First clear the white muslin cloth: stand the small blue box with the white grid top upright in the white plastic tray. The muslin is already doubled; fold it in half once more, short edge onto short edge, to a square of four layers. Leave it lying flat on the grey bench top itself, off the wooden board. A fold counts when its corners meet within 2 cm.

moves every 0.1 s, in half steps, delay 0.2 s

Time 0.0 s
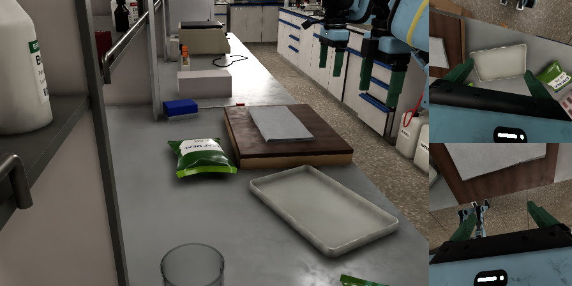C524 R589566538500600500492500600110e658533568 L586557442500600501508501400110e608531373

hold
R500504500 L500504500
R500516500e500512500 L498516500e490528502
R498532500e498528498 L498532500e484552505
R498544500500500498500e496542500 L498544500500500498500e484562505
R498550500e496548502 L500550500e484562503
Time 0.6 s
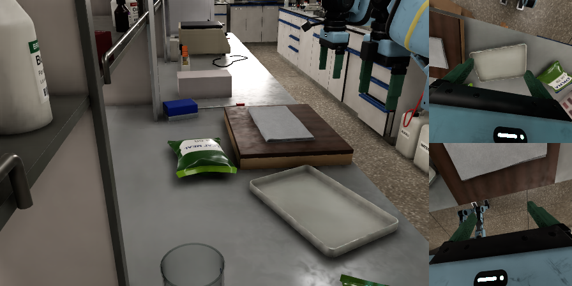C524 R590569538500600500492500600110e658534568 L586560442500600501508501400110e607533373

R500554500e498550506 L500554500e482564501
R500544500e498544504 L500546500e486554500
R500538500e498540502 L500538500e490544500
R500538500e498542502 L500538500e492544500
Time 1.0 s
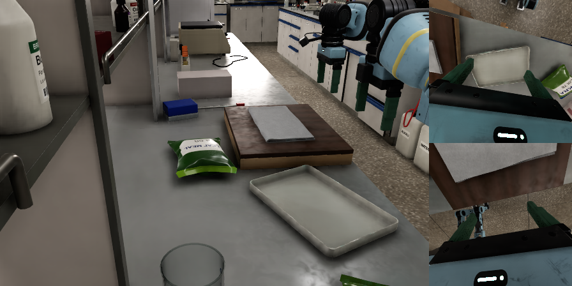C524 R589580538501600500492500600110e657544568 L586571442500600501508501400110e603547374

R500540500e498546502 L498544500e490548500
R500542500e498548502 L494548500500500498500e488552500
R500546500e498550504 L490556500500500494500e486556500
R500542500e498548504 L488556498e486554500
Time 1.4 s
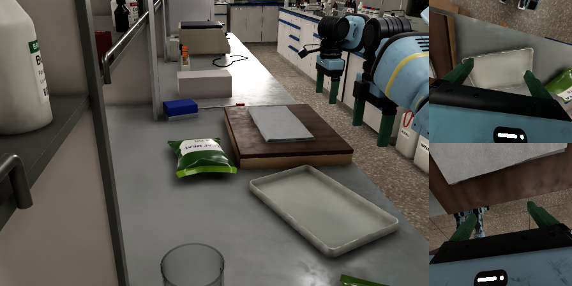C524 R589588538501600500492500600110e656554569 L586579442500600501508501400110e601558374

R500536500e498544502 L490550498500500496500e488550498
R502526500e500540500 L494538498e490542500
R502514500500500502500e502526500 L496522500500500498500e494528502
R502502500
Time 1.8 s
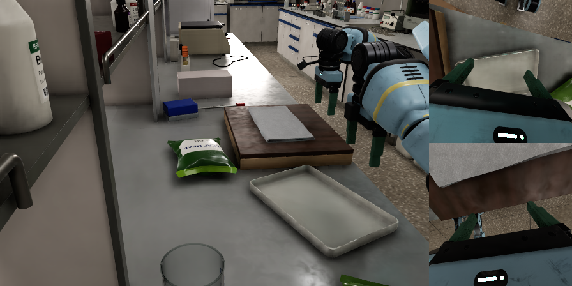C524 R589598538501600500492500600110e656564569 L583592441504600501508500400110e598569374

hold
hold
hold
hold
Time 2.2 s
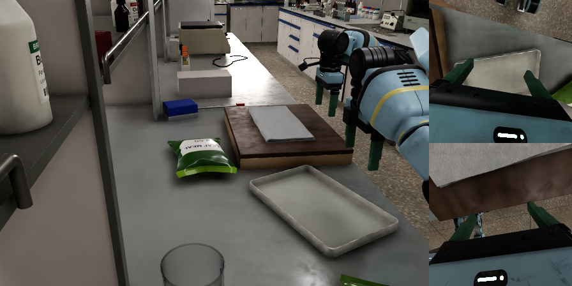C524 R590598538500600500492500600110e656568569 L583593441505600501508500400110e597573374

R492498504502494502500
R486496508504488502500e500482492
R482494511504486504500e502476488
R478492511504484506500e500480490
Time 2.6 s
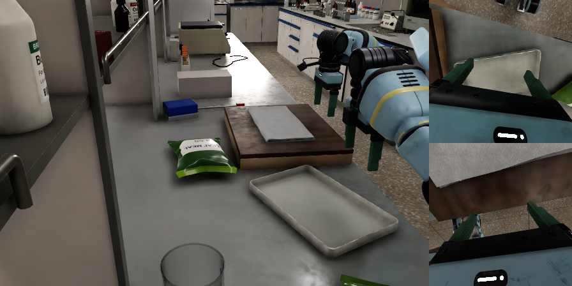C524 R588598539499600501489499599110e656567569 L583593441505600501508500400110e597573374

R476492515506482506500
R477492517508482506500
R475492517508482506500
R474490515508480506500
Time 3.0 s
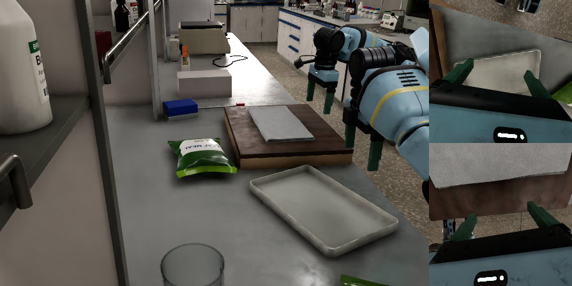C524 R584596542495600505476494597110e656563567 L583593441505600501508500400110e597573374

R474490515508480506500
R473490519508480506500
R471490519510478506500
R469490521510476508500
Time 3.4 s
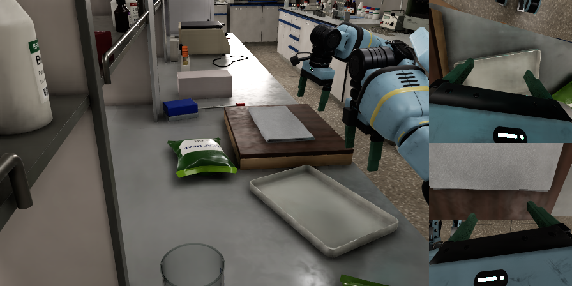C524 R578594545490599510462487592110e654561566 L583594441505600501508500400110e597573374

R469490521510476506500
R469490521512476506500
R469490519514476506500
R467492519514476506500
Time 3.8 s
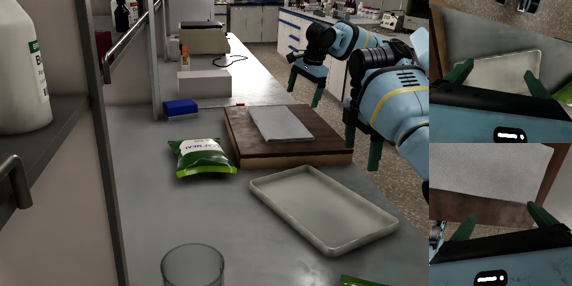C524 R571592550484598515447478582110e651560565 L583594441505600501508500400110e597573374

R465492521514476506500
R463490521514474506500
R465488521516474503500
R465488523518474503500
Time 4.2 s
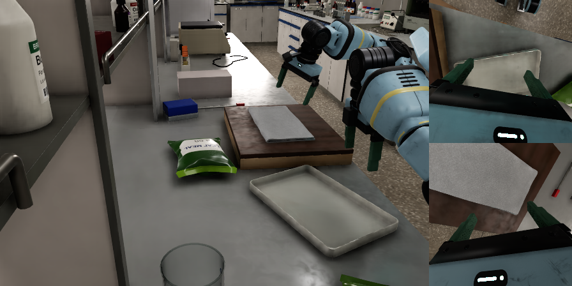C524 R564590554476595522434468568110e649559563 L583594441505600501508500400110e597573374

R463490523518474503500
R463492523518474503500e484504497
R463492523518474503500e484506499
R463492525520474501500
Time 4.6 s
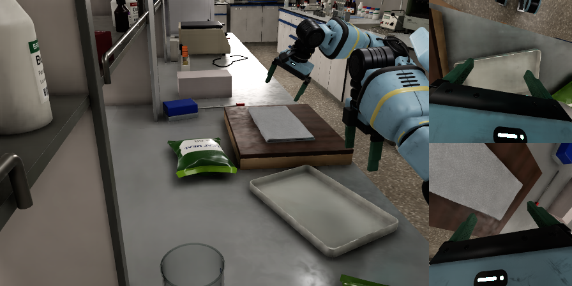C524 R556587559469591529423459548110e645557562 L583594441505600501508500400110e597573374

R463490523520474501500
R463492521520474501500
R461494523522474501500
R461496525524474501500
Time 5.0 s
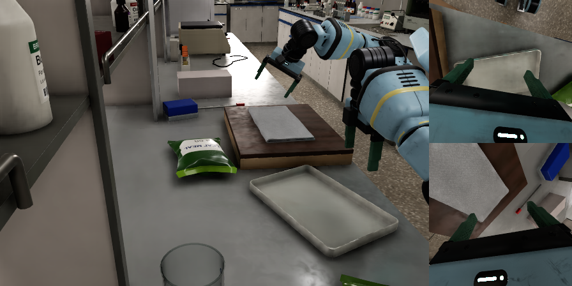C524 R547586564462586535416453525110e642558561 L583594441505600501508500400110e597573374

R461494523524476499500
R461494523524476499500
R459496523524476499500
R461498525524476499500
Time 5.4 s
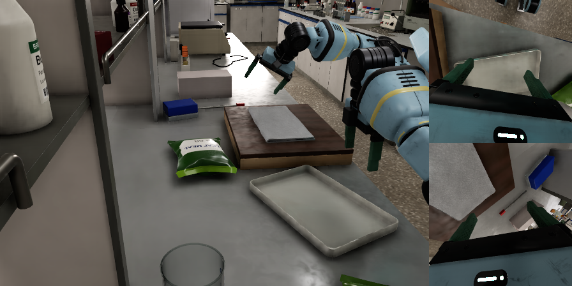C524 R539584570455579541413451499110e638557559 L583594441505600501508500400110e597573374

R463498525526478499500
R463500525526478497500
R463500523526478497500
R463500523526480497500
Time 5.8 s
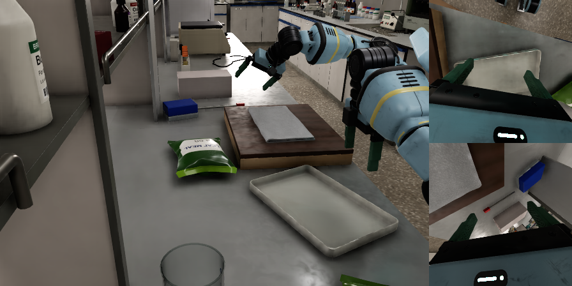C524 R531584575449572546414454478110e635558558 L583594441505600501508500400110e597573374

R463502523526480497500
R463504523526480495500
R465504523526482495500
R465504521528482497500
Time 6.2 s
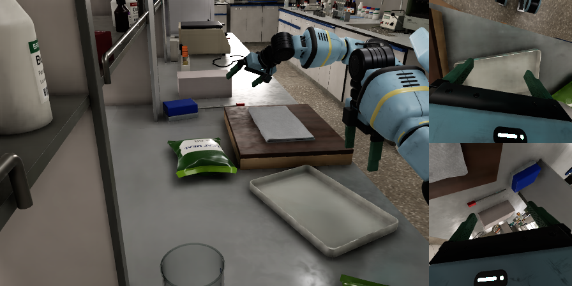C524 R522584581442563551419465453110e630558556 L583594441505600501508500400110e597573374

R465506521528482495500
R465506523526484495500
R465506521526486495500
R465506519526486495500
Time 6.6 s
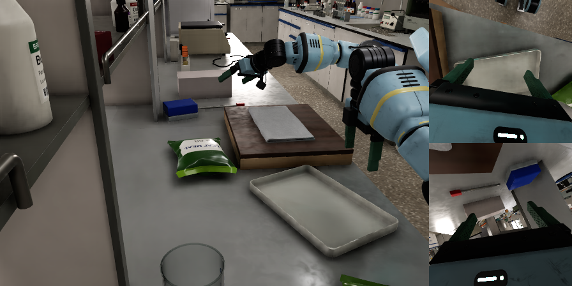C524 R515585585438556555425477438110e626560554 L583594441505600501508500400110e597573374

R467508519526486495500
R471508519524488495500
R480504511516494497500
hold
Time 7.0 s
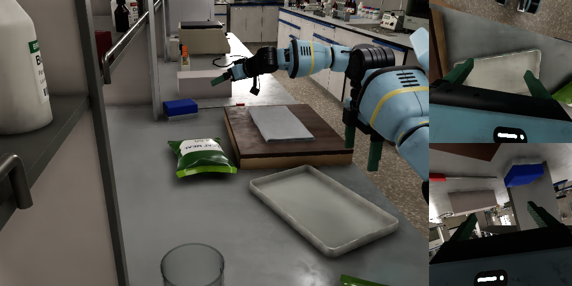C524 R507587590434547558432494427110e620562552 L583594441505600501508500400110e597573374

hold
hold
R490504510510494498500
R479506519520490493500
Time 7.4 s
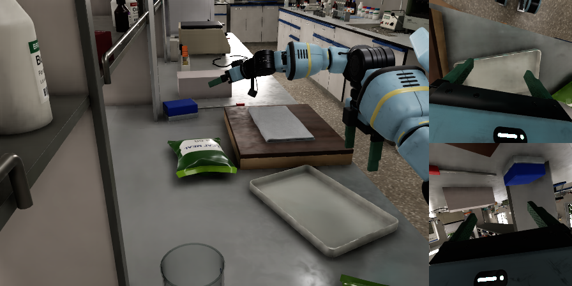C524 R504587591433544560434500425110e618563550 L583594441505600501508500400110e597573374

R473508521524490493500
R471506519524492495500
R471506519524492495500
R473506519522492493500
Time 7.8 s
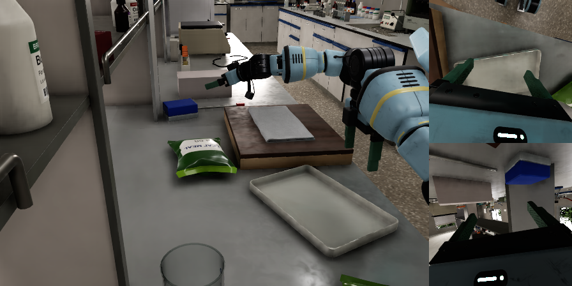C524 R500588595430538561439513422110e615565549 L583594441505600501508500400110e597573374

R475508517522492493500
R474506515520494495500
R476506515520494495500
R478506513520494495500
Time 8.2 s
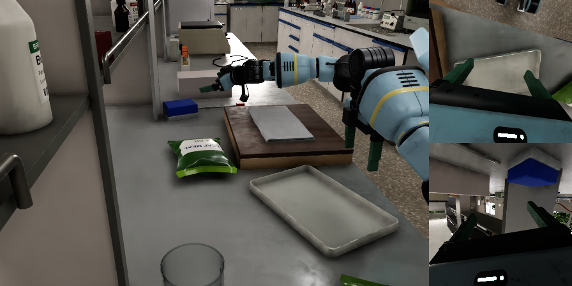C524 R494590598429532562444527422110e608569546 L583594441505600501508500400110e597573374

R480506513518496495500
R480506511516496497500
R480510511516496497500
R482514513514498496500
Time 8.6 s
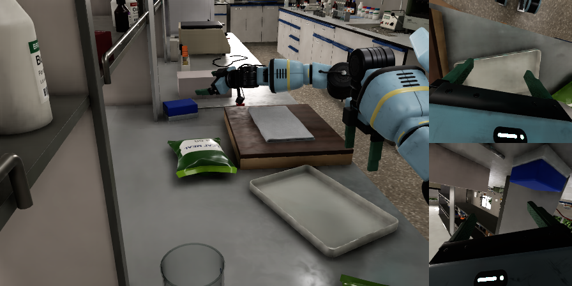C524 R489591601427525564448541425110e603575542 L583594441505600501508500400110e597573374

R484514510508500498500
R488516510504500502500
R490516508
R492516508502502502500
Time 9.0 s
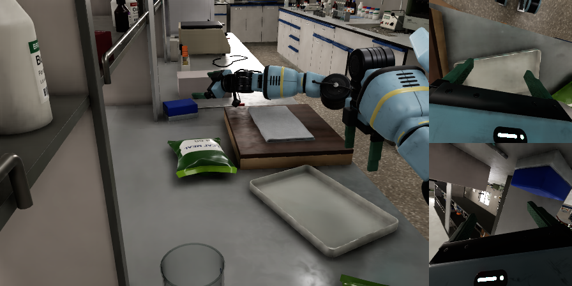C524 R486594604427521565450549428110e597582538 L583594441505600501508500400110e597573374

R496510504
R498504502
hold
R500500500
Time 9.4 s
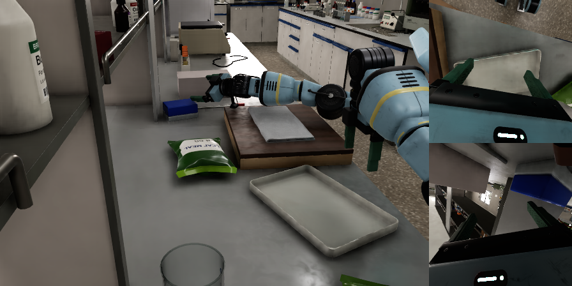C524 R484597605427519565449549429110e594590535 L583594441505600501508500400110e597573374

hold
R500504500
R500508498
R500510498
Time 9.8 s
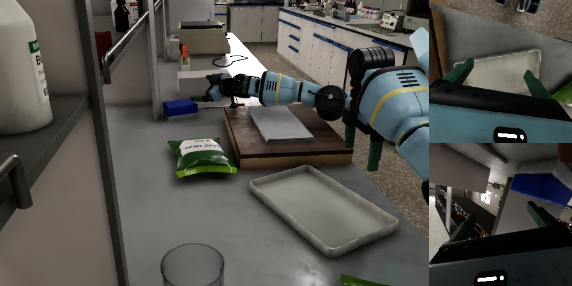C524 R484597605427519566449549429110e593591535 L583594441505600501508500400110e597573374

R500508500
R500506500
hold
hold
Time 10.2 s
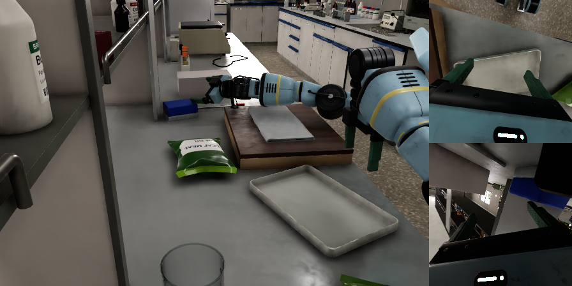C524 R484599605427519565449549429110e594590536 L583594441505600501508500400110e597573374

R502502502
hold
R500504500
R500504500
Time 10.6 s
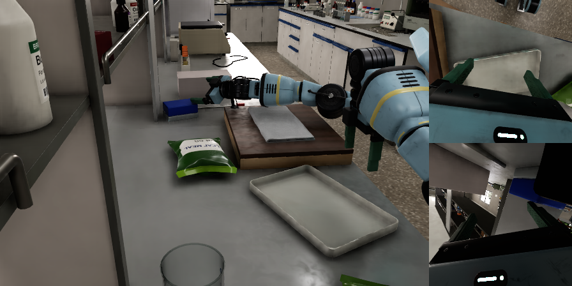C524 R484599605427519566449549429110e594590536 L583594441505600501508500400110e597573374

R500500500
hold
hold
hold
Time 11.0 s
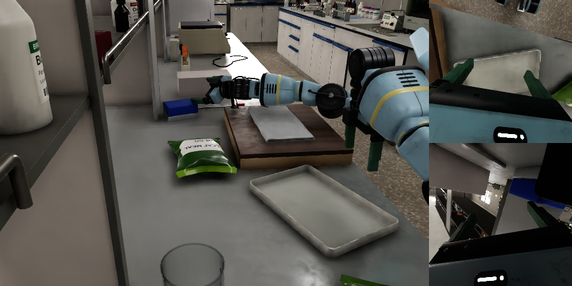C524 R484599605427519566449549429110e594590536 L583594441505600501508500400110e597573374

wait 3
R502502498
R504502496
R504502496
R504502498
R504502496
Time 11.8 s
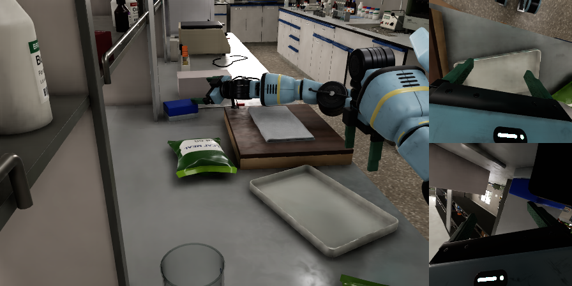C524 R484599605427519566449549429110e595587537 L583594441505600501508500400110e597573374

R506504496
R506502496
R504502496
R504502496
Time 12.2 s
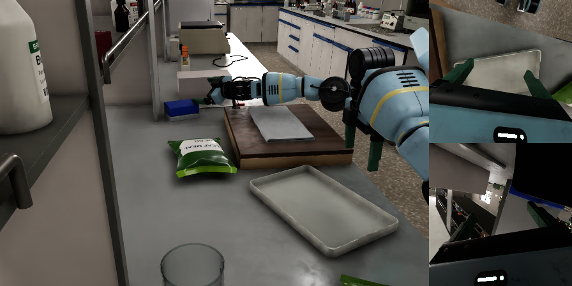C524 R485599604427518566449549429110e597584539 L583594441505600501508500400110e597573374

R504502496
R504502496
R504502496
R506502498
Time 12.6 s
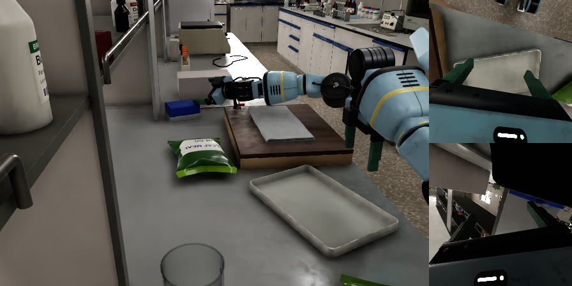C524 R486599603427518566449549429110e598582540 L583594441505600501508500400110e597573374

R506502498
R506502496
R504502496
R504502496
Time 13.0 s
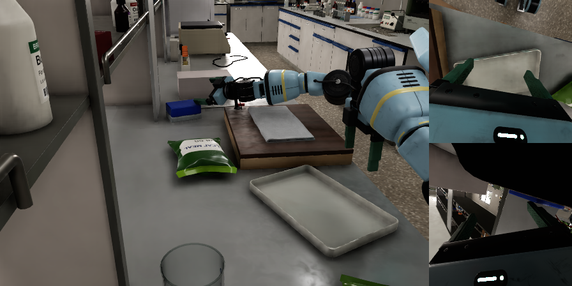C524 R487599602427518566449549429110e600579541 L583594441505600501508500400110e597573374

R504502496
R504502496
R504502496
hold
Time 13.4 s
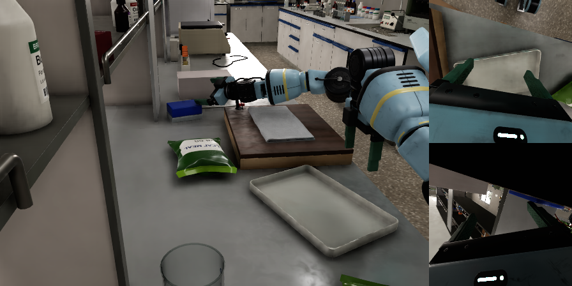C524 R488599602427518566449549429110e601578542 L583594441505600501508500400110e597573374

hold
hold
R502502498
R502502492500500498500
R504502488500502496500
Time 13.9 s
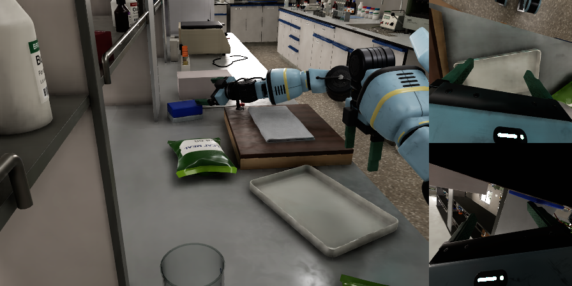C524 R489599601427518566449549429110e602577542 L583594441505600501508500400110e597573374

R503502484500504496500
R503502484498504498500
R502502486498504498500
R502502486
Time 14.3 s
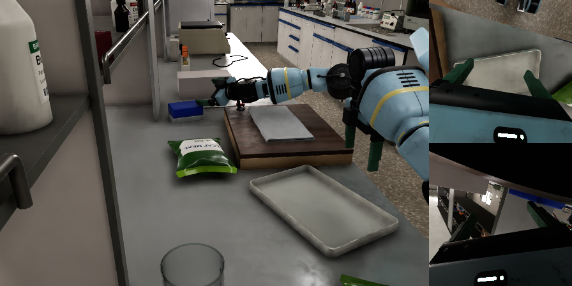C524 R490599599428520567448549430110e602575542 L583594441505600501508500400110e597573374

R502502486500502498500
R504502486500504498500
R504502486500504498500
R504502486498504498500
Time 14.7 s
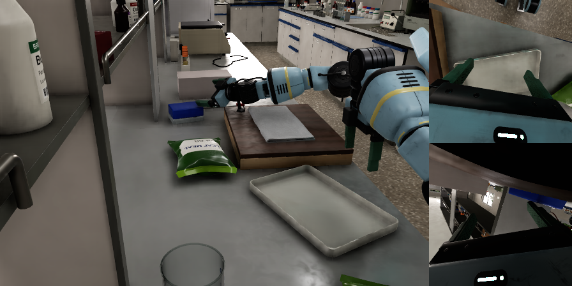C524 R490599596430521568447549431110e602573541 L583594441505600501508500400110e597573374

R504502486498504498500
R504502486498504498500
R502502486500504498500
R502502486500504498500
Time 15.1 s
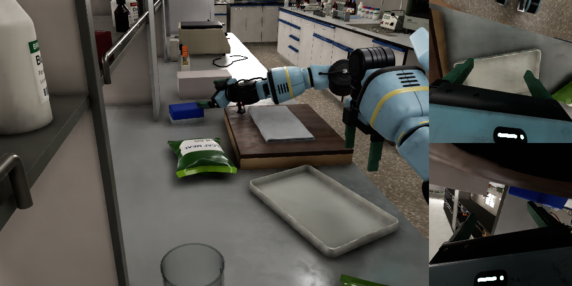C524 R491599593432522570445549432110e602571540 L583594441505600501508500400110e597573374

R504502486498504498500
R504502488498504498500
R504502486500504498500
R504502486500504498500
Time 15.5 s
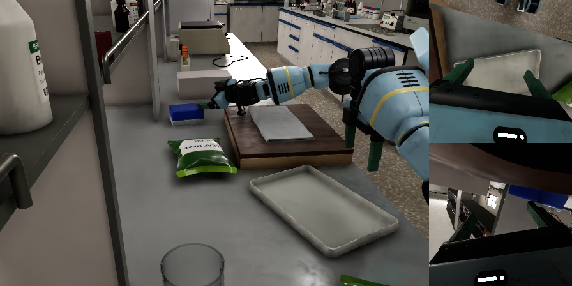C524 R492599589435523572443549434110e602570538 L583594441505600501508500400110e597573374

R504502486
R502502486498504498500
R502502486
R504502486500504498500
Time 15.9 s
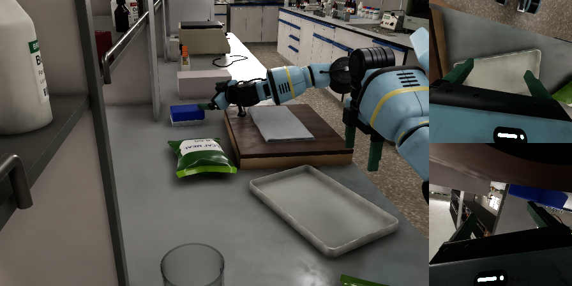C524 R493599586437524574442549435110e602569537 L583594441505600501508500400110e597573374

R504502486500504498500
R504502486498504498500
R504502486498504498500
R504502486
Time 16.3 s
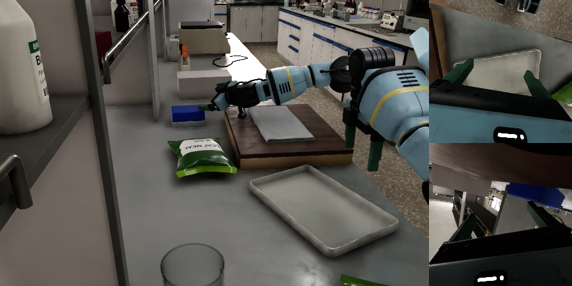C524 R494599583440525576440548437110e601568535 L583594441505600501508500400110e597573374

R503504484500502498500
R503504484498504496500
R504506486498504496500
R504506486498504496500
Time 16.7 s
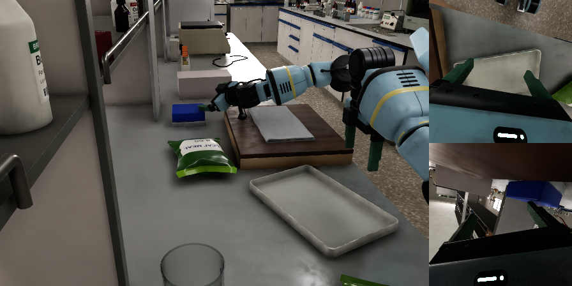C524 R494599581442525577438548438110e601566534 L583594441505600501508500400110e597573374

R504506486
R504506488500502496500
hold
hold
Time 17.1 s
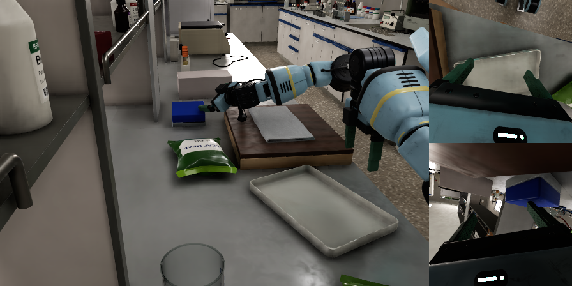C524 R495598577444527579436547439110e600566532 L583594441505600501508500400110e597573374

hold
R500506504
R500504508
R500504510
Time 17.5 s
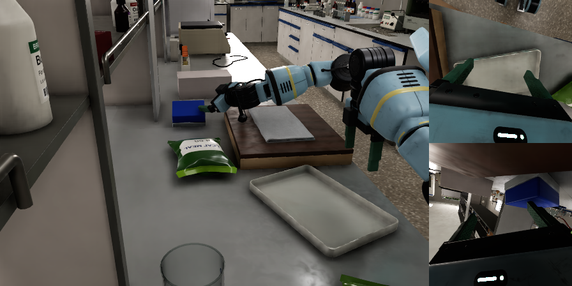C524 R495598576445527579436547439110e600565531 L583594441505600501508500400110e597573374

R500502510
R500502508
R500504508
R500502508
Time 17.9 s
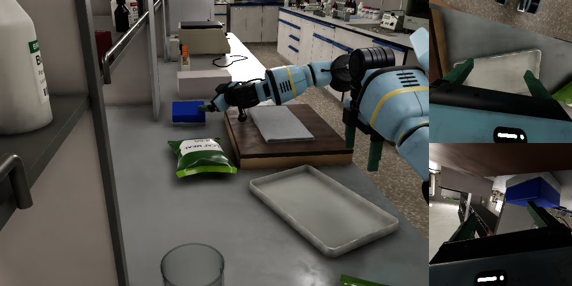C524 R495598577445527579436548439110e600566532 L583594441505600501508500400110e597573374

R500502508
R500502508
R500500508
R500500508
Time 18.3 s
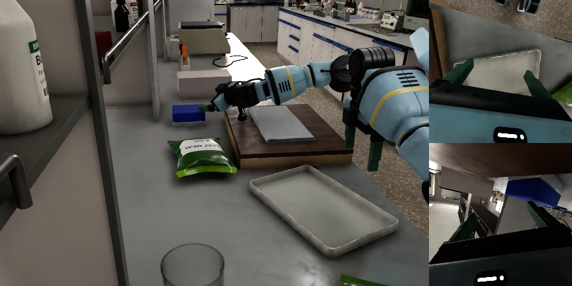C524 R495599579445527579437548439110e600566532 L583594441505600501508500400110e597573374

R498502508
R498504508
R500504506
R500504506
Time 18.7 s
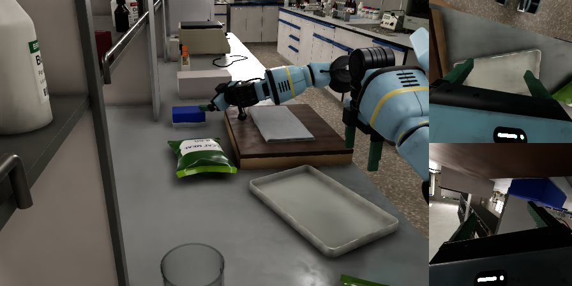C524 R495599581445527579437548439110e600567533 L583594441505600501508500400110e597573374

R500504508
R500504508
R502504508
hold
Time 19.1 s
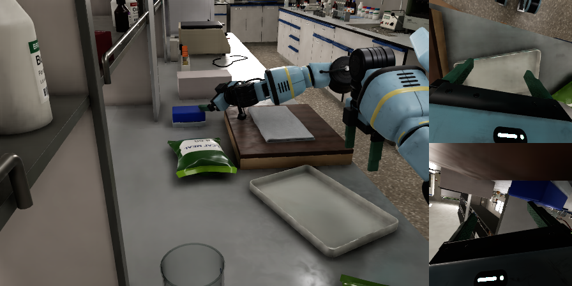C524 R495599582445527579437548439110e600568533 L583594441505600501508500400110e597573374

hold
hold
R502502502500502498500
R506502502500502496500
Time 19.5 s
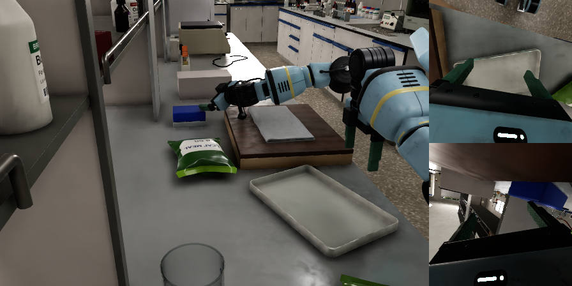C524 R495599583445527579437548439110e600568534 L583594441505600501508500400110e597573374

R508502500500502496500
R508502502
R508504502
R508502502500500498500
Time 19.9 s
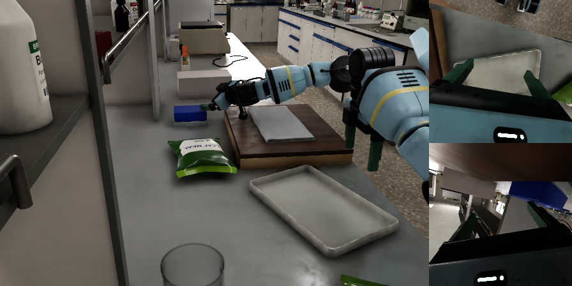C524 R496599583446528579436548440110e601567534 L583594441505600501508500400110e597573374

R508502502498500498500
R508502502
R508502502
R508502502500500496500
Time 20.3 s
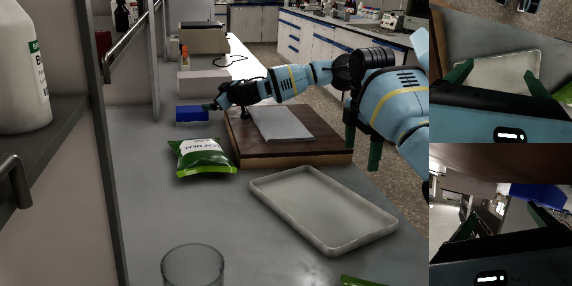C524 R498599583446529579437548439110e602566535 L583594441505600501508500400110e597573374

R508502504
R508502504498500498500
R508502504
R508502502
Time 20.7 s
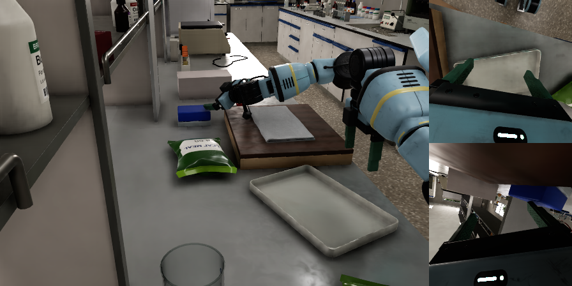C524 R500599584447530579437548439110e604565536 L583594441505600501508500400110e597573374

R508502502500500498500
R508502502
R508502502498500498500
R508502502
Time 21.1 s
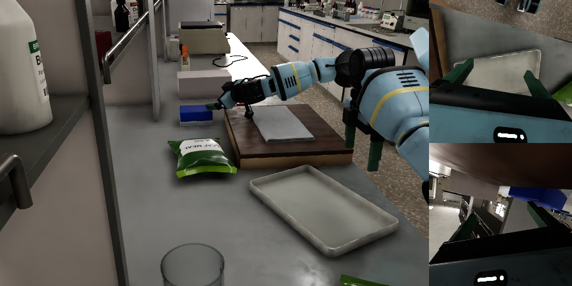C524 R502599584447531579437548439110e605564538 L583594441505600501508500400110e597573374

R508502502
R508500502500500498500
R508502502
R508502502498500498500
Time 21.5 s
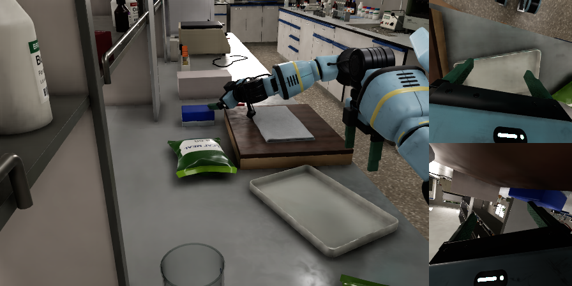C524 R503599584447532578437548438110e607562539 L583594441505600501508500400110e597573374

R508502502
R508500502
R508500502500500498500
R508502502
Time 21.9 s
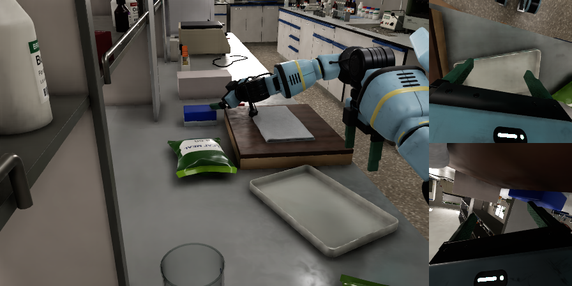C524 R505599585447533578438547438110e609562540 L583594441505600501508500400110e597573374

R508502502498500498500
R508502504
R506502504
R508502502500502498500
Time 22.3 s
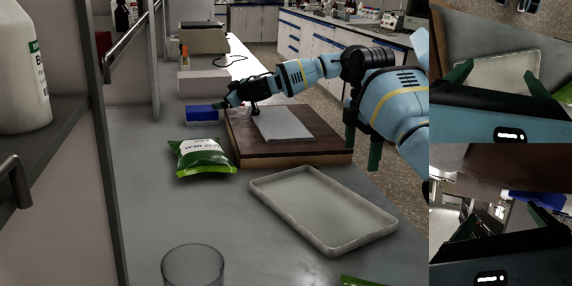C524 R507599585447534578438547437110e610561541 L583594441505600501508500400110e597573374

R508502502
R508502502498500498500
R506502502
hold
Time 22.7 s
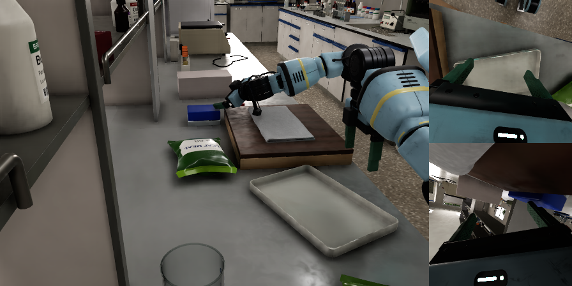C524 R509599585448535578438547437110e611560542 L583594441505600501508500400110e597573374

hold
R486480500500496508500e502506508
R472460501501490516500e507514518
R468458501501488518500e507518522
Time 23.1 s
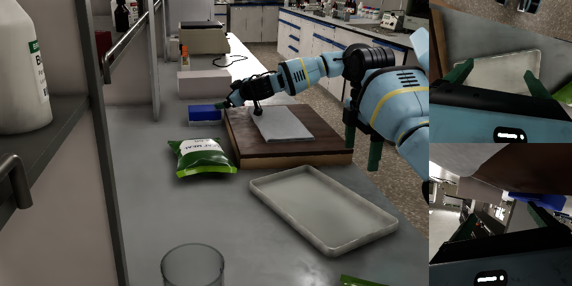C524 R509599585448536578438547437110e612560543 L583594441505600501508500400110e597573374

R468466499501486518500e503520520
R464470499499484518500e500518512
R462472495499484518500
R462470491501482520500
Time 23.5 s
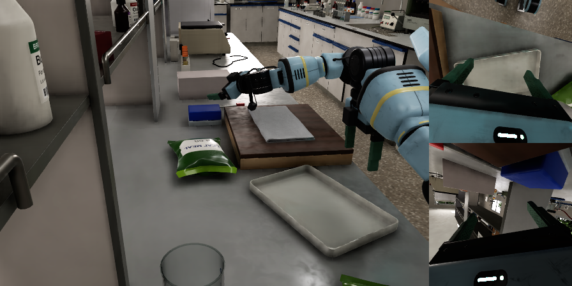C524 R503591585437528573438539432110e613563547 L583593441505600501508500400110e597573374

R462466487501480520500
R464468489499478516500
R464472487499478516500
R468474485498478514500
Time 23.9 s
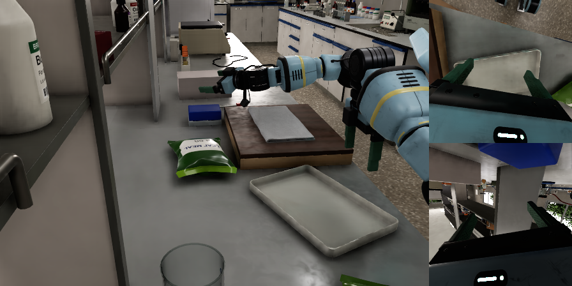C524 R494585584425519563443530423110e612566547 L583594441505600501508500400110e597573374

R469476483498476512500
R471480481496474512500
R475486481496474508500
R477488483498476506500
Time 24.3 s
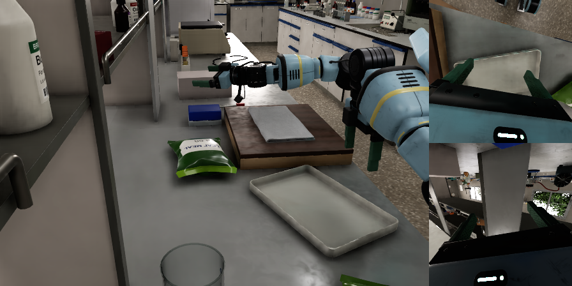C524 R487579580413511549454523414110e611568547 L583594441505600501508500400110e597573374

R479492483498476504500
R483498483496476500500
R487500482496476496500
R492504484496478494500
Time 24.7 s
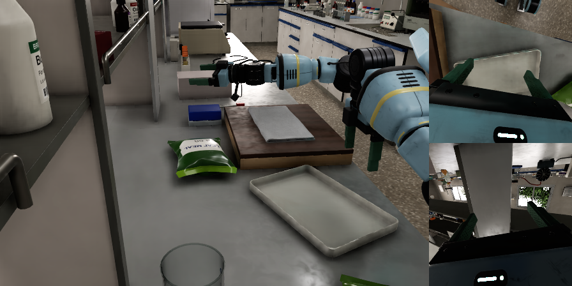C524 R481576576405508531471519406110e610570548 L583594441505600501508500400110e597573374

R496508486496480494500
R498516490496482490500
R500520492496482486500
R506524492495484484500
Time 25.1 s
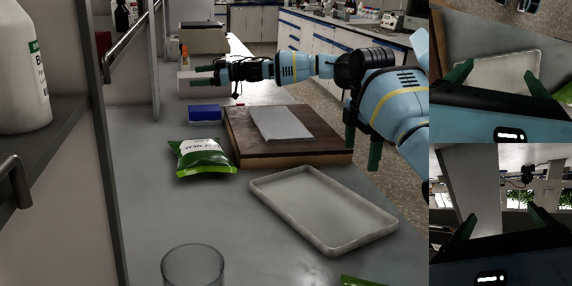C524 R479578573402513513490516402110e607567542 L583594441505600501508500400110e597573374

R510532496495488482500e494506496
R512534502495490482500e496510502
R516534505495490480500e494512504
R518534505495492478500e494514504
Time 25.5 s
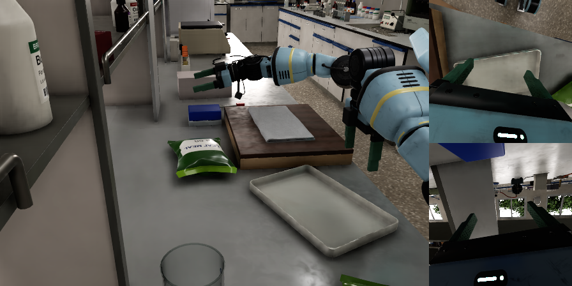C524 R481584571403526501502513401110e604566538 L583594441505600501508500400110e597573374

R520536507495494478500e494514504
R520536511495496478500e496514504
R522534513495498478500e496512502
R524532513497500480500e496510500
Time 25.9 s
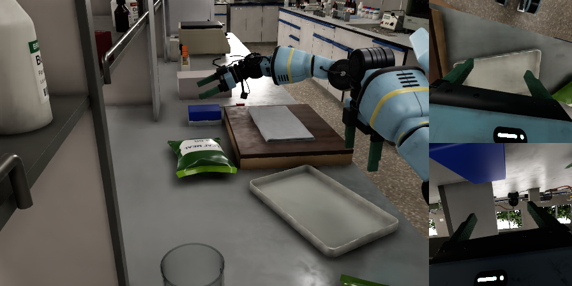C524 R485591573409541494510509401110e603569539 L583594441505600501508500400110e597573374

R524532513497500480500e494512500
R524528515495502480500
R524526515495504482500
R524526515497504482500
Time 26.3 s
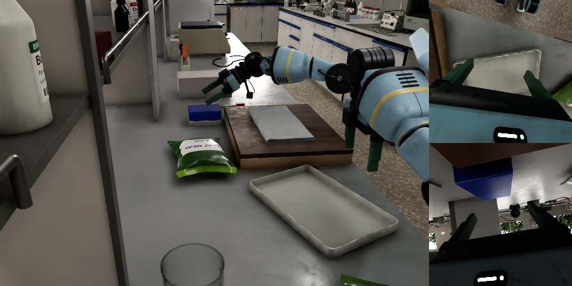C524 R490598576416554493511504401110e602572539 L583593441505600501508500400110e597573374

R520522513497502484500
R512514508
hold
hold
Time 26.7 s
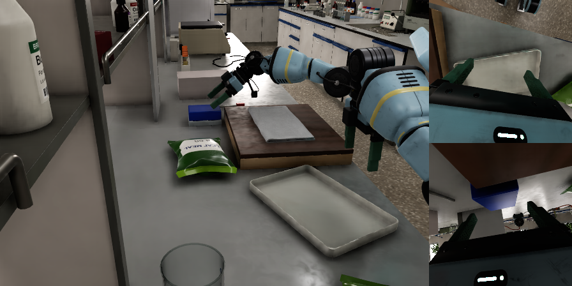C524 R495603579423563493509501400110e601574540 L583594441505600501508500400110e597573374

hold
hold
R498504500500502498500
R496508500
R496512500500502500500
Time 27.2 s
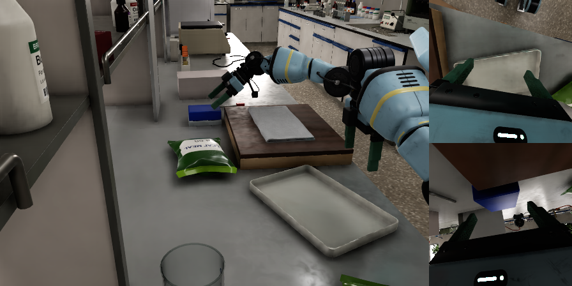C524 R495604579423564493509501400110e601574540 L583594441505600501508500400110e597573374

R498512500
R498510498
R496510498
R496512500
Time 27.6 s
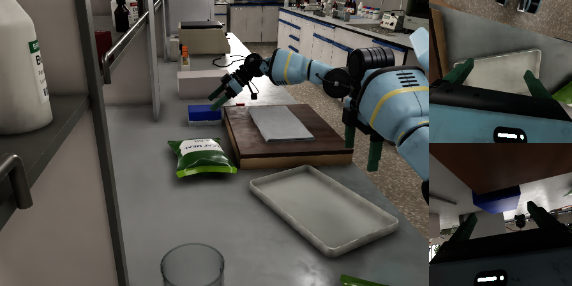C524 R494606579424564494508501400110e601575540 L583594441505600501508500400110e597573374

R496510500
R496508500
R496510498
R498512500
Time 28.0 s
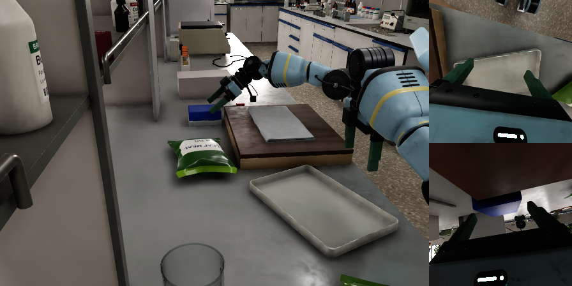C524 R494608579424564494508501400110e600576540 L583594441505600501508500400110e597573374

R498512500
R496510500
R496510500
R496512500
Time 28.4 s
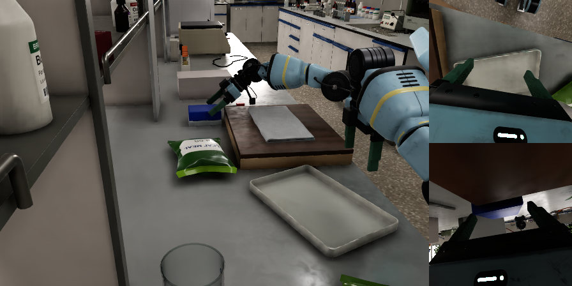C524 R493611579424564494508501400110e600578540 L583594441505600501508500400110e597573374

R496512500
R496510500
R496510498
R496510498
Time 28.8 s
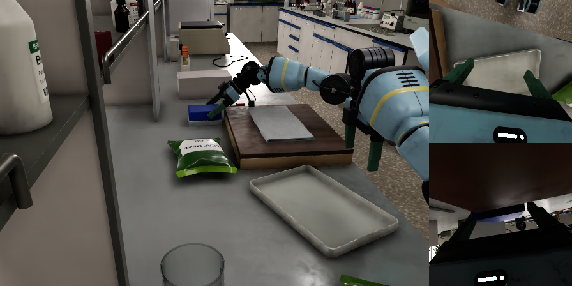C524 R492613579424564494508501400110e599580540 L583594441505600501508500400110e597573374

R498506500
R498502500
R500500500
hold
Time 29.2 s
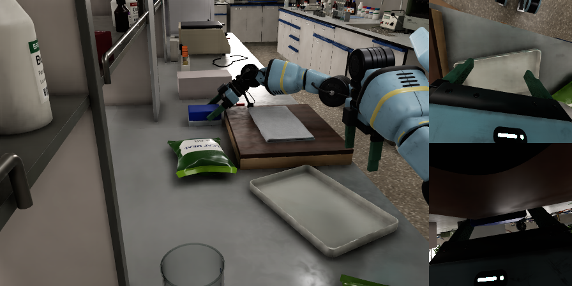C524 R491615579424564494508500400110e598582540 L583594441505600501508500400110e597573374

hold
R500500500500500500494
hold
R500500500500500500494
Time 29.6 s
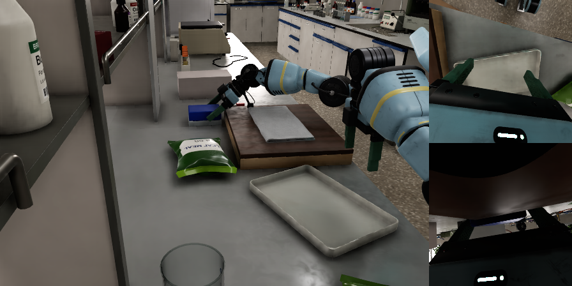C524 R491615579424564494508501400110e598582540 L583594441505600501508500400110e597573374

hold
R500500500500500500494
hold
R500500500500500500494
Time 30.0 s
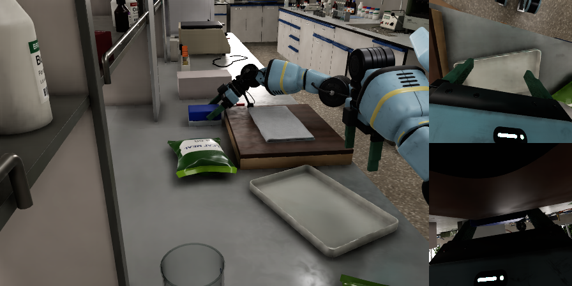C524 R491615579424564494508500400098e598582540 L583594441505600501508500400110e597573374

hold
R500500500500500500494
hold
R500500500500500500494
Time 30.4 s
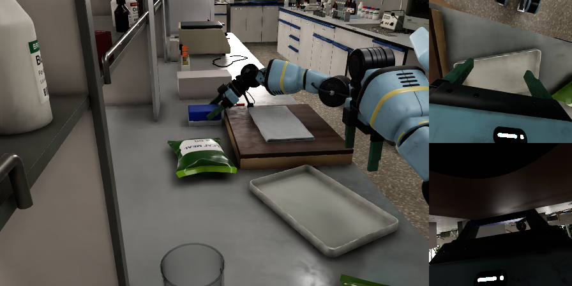C524 R491615579424564494508500400086e598582540 L583594441505600501508500400110e597573374

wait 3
R502492496
R504482492
R506470486
R505462482
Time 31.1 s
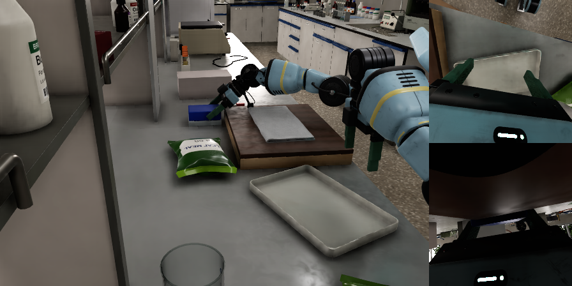C524 R492615578424564494508500400084e598581540 L583594441505600501508500400110e597573374

R507454480
R509452476e524454501
R515452470e534448505
R521454467e540442505
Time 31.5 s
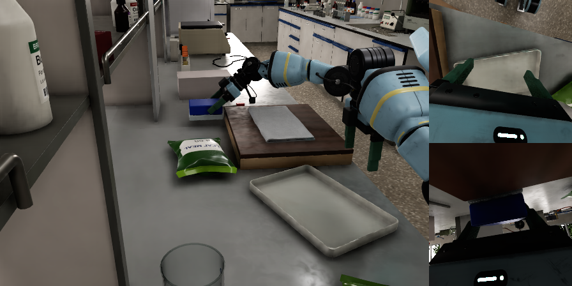C524 R493607575424564495508501400084e601572538 L583594441505600501508500400110e597573374

R527458461e546440507
R531464457e550442506
R535474459e550450506
R535478463e548456506
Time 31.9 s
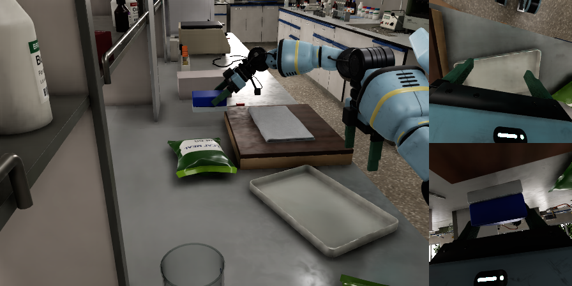C524 R497597568423564495508501400084e610559539 L583593441505600501508500400110e597573374

R529486469e538470507
R521490477e528482507
R512498488
hold
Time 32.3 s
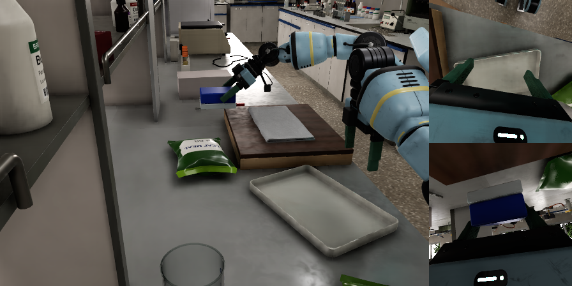C524 R504592559423564495508501400084e620550541 L583593441505600501508500400110e597573374

hold
hold
R500494502 L500496500
R502482502e504492506 L502484500e504482500
R502468500e506478510 L502470500e508466500
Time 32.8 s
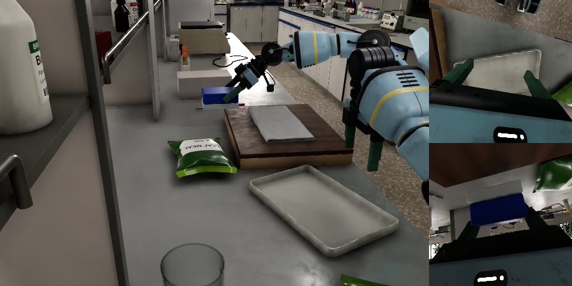C524 R506592558424564494508500400084e622549541 L583594441505600501508500400110e597573374

R502454500500500502500e506468508 L502458500500500502500e510456500
R502448500e504466504 L502450500e512454504
R500448500e502468502 L500450500e512454506
R500456500e500468502 L500456500e510458504
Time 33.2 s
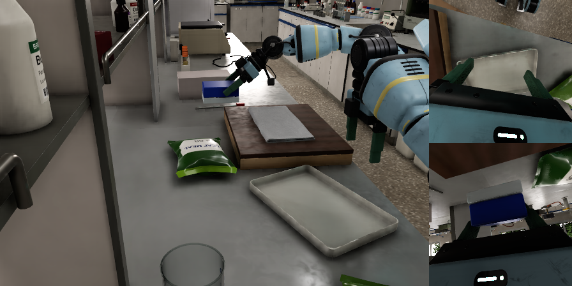C524 R506586558423564494508501400084e623544542 L583588441504600501508500400110e599566374

R500460500e500468502 L500460500e508460502
R500462500e500468502 L500462500e508460502
R500462498e500468502 L500462500e508460502
R500460500e500468500 L500460500e508460502
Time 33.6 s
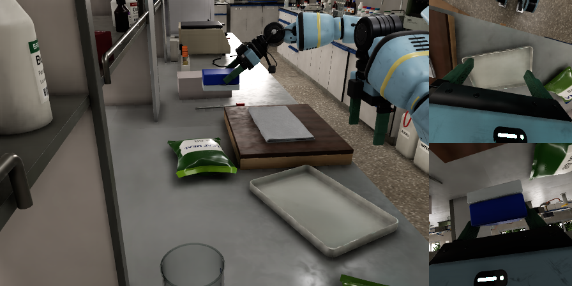C524 R506574558423564494508501400084e623537543 L583577441504600500508500400110e601557375

R500462500e500470500 L500462500e506462502
R498464498e500472502 L500464500e506464502
R498464500e498470502 L498464500e506464502
R500466502e498468502 L498466500e506464500
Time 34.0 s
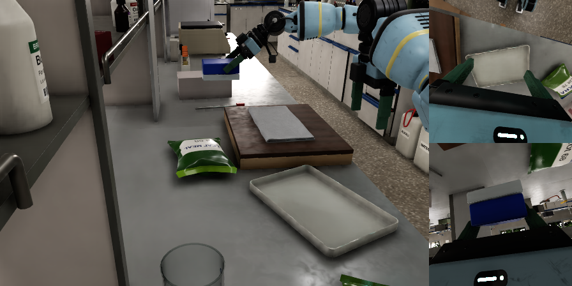C524 R506566558423564494508501400084e623530543 L584568442504600501508500400110e603548376

R500476500e500472504 L498476500e502470498
R498492500500500500500e498488504 L498490498500500498500e500484498
R498502500
hold
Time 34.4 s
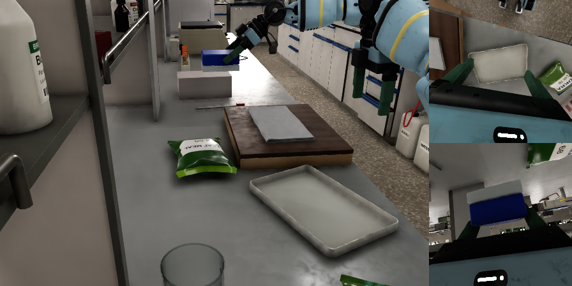C524 R506559558423564494508501400084e623524543 L583561442504600501508500400110e604540376

hold
L502498500
hold
R502498494496500500500 L498500500500498500500
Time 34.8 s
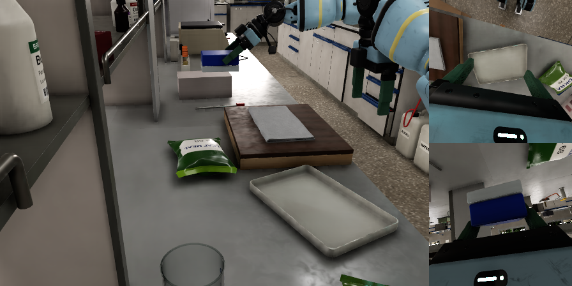C524 R506560558423564494508500400084e623524544 L583561441505600500508500400110e604540376

R504500486490502502500 L496498496502494498500e502492492
R505500480486502502500 L496498494504492498500e504488486
R507500478486502502500 L496498492504490498500e504490486
R507500478486504502500 L496498492502490496500e504492488
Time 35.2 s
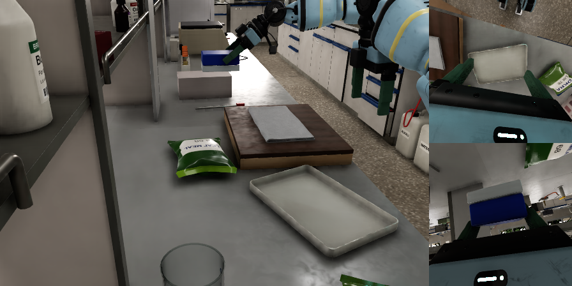C524 R506559557423564493508498400084e624523544 L583561441505600501509500400110e604539375

R507498480484504505500 L496496492504490496500e504490488
R507500478482504505500 L494498492504488496500e504492486
R509502476482504503500 L494498490504488496500e504492486
R507496472482504503500 L492498490504488496500e504490486
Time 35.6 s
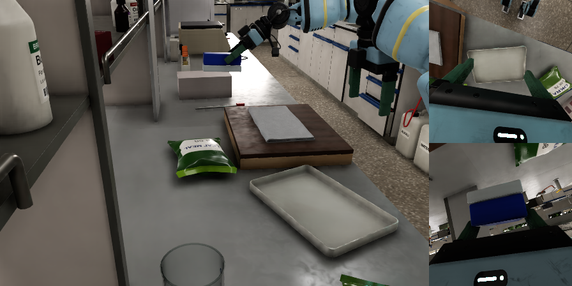C524 R507560552421560488505486401084e627522546 L581561439508600504518503402110e605537372

R509500472480504501500 L492498490504488496500e502492486
R509500472478502501500 L492498490504488496500e504492486
R511502470478502501500 L492498490504486496500e504494486
R511504468478504501500 L492498490504484494500e502498486
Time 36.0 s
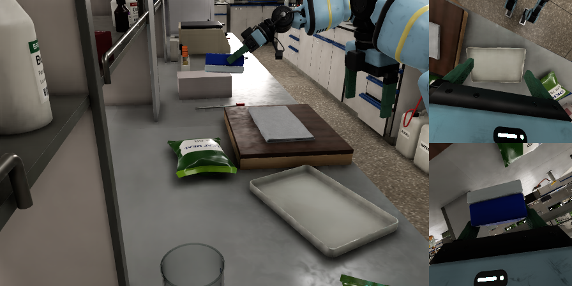C524 R509560546420557482502472404084e630521547 L580560437510599508527505404110e606535369

R511498466476504501500 L492496492506486494500
R513502466474502499500 L492500492506486494500
R513502466474502499500 L492500492506484496500
R513500466474502499500 L490498492506484496500
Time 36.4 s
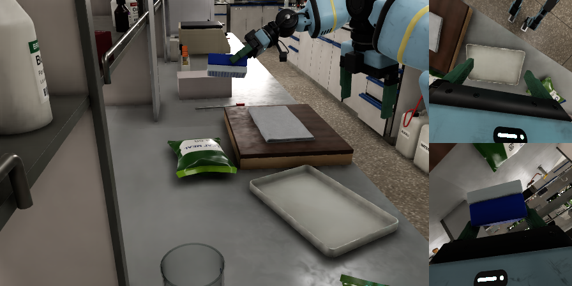C524 R512560539419553474500456410084e632521550 L578560435514598513538507408110e606535366

R515500464474502497500 L490496490504484494500
R513502464472502497500 L490496492504484494500
R513502464472500497500 L490498494506484494500
R515502464472500495500 L488498494506482494500
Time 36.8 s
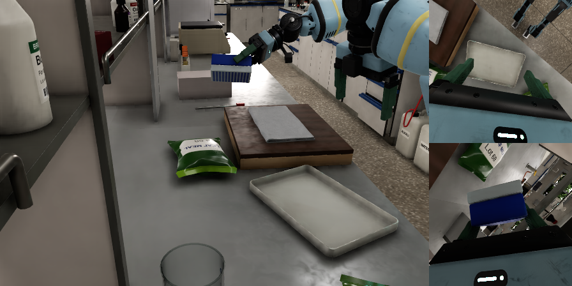C524 R515561531420548465497438421084e635523552 L576560433516597518549508413110e606536363

R515500462472500493500 L488498494506482494500
R517498459472500493500 L490498496506484496500
R517500459470500493500 L490498498506484496500
R517500461470500491500 L488496500506484494500
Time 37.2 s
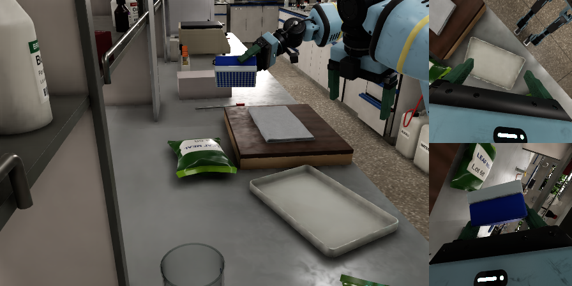C524 R518561522421543456494423436084e637525555 L573559432517595525561509421110e605537361

R517502463470498489500 L488496500506482494500
R517502461470498489500 L488498500506482494500
R519504461470498489500 L488498500506484494500
R521502459470496489500 L488496502504484494500
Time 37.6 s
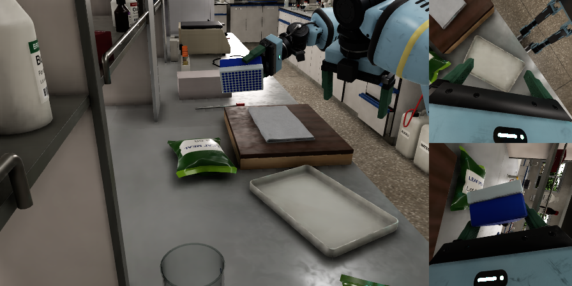C524 R521561514424537447488411456084e638528558 L571558432518593531571510430110e605538360

R521500459470496487500 L488496502504484494500
R521500459470496485500 L488498504506484494500
R521502459472496485500 L488498502506484496500
R521504459471494483500 L488498502506484496500
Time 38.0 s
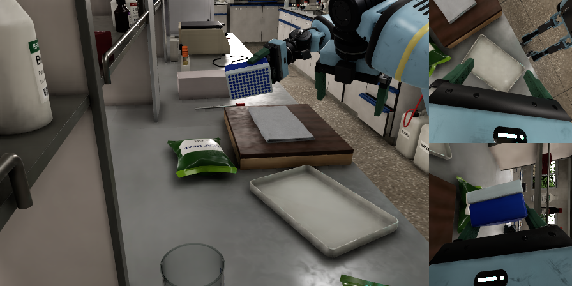C524 R526562505429531437479405477084e638532561 L568558432518591536579509440110e605539359

R523502459471494483500 L488498504506484494500
R523504461471494483500 L488498506504484494500
R523502461471494481500 L488498504504484496500
R525502461473492479500 L488498504506486496500
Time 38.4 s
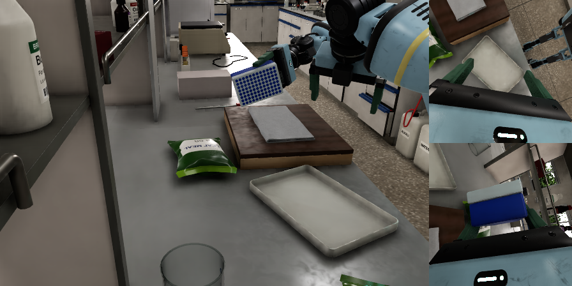C524 R531563496435525429467406497084e637536562 L565557433517589543587508451110e604540358

R525502463475492481500 L488496504506486496500
R523502463475492481500 L490496506504486496500
R523502463475492479500 L490498506504486496500
R523500463475492479500 L490498506504488496500
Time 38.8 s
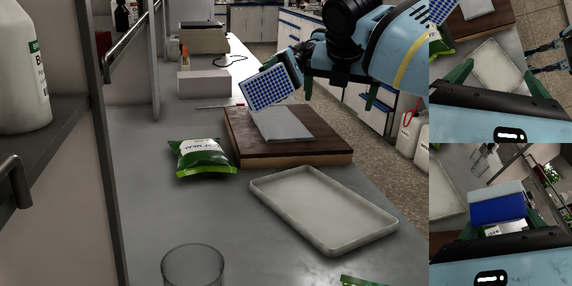C524 R536563487442519421453413514084e636539563 L562557434515587548592506461110e604540358

R523498463475492479500 L490498504504488496500
R521500465477490477500 L490498506504488496500
R521500467479490477500 L490500504504490496500
R523500467479490479500 L492500504504490496500
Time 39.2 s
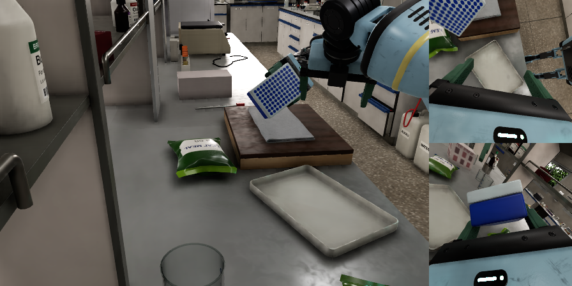C524 R541563479449512415438426526084e634542564 L560556436513585551595504470110e604541358

R525500467481490479500 L492498506504490496500
R523500469481490479500 L494496506502492498500
R523502469481490477500 L494498506502492498500
R523502471483490479500
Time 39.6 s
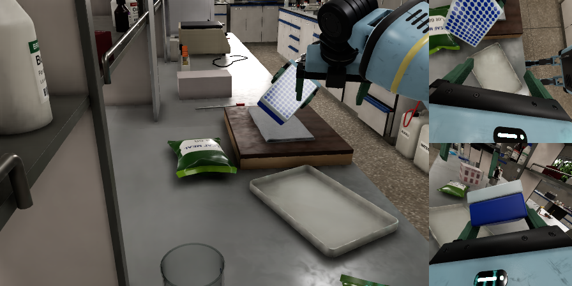C524 R546563472458507410424442531084e632542563 L558556437511583555598501478110e604541358

R523500473485490478500
R521500473485488478500
R521502473485488480500
R519502473487490480500
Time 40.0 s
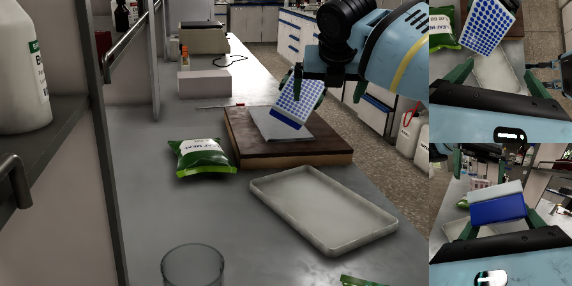C524 R551564465465502406414460531084e630543562 L557556437510582556598500482110e604541358

R519502473489490480500
R519502475489490480500
R517502477489492482500
R515500480490492484500
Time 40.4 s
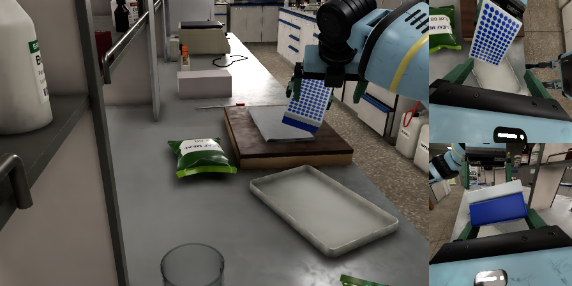C524 R555564459473497404406478527084e627543560 L557556437510582556598501482110e604541358

R513500482492492484500
R513500482494492484500
R513500484494492486500
R510500490496494492500
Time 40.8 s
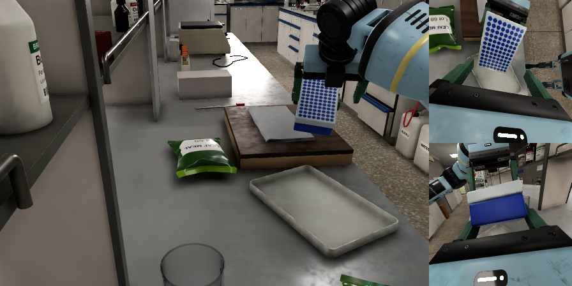C524 R559564455479493403403492522084e624543558 L557556437510582556598501482110e604541358

R504500498498498496500
hold
hold
L502506506
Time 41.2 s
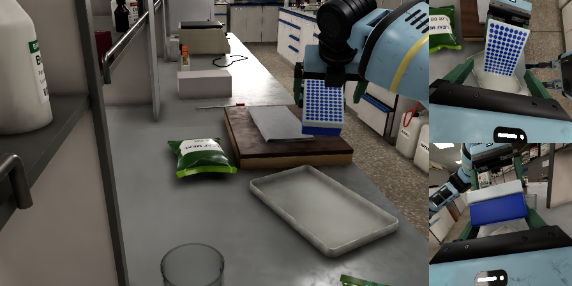C524 R561564452482492402402500518084e623543557 L557556437510582556598501482110e604541358

L502514512502500498500
L503522516e498504500
L503526518e500504500
L505530520e496512502
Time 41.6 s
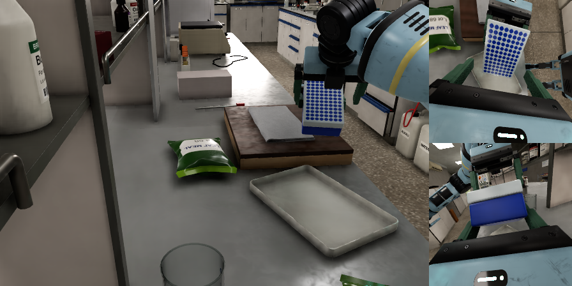C524 R561564452482492402402500518084e623543557 L558557439510582556598500482110e603542358

L507532522
L505528522
L503526520
L503524520
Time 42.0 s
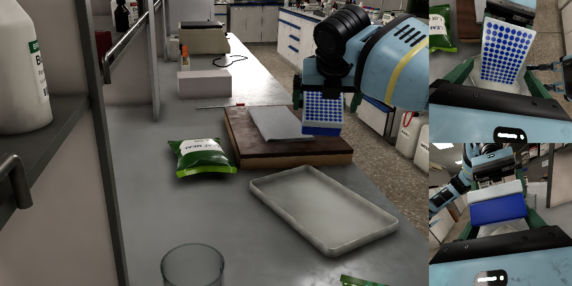C524 R561564453482492402402500518084e623543557 L559564443511582557598500482110e603544359

L505522518
L504518514
L502514510
L500508506
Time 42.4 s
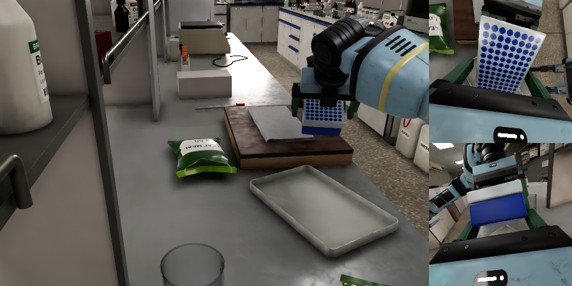C524 R561564453482492402402500518084e623543557 L559569447511582557598500482110e602547360

hold
hold
L500500500500500500495
hold
L500500500500500500495
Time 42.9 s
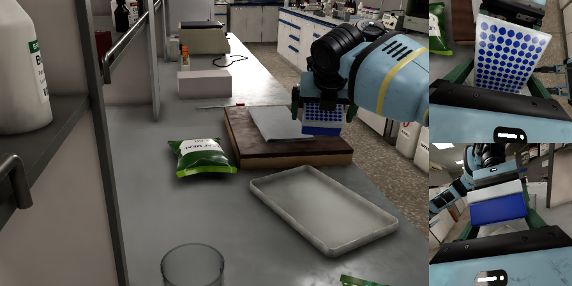C524 R561564453482492402402500518084e623543557 L560571449511582557598500482110e601548361

L500498500500500500495
hold
L500500500500500500495
hold
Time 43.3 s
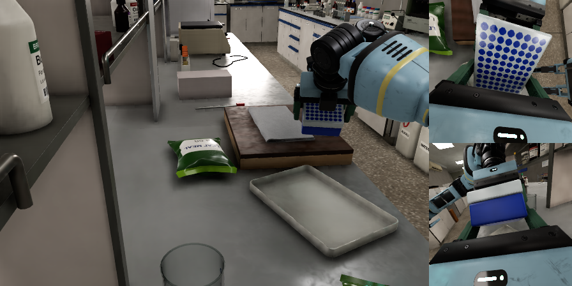C524 R561564453482492402402500518084e623543557 L560571449511582557598500482100e601548361

L500500500500500500495
hold
L500500500500500500495
hold
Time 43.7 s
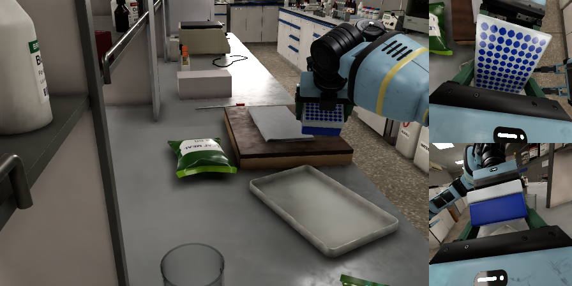C524 R561564452482492402402500518084e623543557 L560571449511582557598500482090e601548361

L500500500500500500495
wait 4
R500500500500500500526
hold
hold
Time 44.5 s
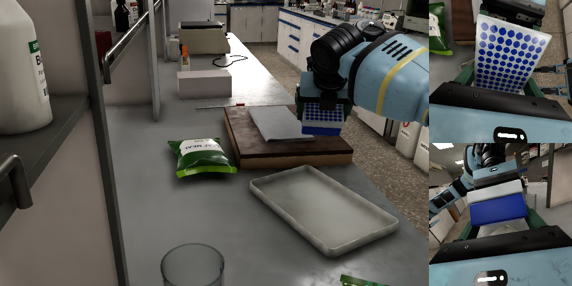C524 R561564453482492402402500518084e623543557 L560571449511582557598500482086e601548361

hold
hold
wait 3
R500500510
R503500522
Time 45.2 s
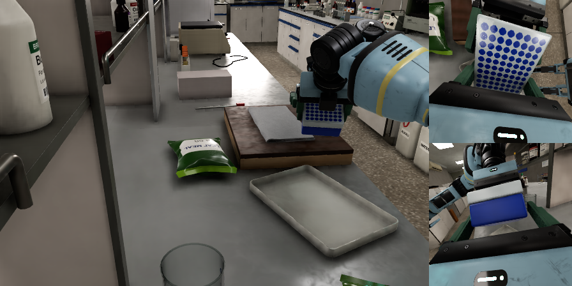C524 R561564453482492402402500518110e623543557 L560571449511582556598500482086e601548361

R505500534
R507500540
R509498546
R510500548
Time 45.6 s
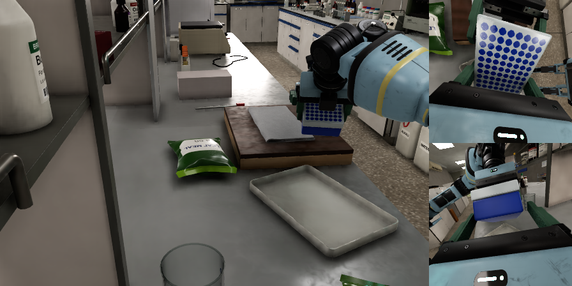C524 R561564457482492402402500518110e626543559 L560571449511582557598500482086e601548361

R510502548
R503502546500502500500 L500500498500498500500
R477500537502512502500 L500504496498496500500
R449502530506522502500 L500508494496496500500
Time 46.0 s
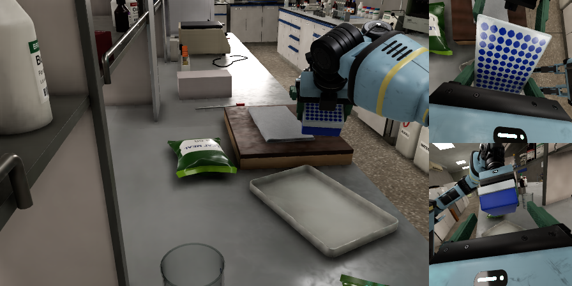C524 R563564467482492402402500518110e633545564 L560571449511582557598500482086e601548361

R437502528506528502500 L500510492494494500500
R435504532508530502500 L500512492492494498500
R435506538508532502500 L500514492492494498500
R433508544510532502500 L500516492492492498500
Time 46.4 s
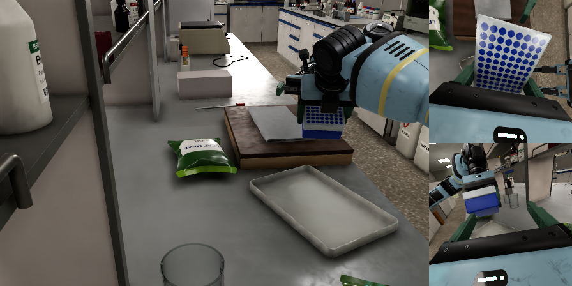C524 R553565476465495406406498535110e635546565 L560573448508584554599499486086e602547360

R432508550510534500500 L500516490492490500500
R432506554510534498500 L500518490492490500500
R434508558512534496500 L502518488492490498500
R436510562514534496500 L502518488490490498500
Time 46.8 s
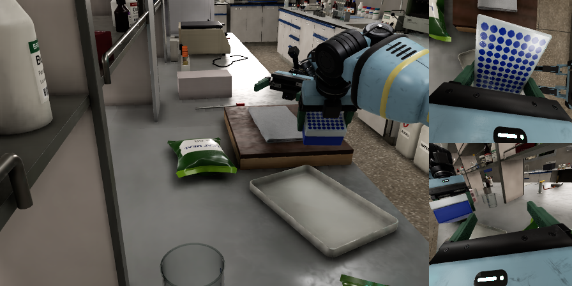C524 R538567486443501418418494556110e635547566 L560577446506587549600498492086e602547359

R442512566514536496500 L500518488490490498500
R446512572514536494500 L500516488490490498500
R450514578514534492500 L502518486490490498500
R454514579514534492500 L502520486490490498500
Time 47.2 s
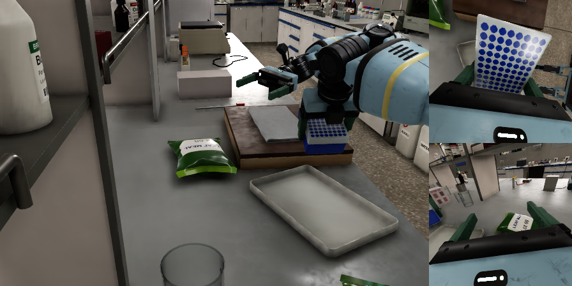C524 R524569500424511436435490575110e634546565 L560581443503590543600496500086e602546358

R461516581514534490500 L500522486488488498500
R467518583516534488500 L502522486488488498500
R473520583516532486500 L502522486488488498500
R481522585513530484500 L500522486488488498500
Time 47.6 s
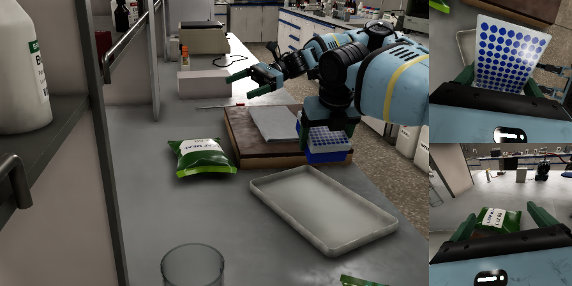C524 R514572517412523459455485588110e634544565 L560586440501594535599495510086e603545358

R487520584513530482500 L502522488490490498500
R493522582513530480500 L502522486490490498500
R498522578511528478500 L499522484488488498500
R504520574509526478500 L500520486488488500500
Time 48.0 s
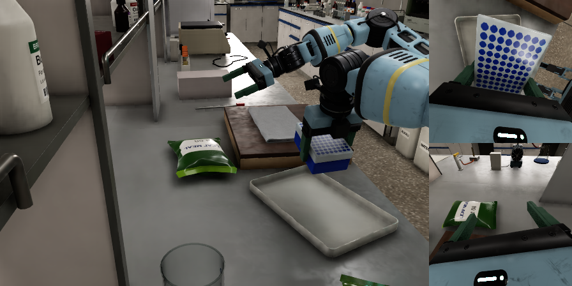C524 R510577534409536480471480594110e633535560 L560590437500596528598495517086e603545358

R506510552507518484500 L502514492492492500500
R505506528506510490500 L502506496
R505506516504506494500 L500506498498498500500
R504506514502504494500e491490482 L500506498498498500500
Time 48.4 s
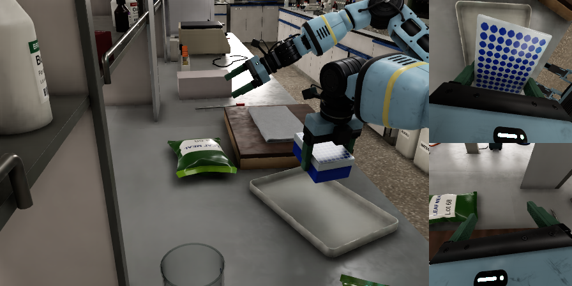C524 R511581550414551500486476596110e628520544 L560595435499598520597496526086e603544358

R505506516502504494500e494492484 L502504500498498498500
R504504514502506494500e494494486 L500504498498498498500
R506506514502506494500e498498492 L500506496498498500500
R506504514502504494500e498500498 L500504498498496500500e502492502
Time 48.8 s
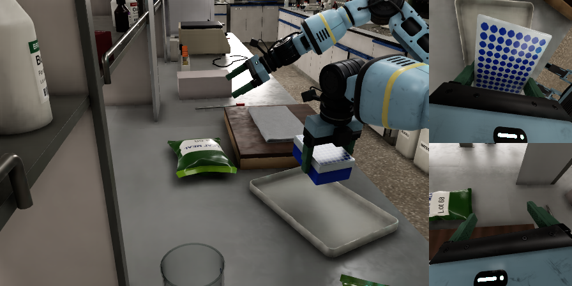C524 R511582553416554503488475596110e625517539 L560595434499598519596496527086e603544359

R506504516502506494500e498500500 L500504498498496500500
R506504516502506494500e500500502 L502504498498498500500
R506506516500506492500e500502502 L502506496496498500500
R506506516500506492500e498502500 L500506496
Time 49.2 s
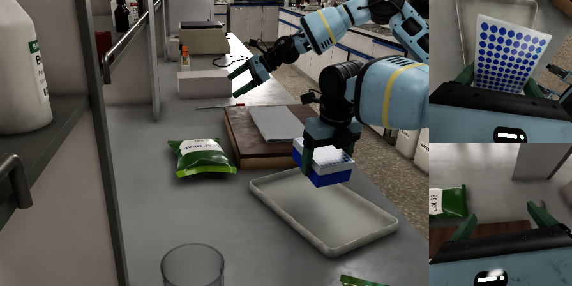C524 R513583556419558508491474596110e625516538 L560597433499599517595496530086e603543359

R506506516502506492500e498500500 L500504498498498500500
R508504516502504492500e498500500 L500504496498496498500
R506504516502504494500e498500498 L500506496496496498500
R509506518502506492500e498502498 L500508496496496500500
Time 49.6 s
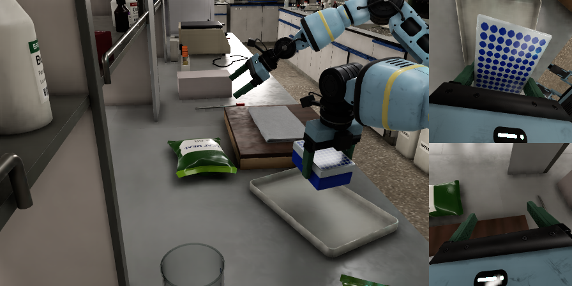C524 R514584559423562511493474596110e625517538 L560598433498599515595497531086e603543359

R521510529501510484500e500500500 L500512494494494500500
R533516541501514476500e500500500 L502518490492492500500
R539516543501514472500e498500498 L502520490492490498500
R541514537501512470500e496502498 L500522490492492498500
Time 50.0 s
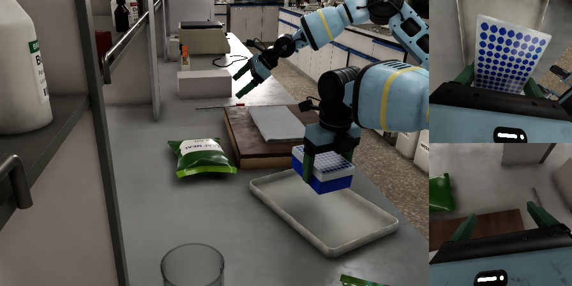C524 R518586565430570517496473596110e625517538 L560601431499599510593498536086e603543360

R543510531499510472500 L500522492492492498500
R545508527497510472500 L500520492492492500500
R547504521495508472500 L502518492494492500500
R544502515493506472500 L502518494494494498500
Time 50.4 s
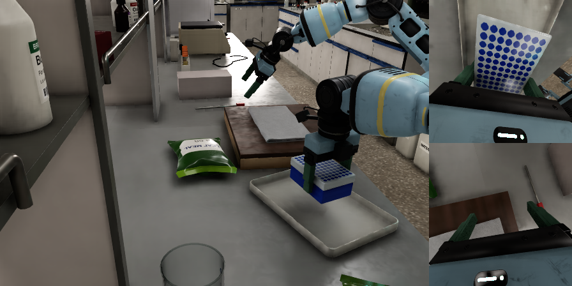C524 R526589572446582522499474596110e625517538 L560605430499600505591499541086e602544362

R546502511491504474500 L500518494496496498500
R546504507491502474500e504508514 L500516496496496500500
R544500503491500474500e509512520 L500516498
R544496499489500476500 L500514500
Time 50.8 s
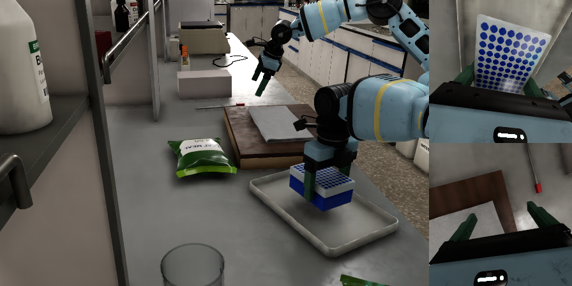C524 R537589576467593519498480598110e625517539 L561610428500600500589500546086e602545363

R542494497489500478500 L500514500
R538492495489500478500 L500514500
R536492493487498480500 L500514500
R536490493487496482500 L500514500
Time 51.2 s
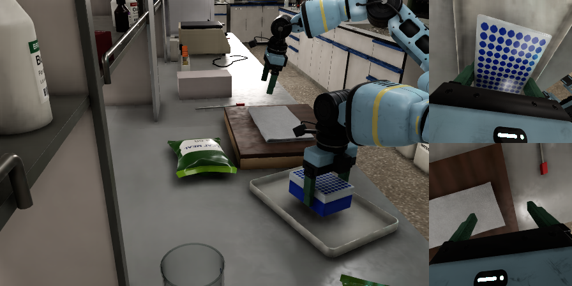C524 R547588576484598511495488599110e626519542 L561613428499600499589501546086e601547363

R536488493487496482500 L500512500
R532488493488498484500 L502508500
R518494495
R506498498498500496500 L500500500
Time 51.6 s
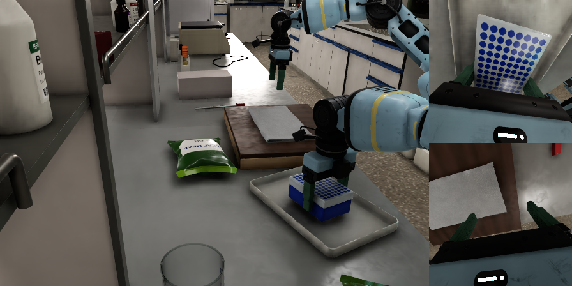C524 R555586574498600502492498600110e627520543 L561616428500600499589501546086e601548363

hold
hold
L500500500
L500502500
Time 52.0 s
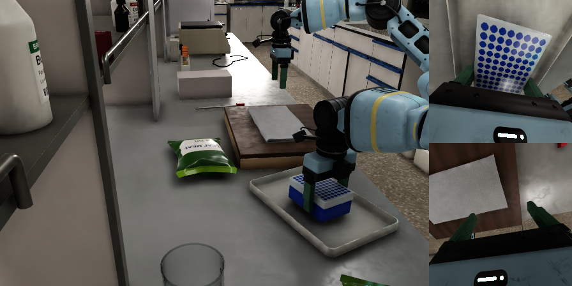C524 R556585574501600499492501600110e626520544 L561616428500600499589501546086e601549363

L500506500
L498508500
L500506500
L500504500
L500504500
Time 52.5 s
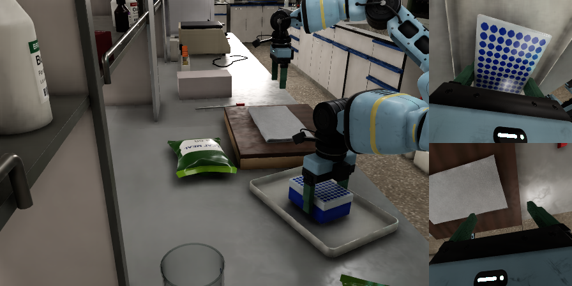C524 R556585574501600499492501600110e626520544 L561617428499600499589501546086e601549363

hold
L500502500
hold
L502502500
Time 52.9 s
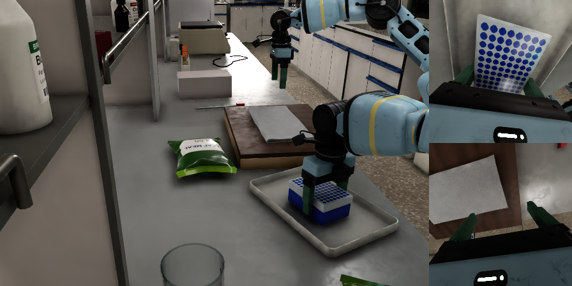C524 R556585574501600500492501600110e626520544 L561619428499600499589501546086e601550363

hold
L502504500
hold
L500500500
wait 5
L500500500500500500524
hold
hold
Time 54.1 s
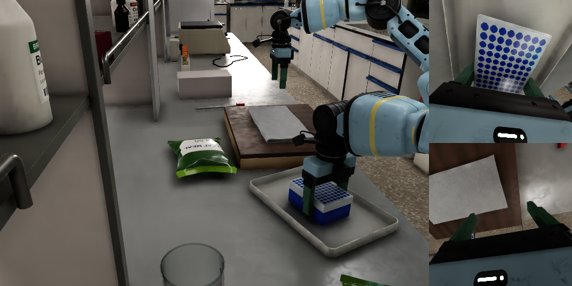C524 R556585574501600500492501600110e626520544 L561619428500600500589501546086e601550363

hold
L500498500
L500486500
L500470500
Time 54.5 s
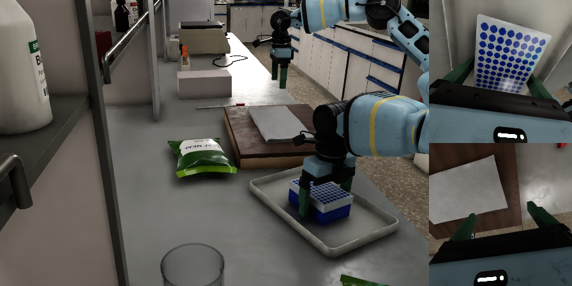C524 R556585574501600500492501600110e626520544 L561619428500600500589501546110e601550363

L500450500
L502436498
L506426494
L510422488
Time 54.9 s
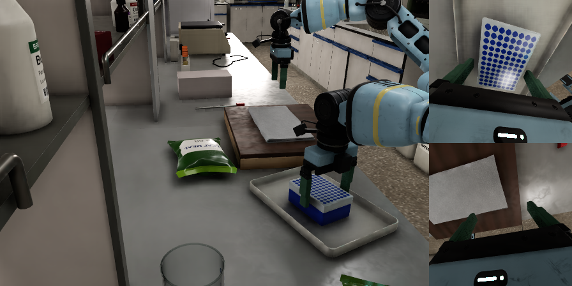C524 R556585574501600500492501600110e626520544 L561612428500600500589501546110e601547363

L519424473
L529430459
L534436447
L538444443e532462441
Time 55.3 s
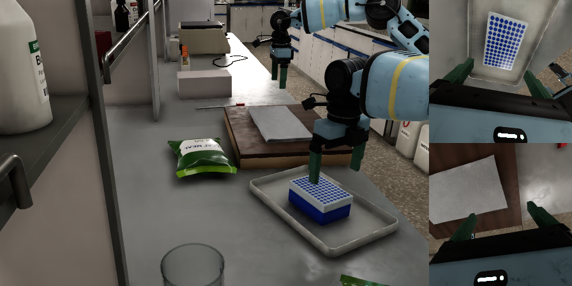C524 R556586574501600499492501600110e626520544 L564594423499600500589501546110e605539359

L536454445
L530464451
L523474461
L515482472
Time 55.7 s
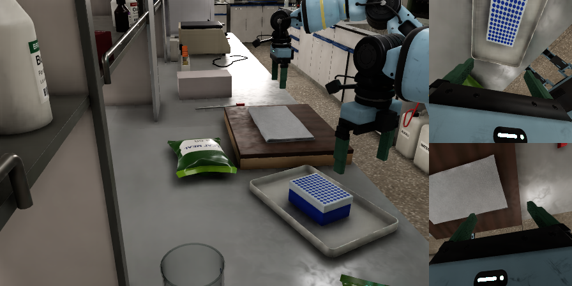C524 R556585574501600499492501600110e626520544 L571583413499600500589501546110e611531346

L508490486
hold
L500500500
hold
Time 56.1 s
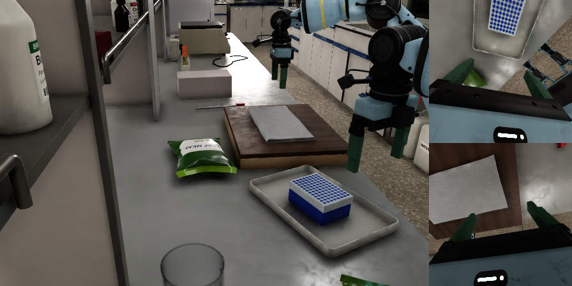C524 R556585574501600500492501600110e626520544 L575579406499600500589501546110e615529340

L500500500
R498500498500500502500
R490504494498498506500
R480508487494496510500
R467512481491494516500
R457514473489494524500
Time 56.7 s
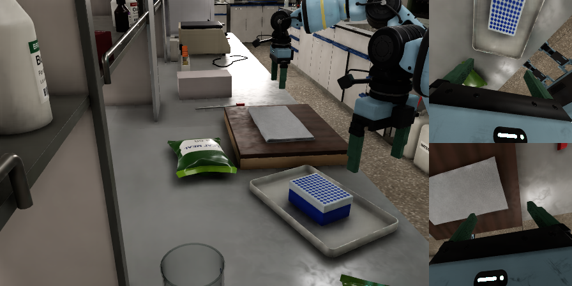C524 R555586573499600499491501600110e627520544 L575579406500600500589501546110e615529340

R449512468487494530500
R441506460485494534500e508506512
R435500454483496539500e508506514
R430492450481498543500e513510520
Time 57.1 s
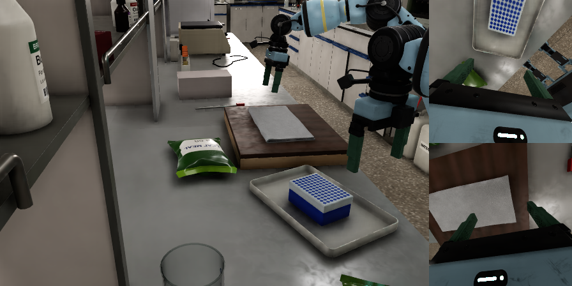C524 R546588568482598490486507599110e628522547 L575579406500600500589501546110e615529340

R426480450479500547500e515514524
R428470450480502549500e517516525
R430458452480506551500e519516525
R435448458478510551500e519518525
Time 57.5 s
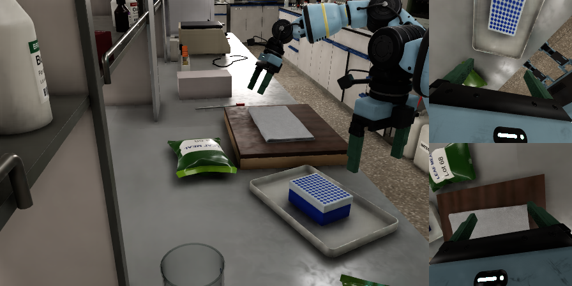C524 R533587558457588479481514597110e630524550 L575579406500600500589501546110e615529340

R441440466478514549500e519518525
R451434476477520547500e519520525
R462432485477522543500e519520523
R470432495479524539500
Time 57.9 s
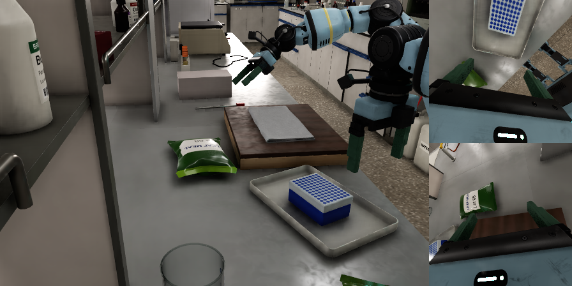C524 R517576548424558470480523595110e634528555 L575579406500600500589501546110e615529340

R478434503481526535500
R488442508481526531500
R496448514483526527500
R503456516485524520500
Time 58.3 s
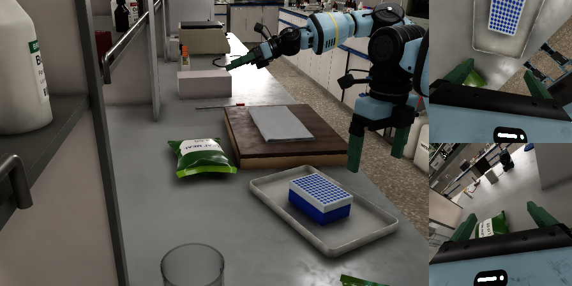C524 R510561546407529479489534593110e637532560 L575579406500600500589501546110e615529340

R505462518487522516500e512518514
R507470518486520512500e510520514
R508480516488518508500e508514512
R508484512492514506500
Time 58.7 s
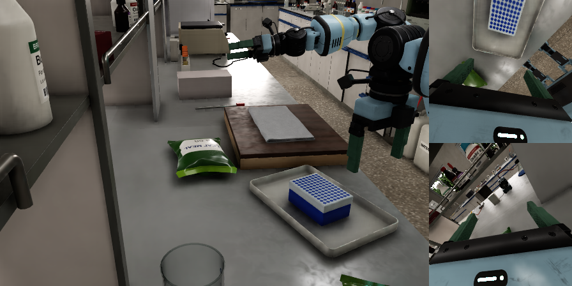C524 R510551550401511495500544590110e640535563 L575579406500600500589501546110e615530340

R506490510494510504500
R504494506
R502496504498502502500
hold
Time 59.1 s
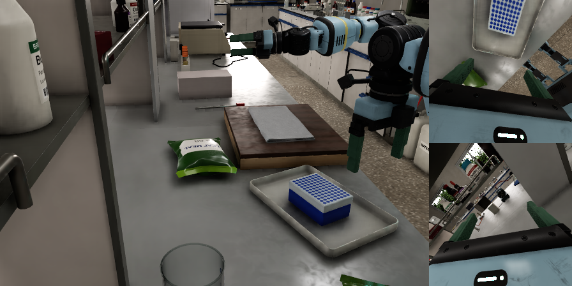C524 R511547553400507505508551586110e642537565 L575579406500600500589501546110e615529340

hold
hold
hold
R500500502502500500500
R502498508502502500500
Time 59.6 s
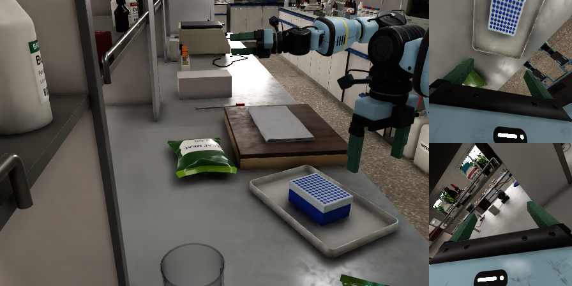C524 R512547553400506506508551585110e642538565 L575579406500600500589501546110e615529340

R506494514502504500500
R511492518504504500500
R511492522504504502500
R513490526504506502500
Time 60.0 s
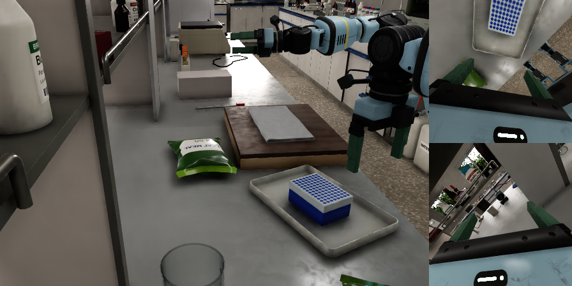C524 R513546555400506508510550586110e643537566 L575579406500600500589501546110e615529340

R517490531506508500500
R519488535508508500500e520502507
R521488537508510500500e520506509
R523490543508510500500
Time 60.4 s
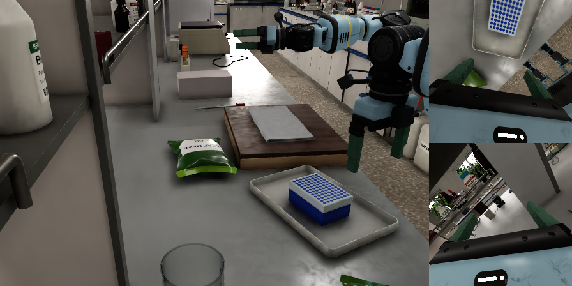C524 R516544561401504513513546588110e646537567 L575579406500600500589501546110e615529340

R527490545508510500500
R529492547508512500500
R531492547506514498500
R534496551506514498500e528508509
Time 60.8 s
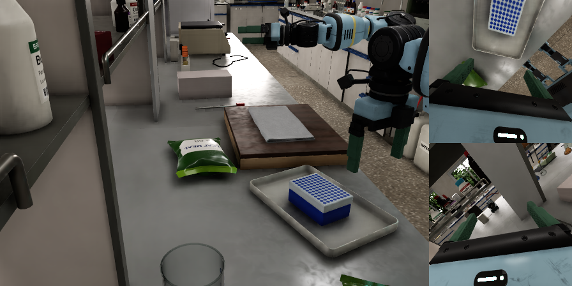C524 R522541571402503520520541589110e651538569 L575579406500600500589501546110e615529340

R534498551508512498500e528516511
R536504551508512496500e528516511
R536504549506512494500e528514509
R535508545506512494500e528516509
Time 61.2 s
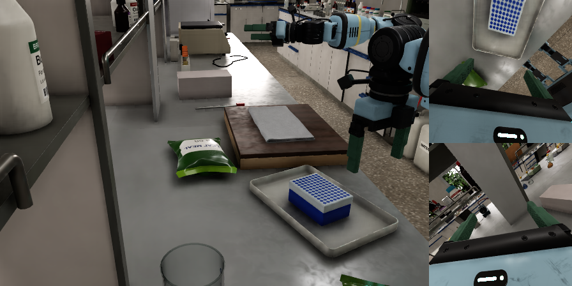C524 R528541581404504529528536589110e658540571 L575579406500600500589500546110e615530340

R535514545506512492500e526518509
R535516541506510492500e526520509
R533522537504510490500e524524509
R531526533504508490500e520526509
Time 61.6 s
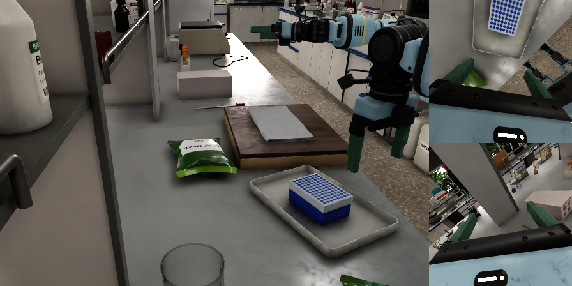C524 R537543592408507538539530587110e664544573 L575579406500600500589501546110e615529340

R527528527504506490500e518526509
R523532521504504488500e516528507
R520534515504504488500e512530508
R518534509504502486500e510532508
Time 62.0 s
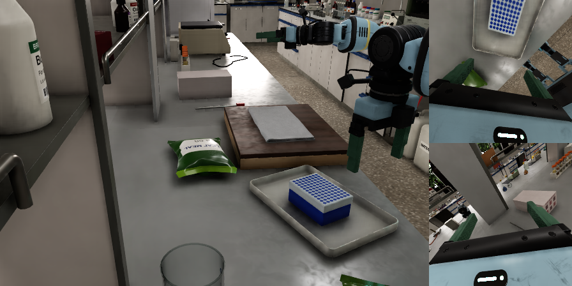C524 R543549599411513543545524586110e669549575 L575579406500600500589501546110e615529340

R514532504504498486500e506530506
R508536498502496486500e504530504
R504536492502496486500e500528504
R502534488504494486500e498528504
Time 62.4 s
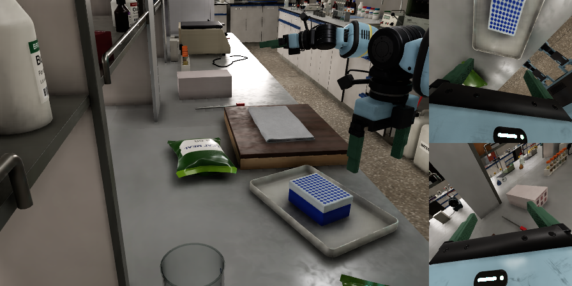C524 R547555601412520544547517586110e672556577 L575579406500600500589501546110e615529340

R499530484506492486500e496526504
R497530476506490486500e494526504
R495526472504490488500e492522502
R491524470506488488500e490520502
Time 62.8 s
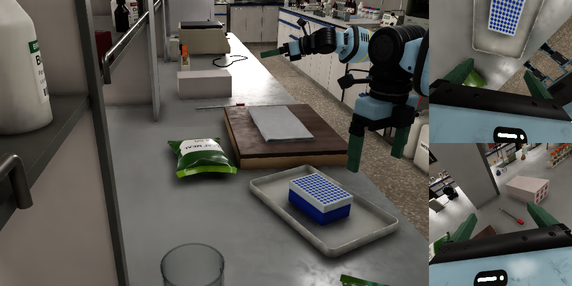C524 R547564597413529540544509589110e671562577 L575579406499600500589501546110e615530340

R491522468506486488500e488520502
R491514466506486490500e488516500
R491516464508486488500e486514500
R489512462508486488500e486512500
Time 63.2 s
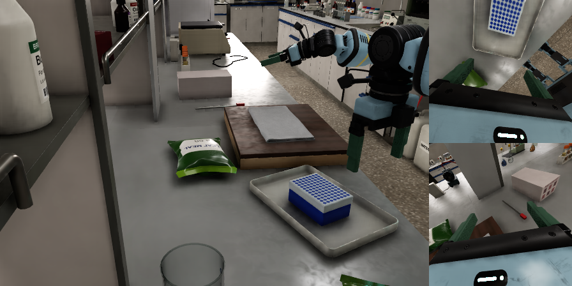C524 R546568591412535533535501594110e669566578 L575579406500600500589501546110e615529340

R491506464508484490500e486508500
R491506464508484492500e488508500 Le498502500
R491506466508486494500e488506500
R493504468508486494500e488504500 Le502494500
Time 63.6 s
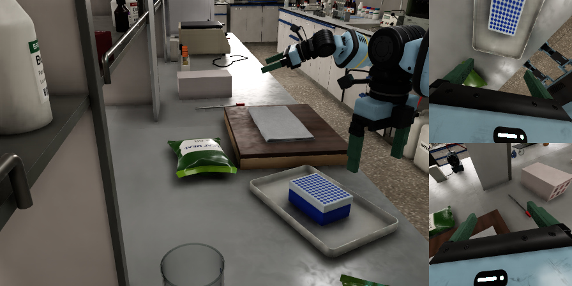C524 R544571583412541526526494596110e666569578 L575579406500600500589501546110e615530340

R495504468508486492500e488504498
R495498470508488494500e488502498
R495502472508488494500
R495498476508488496500
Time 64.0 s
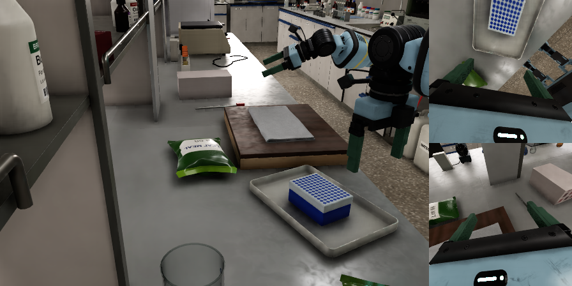C524 R542572575412544518513486598110e664570578 L575579406500600500589501546110e615529340

R497498480506490496500
R497498482506492498500
R497498484504494498500
R498500486504494498500
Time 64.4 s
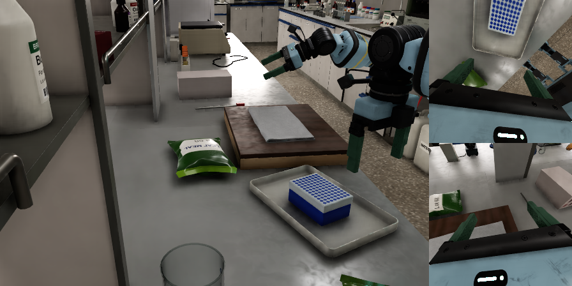C524 R541571570412546514505480598110e662570577 L575579406500600500589501546110e615530340

R498500490
R500498494502498498500
hold
hold
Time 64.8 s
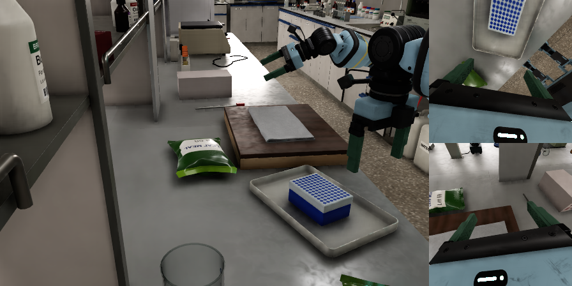C524 R541571567412547512501478597110e661570577 L575579406500600500589501546110e615530340

R500500500
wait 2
R500504494500500494496
R502508488498500488500
R503512484497500482496
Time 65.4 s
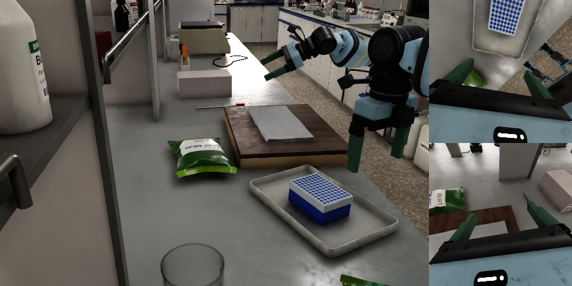C524 R541571567413548512500477597108e660570577 L575579406500600500589501546110e615530340

R505514482497500480500
R507516480497500478495
R507518478497500476500
R507520478495500474496
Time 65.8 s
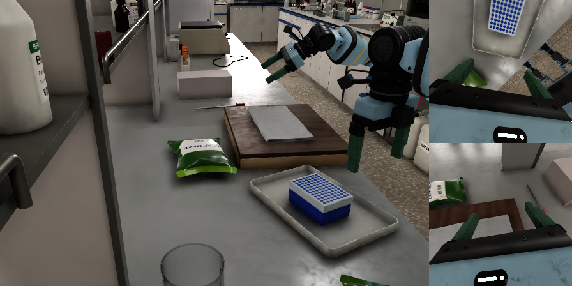C524 R542574563420560511497479598097e656569577 L575579406500600500589501546110e615530340

R507522476495500472500
R509526474497500470496
R509528474497500470500
R509528474495500470496
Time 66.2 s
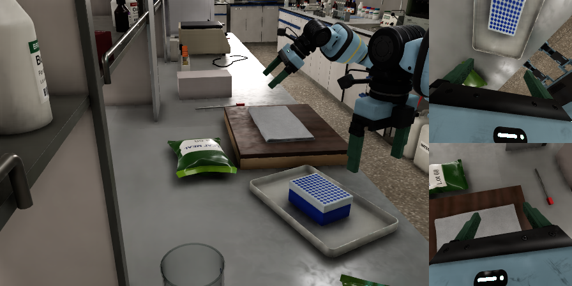C524 R544578559432573509494483598093e649568575 L575579406500600500589501546110e615530340

R509528474495502470500
R509530472497502470495
R509530472497500470500
R509530472495500470500
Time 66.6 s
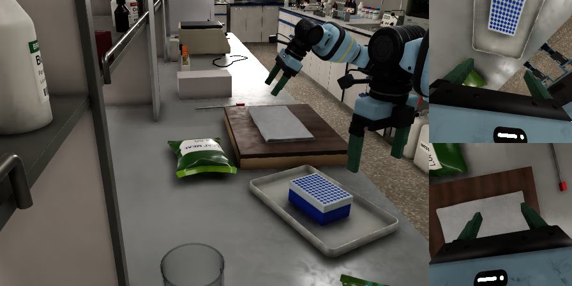C524 R546584553450586506491487599085e641567572 L575579406500600500589501546110e615530340

R511530472495500470500
R511528474497500472500e467492483 Le500500500
R509528476497500474500
R509528478495500476500
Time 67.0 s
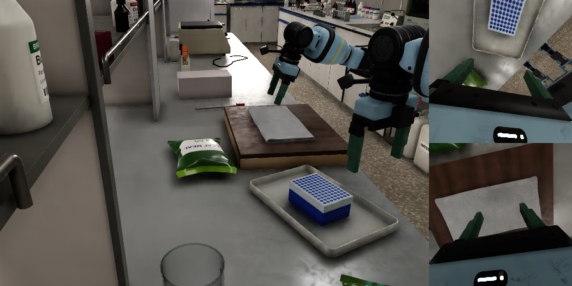C524 R548592546474596503488493599080e632566568 L575579406500600500589501546110e615530340

R509528480497500478500
R507526482497500480500
R507524484497500482500
R504520488498500486500
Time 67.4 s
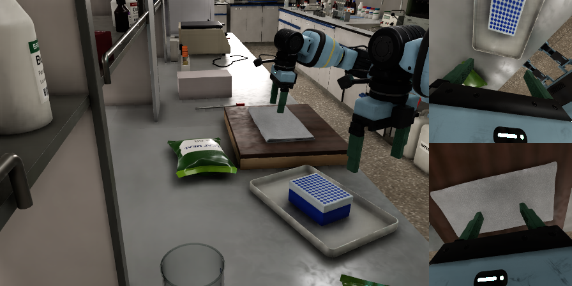C524 R550598541491600501488498599080e626566565 L575579406500600500589501546110e615530340

R504520494500500492500
R502520498
R502516500
R500508500
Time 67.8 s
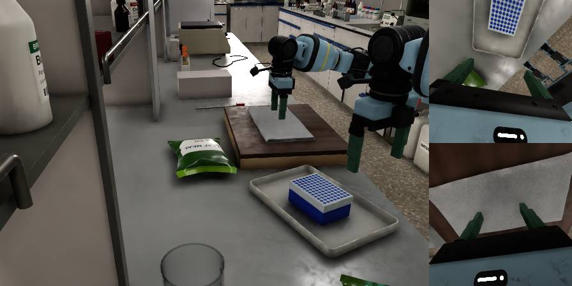C524 R551602539500600500488500599080e623567563 L575579406500600500589501546110e615530340

hold
R500500500
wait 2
R500504500
R500510500
R500514502
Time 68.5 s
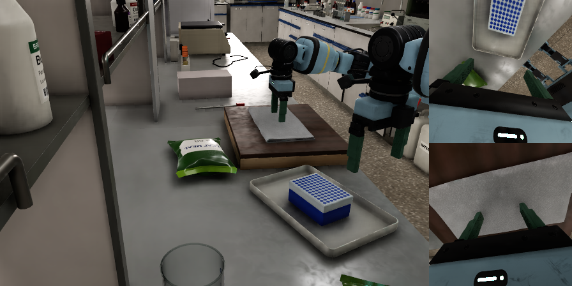C524 R551604539500600500488500599080e623568563 L575579406500600500589501546110e615530340

R500512502
R500508500
R500504500
R500504500
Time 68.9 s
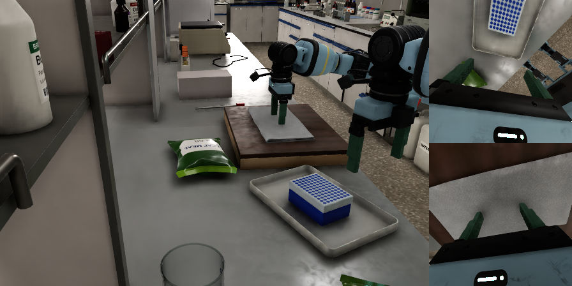C524 R551607539500600500488500599080e623569563 L575579406500600500589501546110e615530340

hold
R500502500
R500504498
hold
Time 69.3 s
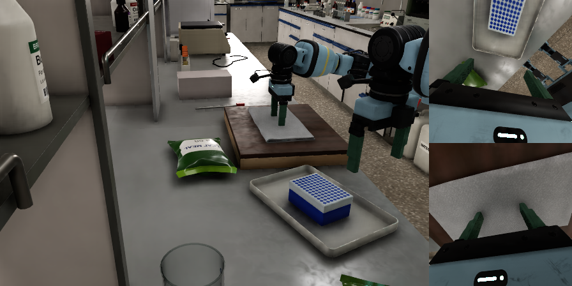C524 R551607539500600500488500599080e623569563 L575579406500600500589501546110e615530340

R500504500
hold
R500504500
R500504500
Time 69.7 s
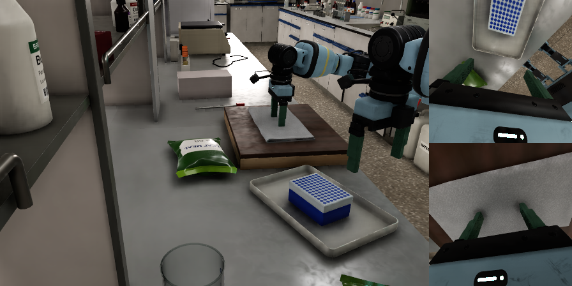C524 R551608539500600500488500599080e623569563 L575579406500600500589501546110e615530340

R500506500
R500506500
R500506500
R500500500
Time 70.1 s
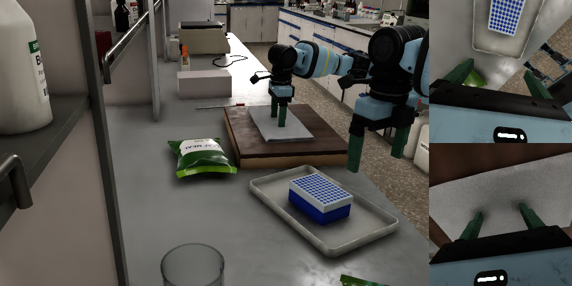C524 R551609539500600500488500599080e623569563 L575579406500600500589501546110e615530340

hold
hold
hold
hold
hold
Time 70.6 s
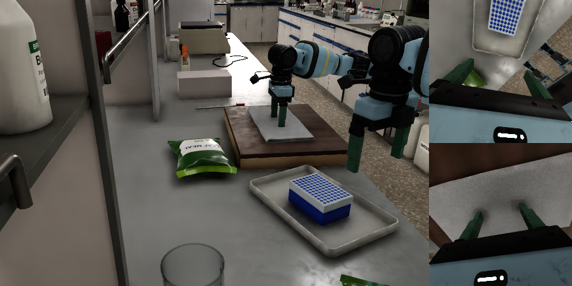C524 R551608539500600500488500599080e623569563 L575579406500600500589501546110e615530340

hold
R500504500
R500506500
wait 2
R500506500
R500506500500500498495
hold
R500506500
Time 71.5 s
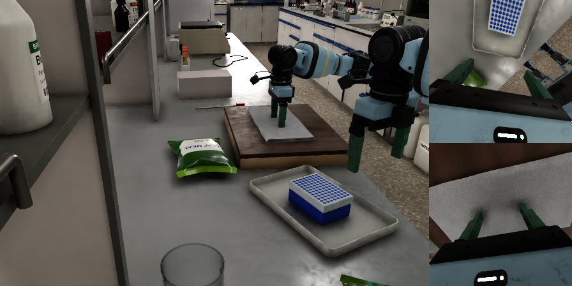C524 R551609539500600500488500599080e624569563 L575579406500600500589501546110e615530340

hold
R500506502500500500495
hold
hold
R500508500
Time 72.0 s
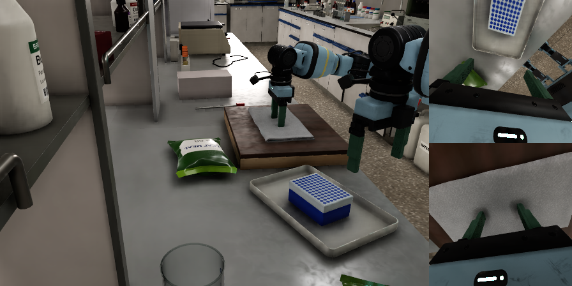C524 R551609539500600500488500599070e623569563 L575579406500600500589501546110e615530340

R500508500500502500495
R500506502
hold
hold
R500508502500500500495
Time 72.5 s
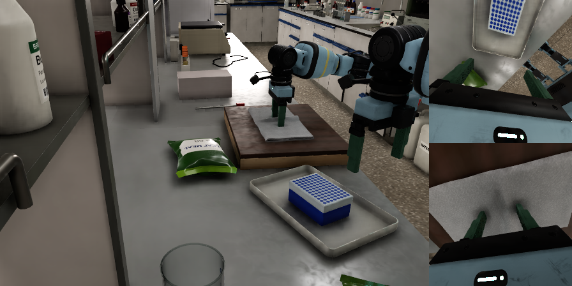C524 R551609539500600500488500599065e623570563 L575579406500600500589501546110e615530340

hold
R500506502
hold
R500506502500500498495
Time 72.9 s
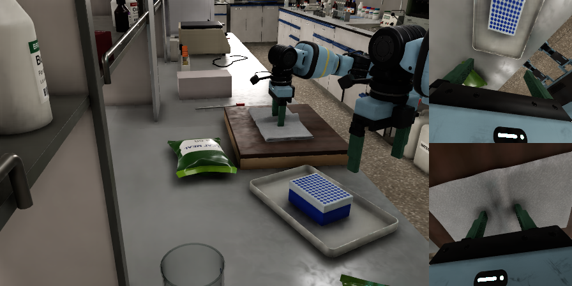C524 R551609539500600500488500599060e624570563 L575579406500600500589501546110e615530340

hold
hold
hold
R500508500500500500495
hold
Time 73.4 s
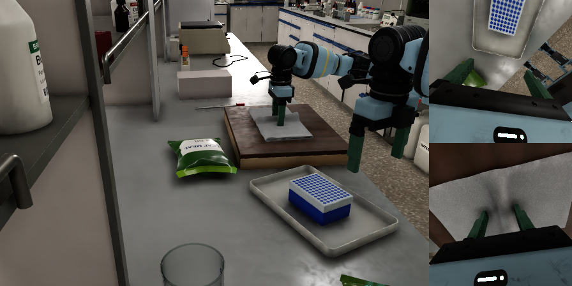C524 R552609539500600500488500599056e623570563 L575579406500600500589501546110e615530340

R500506502
hold
R500506500500500500495
hold
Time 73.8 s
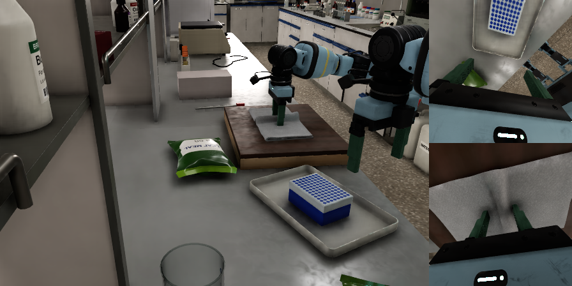C524 R552609539500600500488500599051e623570563 L575579406500600500589501546110e615530340

hold
hold
R500508502500500498495
hold
R500506500
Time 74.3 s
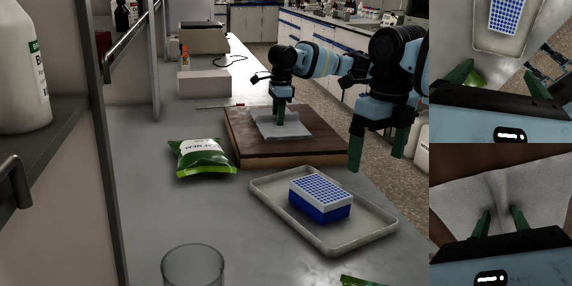C524 R552609539500600500488500599041e624570563 L575579406500600500589501546110e615530340

hold
hold
hold
R500506502500500500495
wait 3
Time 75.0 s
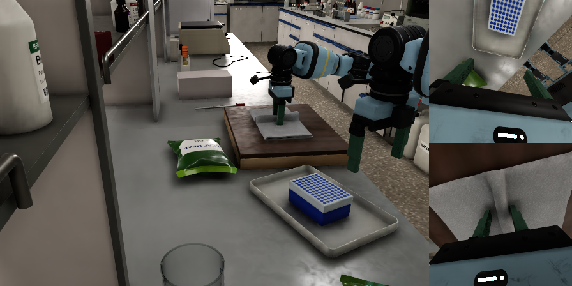C524 R552609539500600500488500599041e623570563 L575579406500600500589501546110e615530340

R500506500500500500495
hold
hold
hold
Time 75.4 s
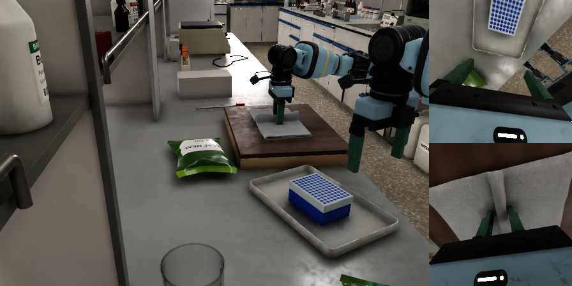C524 R552609539500600500488500599032e624570563 L575579406500600500589501546110e615530340

R500506502500500500495
hold
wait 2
R500504502500500498495
hold
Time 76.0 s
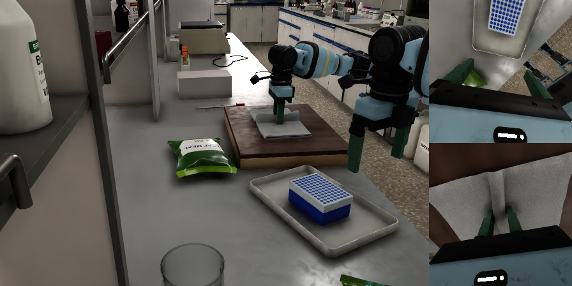C524 R552609539500600500488500599027e624570563 L575579406500600500589501546110e615530340

R500506500
hold
R500506500500500500495
hold
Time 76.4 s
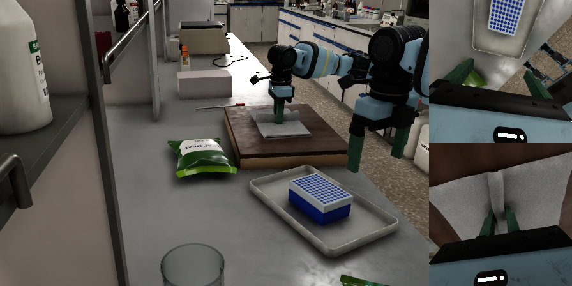C524 R552609539500600500488500599022e623570563 L575579406500600500589501546110e615530340

hold
hold
R500504502500500500495
hold
R500506502
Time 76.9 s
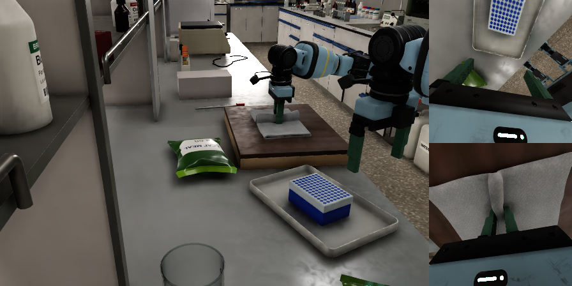C524 R552609539500600500488500599014e623570563 L575579406500600500589501546110e615530340

hold
R500506500500500500495
hold
hold
R500504502
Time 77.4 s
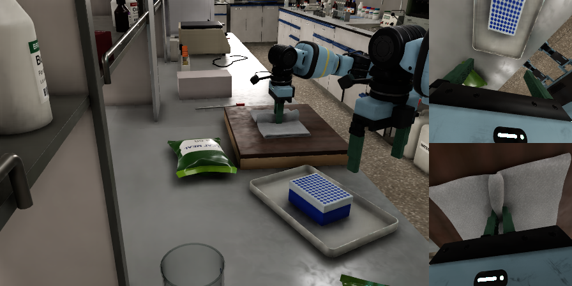C524 R552609539500600500488500599010e624570563 L575579406500600500589501546110e615530340

R500504502500502500497
R500506502
R500506502500500498497
hold
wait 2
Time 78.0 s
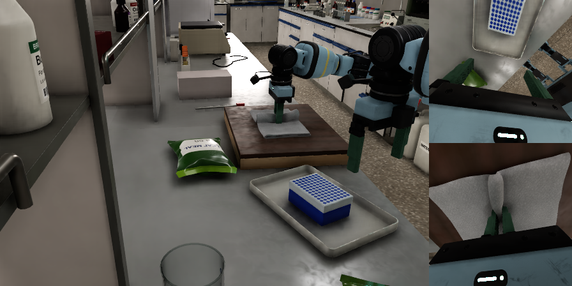C524 R552609539500600499488500599009e624570563 L575579406500600500589501546110e615530340

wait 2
R498498500
R498492502
R498488502
R500484500
R500480498
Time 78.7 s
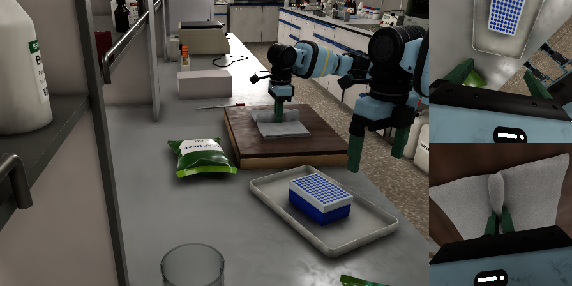C524 R552608539501600499488501599009e623569563 L575579406500600500589501546110e615530340

R500478498
R498478500
R498478500
R500476500
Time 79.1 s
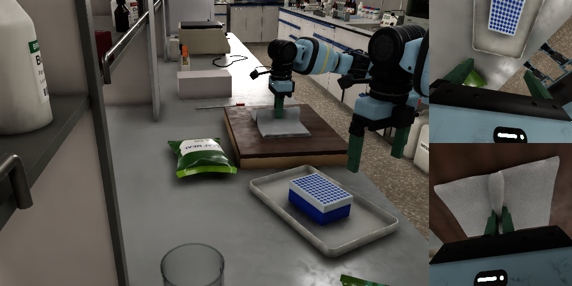C524 R551605539501600499488501599009e623568563 L575579406500600500589501546110e615530340

R502472500
R502472500
R500472500
R500472500
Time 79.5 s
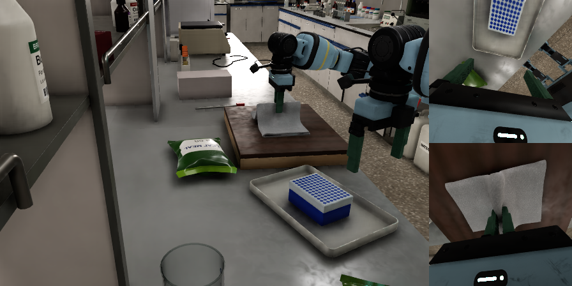C524 R551599539500600499488501599009e622567562 L575579406500600500589501546110e615530340

R502472500502500500500
R502472500
R500472500
R500472500e500482496
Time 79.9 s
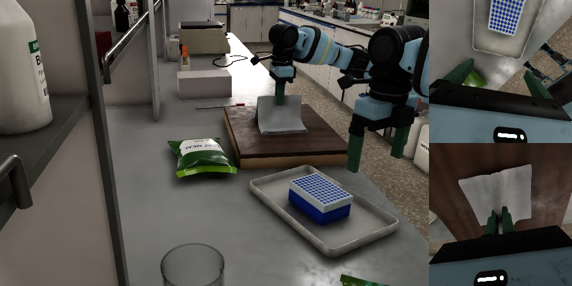C524 R552593539501600500488501599009e621565561 L575579406500600500589501546110e615530340

R500472500e500478496
R500474500e500480496
R500476500e500482496
R500474500e502482496
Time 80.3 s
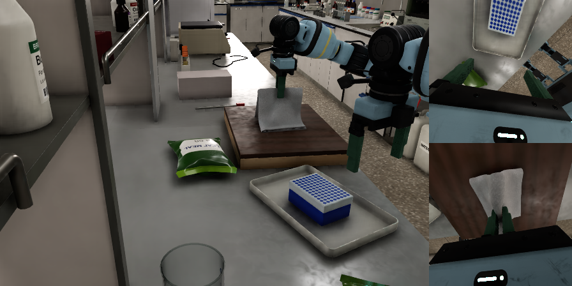C524 R552586539500600500488500599009e620561560 L575579406500600500589501546110e615529340

R500476500e502484496
R498476500e498484494
R498478500e498484494
R500482500e502486496
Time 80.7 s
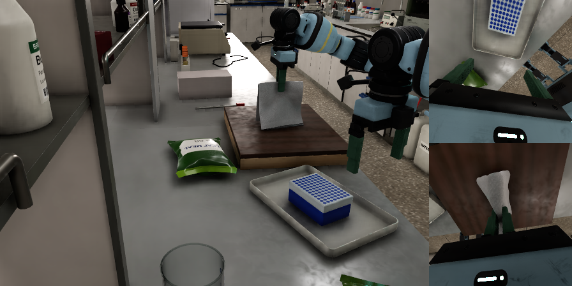C524 R552581539500600500488500599009e620557559 L575579406500600500589500546110e615530340

R500482500e502486496
R500484500e502486496
R500488500e502488498
R500492500
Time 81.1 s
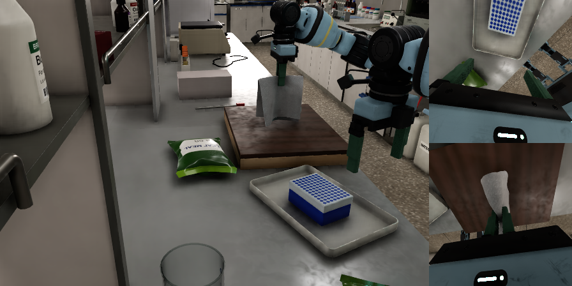C524 R552576539500600500488500599009e619553558 L575579406500600500589501546110e615530340

hold
R500502502500500500500
hold
hold
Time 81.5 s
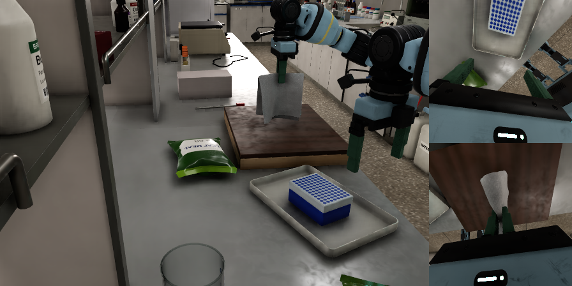C524 R552575539500600500488500599009e619552557 L575579406500600500589501546110e615529340

hold
hold
hold
hold
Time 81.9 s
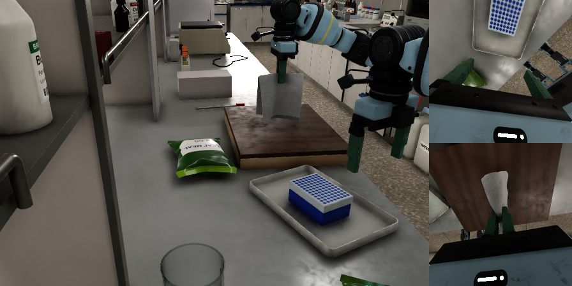C524 R552574539500600500488500599009e619552557 L575579406500600500589501546110e615529340

hold
hold
hold
hold
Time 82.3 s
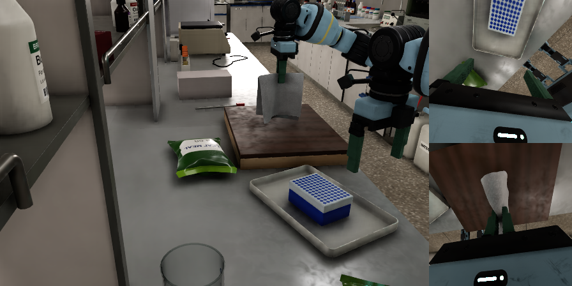C524 R552574539500600500488500599009e619552557 L575579406500600500589501546110e615529340

hold
hold
hold
hold
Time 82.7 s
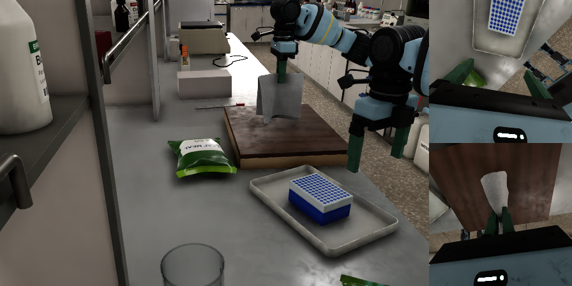C524 R552574539500600500488500599009e619552557 L575579406500600500589501546110e615529340

hold
hold
hold
hold
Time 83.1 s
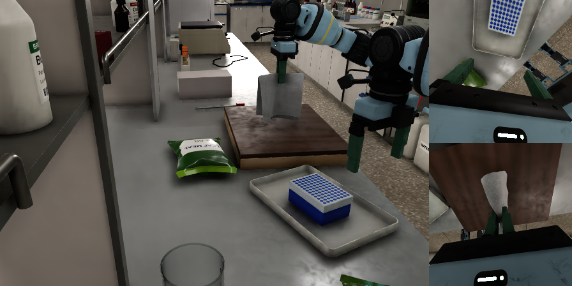C524 R552574539500600500488500599009e619552557 L575579406500600500589501546110e615529340

R496498494500498500500
R494496488500494502500
R491496482498492502500
R489496478498492502500
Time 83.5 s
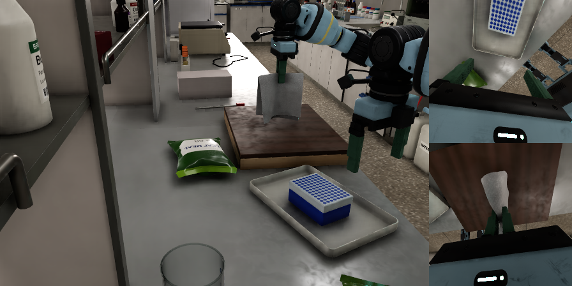C524 R551574539500600500487500599009e619552557 L575579406500600500589501546110e615529340

R487496476498490504500
R485496476498488504500
R483494477498486504500
R481494473498486504500
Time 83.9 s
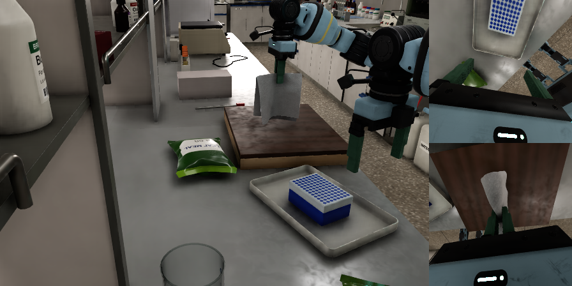C524 R549574535499600499482501598009e617551555 L575579406500600500589501546110e615529340

R481494471498486506500
R481494469498484506500
R481494467498482506500
R479494465498482508500
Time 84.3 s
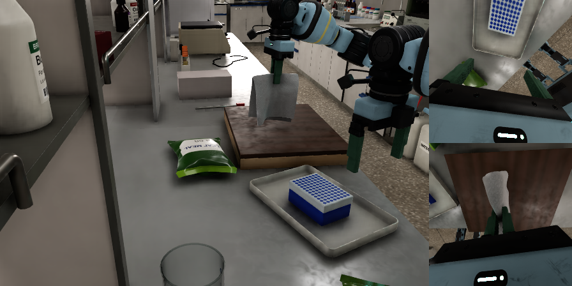C524 R545572528495600497471502596009e614551552 L575579406500600500589501546110e615529340

R477494461498482508500
R477494461498482508500e487490480
R477496459498480510500
R477492459498480510500
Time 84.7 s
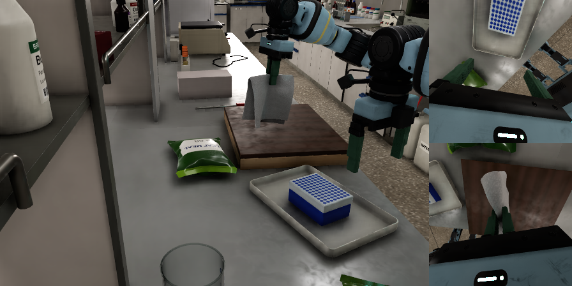C524 R540571520490599494459501591009e611550549 L575579406500600500589501546110e615529340

R477492455498478510500
R475498455500478512500
R473498453500478512500
R471496453498478512500
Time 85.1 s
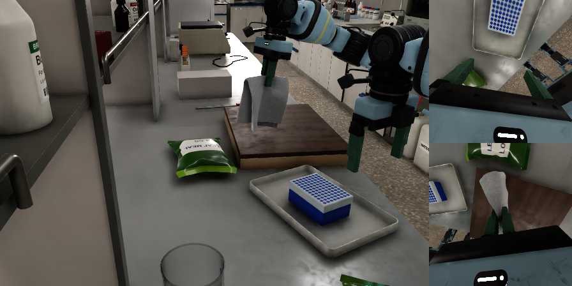C524 R535570511484598491445499584009e608549544 L575579406499600500589501546110e615530340

R469494453498478512500
R469494453500478514500
R470496451500478514500e487494478
R470500451501476516500
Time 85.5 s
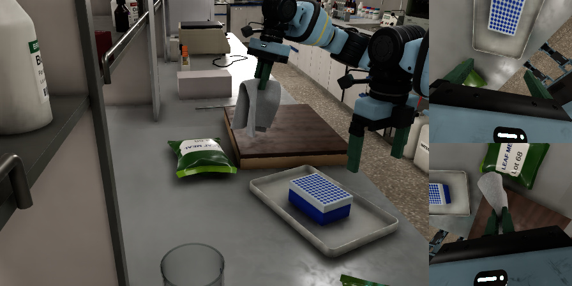C524 R529569501477597488433494574009e604549539 L575579406500600500589501546110e615530340

R470502449503476516500
R472504447503478516500
R470502447503478516500
R468506449503478516500
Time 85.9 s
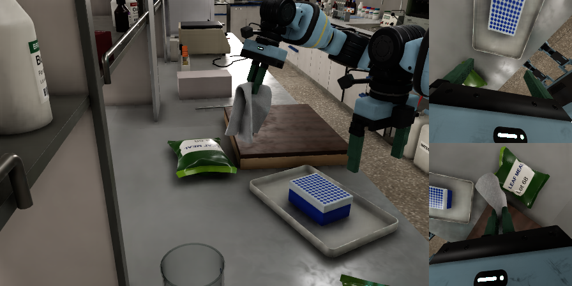C524 R522569490469594484422485561009e601548534 L575579406500600500589501546110e615529340

R468506447503478518500
R468504449503478518500
R468504449505478518500
R468504449505478518500e489500472
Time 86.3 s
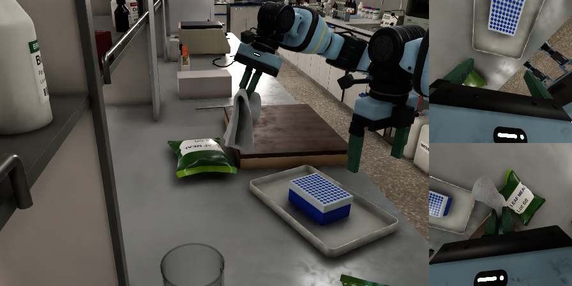C524 R516570478461590480416474547009e597550528 L575579406500600500589501546110e615529340

R470506449505478518500
R470506451505480520500
R470510451505482520500
R471510453507482518500
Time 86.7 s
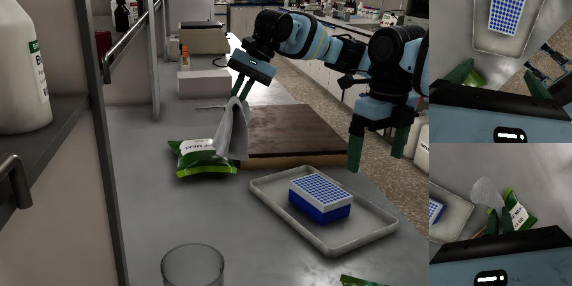C524 R509571467453585476413461532009e594551521 L575579406500600500589501546110e615529340

R473510453507480518500
R475510453507482520500
R475514455507484520500
R473512455507484518500
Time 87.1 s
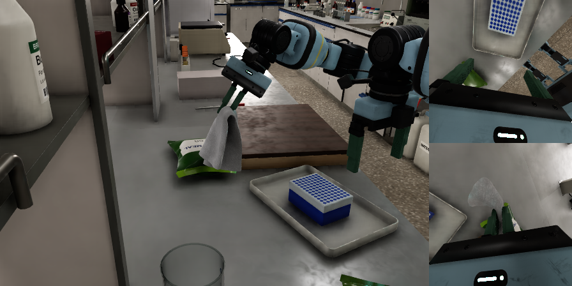C524 R502573456446579472416449517009e592553515 L575579406500600500589501546110e615529340

R471510457507484518500
R473510457507484518500
R477512459507486518500
R479512461507488518497
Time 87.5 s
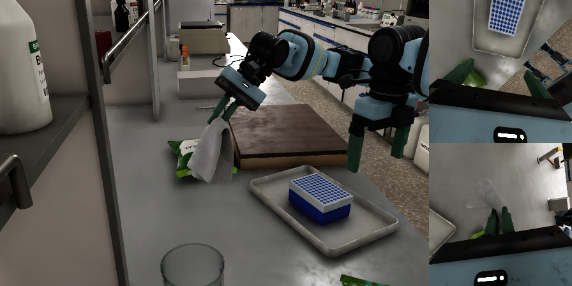C524 R496576446439573469422437505009e590556508 L575579406500600500589501546110e615529340

R479512465507488518500
R479510465507488518500
R479510467508488516500e497504470
R481512467506490516500
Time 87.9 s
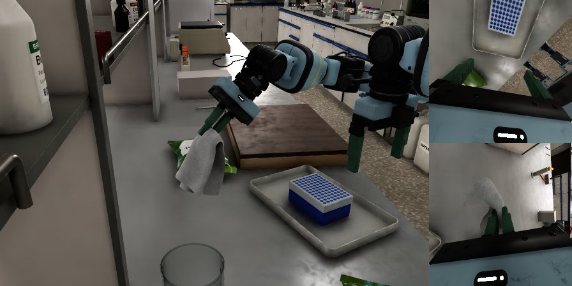C524 R492579437434566466431428494009e588559501 L575579406500600500589501546110e615529340

R481508469506492516500
R481506471506492514500
R483508475506492512500
R485510476504492512500
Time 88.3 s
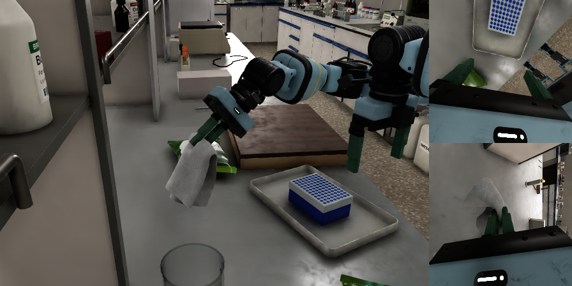C524 R487581430429561464440421485009e588561494 L575579406500600500589501546110e615530340

R487508480504494512500
R487506482504494510500
R489504482504496510500
R492504484504496508500
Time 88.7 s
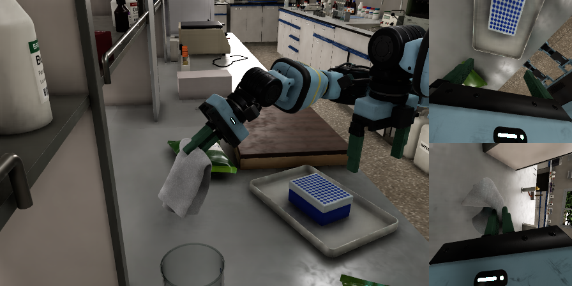C524 R484583425426556462448417479009e588563488 L575579406500600500589501546110e615530340

R496502490
hold
R500500502500500502500
hold
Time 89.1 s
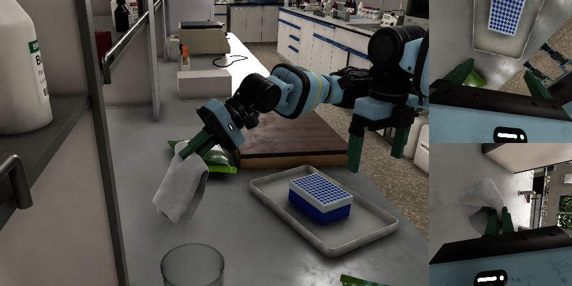C524 R482584421425554461453416475009e588564483 L575579406500600500589501546110e615530340

hold
hold
hold
hold
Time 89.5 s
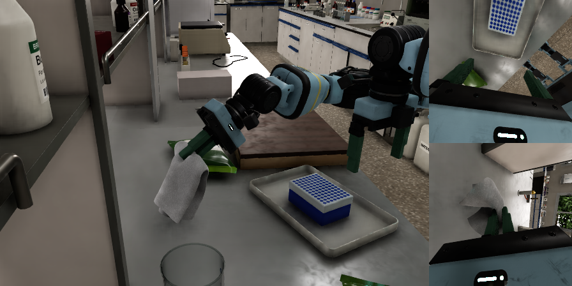C524 R482584422425553461453415475009e588564484 L575579406500600500589501546110e615530340

hold
hold
hold
hold
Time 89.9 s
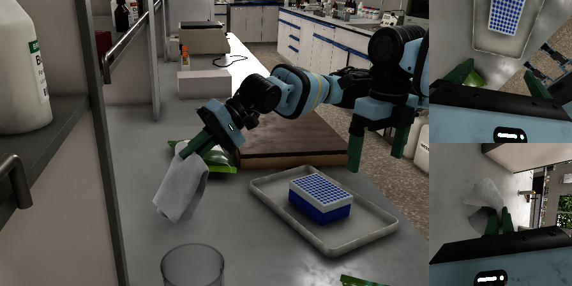C524 R482584422425553461453415475009e588564484 L575579406500600500589501546110e615530340

hold
hold
hold
hold
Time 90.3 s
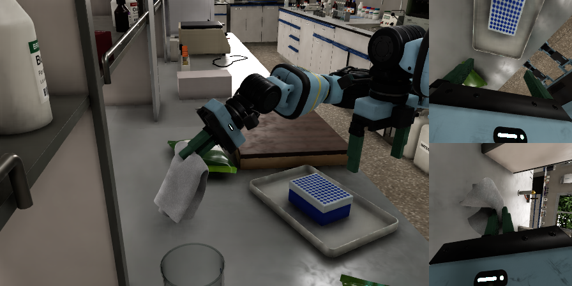C524 R482584422425553461453415475009e588564484 L575579406500600500589501546110e615530340

hold
hold
R492500494498500506500
R484500491496502510500
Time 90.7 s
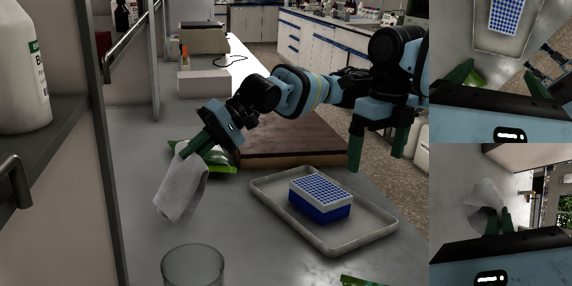C524 R482584422425553461453415475009e588564484 L575579406500600500589501546110e615530340

R482502491494500512500
R484500493494500512500
R486502494496500510500
R488504494496500508500
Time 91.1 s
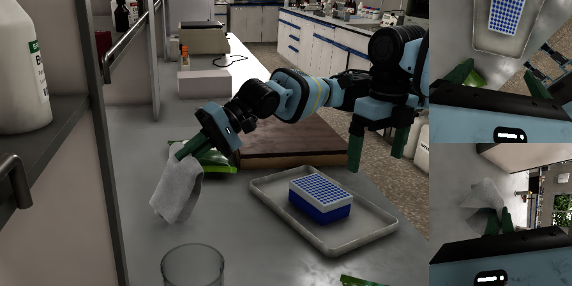C524 R479584420422548460457412478009e588566481 L575579406500600500589501546110e615530340

R490508494496500508500
R490510494496500508500
R490514496496500508500
R492518496496500506500
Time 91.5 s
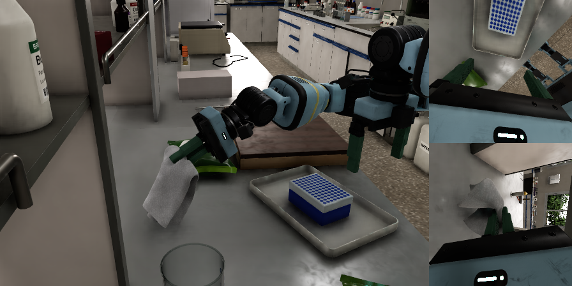C524 R477585419419542459463409481009e589568479 L575579406500600500589501546110e615530340

R496520496498500504500
R498518498
R502520502
R506520504500500500500
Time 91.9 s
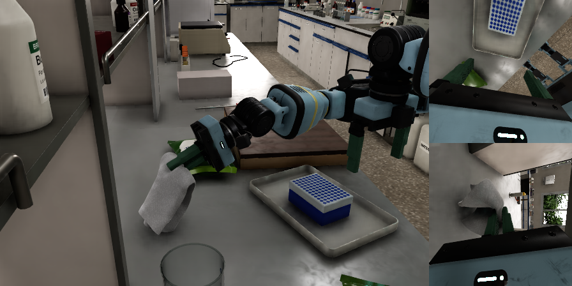C524 R475589418417538458466407483009e589571477 L575579406500600500589501546110e615530340

R508520504
R508520506500500498500
R510518506502500498500
R512516508502500498500e497496526
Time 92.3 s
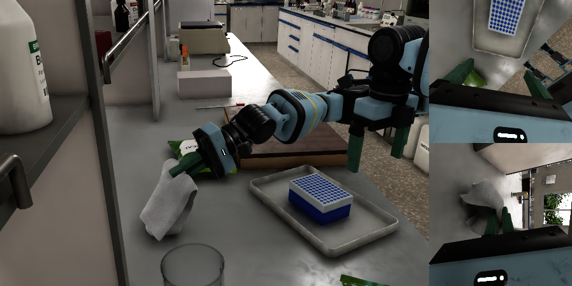C524 R476594419417538459466408483009e588573481 L575579406500600500589501546110e615530340

R516516507502498496500
R518514509
R520516509502500496500
R518512509502500496500
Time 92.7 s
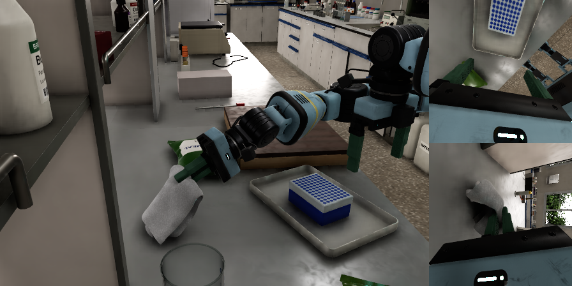C524 R479597420419541459464409481009e587573487 L575579406499600500589501546110e615529340

R518510509502500496500
R520512509504500496500
R522512509504500494500
R520510511502500494500
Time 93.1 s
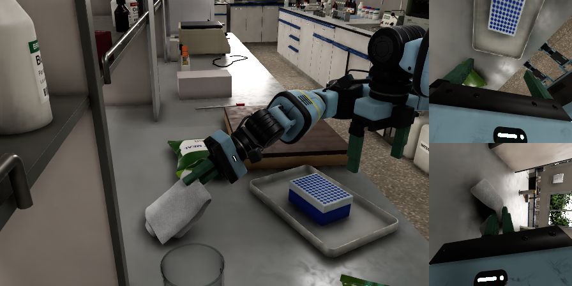C524 R483600422420544460461410480009e587574494 L575579406500600500589501546110e615530340

R520510511502500494500
R520512511504500494500
R520510509504498494500
R520508509504500494500
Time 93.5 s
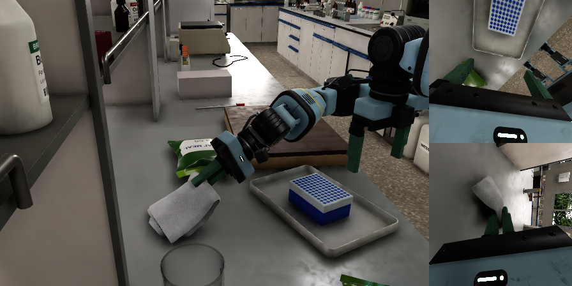C524 R487602425421548461457412479009e587574499 L575579406500600500589501546110e615530340

R520508509504500494500
R520508509504500494500
R518508509502500494500
R518508509504500494500
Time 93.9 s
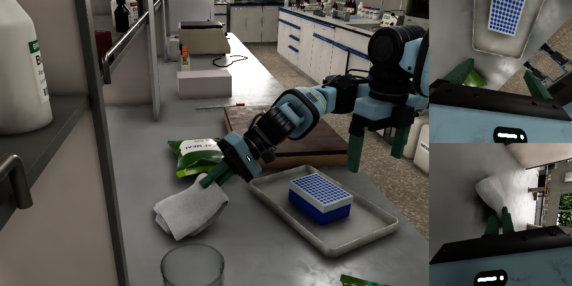C524 R492605427424552462453415476009e588574504 L575579406500600500589501546110e615530340

R512506506
hold
R500500502500500498500
hold
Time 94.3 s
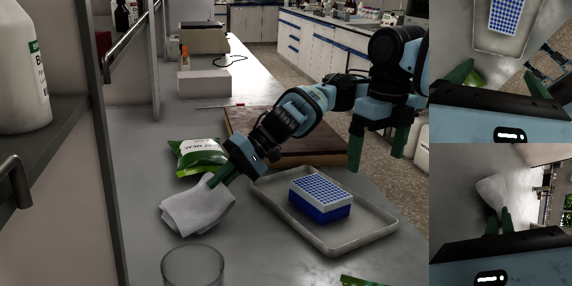C524 R496606429426556463451417475009e588573507 L575579406500600500589501546110e615530340

hold
hold
hold
hold
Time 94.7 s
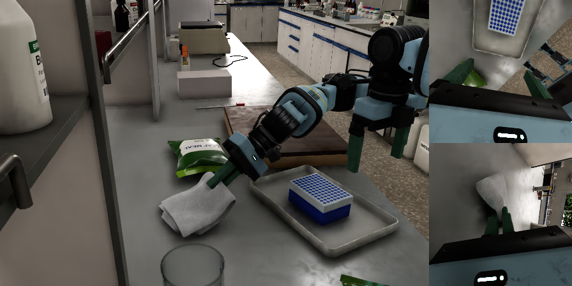C524 R496606429426556463450417475009e588573507 L575579406500600500589501546110e615530340

hold
R502502500
R506504502
R508508504502498498500e500494508
R508508504
R508506504
R508506504
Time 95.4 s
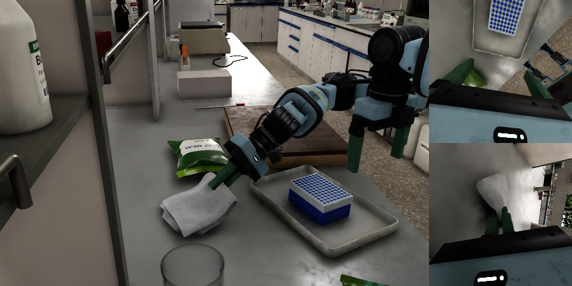C524 R497607429426556463450417474009e588573508 L575579406500600500589500546110e615530340

R510508504
R510508504
R508508504502500498500
R508508504
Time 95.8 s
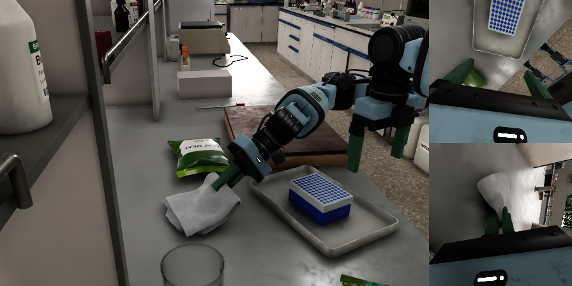C524 R499608430426556463450417474009e589573510 L575579406500600500589501546110e615530340

R510506504
R510506504500500498500
R510506504
R508508504
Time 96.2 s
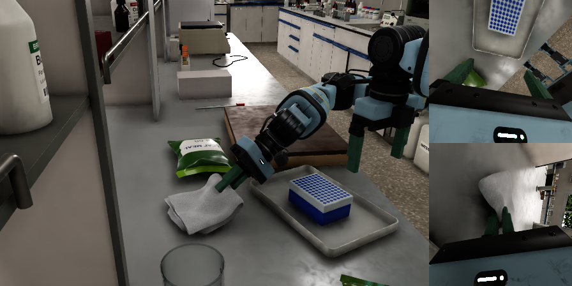C524 R501610431427557463449418473009e589574512 L575579406500600500589501546110e615530340

R508508504502500498500
R508506504
R508504506
R510506506
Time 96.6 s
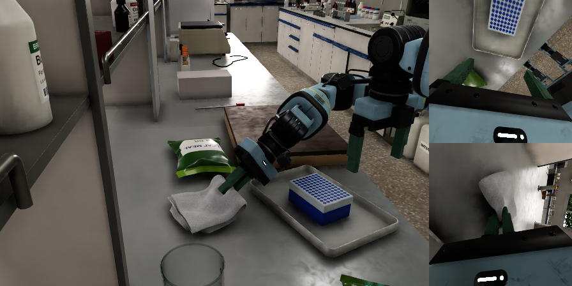C524 R503612432427558463449418473009e589575514 L575579406500600500589501546110e615530340

R510508504
R508508504502500498500
R508506504
R508506506
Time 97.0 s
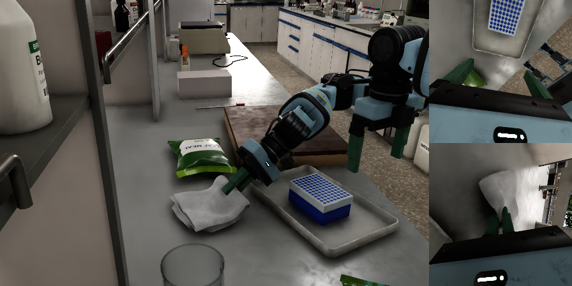C524 R505613433427558463449418473009e590575516 L575579406500600500589501546110e615530340

R508508506
R508508504
R508508504
R508510506
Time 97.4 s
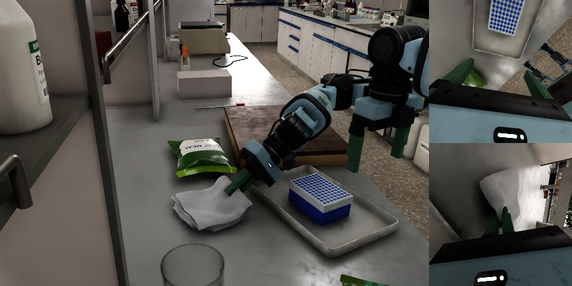C524 R507615434427558464448419473009e590576517 L575579406500600500589501546110e615530340

R508510504
R508508502
hold
hold
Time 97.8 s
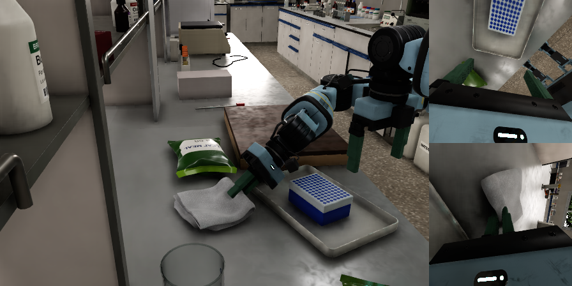C524 R508616435427558464448419473009e591577519 L575579406500600500589501546110e615530340

R500502500
hold
hold
hold
hold
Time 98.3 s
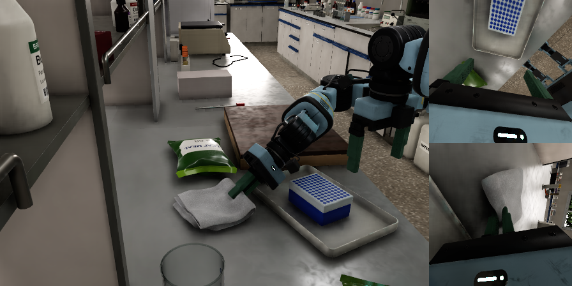C524 R509617435427558464448419473009e591578519 L575579406500600500589501546110e615530340

hold
R500488500500498498500
R498478500
R496476500
R498478498500500500500
R498478498
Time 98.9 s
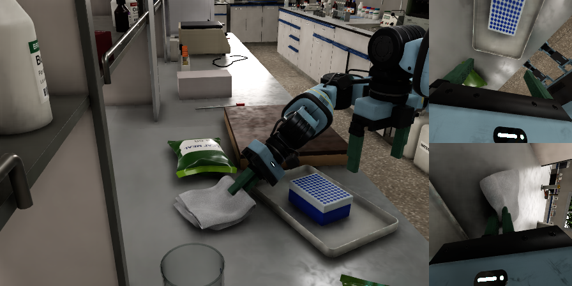C524 R508614435428559463448419473009e591576519 L575579406500600500589501546110e615530340

R498478498498500500500
R496476498e500484498
R494474500500500502500e500482498
R492474498e498484494
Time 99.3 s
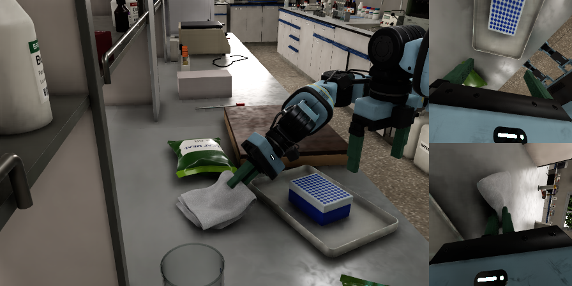C524 R508609435428558462448418474009e591574519 L575579406500600500589501546110e615530340

R490478494500500500500e498488492
R488476494e498488490
R488476494e498488488
R490480494500500502500e498490490
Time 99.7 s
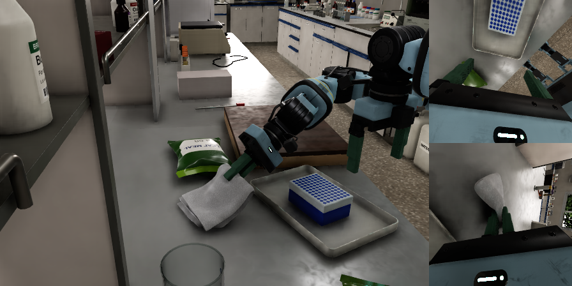C524 R506603434427557462449418474009e590571518 L575579406500600500589501546110e615530340

R490484494
R490486494
R490484494498500502500
R492488496
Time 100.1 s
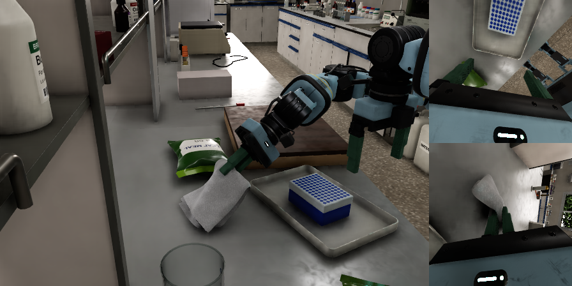C524 R503599433426556462450417474009e590569516 L575579406500600500589501546110e615530340

R492490496
hold
R498498498
hold
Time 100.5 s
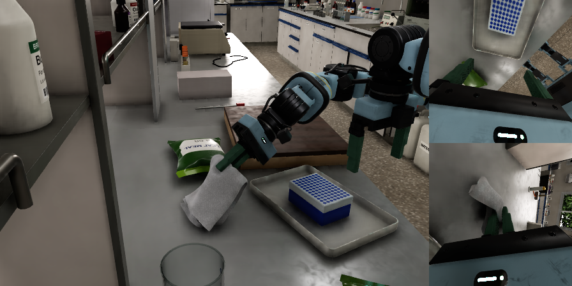C524 R501597432426555462451417475009e589568514 L575579406500600500589501546110e615530340

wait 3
R500492500500500502500
R500482500500502504500
R498476498
R498476496500500502500
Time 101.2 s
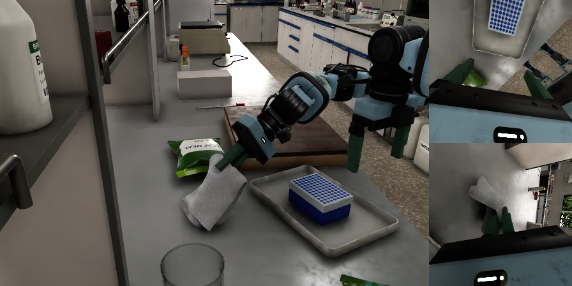C524 R501596432426555462451416475009e589568514 L575579406500600500589501546110e615530340

R496476496
R494476498498500502500
R492476496
R492476494498500502500
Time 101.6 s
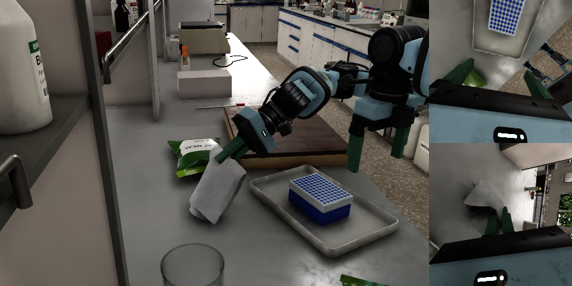C524 R501591431424553462453415475009e589566513 L575579406500600500589501546110e615530340

R490476490498500504500
R486478488
R484480489500500504500
R484484489498500504500
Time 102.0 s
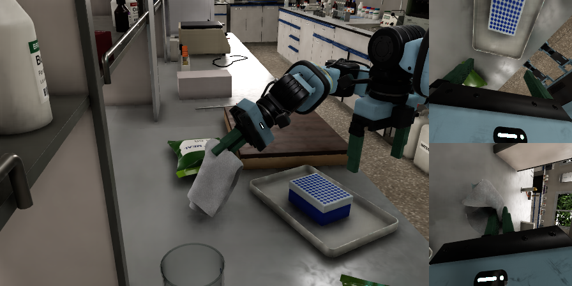C524 R499586430423551462454414477009e589564511 L575579406500600500589501546110e615530340

R482490489498500504500
R480494489498500504500
R480494487498500506500
R480494485498500506500
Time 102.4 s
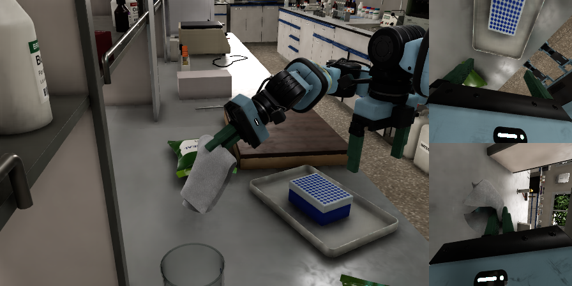C524 R495582427422549461456413477009e588563506 L575579406500600500589501546110e615530340

R480496485496500504500
R480498485496500504500e499498476
R480500485498500506500
R480498487498500506500
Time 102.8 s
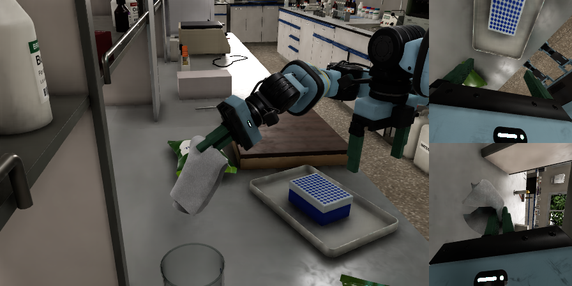C524 R490581424421546460459411479009e588564501 L575579406500600500589501546110e615530340

R482498485498500506500
R482502487498500504500
R480502485498500504500
R480504487498500504500
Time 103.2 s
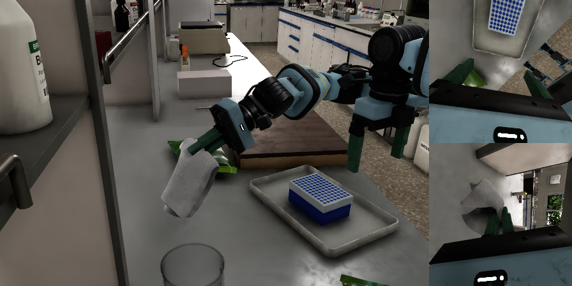C524 R486581421419543460462410480009e587564494 L575579406500600500589501546110e615530340

R482506487498500504500
R484506491498500504500
R488504490498500504500
R490504490498500504500
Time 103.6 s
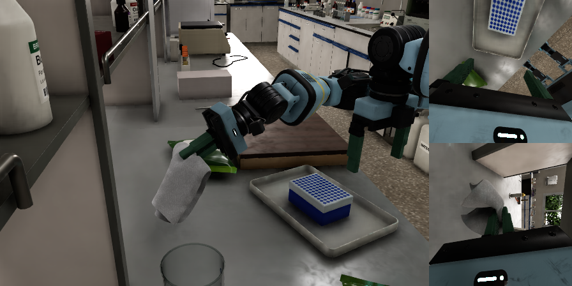C524 R482582417419541459464409481009e588566487 L575579406500600500589501546110e615530340

R490504490498500504500
R492502492498500504500
R494502492
R494502494
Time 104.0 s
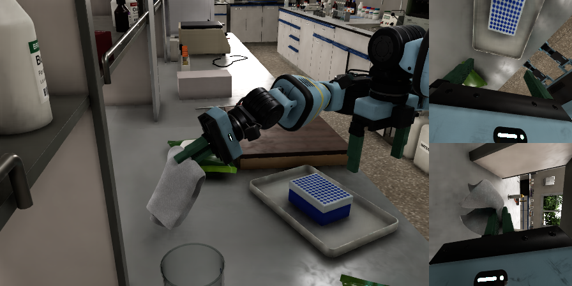C524 R479583415418539458466408482009e588568482 L575579406500600500589501546110e615530340

R496502494498500502500
R496500496
R498500500500502502500
hold
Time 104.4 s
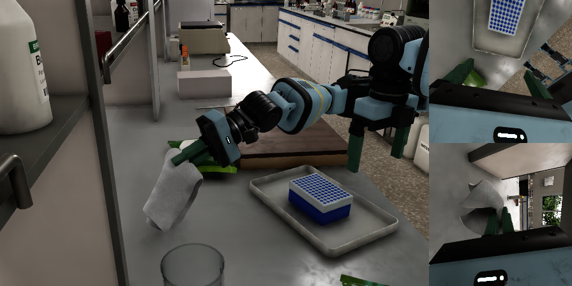C524 R478584414418538458467407482009e589568478 L575579406500600500589501546110e615530340

R500498500500500502500
hold
hold
hold
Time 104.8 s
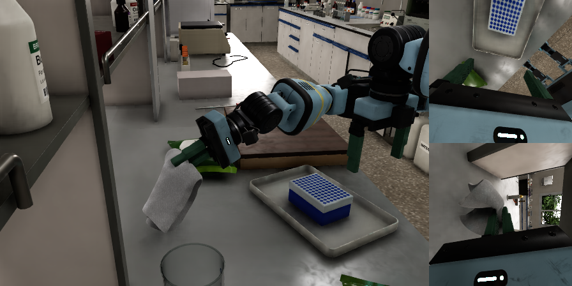C524 R478584414417537459467407483009e589568478 L575579406500600500589501546110e615530340

hold
hold
hold
hold
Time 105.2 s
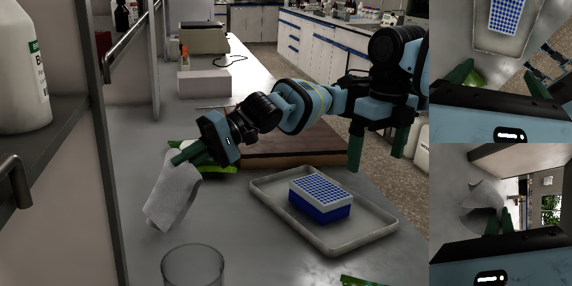C524 R478584414417537458467407483009e589568478 L575579406500600500589501546110e615530340

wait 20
R504498504502500496500 Le500492500
R512498508504498490500
R516496511504498488500
R518502513506500488500
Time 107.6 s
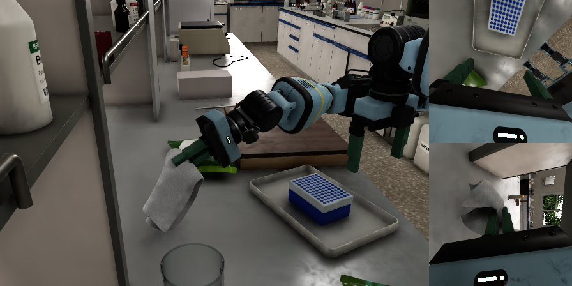C524 R479583414418540459465408482009e589568478 L575578406499600500589501546110e615530340

R516496511506500490500
R518496511506500488500
R518496509506500488500
R518498509508500488500
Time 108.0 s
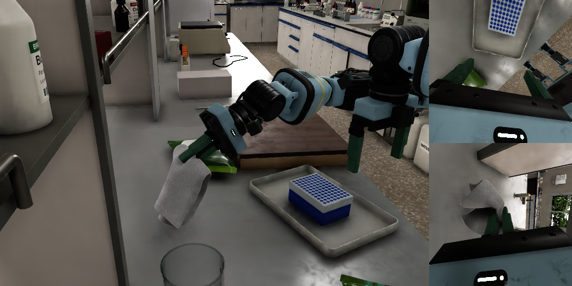C524 R482584417422547460458412478009e588565483 L575579406500600500589501546110e615529340

R520500513508500488500
R522498513506500486500
R520498513506500486500
R518500511508500486500
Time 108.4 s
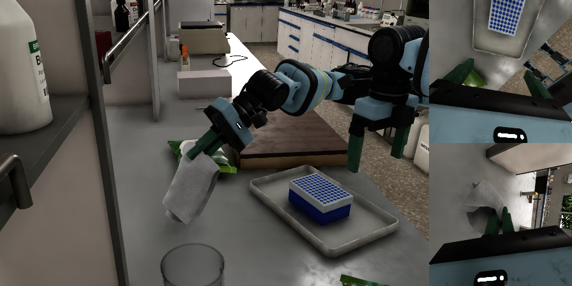C524 R487583420427557463449418474009e588562486 L575579406500600500589501546110e615529340

R518502511508500486500
R520500513508500486500
R522500515509500484500
R522498515509500482500
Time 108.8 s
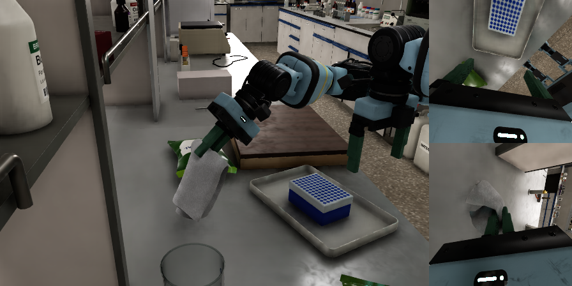C524 R491583422432565466442424471009e588560487 L575579406500600500589501546110e615529340

R524498513507500482500
R524500513507500484500
R524502515509500484500
R524500515509500482500
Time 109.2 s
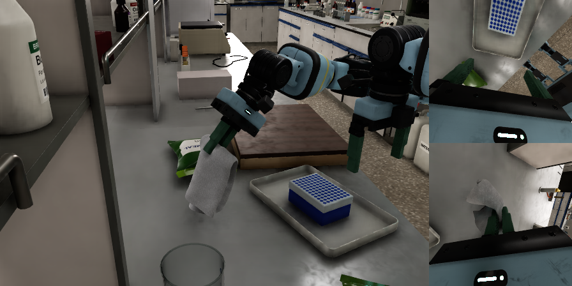C524 R496582425441575470433434466009e589557487 L575579406500600500589501546110e615529340

R522500513509500482500
R522500513509500484500
R522500513507500484500
R522500515507500484500
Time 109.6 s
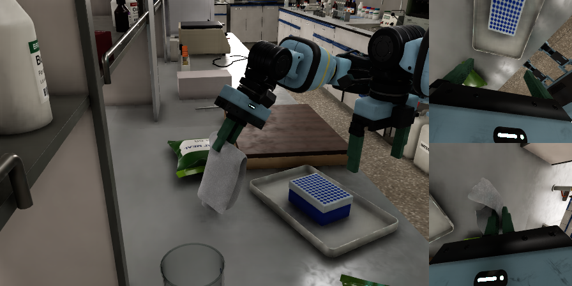C524 R501583429452584476425446462009e589555485 L575579406500600500589501546110e615529340

R520500513508500486500
R520500511508500486500
R520500509508500488500
R518500509506500488500
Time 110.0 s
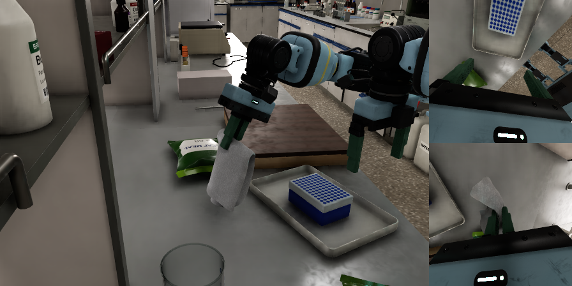C524 R506583432461590480420456459009e590553482 L575579406500600500589501546110e615529340

R516502511506500488500
R516502509508500488500
R516504509508500488500
R516504509506500488500
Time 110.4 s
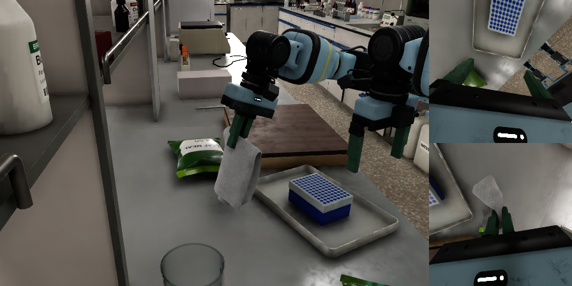C524 R510583434469594484416465457009e591552480 L575579406500600500589501546110e615529340

R516506509506500488500
R516506509506500490500
R514506508506500490500
R512508510506500490500
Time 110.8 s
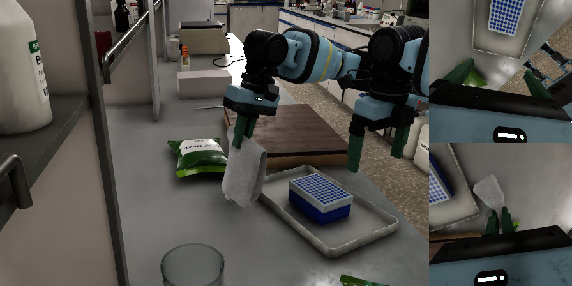C524 R513584436477597488414474456009e592551474 L575579406500600500589501546110e615529340

R514508506506500492500e502500500
R512508508504500492500e498500510
R506504506502500494500e502500498
Re502502496 Le500508500
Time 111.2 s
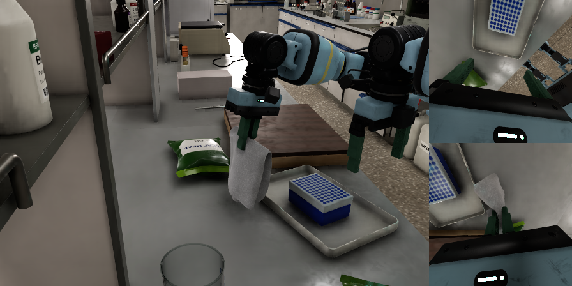C524 R515585437483598492413481455009e593550471 L575579406499600500589501546110e615529340

Re502504498
Re502502498 Le504510502
Re502498500 Le506504504
R502500502e502498500 Le506504504
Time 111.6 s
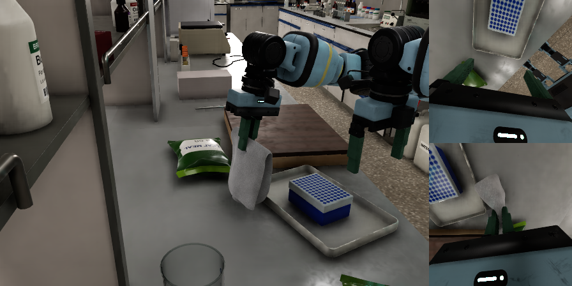C524 R516586438485598492412483455009e593551470 L575579406500600500589500546110e614529340

Re502498500 Le506504504
Re502498500 Le506504504
Re502498500 Le506504504
Re502498500 Le506504504
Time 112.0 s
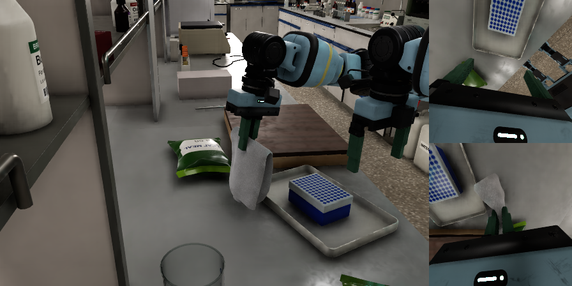C524 R516586438485599492412483455009e593551470 L575579406500600500589501546110e614529340

Re502500500 Le506504504
hold
hold
hold
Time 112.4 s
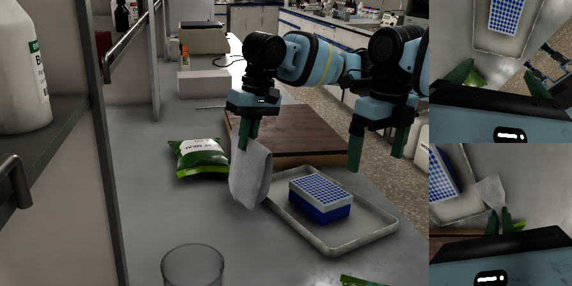C524 R516585438484598492412483455009e593551470 L575579406500600500589501546110e614529340

R500506500 Le500510500
R500512500500498500500e487530524
R500514496500498502500e477538547 Le502504500
R492510504
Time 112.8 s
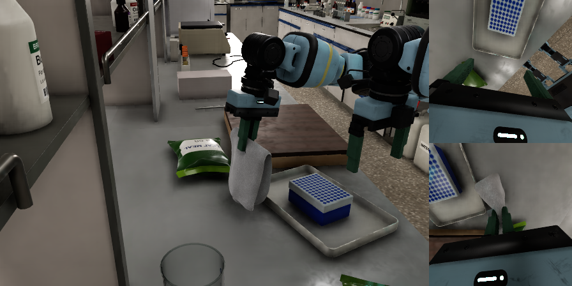C524 R516586438485598492412483455009e594550468 L575579407500600500589501546110e614530340

R496516500500502500500
R496504492498500504500
R494512496498500504500
R492512498498500504500
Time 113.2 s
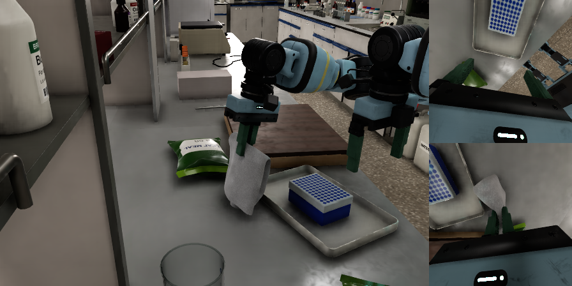C524 R515589437482598492413480455009e592555473 L575579406499600500589501546110e614530340

R490508494496500504500
R488506492496500504500
R486506490498500506500
R484506491498500508500
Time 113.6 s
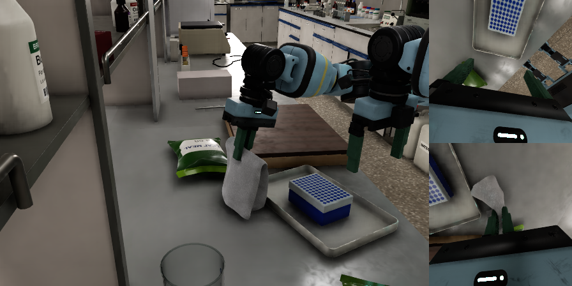C524 R513591436479597489414476456009e590558476 L575579406500600500589501546110e614530340

R482508493496500508500
R484508493496500508500
R486506492496500508500
R486506492496500508500
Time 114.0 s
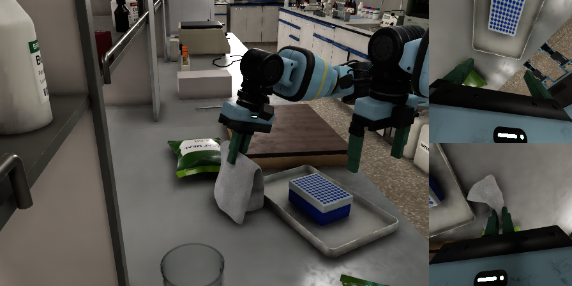C524 R509593434474596487415471456009e591558474 L575579406500600500589501546110e614530340

R484506493494500508500
R484506493494500508500
R484508493496500508500
R484508491496500510500
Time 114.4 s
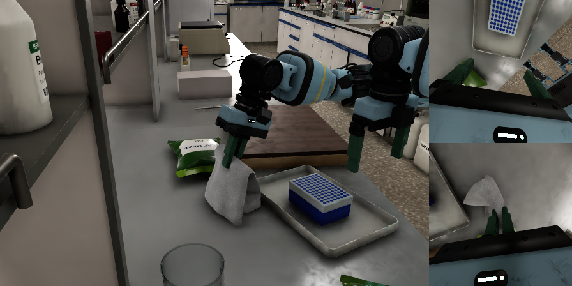C524 R506594432468593484417464457008e590560475 L575579406500600500589501546110e614530340

R486506490494500510500
R486506494494500510500
R484508495496498508500
R484508495496500508500
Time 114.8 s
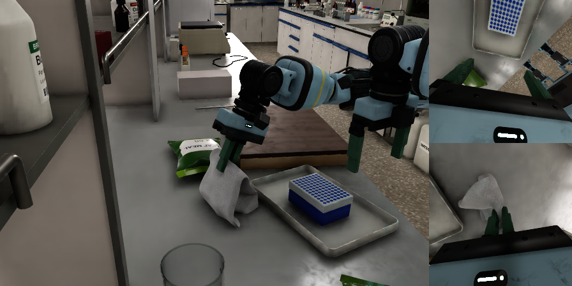C524 R503596431462591481419458459008e590563476 L575579406500600500589501546110e614530340

R486508490496500510500
R486512492496500508500
R484512495496500508500
R484510493494500508500
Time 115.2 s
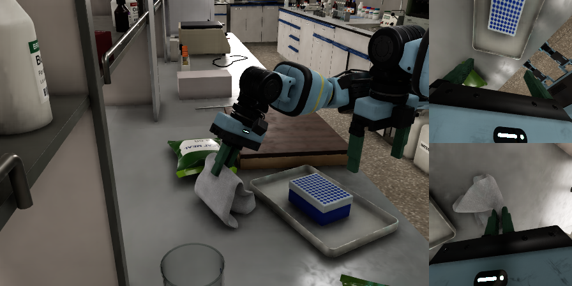C524 R500598429457588479422452459008e589566477 L575579406500600500589501546110e614530340

R486510492494500508500
R488510494496500508500
hold
hold
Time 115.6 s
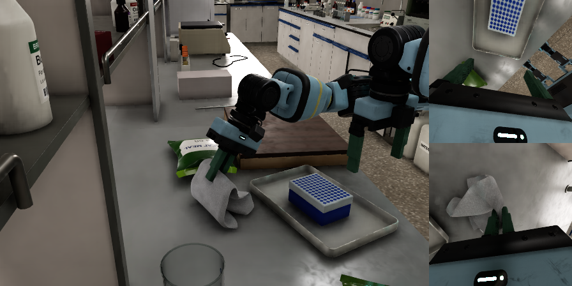C524 R497600428453585476424447461008e589568477 L575579406500600500589501546110e614530340

R498500500
hold
hold
hold
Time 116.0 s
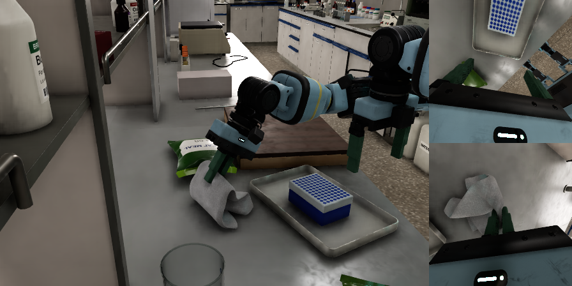C524 R496601428451584476425446461008e589569477 L575579406500600500589501546110e614530340

R500488500500500500500
R502476500500500498500
R506470500502500498500
R508472502502500498500
R508474504502500498500
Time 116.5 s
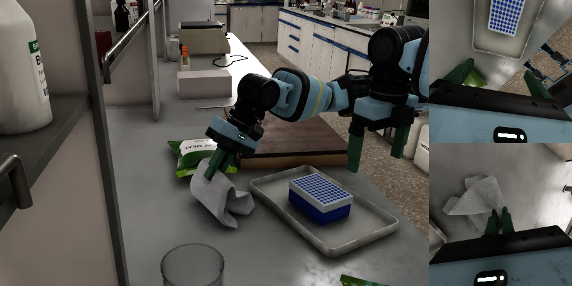C524 R496599428452584476425446461008e589567476 L575579406500600500589501546110e614530340

R508476506502500498500
R510476506500500498500
R510476506500500496500
R508478506502500496500
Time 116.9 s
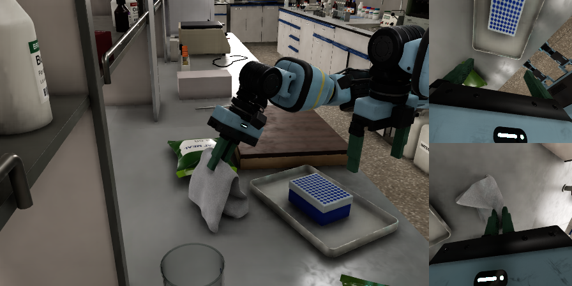C524 R498593429454586477424449460008e590563476 L575579406500600500589501546110e614530340

R510480504502500496500
R510480504502502496500
R512480506500504496500
R512482506498508494500
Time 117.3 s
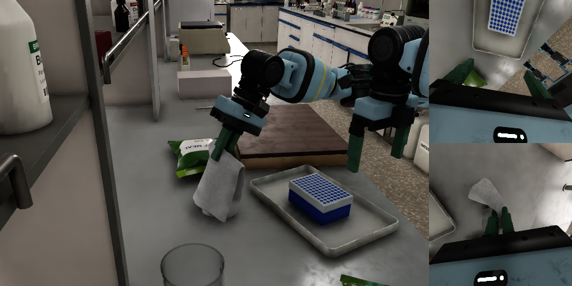C524 R500589430456587478422451460008e590560476 L575579406500600500589501546110e614530340

R512484508498510492500
R512482506498512492500
R510486506496516490500
R508488504494518492500
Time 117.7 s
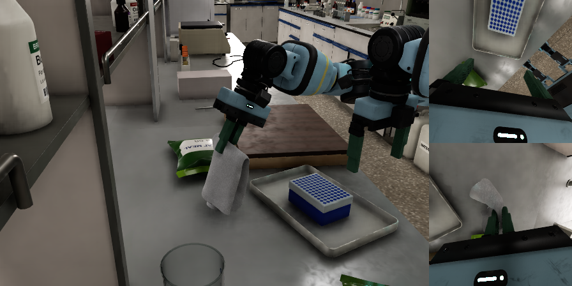C524 R503585431459589479419454464008e590558477 L575579406500600500589501546110e614530340

R508490502494518494500
R504494504494518494500
R502496502494518494500
R502498500492522494500
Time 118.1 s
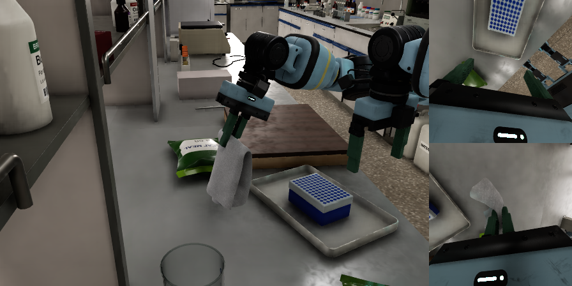C524 R505581432462590481412458477009e591556476 L575579406500600500589501546110e614530340

R502498502490524494500
R502498504490524494500
R502498502490526494500
R502498500490528492500
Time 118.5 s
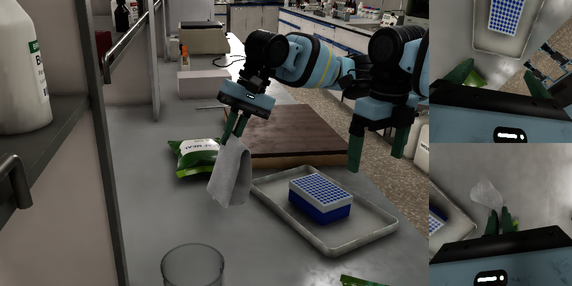C524 R505581432463591481409461491009e591555476 L575579406500600500589501546110e614530340

R502498500488530492500
R502498500488530494500
R502500502488532492500
R502498500488532492500
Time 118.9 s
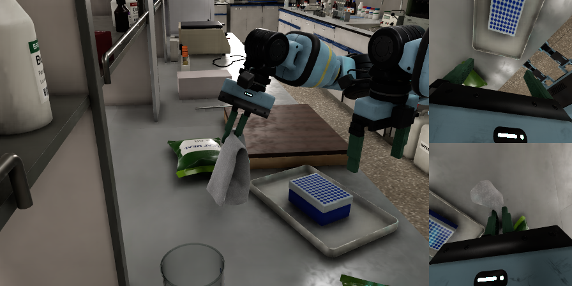C524 R506580432464591482407465512009e591554475 L575579406500600500589501546110e614530340

R502498500488532492500
R502500500486534492500
R500500502486534494500
R500500502486534494500
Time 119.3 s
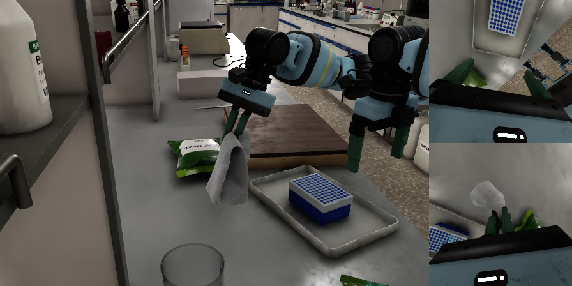C524 R506580432464592482412473540009e591555475 L575579406500600500589501546110e614530340

R500498500486534492500
R502498498488534492500
R502498500488534492500
R500500502486534492500
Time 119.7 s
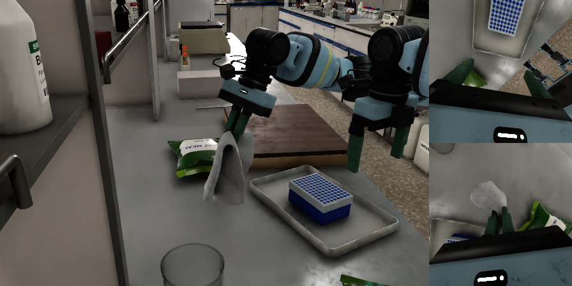C524 R506580432464591481423482561009e591556476 L575579406500600500589501546110e614530340

R498500502486532494500
R500500500488532494500
R500500500488532492500e502492502 Le500500500
R500500500488530492500
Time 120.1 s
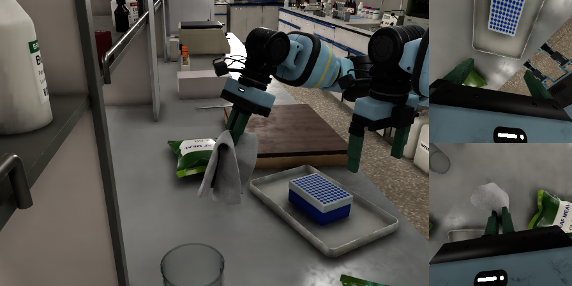C524 R506580433464591481443494582009e591556476 L575579406500600500589501546110e614530340

R500498502488530494500
R500500498488532494500
R498502498486534494500
R498500496486532494500
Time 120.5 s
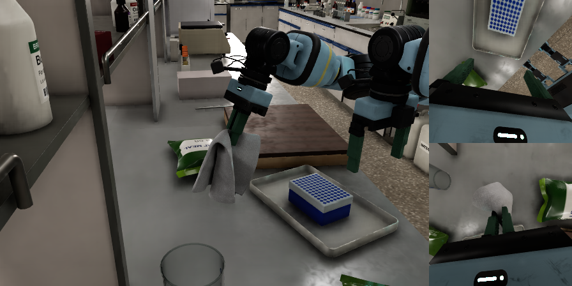C524 R506579432464592481463504593009e591555476 L575579406500600500589501546110e614530340

R498500502486532494500
R498500500486534494500
R498502500486534494500
R498500496486534494500
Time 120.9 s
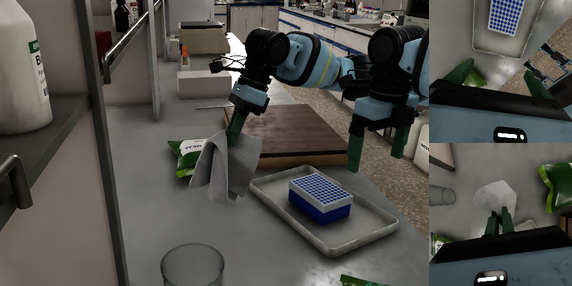C524 R506579432463591481487515598009e591556476 L575579406500600500589501546110e614530340

R496500498486534494500
R496502498486534494500
R496502500486534494500
R498502500486532494500
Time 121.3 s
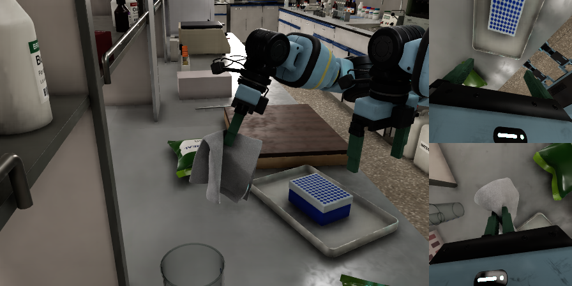C524 R505580432463591481510525596009e591556476 L575579406500600500589501546110e614530340

R498502498486530494500
R496502498486530496500
R496502496486530496500
R494502498486528496500
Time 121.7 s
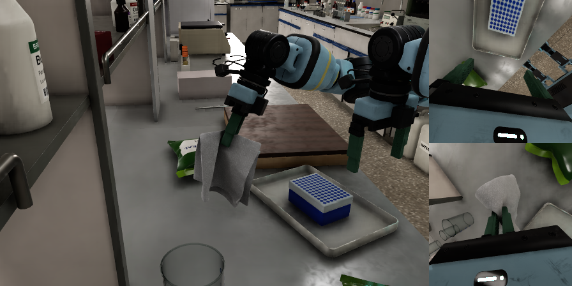C524 R504580432462590480537535586009e591557475 L575579406500600500589501546110e614530340

R494500498486526496500
R496500498488524496500
R496502496488522496500
R496502496488522498500
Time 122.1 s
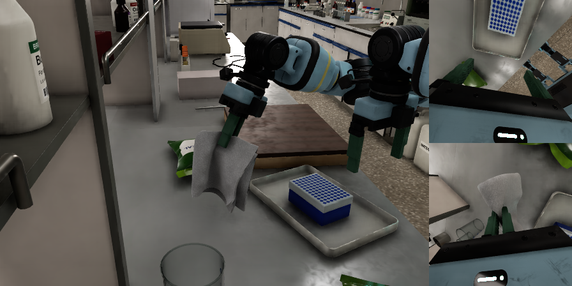C524 R503581431460589479555542572009e591557475 L575579406500600500589501546110e614530340

R494502498490520498500
R494504498490518498500
R494504494490516500500
R490504494492514500500
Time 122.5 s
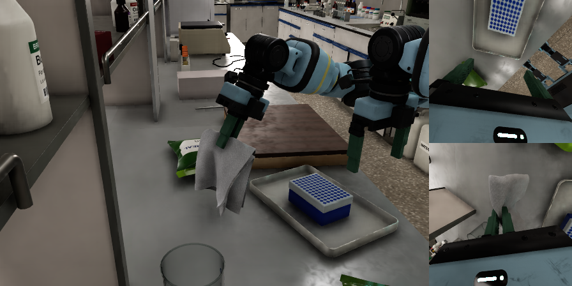C524 R502581431458588478566546559009e590558475 L575579406500600500589501546110e614530340

R488504496492514500500
R488504494490512502500
R488508494490512504500
R488508494492510504500
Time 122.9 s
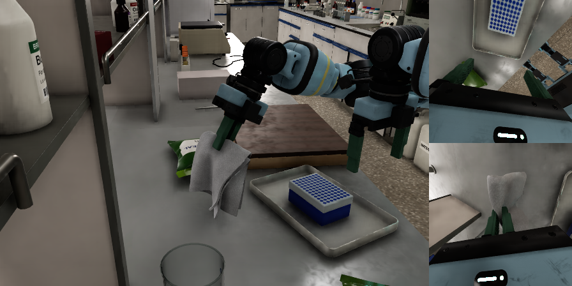C524 R500582430456587477572549548009e591558474 L575579406500600500589501546110e614530340

R488506494492508502500
R494502494494506502500
R498500498
hold
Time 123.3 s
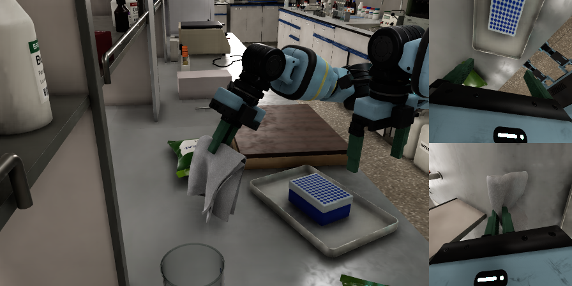C524 R497584429452584475574554540009e590560474 L575579406500600500589501546110e614530340

hold
hold
hold
hold
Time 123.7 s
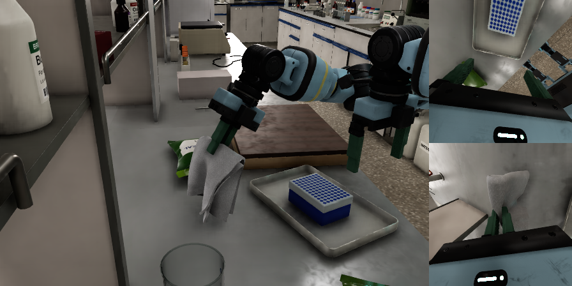C524 R497584429452584475575555538009e590561474 L575579406500600500589501546110e614530340

hold
hold
hold
hold
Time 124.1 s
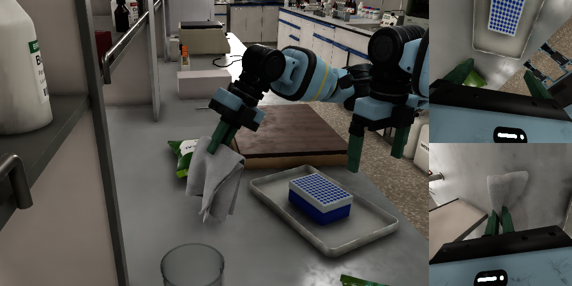C524 R497584429452584475574555538009e590561474 L575579406500600500589501546110e614530340

hold
hold
hold
hold
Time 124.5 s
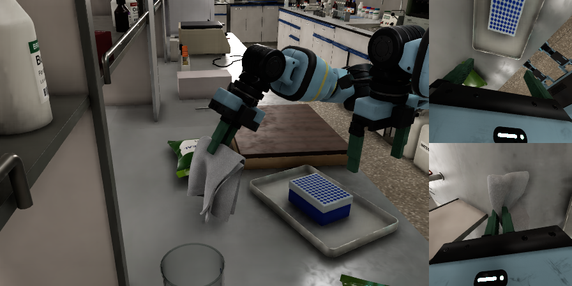C524 R497584429452584475574555538009e590561474 L575579406500600500589501546110e614530340

hold
hold
hold
hold
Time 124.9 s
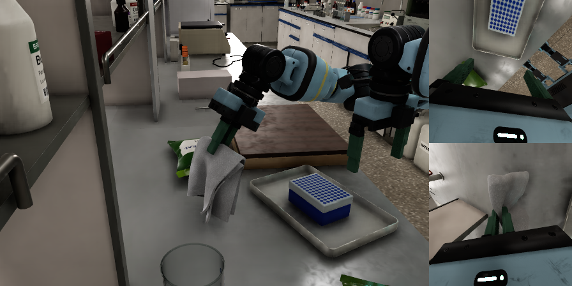C524 R497584429452584475574555538009e590561474 L575579406500600500589501546110e614530340

hold
hold
hold
hold
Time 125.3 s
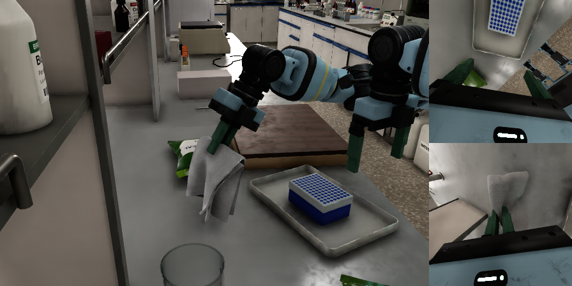C524 R497584429452584475574555538009e590561474 L575579406500600500589501546110e614530340

hold
hold
hold
hold
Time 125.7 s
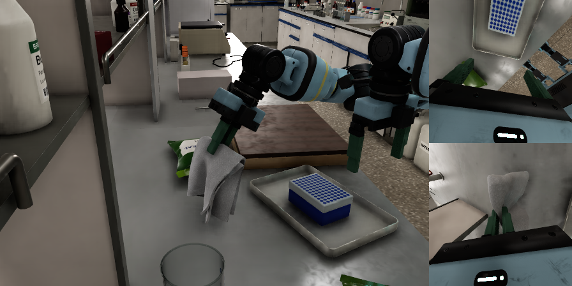C524 R497584429452584475574555538009e590561474 L575579406500600500589501546110e614530340

hold
R496500496498500502500
R490500494496500506500
R486500492496500506500
R486502494496500506500
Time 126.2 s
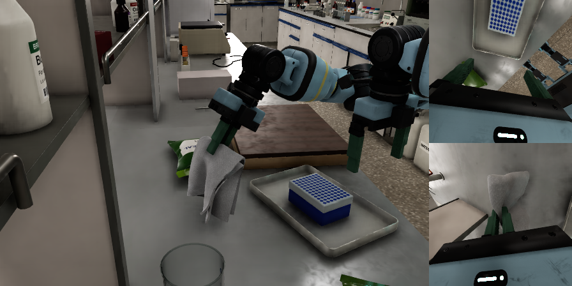C524 R497584428451584475574555538009e590561474 L575579406500600500589501546110e614530340

R488500492496500508500
R488502494496502506500
R488500494496502506500
R488498492496500508500
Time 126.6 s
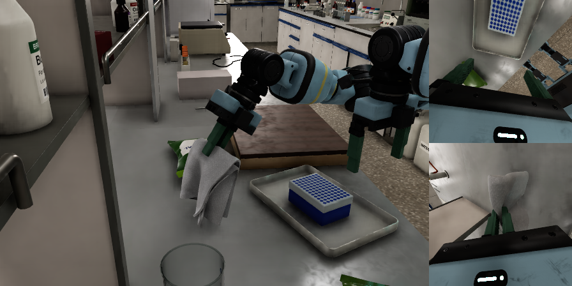C524 R494584427447580472571560537009e590562474 L575579406500600500589501546110e614530340

R486502492496500508500
R486502492496500508500
R486500492496500508500
R486500492496500508500
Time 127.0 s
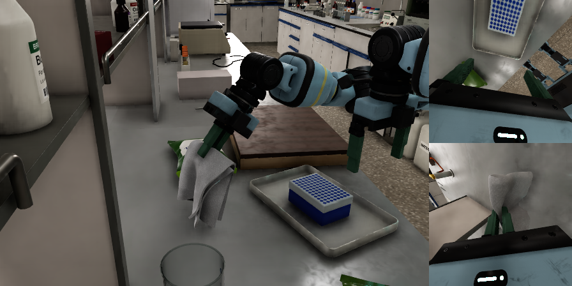C524 R492584425444577471569563536009e591562473 L575579406500600500589501546110e614530340

R486500490494500508500
R484502493494500508500
R484504495496500508500
R486502494496502508500
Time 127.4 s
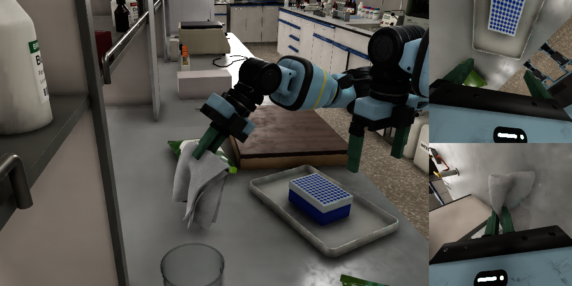C524 R489585424440574469565568534009e591562471 L575579406500600500589501546110e614530340

hold
R496500498
hold
hold
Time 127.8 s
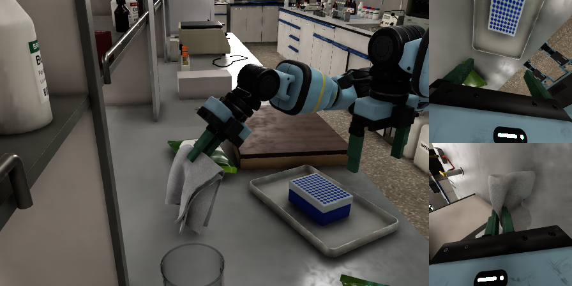C524 R486585423436569467562572532009e591562470 L575579406500600500589501546110e614530340

hold
hold
hold
hold
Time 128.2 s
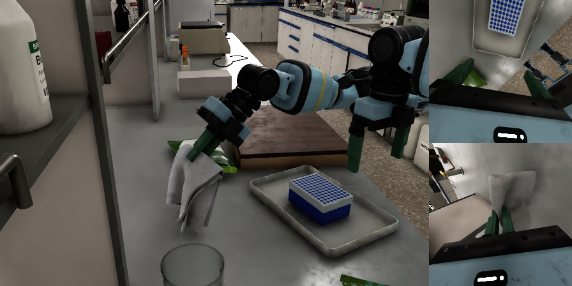C524 R486585422436569467562572532009e592561469 L575579406500600500589501546110e614530340

hold
hold
hold
hold
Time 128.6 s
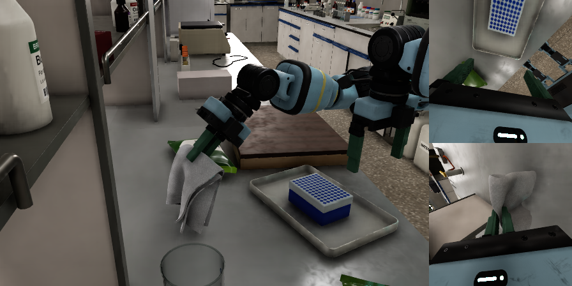C524 R486585423436569467562572532009e592561469 L575579406500600500589501546110e614530340

hold
hold
R502508502500498502500
R506518504
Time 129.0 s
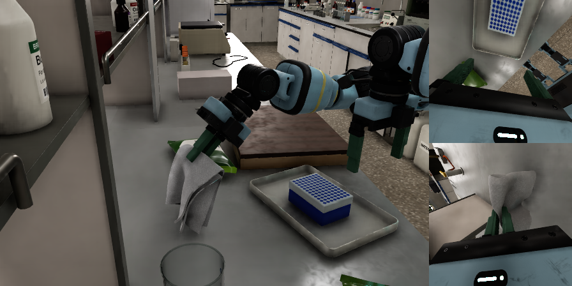C524 R486585423436569467562572532009e592561469 L575579406500600500589501546110e614530340

R506520506
R508514506e491526532
R512512506e491526536
R516512507
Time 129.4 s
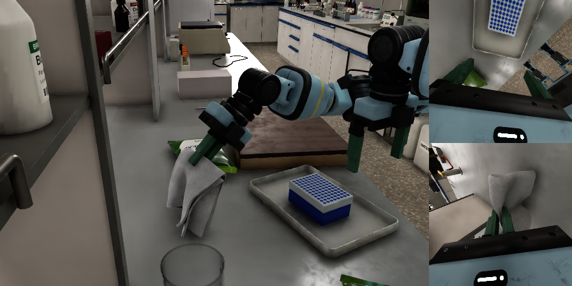C524 R487588423436569467561572532009e590569475 L575579406500600500589501546110e614530340

R518512509
R518506509498500502500
R520506509498500502500
R520506509498500502500
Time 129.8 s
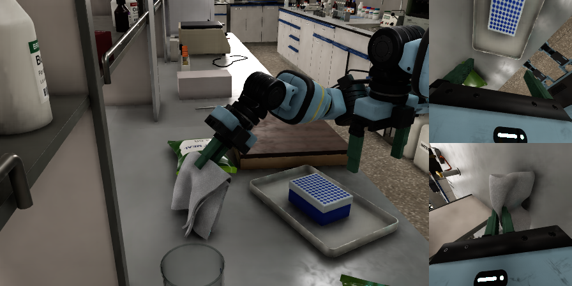C524 R490591425436569467561572532009e588575483 L575579406500600500589501546110e614530340

R518508509498500502500
R516508509
R516508509
R518510509498500502500
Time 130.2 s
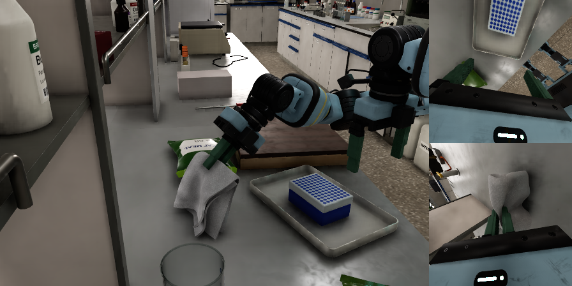C524 R495593427435568466560573532009e588582490 L575579406500600500589501546110e614530340

R518510507
R516512509
R516510509
R516510509500500502500
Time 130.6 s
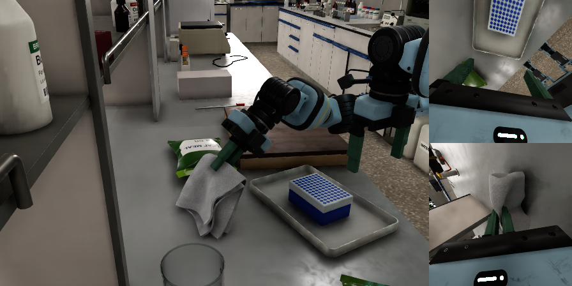C524 R498594429434567466560574531009e589586495 L575579406500600500589501546110e614530340

R510506506
hold
hold
hold
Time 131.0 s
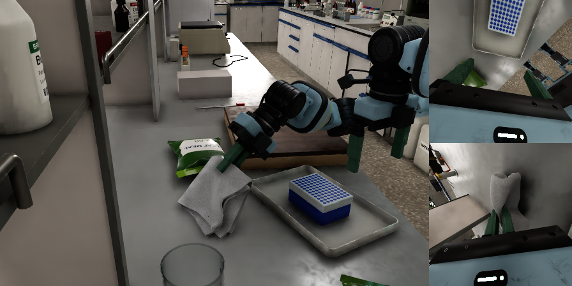C524 R502597431434567466559574531009e590590499 L575579406500600500589501546110e614530340

hold
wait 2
R506502500498500502500
R510506504496500502500
R512508508
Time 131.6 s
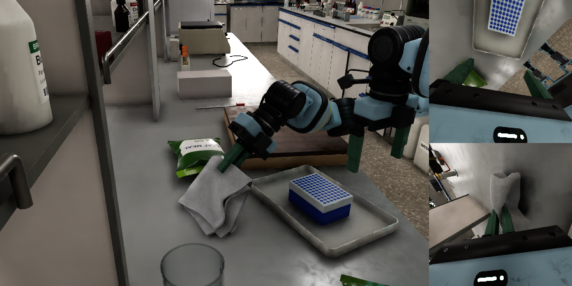C524 R502597431434567466559574531009e590590499 L575579406500600500589501546110e614530340

R512506508498500504500
R512508506498500504500
R512508506498500504500
R512510506
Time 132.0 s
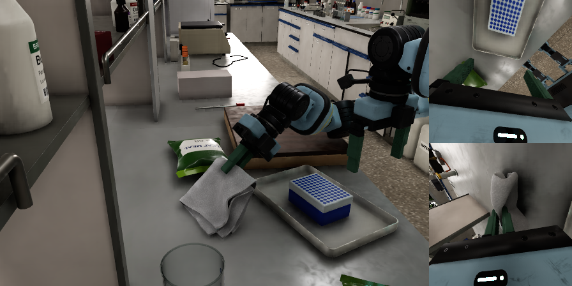C524 R504598432433565465558576530009e591593502 L575579406500600500589501546110e614530340

R510524512498502500500
R496502506498500500500
hold
hold
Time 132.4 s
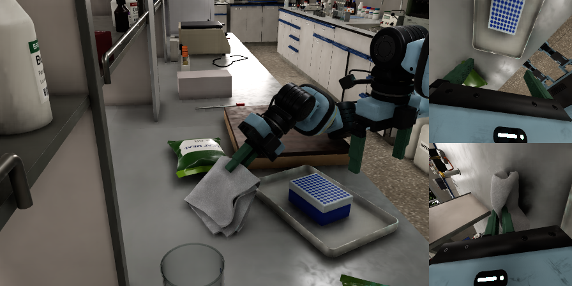C524 R506597432431563464556577530009e592594504 L575579406499600500589501546110e614530340

hold
hold
R496504504
Re498492506
R496502502
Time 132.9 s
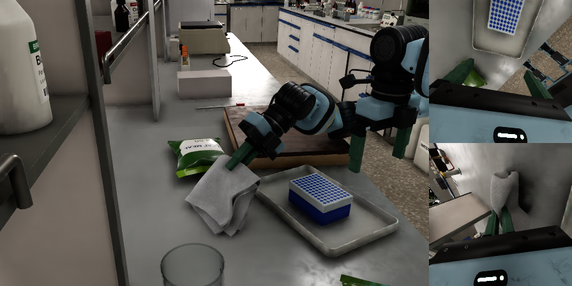C524 R506596432431563464556578529009e592594504 L576579406499600500589501546110e614530340

Re498486510
hold
hold
hold
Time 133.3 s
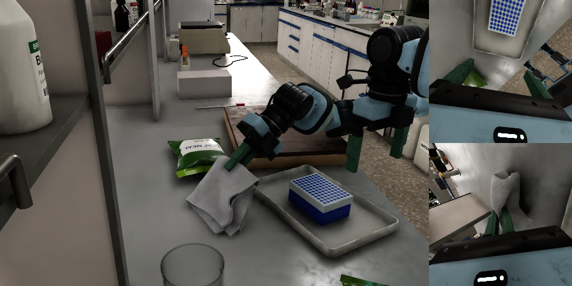C524 R506597433432563464556577529009e591592505 L575579406500600500589501546110e614530340

hold
hold
hold
hold
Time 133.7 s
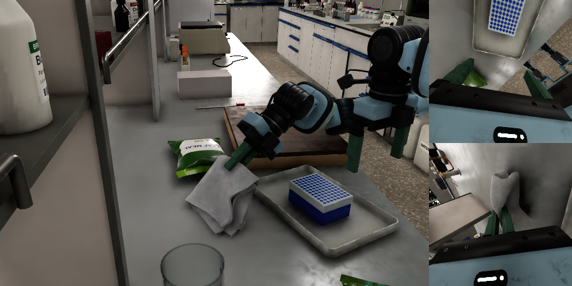C524 R506596433431563464556578529009e591592505 L575579406500600500589501546110e614530340

hold
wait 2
Re498492506
Re497474518
Re495458524
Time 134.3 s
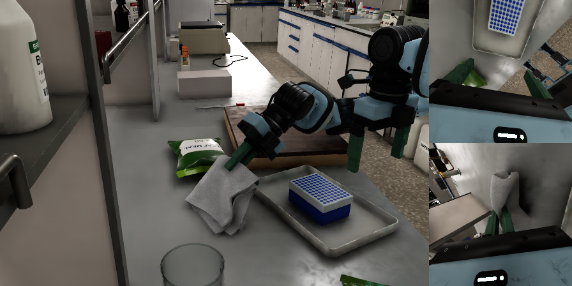C524 R506596433431563464556578529009e591592505 L575579406500600500589501546110e614530340

Re495454526
Re495452522
Re497452518
Re499450516
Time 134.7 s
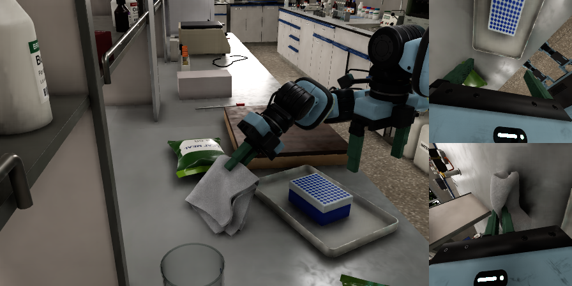C524 R506596432431563464556578529009e590584510 L575579406500600500589501546110e614530340

Re498450512
Re498450510
Re500450506
Re502450504
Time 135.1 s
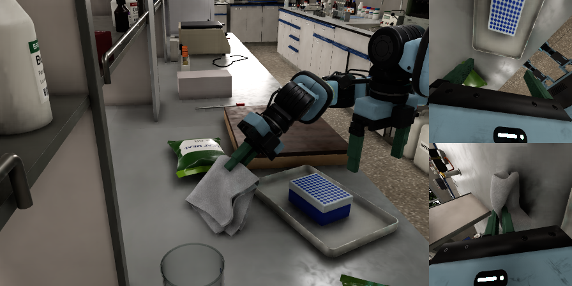C524 R506597432431563464556578529009e590573513 L575579406500600500589501546110e614529340

Re504448502
Re504452498
Re504450494
Re506452490 Le502496500
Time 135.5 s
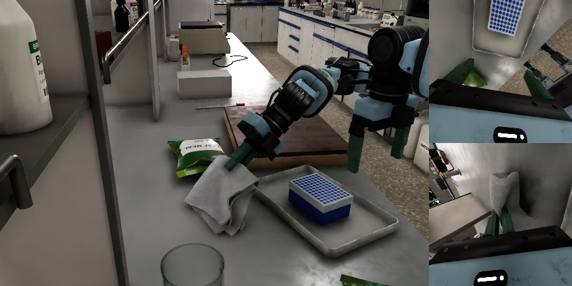C524 R506597433431563464556578529009e590562514 L575579406500600500589501546110e614530340

Re508450488
Re507452484
Re509452482
Re508466486
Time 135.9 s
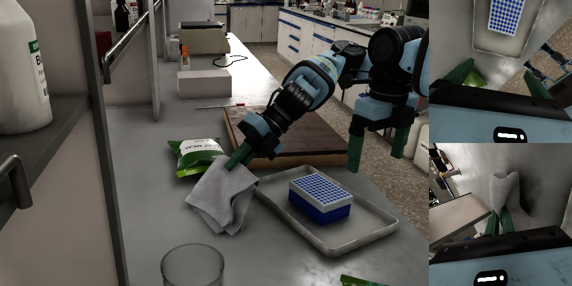C524 R506597433431563464556578529009e591551512 L575579406500600500589501546110e614530340

hold
hold
hold
hold
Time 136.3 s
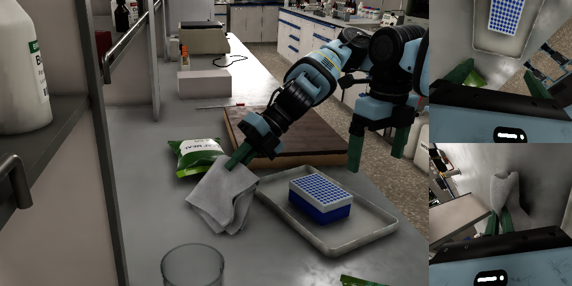C524 R506596432431563464556578529009e593544509 L575579406500600500589501546110e614529340

hold
hold
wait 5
R504506504
R508512508
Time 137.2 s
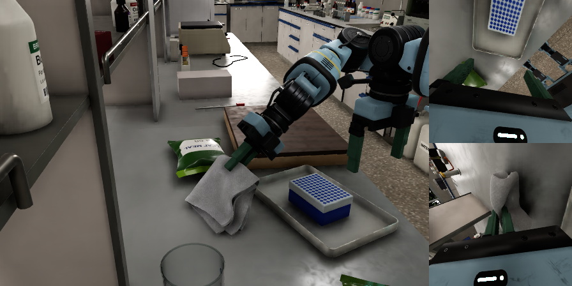C524 R506596433431563464556578529009e593544509 L575579406500600500589501546110e614530340

R508514508
R508514504
R508514504
R510514504498502502500
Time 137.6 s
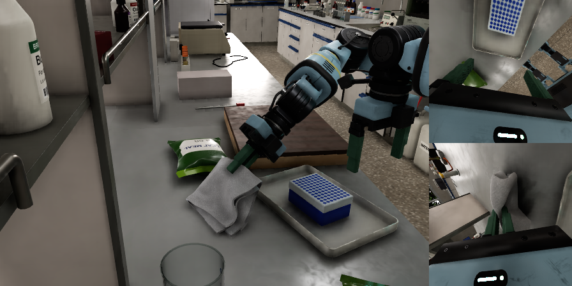C524 R508599434431563464556578529009e593544511 L575579406500600500589501546110e614530340

R510514504e499518516
R510512504e497522516
R510514506500500502500e499522518
R508512508498500504500e501520520
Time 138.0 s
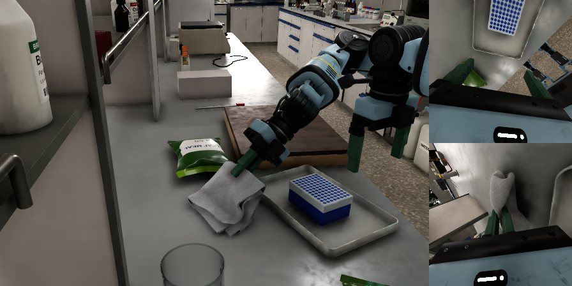C524 R510602434431562464556578528009e593547513 L575579406500600500589501546110e614529340

R506508504e500512512
Re500504504
hold
R500502500500500500500
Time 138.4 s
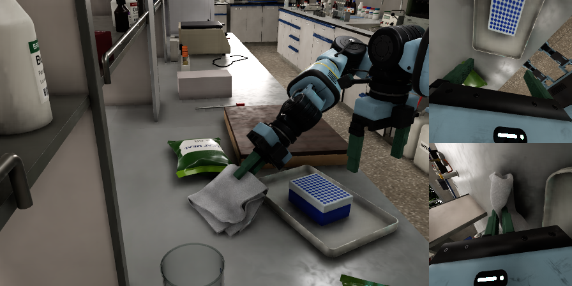C524 R511604436430561464555579528009e593550517 L575579406500600500589501546110e614529340

hold
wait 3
R502502504500500500500 L500500500
R508506510
R512508512502500500500
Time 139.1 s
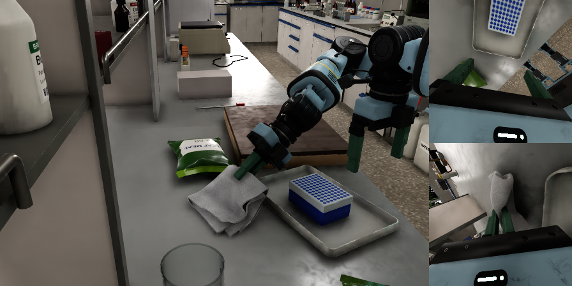C524 R512604436430562464555579528009e593550517 L575579406500600500589501546110e614530340

R512506510e503510516
R512506510500500500500e503516520
R514508510500500498500e503516518
R514508510e502510514
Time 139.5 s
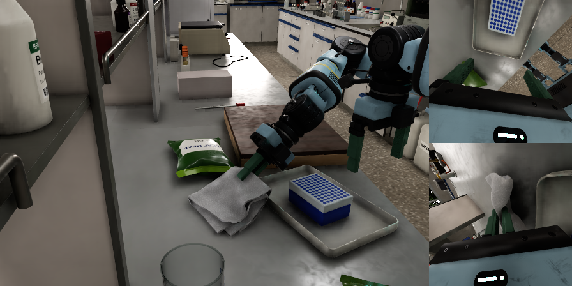C524 R514606438430562464555578529009e593551519 L575579406500600500589501546110e614529340

R512504510e504502514
R514504508500500500500e504500512
R516508509e504504514
R514504510500500498500e504504514
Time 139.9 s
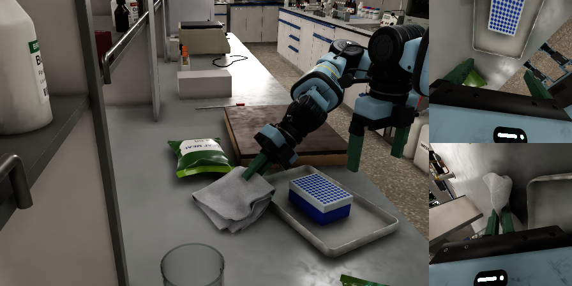C524 R517607440431563464556578529009e594553523 L575579406499600500589501546110e614529340

R512502508
R508502504
R504502502
hold
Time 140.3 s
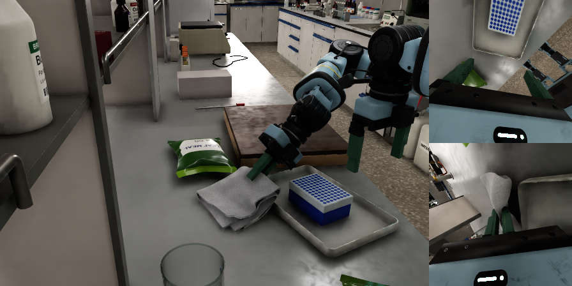C524 R520608442432564465557577529009e595554526 L575579406500600500589501546110e614529340

hold
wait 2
R490488492 Le500510500
R480476485500500502500
R477472483500500504500
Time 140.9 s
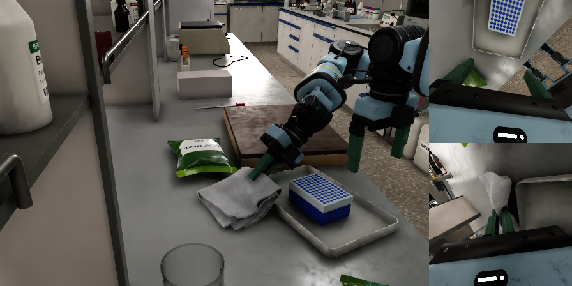C524 R521609442432564465557577530009e595554526 L575579406500600500589501546110e614529340

R475468483498500504500
R476472485498500504500
R476470485496500504500
R476466487496500504500
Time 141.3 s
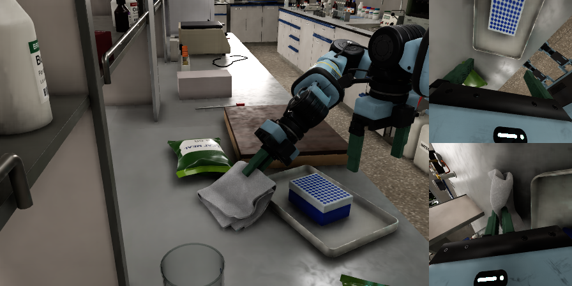C524 R516603439431563465556577529009e594553522 L575579406499600500589501546110e614530340

R474460489498502506500e497484480
R474456487498500508500e497482478
R474456485496500506500
R472462485496500506500
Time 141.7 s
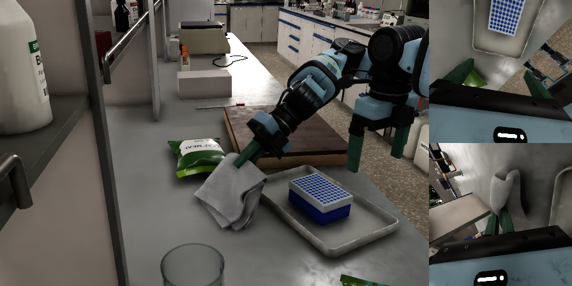C524 R510595436429560464554580528009e593551518 L575579406500600500589501546110e614530340

R470466485496500508500
R465474483496500508500
R461480481494500508500
R457486479494500510500
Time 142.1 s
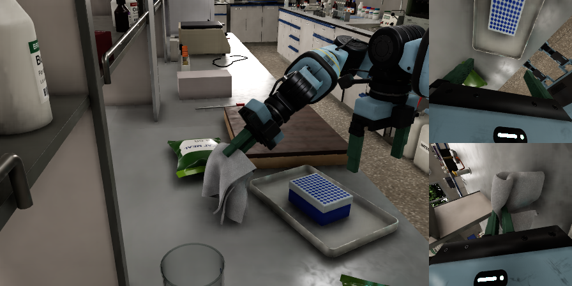C524 R504587432427556462550583526009e592549513 L575579406500600500589501546110e614530340

R455488477494500510500e491508458
R457490477496500510500
R461492479496500510500
R465496481494500508500
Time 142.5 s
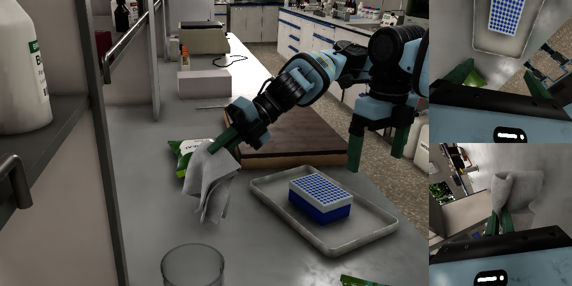C524 R496584428424552461546586524008e590551505 L575579406500600500589501546110e614530340

R467498483496500508500
R470500485496500508500
R472502485496502506500
R472500485496502506500
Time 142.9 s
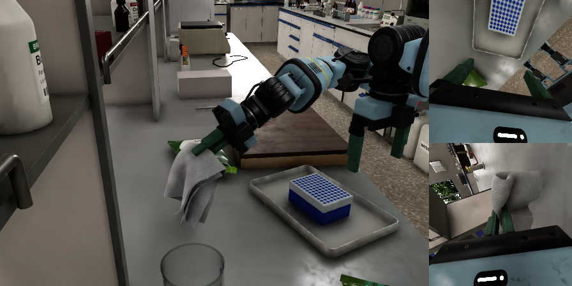C524 R487583423421545459540589521008e589555497 L575579406500600500589501546110e614531340

R474502485496500508500
R474504487
R476506489498500506500
R480508489498500506500
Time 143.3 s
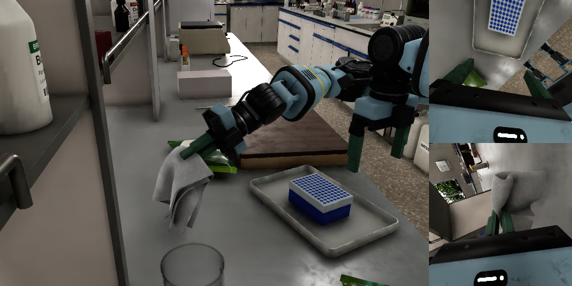C524 R481583420419541458536591519008e588560489 L575579406500600500589501546110e614531340

R482510493498500504500
hold
R496502498
hold
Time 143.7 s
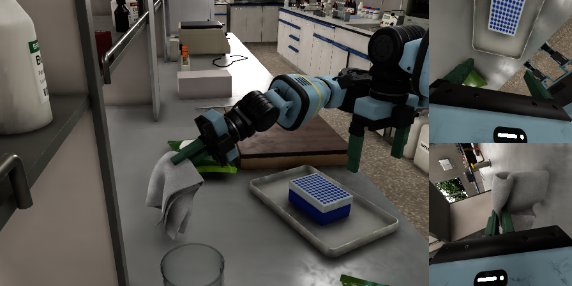C524 R477585418418538458534592518008e589565480 L575579406500600500589501546110e614531340

hold
hold
hold
hold
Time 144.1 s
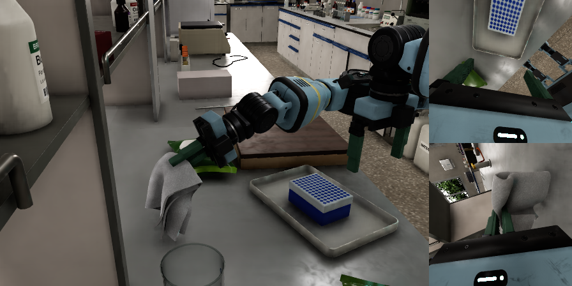C524 R476585417418538458534593518008e589565479 L575579406500600500589501546110e614531340

hold
hold
hold
hold
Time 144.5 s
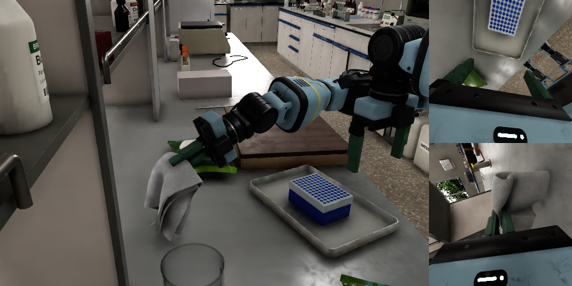C524 R476585418418538458534593518008e589565479 L575579406500600500589501546110e614531340

hold
hold
hold
hold
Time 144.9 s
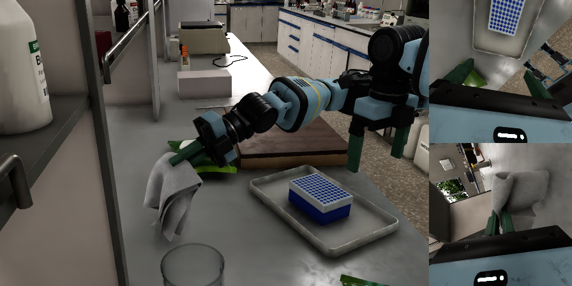C524 R476585418418538458534593518008e589565479 L575579406500600500589501546110e614531340

hold
hold
hold
hold
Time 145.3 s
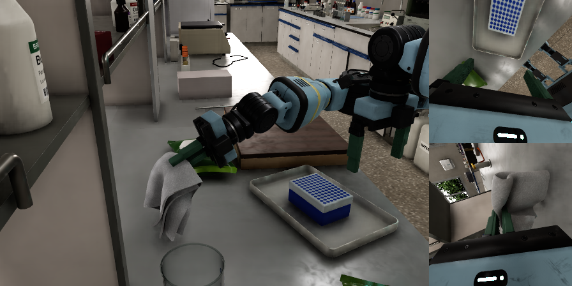C524 R476585418418538458534593518008e589565479 L575579406500600500589501546110e614531340

hold
hold
hold
hold
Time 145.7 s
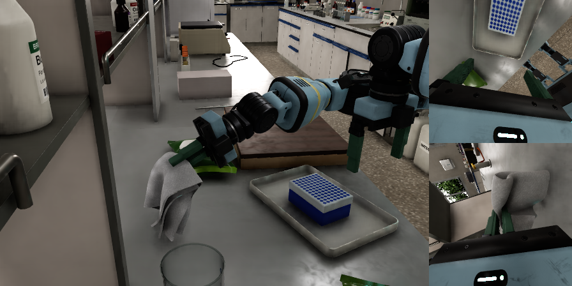C524 R476585418418538458534593518008e589565479 L575579406500600500589501546110e614531340

hold
hold
R500504504498500502500
R502512506
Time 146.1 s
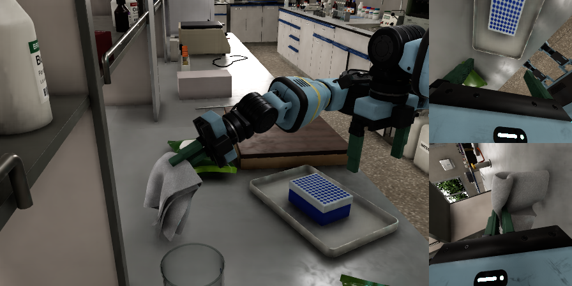C524 R476585418418538458534593518008e589565479 L575579406500600500589501546110e614531340

R502516506498500502500
R506516504
R508514506500500500500
R512512506e497488520
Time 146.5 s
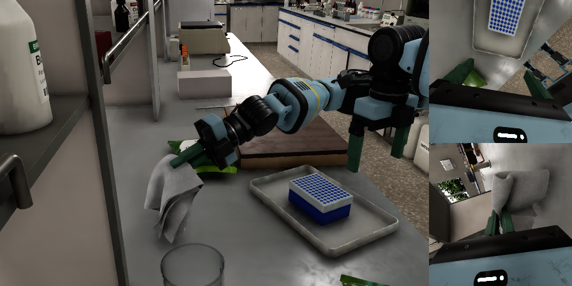C524 R477587418417537457533593517008e588566482 L575579406500600500589501546110e614531340

R514514508500500498500e499484524
R516512507502500498500
R518516509502500498500
R516506509500500498500
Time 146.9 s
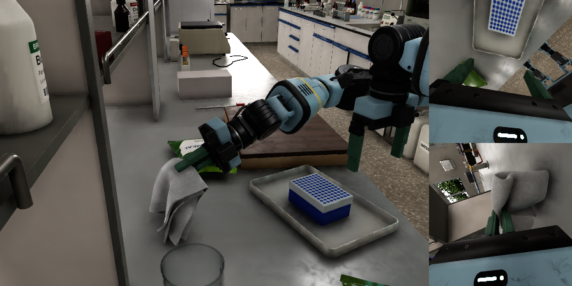C524 R479590420418538458534593517008e588563487 L575579406499600500589501546110e614530340

R518512509502500496500
R518510505
R514512508502500496500
R514514508
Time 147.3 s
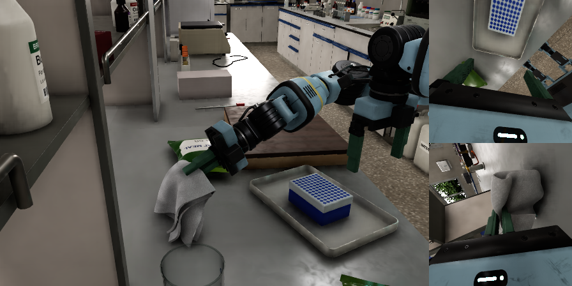C524 R483593422419541458536591518008e588562493 L575579406500600500589501546110e614530340

R516514509502500496500
R516512507502500496500
R510506506
R504502502500500498500
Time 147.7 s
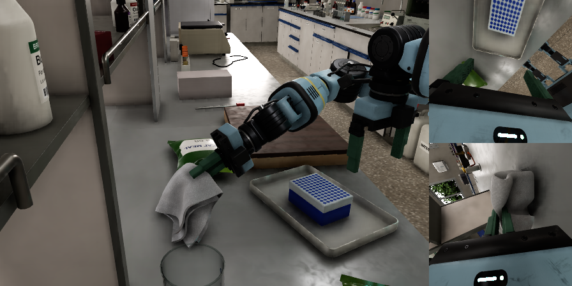C524 R487596424420543459539590520008e588562497 L575579406500600500589501546110e614530340

hold
hold
hold
hold
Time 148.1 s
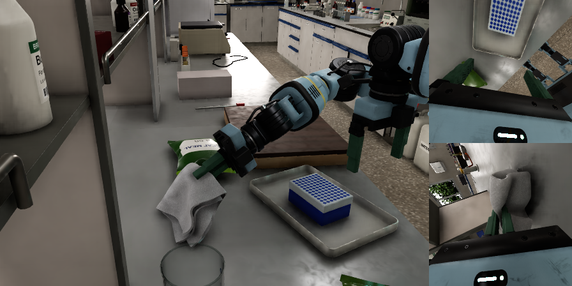C524 R488597424420545459540589520008e588562499 L575579406500600500589501546110e614530340

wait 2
R502502500
R510506502502498498500
R518512505504498496500
R522514509504500496500
R520514509504500496500e503490516
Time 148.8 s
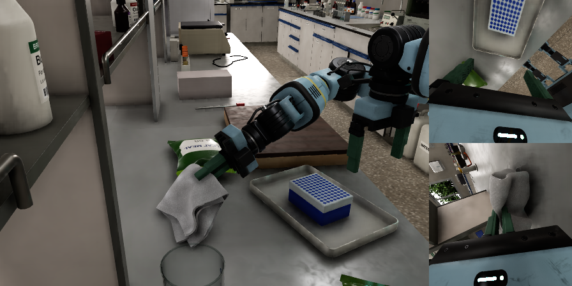C524 R489598424421545459540589521008e588562500 L575579406500600500589501546110e614530340

R520514507502500494500
R518514509502500494500
R518516511
R518516509502500496500
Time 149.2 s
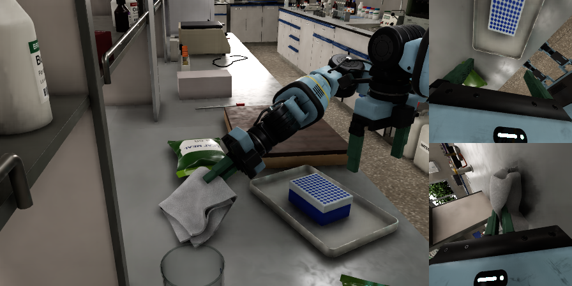C524 R494601426423549460544587523008e588560504 L575579406500600500589501546110e614530340

R518516509504500494500
R520514507504500494500
R520514509502500496500
R520516509502500496500
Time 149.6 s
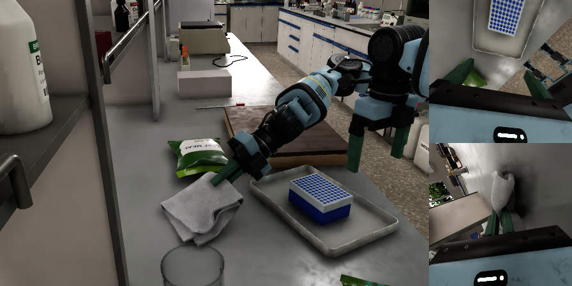C524 R498604429424553461546585525008e589561507 L575579406500600500589501546110e614530340

R518518509504500494500
R516516507e502494508
hold
R502502502500500498500
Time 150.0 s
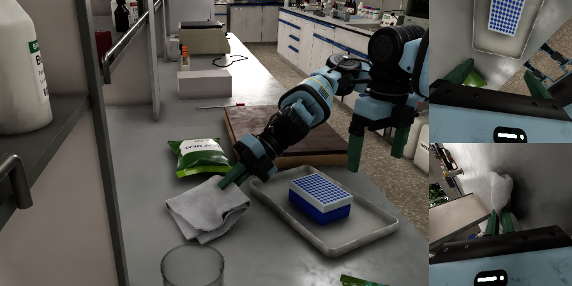C524 R502608431426556462549583526008e589561511 L575579406500600500589501546110e614530340

hold
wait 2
R502500500
R504504502502500498500
R506506504
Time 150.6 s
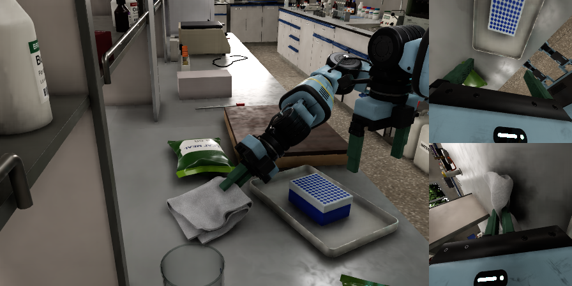C524 R503609431426556462550583526008e590561511 L575579406500600500589501546110e614530340

R506508504
R508510506500500496500
R508510506
R506508504502500498500
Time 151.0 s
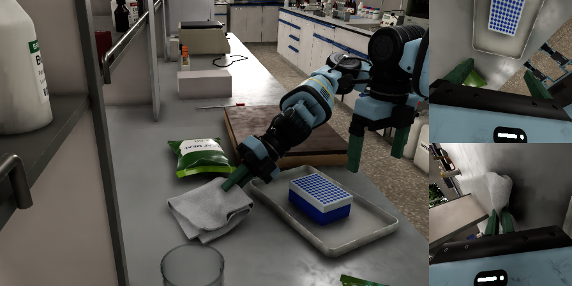C524 R504610432427557462550582526008e590561512 L575579406500600500589501546110e614530340

R506510504502500496500
R508510504502500496500
R508510504
R508508504502500498500
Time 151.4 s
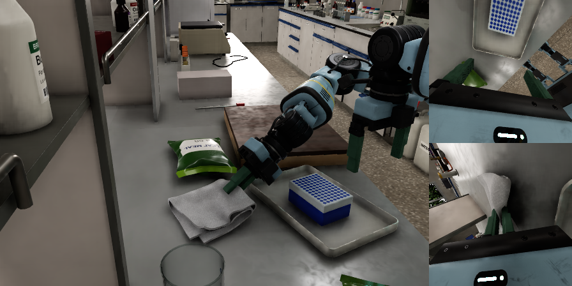C524 R505612433428558462552581527008e590561513 L575579406500600500589501546110e614530340

R508508504502500496500
R508508504502500496500
R508508504
R508508504502500496500
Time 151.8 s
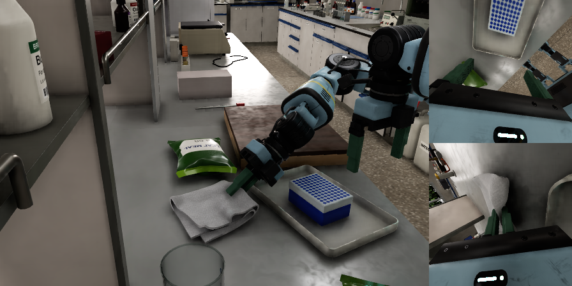C524 R507613433429560463553580527008e590562514 L575579406500600500589501546110e614530340

R508508504
R508508504502500496500
R508510504502500496500
R508508504502500496500e502490502
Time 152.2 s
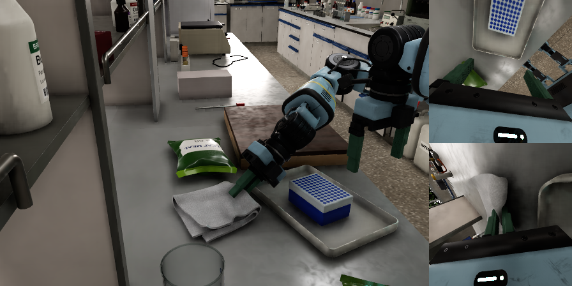C524 R509615434430562463555579528008e590562515 L575579406500600500589501546110e614530340

R510508504502500496500
R510504502502500496500
hold
R502502502
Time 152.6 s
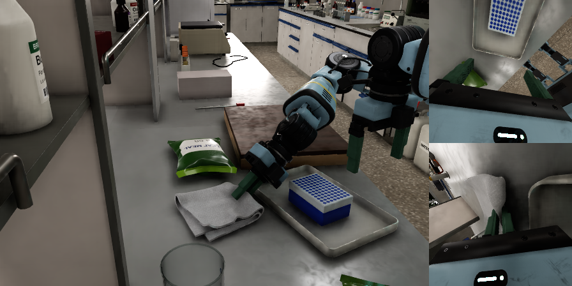C524 R511617435432564464556577529008e591561516 L575579406500600500589500546110e614531340

hold
hold
R500500500500500500505
R500498500500500500517
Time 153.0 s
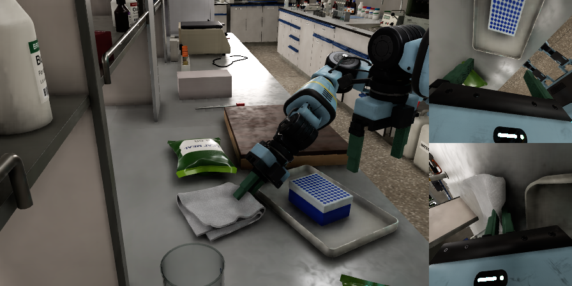C524 R511617435432564464557577529008e591561516 L575579406500600500589501546110e614531340

R500496500
R500494500
hold
R500498500
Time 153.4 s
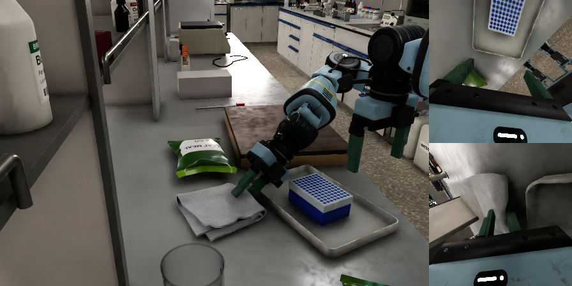C524 R511617435432564464557577529025e591561516 L575579406500600500589501546110e614531340

R504496502
R510490506
R516484507
R518482507
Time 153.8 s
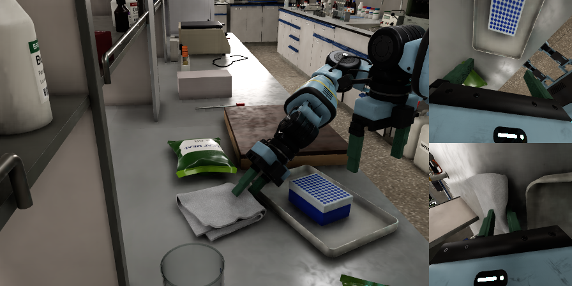C524 R512616436432564464557577529025e591560517 L575579406500600500589501546110e614531340

R518482509
R518480509
R514472508
R510464508e508474510
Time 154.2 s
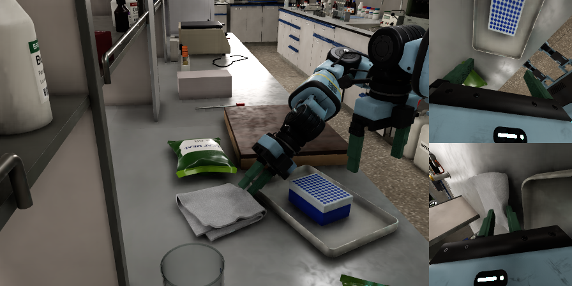C524 R516613437432564464557577529025e592558520 L575579406500600500589501546110e614531340

R506456506e510466508
R498452508
R498470504
R498488502
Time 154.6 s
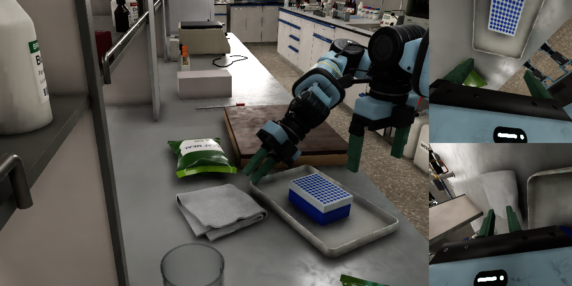C524 R518605439432564464557577529025e594553523 L575579406499600500589501546110e614530340

hold
hold
R496500502504494504500 L486500500502496502497
R494500504508490506500 L472500501504492506504
R492500506508488508500 L466502499504492506505
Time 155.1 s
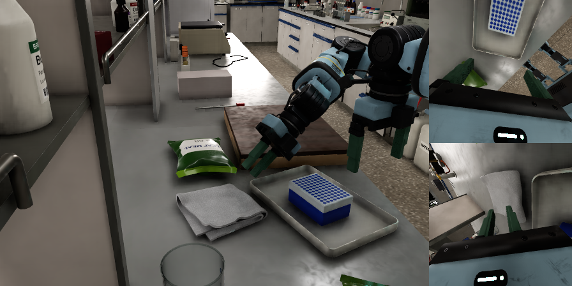C524 R518601440432564464557577529025e595551524 L575579406500600500589501546110e614530340

R492498506510486510500 L462502499504490508504
R492498508510484510500 L458502501506488508500
R490498508510482510500 L456502499506488508495
R488500508512482510500 L452504500506488510500
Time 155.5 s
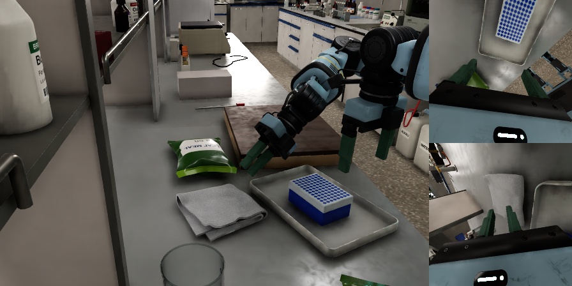C524 R516601441432563463551577538025e595551525 L569579406496600502586502551098e613532341

R488498508514480512500e504490502 L450506502508488510495
R488498508514478512500e504490502 L450506502508486510500
R488498508514478512500e502494504 L448504504508486512495e494502510
R488498510514478514500e502494504 L448506506508486512500
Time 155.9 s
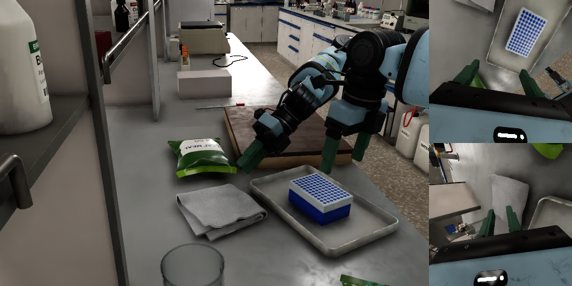C524 R514600442432561459539577551025e596550526 L559580406489599506581505559088e611534342

R488500510514478514500 L448508506508484512495
R486502510516476513500 L448514504508482512500
R486500510516476513500 L448512504508484512495
R486496510516476515500 L448510504508484514500
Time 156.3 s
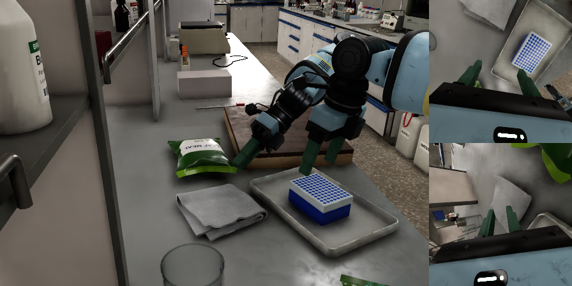C524 R512600444434559454521573565025e597549527 L548581407480597511573507568078e610535344

R486498512516476515500 L448512504510482514495
R486500510516474515500 L450514504510482512500
R486500508518474515500 L450518506508484512495
R486500512518474515500 L450518506508484514500
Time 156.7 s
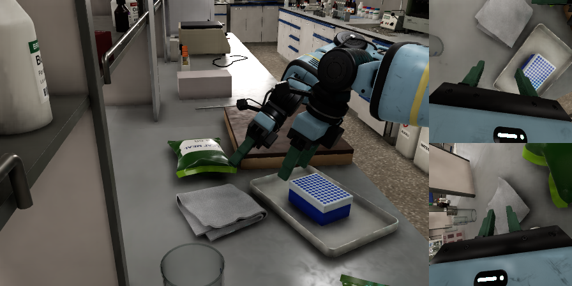C524 R508599447436558449498564577025e597549527 L535584408469594515561508579068e607538346

R486498512516474513500 L452518506510482514495
R486498512516474513500 L454520507510482514500
R486500510518474515500 L454520507508482512495
R486500510518474515500 L456520507508484512500
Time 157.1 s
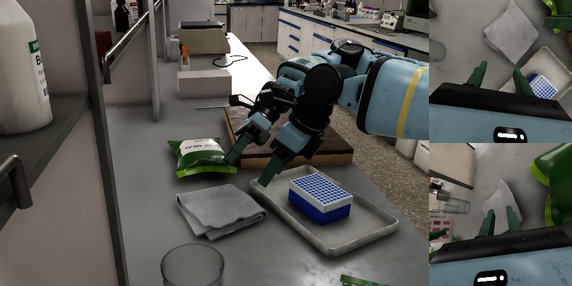C524 R505599449440558445475552582025e596555529 L524588409458589516550507586058e605542349

R486500510516474515500 L458520507508484512495
R488500510516476515500 L458520505508484512500
R488500512516478513500 L460520507508484512495
R488498510514478514500 L464520507508484512500
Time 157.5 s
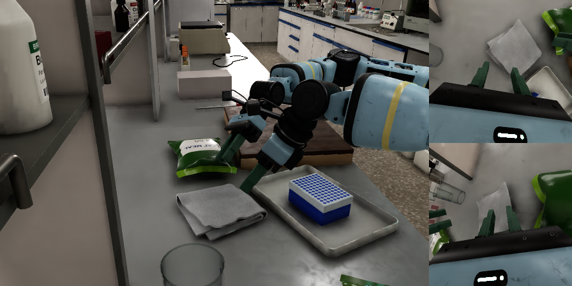C524 R502599452445559441454538581025e595561529 L514592411448584516538505593048e603546354

R488498510514478514500 L466522505508486512495
R488500510514478514500 L468522507506488510500
R488500508514480512500 L470522507506490508495
R490500508512482512500 L474526509504494506500
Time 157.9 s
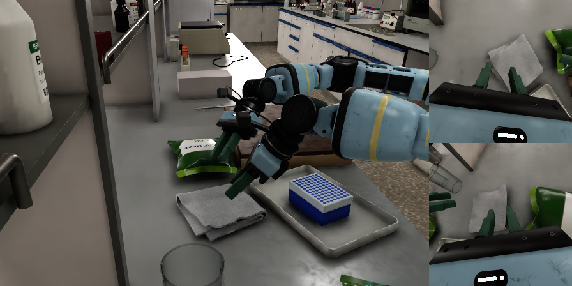C524 R500599454449561439438523575025e594565527 L506597412440578515526502597038e601551358

R490498508512482512500 L476530505500496502495
R490500508512484510500 L480534507
R492502506510486508500 L482532507500500500495
R494502506508486508500 L484530506
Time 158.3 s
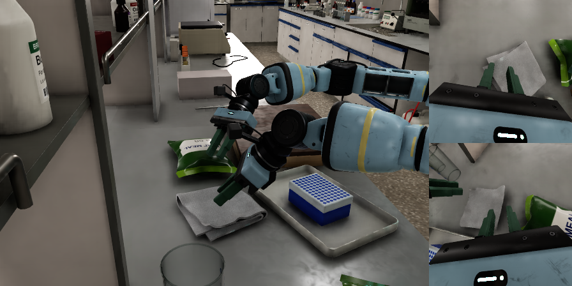C524 R498599456453563438425509566025e593567525 L500603414436576513521500598028e599556364

R494500506508488508500 L486526506500500502495
L492516504
L498506502500500500495
R500498500500500500500
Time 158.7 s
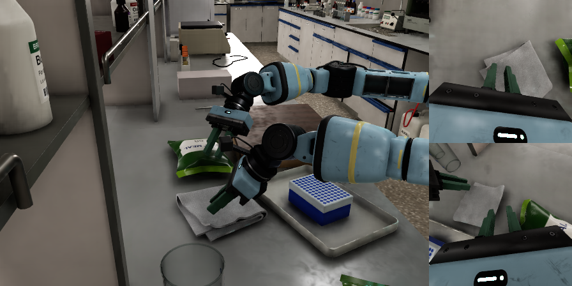C524 R496599458456564437419500558025e592568522 L496610415436575514521500598018e598562369

L500500500500500500496
hold
L500500500500500500497
hold
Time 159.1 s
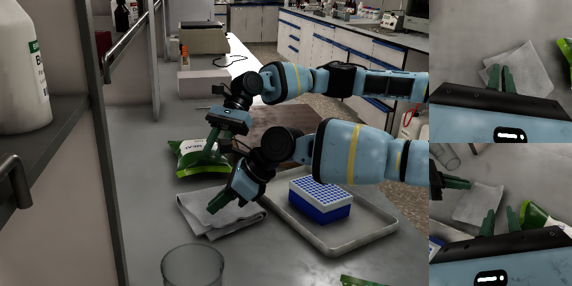C524 R496599458456564438418500558025e592568521 L496610415436575514521500598007e598563370

L500500500
L500504498
L500510500
L500512500
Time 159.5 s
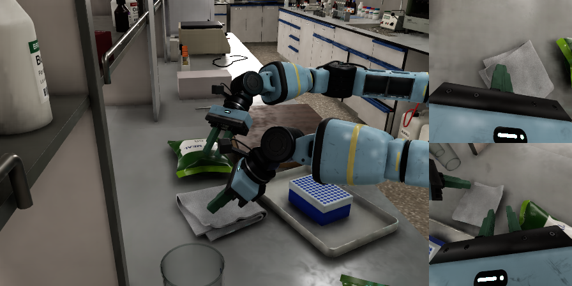C524 R496599458456564438418500558025e592568521 L496610415436575514521500598000e598563370

L500510500
L500510500
L500512500
L500512500
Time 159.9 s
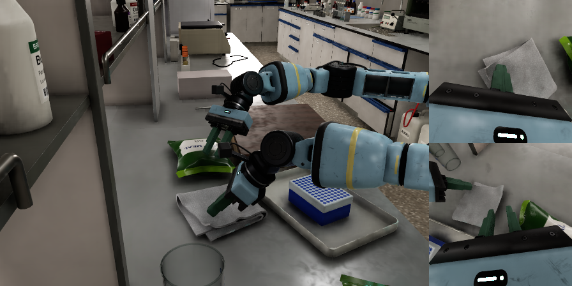C524 R496599458456564438418500558025e592568521 L496613415436575514521500598000e598564370

L500512500
L500510500
L500508500
L500508500
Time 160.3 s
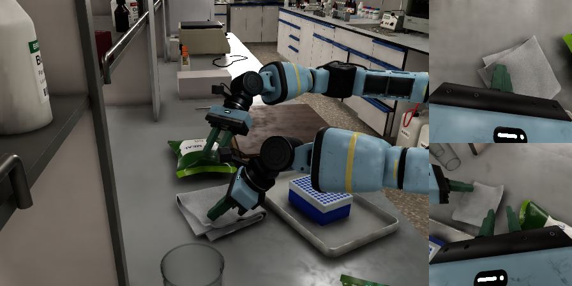C524 R496599458456564438418500558025e592568521 L496615415436575514521500598000e598565370

L500508500
L500506500
L500506500
L498508500
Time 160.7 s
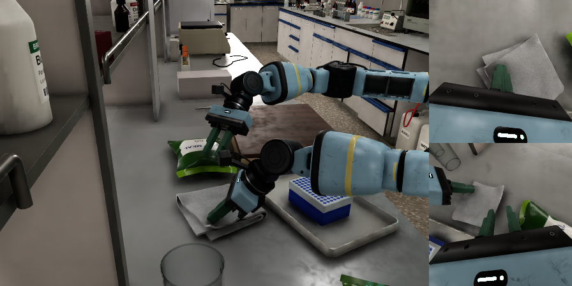C524 R496599458456564438418500558025e592568521 L496617415436575514521500598000e598566370

L498510500
L500510500
L500500500
hold
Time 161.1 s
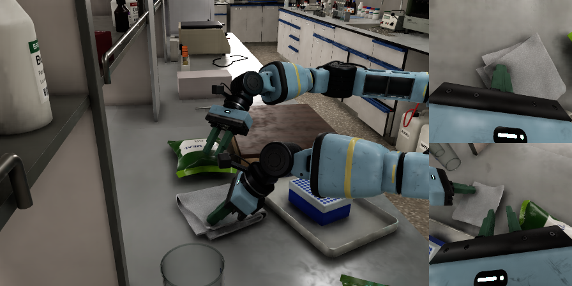C524 R496599458456564438418500558025e592568521 L496618415436575514521500598000e598567370

hold
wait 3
L500500498
L504500496
L508502494
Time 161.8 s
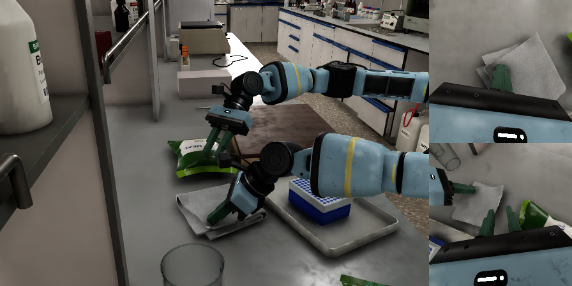C524 R496599458456564438418500558025e592568521 L496618415436575514521500598000e598567370

L510502494
L510500496
L508500494
L508502494
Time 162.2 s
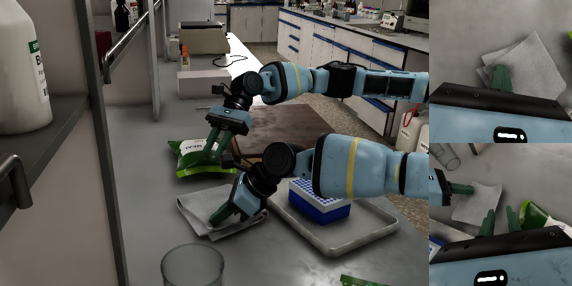C524 R496599458456564438418500558025e592568521 L497618414436575514521500598000e598566367

L510502494
L508502496
L504502498
hold
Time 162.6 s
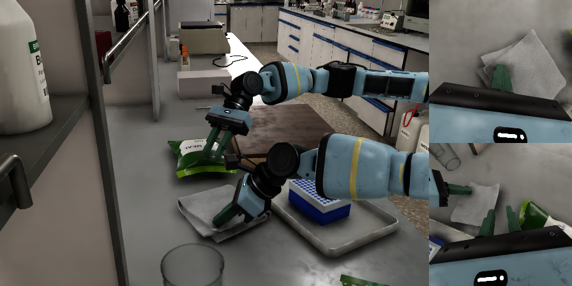C524 R496599458456564438418500558025e592568521 L499618413436575514521500598000e598564364

hold
L498490498
L494478496500500502500
L480474493500500504500
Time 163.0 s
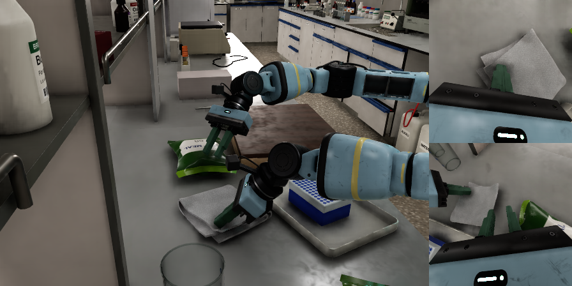C524 R496599458456564438418500558025e592568521 L499618413436575514521500598000e598564363

L468478487500500504500
L463492483500500504500
L463504483502500506500
L474516487
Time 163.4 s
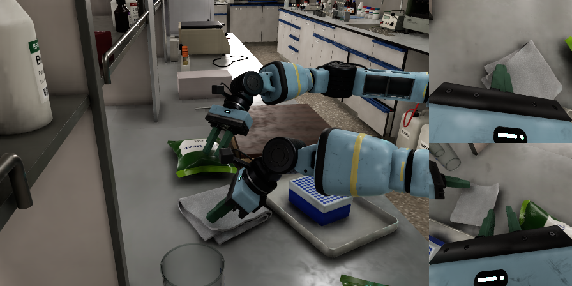C524 R496599458456564438418500558025e592568521 L494613411434574514521501598000e598564365

L484522491
hold
L498506500
L500500500
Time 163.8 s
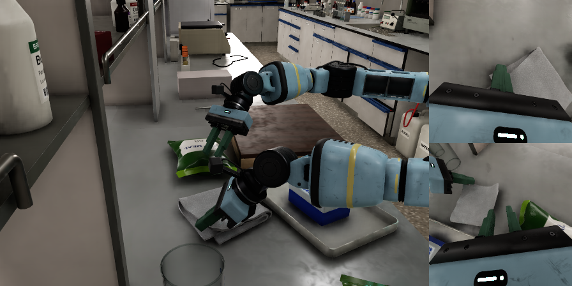C524 R496599458456564438418500558025e592568521 L489617408433572514521500598000e598569370

hold
hold
L500502500
L500504498
L500508498
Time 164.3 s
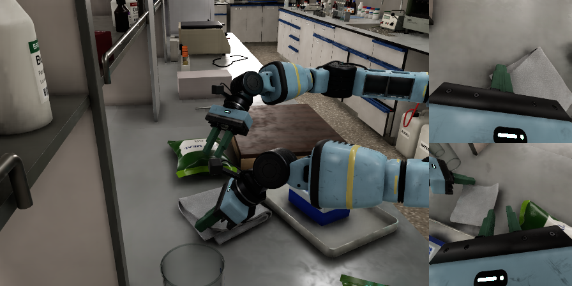C524 R496599458456564438418500558025e592568521 L489617408432572514521500598000e598570371

L500508500
L500508500
L500506500
L500506500
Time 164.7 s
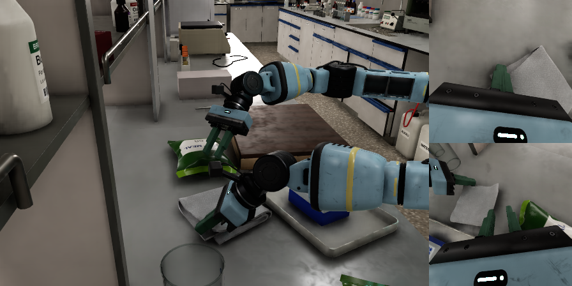C524 R496599458456564438418500558025e592568521 L489618408432572514521500598000e598570371

L500506500
L500506500
L500506500
L500508500
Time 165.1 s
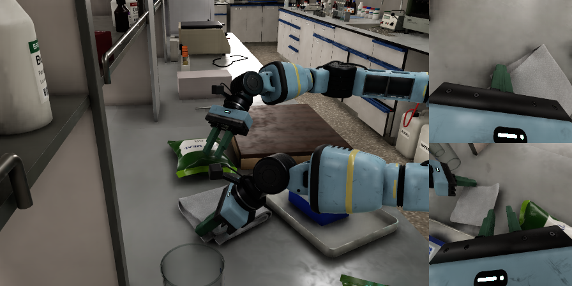C524 R496599458456564438418500558025e592568521 L489620408432572514521500598000e598571371

L500508500
L500500500
hold
hold
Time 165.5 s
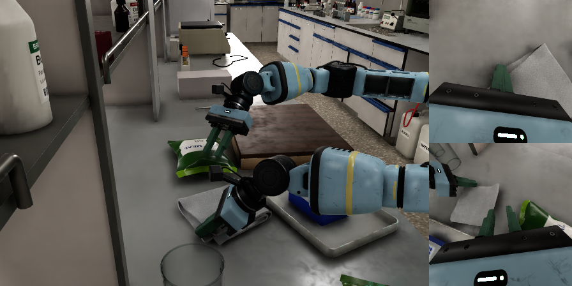C524 R496599458456564438418500558025e592568521 L489620408432572514521500598000e598572371

hold
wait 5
L502502498
L504502494
L506502492
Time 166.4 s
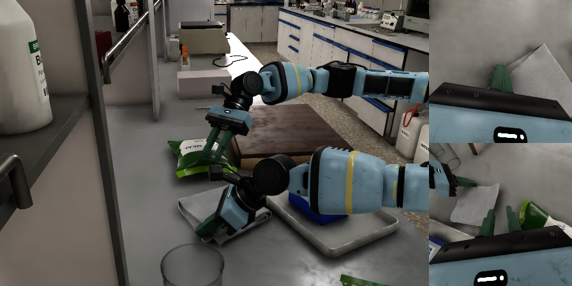C524 R496599458456564438418500558025e592568521 L489620408432572514521500598000e598572371

L506500492
L508500494
L508502494
L506502494
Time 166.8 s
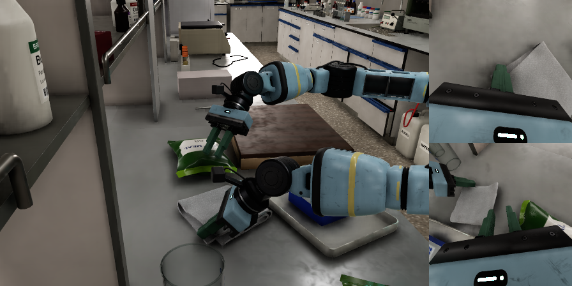C524 R496599458456564438418500558025e592568521 L491620406432572514521500598000e598570367

L506502492
L506502492
L506500494
L504500496
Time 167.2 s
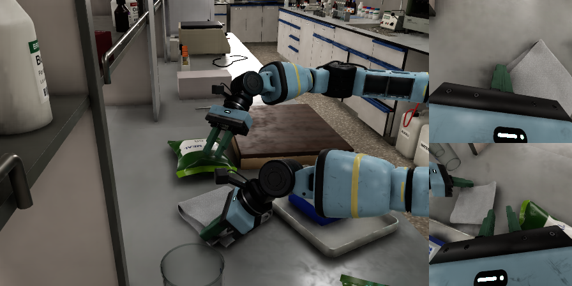C524 R496599458456564438418500558025e592568521 L492620405432572514521500598000e598569364

hold
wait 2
L498502496
L496502490498502500500
L496500486
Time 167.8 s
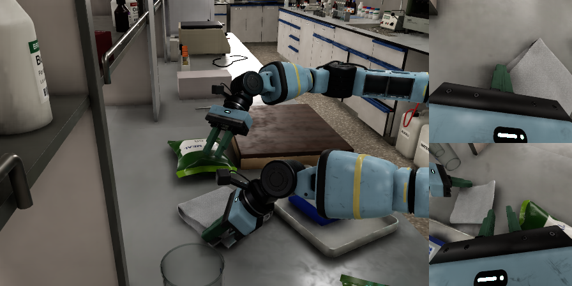C524 R496599458456564438418500558025e592568521 L493620404432572514521500598000e598568362

L494502484
L495502484500498500500
L497502484500496500500
L499502480500492500500
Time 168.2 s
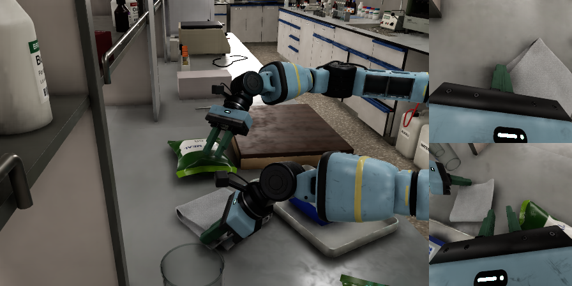C524 R496599458456564438418500558025e592568521 L492620401432572514522501598000e598569361

L503502478500488500500
L507502478500488500500
L509502478500486500500
L509502480500484498500
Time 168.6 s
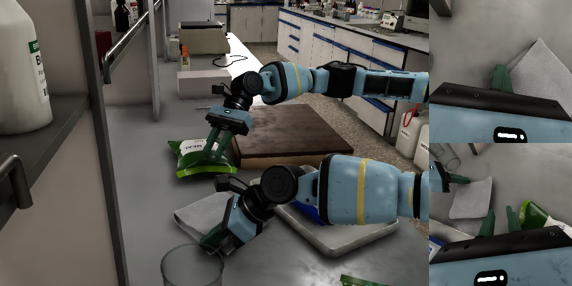C524 R496599458456564438418500558025e592568521 L492620398431572511516501599000e598568359

L511502480500484498500
L513502482500482496500
L515502482500482492500
L518502485500482490500
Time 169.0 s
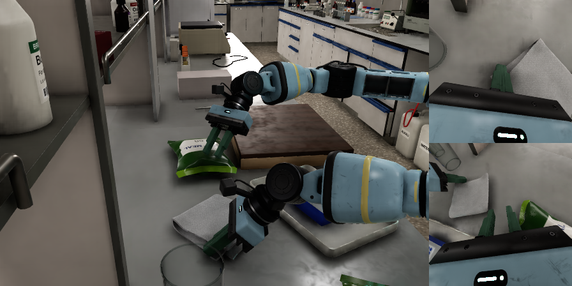C524 R496599458456564438418500558025e592568521 L494620394431572504506501600000e599565355

L520504487500480490500
L522504489500478490500
L522502491502478490500
L522502495502478490500
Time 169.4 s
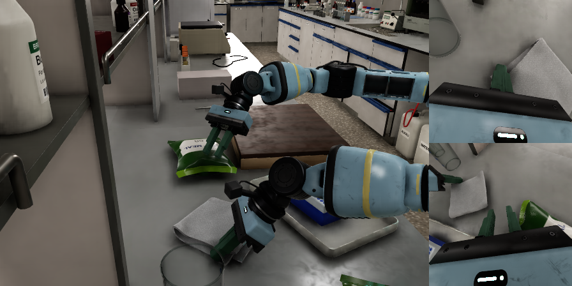C524 R496599458456564438418500558025e592568521 L498620389436576493490501600000e599563355

L522504497502480492500
L516502499502486494500
hold
hold
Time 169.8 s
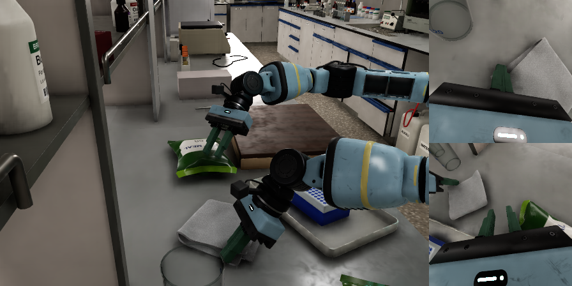C524 R496599458456564438418500558025e592568521 L503621388443580484474500597000e599561357

L500502500
L508502500500492496500
L518502501502482494500
L522502505504478492500
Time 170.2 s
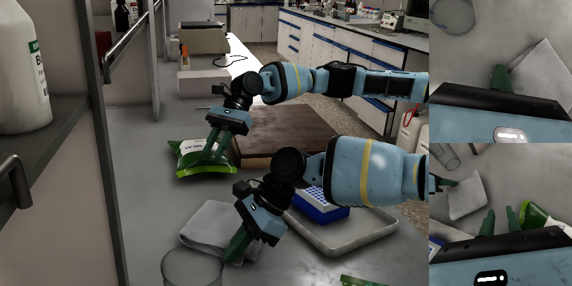C524 R496599458456564438418500558025e592568521 L504621388444581483471500596000e599561357

L524502505504478490500
L524504505504478492500
L522502505504476492500
L522502507504478492500
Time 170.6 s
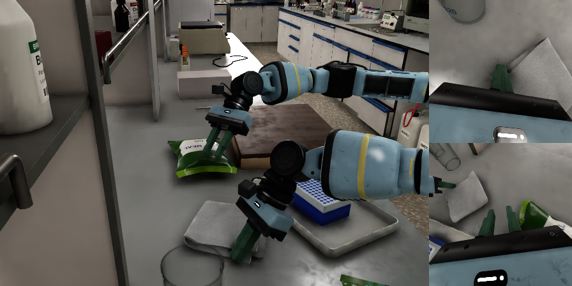C524 R496599458456564438418500558025e592568521 L508621389452585477457500590000e599560360

L522504509504478492500
L522502507506478492500
L520504509506478492500
L518504509504480494500
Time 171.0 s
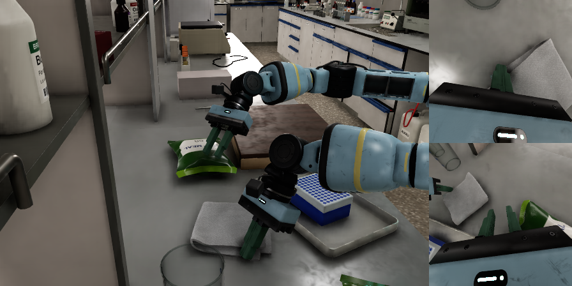C524 R496599458456564438418500558025e592568521 L513621390461588472442501582000e598560364

L518502509504480494500
L518502511506480494500
L516502511506482496500
L516502509506482496500
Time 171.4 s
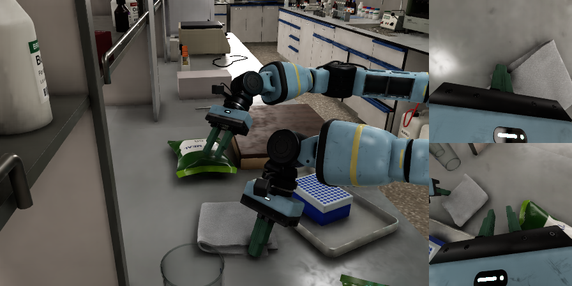C524 R496599458456564438418500558025e592568521 L517621392469590470431501573000e598560367

L514502510506484496500
L512502512504484496500
L512502512504484496500
L510502510504486496500
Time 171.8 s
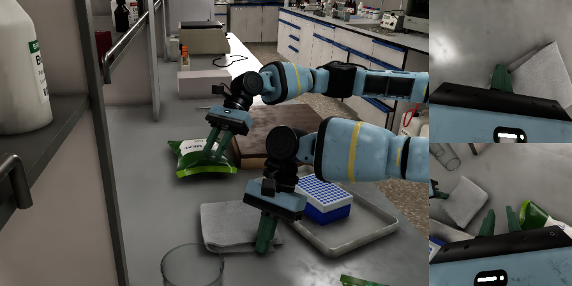C524 R496599458456564438418500558025e592568521 L521621394477593470421500561000e598561369

L508502508504488498500
hold
L502502504
hold
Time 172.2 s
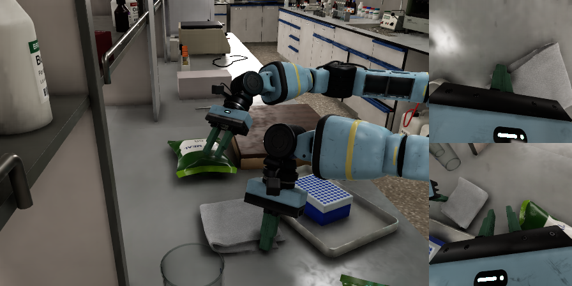C524 R496599458456564438418500558025e592568521 L524621396483594470415501552000e598561372

L500502500
L500500500
L500490500
L500478500500500500507
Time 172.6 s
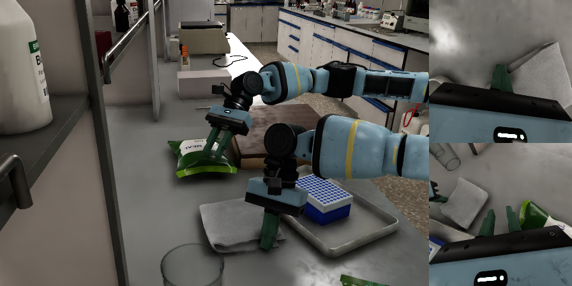C524 R496599458456564438418500558025e592568521 L524621397483594471414501552000e598561372

L500466500500508500500
L500460502500518502509
L500468502500524504500
L500484502500526504505
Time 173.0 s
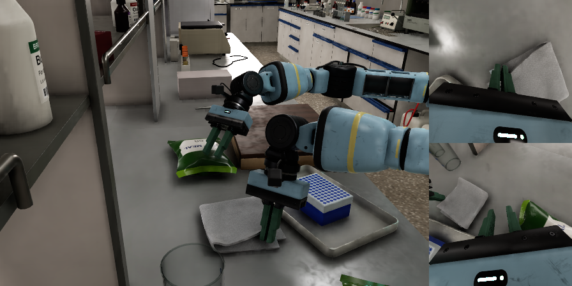C524 R496599458456564438418500558025e592568521 L524616397482594471417501555008e598559371

L500492504500528502500
L500492504500532502505
L500492504498534504500
L500494504498534504506
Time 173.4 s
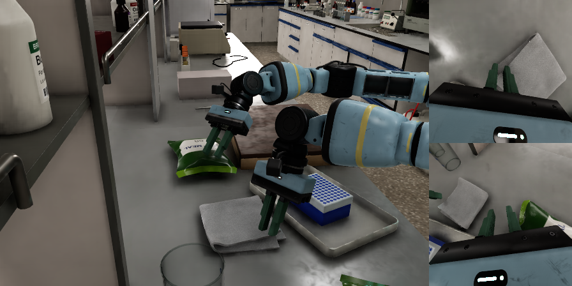C524 R496599458456564438418500558025e592568521 L524612398475593475428499569013e599555364

L500494504500536504500
L502494504500536504505
L502494506500530504500
L502496506500524504500
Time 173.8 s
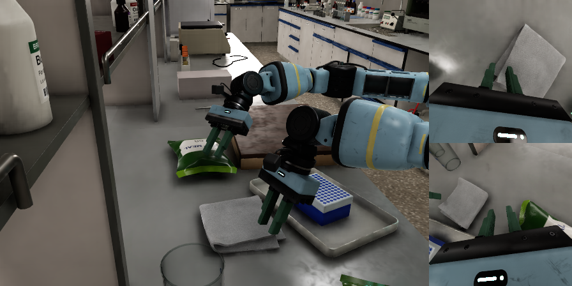C524 R496599458456564438418500558025e592568521 L524610399465592484452498588029e600553357

L500498502500520502500
L500500502500520502506
L502500502500520502500
L502500502500520502500
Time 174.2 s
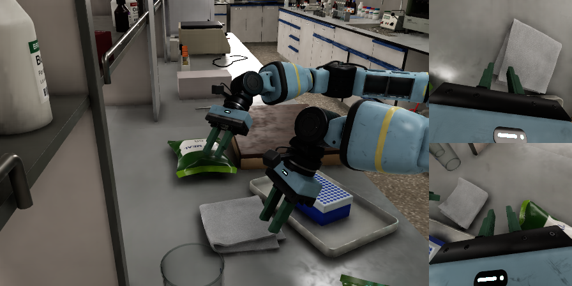C524 R496599458456564438418500558025e592568521 L525610400460591490469497595035e602552352

L500500504500520502500
L502500504498518502506
L502500504500518502500
L500500502500520502500
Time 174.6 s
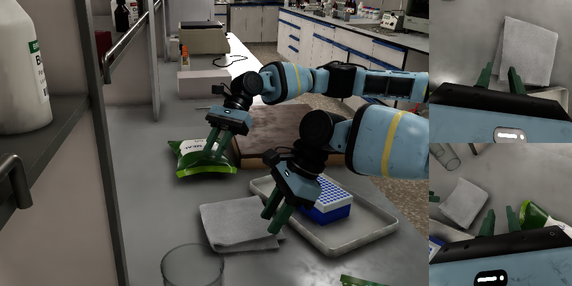C524 R496599458456564438418500558025e592568521 L525610400458591496484497599041e602552348

L502502502500520502500
L502502504500520502506
L502502504500526502500
L504504506498532504503
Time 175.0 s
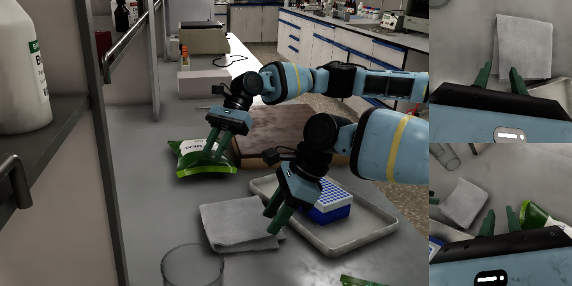C524 R496599458456564438418500558025e592568521 L525610401456590503499497600047e603553345

L504506506498536504500e507502480
L504504506500536504500
L504504506500534504500
L504506506500532504500
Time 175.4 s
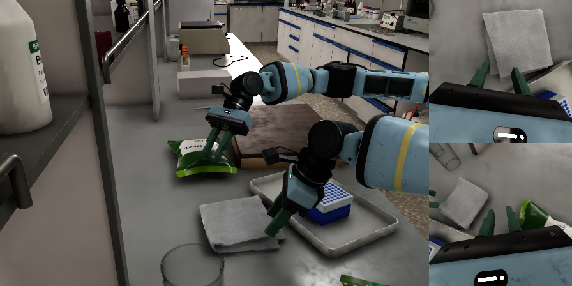C524 R496599458456564438418500558025e592568521 L526611402456589511520498598050e604554341

L504504506500530504500
L504506506500530504500
L504508504500526502500
L504506504500522502500
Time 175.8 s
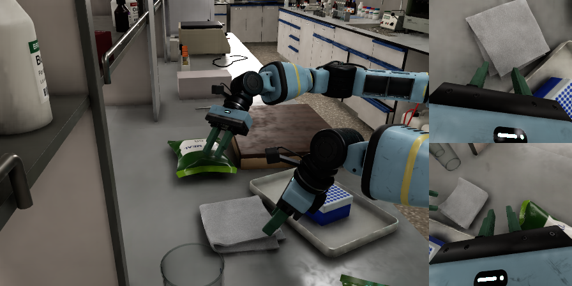C524 R496599458456564438418500558025e592568521 L527612404457587523547499588050e605557337

L502504504500514502500
hold
L500500500500502500500
hold
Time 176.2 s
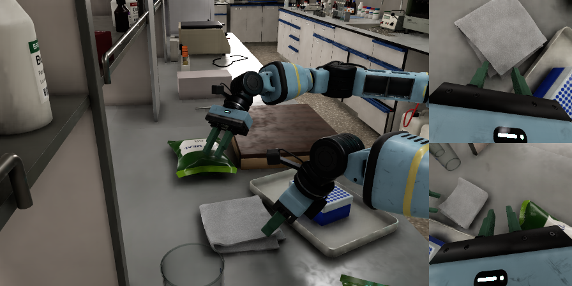C524 R496599458456564438418500558025e592568521 L528613404459587529559500581050e606560335

hold
L502504496506500508495
L506508494510500516500
L510512492513498518497
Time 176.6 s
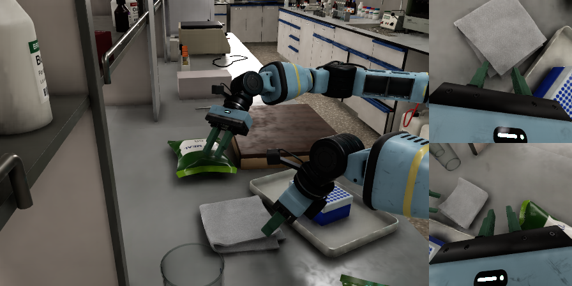C524 R496599458456564438418500558025e592568521 L528613404459586530559500581050e606560335

L508516492513500518500
L504520496508500512500
L502516500504500504500
L500508500
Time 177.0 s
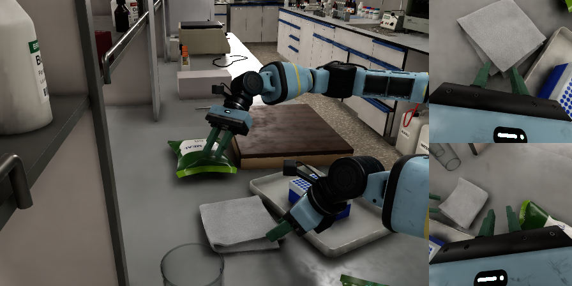C524 R496599458456564438418500558025e592568521 L529616402448577537559501581043e609563327

L500504500
hold
L500500500
hold
L500502500
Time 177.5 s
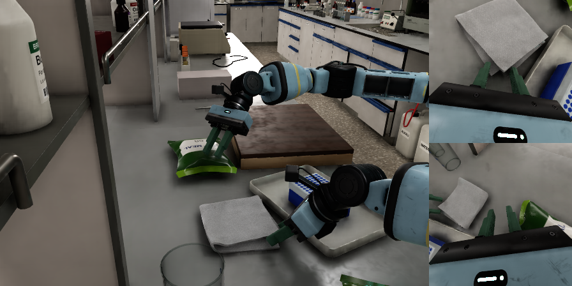C524 R496599458456564438418500558025e592568521 L529618403448577537559500581043e610565326

L500504500
L500506500
L500506500
L500506500
L500506500
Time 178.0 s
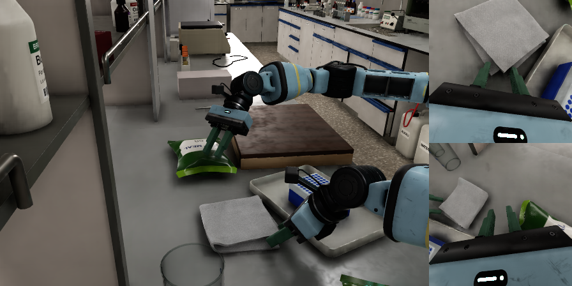C524 R496599458456564438418500558025e592568521 L529619403448577537559500581043e610565326

L500506502
L500504502
L500504500
L500506500
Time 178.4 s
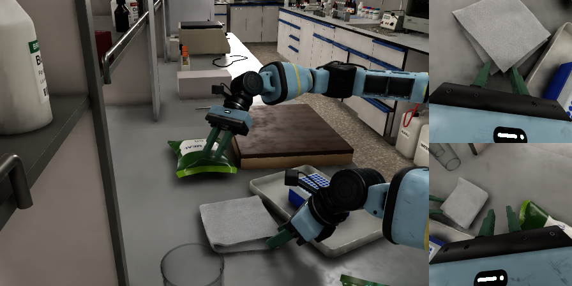C524 R496599458456564438418500558025e592568521 L529620403448577537559500581043e610566326

L500508500
L500508500
L500500500
hold
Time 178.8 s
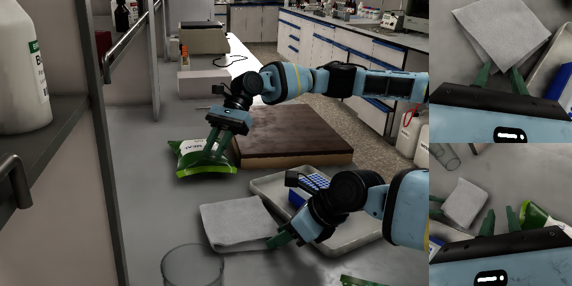C524 R496599458456564438418500558025e592568521 L529620403448576538559501581043e610566326

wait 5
L500502500
L500504500
hold
L500504500500500500495
L502506502
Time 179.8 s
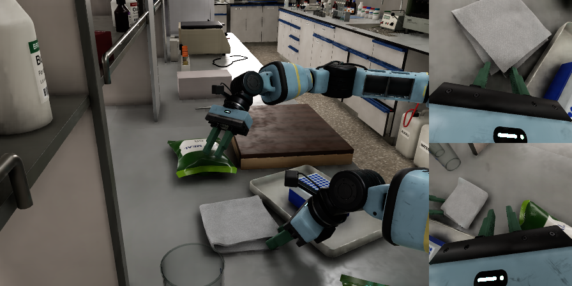C524 R496599458456564438418500558025e592568521 L529620403448577538559501581043e610566326

L504504502500500498495
L504506504
L502506504498500500495
L504504506
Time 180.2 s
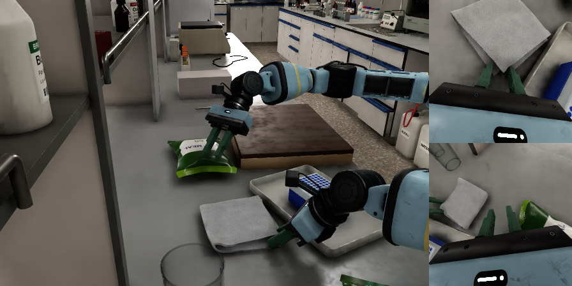C524 R496599458456564438418500558025e592568521 L530620403448577538559500581033e610566326

L504506506500500498495
L504506506
L504506506500500500496
L504506506
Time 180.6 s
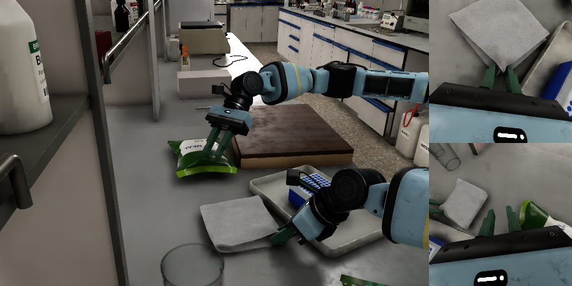C524 R496599458456564438418500558025e592568521 L530620404448577537559500581023e609566326

L504506504
hold
hold
hold
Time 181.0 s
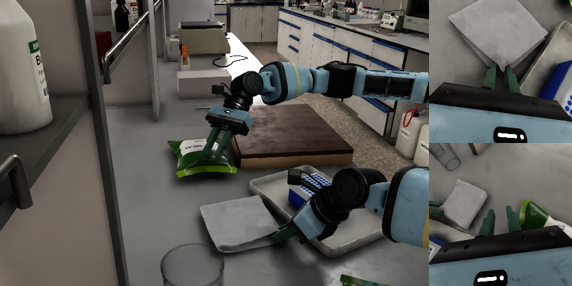C524 R496599458456564438418500558025e592568521 L531620405447576538559500581019e609566326

L500498502
L502494502500500498505
L504486500
L508480496500500500513
L510474492
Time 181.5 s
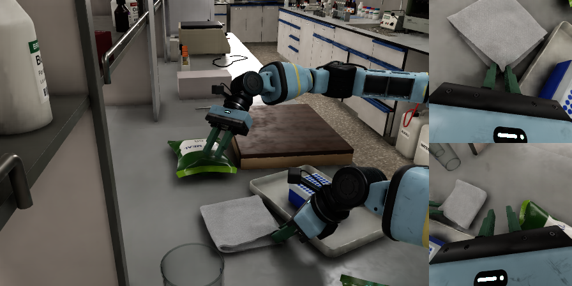C524 R496599458456564438418500558025e592568521 L531620405448577538559500581019e609566326

L510476492
L506486494
L502496500
hold
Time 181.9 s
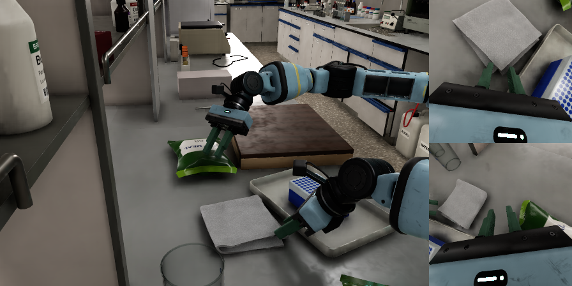C524 R496599458456564438418500558025e592568521 L533615404448576538558500581032e611564324

hold
L496496498498510500496
L494494498498520498500
L492496498498526498500
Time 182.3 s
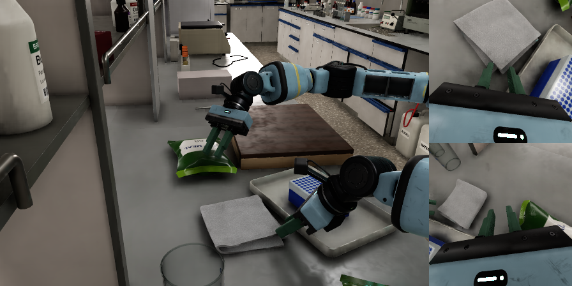C524 R496599458456564438418500558025e592568521 L533614404448577537558500581032e611563324

L492496498498530498500
L492498498496532498500
L492498496496532498500
L492498496496534498500
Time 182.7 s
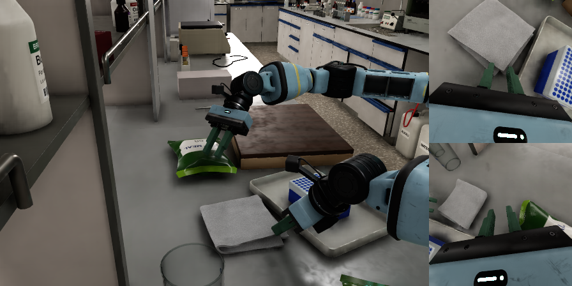C524 R496599458456564438418500558025e592568521 L531613403458578546575501567028e611565324

L492500494496534498500
L492502496496534498500
L492504496496534498500
L492504496498532500500
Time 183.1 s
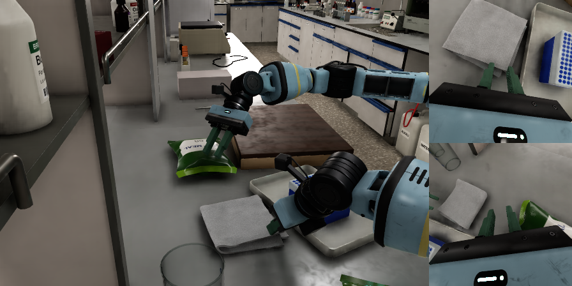C524 R496599458456564438418500558025e592568521 L530613402472580553589501545028e608569328

L492506496498530500500
L494506496496526498500
L496504498498522498500
L498502498500514500500
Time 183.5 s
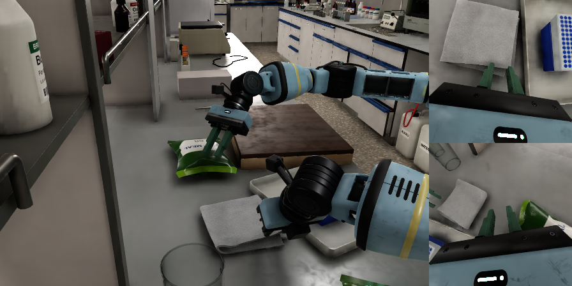C524 R496599458456564438418500558025e592568521 L528614402486582556597501523028e605572335

hold
hold
hold
L500502500
L500506500
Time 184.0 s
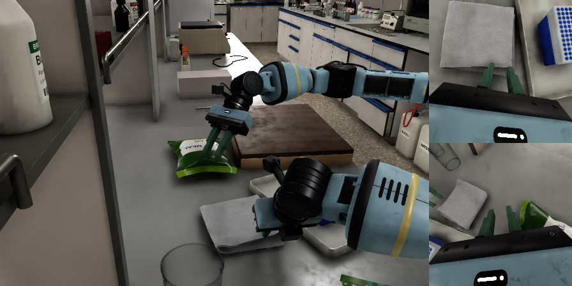C524 R496599458456564438418500558025e592568521 L528614401491582557599501515028e603572339

L498510500
L498510502
L500510504498500500500
L500510502
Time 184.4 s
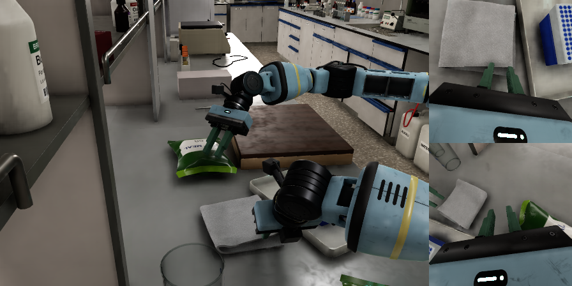C524 R496599458456564438418500558025e592568521 L527616401491582557599501515028e603573339

L500510502
L500508502
L500508502
L500508500
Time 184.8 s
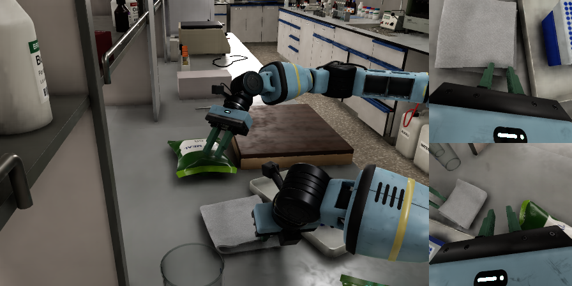C524 R496599458456564438418500558025e592568521 L527618402491582556599501515028e603574340

L500508500
L500508498
L500508498
L500508500
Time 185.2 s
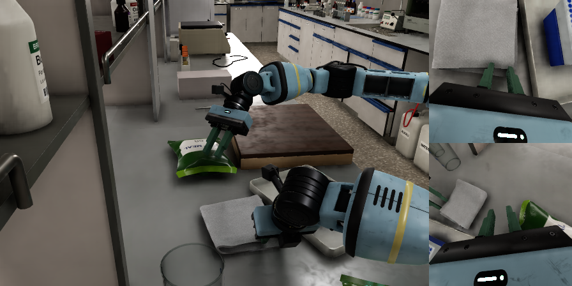C524 R496599458456564438418500558025e592568521 L527619402491582556599501515028e603574340

L500508500
L500508500
L500500500
hold
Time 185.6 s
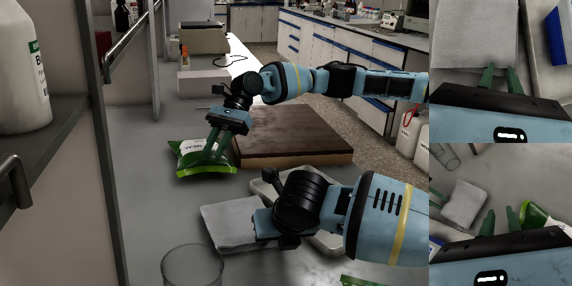C524 R496599458456564438418500558025e592568521 L527621402491582556599501515028e603575340

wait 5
L500504500
hold
hold
L498504500500500500497
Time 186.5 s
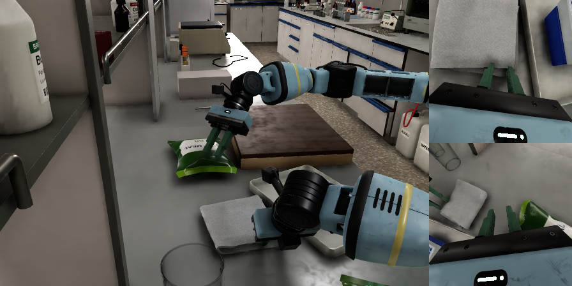C524 R496599458456564438418500558025e592568521 L527620402491582556599501515028e603575340

L496506500
L494506498500500498497
L494506498
L492506498500500500497
L492506500
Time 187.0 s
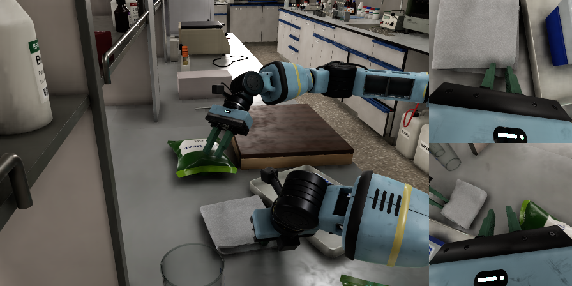C524 R496599458456564438418500558025e592568521 L527621402491582556599501515022e603575341

L494506500498498500497
L492506498
L492506498500500500497
hold
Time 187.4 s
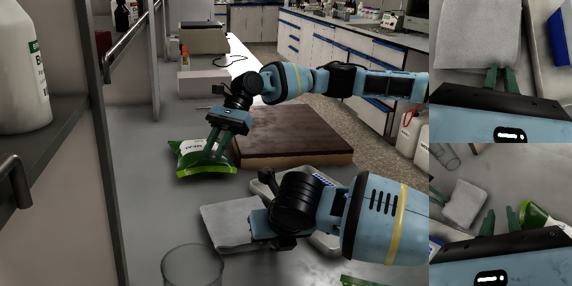C524 R496599458456564438418500558025e592568521 L525621402491582556599501515016e602575342

L498506500500500500497
L498506500
L498506500498500498497
hold
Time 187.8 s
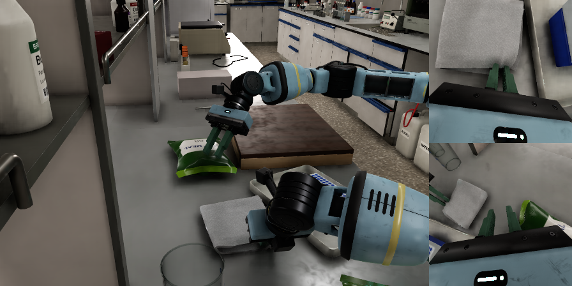C524 R496599458456564438418500558025e592568521 L525621402491582557599501515011e602576343

hold
hold
L500506500
hold
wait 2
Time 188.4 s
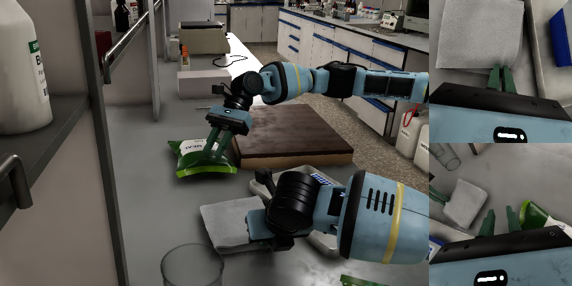C524 R496599458456564438418500558025e592568521 L524621401491582556599500515007e602575344

L500498500500500500500
L500494500
L498488502
L498480504
L496472506
L494470506
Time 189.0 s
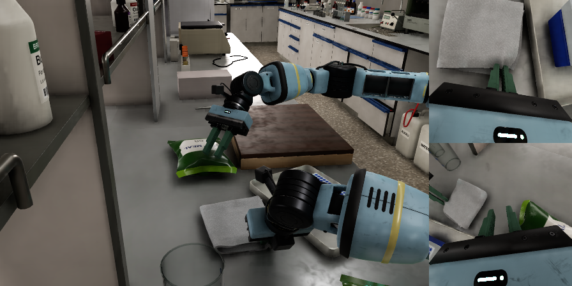C524 R496599458456564438418500558025e592568521 L524619401491582556599500515007e602575344

L494480504
L498492502
hold
hold
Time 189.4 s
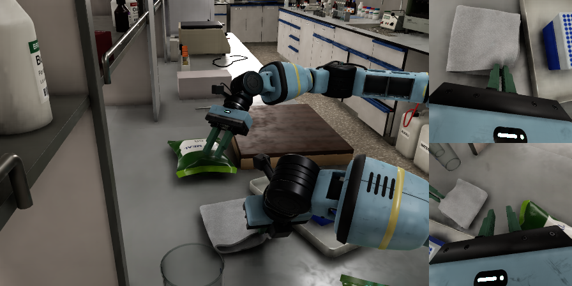C524 R496599458456564438418500558025e592568521 L523614403491582556599501515007e601572346

L502514498
L504524496
L504526494
L502522496
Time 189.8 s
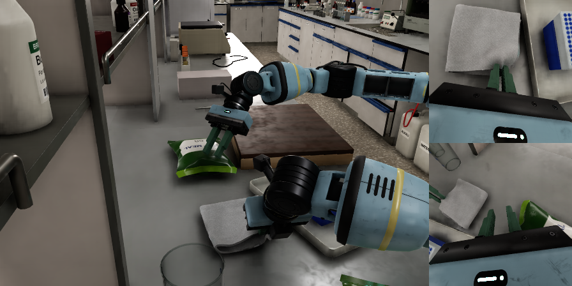C524 R496599458456564438418500558025e592568521 L524616402491582556599500515007e601572345

L502518496
L502512496
hold
L500502500
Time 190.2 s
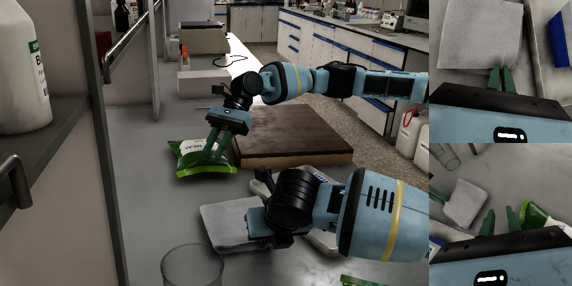C524 R496599458456564438418500558025e592568521 L524620402491582556599500515007e602575344

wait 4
L500502500
hold
hold
L502502500500500500506
L504502502
L506502502500500500506
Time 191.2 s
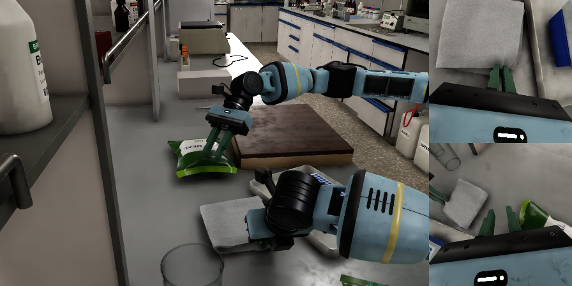C524 R496599458456564438418500558025e592568521 L524620401491582556599501515007e602575344

hold
L504500500500500500504
L506500500
L506502500500500500505
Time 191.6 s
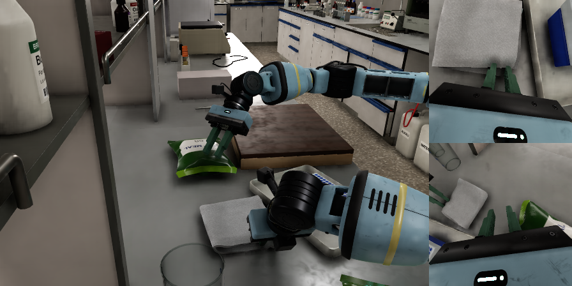C524 R496599458456564438418500558025e592568521 L525620402491582556599501515023e602575342

L506502502
hold
L502502500
hold
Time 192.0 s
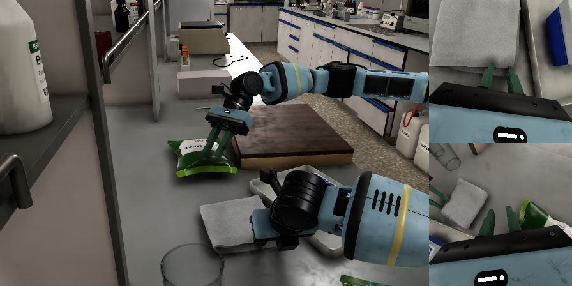C524 R496599458456564438418500558025e592568521 L527620402491582556599501515027e603576341

hold
L500494500502500500500
L502488498508500500500
L502488498518500501500
L502492496528500505500
L504498496534502505500
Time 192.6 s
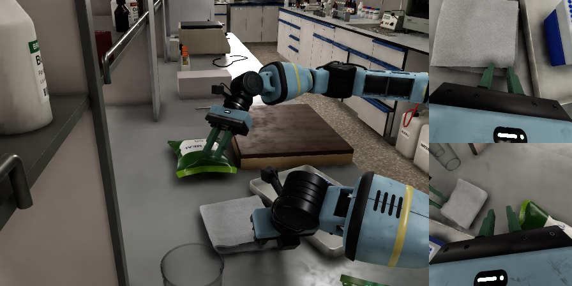C524 R496599458456564438418500558025e592568521 L527619402491580559599500515028e603576339

L502502496534502503500
L500502500520500503500
L500500500506500502500
L500498500502500500500
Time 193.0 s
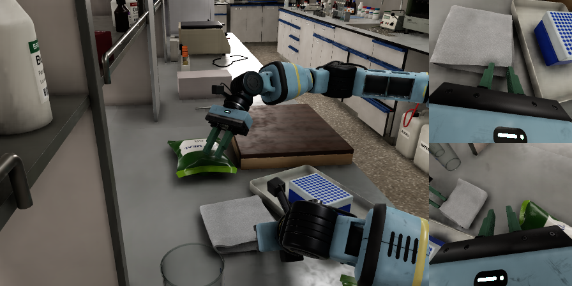C524 R496599458456564438418500558025e592568521 L527618401489565576599500514028e606583334

hold
L500502500
L500504500
L500506500
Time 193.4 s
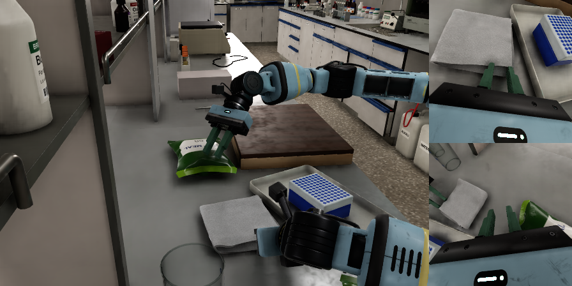C524 R496599458456564438418500558025e592568521 L527618401488562578599500515028e607585333

L500508500
L500508500
L500506500
L500506500
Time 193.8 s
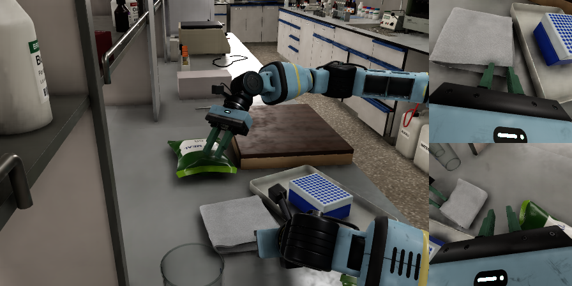C524 R496599458456564438418500558025e592568521 L527619401488562578599500515028e607585334

L498508500
L500500500
L500500500
hold
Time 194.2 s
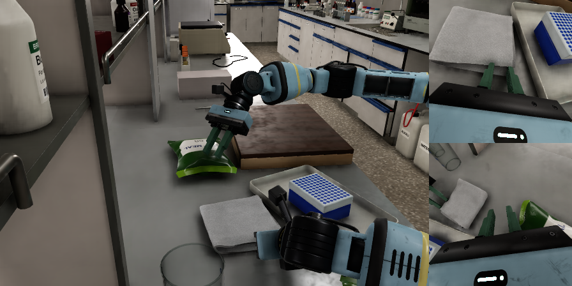C524 R496599458456564438418500558025e592568521 L527620401488562578599500514027e607586334

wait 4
L500502500
L500504500
hold
L500506500500500500497
L498506500
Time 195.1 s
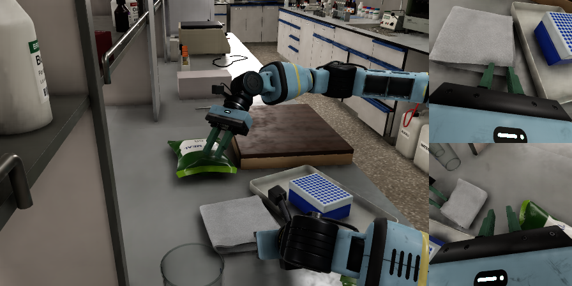C524 R496599458456564438418500558025e592568521 L527620401488562578599500515027e607586334

L496506498498500498497
L492506498
L492506498500500500497
L492506498
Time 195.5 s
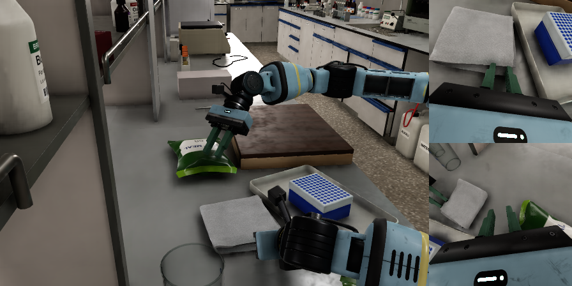C524 R496599458456564438418500558025e592568521 L527620401488562578599500514022e607586334

L494506498498500500497
L494506498
L494506498498500500497
hold
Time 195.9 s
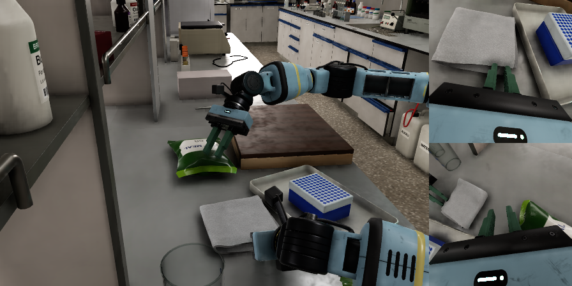C524 R496599458456564438418500558025e592568521 L526620400489562578599500514015e606585336

L498506500500498498497
hold
L498506500498500500497
hold
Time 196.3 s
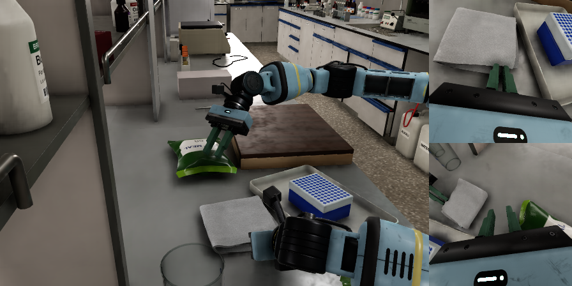C524 R496599458456564438418500558025e592568521 L525620400488562578599500514009e605585337

hold
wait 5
L500498500
L500494500
L498488500
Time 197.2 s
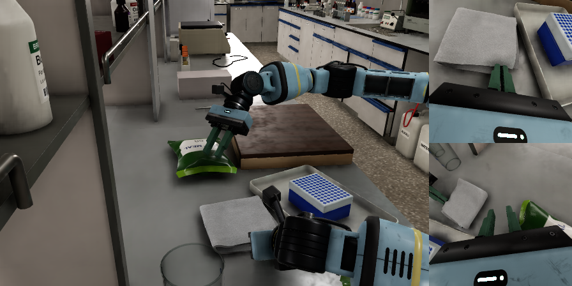C524 R496599458456564438418500558025e592568521 L525620400488562578599501514004e605585337

L498478500
L496470504
L494470504
L496482504
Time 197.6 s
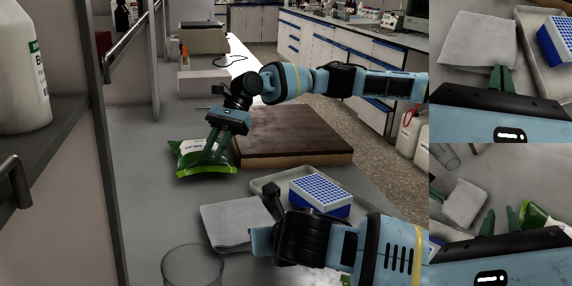C524 R496599458456564438418500558025e592568521 L525617400488562577599500515004e605584337

hold
hold
hold
L496490504496500498500
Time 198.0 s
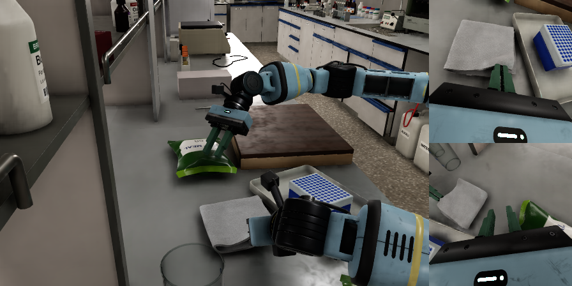C524 R496599458456564438418500558025e592568521 L524613401488562577599500515004e604581338

L492478506492500498500
L494474508490500498500
L494478508488500498500
L496478508488500498500
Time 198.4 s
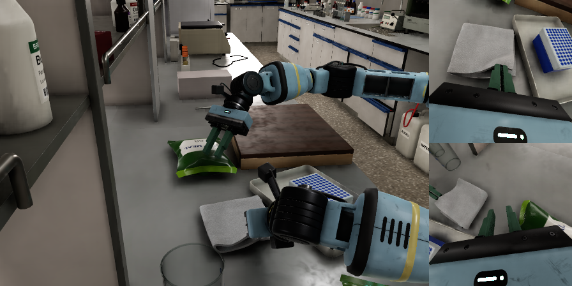C524 R496599458456564438418500558025e592568521 L523610402489565575599500514004e603579340

L496478510488500498500
L496480508488500498500
L496480510488500498500
L494482510488500498500
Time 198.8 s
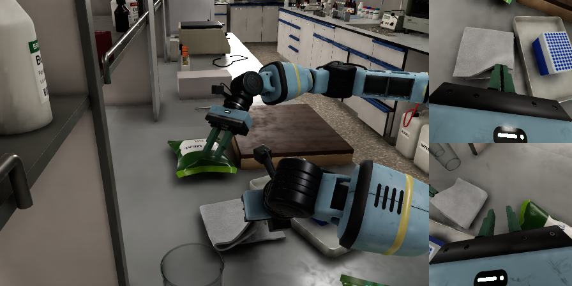C524 R496599458456564438418500558025e592568521 L522605404490572569599500514004e601573344

L494486512488500498500
L496486514488500498500
L498486514488500498500
L498490508
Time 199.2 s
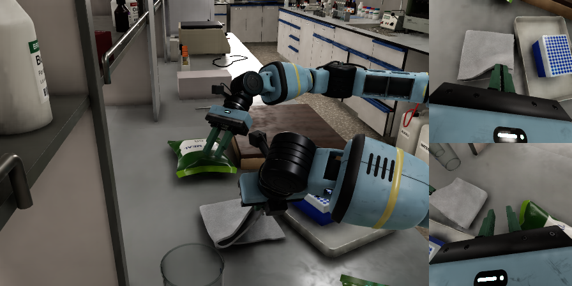C524 R496599458456564438418500558025e592568521 L521602406491578562599500515004e600568350

hold
L500500498
hold
hold
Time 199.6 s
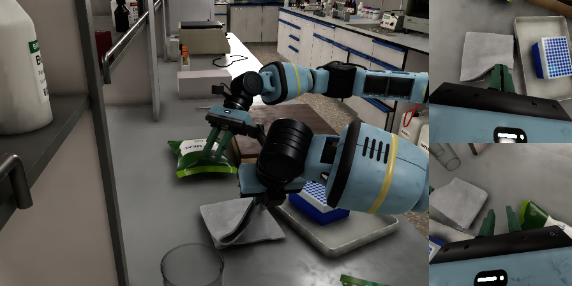C524 R496599458456564438418500558025e592568521 L521600408491581558599500515004e599565355

L504500504498498500500
L510500506498496500500
L512500506500496500500
L510502504500496500500
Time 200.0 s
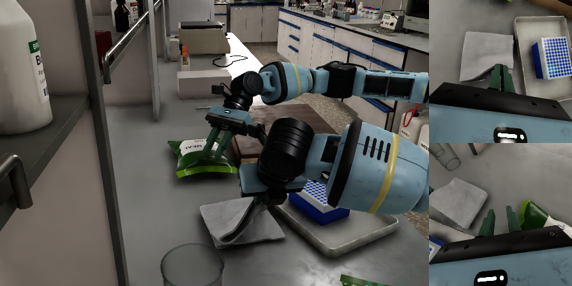C524 R496599458456564438418500558025e592568521 L521600408491581558599500516004e599565354

L508502504500496500500
L506502504500496500500
L506508500502496500500
L506512500504496502500
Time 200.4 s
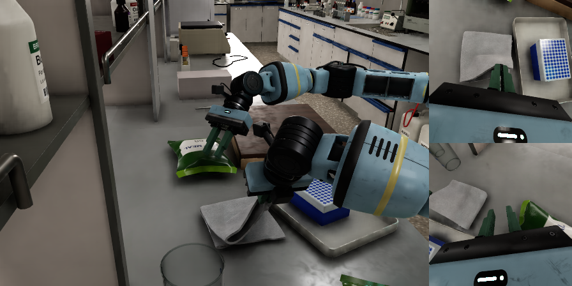C524 R496599458456564438418500558025e592568521 L523600409489581557598500519004e600566349

L506518496508496502500
L506522496510498502500
L506522496512498502500
L506522498512498502500
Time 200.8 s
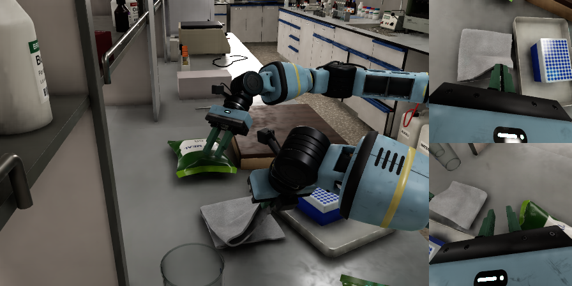C524 R496599458456564438418500558025e592568521 L525603409486579559598501521004e601568344

L506522496510496504500
L504520496508498504500
L504520496510498502500
L504520496510498502500
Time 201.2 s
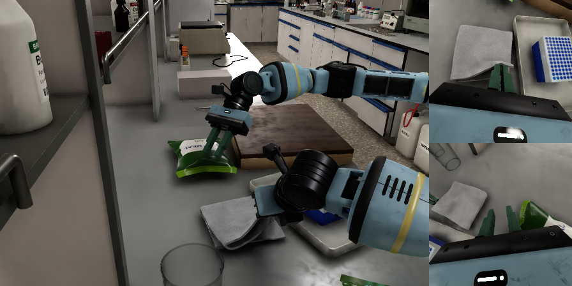C524 R496599458456564438418500558025e592569521 L526608408483573566597501524004e604574338

L502520494508498502500
L502518494508500502500
hold
hold
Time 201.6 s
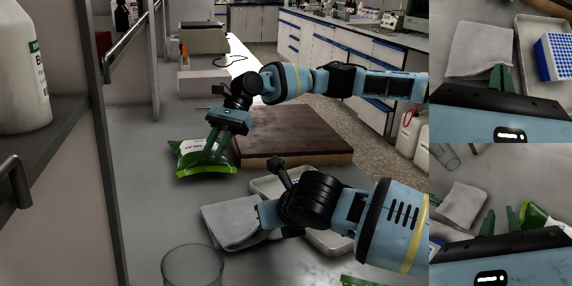C524 R496599458456564438418500558025e592568521 L527613407482569570597501525004e606578334

hold
hold
R510500494506494500500 L500502500
R520502485510488502503
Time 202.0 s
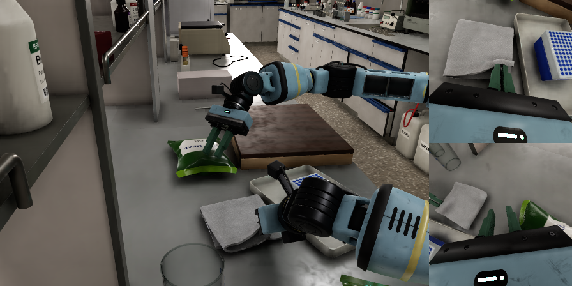C524 R496599458456564438418500558025e592568521 L527613407482567572597501524004e606580334

R525502481514486504500 L500504498
R527504481516484501494
R527504479518482501500 L498502500
R529504475518480501495 L498504500
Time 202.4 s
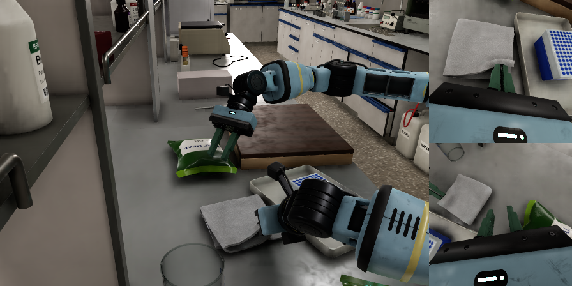C524 R500600455460569440414494550028e592567522 L527614407482567571597501524004e606580334

R531502475520478503500 L498504500
R531504475522476503500 L498502498
R533504475522476501500
R533504473524476501496 L500502498
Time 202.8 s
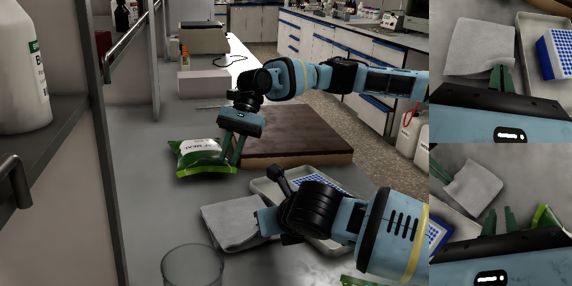C524 R507600450468577445407486534019e591565519 L526615407482567571597501524004e606581334

R531504475524474503500e495476474 L498502498502502500500
R529502475524474503500 L498502500
R527502477524474503500 L498502500
R525506477526472503495
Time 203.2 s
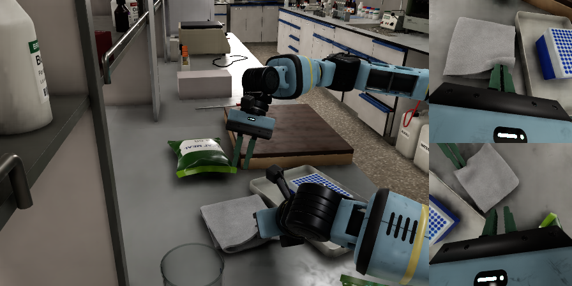C524 R514601444476585454403479513015e590561515 L526615406482567572597500524004e606581334

R521504475526472503500 L500500498
R521504475526474503500 L500500498
R519504477524474503500 L500502498
R515504480524474503500 L500502500
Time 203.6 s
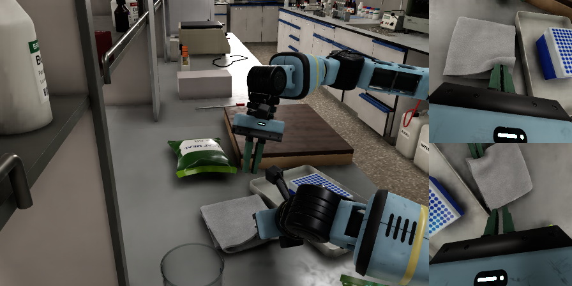C524 R520602439482593467404477488010e589557507 L526615406482567572597500523004e606581335

R511506480524476503500
R509506480524476503497 L500502500500502500500
R505506482524476503500 L500504500
R503506482522478501500
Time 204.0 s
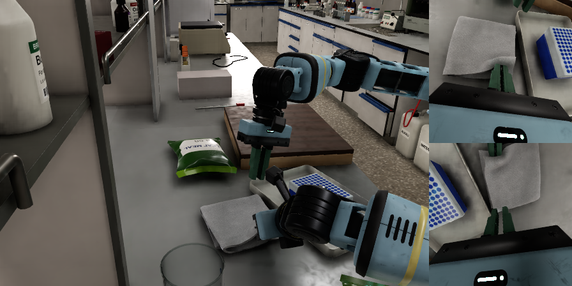C524 R523603434484597481409479465010e589555497 L526616406482567572597500523004e606581335

R503514482512486502500 L498502500
R503522480504496502497
R501530484 L500504500
R499534484500500500500e500512486
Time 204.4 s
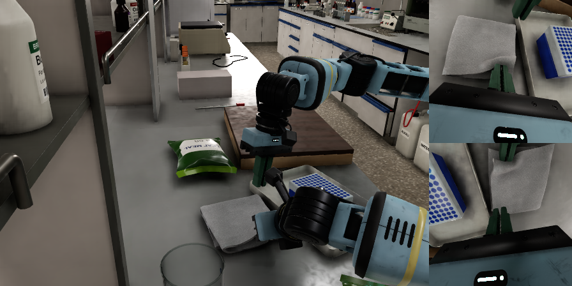C524 R524606430485598492415483451000e589555487 L526616406483567572597500523004e606581335

R500534486 L500502500500502500500
R502528490 L500500500
R500516496
L500502500
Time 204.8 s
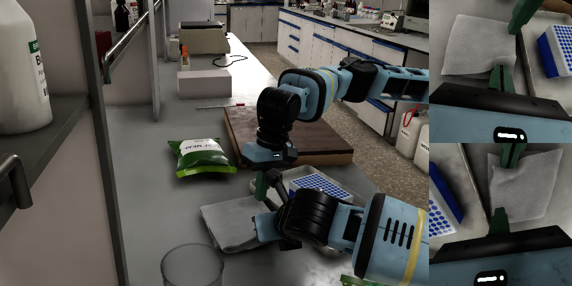C524 R524613427485598492415483451000e589558484 L526617406484567573598500522004e606582335

L500502500
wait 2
L500502500
L500504500
L500506500
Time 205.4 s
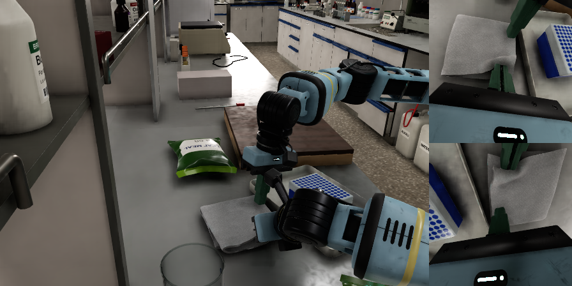C524 R524614427485598492415483451000e589559484 L526617406484567573598500522004e606582335

L500506500
L500506500
L500506500
L500508500
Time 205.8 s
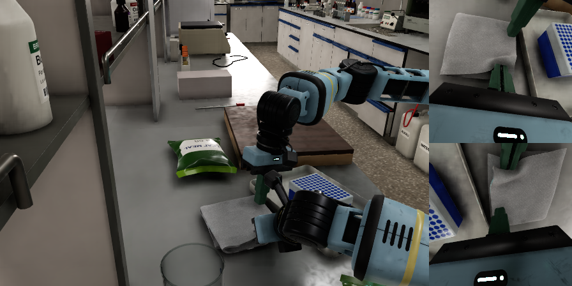C524 R524614427485598492415483451000e589559484 L526618406484567573598500522004e606582336

hold
hold
L500504500
hold
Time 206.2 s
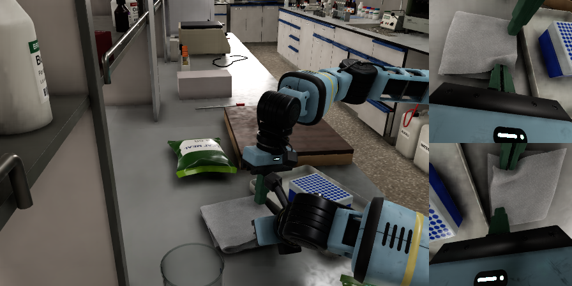C524 R524614427485598492415483451000e589559484 L526619406484567573598500522004e606583336

L500506500
hold
L500504500
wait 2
R500508498
R500516498 L500506500
R500518498
R500516500
R500514500
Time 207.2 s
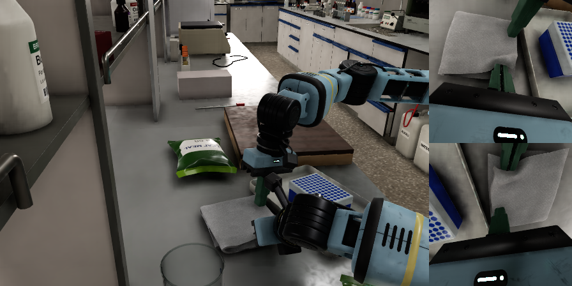C524 R524616426485598492415483451000e589560483 L526619406483566573598500522004e606583336

R498510500
R498506498
hold
L500506500
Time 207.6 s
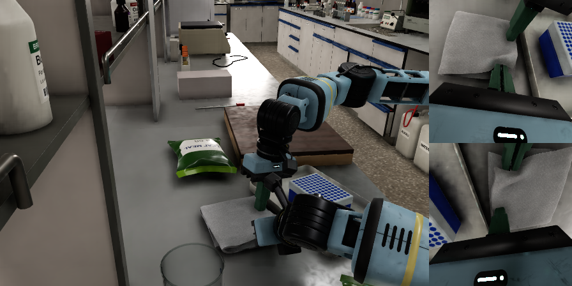C524 R524618426485598492415483451000e588562484 L526619406483566573598500522004e606583336

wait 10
R498502502
R498502504
R498502506
R498502506
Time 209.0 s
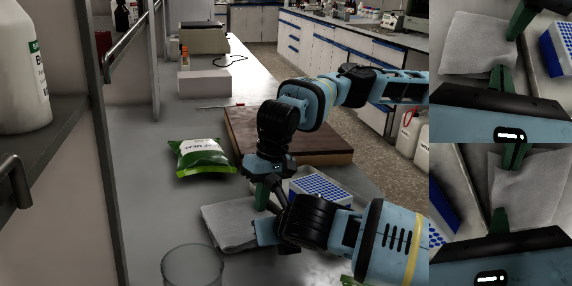C524 R524619426485598492415483451000e589562483 L526619406483566573598500522004e606583336

R498502506
R498502506
hold
R496502504
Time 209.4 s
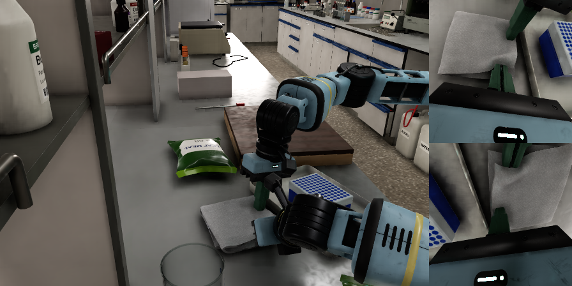C524 R524619428485598492415482451000e588562485 L526619406483566573598500522004e606583336

R496502506
hold
R498500506
hold
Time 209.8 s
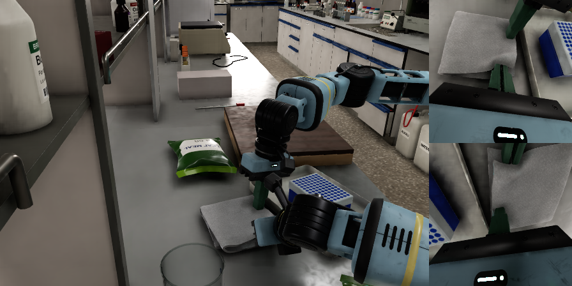C524 R523619429485598492415483451000e588562485 L526619406483566573598500522004e606583336

R498502504
hold
hold
hold
hold
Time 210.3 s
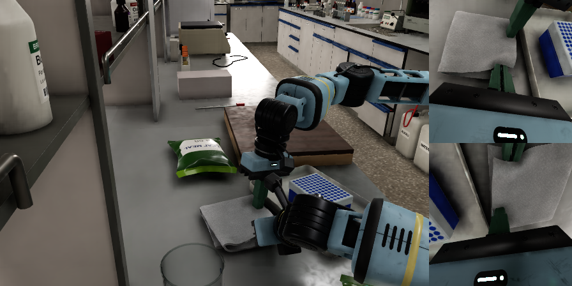C524 R523619429485598492415483451000e588562486 L526619406483566573598500522004e606583336

R498502502
R498502504
R498502506
R496500506
R496502506
R498502506
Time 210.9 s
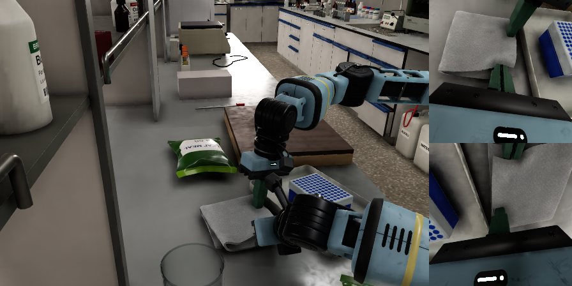C524 R523619430485598492415483451000e588562486 L526619406483566573598500522004e606583336

hold
R498500504
hold
hold
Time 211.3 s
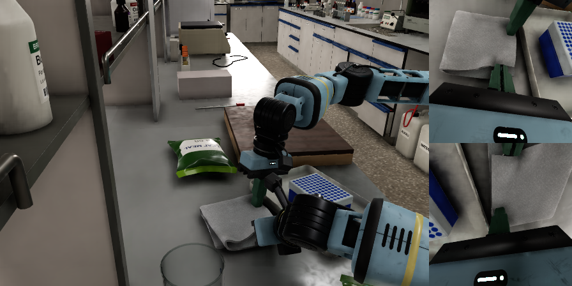C524 R523619431485598492415482451000e588562487 L526619406483566573598500522004e606583336

hold
R500502498
R500502496
R500502496
R502502494
R502502494
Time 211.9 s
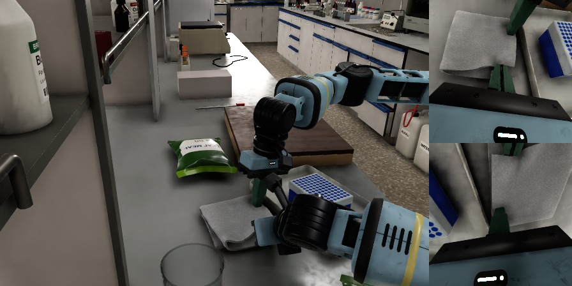C524 R523619431485598492415483451000e588562487 L526619406483566573598500522004e606583336

hold
R500502498
hold
hold
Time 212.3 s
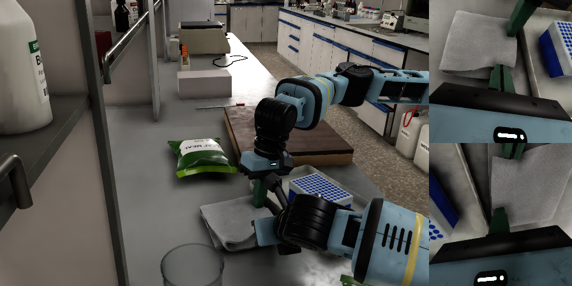C524 R523619430485598492415483451000e588562487 L526619406483566573598500522004e606583336

L502506500
L504504500
L504504500498500500505
L504504502
L506504502498500498508
L506504500
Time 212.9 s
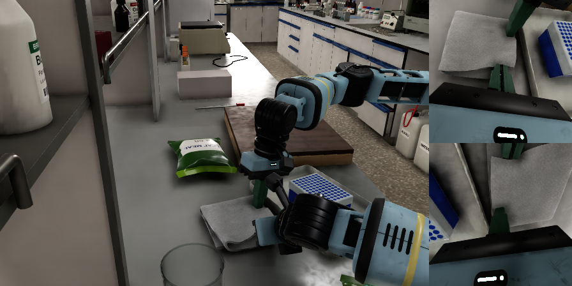C524 R523619430485598492415483451000e588562486 L526619406483566573598501522004e606583335

L506502500500500500513
L506502500500500500500
L504502500500500500504
L504504502
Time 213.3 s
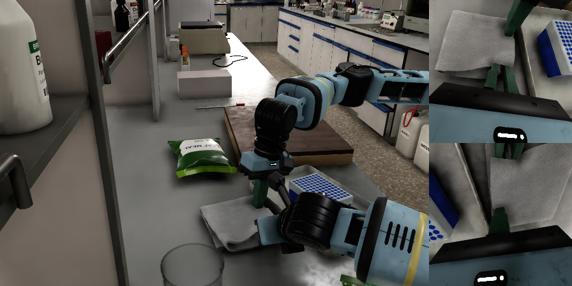C524 R523619430485598492415483451000e588562486 L527619406483567573598501522017e606583334

L504504502500500500504
L504504502
L502502500498500498504
L502502500
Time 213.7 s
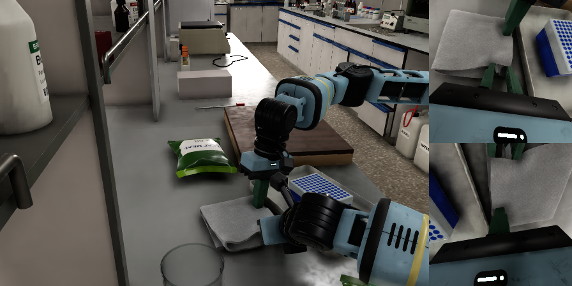C524 R523619430485598492415483451000e588562486 L528619407483567573598501522025e607584333

hold
hold
hold
hold
L500498498
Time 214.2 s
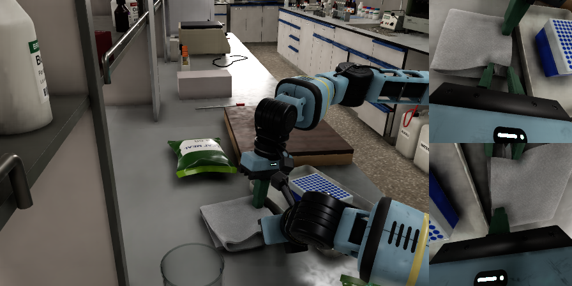C524 R523619430485598492415483451000e588562486 L529619407483567572598501522029e607583333

L500494498
L498490494
L496486490
L494484488
L492486490
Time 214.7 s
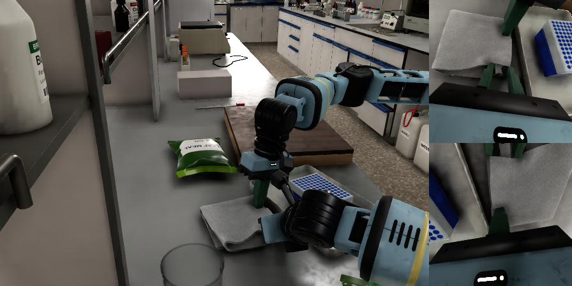C524 R523619430485598492415483451000e588562486 L529618406483567572598500522029e607583333

L494492494
L498498498
hold
hold
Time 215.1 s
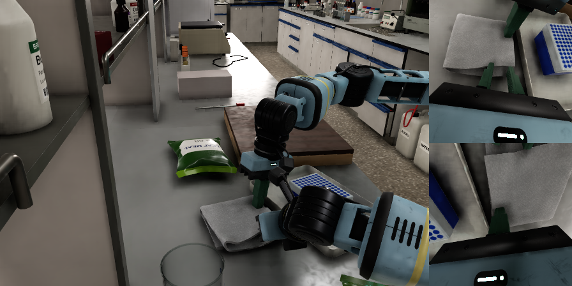C524 R523619430485598492415483451000e588562487 L527615404483567572598500522029e607581333

R500496500 L500500500500500500497
R500490500
R500484500 L500500500500500500497
R500480500
R500476498 L500500500500500500497
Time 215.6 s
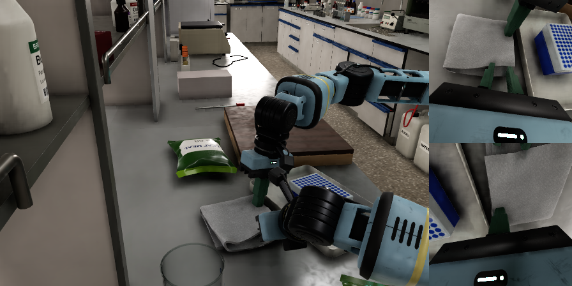C524 R523618430485598492415483451000e588561487 L527615404484567572598500522023e607581333

R502478498
R502486498 L500500500500500500497
R500496500
L500502500500500500497
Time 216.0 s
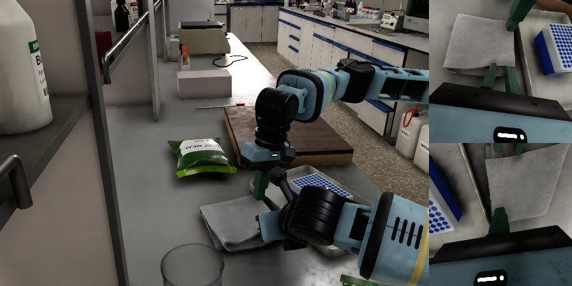C524 R523613430485598492415483451000e588559486 L527615404483567572598500522017e607581333

hold
L500500500500500500497
hold
L500500500500500500497
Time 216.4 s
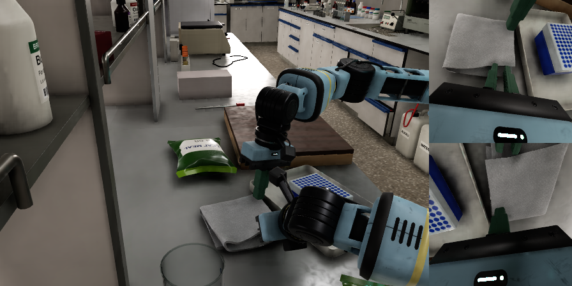C524 R523613430485598492415483451000e589559486 L527615404483567572598500522014e607581333

hold
L500500500500500500497
hold
hold
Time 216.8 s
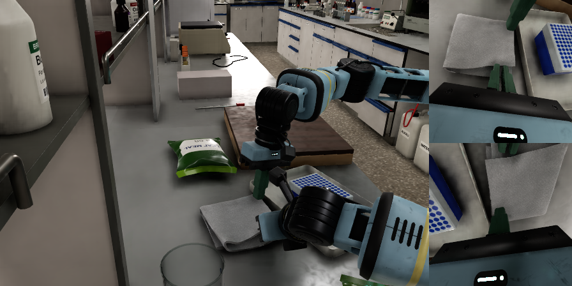C524 R523613430485598492415483451000e589559486 L527615404483567572598500522000e607581333

R500500494500502500500 L502500502502500500500
R502500488500504500500 L502500502502498500500
R503500482500506500500 L504500500504496502500
R501500480500508500500 L506502500
R501502478500508500500 L506502502504498500500
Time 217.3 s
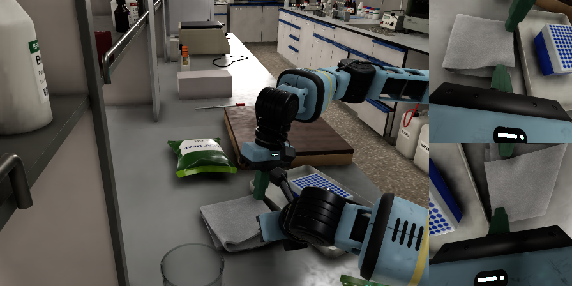C524 R523613428485598492414483452000e589559485 L528615404483567573597500522000e607582332

R503502478500508500500 L506502502504496500500
R503502478500508500500 L506502500504496502500
R503502476500508500500 L504502500504496502500
R503504476500508500500 L502502502506496502500
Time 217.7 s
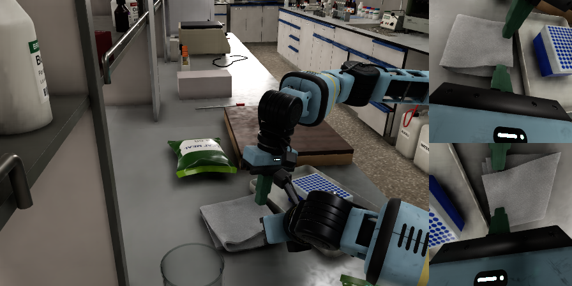C524 R524613424484598493411483458000e589560480 L529616405481564574597500525000e609583330

R505504478500508500500 L502504500506496500500
R505506482500508500500 L502504500504496500500
R505508482500508500500 L500502502
R503510484500508500500 L498504502502498502500
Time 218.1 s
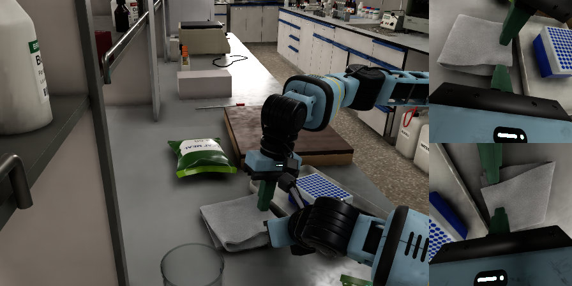C524 R525613419484599494409483463000e590561474 L529616405478562576596500528000e610585327

R504512486500506500500 L498506502
R504512490500504500500 L500508500500500500500
R504510492500504500500 L500506500
R504506494
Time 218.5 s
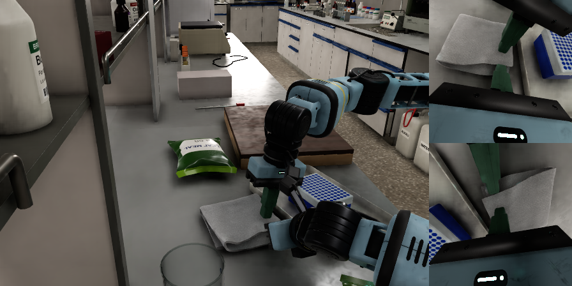C524 R526615415484599495407483468000e591562470 L529617405476560576595500530000e611586327

hold
hold
hold
hold
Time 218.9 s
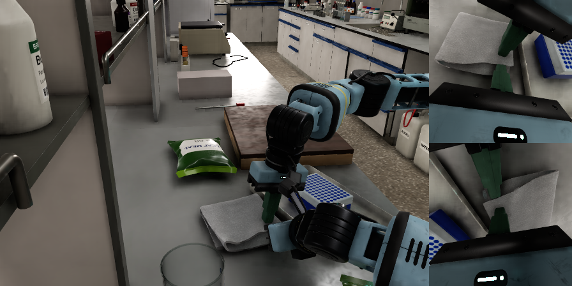C524 R527617414484599495406483470000e592563470 L529618405476560576596500530000e611586327

L500502500
L500504500
L500506500
L500506500
L500506500
L500506500
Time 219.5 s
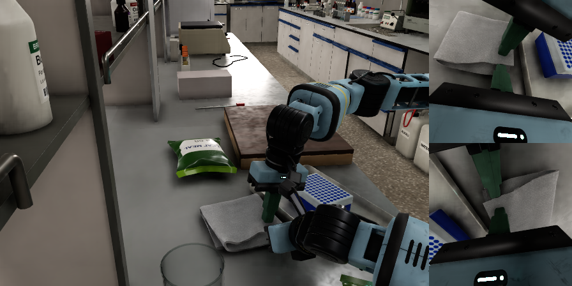C524 R527617414484599495406483470000e591563470 L529619405476560576596500530000e611587327

L500506500
L500506498
hold
hold
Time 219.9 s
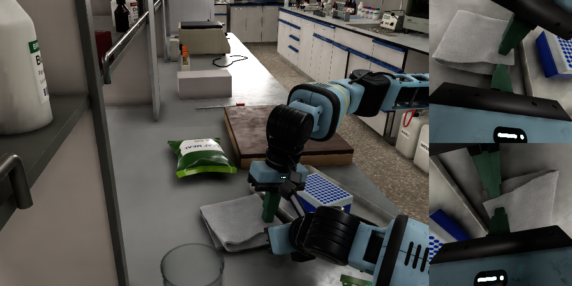C524 R527617414484599495406483470000e591563470 L529619405476560576596501530000e611587327

R500502500
R500504500 L500506500
R498506500
R498508500
R500506500
R500504500
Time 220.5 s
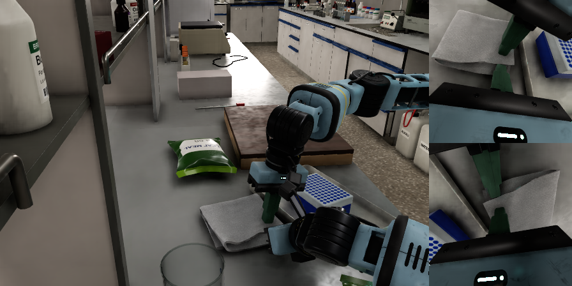C524 R527618414484599495406483470000e591563470 L529619405476560577596501530000e611587327

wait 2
L500506498
R500502498
R500500496
R500500496
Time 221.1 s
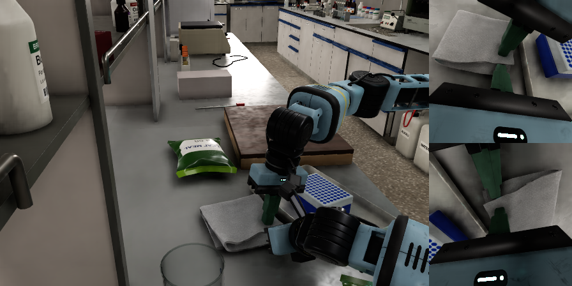C524 R527619414484599495406483470000e591564470 L529619405476560577596501530000e611587327

R502502496
R502502496
R500500496
R500500494
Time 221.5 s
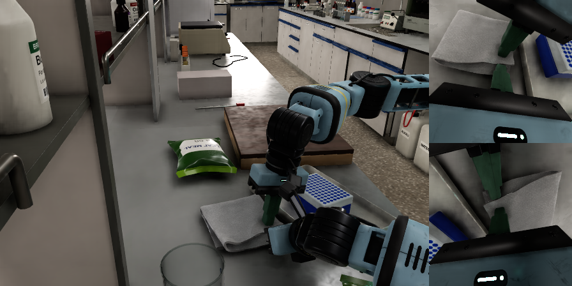C524 R527619413484599495406483470000e592564469 L529619405476560577596501530000e611587327

R502502494
hold
hold
hold
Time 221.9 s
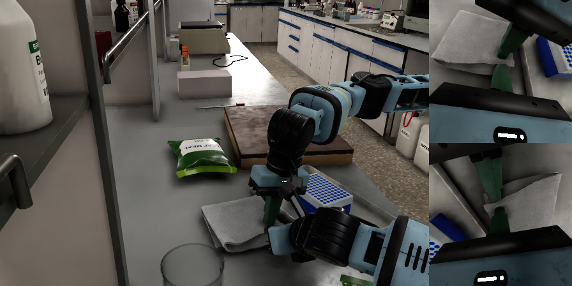C524 R527619412484599495406483470000e592564468 L529619405476560577596501530000e611587327

R498502502
R498502504
R498500504
R498500504
R498500504
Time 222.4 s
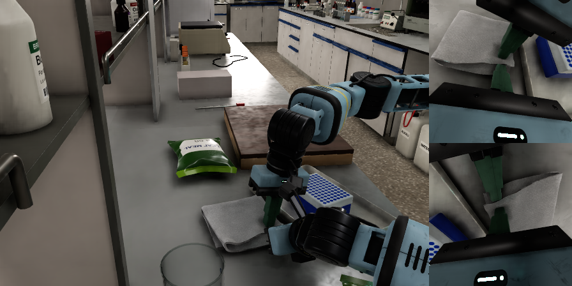C524 R527619413484599495406483470000e592564468 L529619405476560577596501530000e611587327

R498500504
R498500504
hold
hold
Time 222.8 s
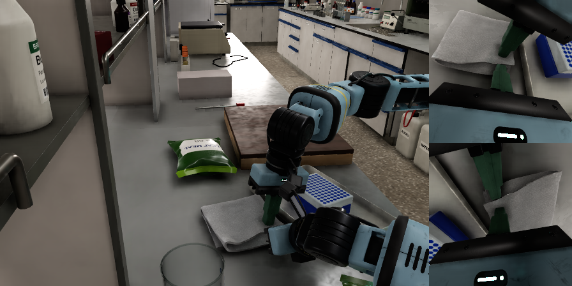C524 R527618413484599495406483470000e591564469 L529619405476560577596501530000e611587327

hold
R498496500
R500490500500500500524
R506488500
R512490500
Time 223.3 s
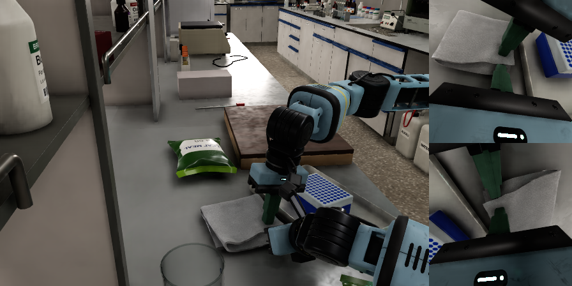C524 R527618414484599495406483470000e591563470 L529619405476560577596500530000e611587327

R516494499
R518496499
R518498499 L500508500
R514500500
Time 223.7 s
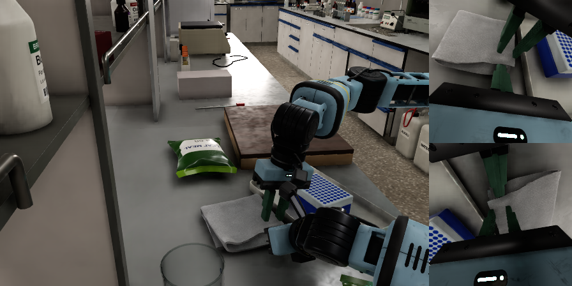C524 R530616414483598495406483470024e591562473 L529619405476560577596500530000e611587327

R508506500 L500506500
R502512500
R500510500
hold
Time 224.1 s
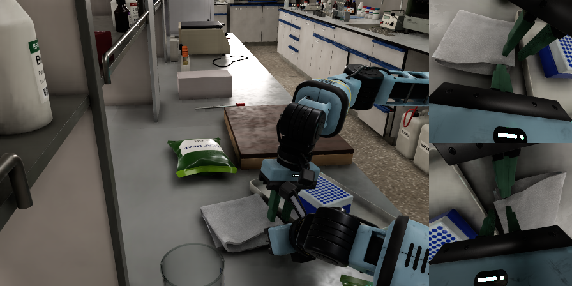C524 R532616413483598495406483470024e590561476 L529619405476560577596501530000e611587327

hold
R500502500
R500506500
R498510500
R498510500
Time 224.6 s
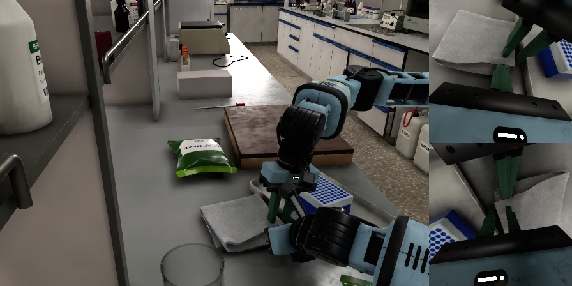C524 R533617413484599495406483470024e590561476 L529619405476560577596501530000e611587327

hold
R500504500
hold
hold
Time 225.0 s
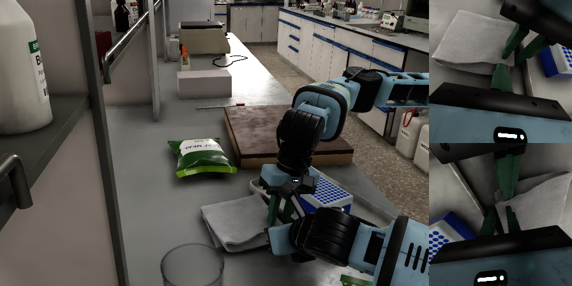C524 R532619413484599495406483470024e590562476 L529619405476560577596501530000e611587327

hold
R498502500
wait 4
R496500498500500500497
R494500498
R496500498500500500497
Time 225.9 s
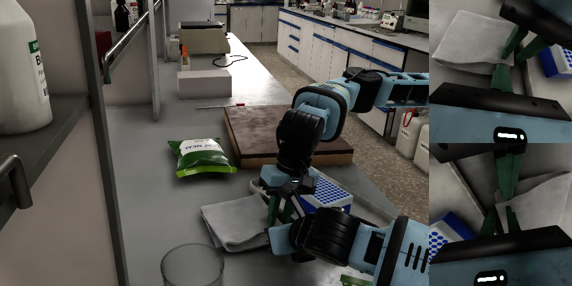C524 R532619413484599495406483470024e590563476 L529619405476560577596501530000e611587327

R496500498
R496500498500500500497
hold
R498500500
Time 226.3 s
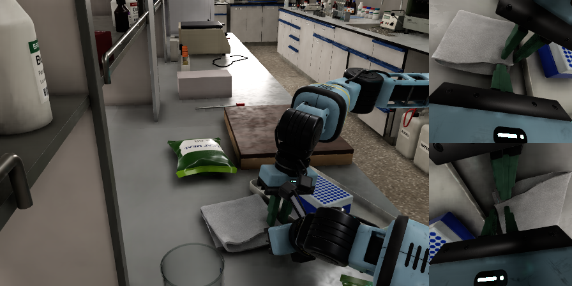C524 R531619413483598495406483470018e590563475 L529619405476560577596501530000e611587327

R498500500500500500497
hold
hold
hold
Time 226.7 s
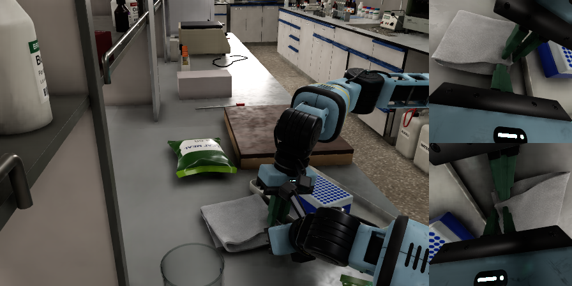C524 R531619413483598495406483470012e590563474 L529619405476560577596501530000e611587327

hold
hold
R498500500
R496500500500500500497
R494498498
R494498496
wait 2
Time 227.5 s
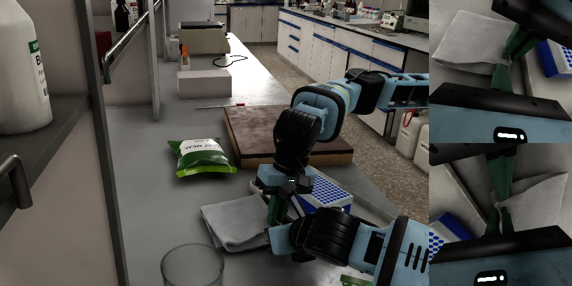C524 R531619413483598495406483470008e590563474 L529619405476560577596501530000e611587327

hold
R500500500500500500497
hold
hold
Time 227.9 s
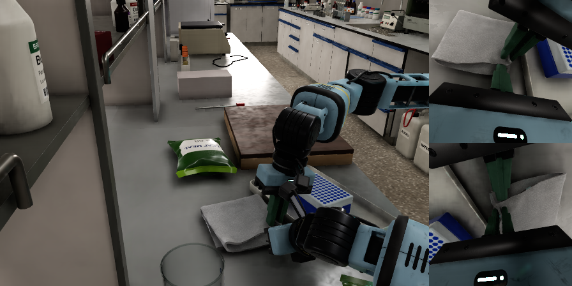C524 R530618413483598495406483470008e591563473 L529619405476560577596501530000e611587327

R500502500500500500504
R500502500500500500497
R498500500500500500497
R498500500
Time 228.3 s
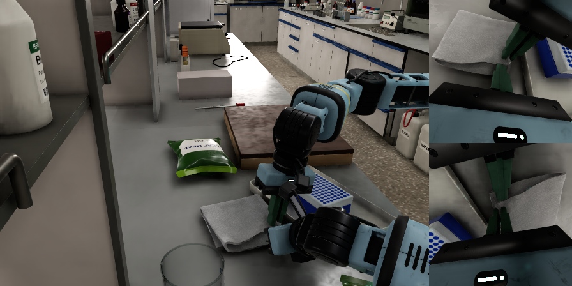C524 R530618413483598495406483470004e590563473 L529619405476560577596501530000e611587327

hold
hold
hold
R500502500500500500508
hold
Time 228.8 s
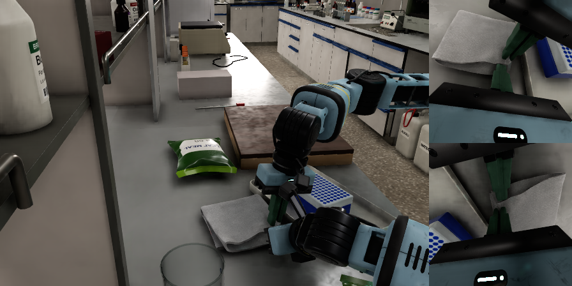C524 R530618413483598495406483470003e591563473 L529619405476560577596501530000e611587327

hold
R498496500
R498492500
R500488500
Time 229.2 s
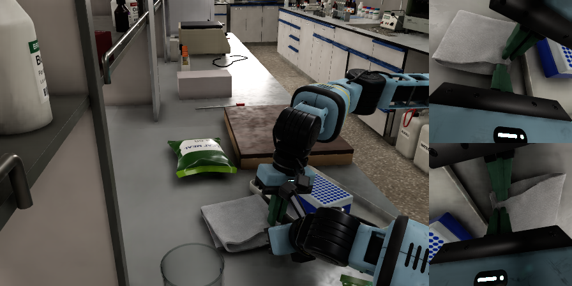C524 R530618413483598495406483470003e590563473 L529619405476560577596501530000e611587327

R502490498
R500492496
R500492494
R500494492
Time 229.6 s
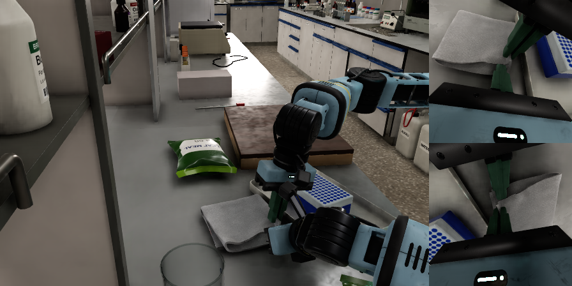C524 R530616412483598495406483470003e591562473 L529619405476560577596501530000e611587327

R500498490
R498500490
R498500492
R500500492
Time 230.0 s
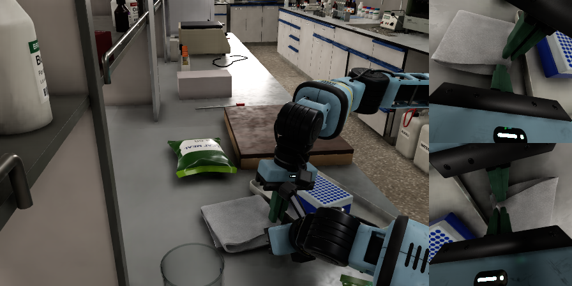C524 R530615411483598495406483470003e591562471 L529619405476560577596501530000e611587327

R500500494
R498500496
hold
hold
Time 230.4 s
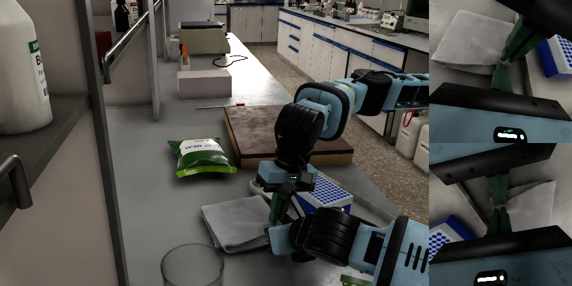C524 R530615409483598495406483470003e592562468 L529619405476560577596501530000e611587327

hold
L502504498
L502500496
L502494494
L502490490
L500490486
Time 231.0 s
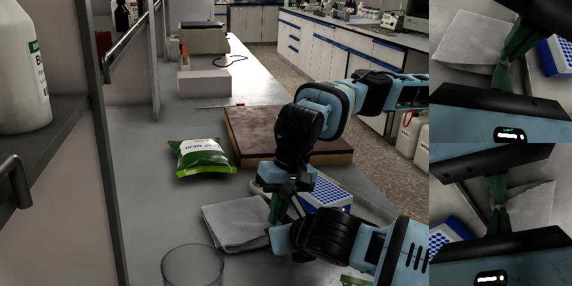C524 R530615409483598495406483470003e592562468 L530619405476560576596500530000e611587327

L497492482
R500504500 L493494480
R500506500 L491496480
R500510500 L489496482
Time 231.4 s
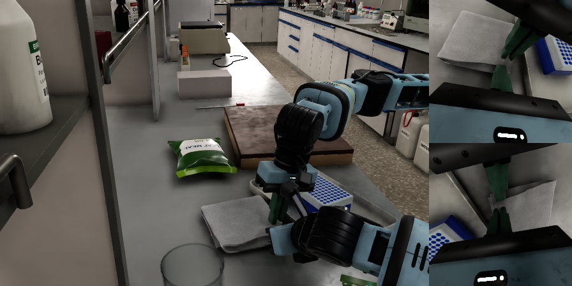C524 R530615409483598495406483470003e592562468 L530617402476560576596500530000e612586325

R500512502 L490496486
R500512502 L490498490
R500510502 L492500494
R502508500
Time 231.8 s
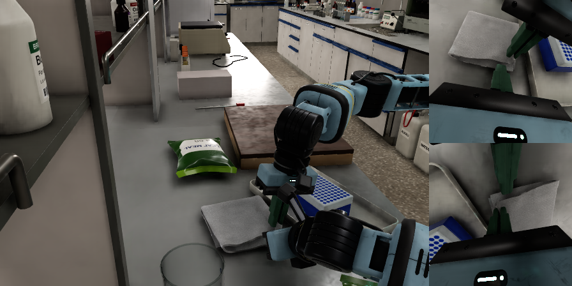C524 R530616409483598495406483470003e592563468 L528617398476560576596500530000e612586325

hold
R500502500
L500502500
hold
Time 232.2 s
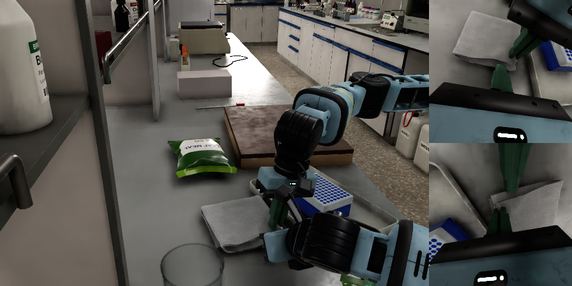C524 R530618409483598495406483470003e592564469 L526616397476560576596500530000e611586326

hold
R502500500500500500514
R506500500500500500511
R506502502
R506502502500500500505
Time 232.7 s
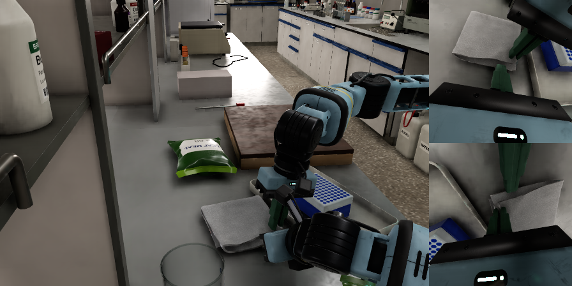C524 R530618409483598495406483470007e592564469 L526617397476560576596500530000e611586326

R506500502
R504498502
R502492502
R500486502
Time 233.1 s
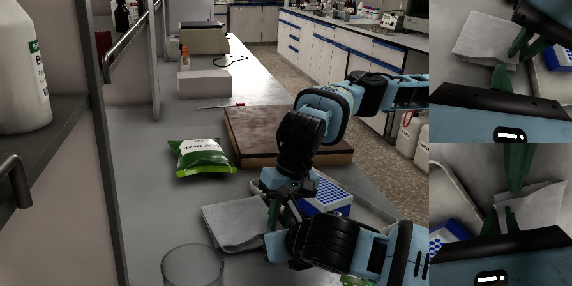C524 R532618410483598495406483470021e591563471 L526617397476560576596500530000e611586326

R496480502
R494480504
R492482506
R492486508
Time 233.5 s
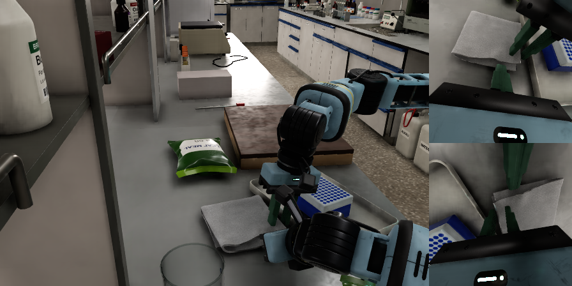C524 R532616410483598495406483470021e591562472 L526617397476560576596500530000e611586326

R496492504
hold
hold
R496498502500500502500 L498498498498502504500
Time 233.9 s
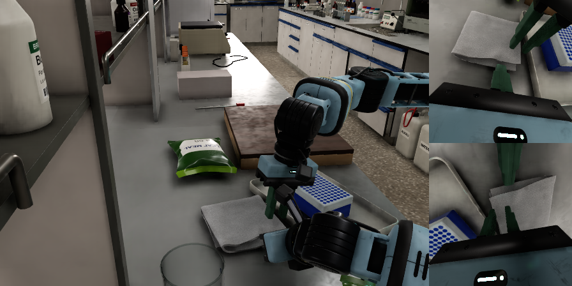C524 R530613411483598495406483470021e591561471 L526617397476560576596500530000e611586326

R492498506498498504503 L494496496494504508506
R488498506498498506500 L492496494492506510500
R486498506498498506497 L492496494492508512505
R486498504498498506500 L492496494492508512500
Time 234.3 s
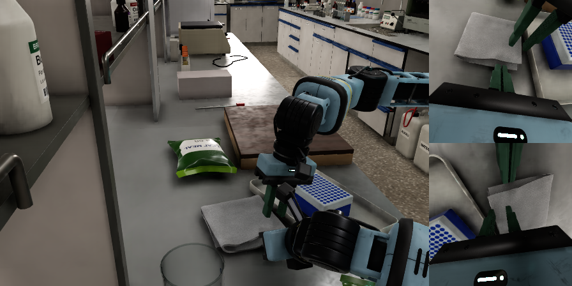C524 R529612412482598494407481470024e591561473 L526616396475561575596504528002e611585326

R486496506498498506497e498492510 L492496494492508514504
R484498508496498506500e496492512 L492496494491508516500
R482498509496498508500 L490494494491508516503
R484498506496498508500 L488496494489510516500
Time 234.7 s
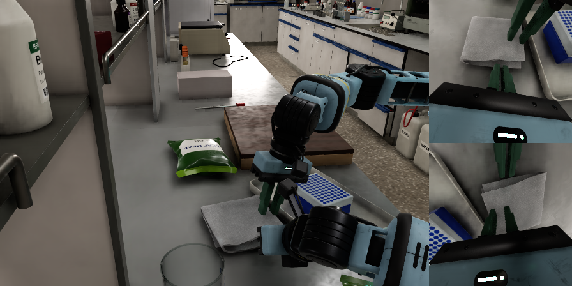C524 R526611413477597492408476468018e590560475 L524615395473563573596517521006e610584327

R482496507496498508497 L488496494489510516503
R480498507496498508500 L488498494489510518500
R480500505498498508500 L488498494489510518500
R480498505496498508500 L488498494489512518500
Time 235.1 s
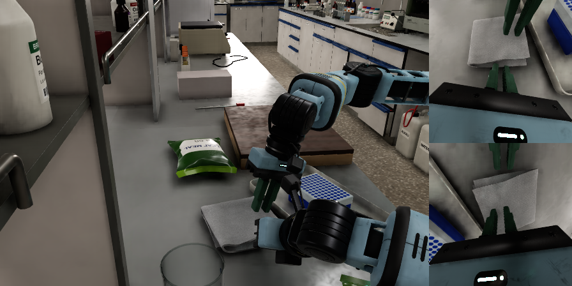C524 R522611415471595489410469468015e590560478 L521614394470566569595530512011e610583328

R480498505496496510497 L486498494489512520505
R478498505496496510500 L486498496489512520500
R478498505496498510500 L486498496487512520500
R478498503496498510500 L486500496487510520500
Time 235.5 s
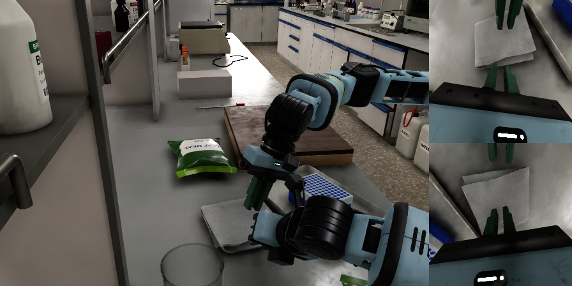C524 R518611416465593486414462467012e589560480 L518614393467567566589545500016e609582329

R480500503496498510497 L486500496487510520505
R478500501496498510500 L486500496489512520500
R476500501496496510500 L486498498489512518500
R478500499496496510500 L486502498489510516500
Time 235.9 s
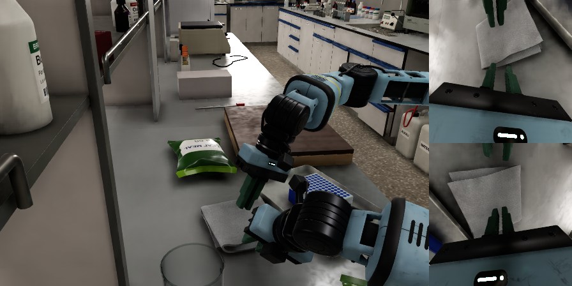C524 R513610417458589483417455467008e589561482 L515614392462568563581558487021e608582330

R480500503494498510497 L484502501489508518504
R480500501494498510500 L484502503491510518500
R480500499496496510506 L486500502491510516500
R482502499496496510500 L486502500490508514500
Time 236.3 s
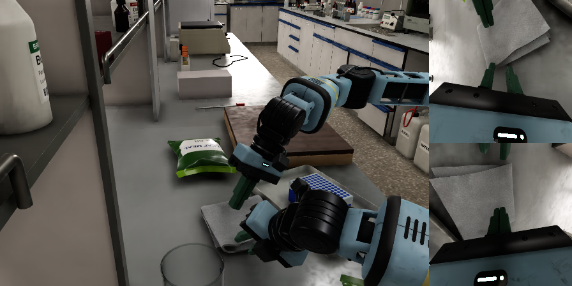C524 R508611417452585479422448466001e588562483 L512614392457567560571567476025e608582331

R482502501496498508500 L486504500491508516505
R482502499496498508500 L486504502491508516500
R482500497496498508497 L488504502490508514500
R482500499498498508500 L488504502492508512500
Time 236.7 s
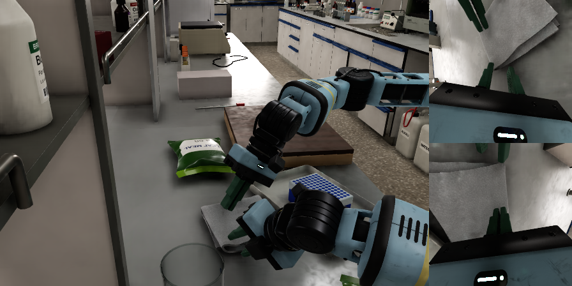C524 R504611417447581475426442466003e588564484 L509614392453566558560572466030e607582333

R484502499498498508500 L490506504492508512503
R486502498496498508500 L490506504492506512500
R486502498496498506500e500500498 L492504502492506510500
R488502498498498506500 L490502502494504510500
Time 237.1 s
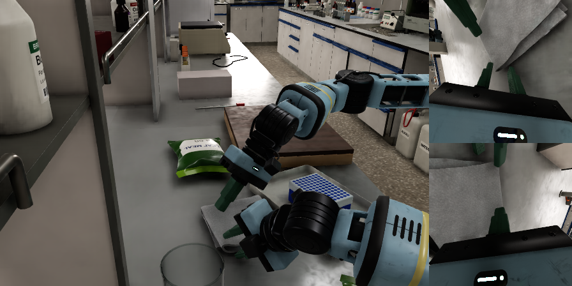C524 R500611416443577473430437466000e588566483 L506615393450565557550575458033e606583335

R490500498498498506500 L492502502496504508500
L496502502
L498500500498500502504
R500500500
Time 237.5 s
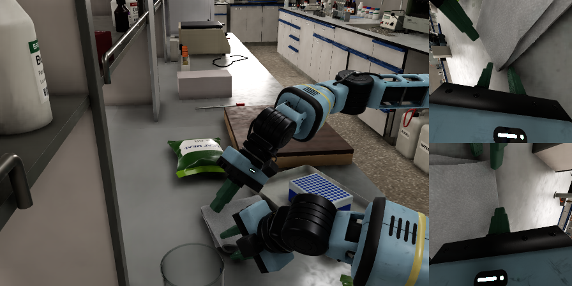C524 R498611416440574471434433466000e588566483 L505616393448564556544577453033e606584336

L500498500500500500497
hold
hold
L500500500500500500508
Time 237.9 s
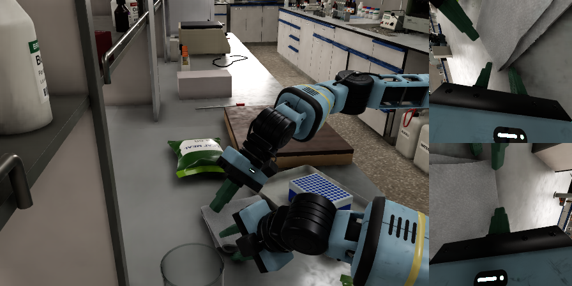C524 R498611416440574471434433466000e588566483 L505616393447564556544577453037e606583336

hold
hold
L498504502
L494506504502502500500
L492504506
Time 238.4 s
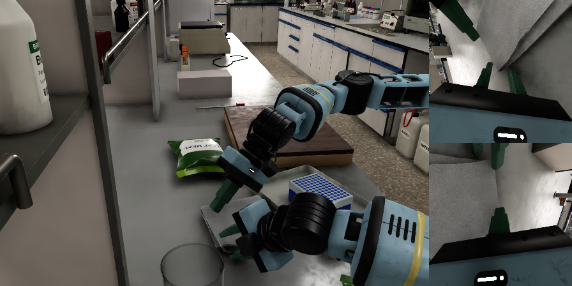C524 R498612416440574471434433466000e588566483 L505616393447564556543577453035e606583336

L492502508500500500503
L490498508
L488496510
L488494510
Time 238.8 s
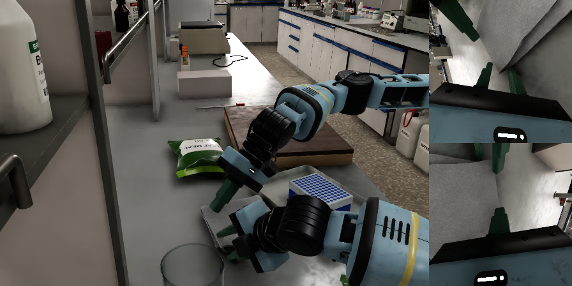C524 R498612416440574471434433466000e588566483 L503617395448564557543577453035e605584339

L490494512500500500503
L490494512500500500497
L490496512
L488498514
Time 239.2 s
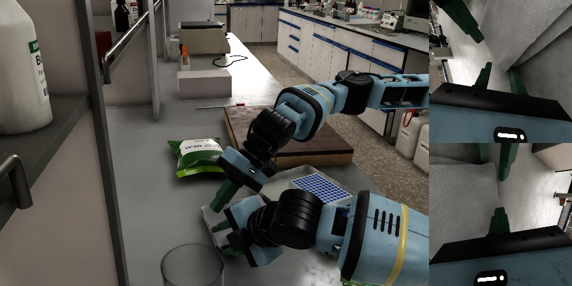C524 R498611416440574471434433466000e588566483 L501616397448564557543577453038e603583343

L486500512
L488500512
L492502508
L496502502500500500503
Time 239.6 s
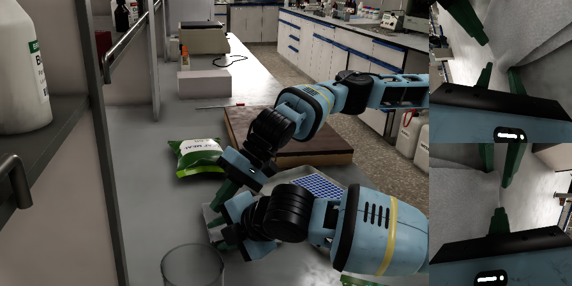C524 R498611416440574471434433466000e588566483 L498615400448564557543577453035e601582348

hold
L500500500500500500497
hold
hold
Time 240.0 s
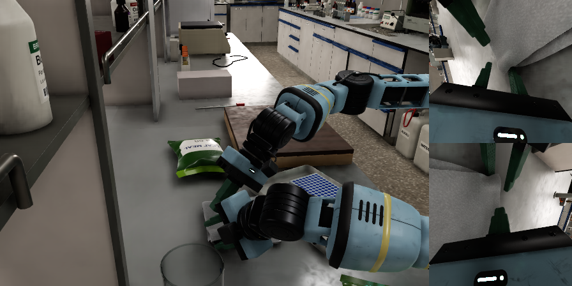C524 R498611416440574471434433466000e588566483 L497615401448564557543577453038e600581351

L500500500
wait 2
L500502500
L500504500
L500508500
L500508500
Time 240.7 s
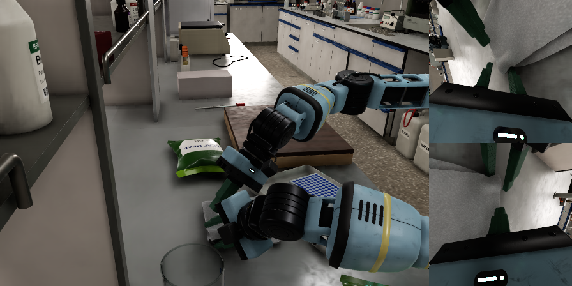C524 R498611416440574471434433466000e588566483 L497616401448564557543577453034e600582351

L500508500
L500508500
L500508500
L500510500
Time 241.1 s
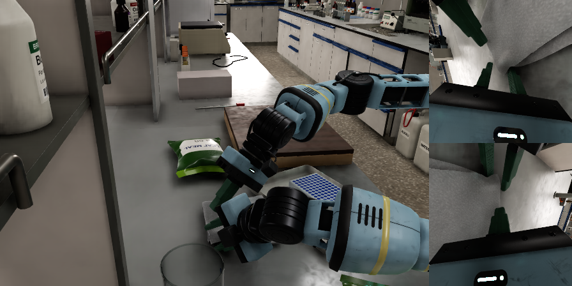C524 R498611416440574471434433466000e588566483 L497617401448564557543577453034e600582351

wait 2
L500502498
L502502498
L506502494
L510500490500502500500
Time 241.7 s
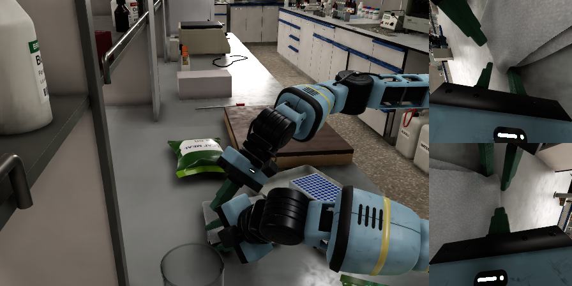C524 R498612416440574470434433466000e588566483 L497617401448564557543577453034e601583351

L509500484500506502500
L507498480502510502500
L507498480502512502500
L507498482502512502500
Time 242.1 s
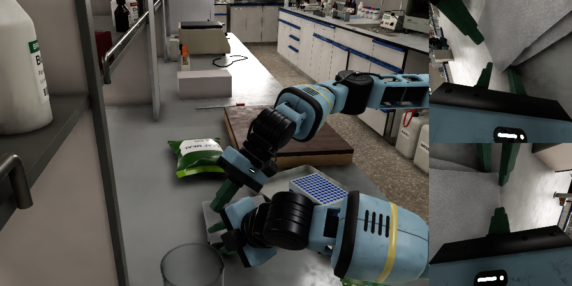C524 R498611416440574470434433466000e588566483 L499617398449563559541578452034e601583348

L506498486502510502500
L504500490502508500500
L502500496500506500500
hold
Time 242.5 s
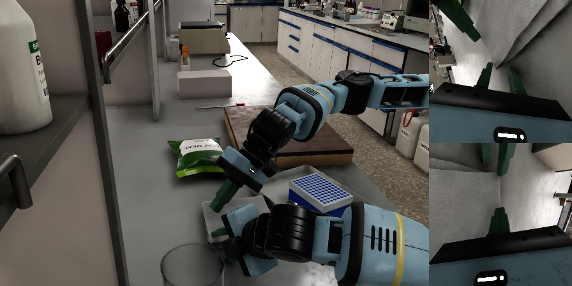C524 R498611416440574470434433466000e588566483 L500617395453561564536579450034e602584346

hold
R500500500 L500500500
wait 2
R498500504
R496502508
R494504512
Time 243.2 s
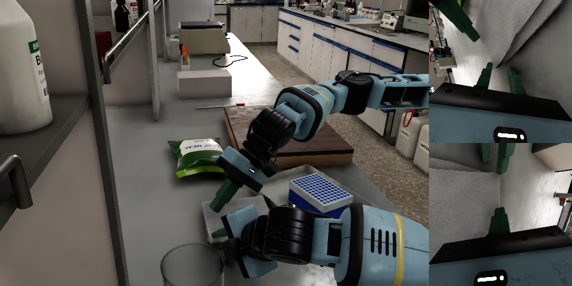C524 R498611416440574471434433466000e588566483 L500617394455561564535579449034e602584347

R493504516
R491506518
R493508516
R494512514
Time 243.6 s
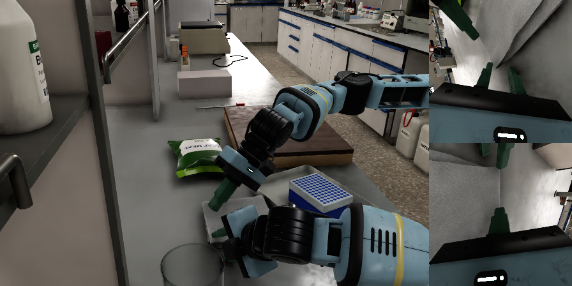C524 R496612418440574471434433466000e588567485 L500617394455561565535579449034e602584347

R494514512
R496514508
R496512504
R498506502
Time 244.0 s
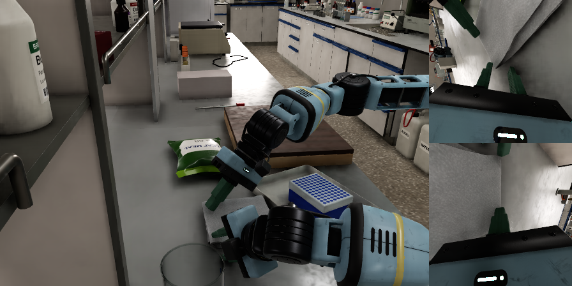C524 R495615422440574470434433466000e588569486 L501617394455561564535579449034e602584347

hold
hold
hold
hold
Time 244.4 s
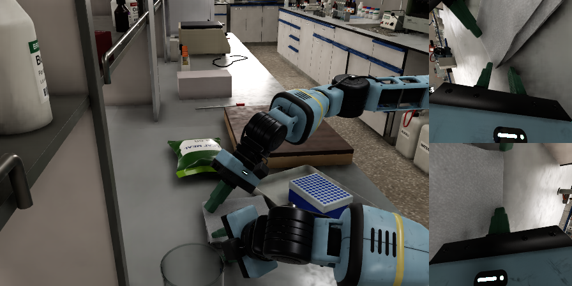C524 R495616422440574470434433466000e588570486 L501617394455561564535579449034e602584347

R500502500
hold
R500502500
R500502500
hold
R500502500
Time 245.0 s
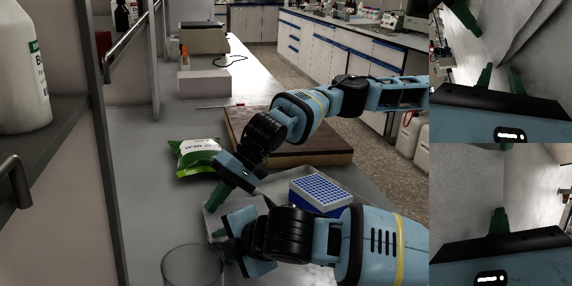C524 R494616422440574471434433466000e588570486 L500617394455561564535579449034e602584347

R500504500
hold
R500502500
R500502500
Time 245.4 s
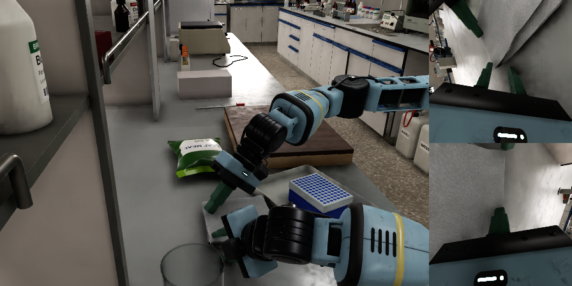C524 R495617422440574471434433466000e588570486 L501617394455561564535579449034e602584347

hold
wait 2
L498500502
R500502500 L494500506
L492500510
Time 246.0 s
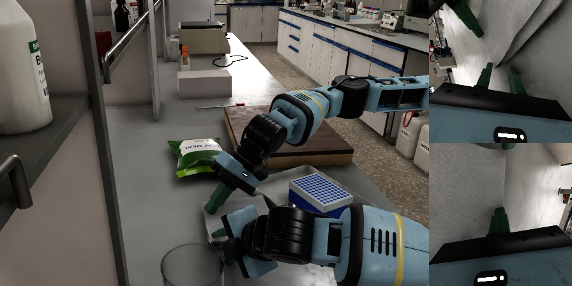C524 R495617422440574471434433466000e588570486 L500617394454561564535579449034e602584347

L492500512
R500502500 L490500510
L490500512
L492500510
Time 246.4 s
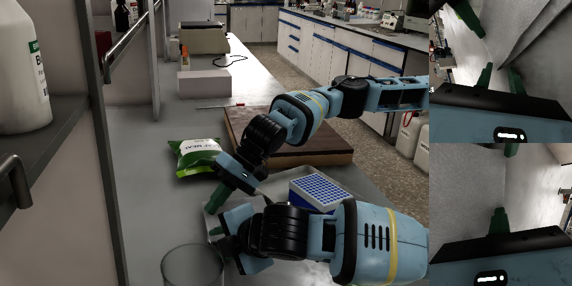C524 R495617422440574471434433466000e588570486 L499617396455561565535579449034e601583351

L494500508
R500502500 L496500506
L496500504
hold
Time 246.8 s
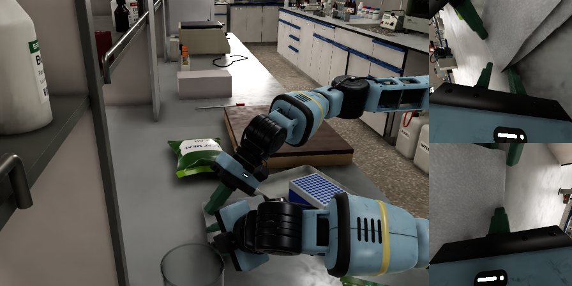C524 R495618422440574471434433466000e588570486 L497617399455561565535579449034e599581357

L500500502
R500502500
hold
hold
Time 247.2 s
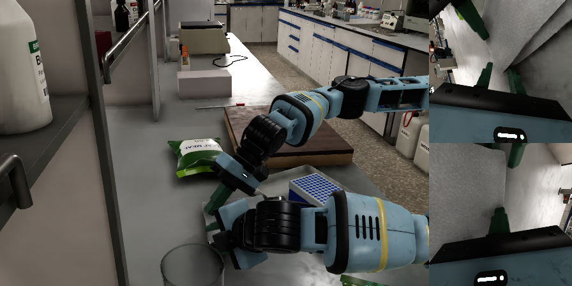C524 R494618422440574470434433466000e588571486 L497617399455561565535579449034e599580359

hold
R500502500 L498498502500498500500
L498496502500494500497
L498498502500492500500
L498498502502492500497
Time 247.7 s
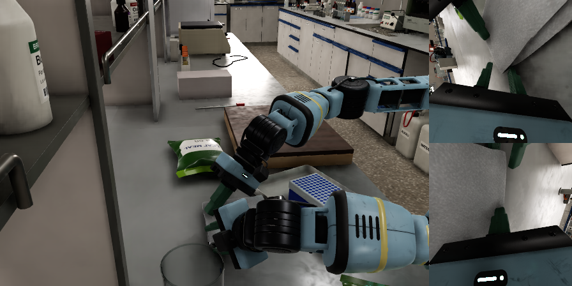C524 R494618422440574470434433466000e588571486 L497617399454561564535579450034e599580359

R500502500 L498500504502492500500
L498502502500494500497
L498502500500496500500
L500502500500498500497
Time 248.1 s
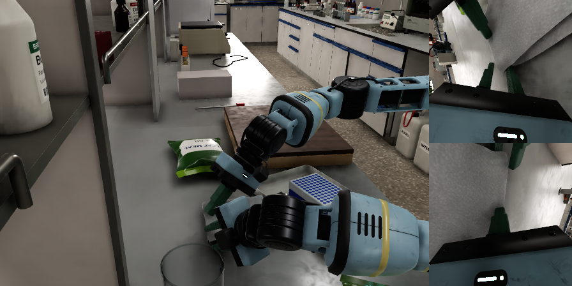C524 R494618422440574470434433466000e588571486 L497616400450561561538579453025e600582354

R500502500 L500504500
L498504500500500500497
hold
L500500502500500500497
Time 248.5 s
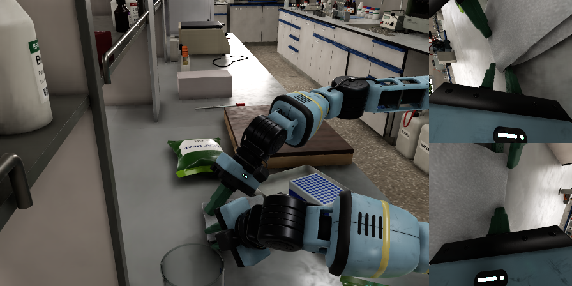C524 R495618422440574470434433466000e588571486 L496617400449561561539579453019e600583353

hold
L500500500500500500497
hold
L500500500500500500497
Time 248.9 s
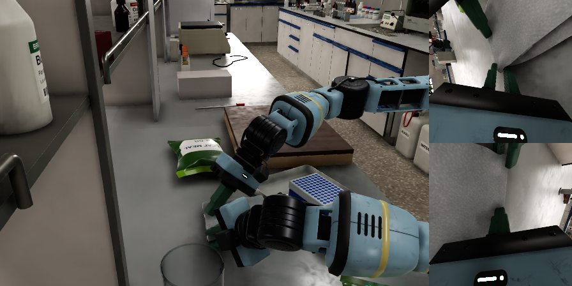C524 R495618422440574470434433466000e588571486 L496617400449561561539579453013e600583353

hold
L500500500500500500497
hold
hold
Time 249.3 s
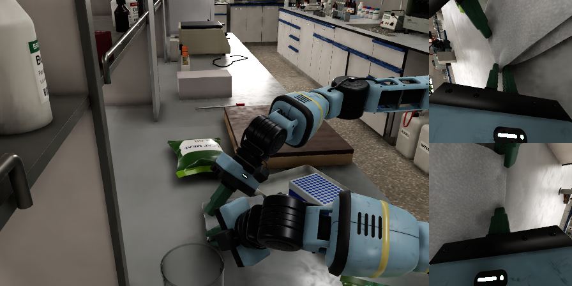C524 R495618422440574470434433466000e588571486 L496617400449561561539579453006e600583353

hold
L498500500500500500497
hold
L500500500
hold
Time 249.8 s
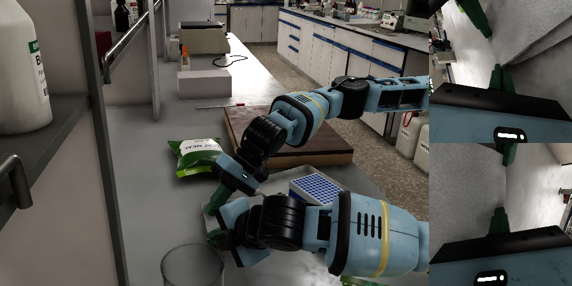C524 R495618422440574470434433466000e588571486 L496617400449561561539579453004e600583353

hold
L500500500500500500508
hold
hold
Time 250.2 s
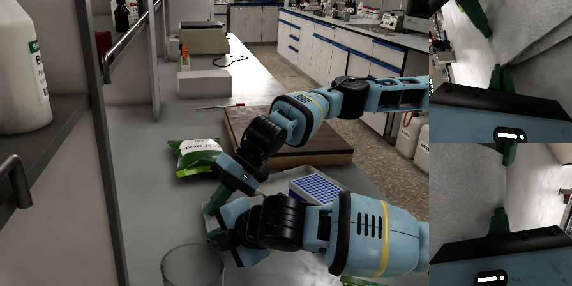C524 R495618422440574470434433466000e588571486 L496617400449561561539579453005e600583353

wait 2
L500498502
L500494502
L500490502
L498490504500498500500
L498492506500496500500
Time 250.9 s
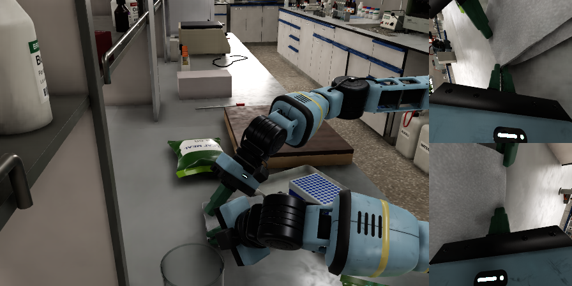C524 R495618422440574470434433466000e588571486 L496617400449561561539579453004e600582353

L498494510500494500500
L498498512500494500500
L498502510500496500500
L498506510500496500500
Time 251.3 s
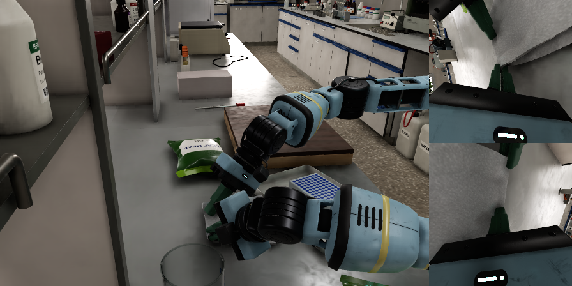C524 R495618422440574470434433466000e588571486 L496615402448561559541579454004e600582352

L500508508500496500500
L500508506
L498510502500498500500
L500508502
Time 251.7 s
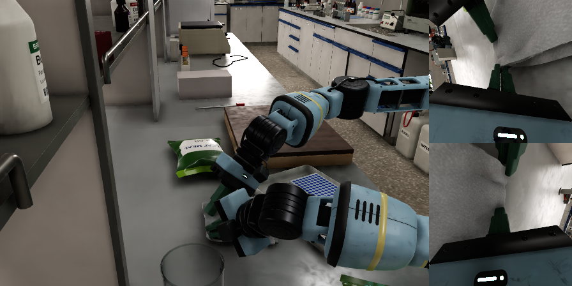C524 R495618422440574470434433466000e588571486 L496615404446561557542579455004e600582352

L500506502
hold
L500502500
hold
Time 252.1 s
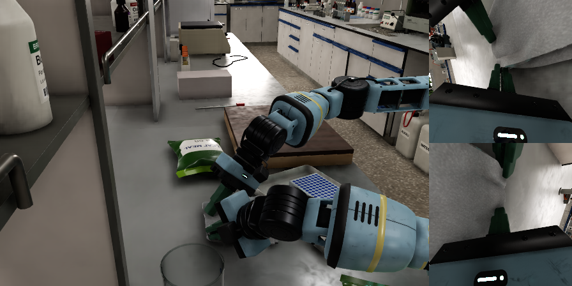C524 R494618422440574470434433466000e588571486 L496617404445561557542579456004e600583352

hold
L500502500
L500504500
L500508500
L500508500
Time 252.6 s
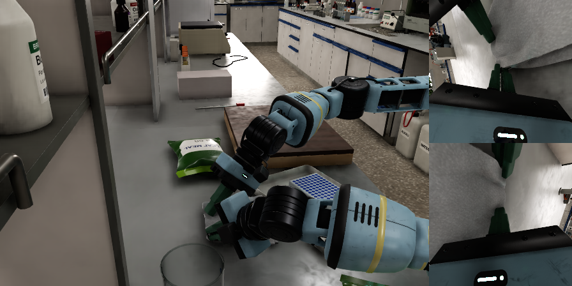C524 R495618422440574470434433466000e588571486 L496617404445561557542579456004e600583352

L500508500
L498508500
hold
L500506500
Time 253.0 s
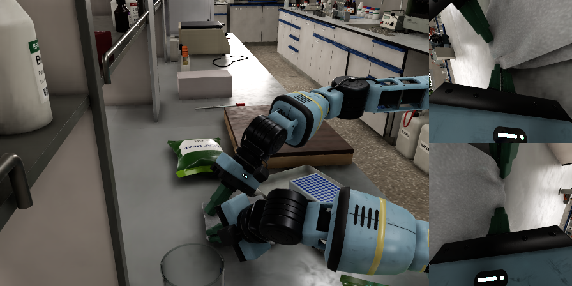C524 R495618422440574470434433466000e588571486 L496618404445561557542579456004e600584352

L500508500
hold
R500504500
hold
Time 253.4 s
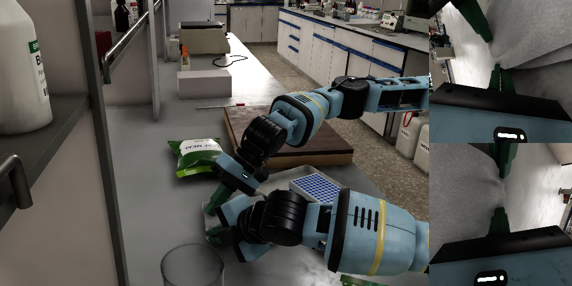C524 R495618422440574470434433466000e588571486 L496619404445561557542579456004e600584352

R498502500
hold
hold
hold
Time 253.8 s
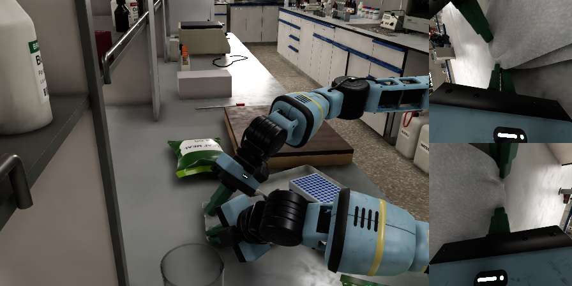C524 R495618422440574470434433466000e588571486 L496619404445561557542579456004e601584352

R498502502 L500508500
R498502504 L500510500
R498502506
R498504506
R498502506
R498502506
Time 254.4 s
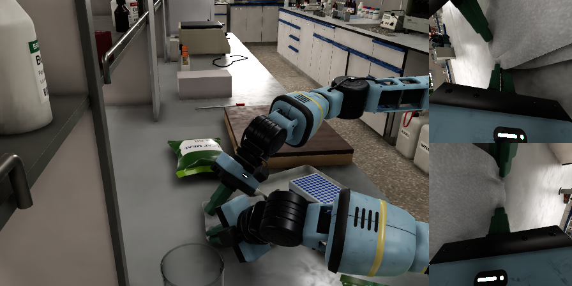C524 R495618423440574470434433466000e588571487 L496619404445560557542580456004e601585352

hold
R498504504
R498504504
R498502506
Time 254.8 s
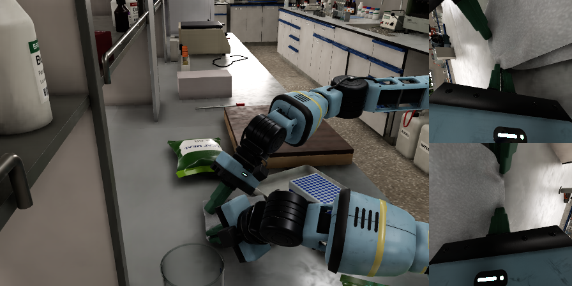C524 R494618424440574470434433466000e588571488 L496619404445560557542580456004e601585352

R498502506
R496502506
R496504506
hold
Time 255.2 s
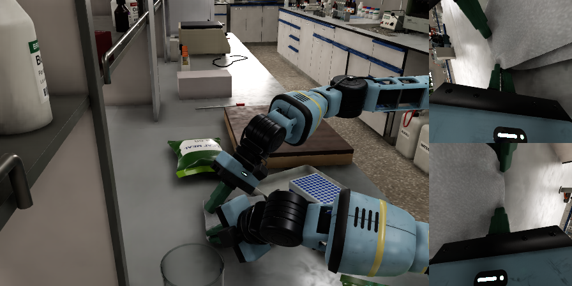C524 R494618425440574470434433466000e587571489 L496619404445560557542580456004e601585352

hold
hold
R498502504
hold
R498502506
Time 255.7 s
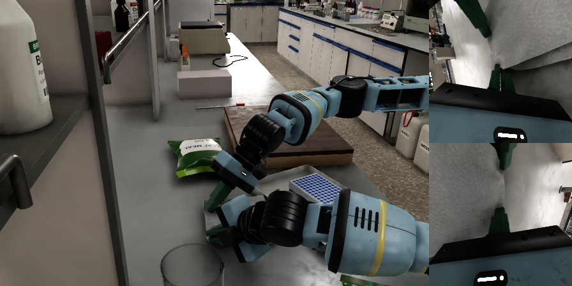C524 R494618425440574470434433466000e587571489 L496619404445560557542580456004e601585352

R498504506
hold
R498502504 L498510500
R498502506
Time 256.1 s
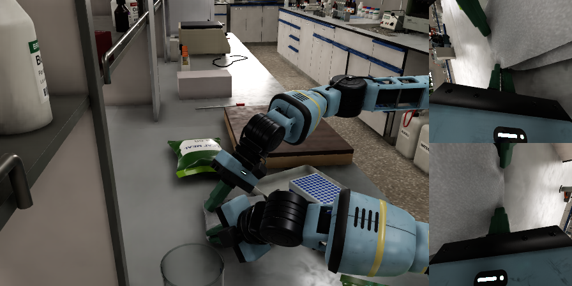C524 R494618426440574470434433466000e587571490 L496619404445560557542580456004e601585352

L500510500
R498504504
hold
hold
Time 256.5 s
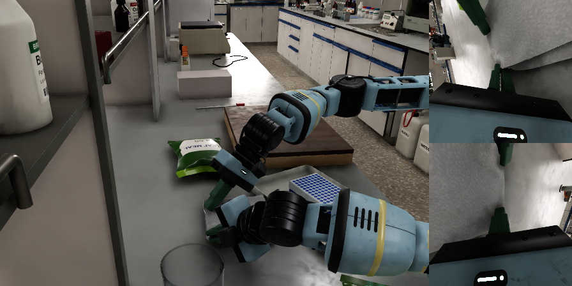C524 R494618427440574470434433466000e587571491 L496619404445560557542580456004e600585353

hold
L498502500500500498514
L498504502498500498511
L496502504
R498502500 L498502502498500498505
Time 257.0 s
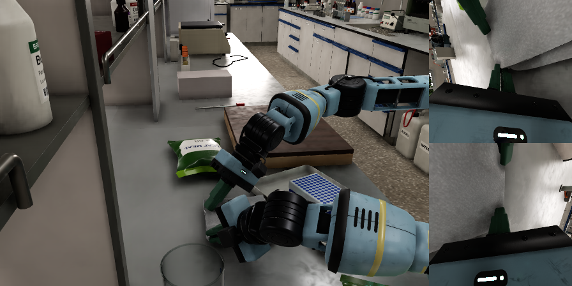C524 R494619427440574470434433466000e587571491 L496619404445560558542580457006e600584353

L496498504
L498500502
L498496500
L500494498
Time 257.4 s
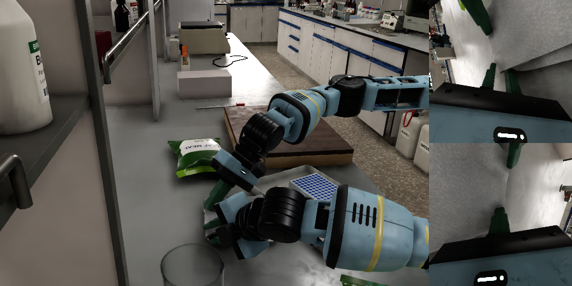C524 R494619427440574470434433466000e587571491 L495618405445561557542579456021e600583354

L504494496
L508496492
L510498488
L512500486
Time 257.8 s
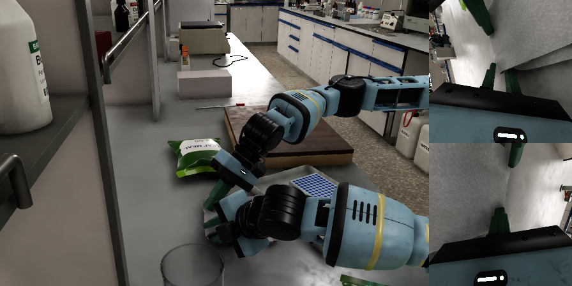C524 R494619427440574470434433466000e587571491 L495617405445561557543579456021e600583353

L513500484
L515498484
L514496486
L512496488
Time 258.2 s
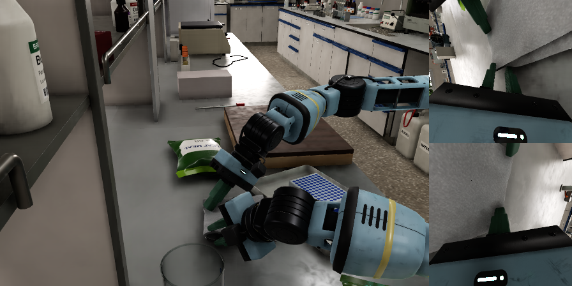C524 R494619427440574470434433466000e587571491 L498616401445561557543579456021e602584347

L510498490
L508498494
hold
L500500500
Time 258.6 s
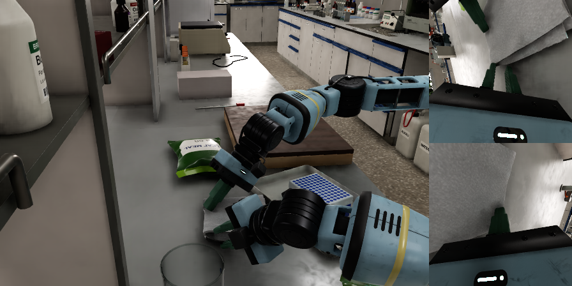C524 R494619427440574470434433466000e587571491 L501616399445561557543579456021e604584341

hold
hold
L504498496498502502503
R498502498 L506496492494502504500
R496502496500498500500 L508492488494502506497
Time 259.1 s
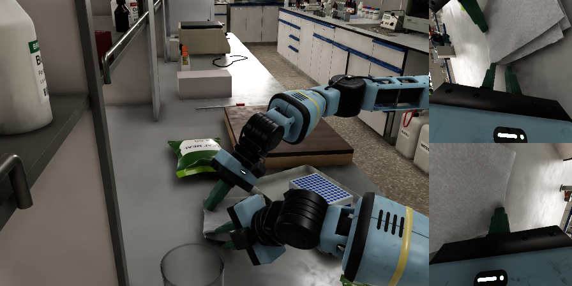C524 R494619427440574471434433466000e587571491 L502615398445561557543579456021e604584340

R496502494500496500500 L510490488494504506500
R496502494500496500500 L512492486492504506497
R494502492500494500500 L511492484490504506500
R494502492500494500500 L511492484490504506500
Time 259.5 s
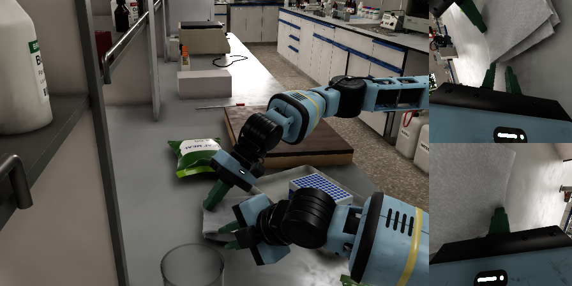C524 R493619427440574470434433466000e587571490 L504614396444561556538579452021e605583336

R494502492500494500500 L514492486490504508497
R494502492500494500500 L516492486490506508500
R494502492500494500500 L516490488490506508497
R494502492500494500500 L516492488488504510500
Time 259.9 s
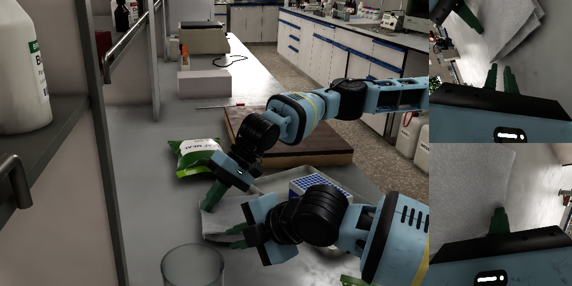C524 R492619426442574468436433463000e588573488 L506612393442562553532577445015e608582331

R494502492 L518494489488504510500
R494502492500496500500 L518494493488506508500
R494502492498496500500 L518496495488506508497
R496502494498496500500 L518500497488506510508
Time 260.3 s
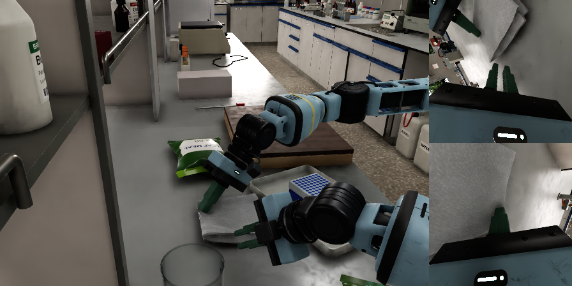C524 R491619425443574466437433460000e588573484 L510610390439562549524574437012e611580325

R496502494500496500500 L518502499486506512500
R498500496 L518500501484506512497
L516500499486506512500
R500496498 L516500499486508512500
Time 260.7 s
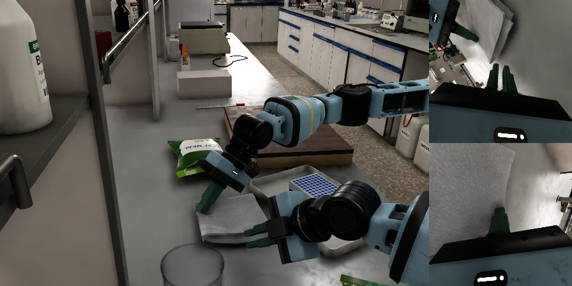C524 R490619425444574464438433459000e589574480 L514609389436562546515569429010e613579321

R500490498 L518500499486508512500
R498484498 L518498499486506512500
R498482498 L518500503486506510500
R500482498 L518500501486506510504
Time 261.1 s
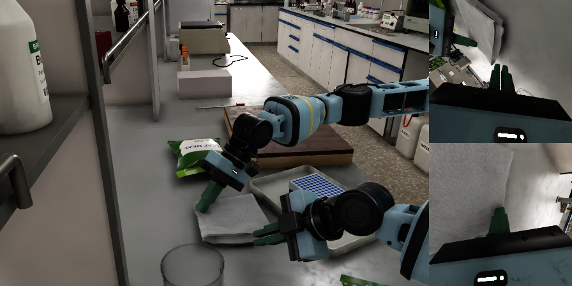C524 R490618424444574464438433459000e589574480 L518609389433560543505562422005e616579318

R502482500 L516500499488504510497
R502484500 L516498501490504508497
R500488500 L514500502490504506500
R500492500 L512500500490504506500
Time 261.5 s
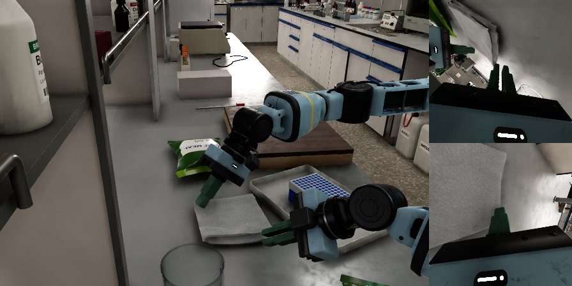C524 R490614424444574463438433459000e589572480 L522609389430559540498555416007e618578315

R500494500 L510500500492504506500
L506500502
hold
hold
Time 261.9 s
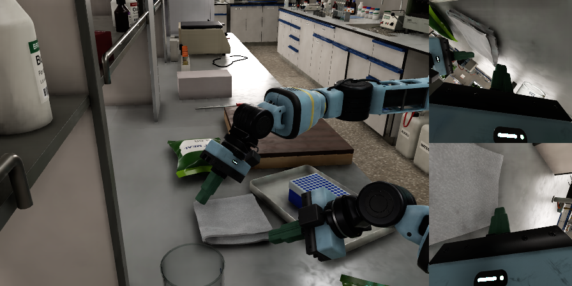C524 R490612424444574464438433459000e588571481 L525609390427557538492547412000e619578314

hold
R506498500502502496514
R514496504502506494510
R518494505502508494500
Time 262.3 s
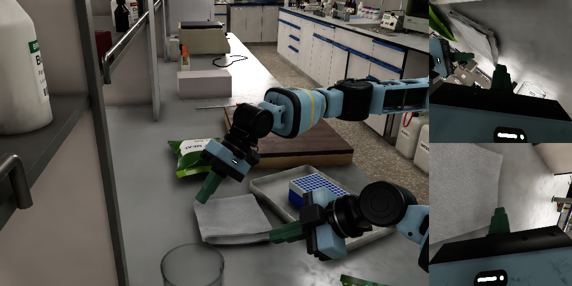C524 R490612424444575464438433459000e588571481 L525609390427557538491547412000e619578314

R520496509504508492506 L500500500
R522496507504508490500
R524496509504510488512
R526498509506510488500
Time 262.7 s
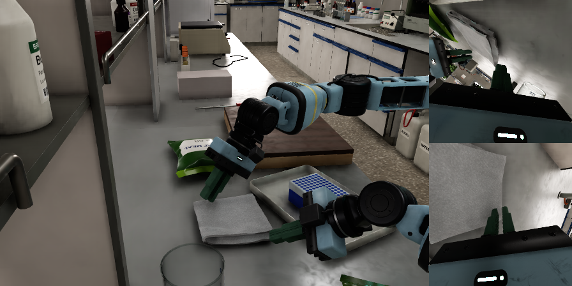C524 R494611426447579469432438461016e588568484 L525609390427557538491547412000e619578314

R528498511506510488508
R528498511506510488500e502480514
R530500511506512488508
R532502511506512488500
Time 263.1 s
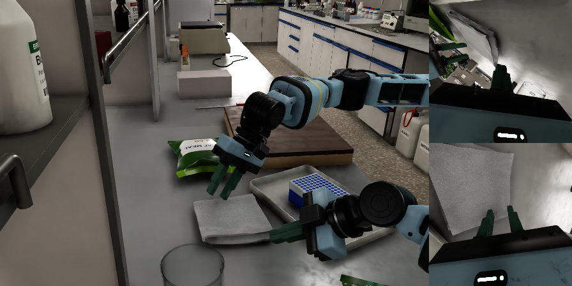C524 R500610428452584476424446465030e588566488 L525609390427557538491547412000e619578314

R530502511506512486506
R530502511506510486500
R530502509506510488507
R528504511506510488500
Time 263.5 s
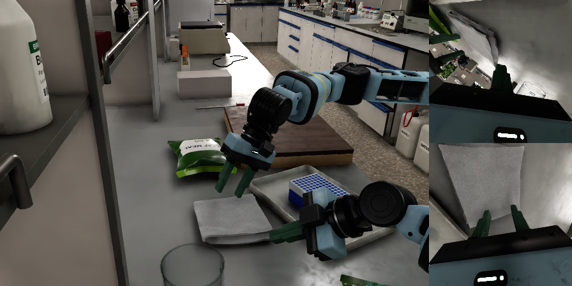C524 R507610430458589483416455470044e588562490 L525609390427557538491547412000e619578314

R526504509504510488505
R524504507504510490500
R522504505504508492504
R520504505504506492500
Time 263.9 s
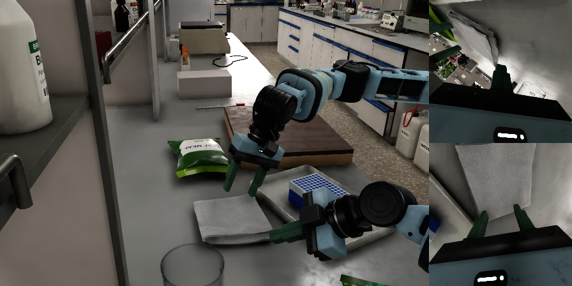C524 R513611432465593489410463475056e588561491 L525609390427557538491547412000e619578314

R516504505504506492500
R510502504
hold
hold
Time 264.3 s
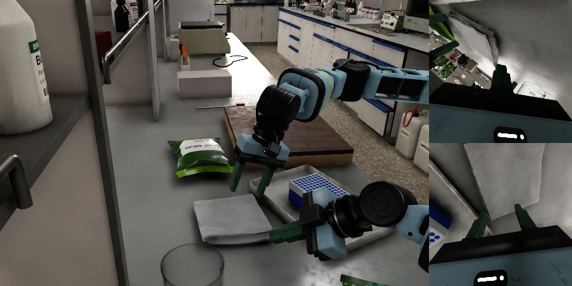C524 R517612433469595493408469478060e588560492 L525609390427557538491547412000e619578314

hold
L500500504500502494500
L502500510502502488507e490480508
L504500514503504484500
L505500516503504480505
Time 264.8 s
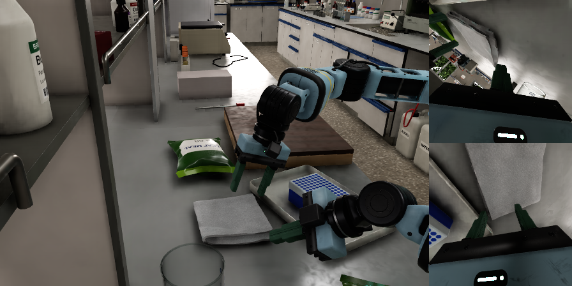C524 R517612434470595494407469479060e588560492 L525609390428558538492547412000e618578314

L503500518501504478500
L503500520501506476503
L505502520503506474500
L505500522505506474504
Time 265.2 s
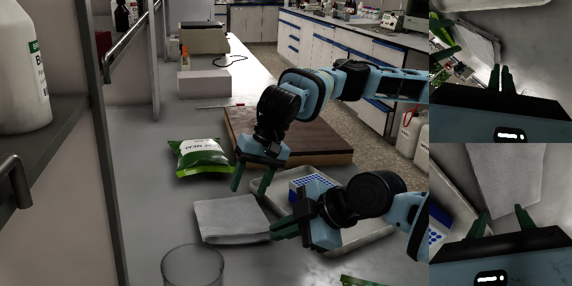C524 R517612434470595494407469479060e588560492 L526609394439567542496550414006e615574318

L505500524505506472500
L505502524503506472503
L505502524503506476500
L505502524503506480503
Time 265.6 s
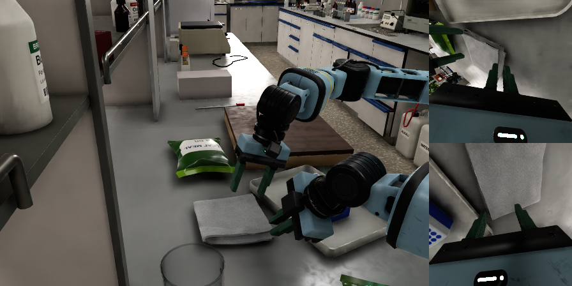C524 R517612434470595494407469479060e588560492 L527609399456577546503553415012e611572324

L505504524501504482500
L503506526501504482500
L501506526501504484500
L503508524501502484504
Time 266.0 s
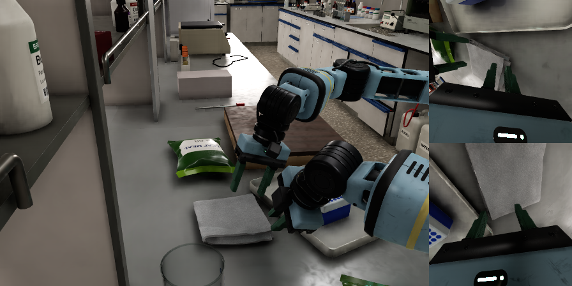C524 R517612434470595494407469479060e588560492 L528610404471582550508554416018e606572332

L503508522502502486500
L503506520502504488500
L503506518502504488500
L502506514502502490500
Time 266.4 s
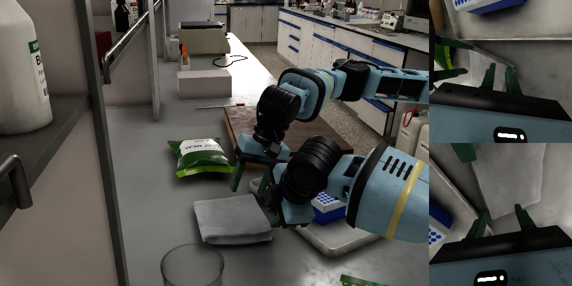C524 R517612434470595494407469479060e588560492 L529611409483584551513554417022e603572340

L502504508
L500502502500500498505
hold
L500500500500500500497
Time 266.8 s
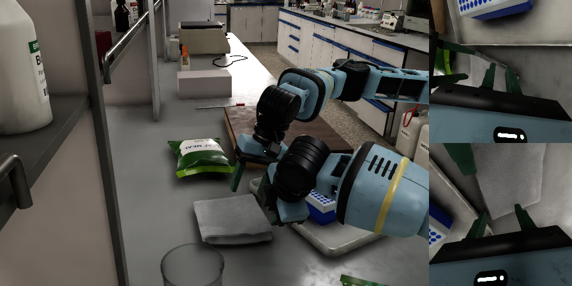C524 R517612434470595494407469479060e588560492 L529612412489584553515554417022e601573345

hold
hold
R498504500e500494496 L498502498
R494506502 L496504496
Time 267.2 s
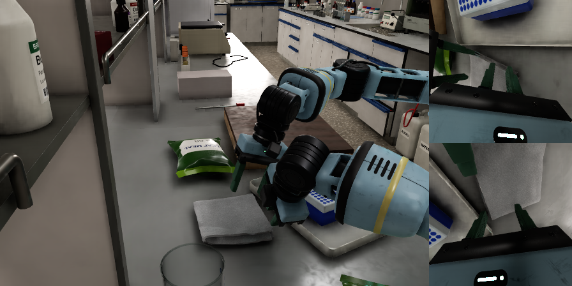C524 R517612434470595494407469479060e588560492 L529613412490584553515554417024e601573345

R494506504 L496506496
R496508502 L498508498
R496510502 L500508500
R496510500 L500510500
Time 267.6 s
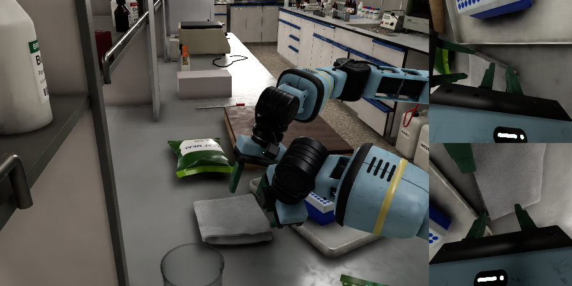C524 R516613434470595494407469479060e588560491 L528613412490584553515554417024e601573345

R498508500 L500510500
R500506498 L500508500
R500504500 L502506500
hold
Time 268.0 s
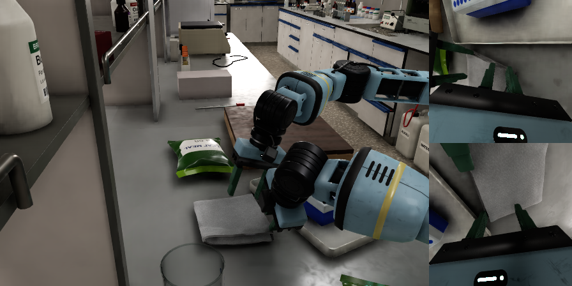C524 R516614434470595494407469479060e588561491 L528615412490584553515554417024e601574345

R500502500 L500502498
hold
hold
hold
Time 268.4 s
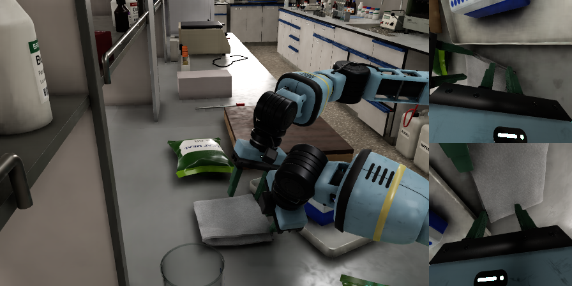C524 R516615434470595494407469479060e588562491 L529616412490584553515554417024e601575345

hold
L500502500
hold
L500504500
hold
L500504500
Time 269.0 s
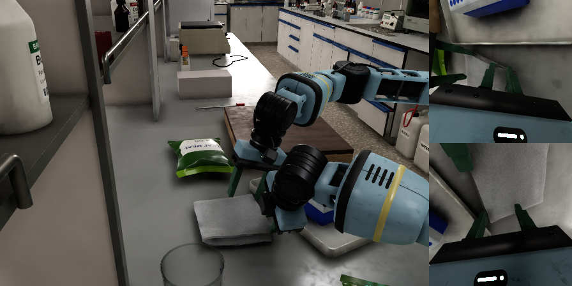C524 R516615434470595494407469479060e588562491 L529617412490584553515554417024e601575345

hold
L500502500
L500502500
L500504500
hold
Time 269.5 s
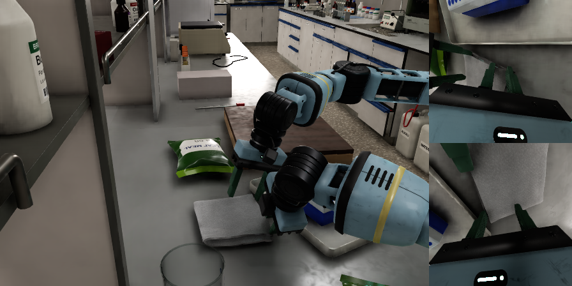C524 R516615434470595494407469479060e588562491 L529617412490584553515554417024e601575345

L500504500
hold
hold
hold
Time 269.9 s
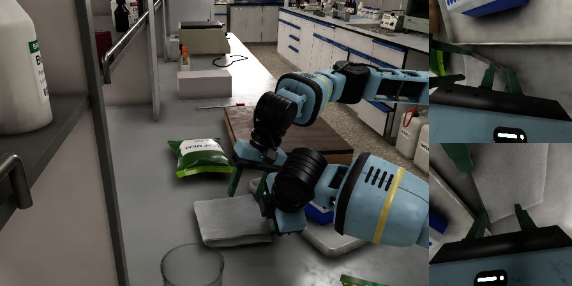C524 R516615434470595494407469479060e588562491 L529618412490584553515554417024e601576345

R500502502
R500504502
R500508504
R498510502
R498510500
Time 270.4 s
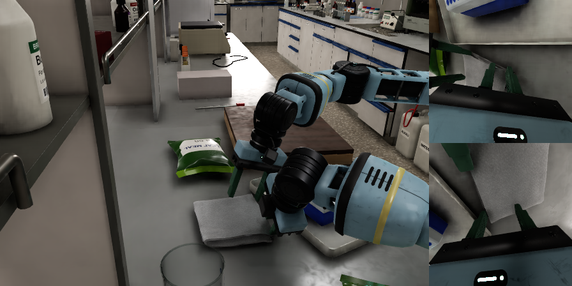C524 R516616434470595494407469479060e588562491 L529618412490584553515554417024e601576345

R500508500
R500506500 L498502500
hold
R500504500 L500502500
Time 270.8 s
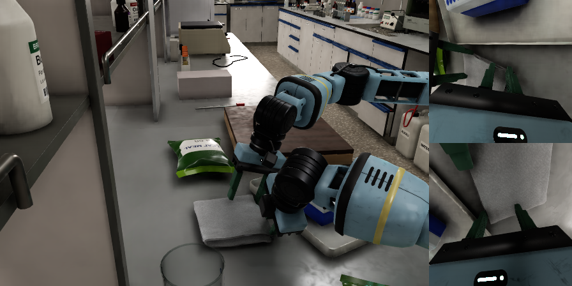C524 R516618434470595494407469479060e588563491 L529618412490584553515554417024e601576345

R500504500
hold
hold
hold
R500504500
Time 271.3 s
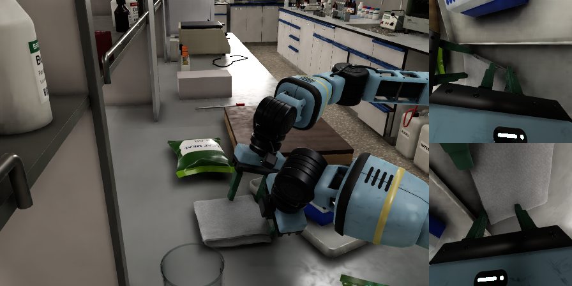C524 R516618435470595494407469479060e588563492 L529618412490584553515554417024e601576345

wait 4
R498502502
R498502504
R498502504
R498502504
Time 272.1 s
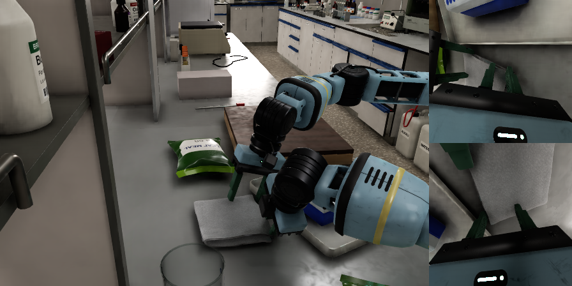C524 R516618435470595494407469479060e588563492 L529618412490584553515554417024e601576345

R498502506
R498502506
R498502504
R498502502 L500502500
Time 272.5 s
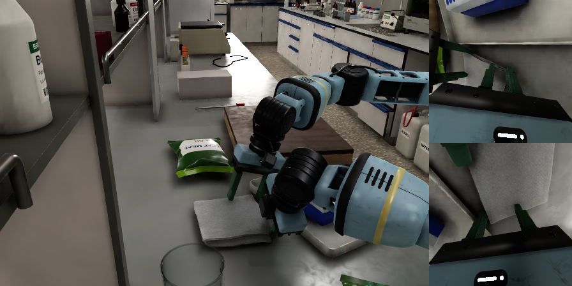C524 R515619436470595494407469479060e588563492 L529618412490584553515554417024e601576345

R500502504
hold
hold
hold
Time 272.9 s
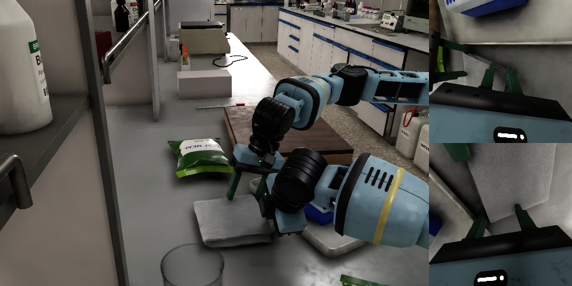C524 R515619437470595494407469479060e588564493 L529618412490584553515554417024e601576345

R500492500 L500496500
R500484500 L500490500
R502478498 L500486500
R504474494500500498497 L498484498500500500497
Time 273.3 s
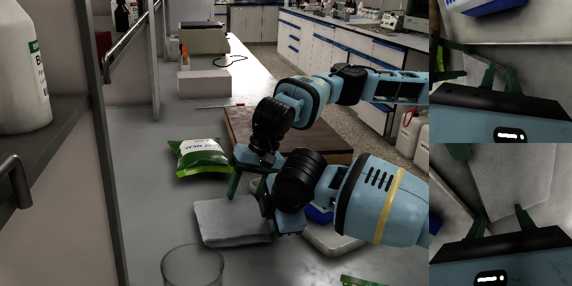C524 R515619437470595494407469479060e588563494 L529618412490584553515554417024e601576345

R502476490502500494500 L496486486
R502484486502502494497 L493492472
R505494480502502492500 L489498464504500500500
R507500476502500492497 L487498466506498500500
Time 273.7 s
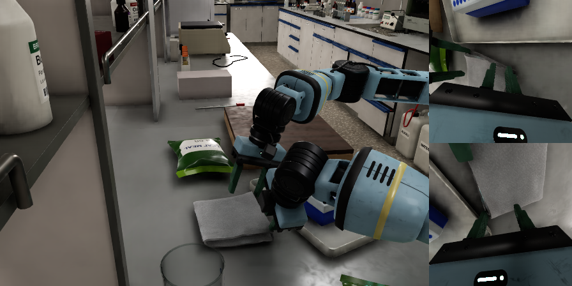C524 R516613436472596494407471478057e588561491 L528615410490585552515553417021e601574345

R507506474502500492500 L489502474
R507506476502500492497 L490504484502500502503
R505508484 L492506492
R502510496500500498497 L494506496500500500497
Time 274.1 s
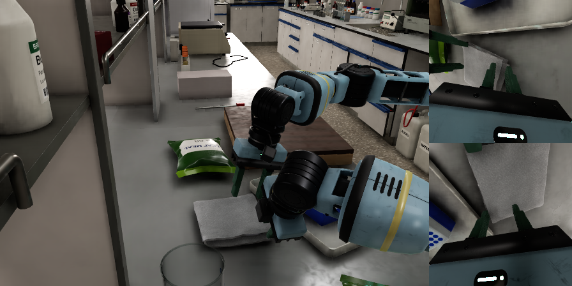C524 R517613431478597495405477479051e589562483 L526614403489583555516556419021e602575343

R500512502 L498506500
R500512502500500500497
L500502500
R500502500500500500497
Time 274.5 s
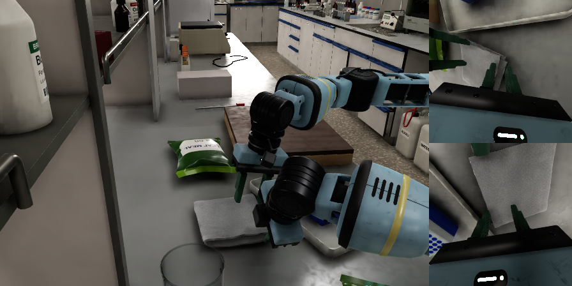C524 R518615429480598496404480479045e589563479 L524616402489583555516556419021e602575343

hold
R500500500500500500497
L500500500500500500503
R500500500500500500497
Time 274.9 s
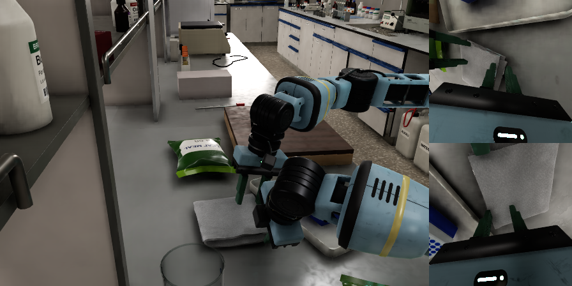C524 R518616429480598496405479479039e589564480 L524616402489583555516556419021e602576343

L500500500500500500497
R500500500500500500497
hold
R500500500500500500497
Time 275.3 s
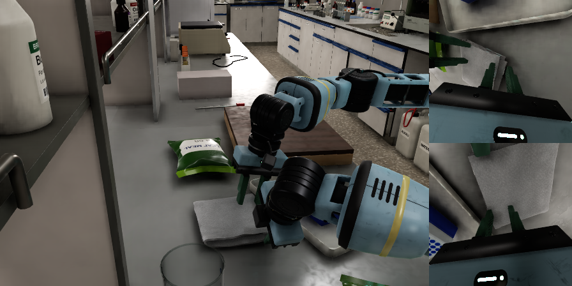C524 R518616429480598496405479479033e589564480 L524616402489583555516556419024e602576343

hold
R500500500500500500497
L500500500500500500503
R500500500500500500497
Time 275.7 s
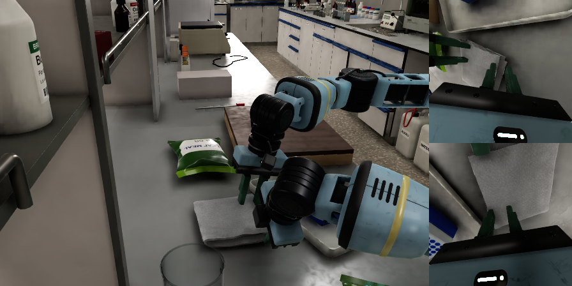C524 R518616429480598496405479479027e589564480 L524616402489583555516556419021e602576343

L500500500500500500497
R500500500500500500497
hold
R500500500500500500497
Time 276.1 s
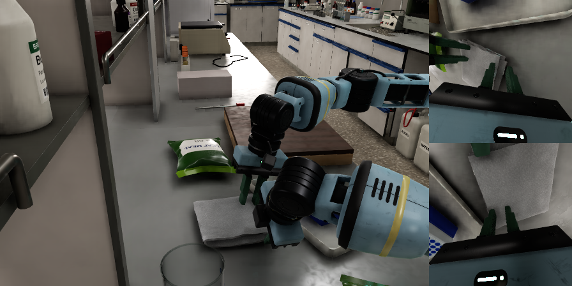C524 R518616429480598496405479479021e589564480 L524616402489583555516556419022e602576343

hold
R500500500500500500497
L500500500500500500503
R500500500500500500497
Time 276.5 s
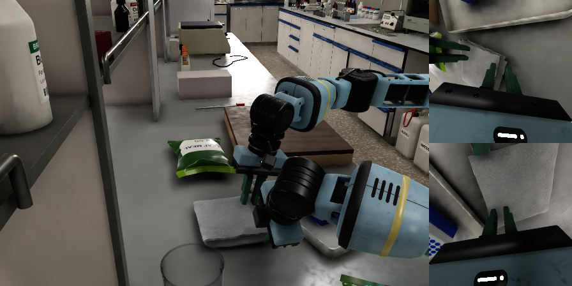C524 R518616429480598496405479479015e589564480 L524616402489583555516556419021e602576343

hold
R500500500500500500497
L500500500500500500503
R500502500 L500500500500500500497
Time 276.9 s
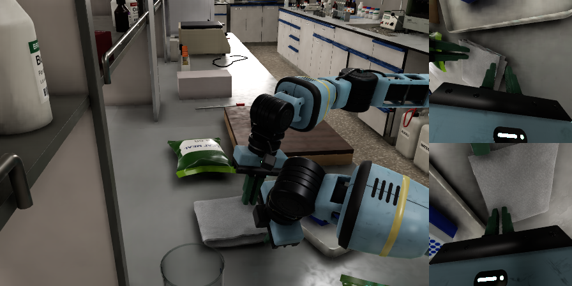C524 R518616429480598496405479479008e589564480 L524616402489583555516556419021e602576343

R500504500
R500506500
R500506500
R500506500
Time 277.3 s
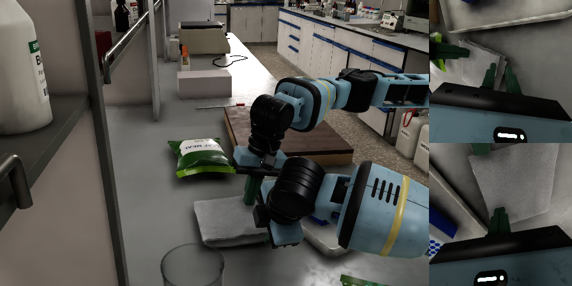C524 R518616429480598496405479479000e589564480 L524616402489583555516556419021e602576343

hold
L500500500500500500503
hold
R500502500 L500500500500500500497
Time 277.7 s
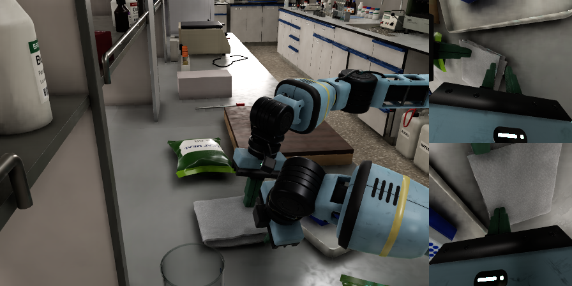C524 R518617429480598496404480479000e589565480 L524616402489583555516556419021e602576343

hold
hold
hold
R500502500
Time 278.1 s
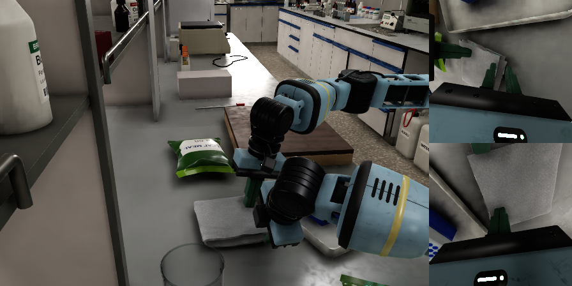C524 R518618429480598496405479479000e589565480 L524616402489583555516556419021e602576343

hold
L500500500500500500503
hold
L500500500500500500497
hold
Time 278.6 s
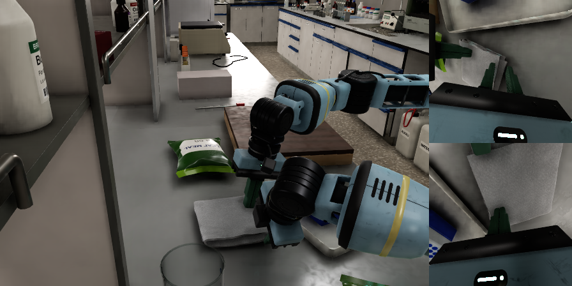C524 R518618429480598496405479479000e589565480 L524616402489583555516556419024e602576343

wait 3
L500502500
L500508500
R500502500 L500512500
L500512500
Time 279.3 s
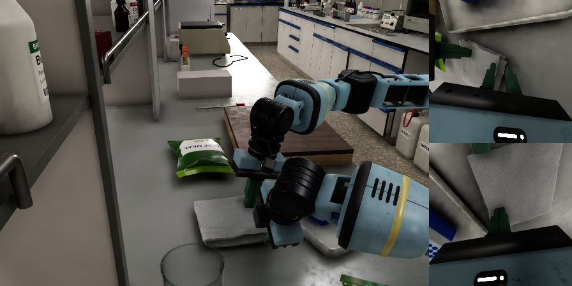C524 R518618429480598496405479479000e589565480 L524616402489583555516556419021e602576343

L500510500
L500510500
L500508500
L500506500
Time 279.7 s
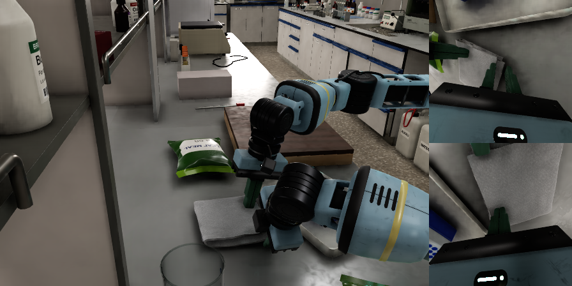C524 R518618429480598496405479479000e589565480 L524618402489583555516556419021e602577343

hold
R500502500
hold
hold
hold
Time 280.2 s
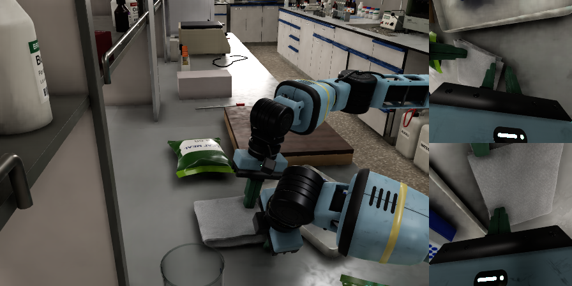C524 R518618429480598496405479479000e589565480 L525620402489583555516556419021e602578343

L500500502500500500497
L500502502
L500502504
L498502504500500500497
L498500504
R500502500 L500498502500500500497
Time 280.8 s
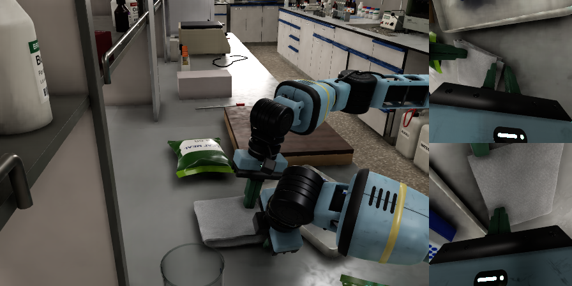C524 R518618429480598496405479479000e589565480 L525620403489583555516556419018e602578343

L500498502
L498498502500500500497
L498498504
L498498502500500500497
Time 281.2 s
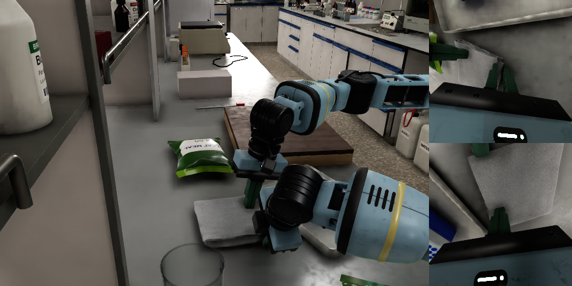C524 R518618429480598496405479479000e589565480 L524620403489583555516556419012e602578344

hold
L500498500500500500504
L500500502500500500497
L500500500500500500497
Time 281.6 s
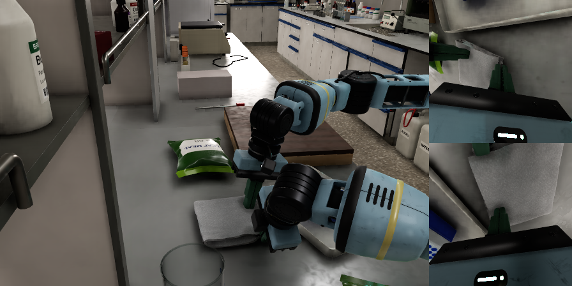C524 R518618429480598496405479479000e589565480 L524619404489583555516556419003e601577345

hold
L500500500
hold
L500500502500500500508
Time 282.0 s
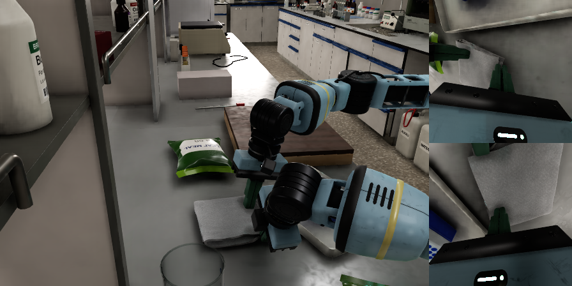C524 R518618429480598496405479479000e589565480 L524619404489583555516556419002e601577345

hold
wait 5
L500498500
L500494502
L500494504
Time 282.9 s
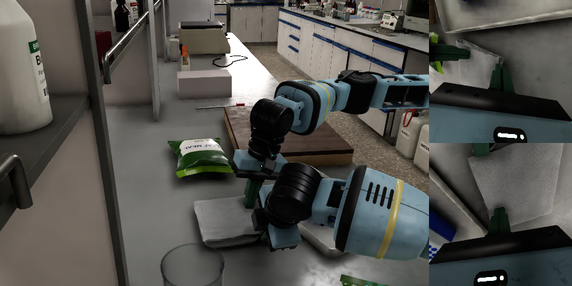C524 R518618429480598496405479479000e589565480 L524619404489583555516556419003e601577345

L500496508
L500498512
L500500514
L500502512
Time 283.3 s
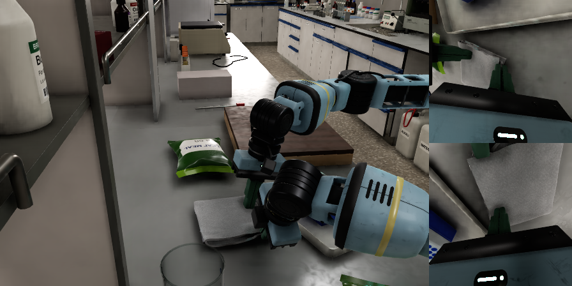C524 R518618429480598496405479479000e589565480 L524618405489583555515556419003e601577345

L502502510
L500504506
L500504504
hold
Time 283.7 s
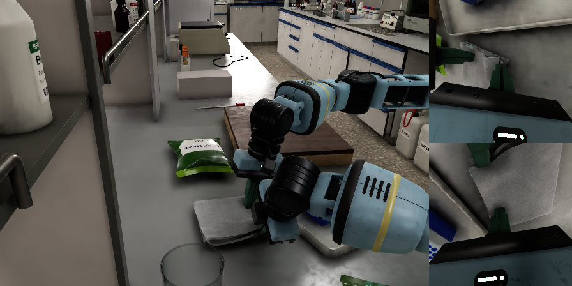C524 R518618429480598496405479479000e589565480 L524618407489583555516556419003e601577347

hold
hold
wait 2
L500496500
L500490500
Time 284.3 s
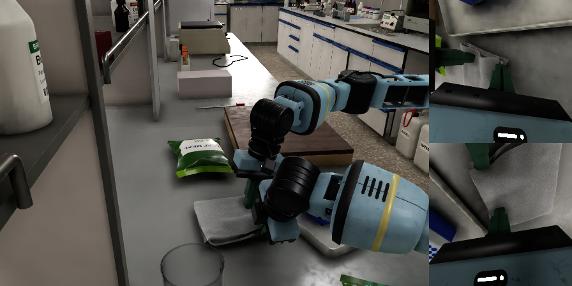C524 R518618429480598496405479479000e589565480 L524619408489583555516556419003e601577347

L498486500
L496486500
L498486500
L498488500
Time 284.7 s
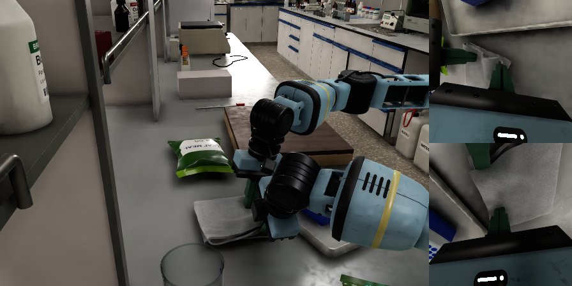C524 R518618429480598496405479479000e589565480 L524616408489583555516556419003e601576347

L500492500
hold
hold
hold
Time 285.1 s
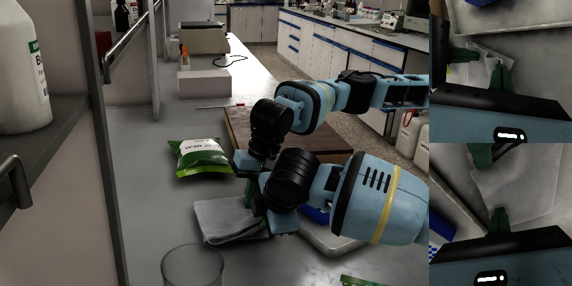C524 R518618429480598496405479479000e589565480 L524614408489583555516556419003e600575348

L500504500
L500510500
L500516500
L500518500
L500516500
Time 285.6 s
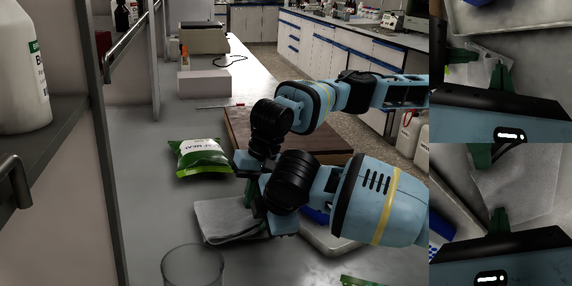C524 R518618429480598496405479479000e589565480 L524616408489583555516556419003e601575347

L500514500
L500512500
L500510500
L500506500
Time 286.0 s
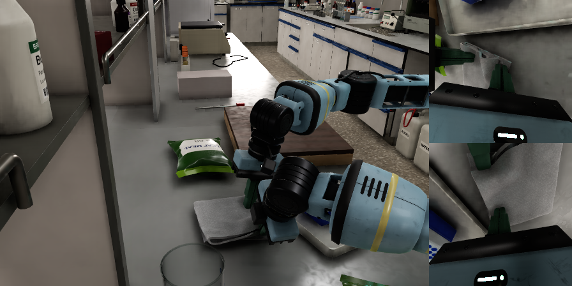C524 R518618429480598496405479479000e589565480 L524619408489583555516556419003e601577347

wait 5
L500502500
hold
hold
L500504500
hold
hold
hold
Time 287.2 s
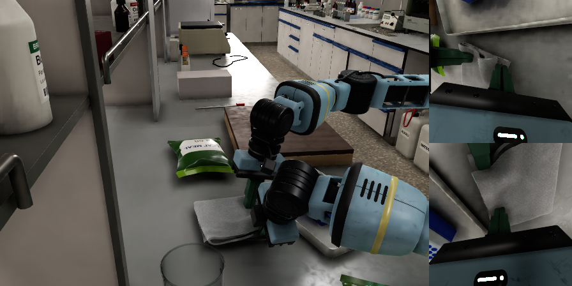C524 R518618429480598496405479479000e589565480 L524620408489583555515556419003e601578347

R500498502
R498492502
R498488504
R500484504
R500480504
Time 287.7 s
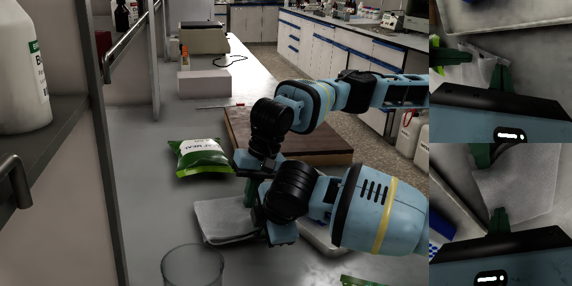C524 R518618429480598496405479479000e589565480 L524620408489583555515556419003e601578347

R500478502
R498480500
R498484500
R500492500
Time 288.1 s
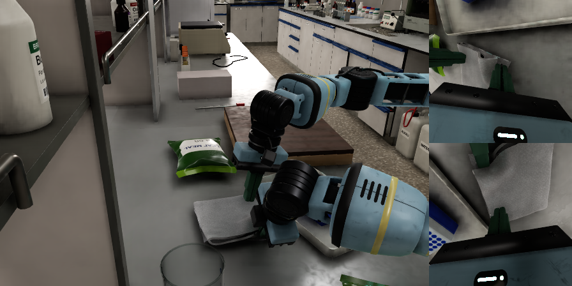C524 R518614430480598496405479478000e589563481 L524620408489583555515556419003e601578347

R500498500
hold
hold
R500506510
R501512518
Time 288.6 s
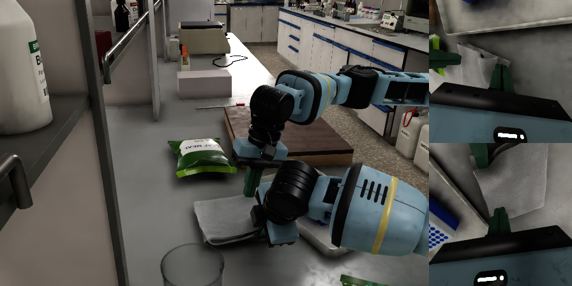C524 R518611430480598496405479479000e589562480 L524620408489583555515556419003e601578347

R499518524
R499520522
R501520516
R500516508
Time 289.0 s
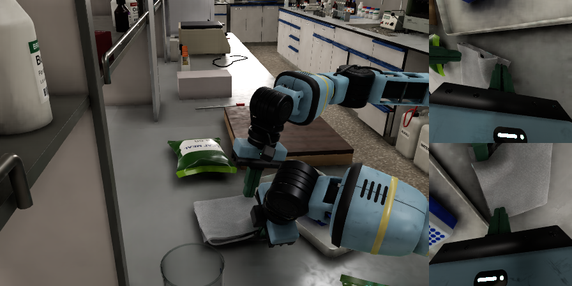C524 R518614433480598496405479479000e588563484 L524620408489583555515556419003e601578347

R498512504
R498510502
R500506502
R500504504
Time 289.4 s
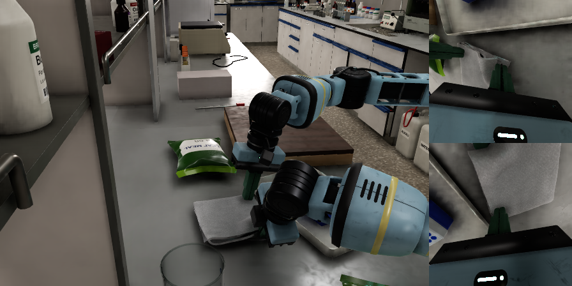C524 R518617435480598496405479479000e588564487 L524620408489583555515556419003e601578347

R498502506
R496502508
R498500510
R498500510
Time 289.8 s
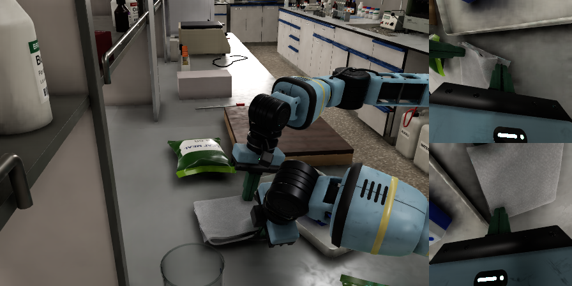C524 R518618436480598496405479479000e588565488 L524620408489583555515556419003e601578347

hold
R500500504
hold
hold
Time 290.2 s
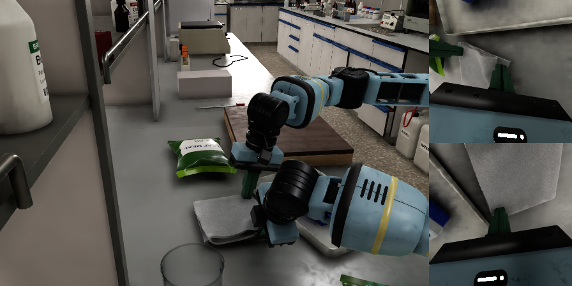C524 R517618438480598496405479479000e588565490 L524620408489583555515556419003e601578347

hold
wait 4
L500500500500500500514
L500498500500500500509
L500496500
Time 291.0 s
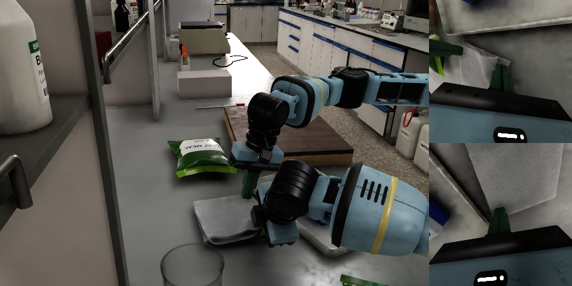C524 R517618438480598496405479479000e588565490 L524620408489583555515556419003e601578347

L500498500500500500506
L500492500500500500500
L500490500
L500488500
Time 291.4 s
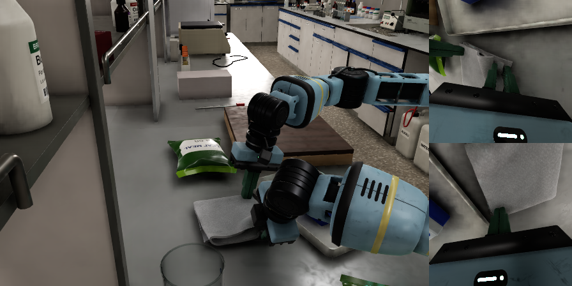C524 R517618438480598496405479479000e588565490 L524619408489582555515557419018e601578347

L498486500
L500484500
L500484500
L500486500
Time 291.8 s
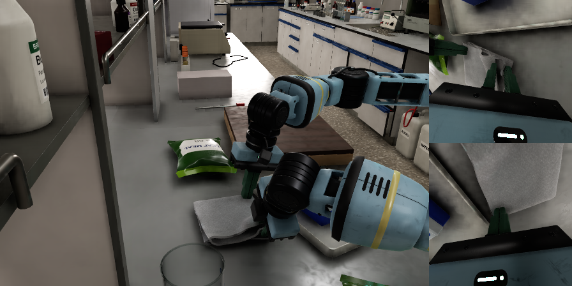C524 R517618438480598496405479479000e588565490 L524617408489583555515556419018e601576347

L500490500
L502494500
hold
hold
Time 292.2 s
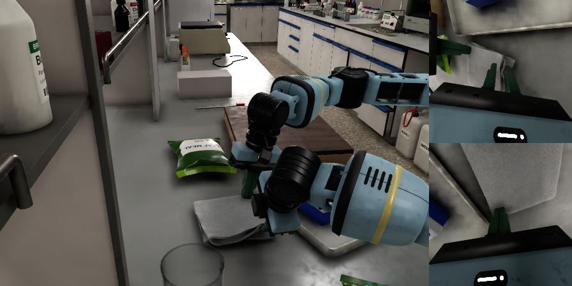C524 R517618438480598496405479479000e588565490 L524614408489583555515556419018e601575347

hold
L500500496500500500505
L500498492500500500510
L500498490
L502498488500500500504
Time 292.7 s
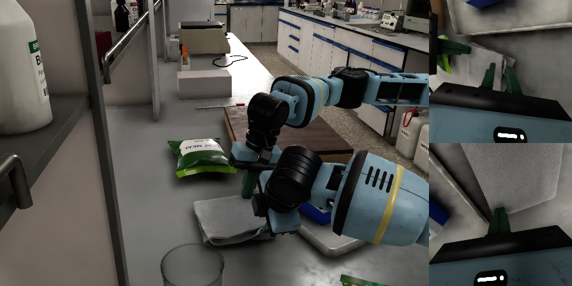C524 R517618438480598496405479479000e588565490 L524613407489583555515556419028e601575346

L502498488
L502500490
L502500494
hold
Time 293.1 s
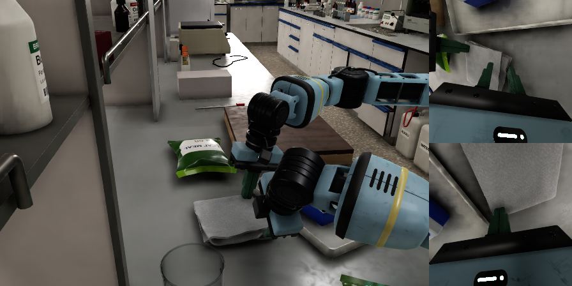C524 R517618438480598496405479479000e588565490 L525613405489583555515556419032e601574345

hold
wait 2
R500498500 L498500500502494496497
R500494500 L496500500504490490500
R500492500 L496500500506486488500
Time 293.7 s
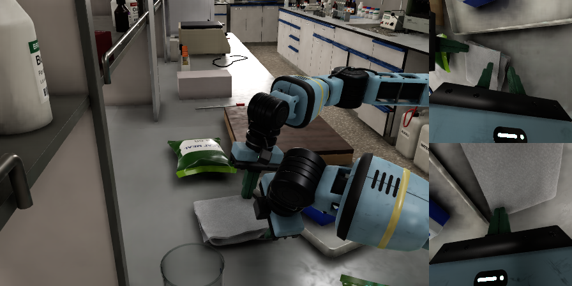C524 R517618438480598496405479479000e588565490 L525613404489583555515556419032e601575344

R500492500 L496498500506484488497
R500490498 L498498498506482486500
R500490498500500500507 L498500500507482484497
R498492500 L496500500507480484500
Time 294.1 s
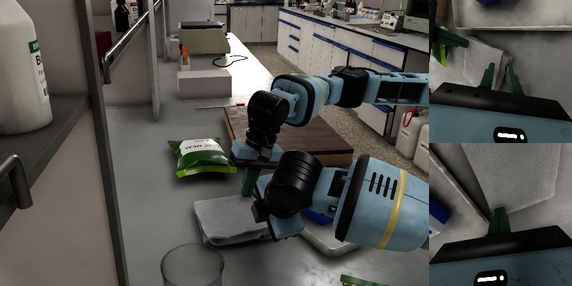C524 R517617438480598496405479479000e588564490 L524613404490581557528557423026e601575345

R498496500500500500504 L494500500507478484497
R500496498 L494498500507476482500
R504496496500500500504 L496500500509476482497
R510498492500498502500 L494498498509476480500
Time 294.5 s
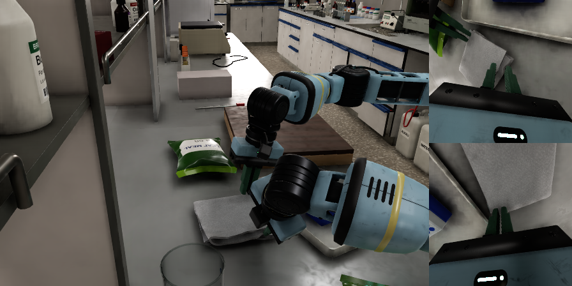C524 R517615438480598496405480478006e588564489 L523613404491579560547557432020e601575347

R516500488500496502504 L494500498509476480497
R519500481 L494498500509474480500
R521500475500496500503 L494500498509474480497
R525498471 L494498498509474480500
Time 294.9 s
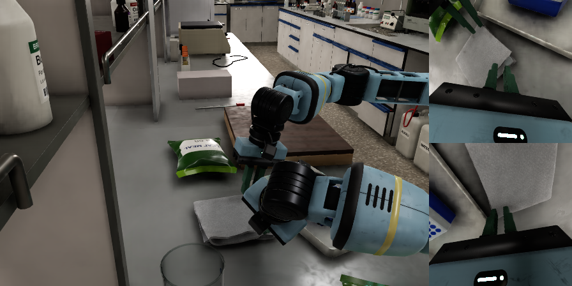C524 R519614436479598495405479477014e588563491 L522612404491576564567552447014e600576348

R527498471500496500504 L492500500509474478497
R525498471500496502500 L492500500509474478500
R523500469500496502503 L494502502509474480497
R519500469 L494504498509474480500
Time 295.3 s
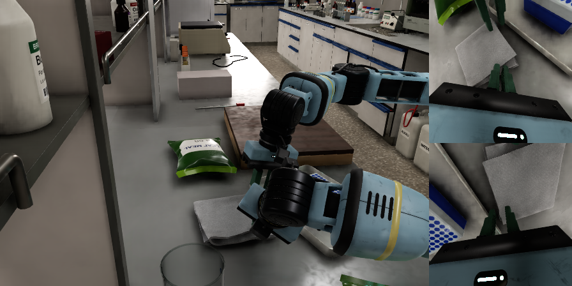C524 R524614431479598495406478475021e588563491 L520612403490573568583543466006e600576348

R513500472500498500500 L494504498509474480500
R507502476 L492504500509476482500
R503502478e503496480 L494506500509476482500
R503504478e503496480 L494508498509476482500
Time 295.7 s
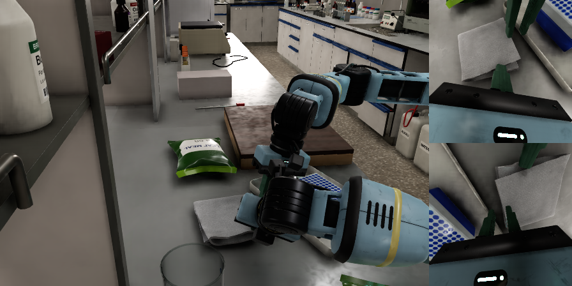C524 R529614424478597495407477472024e588563488 L519613403488570571594530486000e601578348

R503504478 L494508498507478482500
R503506482 L494508498507480484500
R502504486 L494504500508480486500
R501506484 L494506498506482486500
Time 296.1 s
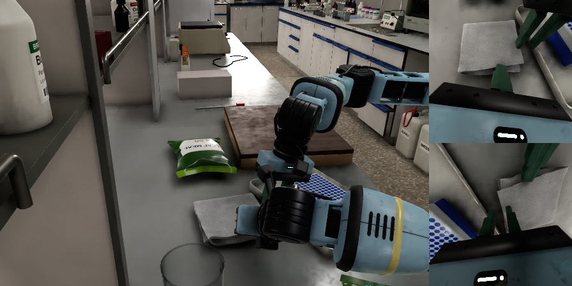C524 R530615419478597495407478472024e588562483 L517614403485567573598517505000e601579347

R501506482 L494506498506484486500
R502506486 L496506500506486488500
R502504490 L498506500504488490500
R502502494 L498504500502492494500
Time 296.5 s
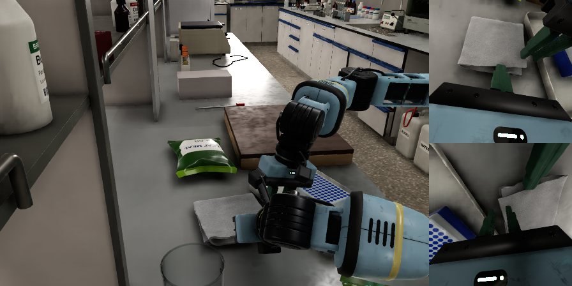C524 R530616416478597495407478472024e589563480 L516615403482565574598507518000e601580346

hold
L500500500
hold
hold
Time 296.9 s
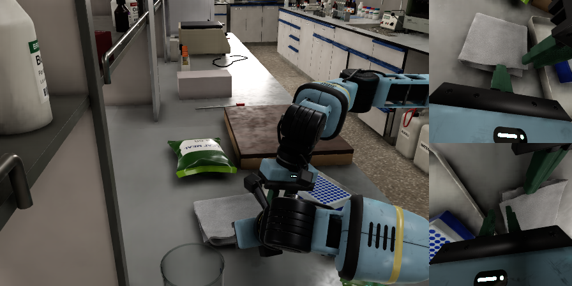C524 R530616414478597495407477472024e589564478 L516616403480564574597500526000e602581346

L500502504
L500506508
L502510508
L502512504
L500512500
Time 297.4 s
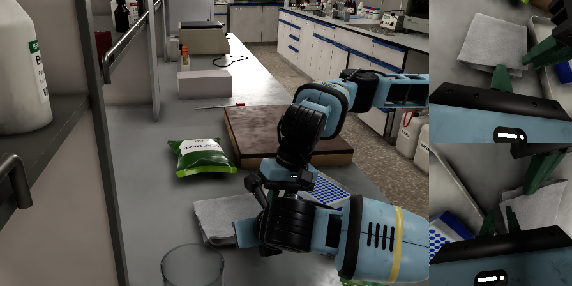C524 R530616414478597495407477472024e589564478 L516617404480564574597500526000e602581346

L500510500
L500506500
hold
L500504500
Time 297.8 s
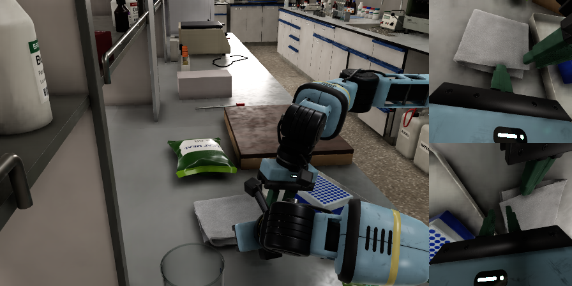C524 R530616414478597495407477472024e589564478 L516619404481565574597500526000e602583346

hold
L500502500
L500502500500500500500
hold
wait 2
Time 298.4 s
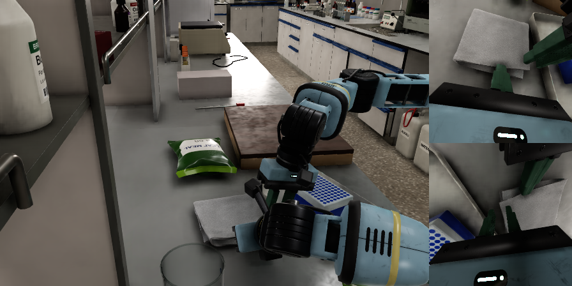C524 R530616414478597495407477472024e589564478 L516620404480564574597500526000e602583346

R498504500
R496508498
R496510498
R498508498
R500506498
R498506500
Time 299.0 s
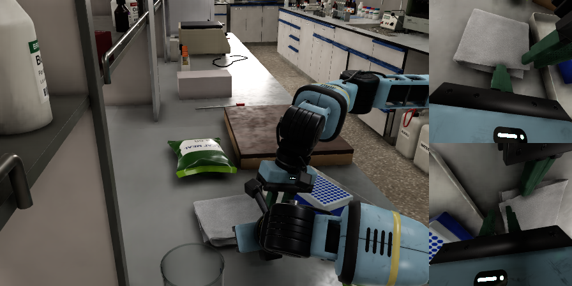C524 R530618414478597495407477472024e589565478 L516620404480564574597500526000e602583346

R498504500
hold
hold
R500502500
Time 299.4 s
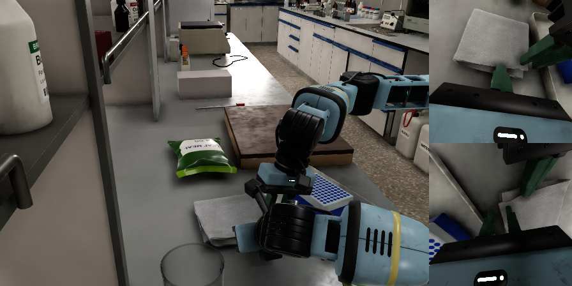C524 R529619414478597495407477472024e589565477 L516620404480564574597500526000e602583346

R500502500500500500497
R498502500
R496500498500500500497
R496500496
R496500498500500500497
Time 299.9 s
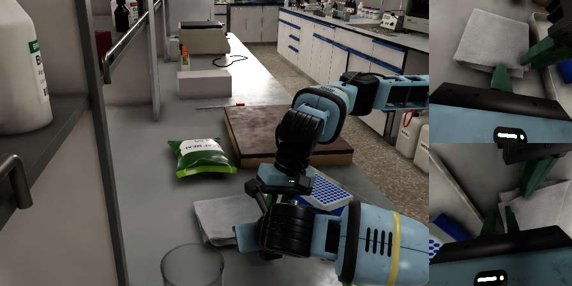C524 R529619414478597495407477472021e589565477 L516620404480564574597500526000e602583346

R494500500
R494500500500500500497
R496500498
R496498498500500500497
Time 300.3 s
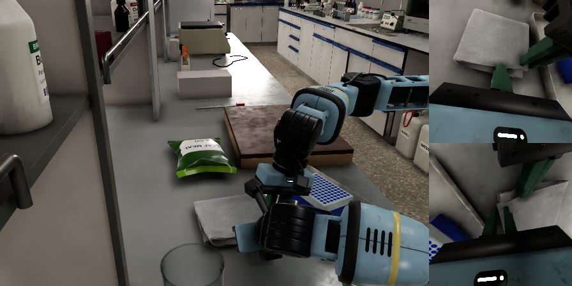C524 R528619413478597495407477472012e590565476 L516620404480564574597500526000e602583346

R496498498
R496498498500500500497
hold
R498500500500500500504
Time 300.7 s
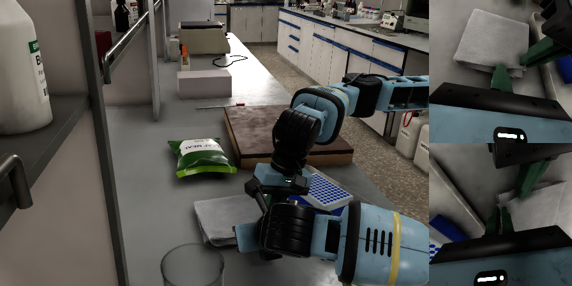C524 R527619413478597495407477472008e590566474 L516620404480564574597500526000e602583346

R498500500500500500497
R498500500500500500497
hold
hold
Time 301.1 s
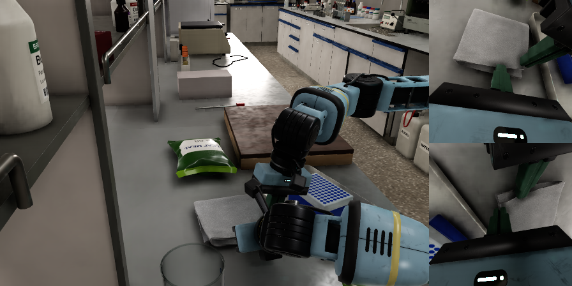C524 R527618413478597495407478472002e590565474 L516620404480564574597500526000e602583346

hold
R500500500500500500508
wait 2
R498502500
hold
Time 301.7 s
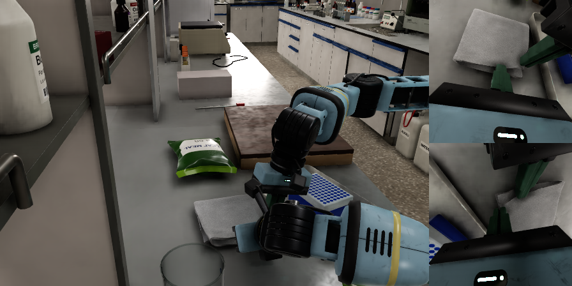C524 R527618413478597495407478472003e590565474 L516620404480564574597500526000e602583346

hold
hold
R500496500
R500492500
R500490498
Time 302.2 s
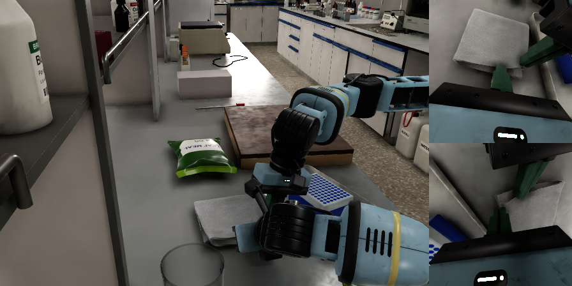C524 R527618413478597495407478472003e590566474 L516620404480564574597500526000e602583346

R498490494
R498492490
R500496488
R500500488
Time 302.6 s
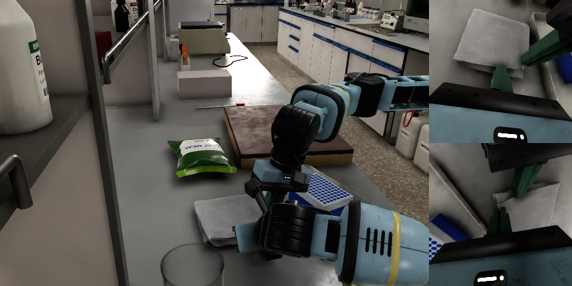C524 R527616412478597495407478472003e590565473 L516620404480564574597500526000e602583346

R498500490
R498500492
R498500494
hold
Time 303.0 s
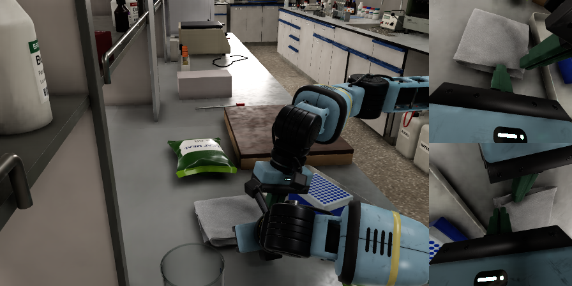C524 R527616410478597495407478472003e591565469 L516620404480564574597500526000e602583346

hold
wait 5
L500498498
L500494494
L500490490
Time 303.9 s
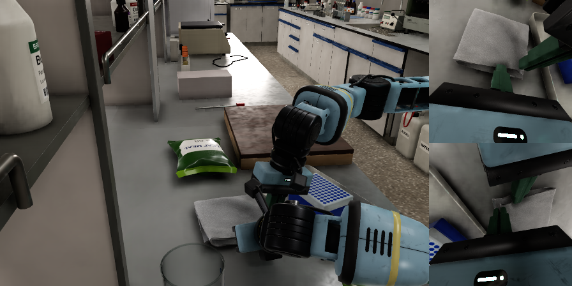C524 R526616409478597495407478472003e592565468 L516620404480564574597500526000e602583346

L498486488
L494484484
L489482482
L486480484
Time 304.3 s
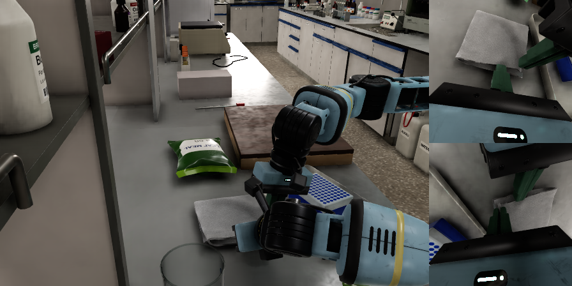C524 R526616409478597495407478472003e592565468 L516618402480564574597500526000e602582345

L486482488
L486486494
L490490498
L496496500
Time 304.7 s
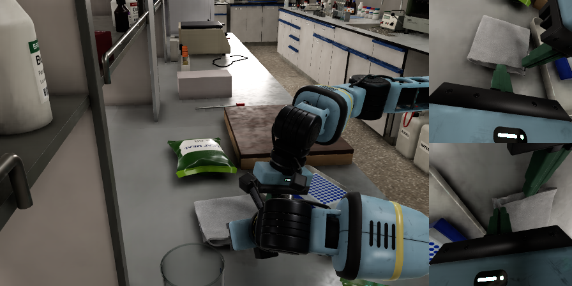C524 R526616409478597495407478472003e592565468 L513614399480564574597500525000e600579349

hold
hold
R502506500
R502510500
R502512498
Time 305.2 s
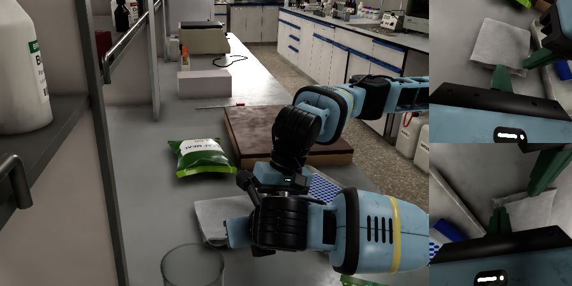C524 R526616409478597495407478472003e592565468 L512612399480564574597500525000e599577353

R502510498
R502508500
hold
hold
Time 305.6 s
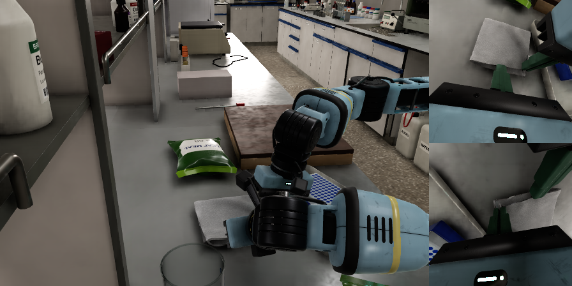C524 R527618409478597495407478472003e592566468 L512612399480564574597500526000e599577353

hold
R502502500500500500514
R506504502500500500513
R506504502
R506502502500500500507
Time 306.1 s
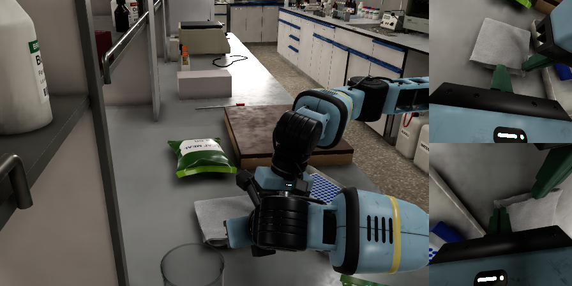C524 R527619409478597495407478472009e591566469 L512612399480564574597500526000e599577353

R508502502
R508500504
hold
R500496500
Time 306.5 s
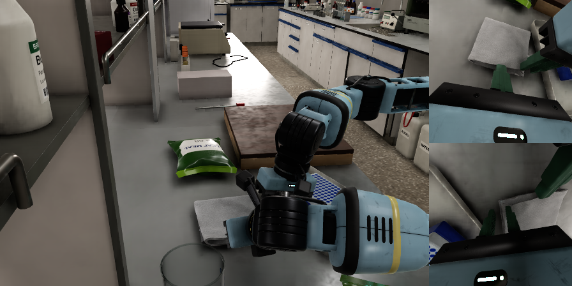C524 R528619409478597495407477472023e591566471 L512612399480564574597500526000e599577353

R500490498
R500484500
R500484500
R500484500
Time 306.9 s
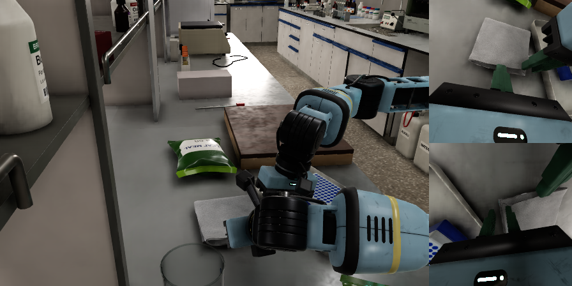C524 R529618410478597495407477472023e590566472 L512612399480564574597500526000e599577353

R502486498
hold
R500496500
hold
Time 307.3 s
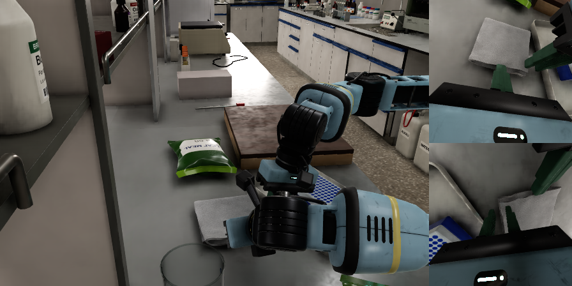C524 R529615410478597495407477472023e591564472 L512612399480564574597500526000e599577353

hold
hold
R498500496500500500497
R496500492
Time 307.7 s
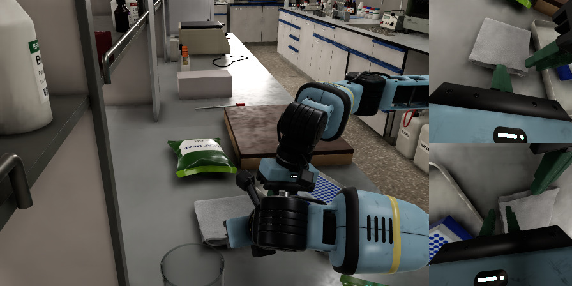C524 R529614410478597495407478472023e591564472 L512612399480564574597500526000e599577353

R496502490500500500497
R496502490
R496500490500500500497
R496500490
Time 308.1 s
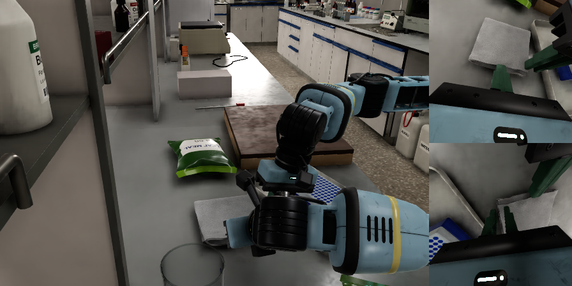C524 R528614408478597495407478472017e591564469 L512612399480564574597500526000e599577353

R498502492500500500497
R496504494
R498506496500500500497
R500506496
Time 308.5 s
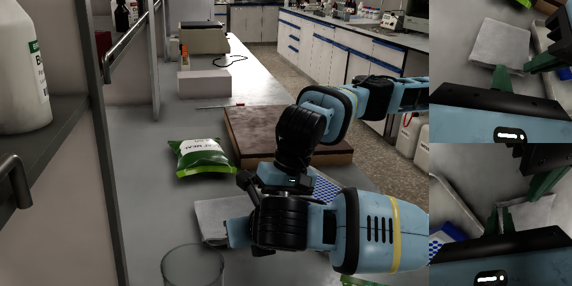C524 R528614406478597495407478472011e593564465 L512612399480564574597500526000e599577353

R498504500500500502497
hold
hold
hold
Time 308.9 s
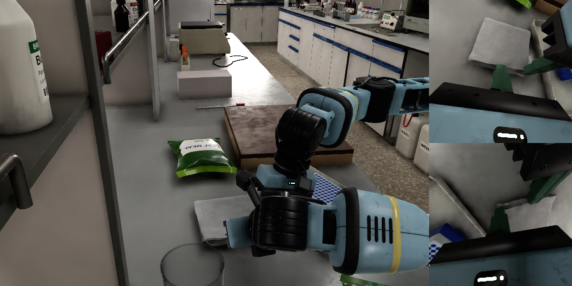C524 R527615406478597495407477472000e593565464 L512612399480564574597500526000e599577353

hold
R500506500
R500512500
R500514500
R500514500
R500514500
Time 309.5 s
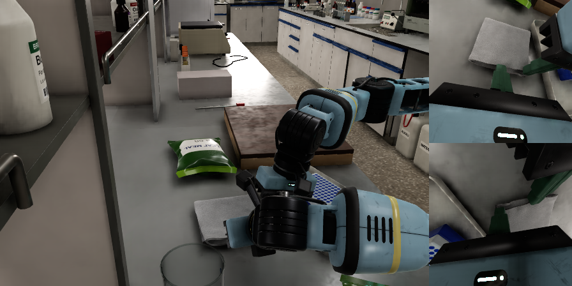C524 R527617406478597495407477472000e593566464 L512612399480564574597500526000e599577353

R500512500
R500510500
R500508500
hold
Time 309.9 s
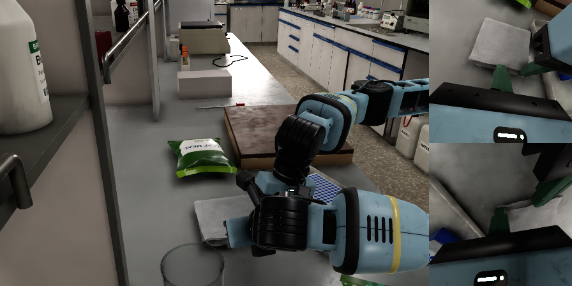C524 R527620406478597495407477472000e593567465 L512612399480564574597500526000e599577353

hold
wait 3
R500506498
hold
R502504500
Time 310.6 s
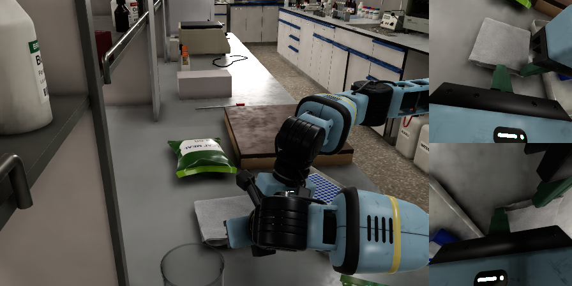C524 R527620406477597495407477472000e593568465 L512612399480564574597500526000e599577353

hold
hold
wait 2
R500506498
hold
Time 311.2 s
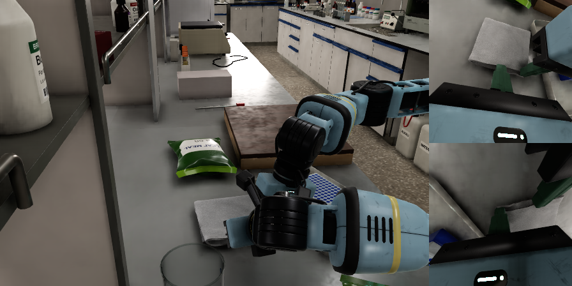C524 R527620406477597495407477472000e593568465 L512612399480564574597500526000e599577353

hold
R500498500
R502494500
R502490500
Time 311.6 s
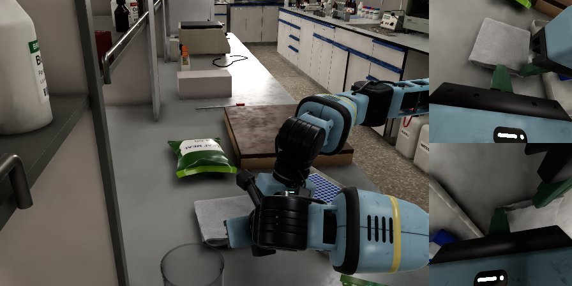C524 R527620406477597495407477472000e593568464 L512612399480564574597500526000e599577353

R500484500500500498512
R502478504
R506476508500500500522
R510478514
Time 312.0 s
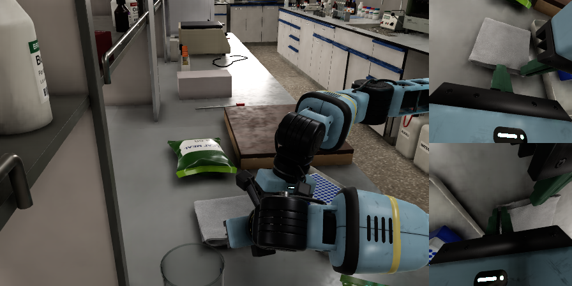C524 R528617406478598495407478472012e593567464 L512612399480564574597500526000e599577353

R514482516500500500518
R514486516
R512488512500500500508
R508490508
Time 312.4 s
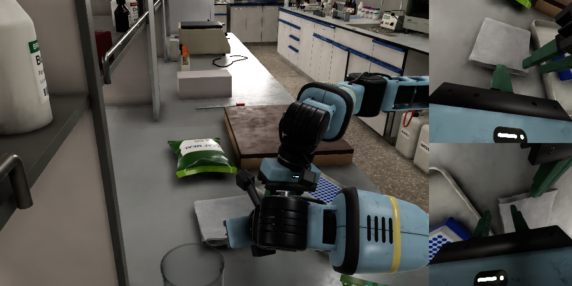C524 R530613408478597495407477472043e591564471 L512612399480564574597500526000e599577353

R504494504
R502498502
hold
hold
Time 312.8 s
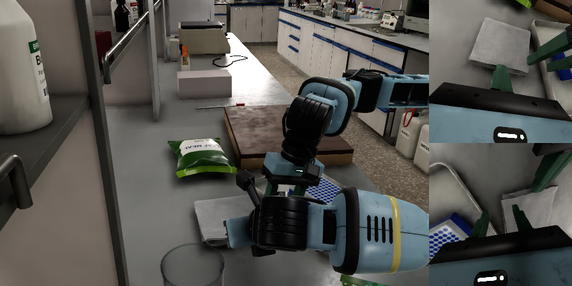C524 R532611410478597495407477472051e590563475 L512612399480564574597500526000e599577353

R502492500498500502503 L498498502504494496500
R504482500496498506509 L496494504506488494500
R506476502496498508500 L496494506506486492500
R506476504498500510506 L496494506508484490500
R506472504496500510500 L494494506508482490500
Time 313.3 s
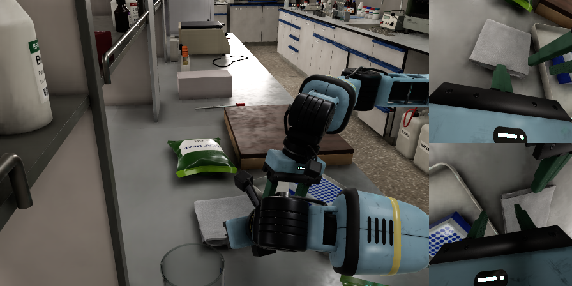C524 R532609410476597493407475472059e590562477 L511612399479563575595497530000e600578351

R508470504496498510507e499478530 L492494506508482490500
R510470504496498512500 L492494506510480490500
R510472504496500514507 L492494506510478488500
R510472504494500514500 L494494504510478486500
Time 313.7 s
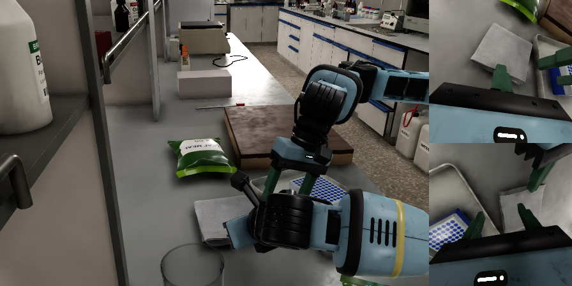C524 R534603411468594491410467472072e589558483 L510610401474561575590488541000e601578348

R510474504494498512508 L494492508512478488500
R508478506496498514500 L492494508512476488500
R508480506495498516507 L492494506512474486500
R508480504495498516500 L492494506511474484500
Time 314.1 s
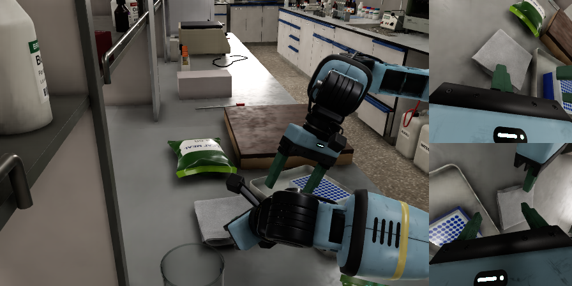C524 R536598412460591488414458473086e589555490 L509609402468558575582477553000e602579344

R508482506495500516506 L490494504511474484500
R508484504494498514500 L490494504514472486500
R508486504496498514506e505486522 L490494502514472486500
R508488504496500514500 L490496500513472484500
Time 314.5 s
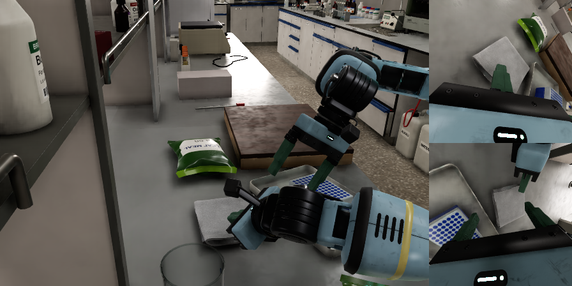C524 R538593413448584483421445474100e589553496 L507608403459556572564461566000e603579341

R508490504496498512503 L490496500513472484500
R504490504496498510500 L492496500513472484500
R502494504496500508500 L492500500511472484500
L490500498511470484500
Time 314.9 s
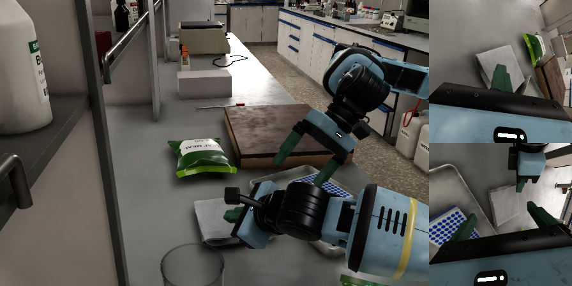C524 R539590414440578480426437475110e590551501 L505607404451554569546449573000e604578338

R502500500 L490500496513470482500
L492500496513472484500
L492502498513472484500
L492502496513472484500
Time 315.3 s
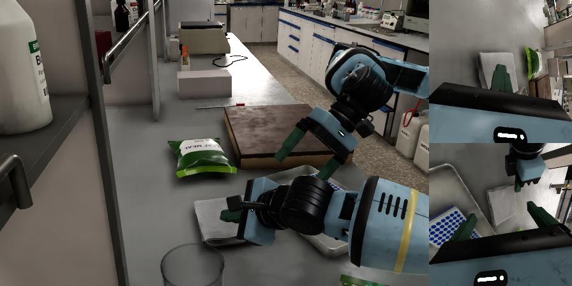C524 R540589414437574478430433476109e590551502 L503607404443554562522438575000e604575337

L492502496511472484500
L492502496511472484500
L492502496511472484500e496468512
L492502496511474484500e498470514
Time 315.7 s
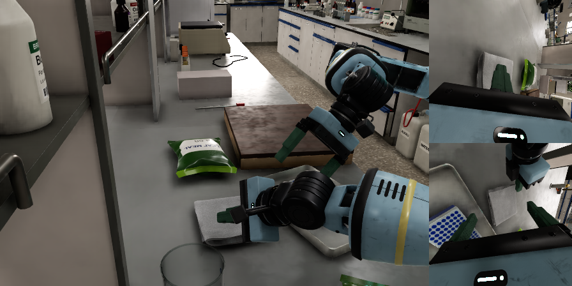C524 R540589414437574478430433476109e590551502 L501607403438556555498429570000e604570338

L492500496512474486500
L492500494512474486500
L494504494512476486500
L494502496510478486500
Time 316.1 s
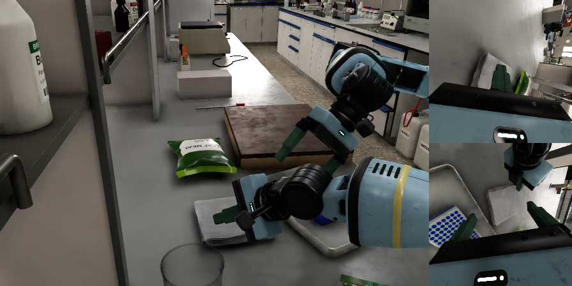C524 R540589414437574478430433476109e590550502 L499607402434559546473424559000e603564340

L494502494510478488500
L496502494510480488500
L496502494508480488500
L494502496508482490500
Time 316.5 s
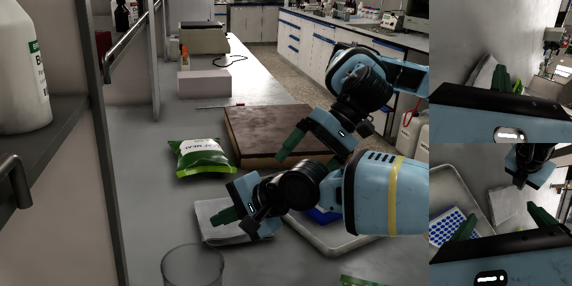C524 R540589414437575478430433476109e590551502 L498608401433563539456423546000e602561344

L494504496508484492500
L496504496508486492500
L498502496506488492500
L498502498502492494500
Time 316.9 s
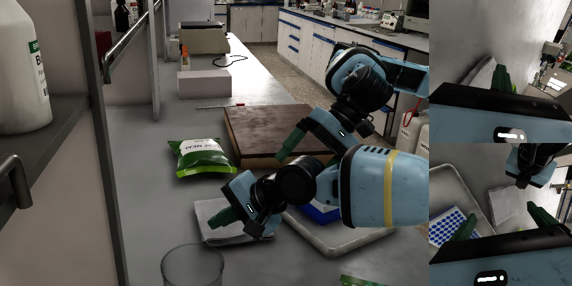C524 R540589414437574478430433476109e590551502 L497609400433566534444425534000e601560347

hold
L500500500
hold
L500500500
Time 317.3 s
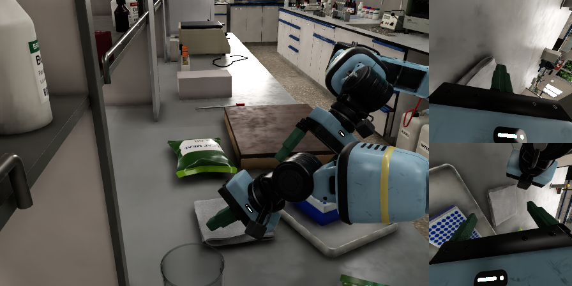C524 R540589414437574478430433476109e590551502 L496609399433568531439426529000e601559348

L496506506
L492514510
L490518512
L490518510
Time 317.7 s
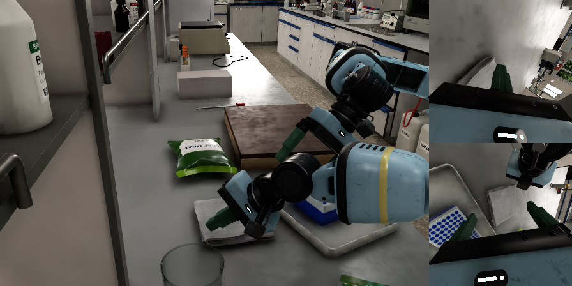C524 R540589414437574478430433476109e590551502 L496610400434568532439426529000e601560349

L492518508
L496516502
L498508500
L500504500
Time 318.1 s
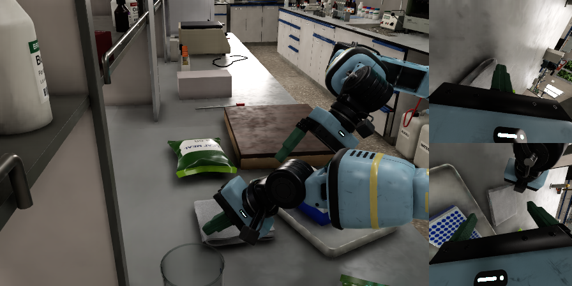C524 R540589414437574478430433476109e590551502 L494614402434568532439427529000e600563353

hold
hold
L500504500
L500510500
L500516500
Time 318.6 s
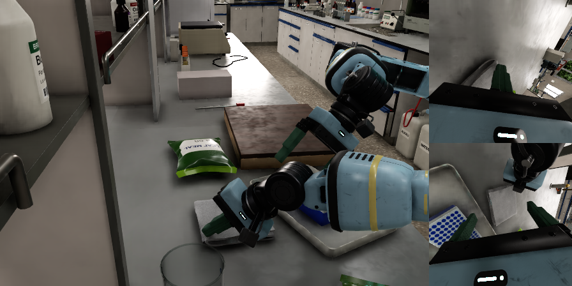C524 R540589414437574478430433476109e590551502 L494615402433568532439426529000e599564353

L500516500
L500512500
L500506500
L500506500
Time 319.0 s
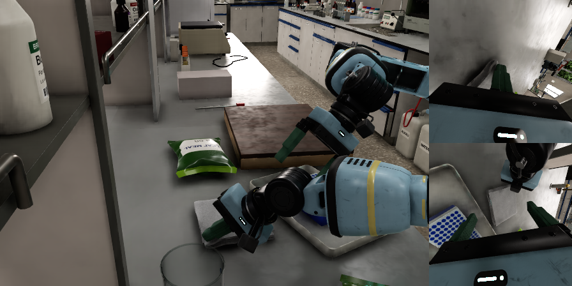C524 R540589414437574478430433476109e590551502 L494617402433568532439426529000e599566353

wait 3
L500504500
hold
L500504500500500500500
L500506500
hold
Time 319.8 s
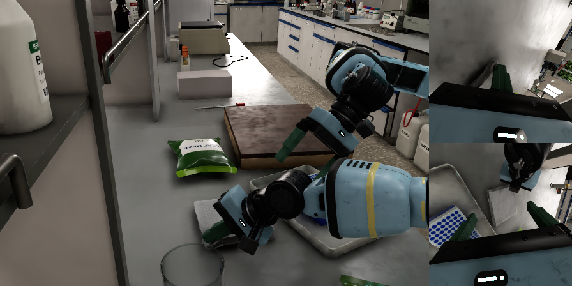C524 R540589414437574478430433476109e590551502 L494618402433567532439426529000e599566353

hold
hold
hold
hold
hold
L500506500
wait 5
L500498500
L500496500
L500490500
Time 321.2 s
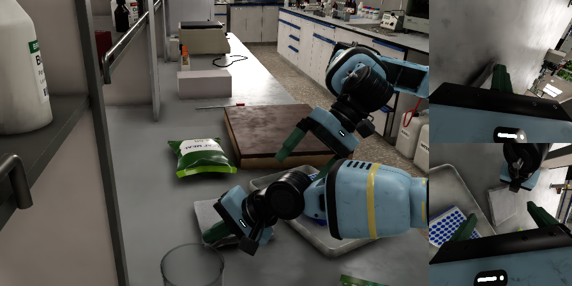C524 R540589414437574478430433476109e590551502 L494618402433567532439426529000e599567353

L500482500
L504476496
L508474494
L510474490
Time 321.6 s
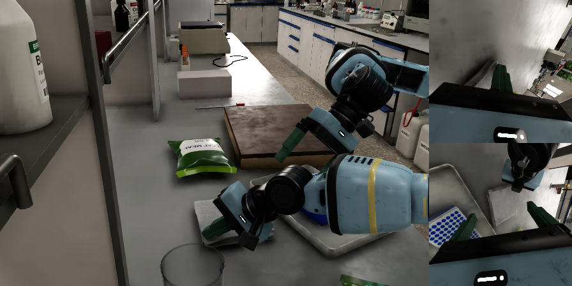C524 R540589414437575478430433476109e590551502 L494616402433567532439426529000e599565353

L510476490
L508484492
L504492494
hold
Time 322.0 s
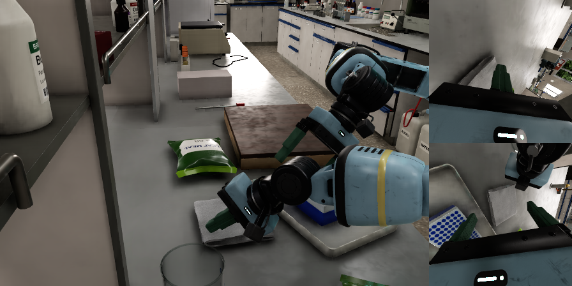C524 R540589414437574478430433476109e590551502 L496610400433567532439426529000e601561349

L500500500
hold
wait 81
L510492498500500500509
L520484495500500500519
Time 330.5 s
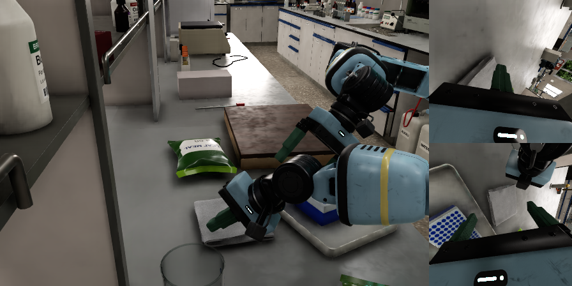C524 R540589414437574478430433476109e590551502 L496610399433567532439426529000e601560348

L528480491
L532478491500500500514
L534476491
L536476491500500500515
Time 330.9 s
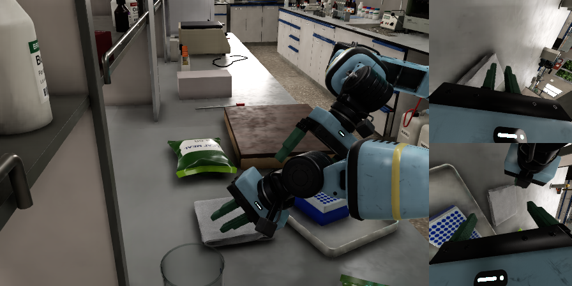C524 R540589414437574478430433476109e590551502 L501606398433567532439426529026e603556344

L538478489
L540478489500500498516
L542480489
L542482487500500500515
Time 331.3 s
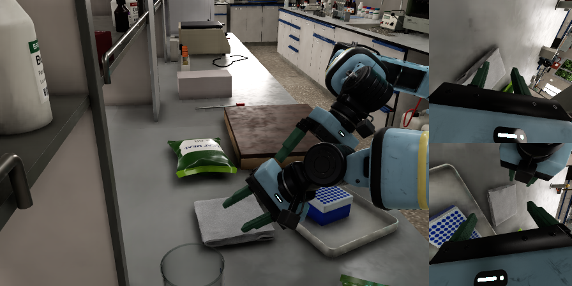C524 R540589414437574478430433476109e590551502 L509601396433567531439426529055e607548337

L540484487e525472471
L540488487500500500514e525476473
L538488489e523490469
L538492489500500498511e521506465
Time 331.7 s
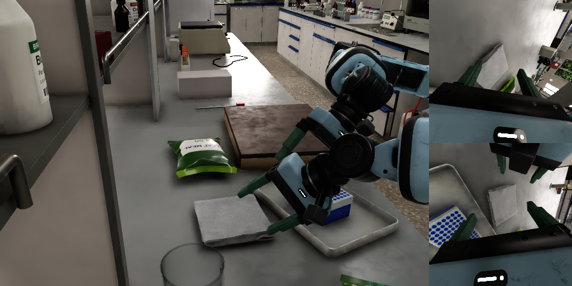C524 R540589414437574478430433476109e590550502 L518597393433567531440426529084e613542330

L534490491
L530496491500500500508
L524492493
L522498493
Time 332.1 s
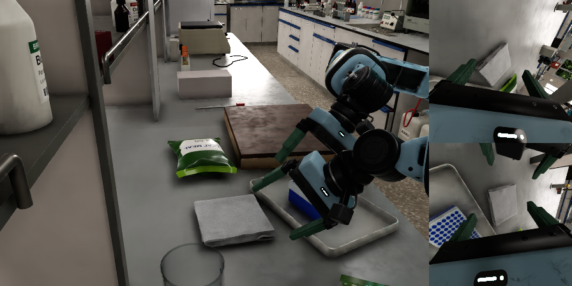C524 R540589414437575478430433476109e590551502 L526595391433567531439426529108e618541323

L512498496
L504500498
hold
hold
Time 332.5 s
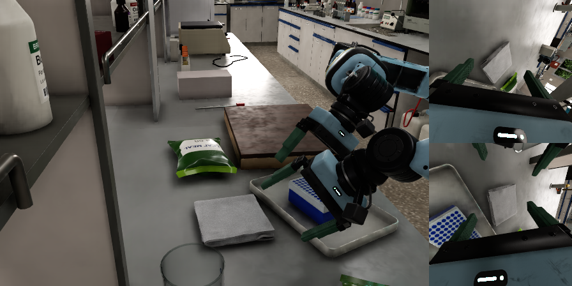C524 R540589414437574478430433476109e590551502 L530594389433567531439426529110e621540320

R492502506502500498497
R486504514502500494500
R481506521502502492497
R479508523504502490500
R479510523504500490497
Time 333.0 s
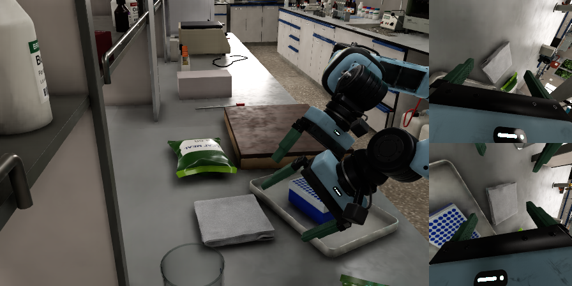C524 R538590416439577479428436475103e590551503 L530594389433567531439426529110e621540320

R479514523504500488500
R479516523504502488497
R477516523504502488500
R477516525506502488497
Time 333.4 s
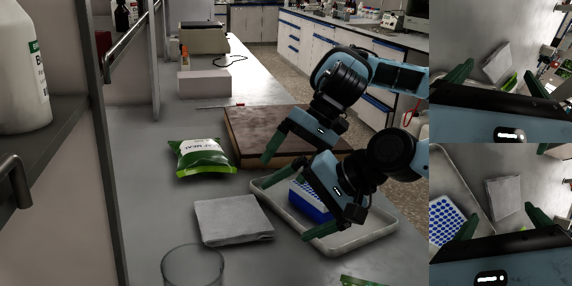C524 R534592421445581482423442474100e590553504 L530594389433567531439426529110e621540320

R477518525506502486500
R477522521504502486497
R479522519504502486500
R481522521506502486497
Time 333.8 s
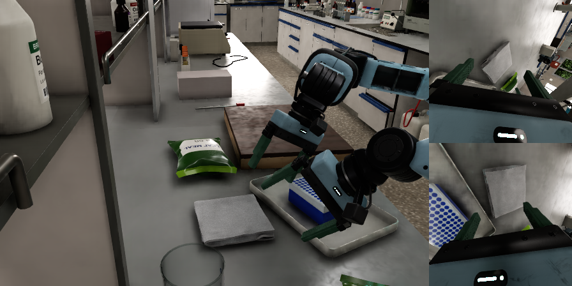C524 R529596426453587485417451473094e589555503 L530594390433567531439426529110e621540320

R483522521506502488500
R483522519504502488497
R485524516504502488500
R484524514504502490497e499504484
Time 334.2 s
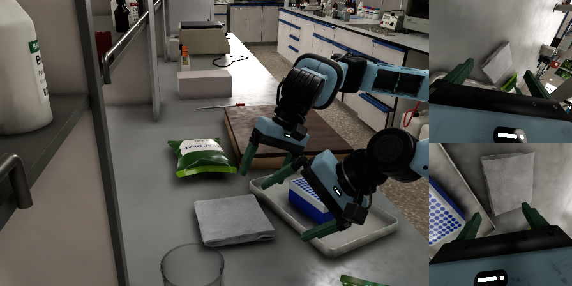C524 R524601431464593490411462473085e588558500 L530594389433567531439426529110e621540320

R486526512504502490500
R488526512502502490497
R490528512502502490500
R490524512504502492497
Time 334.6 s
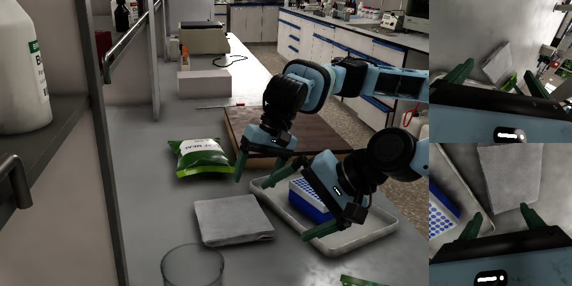C524 R521607434472596492408471474079e588559496 L530594390433567531439426529110e621540320

R494522510504502492500
R496522508502502494497
R494518506502502496500
R496510504502500498497
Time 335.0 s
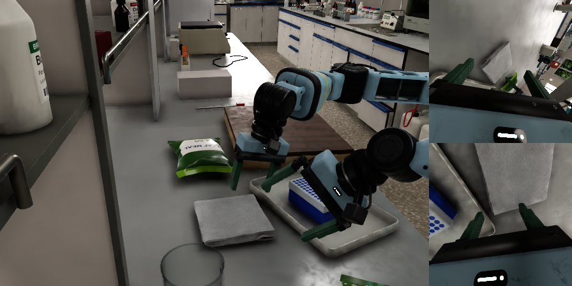C524 R519612437478597495406477475073e588563492 L530594389433567531439426529110e620540320

R500502500500500498500
R500500500500500500497
R500500500500500500500
R500500500500500500497
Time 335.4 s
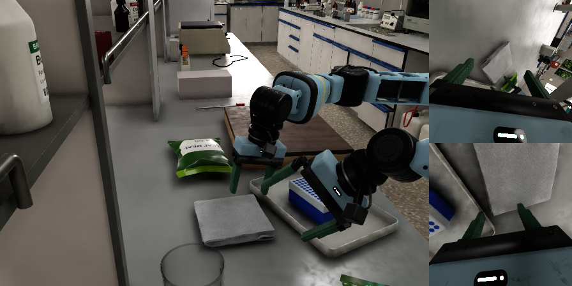C524 R518614437480598495405479475067e588564490 L530594389433567531439426529110e620540320

hold
R500500500500500500497
hold
R500500500500500500497
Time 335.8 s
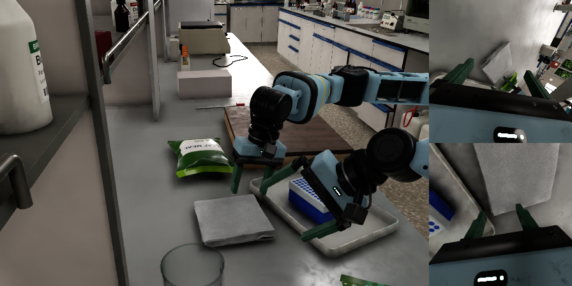C524 R518614437480598495405479475061e588564490 L530594390433567531439426529110e620540320

hold
R500500500500500500497
hold
R500500500500500500497
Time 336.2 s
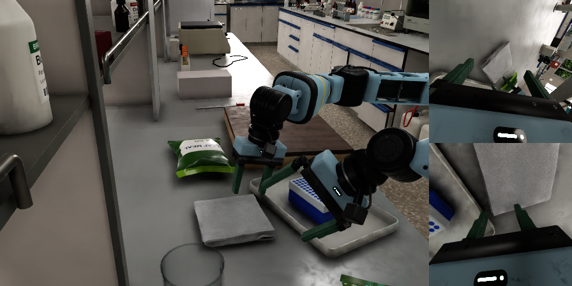C524 R518614437480598495405479475055e588564490 L530594389433567531439426529110e620540320

hold
R500500500500500500460
R500500500500500500460
R500500498500500500462
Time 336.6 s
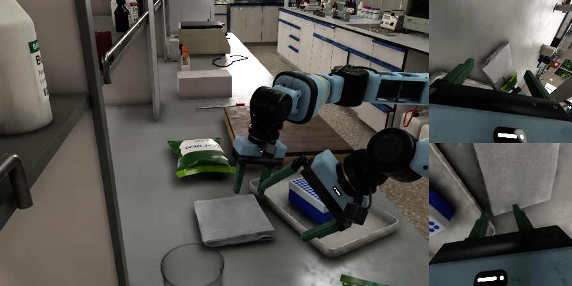C524 R518614437480598495405479475052e588564490 L530594389433567531439426529110e621540320

hold
hold
hold
hold
hold
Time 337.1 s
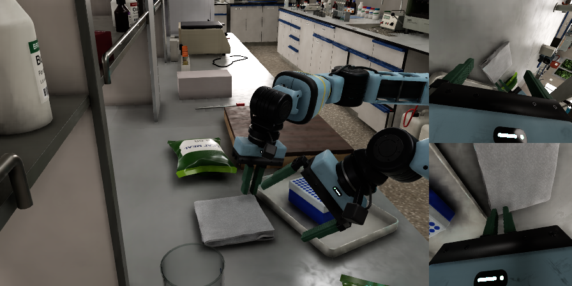C524 R518614437480598495405479475012e588564490 L530594389433567531439426529110e621540320

hold
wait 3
R500502500
hold
R500502500
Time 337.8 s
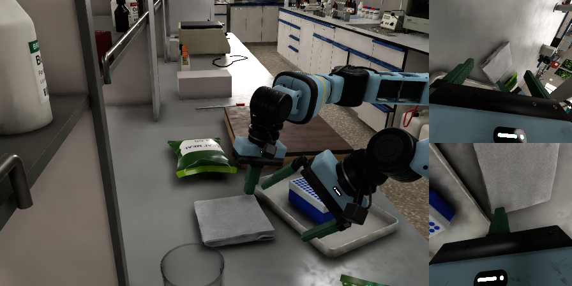C524 R518614437480598495405479475000e588564490 L530594390433567531439426529110e621540320

R500504500
R500506498
R500506500
R502506500
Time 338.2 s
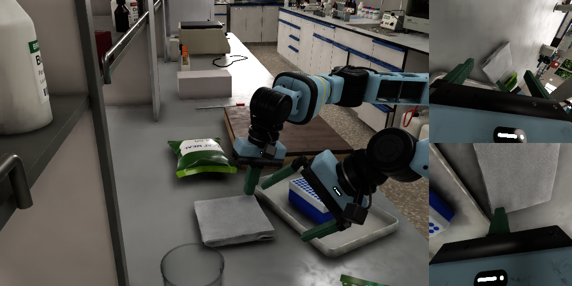C524 R518614437480598495405479475000e588564490 L530594390433567531439426529110e621540320

R502508500
R500510500
R500508500
R500506500
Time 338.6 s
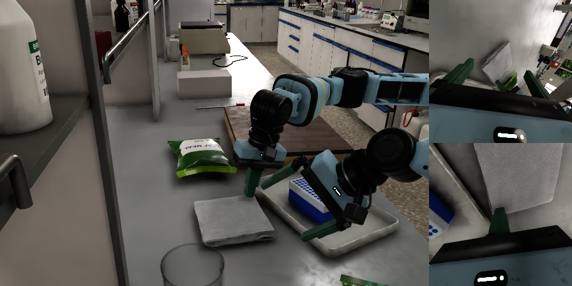C524 R519616437480598495405479475000e588565490 L530594390433567531439426529110e621540320

R500504502
R498502504
R498500506
R498500506
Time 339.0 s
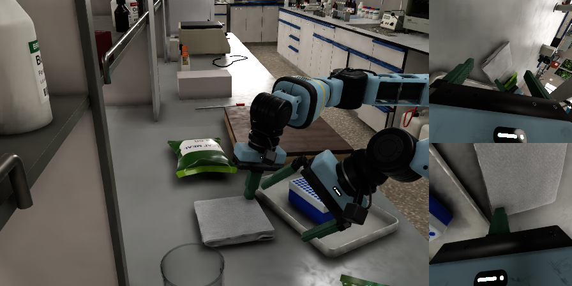C524 R519618437480598495405479475000e588566491 L530594389433567531439426529110e620540320

hold
R500500504
hold
hold
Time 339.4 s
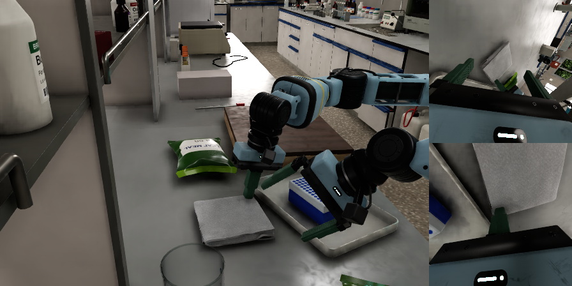C524 R518618438480598495406479475000e587566491 L530594390433567531439426529110e621540320

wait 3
R498500502
R498500504
R500500504
R500500504
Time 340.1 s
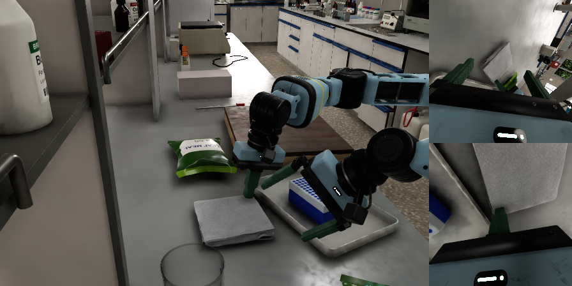C524 R518618439480598495405479475000e587566492 L530594390433567531439426529110e620540320

hold
hold
hold
R498496500
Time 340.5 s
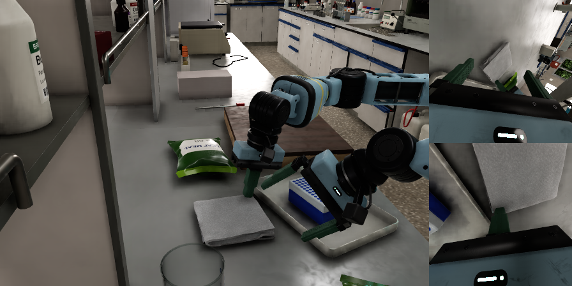C524 R518618439480598495405479475000e587566493 L530594390433567531439426529110e621540320

R498492500
R500486500
R502484500
R502482500
R502480500500500502514
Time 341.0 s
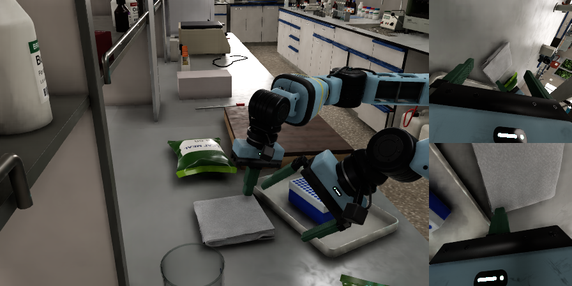C524 R518616439480598495405479475000e588565492 L530594389433567531439426529110e620540320

R502476498498500506508
R504472494496498510522e501480522
R508466488496498512500
R513462484496498512528
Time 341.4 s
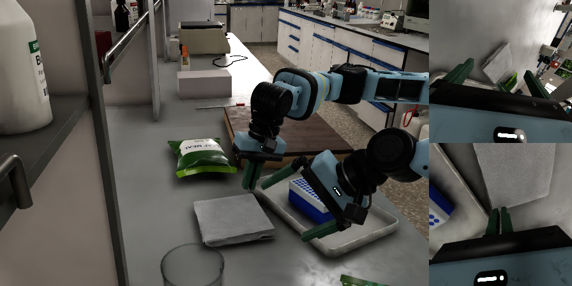C524 R518612439479598495406478475006e588563494 L530594389433567531439426529110e620540320

R519460479496498512500
R521462479496498514516
R523464475496498514500
R521466475496498514516
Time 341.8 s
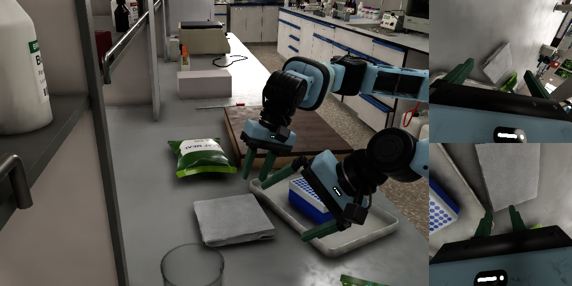C524 R521604436470595492409469474037e588558499 L530594389433567531439426529110e620540320

R523472475494496514500
R523474477495496516516
R525474477495498518500e507480518
R527474475493498518516
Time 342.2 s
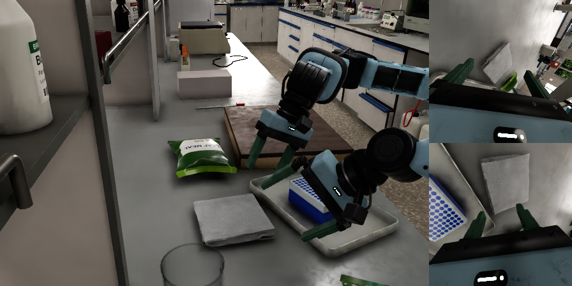C524 R526596430458590488414457474067e589555503 L530594389433567531439426529110e620540320

R527478475495498518500
R527482477495498516514
R527484479494498514500
R525486479496498512500
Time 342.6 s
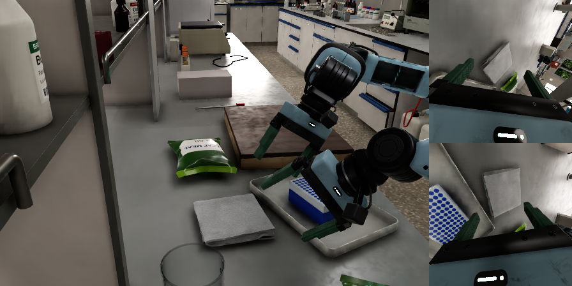C524 R532590425446583483421444475097e590551506 L530594389433567531439426529110e621540320

R523490481496498512500
R521492483496498510500
R512496492
hold
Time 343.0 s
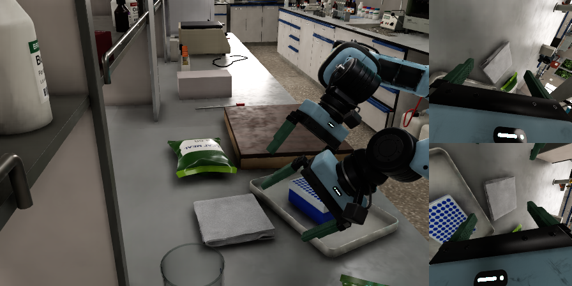C524 R538587421438576480428435476110e591550507 L530594389433567531439426529110e620540320

hold
hold
R502494502 L502492498
R504486506 L504484496
R506476510 L508472494e510500488
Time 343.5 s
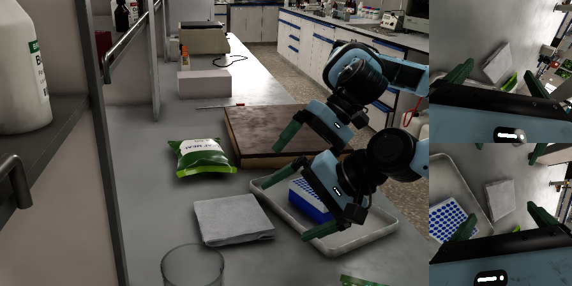C524 R539587420437574479430433476110e591550507 L530594389433567531439426529110e621540320

R508470514 L512462494e511504484
R511464520 L514460490
R511460522 L516458488
R511460520 L512456490
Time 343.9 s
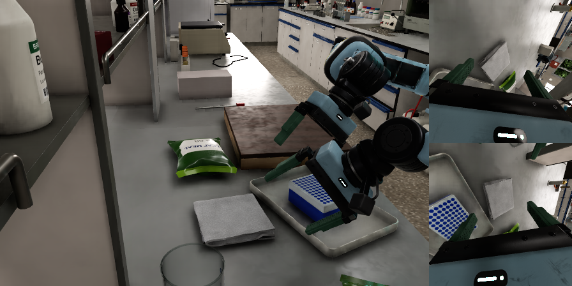C524 R541582422437574478430433476110e592548509 L531589388433567531439426529110e623540318

R511466518e510478516 L510462492
R506476514 L508470492
R502484510 L506480494
R502494504
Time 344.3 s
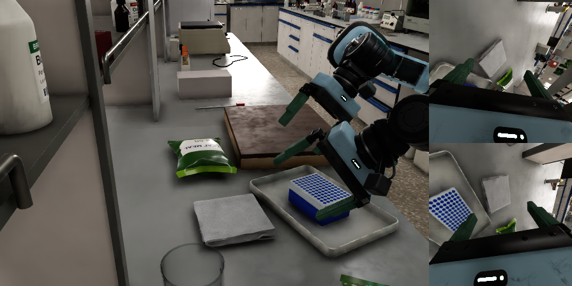C524 R543575426437574479430433476110e594543513 L534580386433567531439426529110e626537315

hold
L500500500
hold
hold
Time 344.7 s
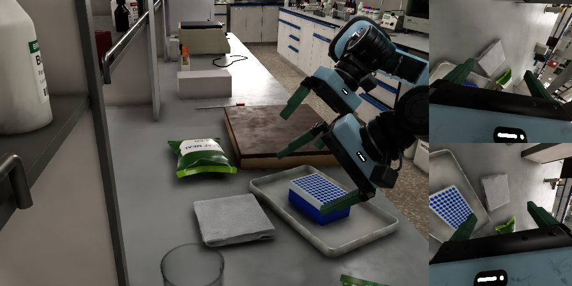C524 R543572427437574479430433476110e595542514 L535577385433567531439426529110e627537315

hold
hold
hold
hold
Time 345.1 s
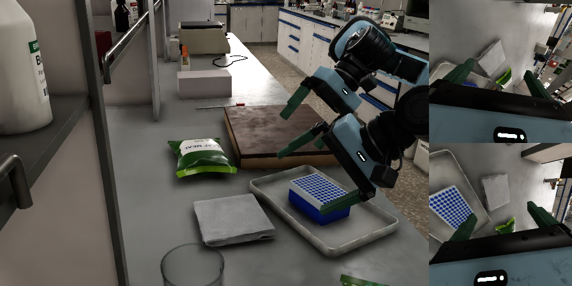C524 R544572427437574479430433476110e595542514 L535577385433567531439426529110e627537315

hold
hold
hold
hold
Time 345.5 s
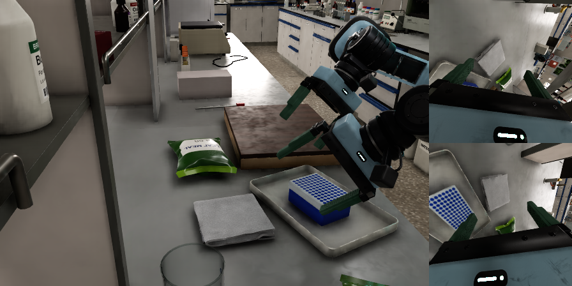C524 R543572427437574479430433476110e595542514 L535577385433567531439426529110e627536315

done
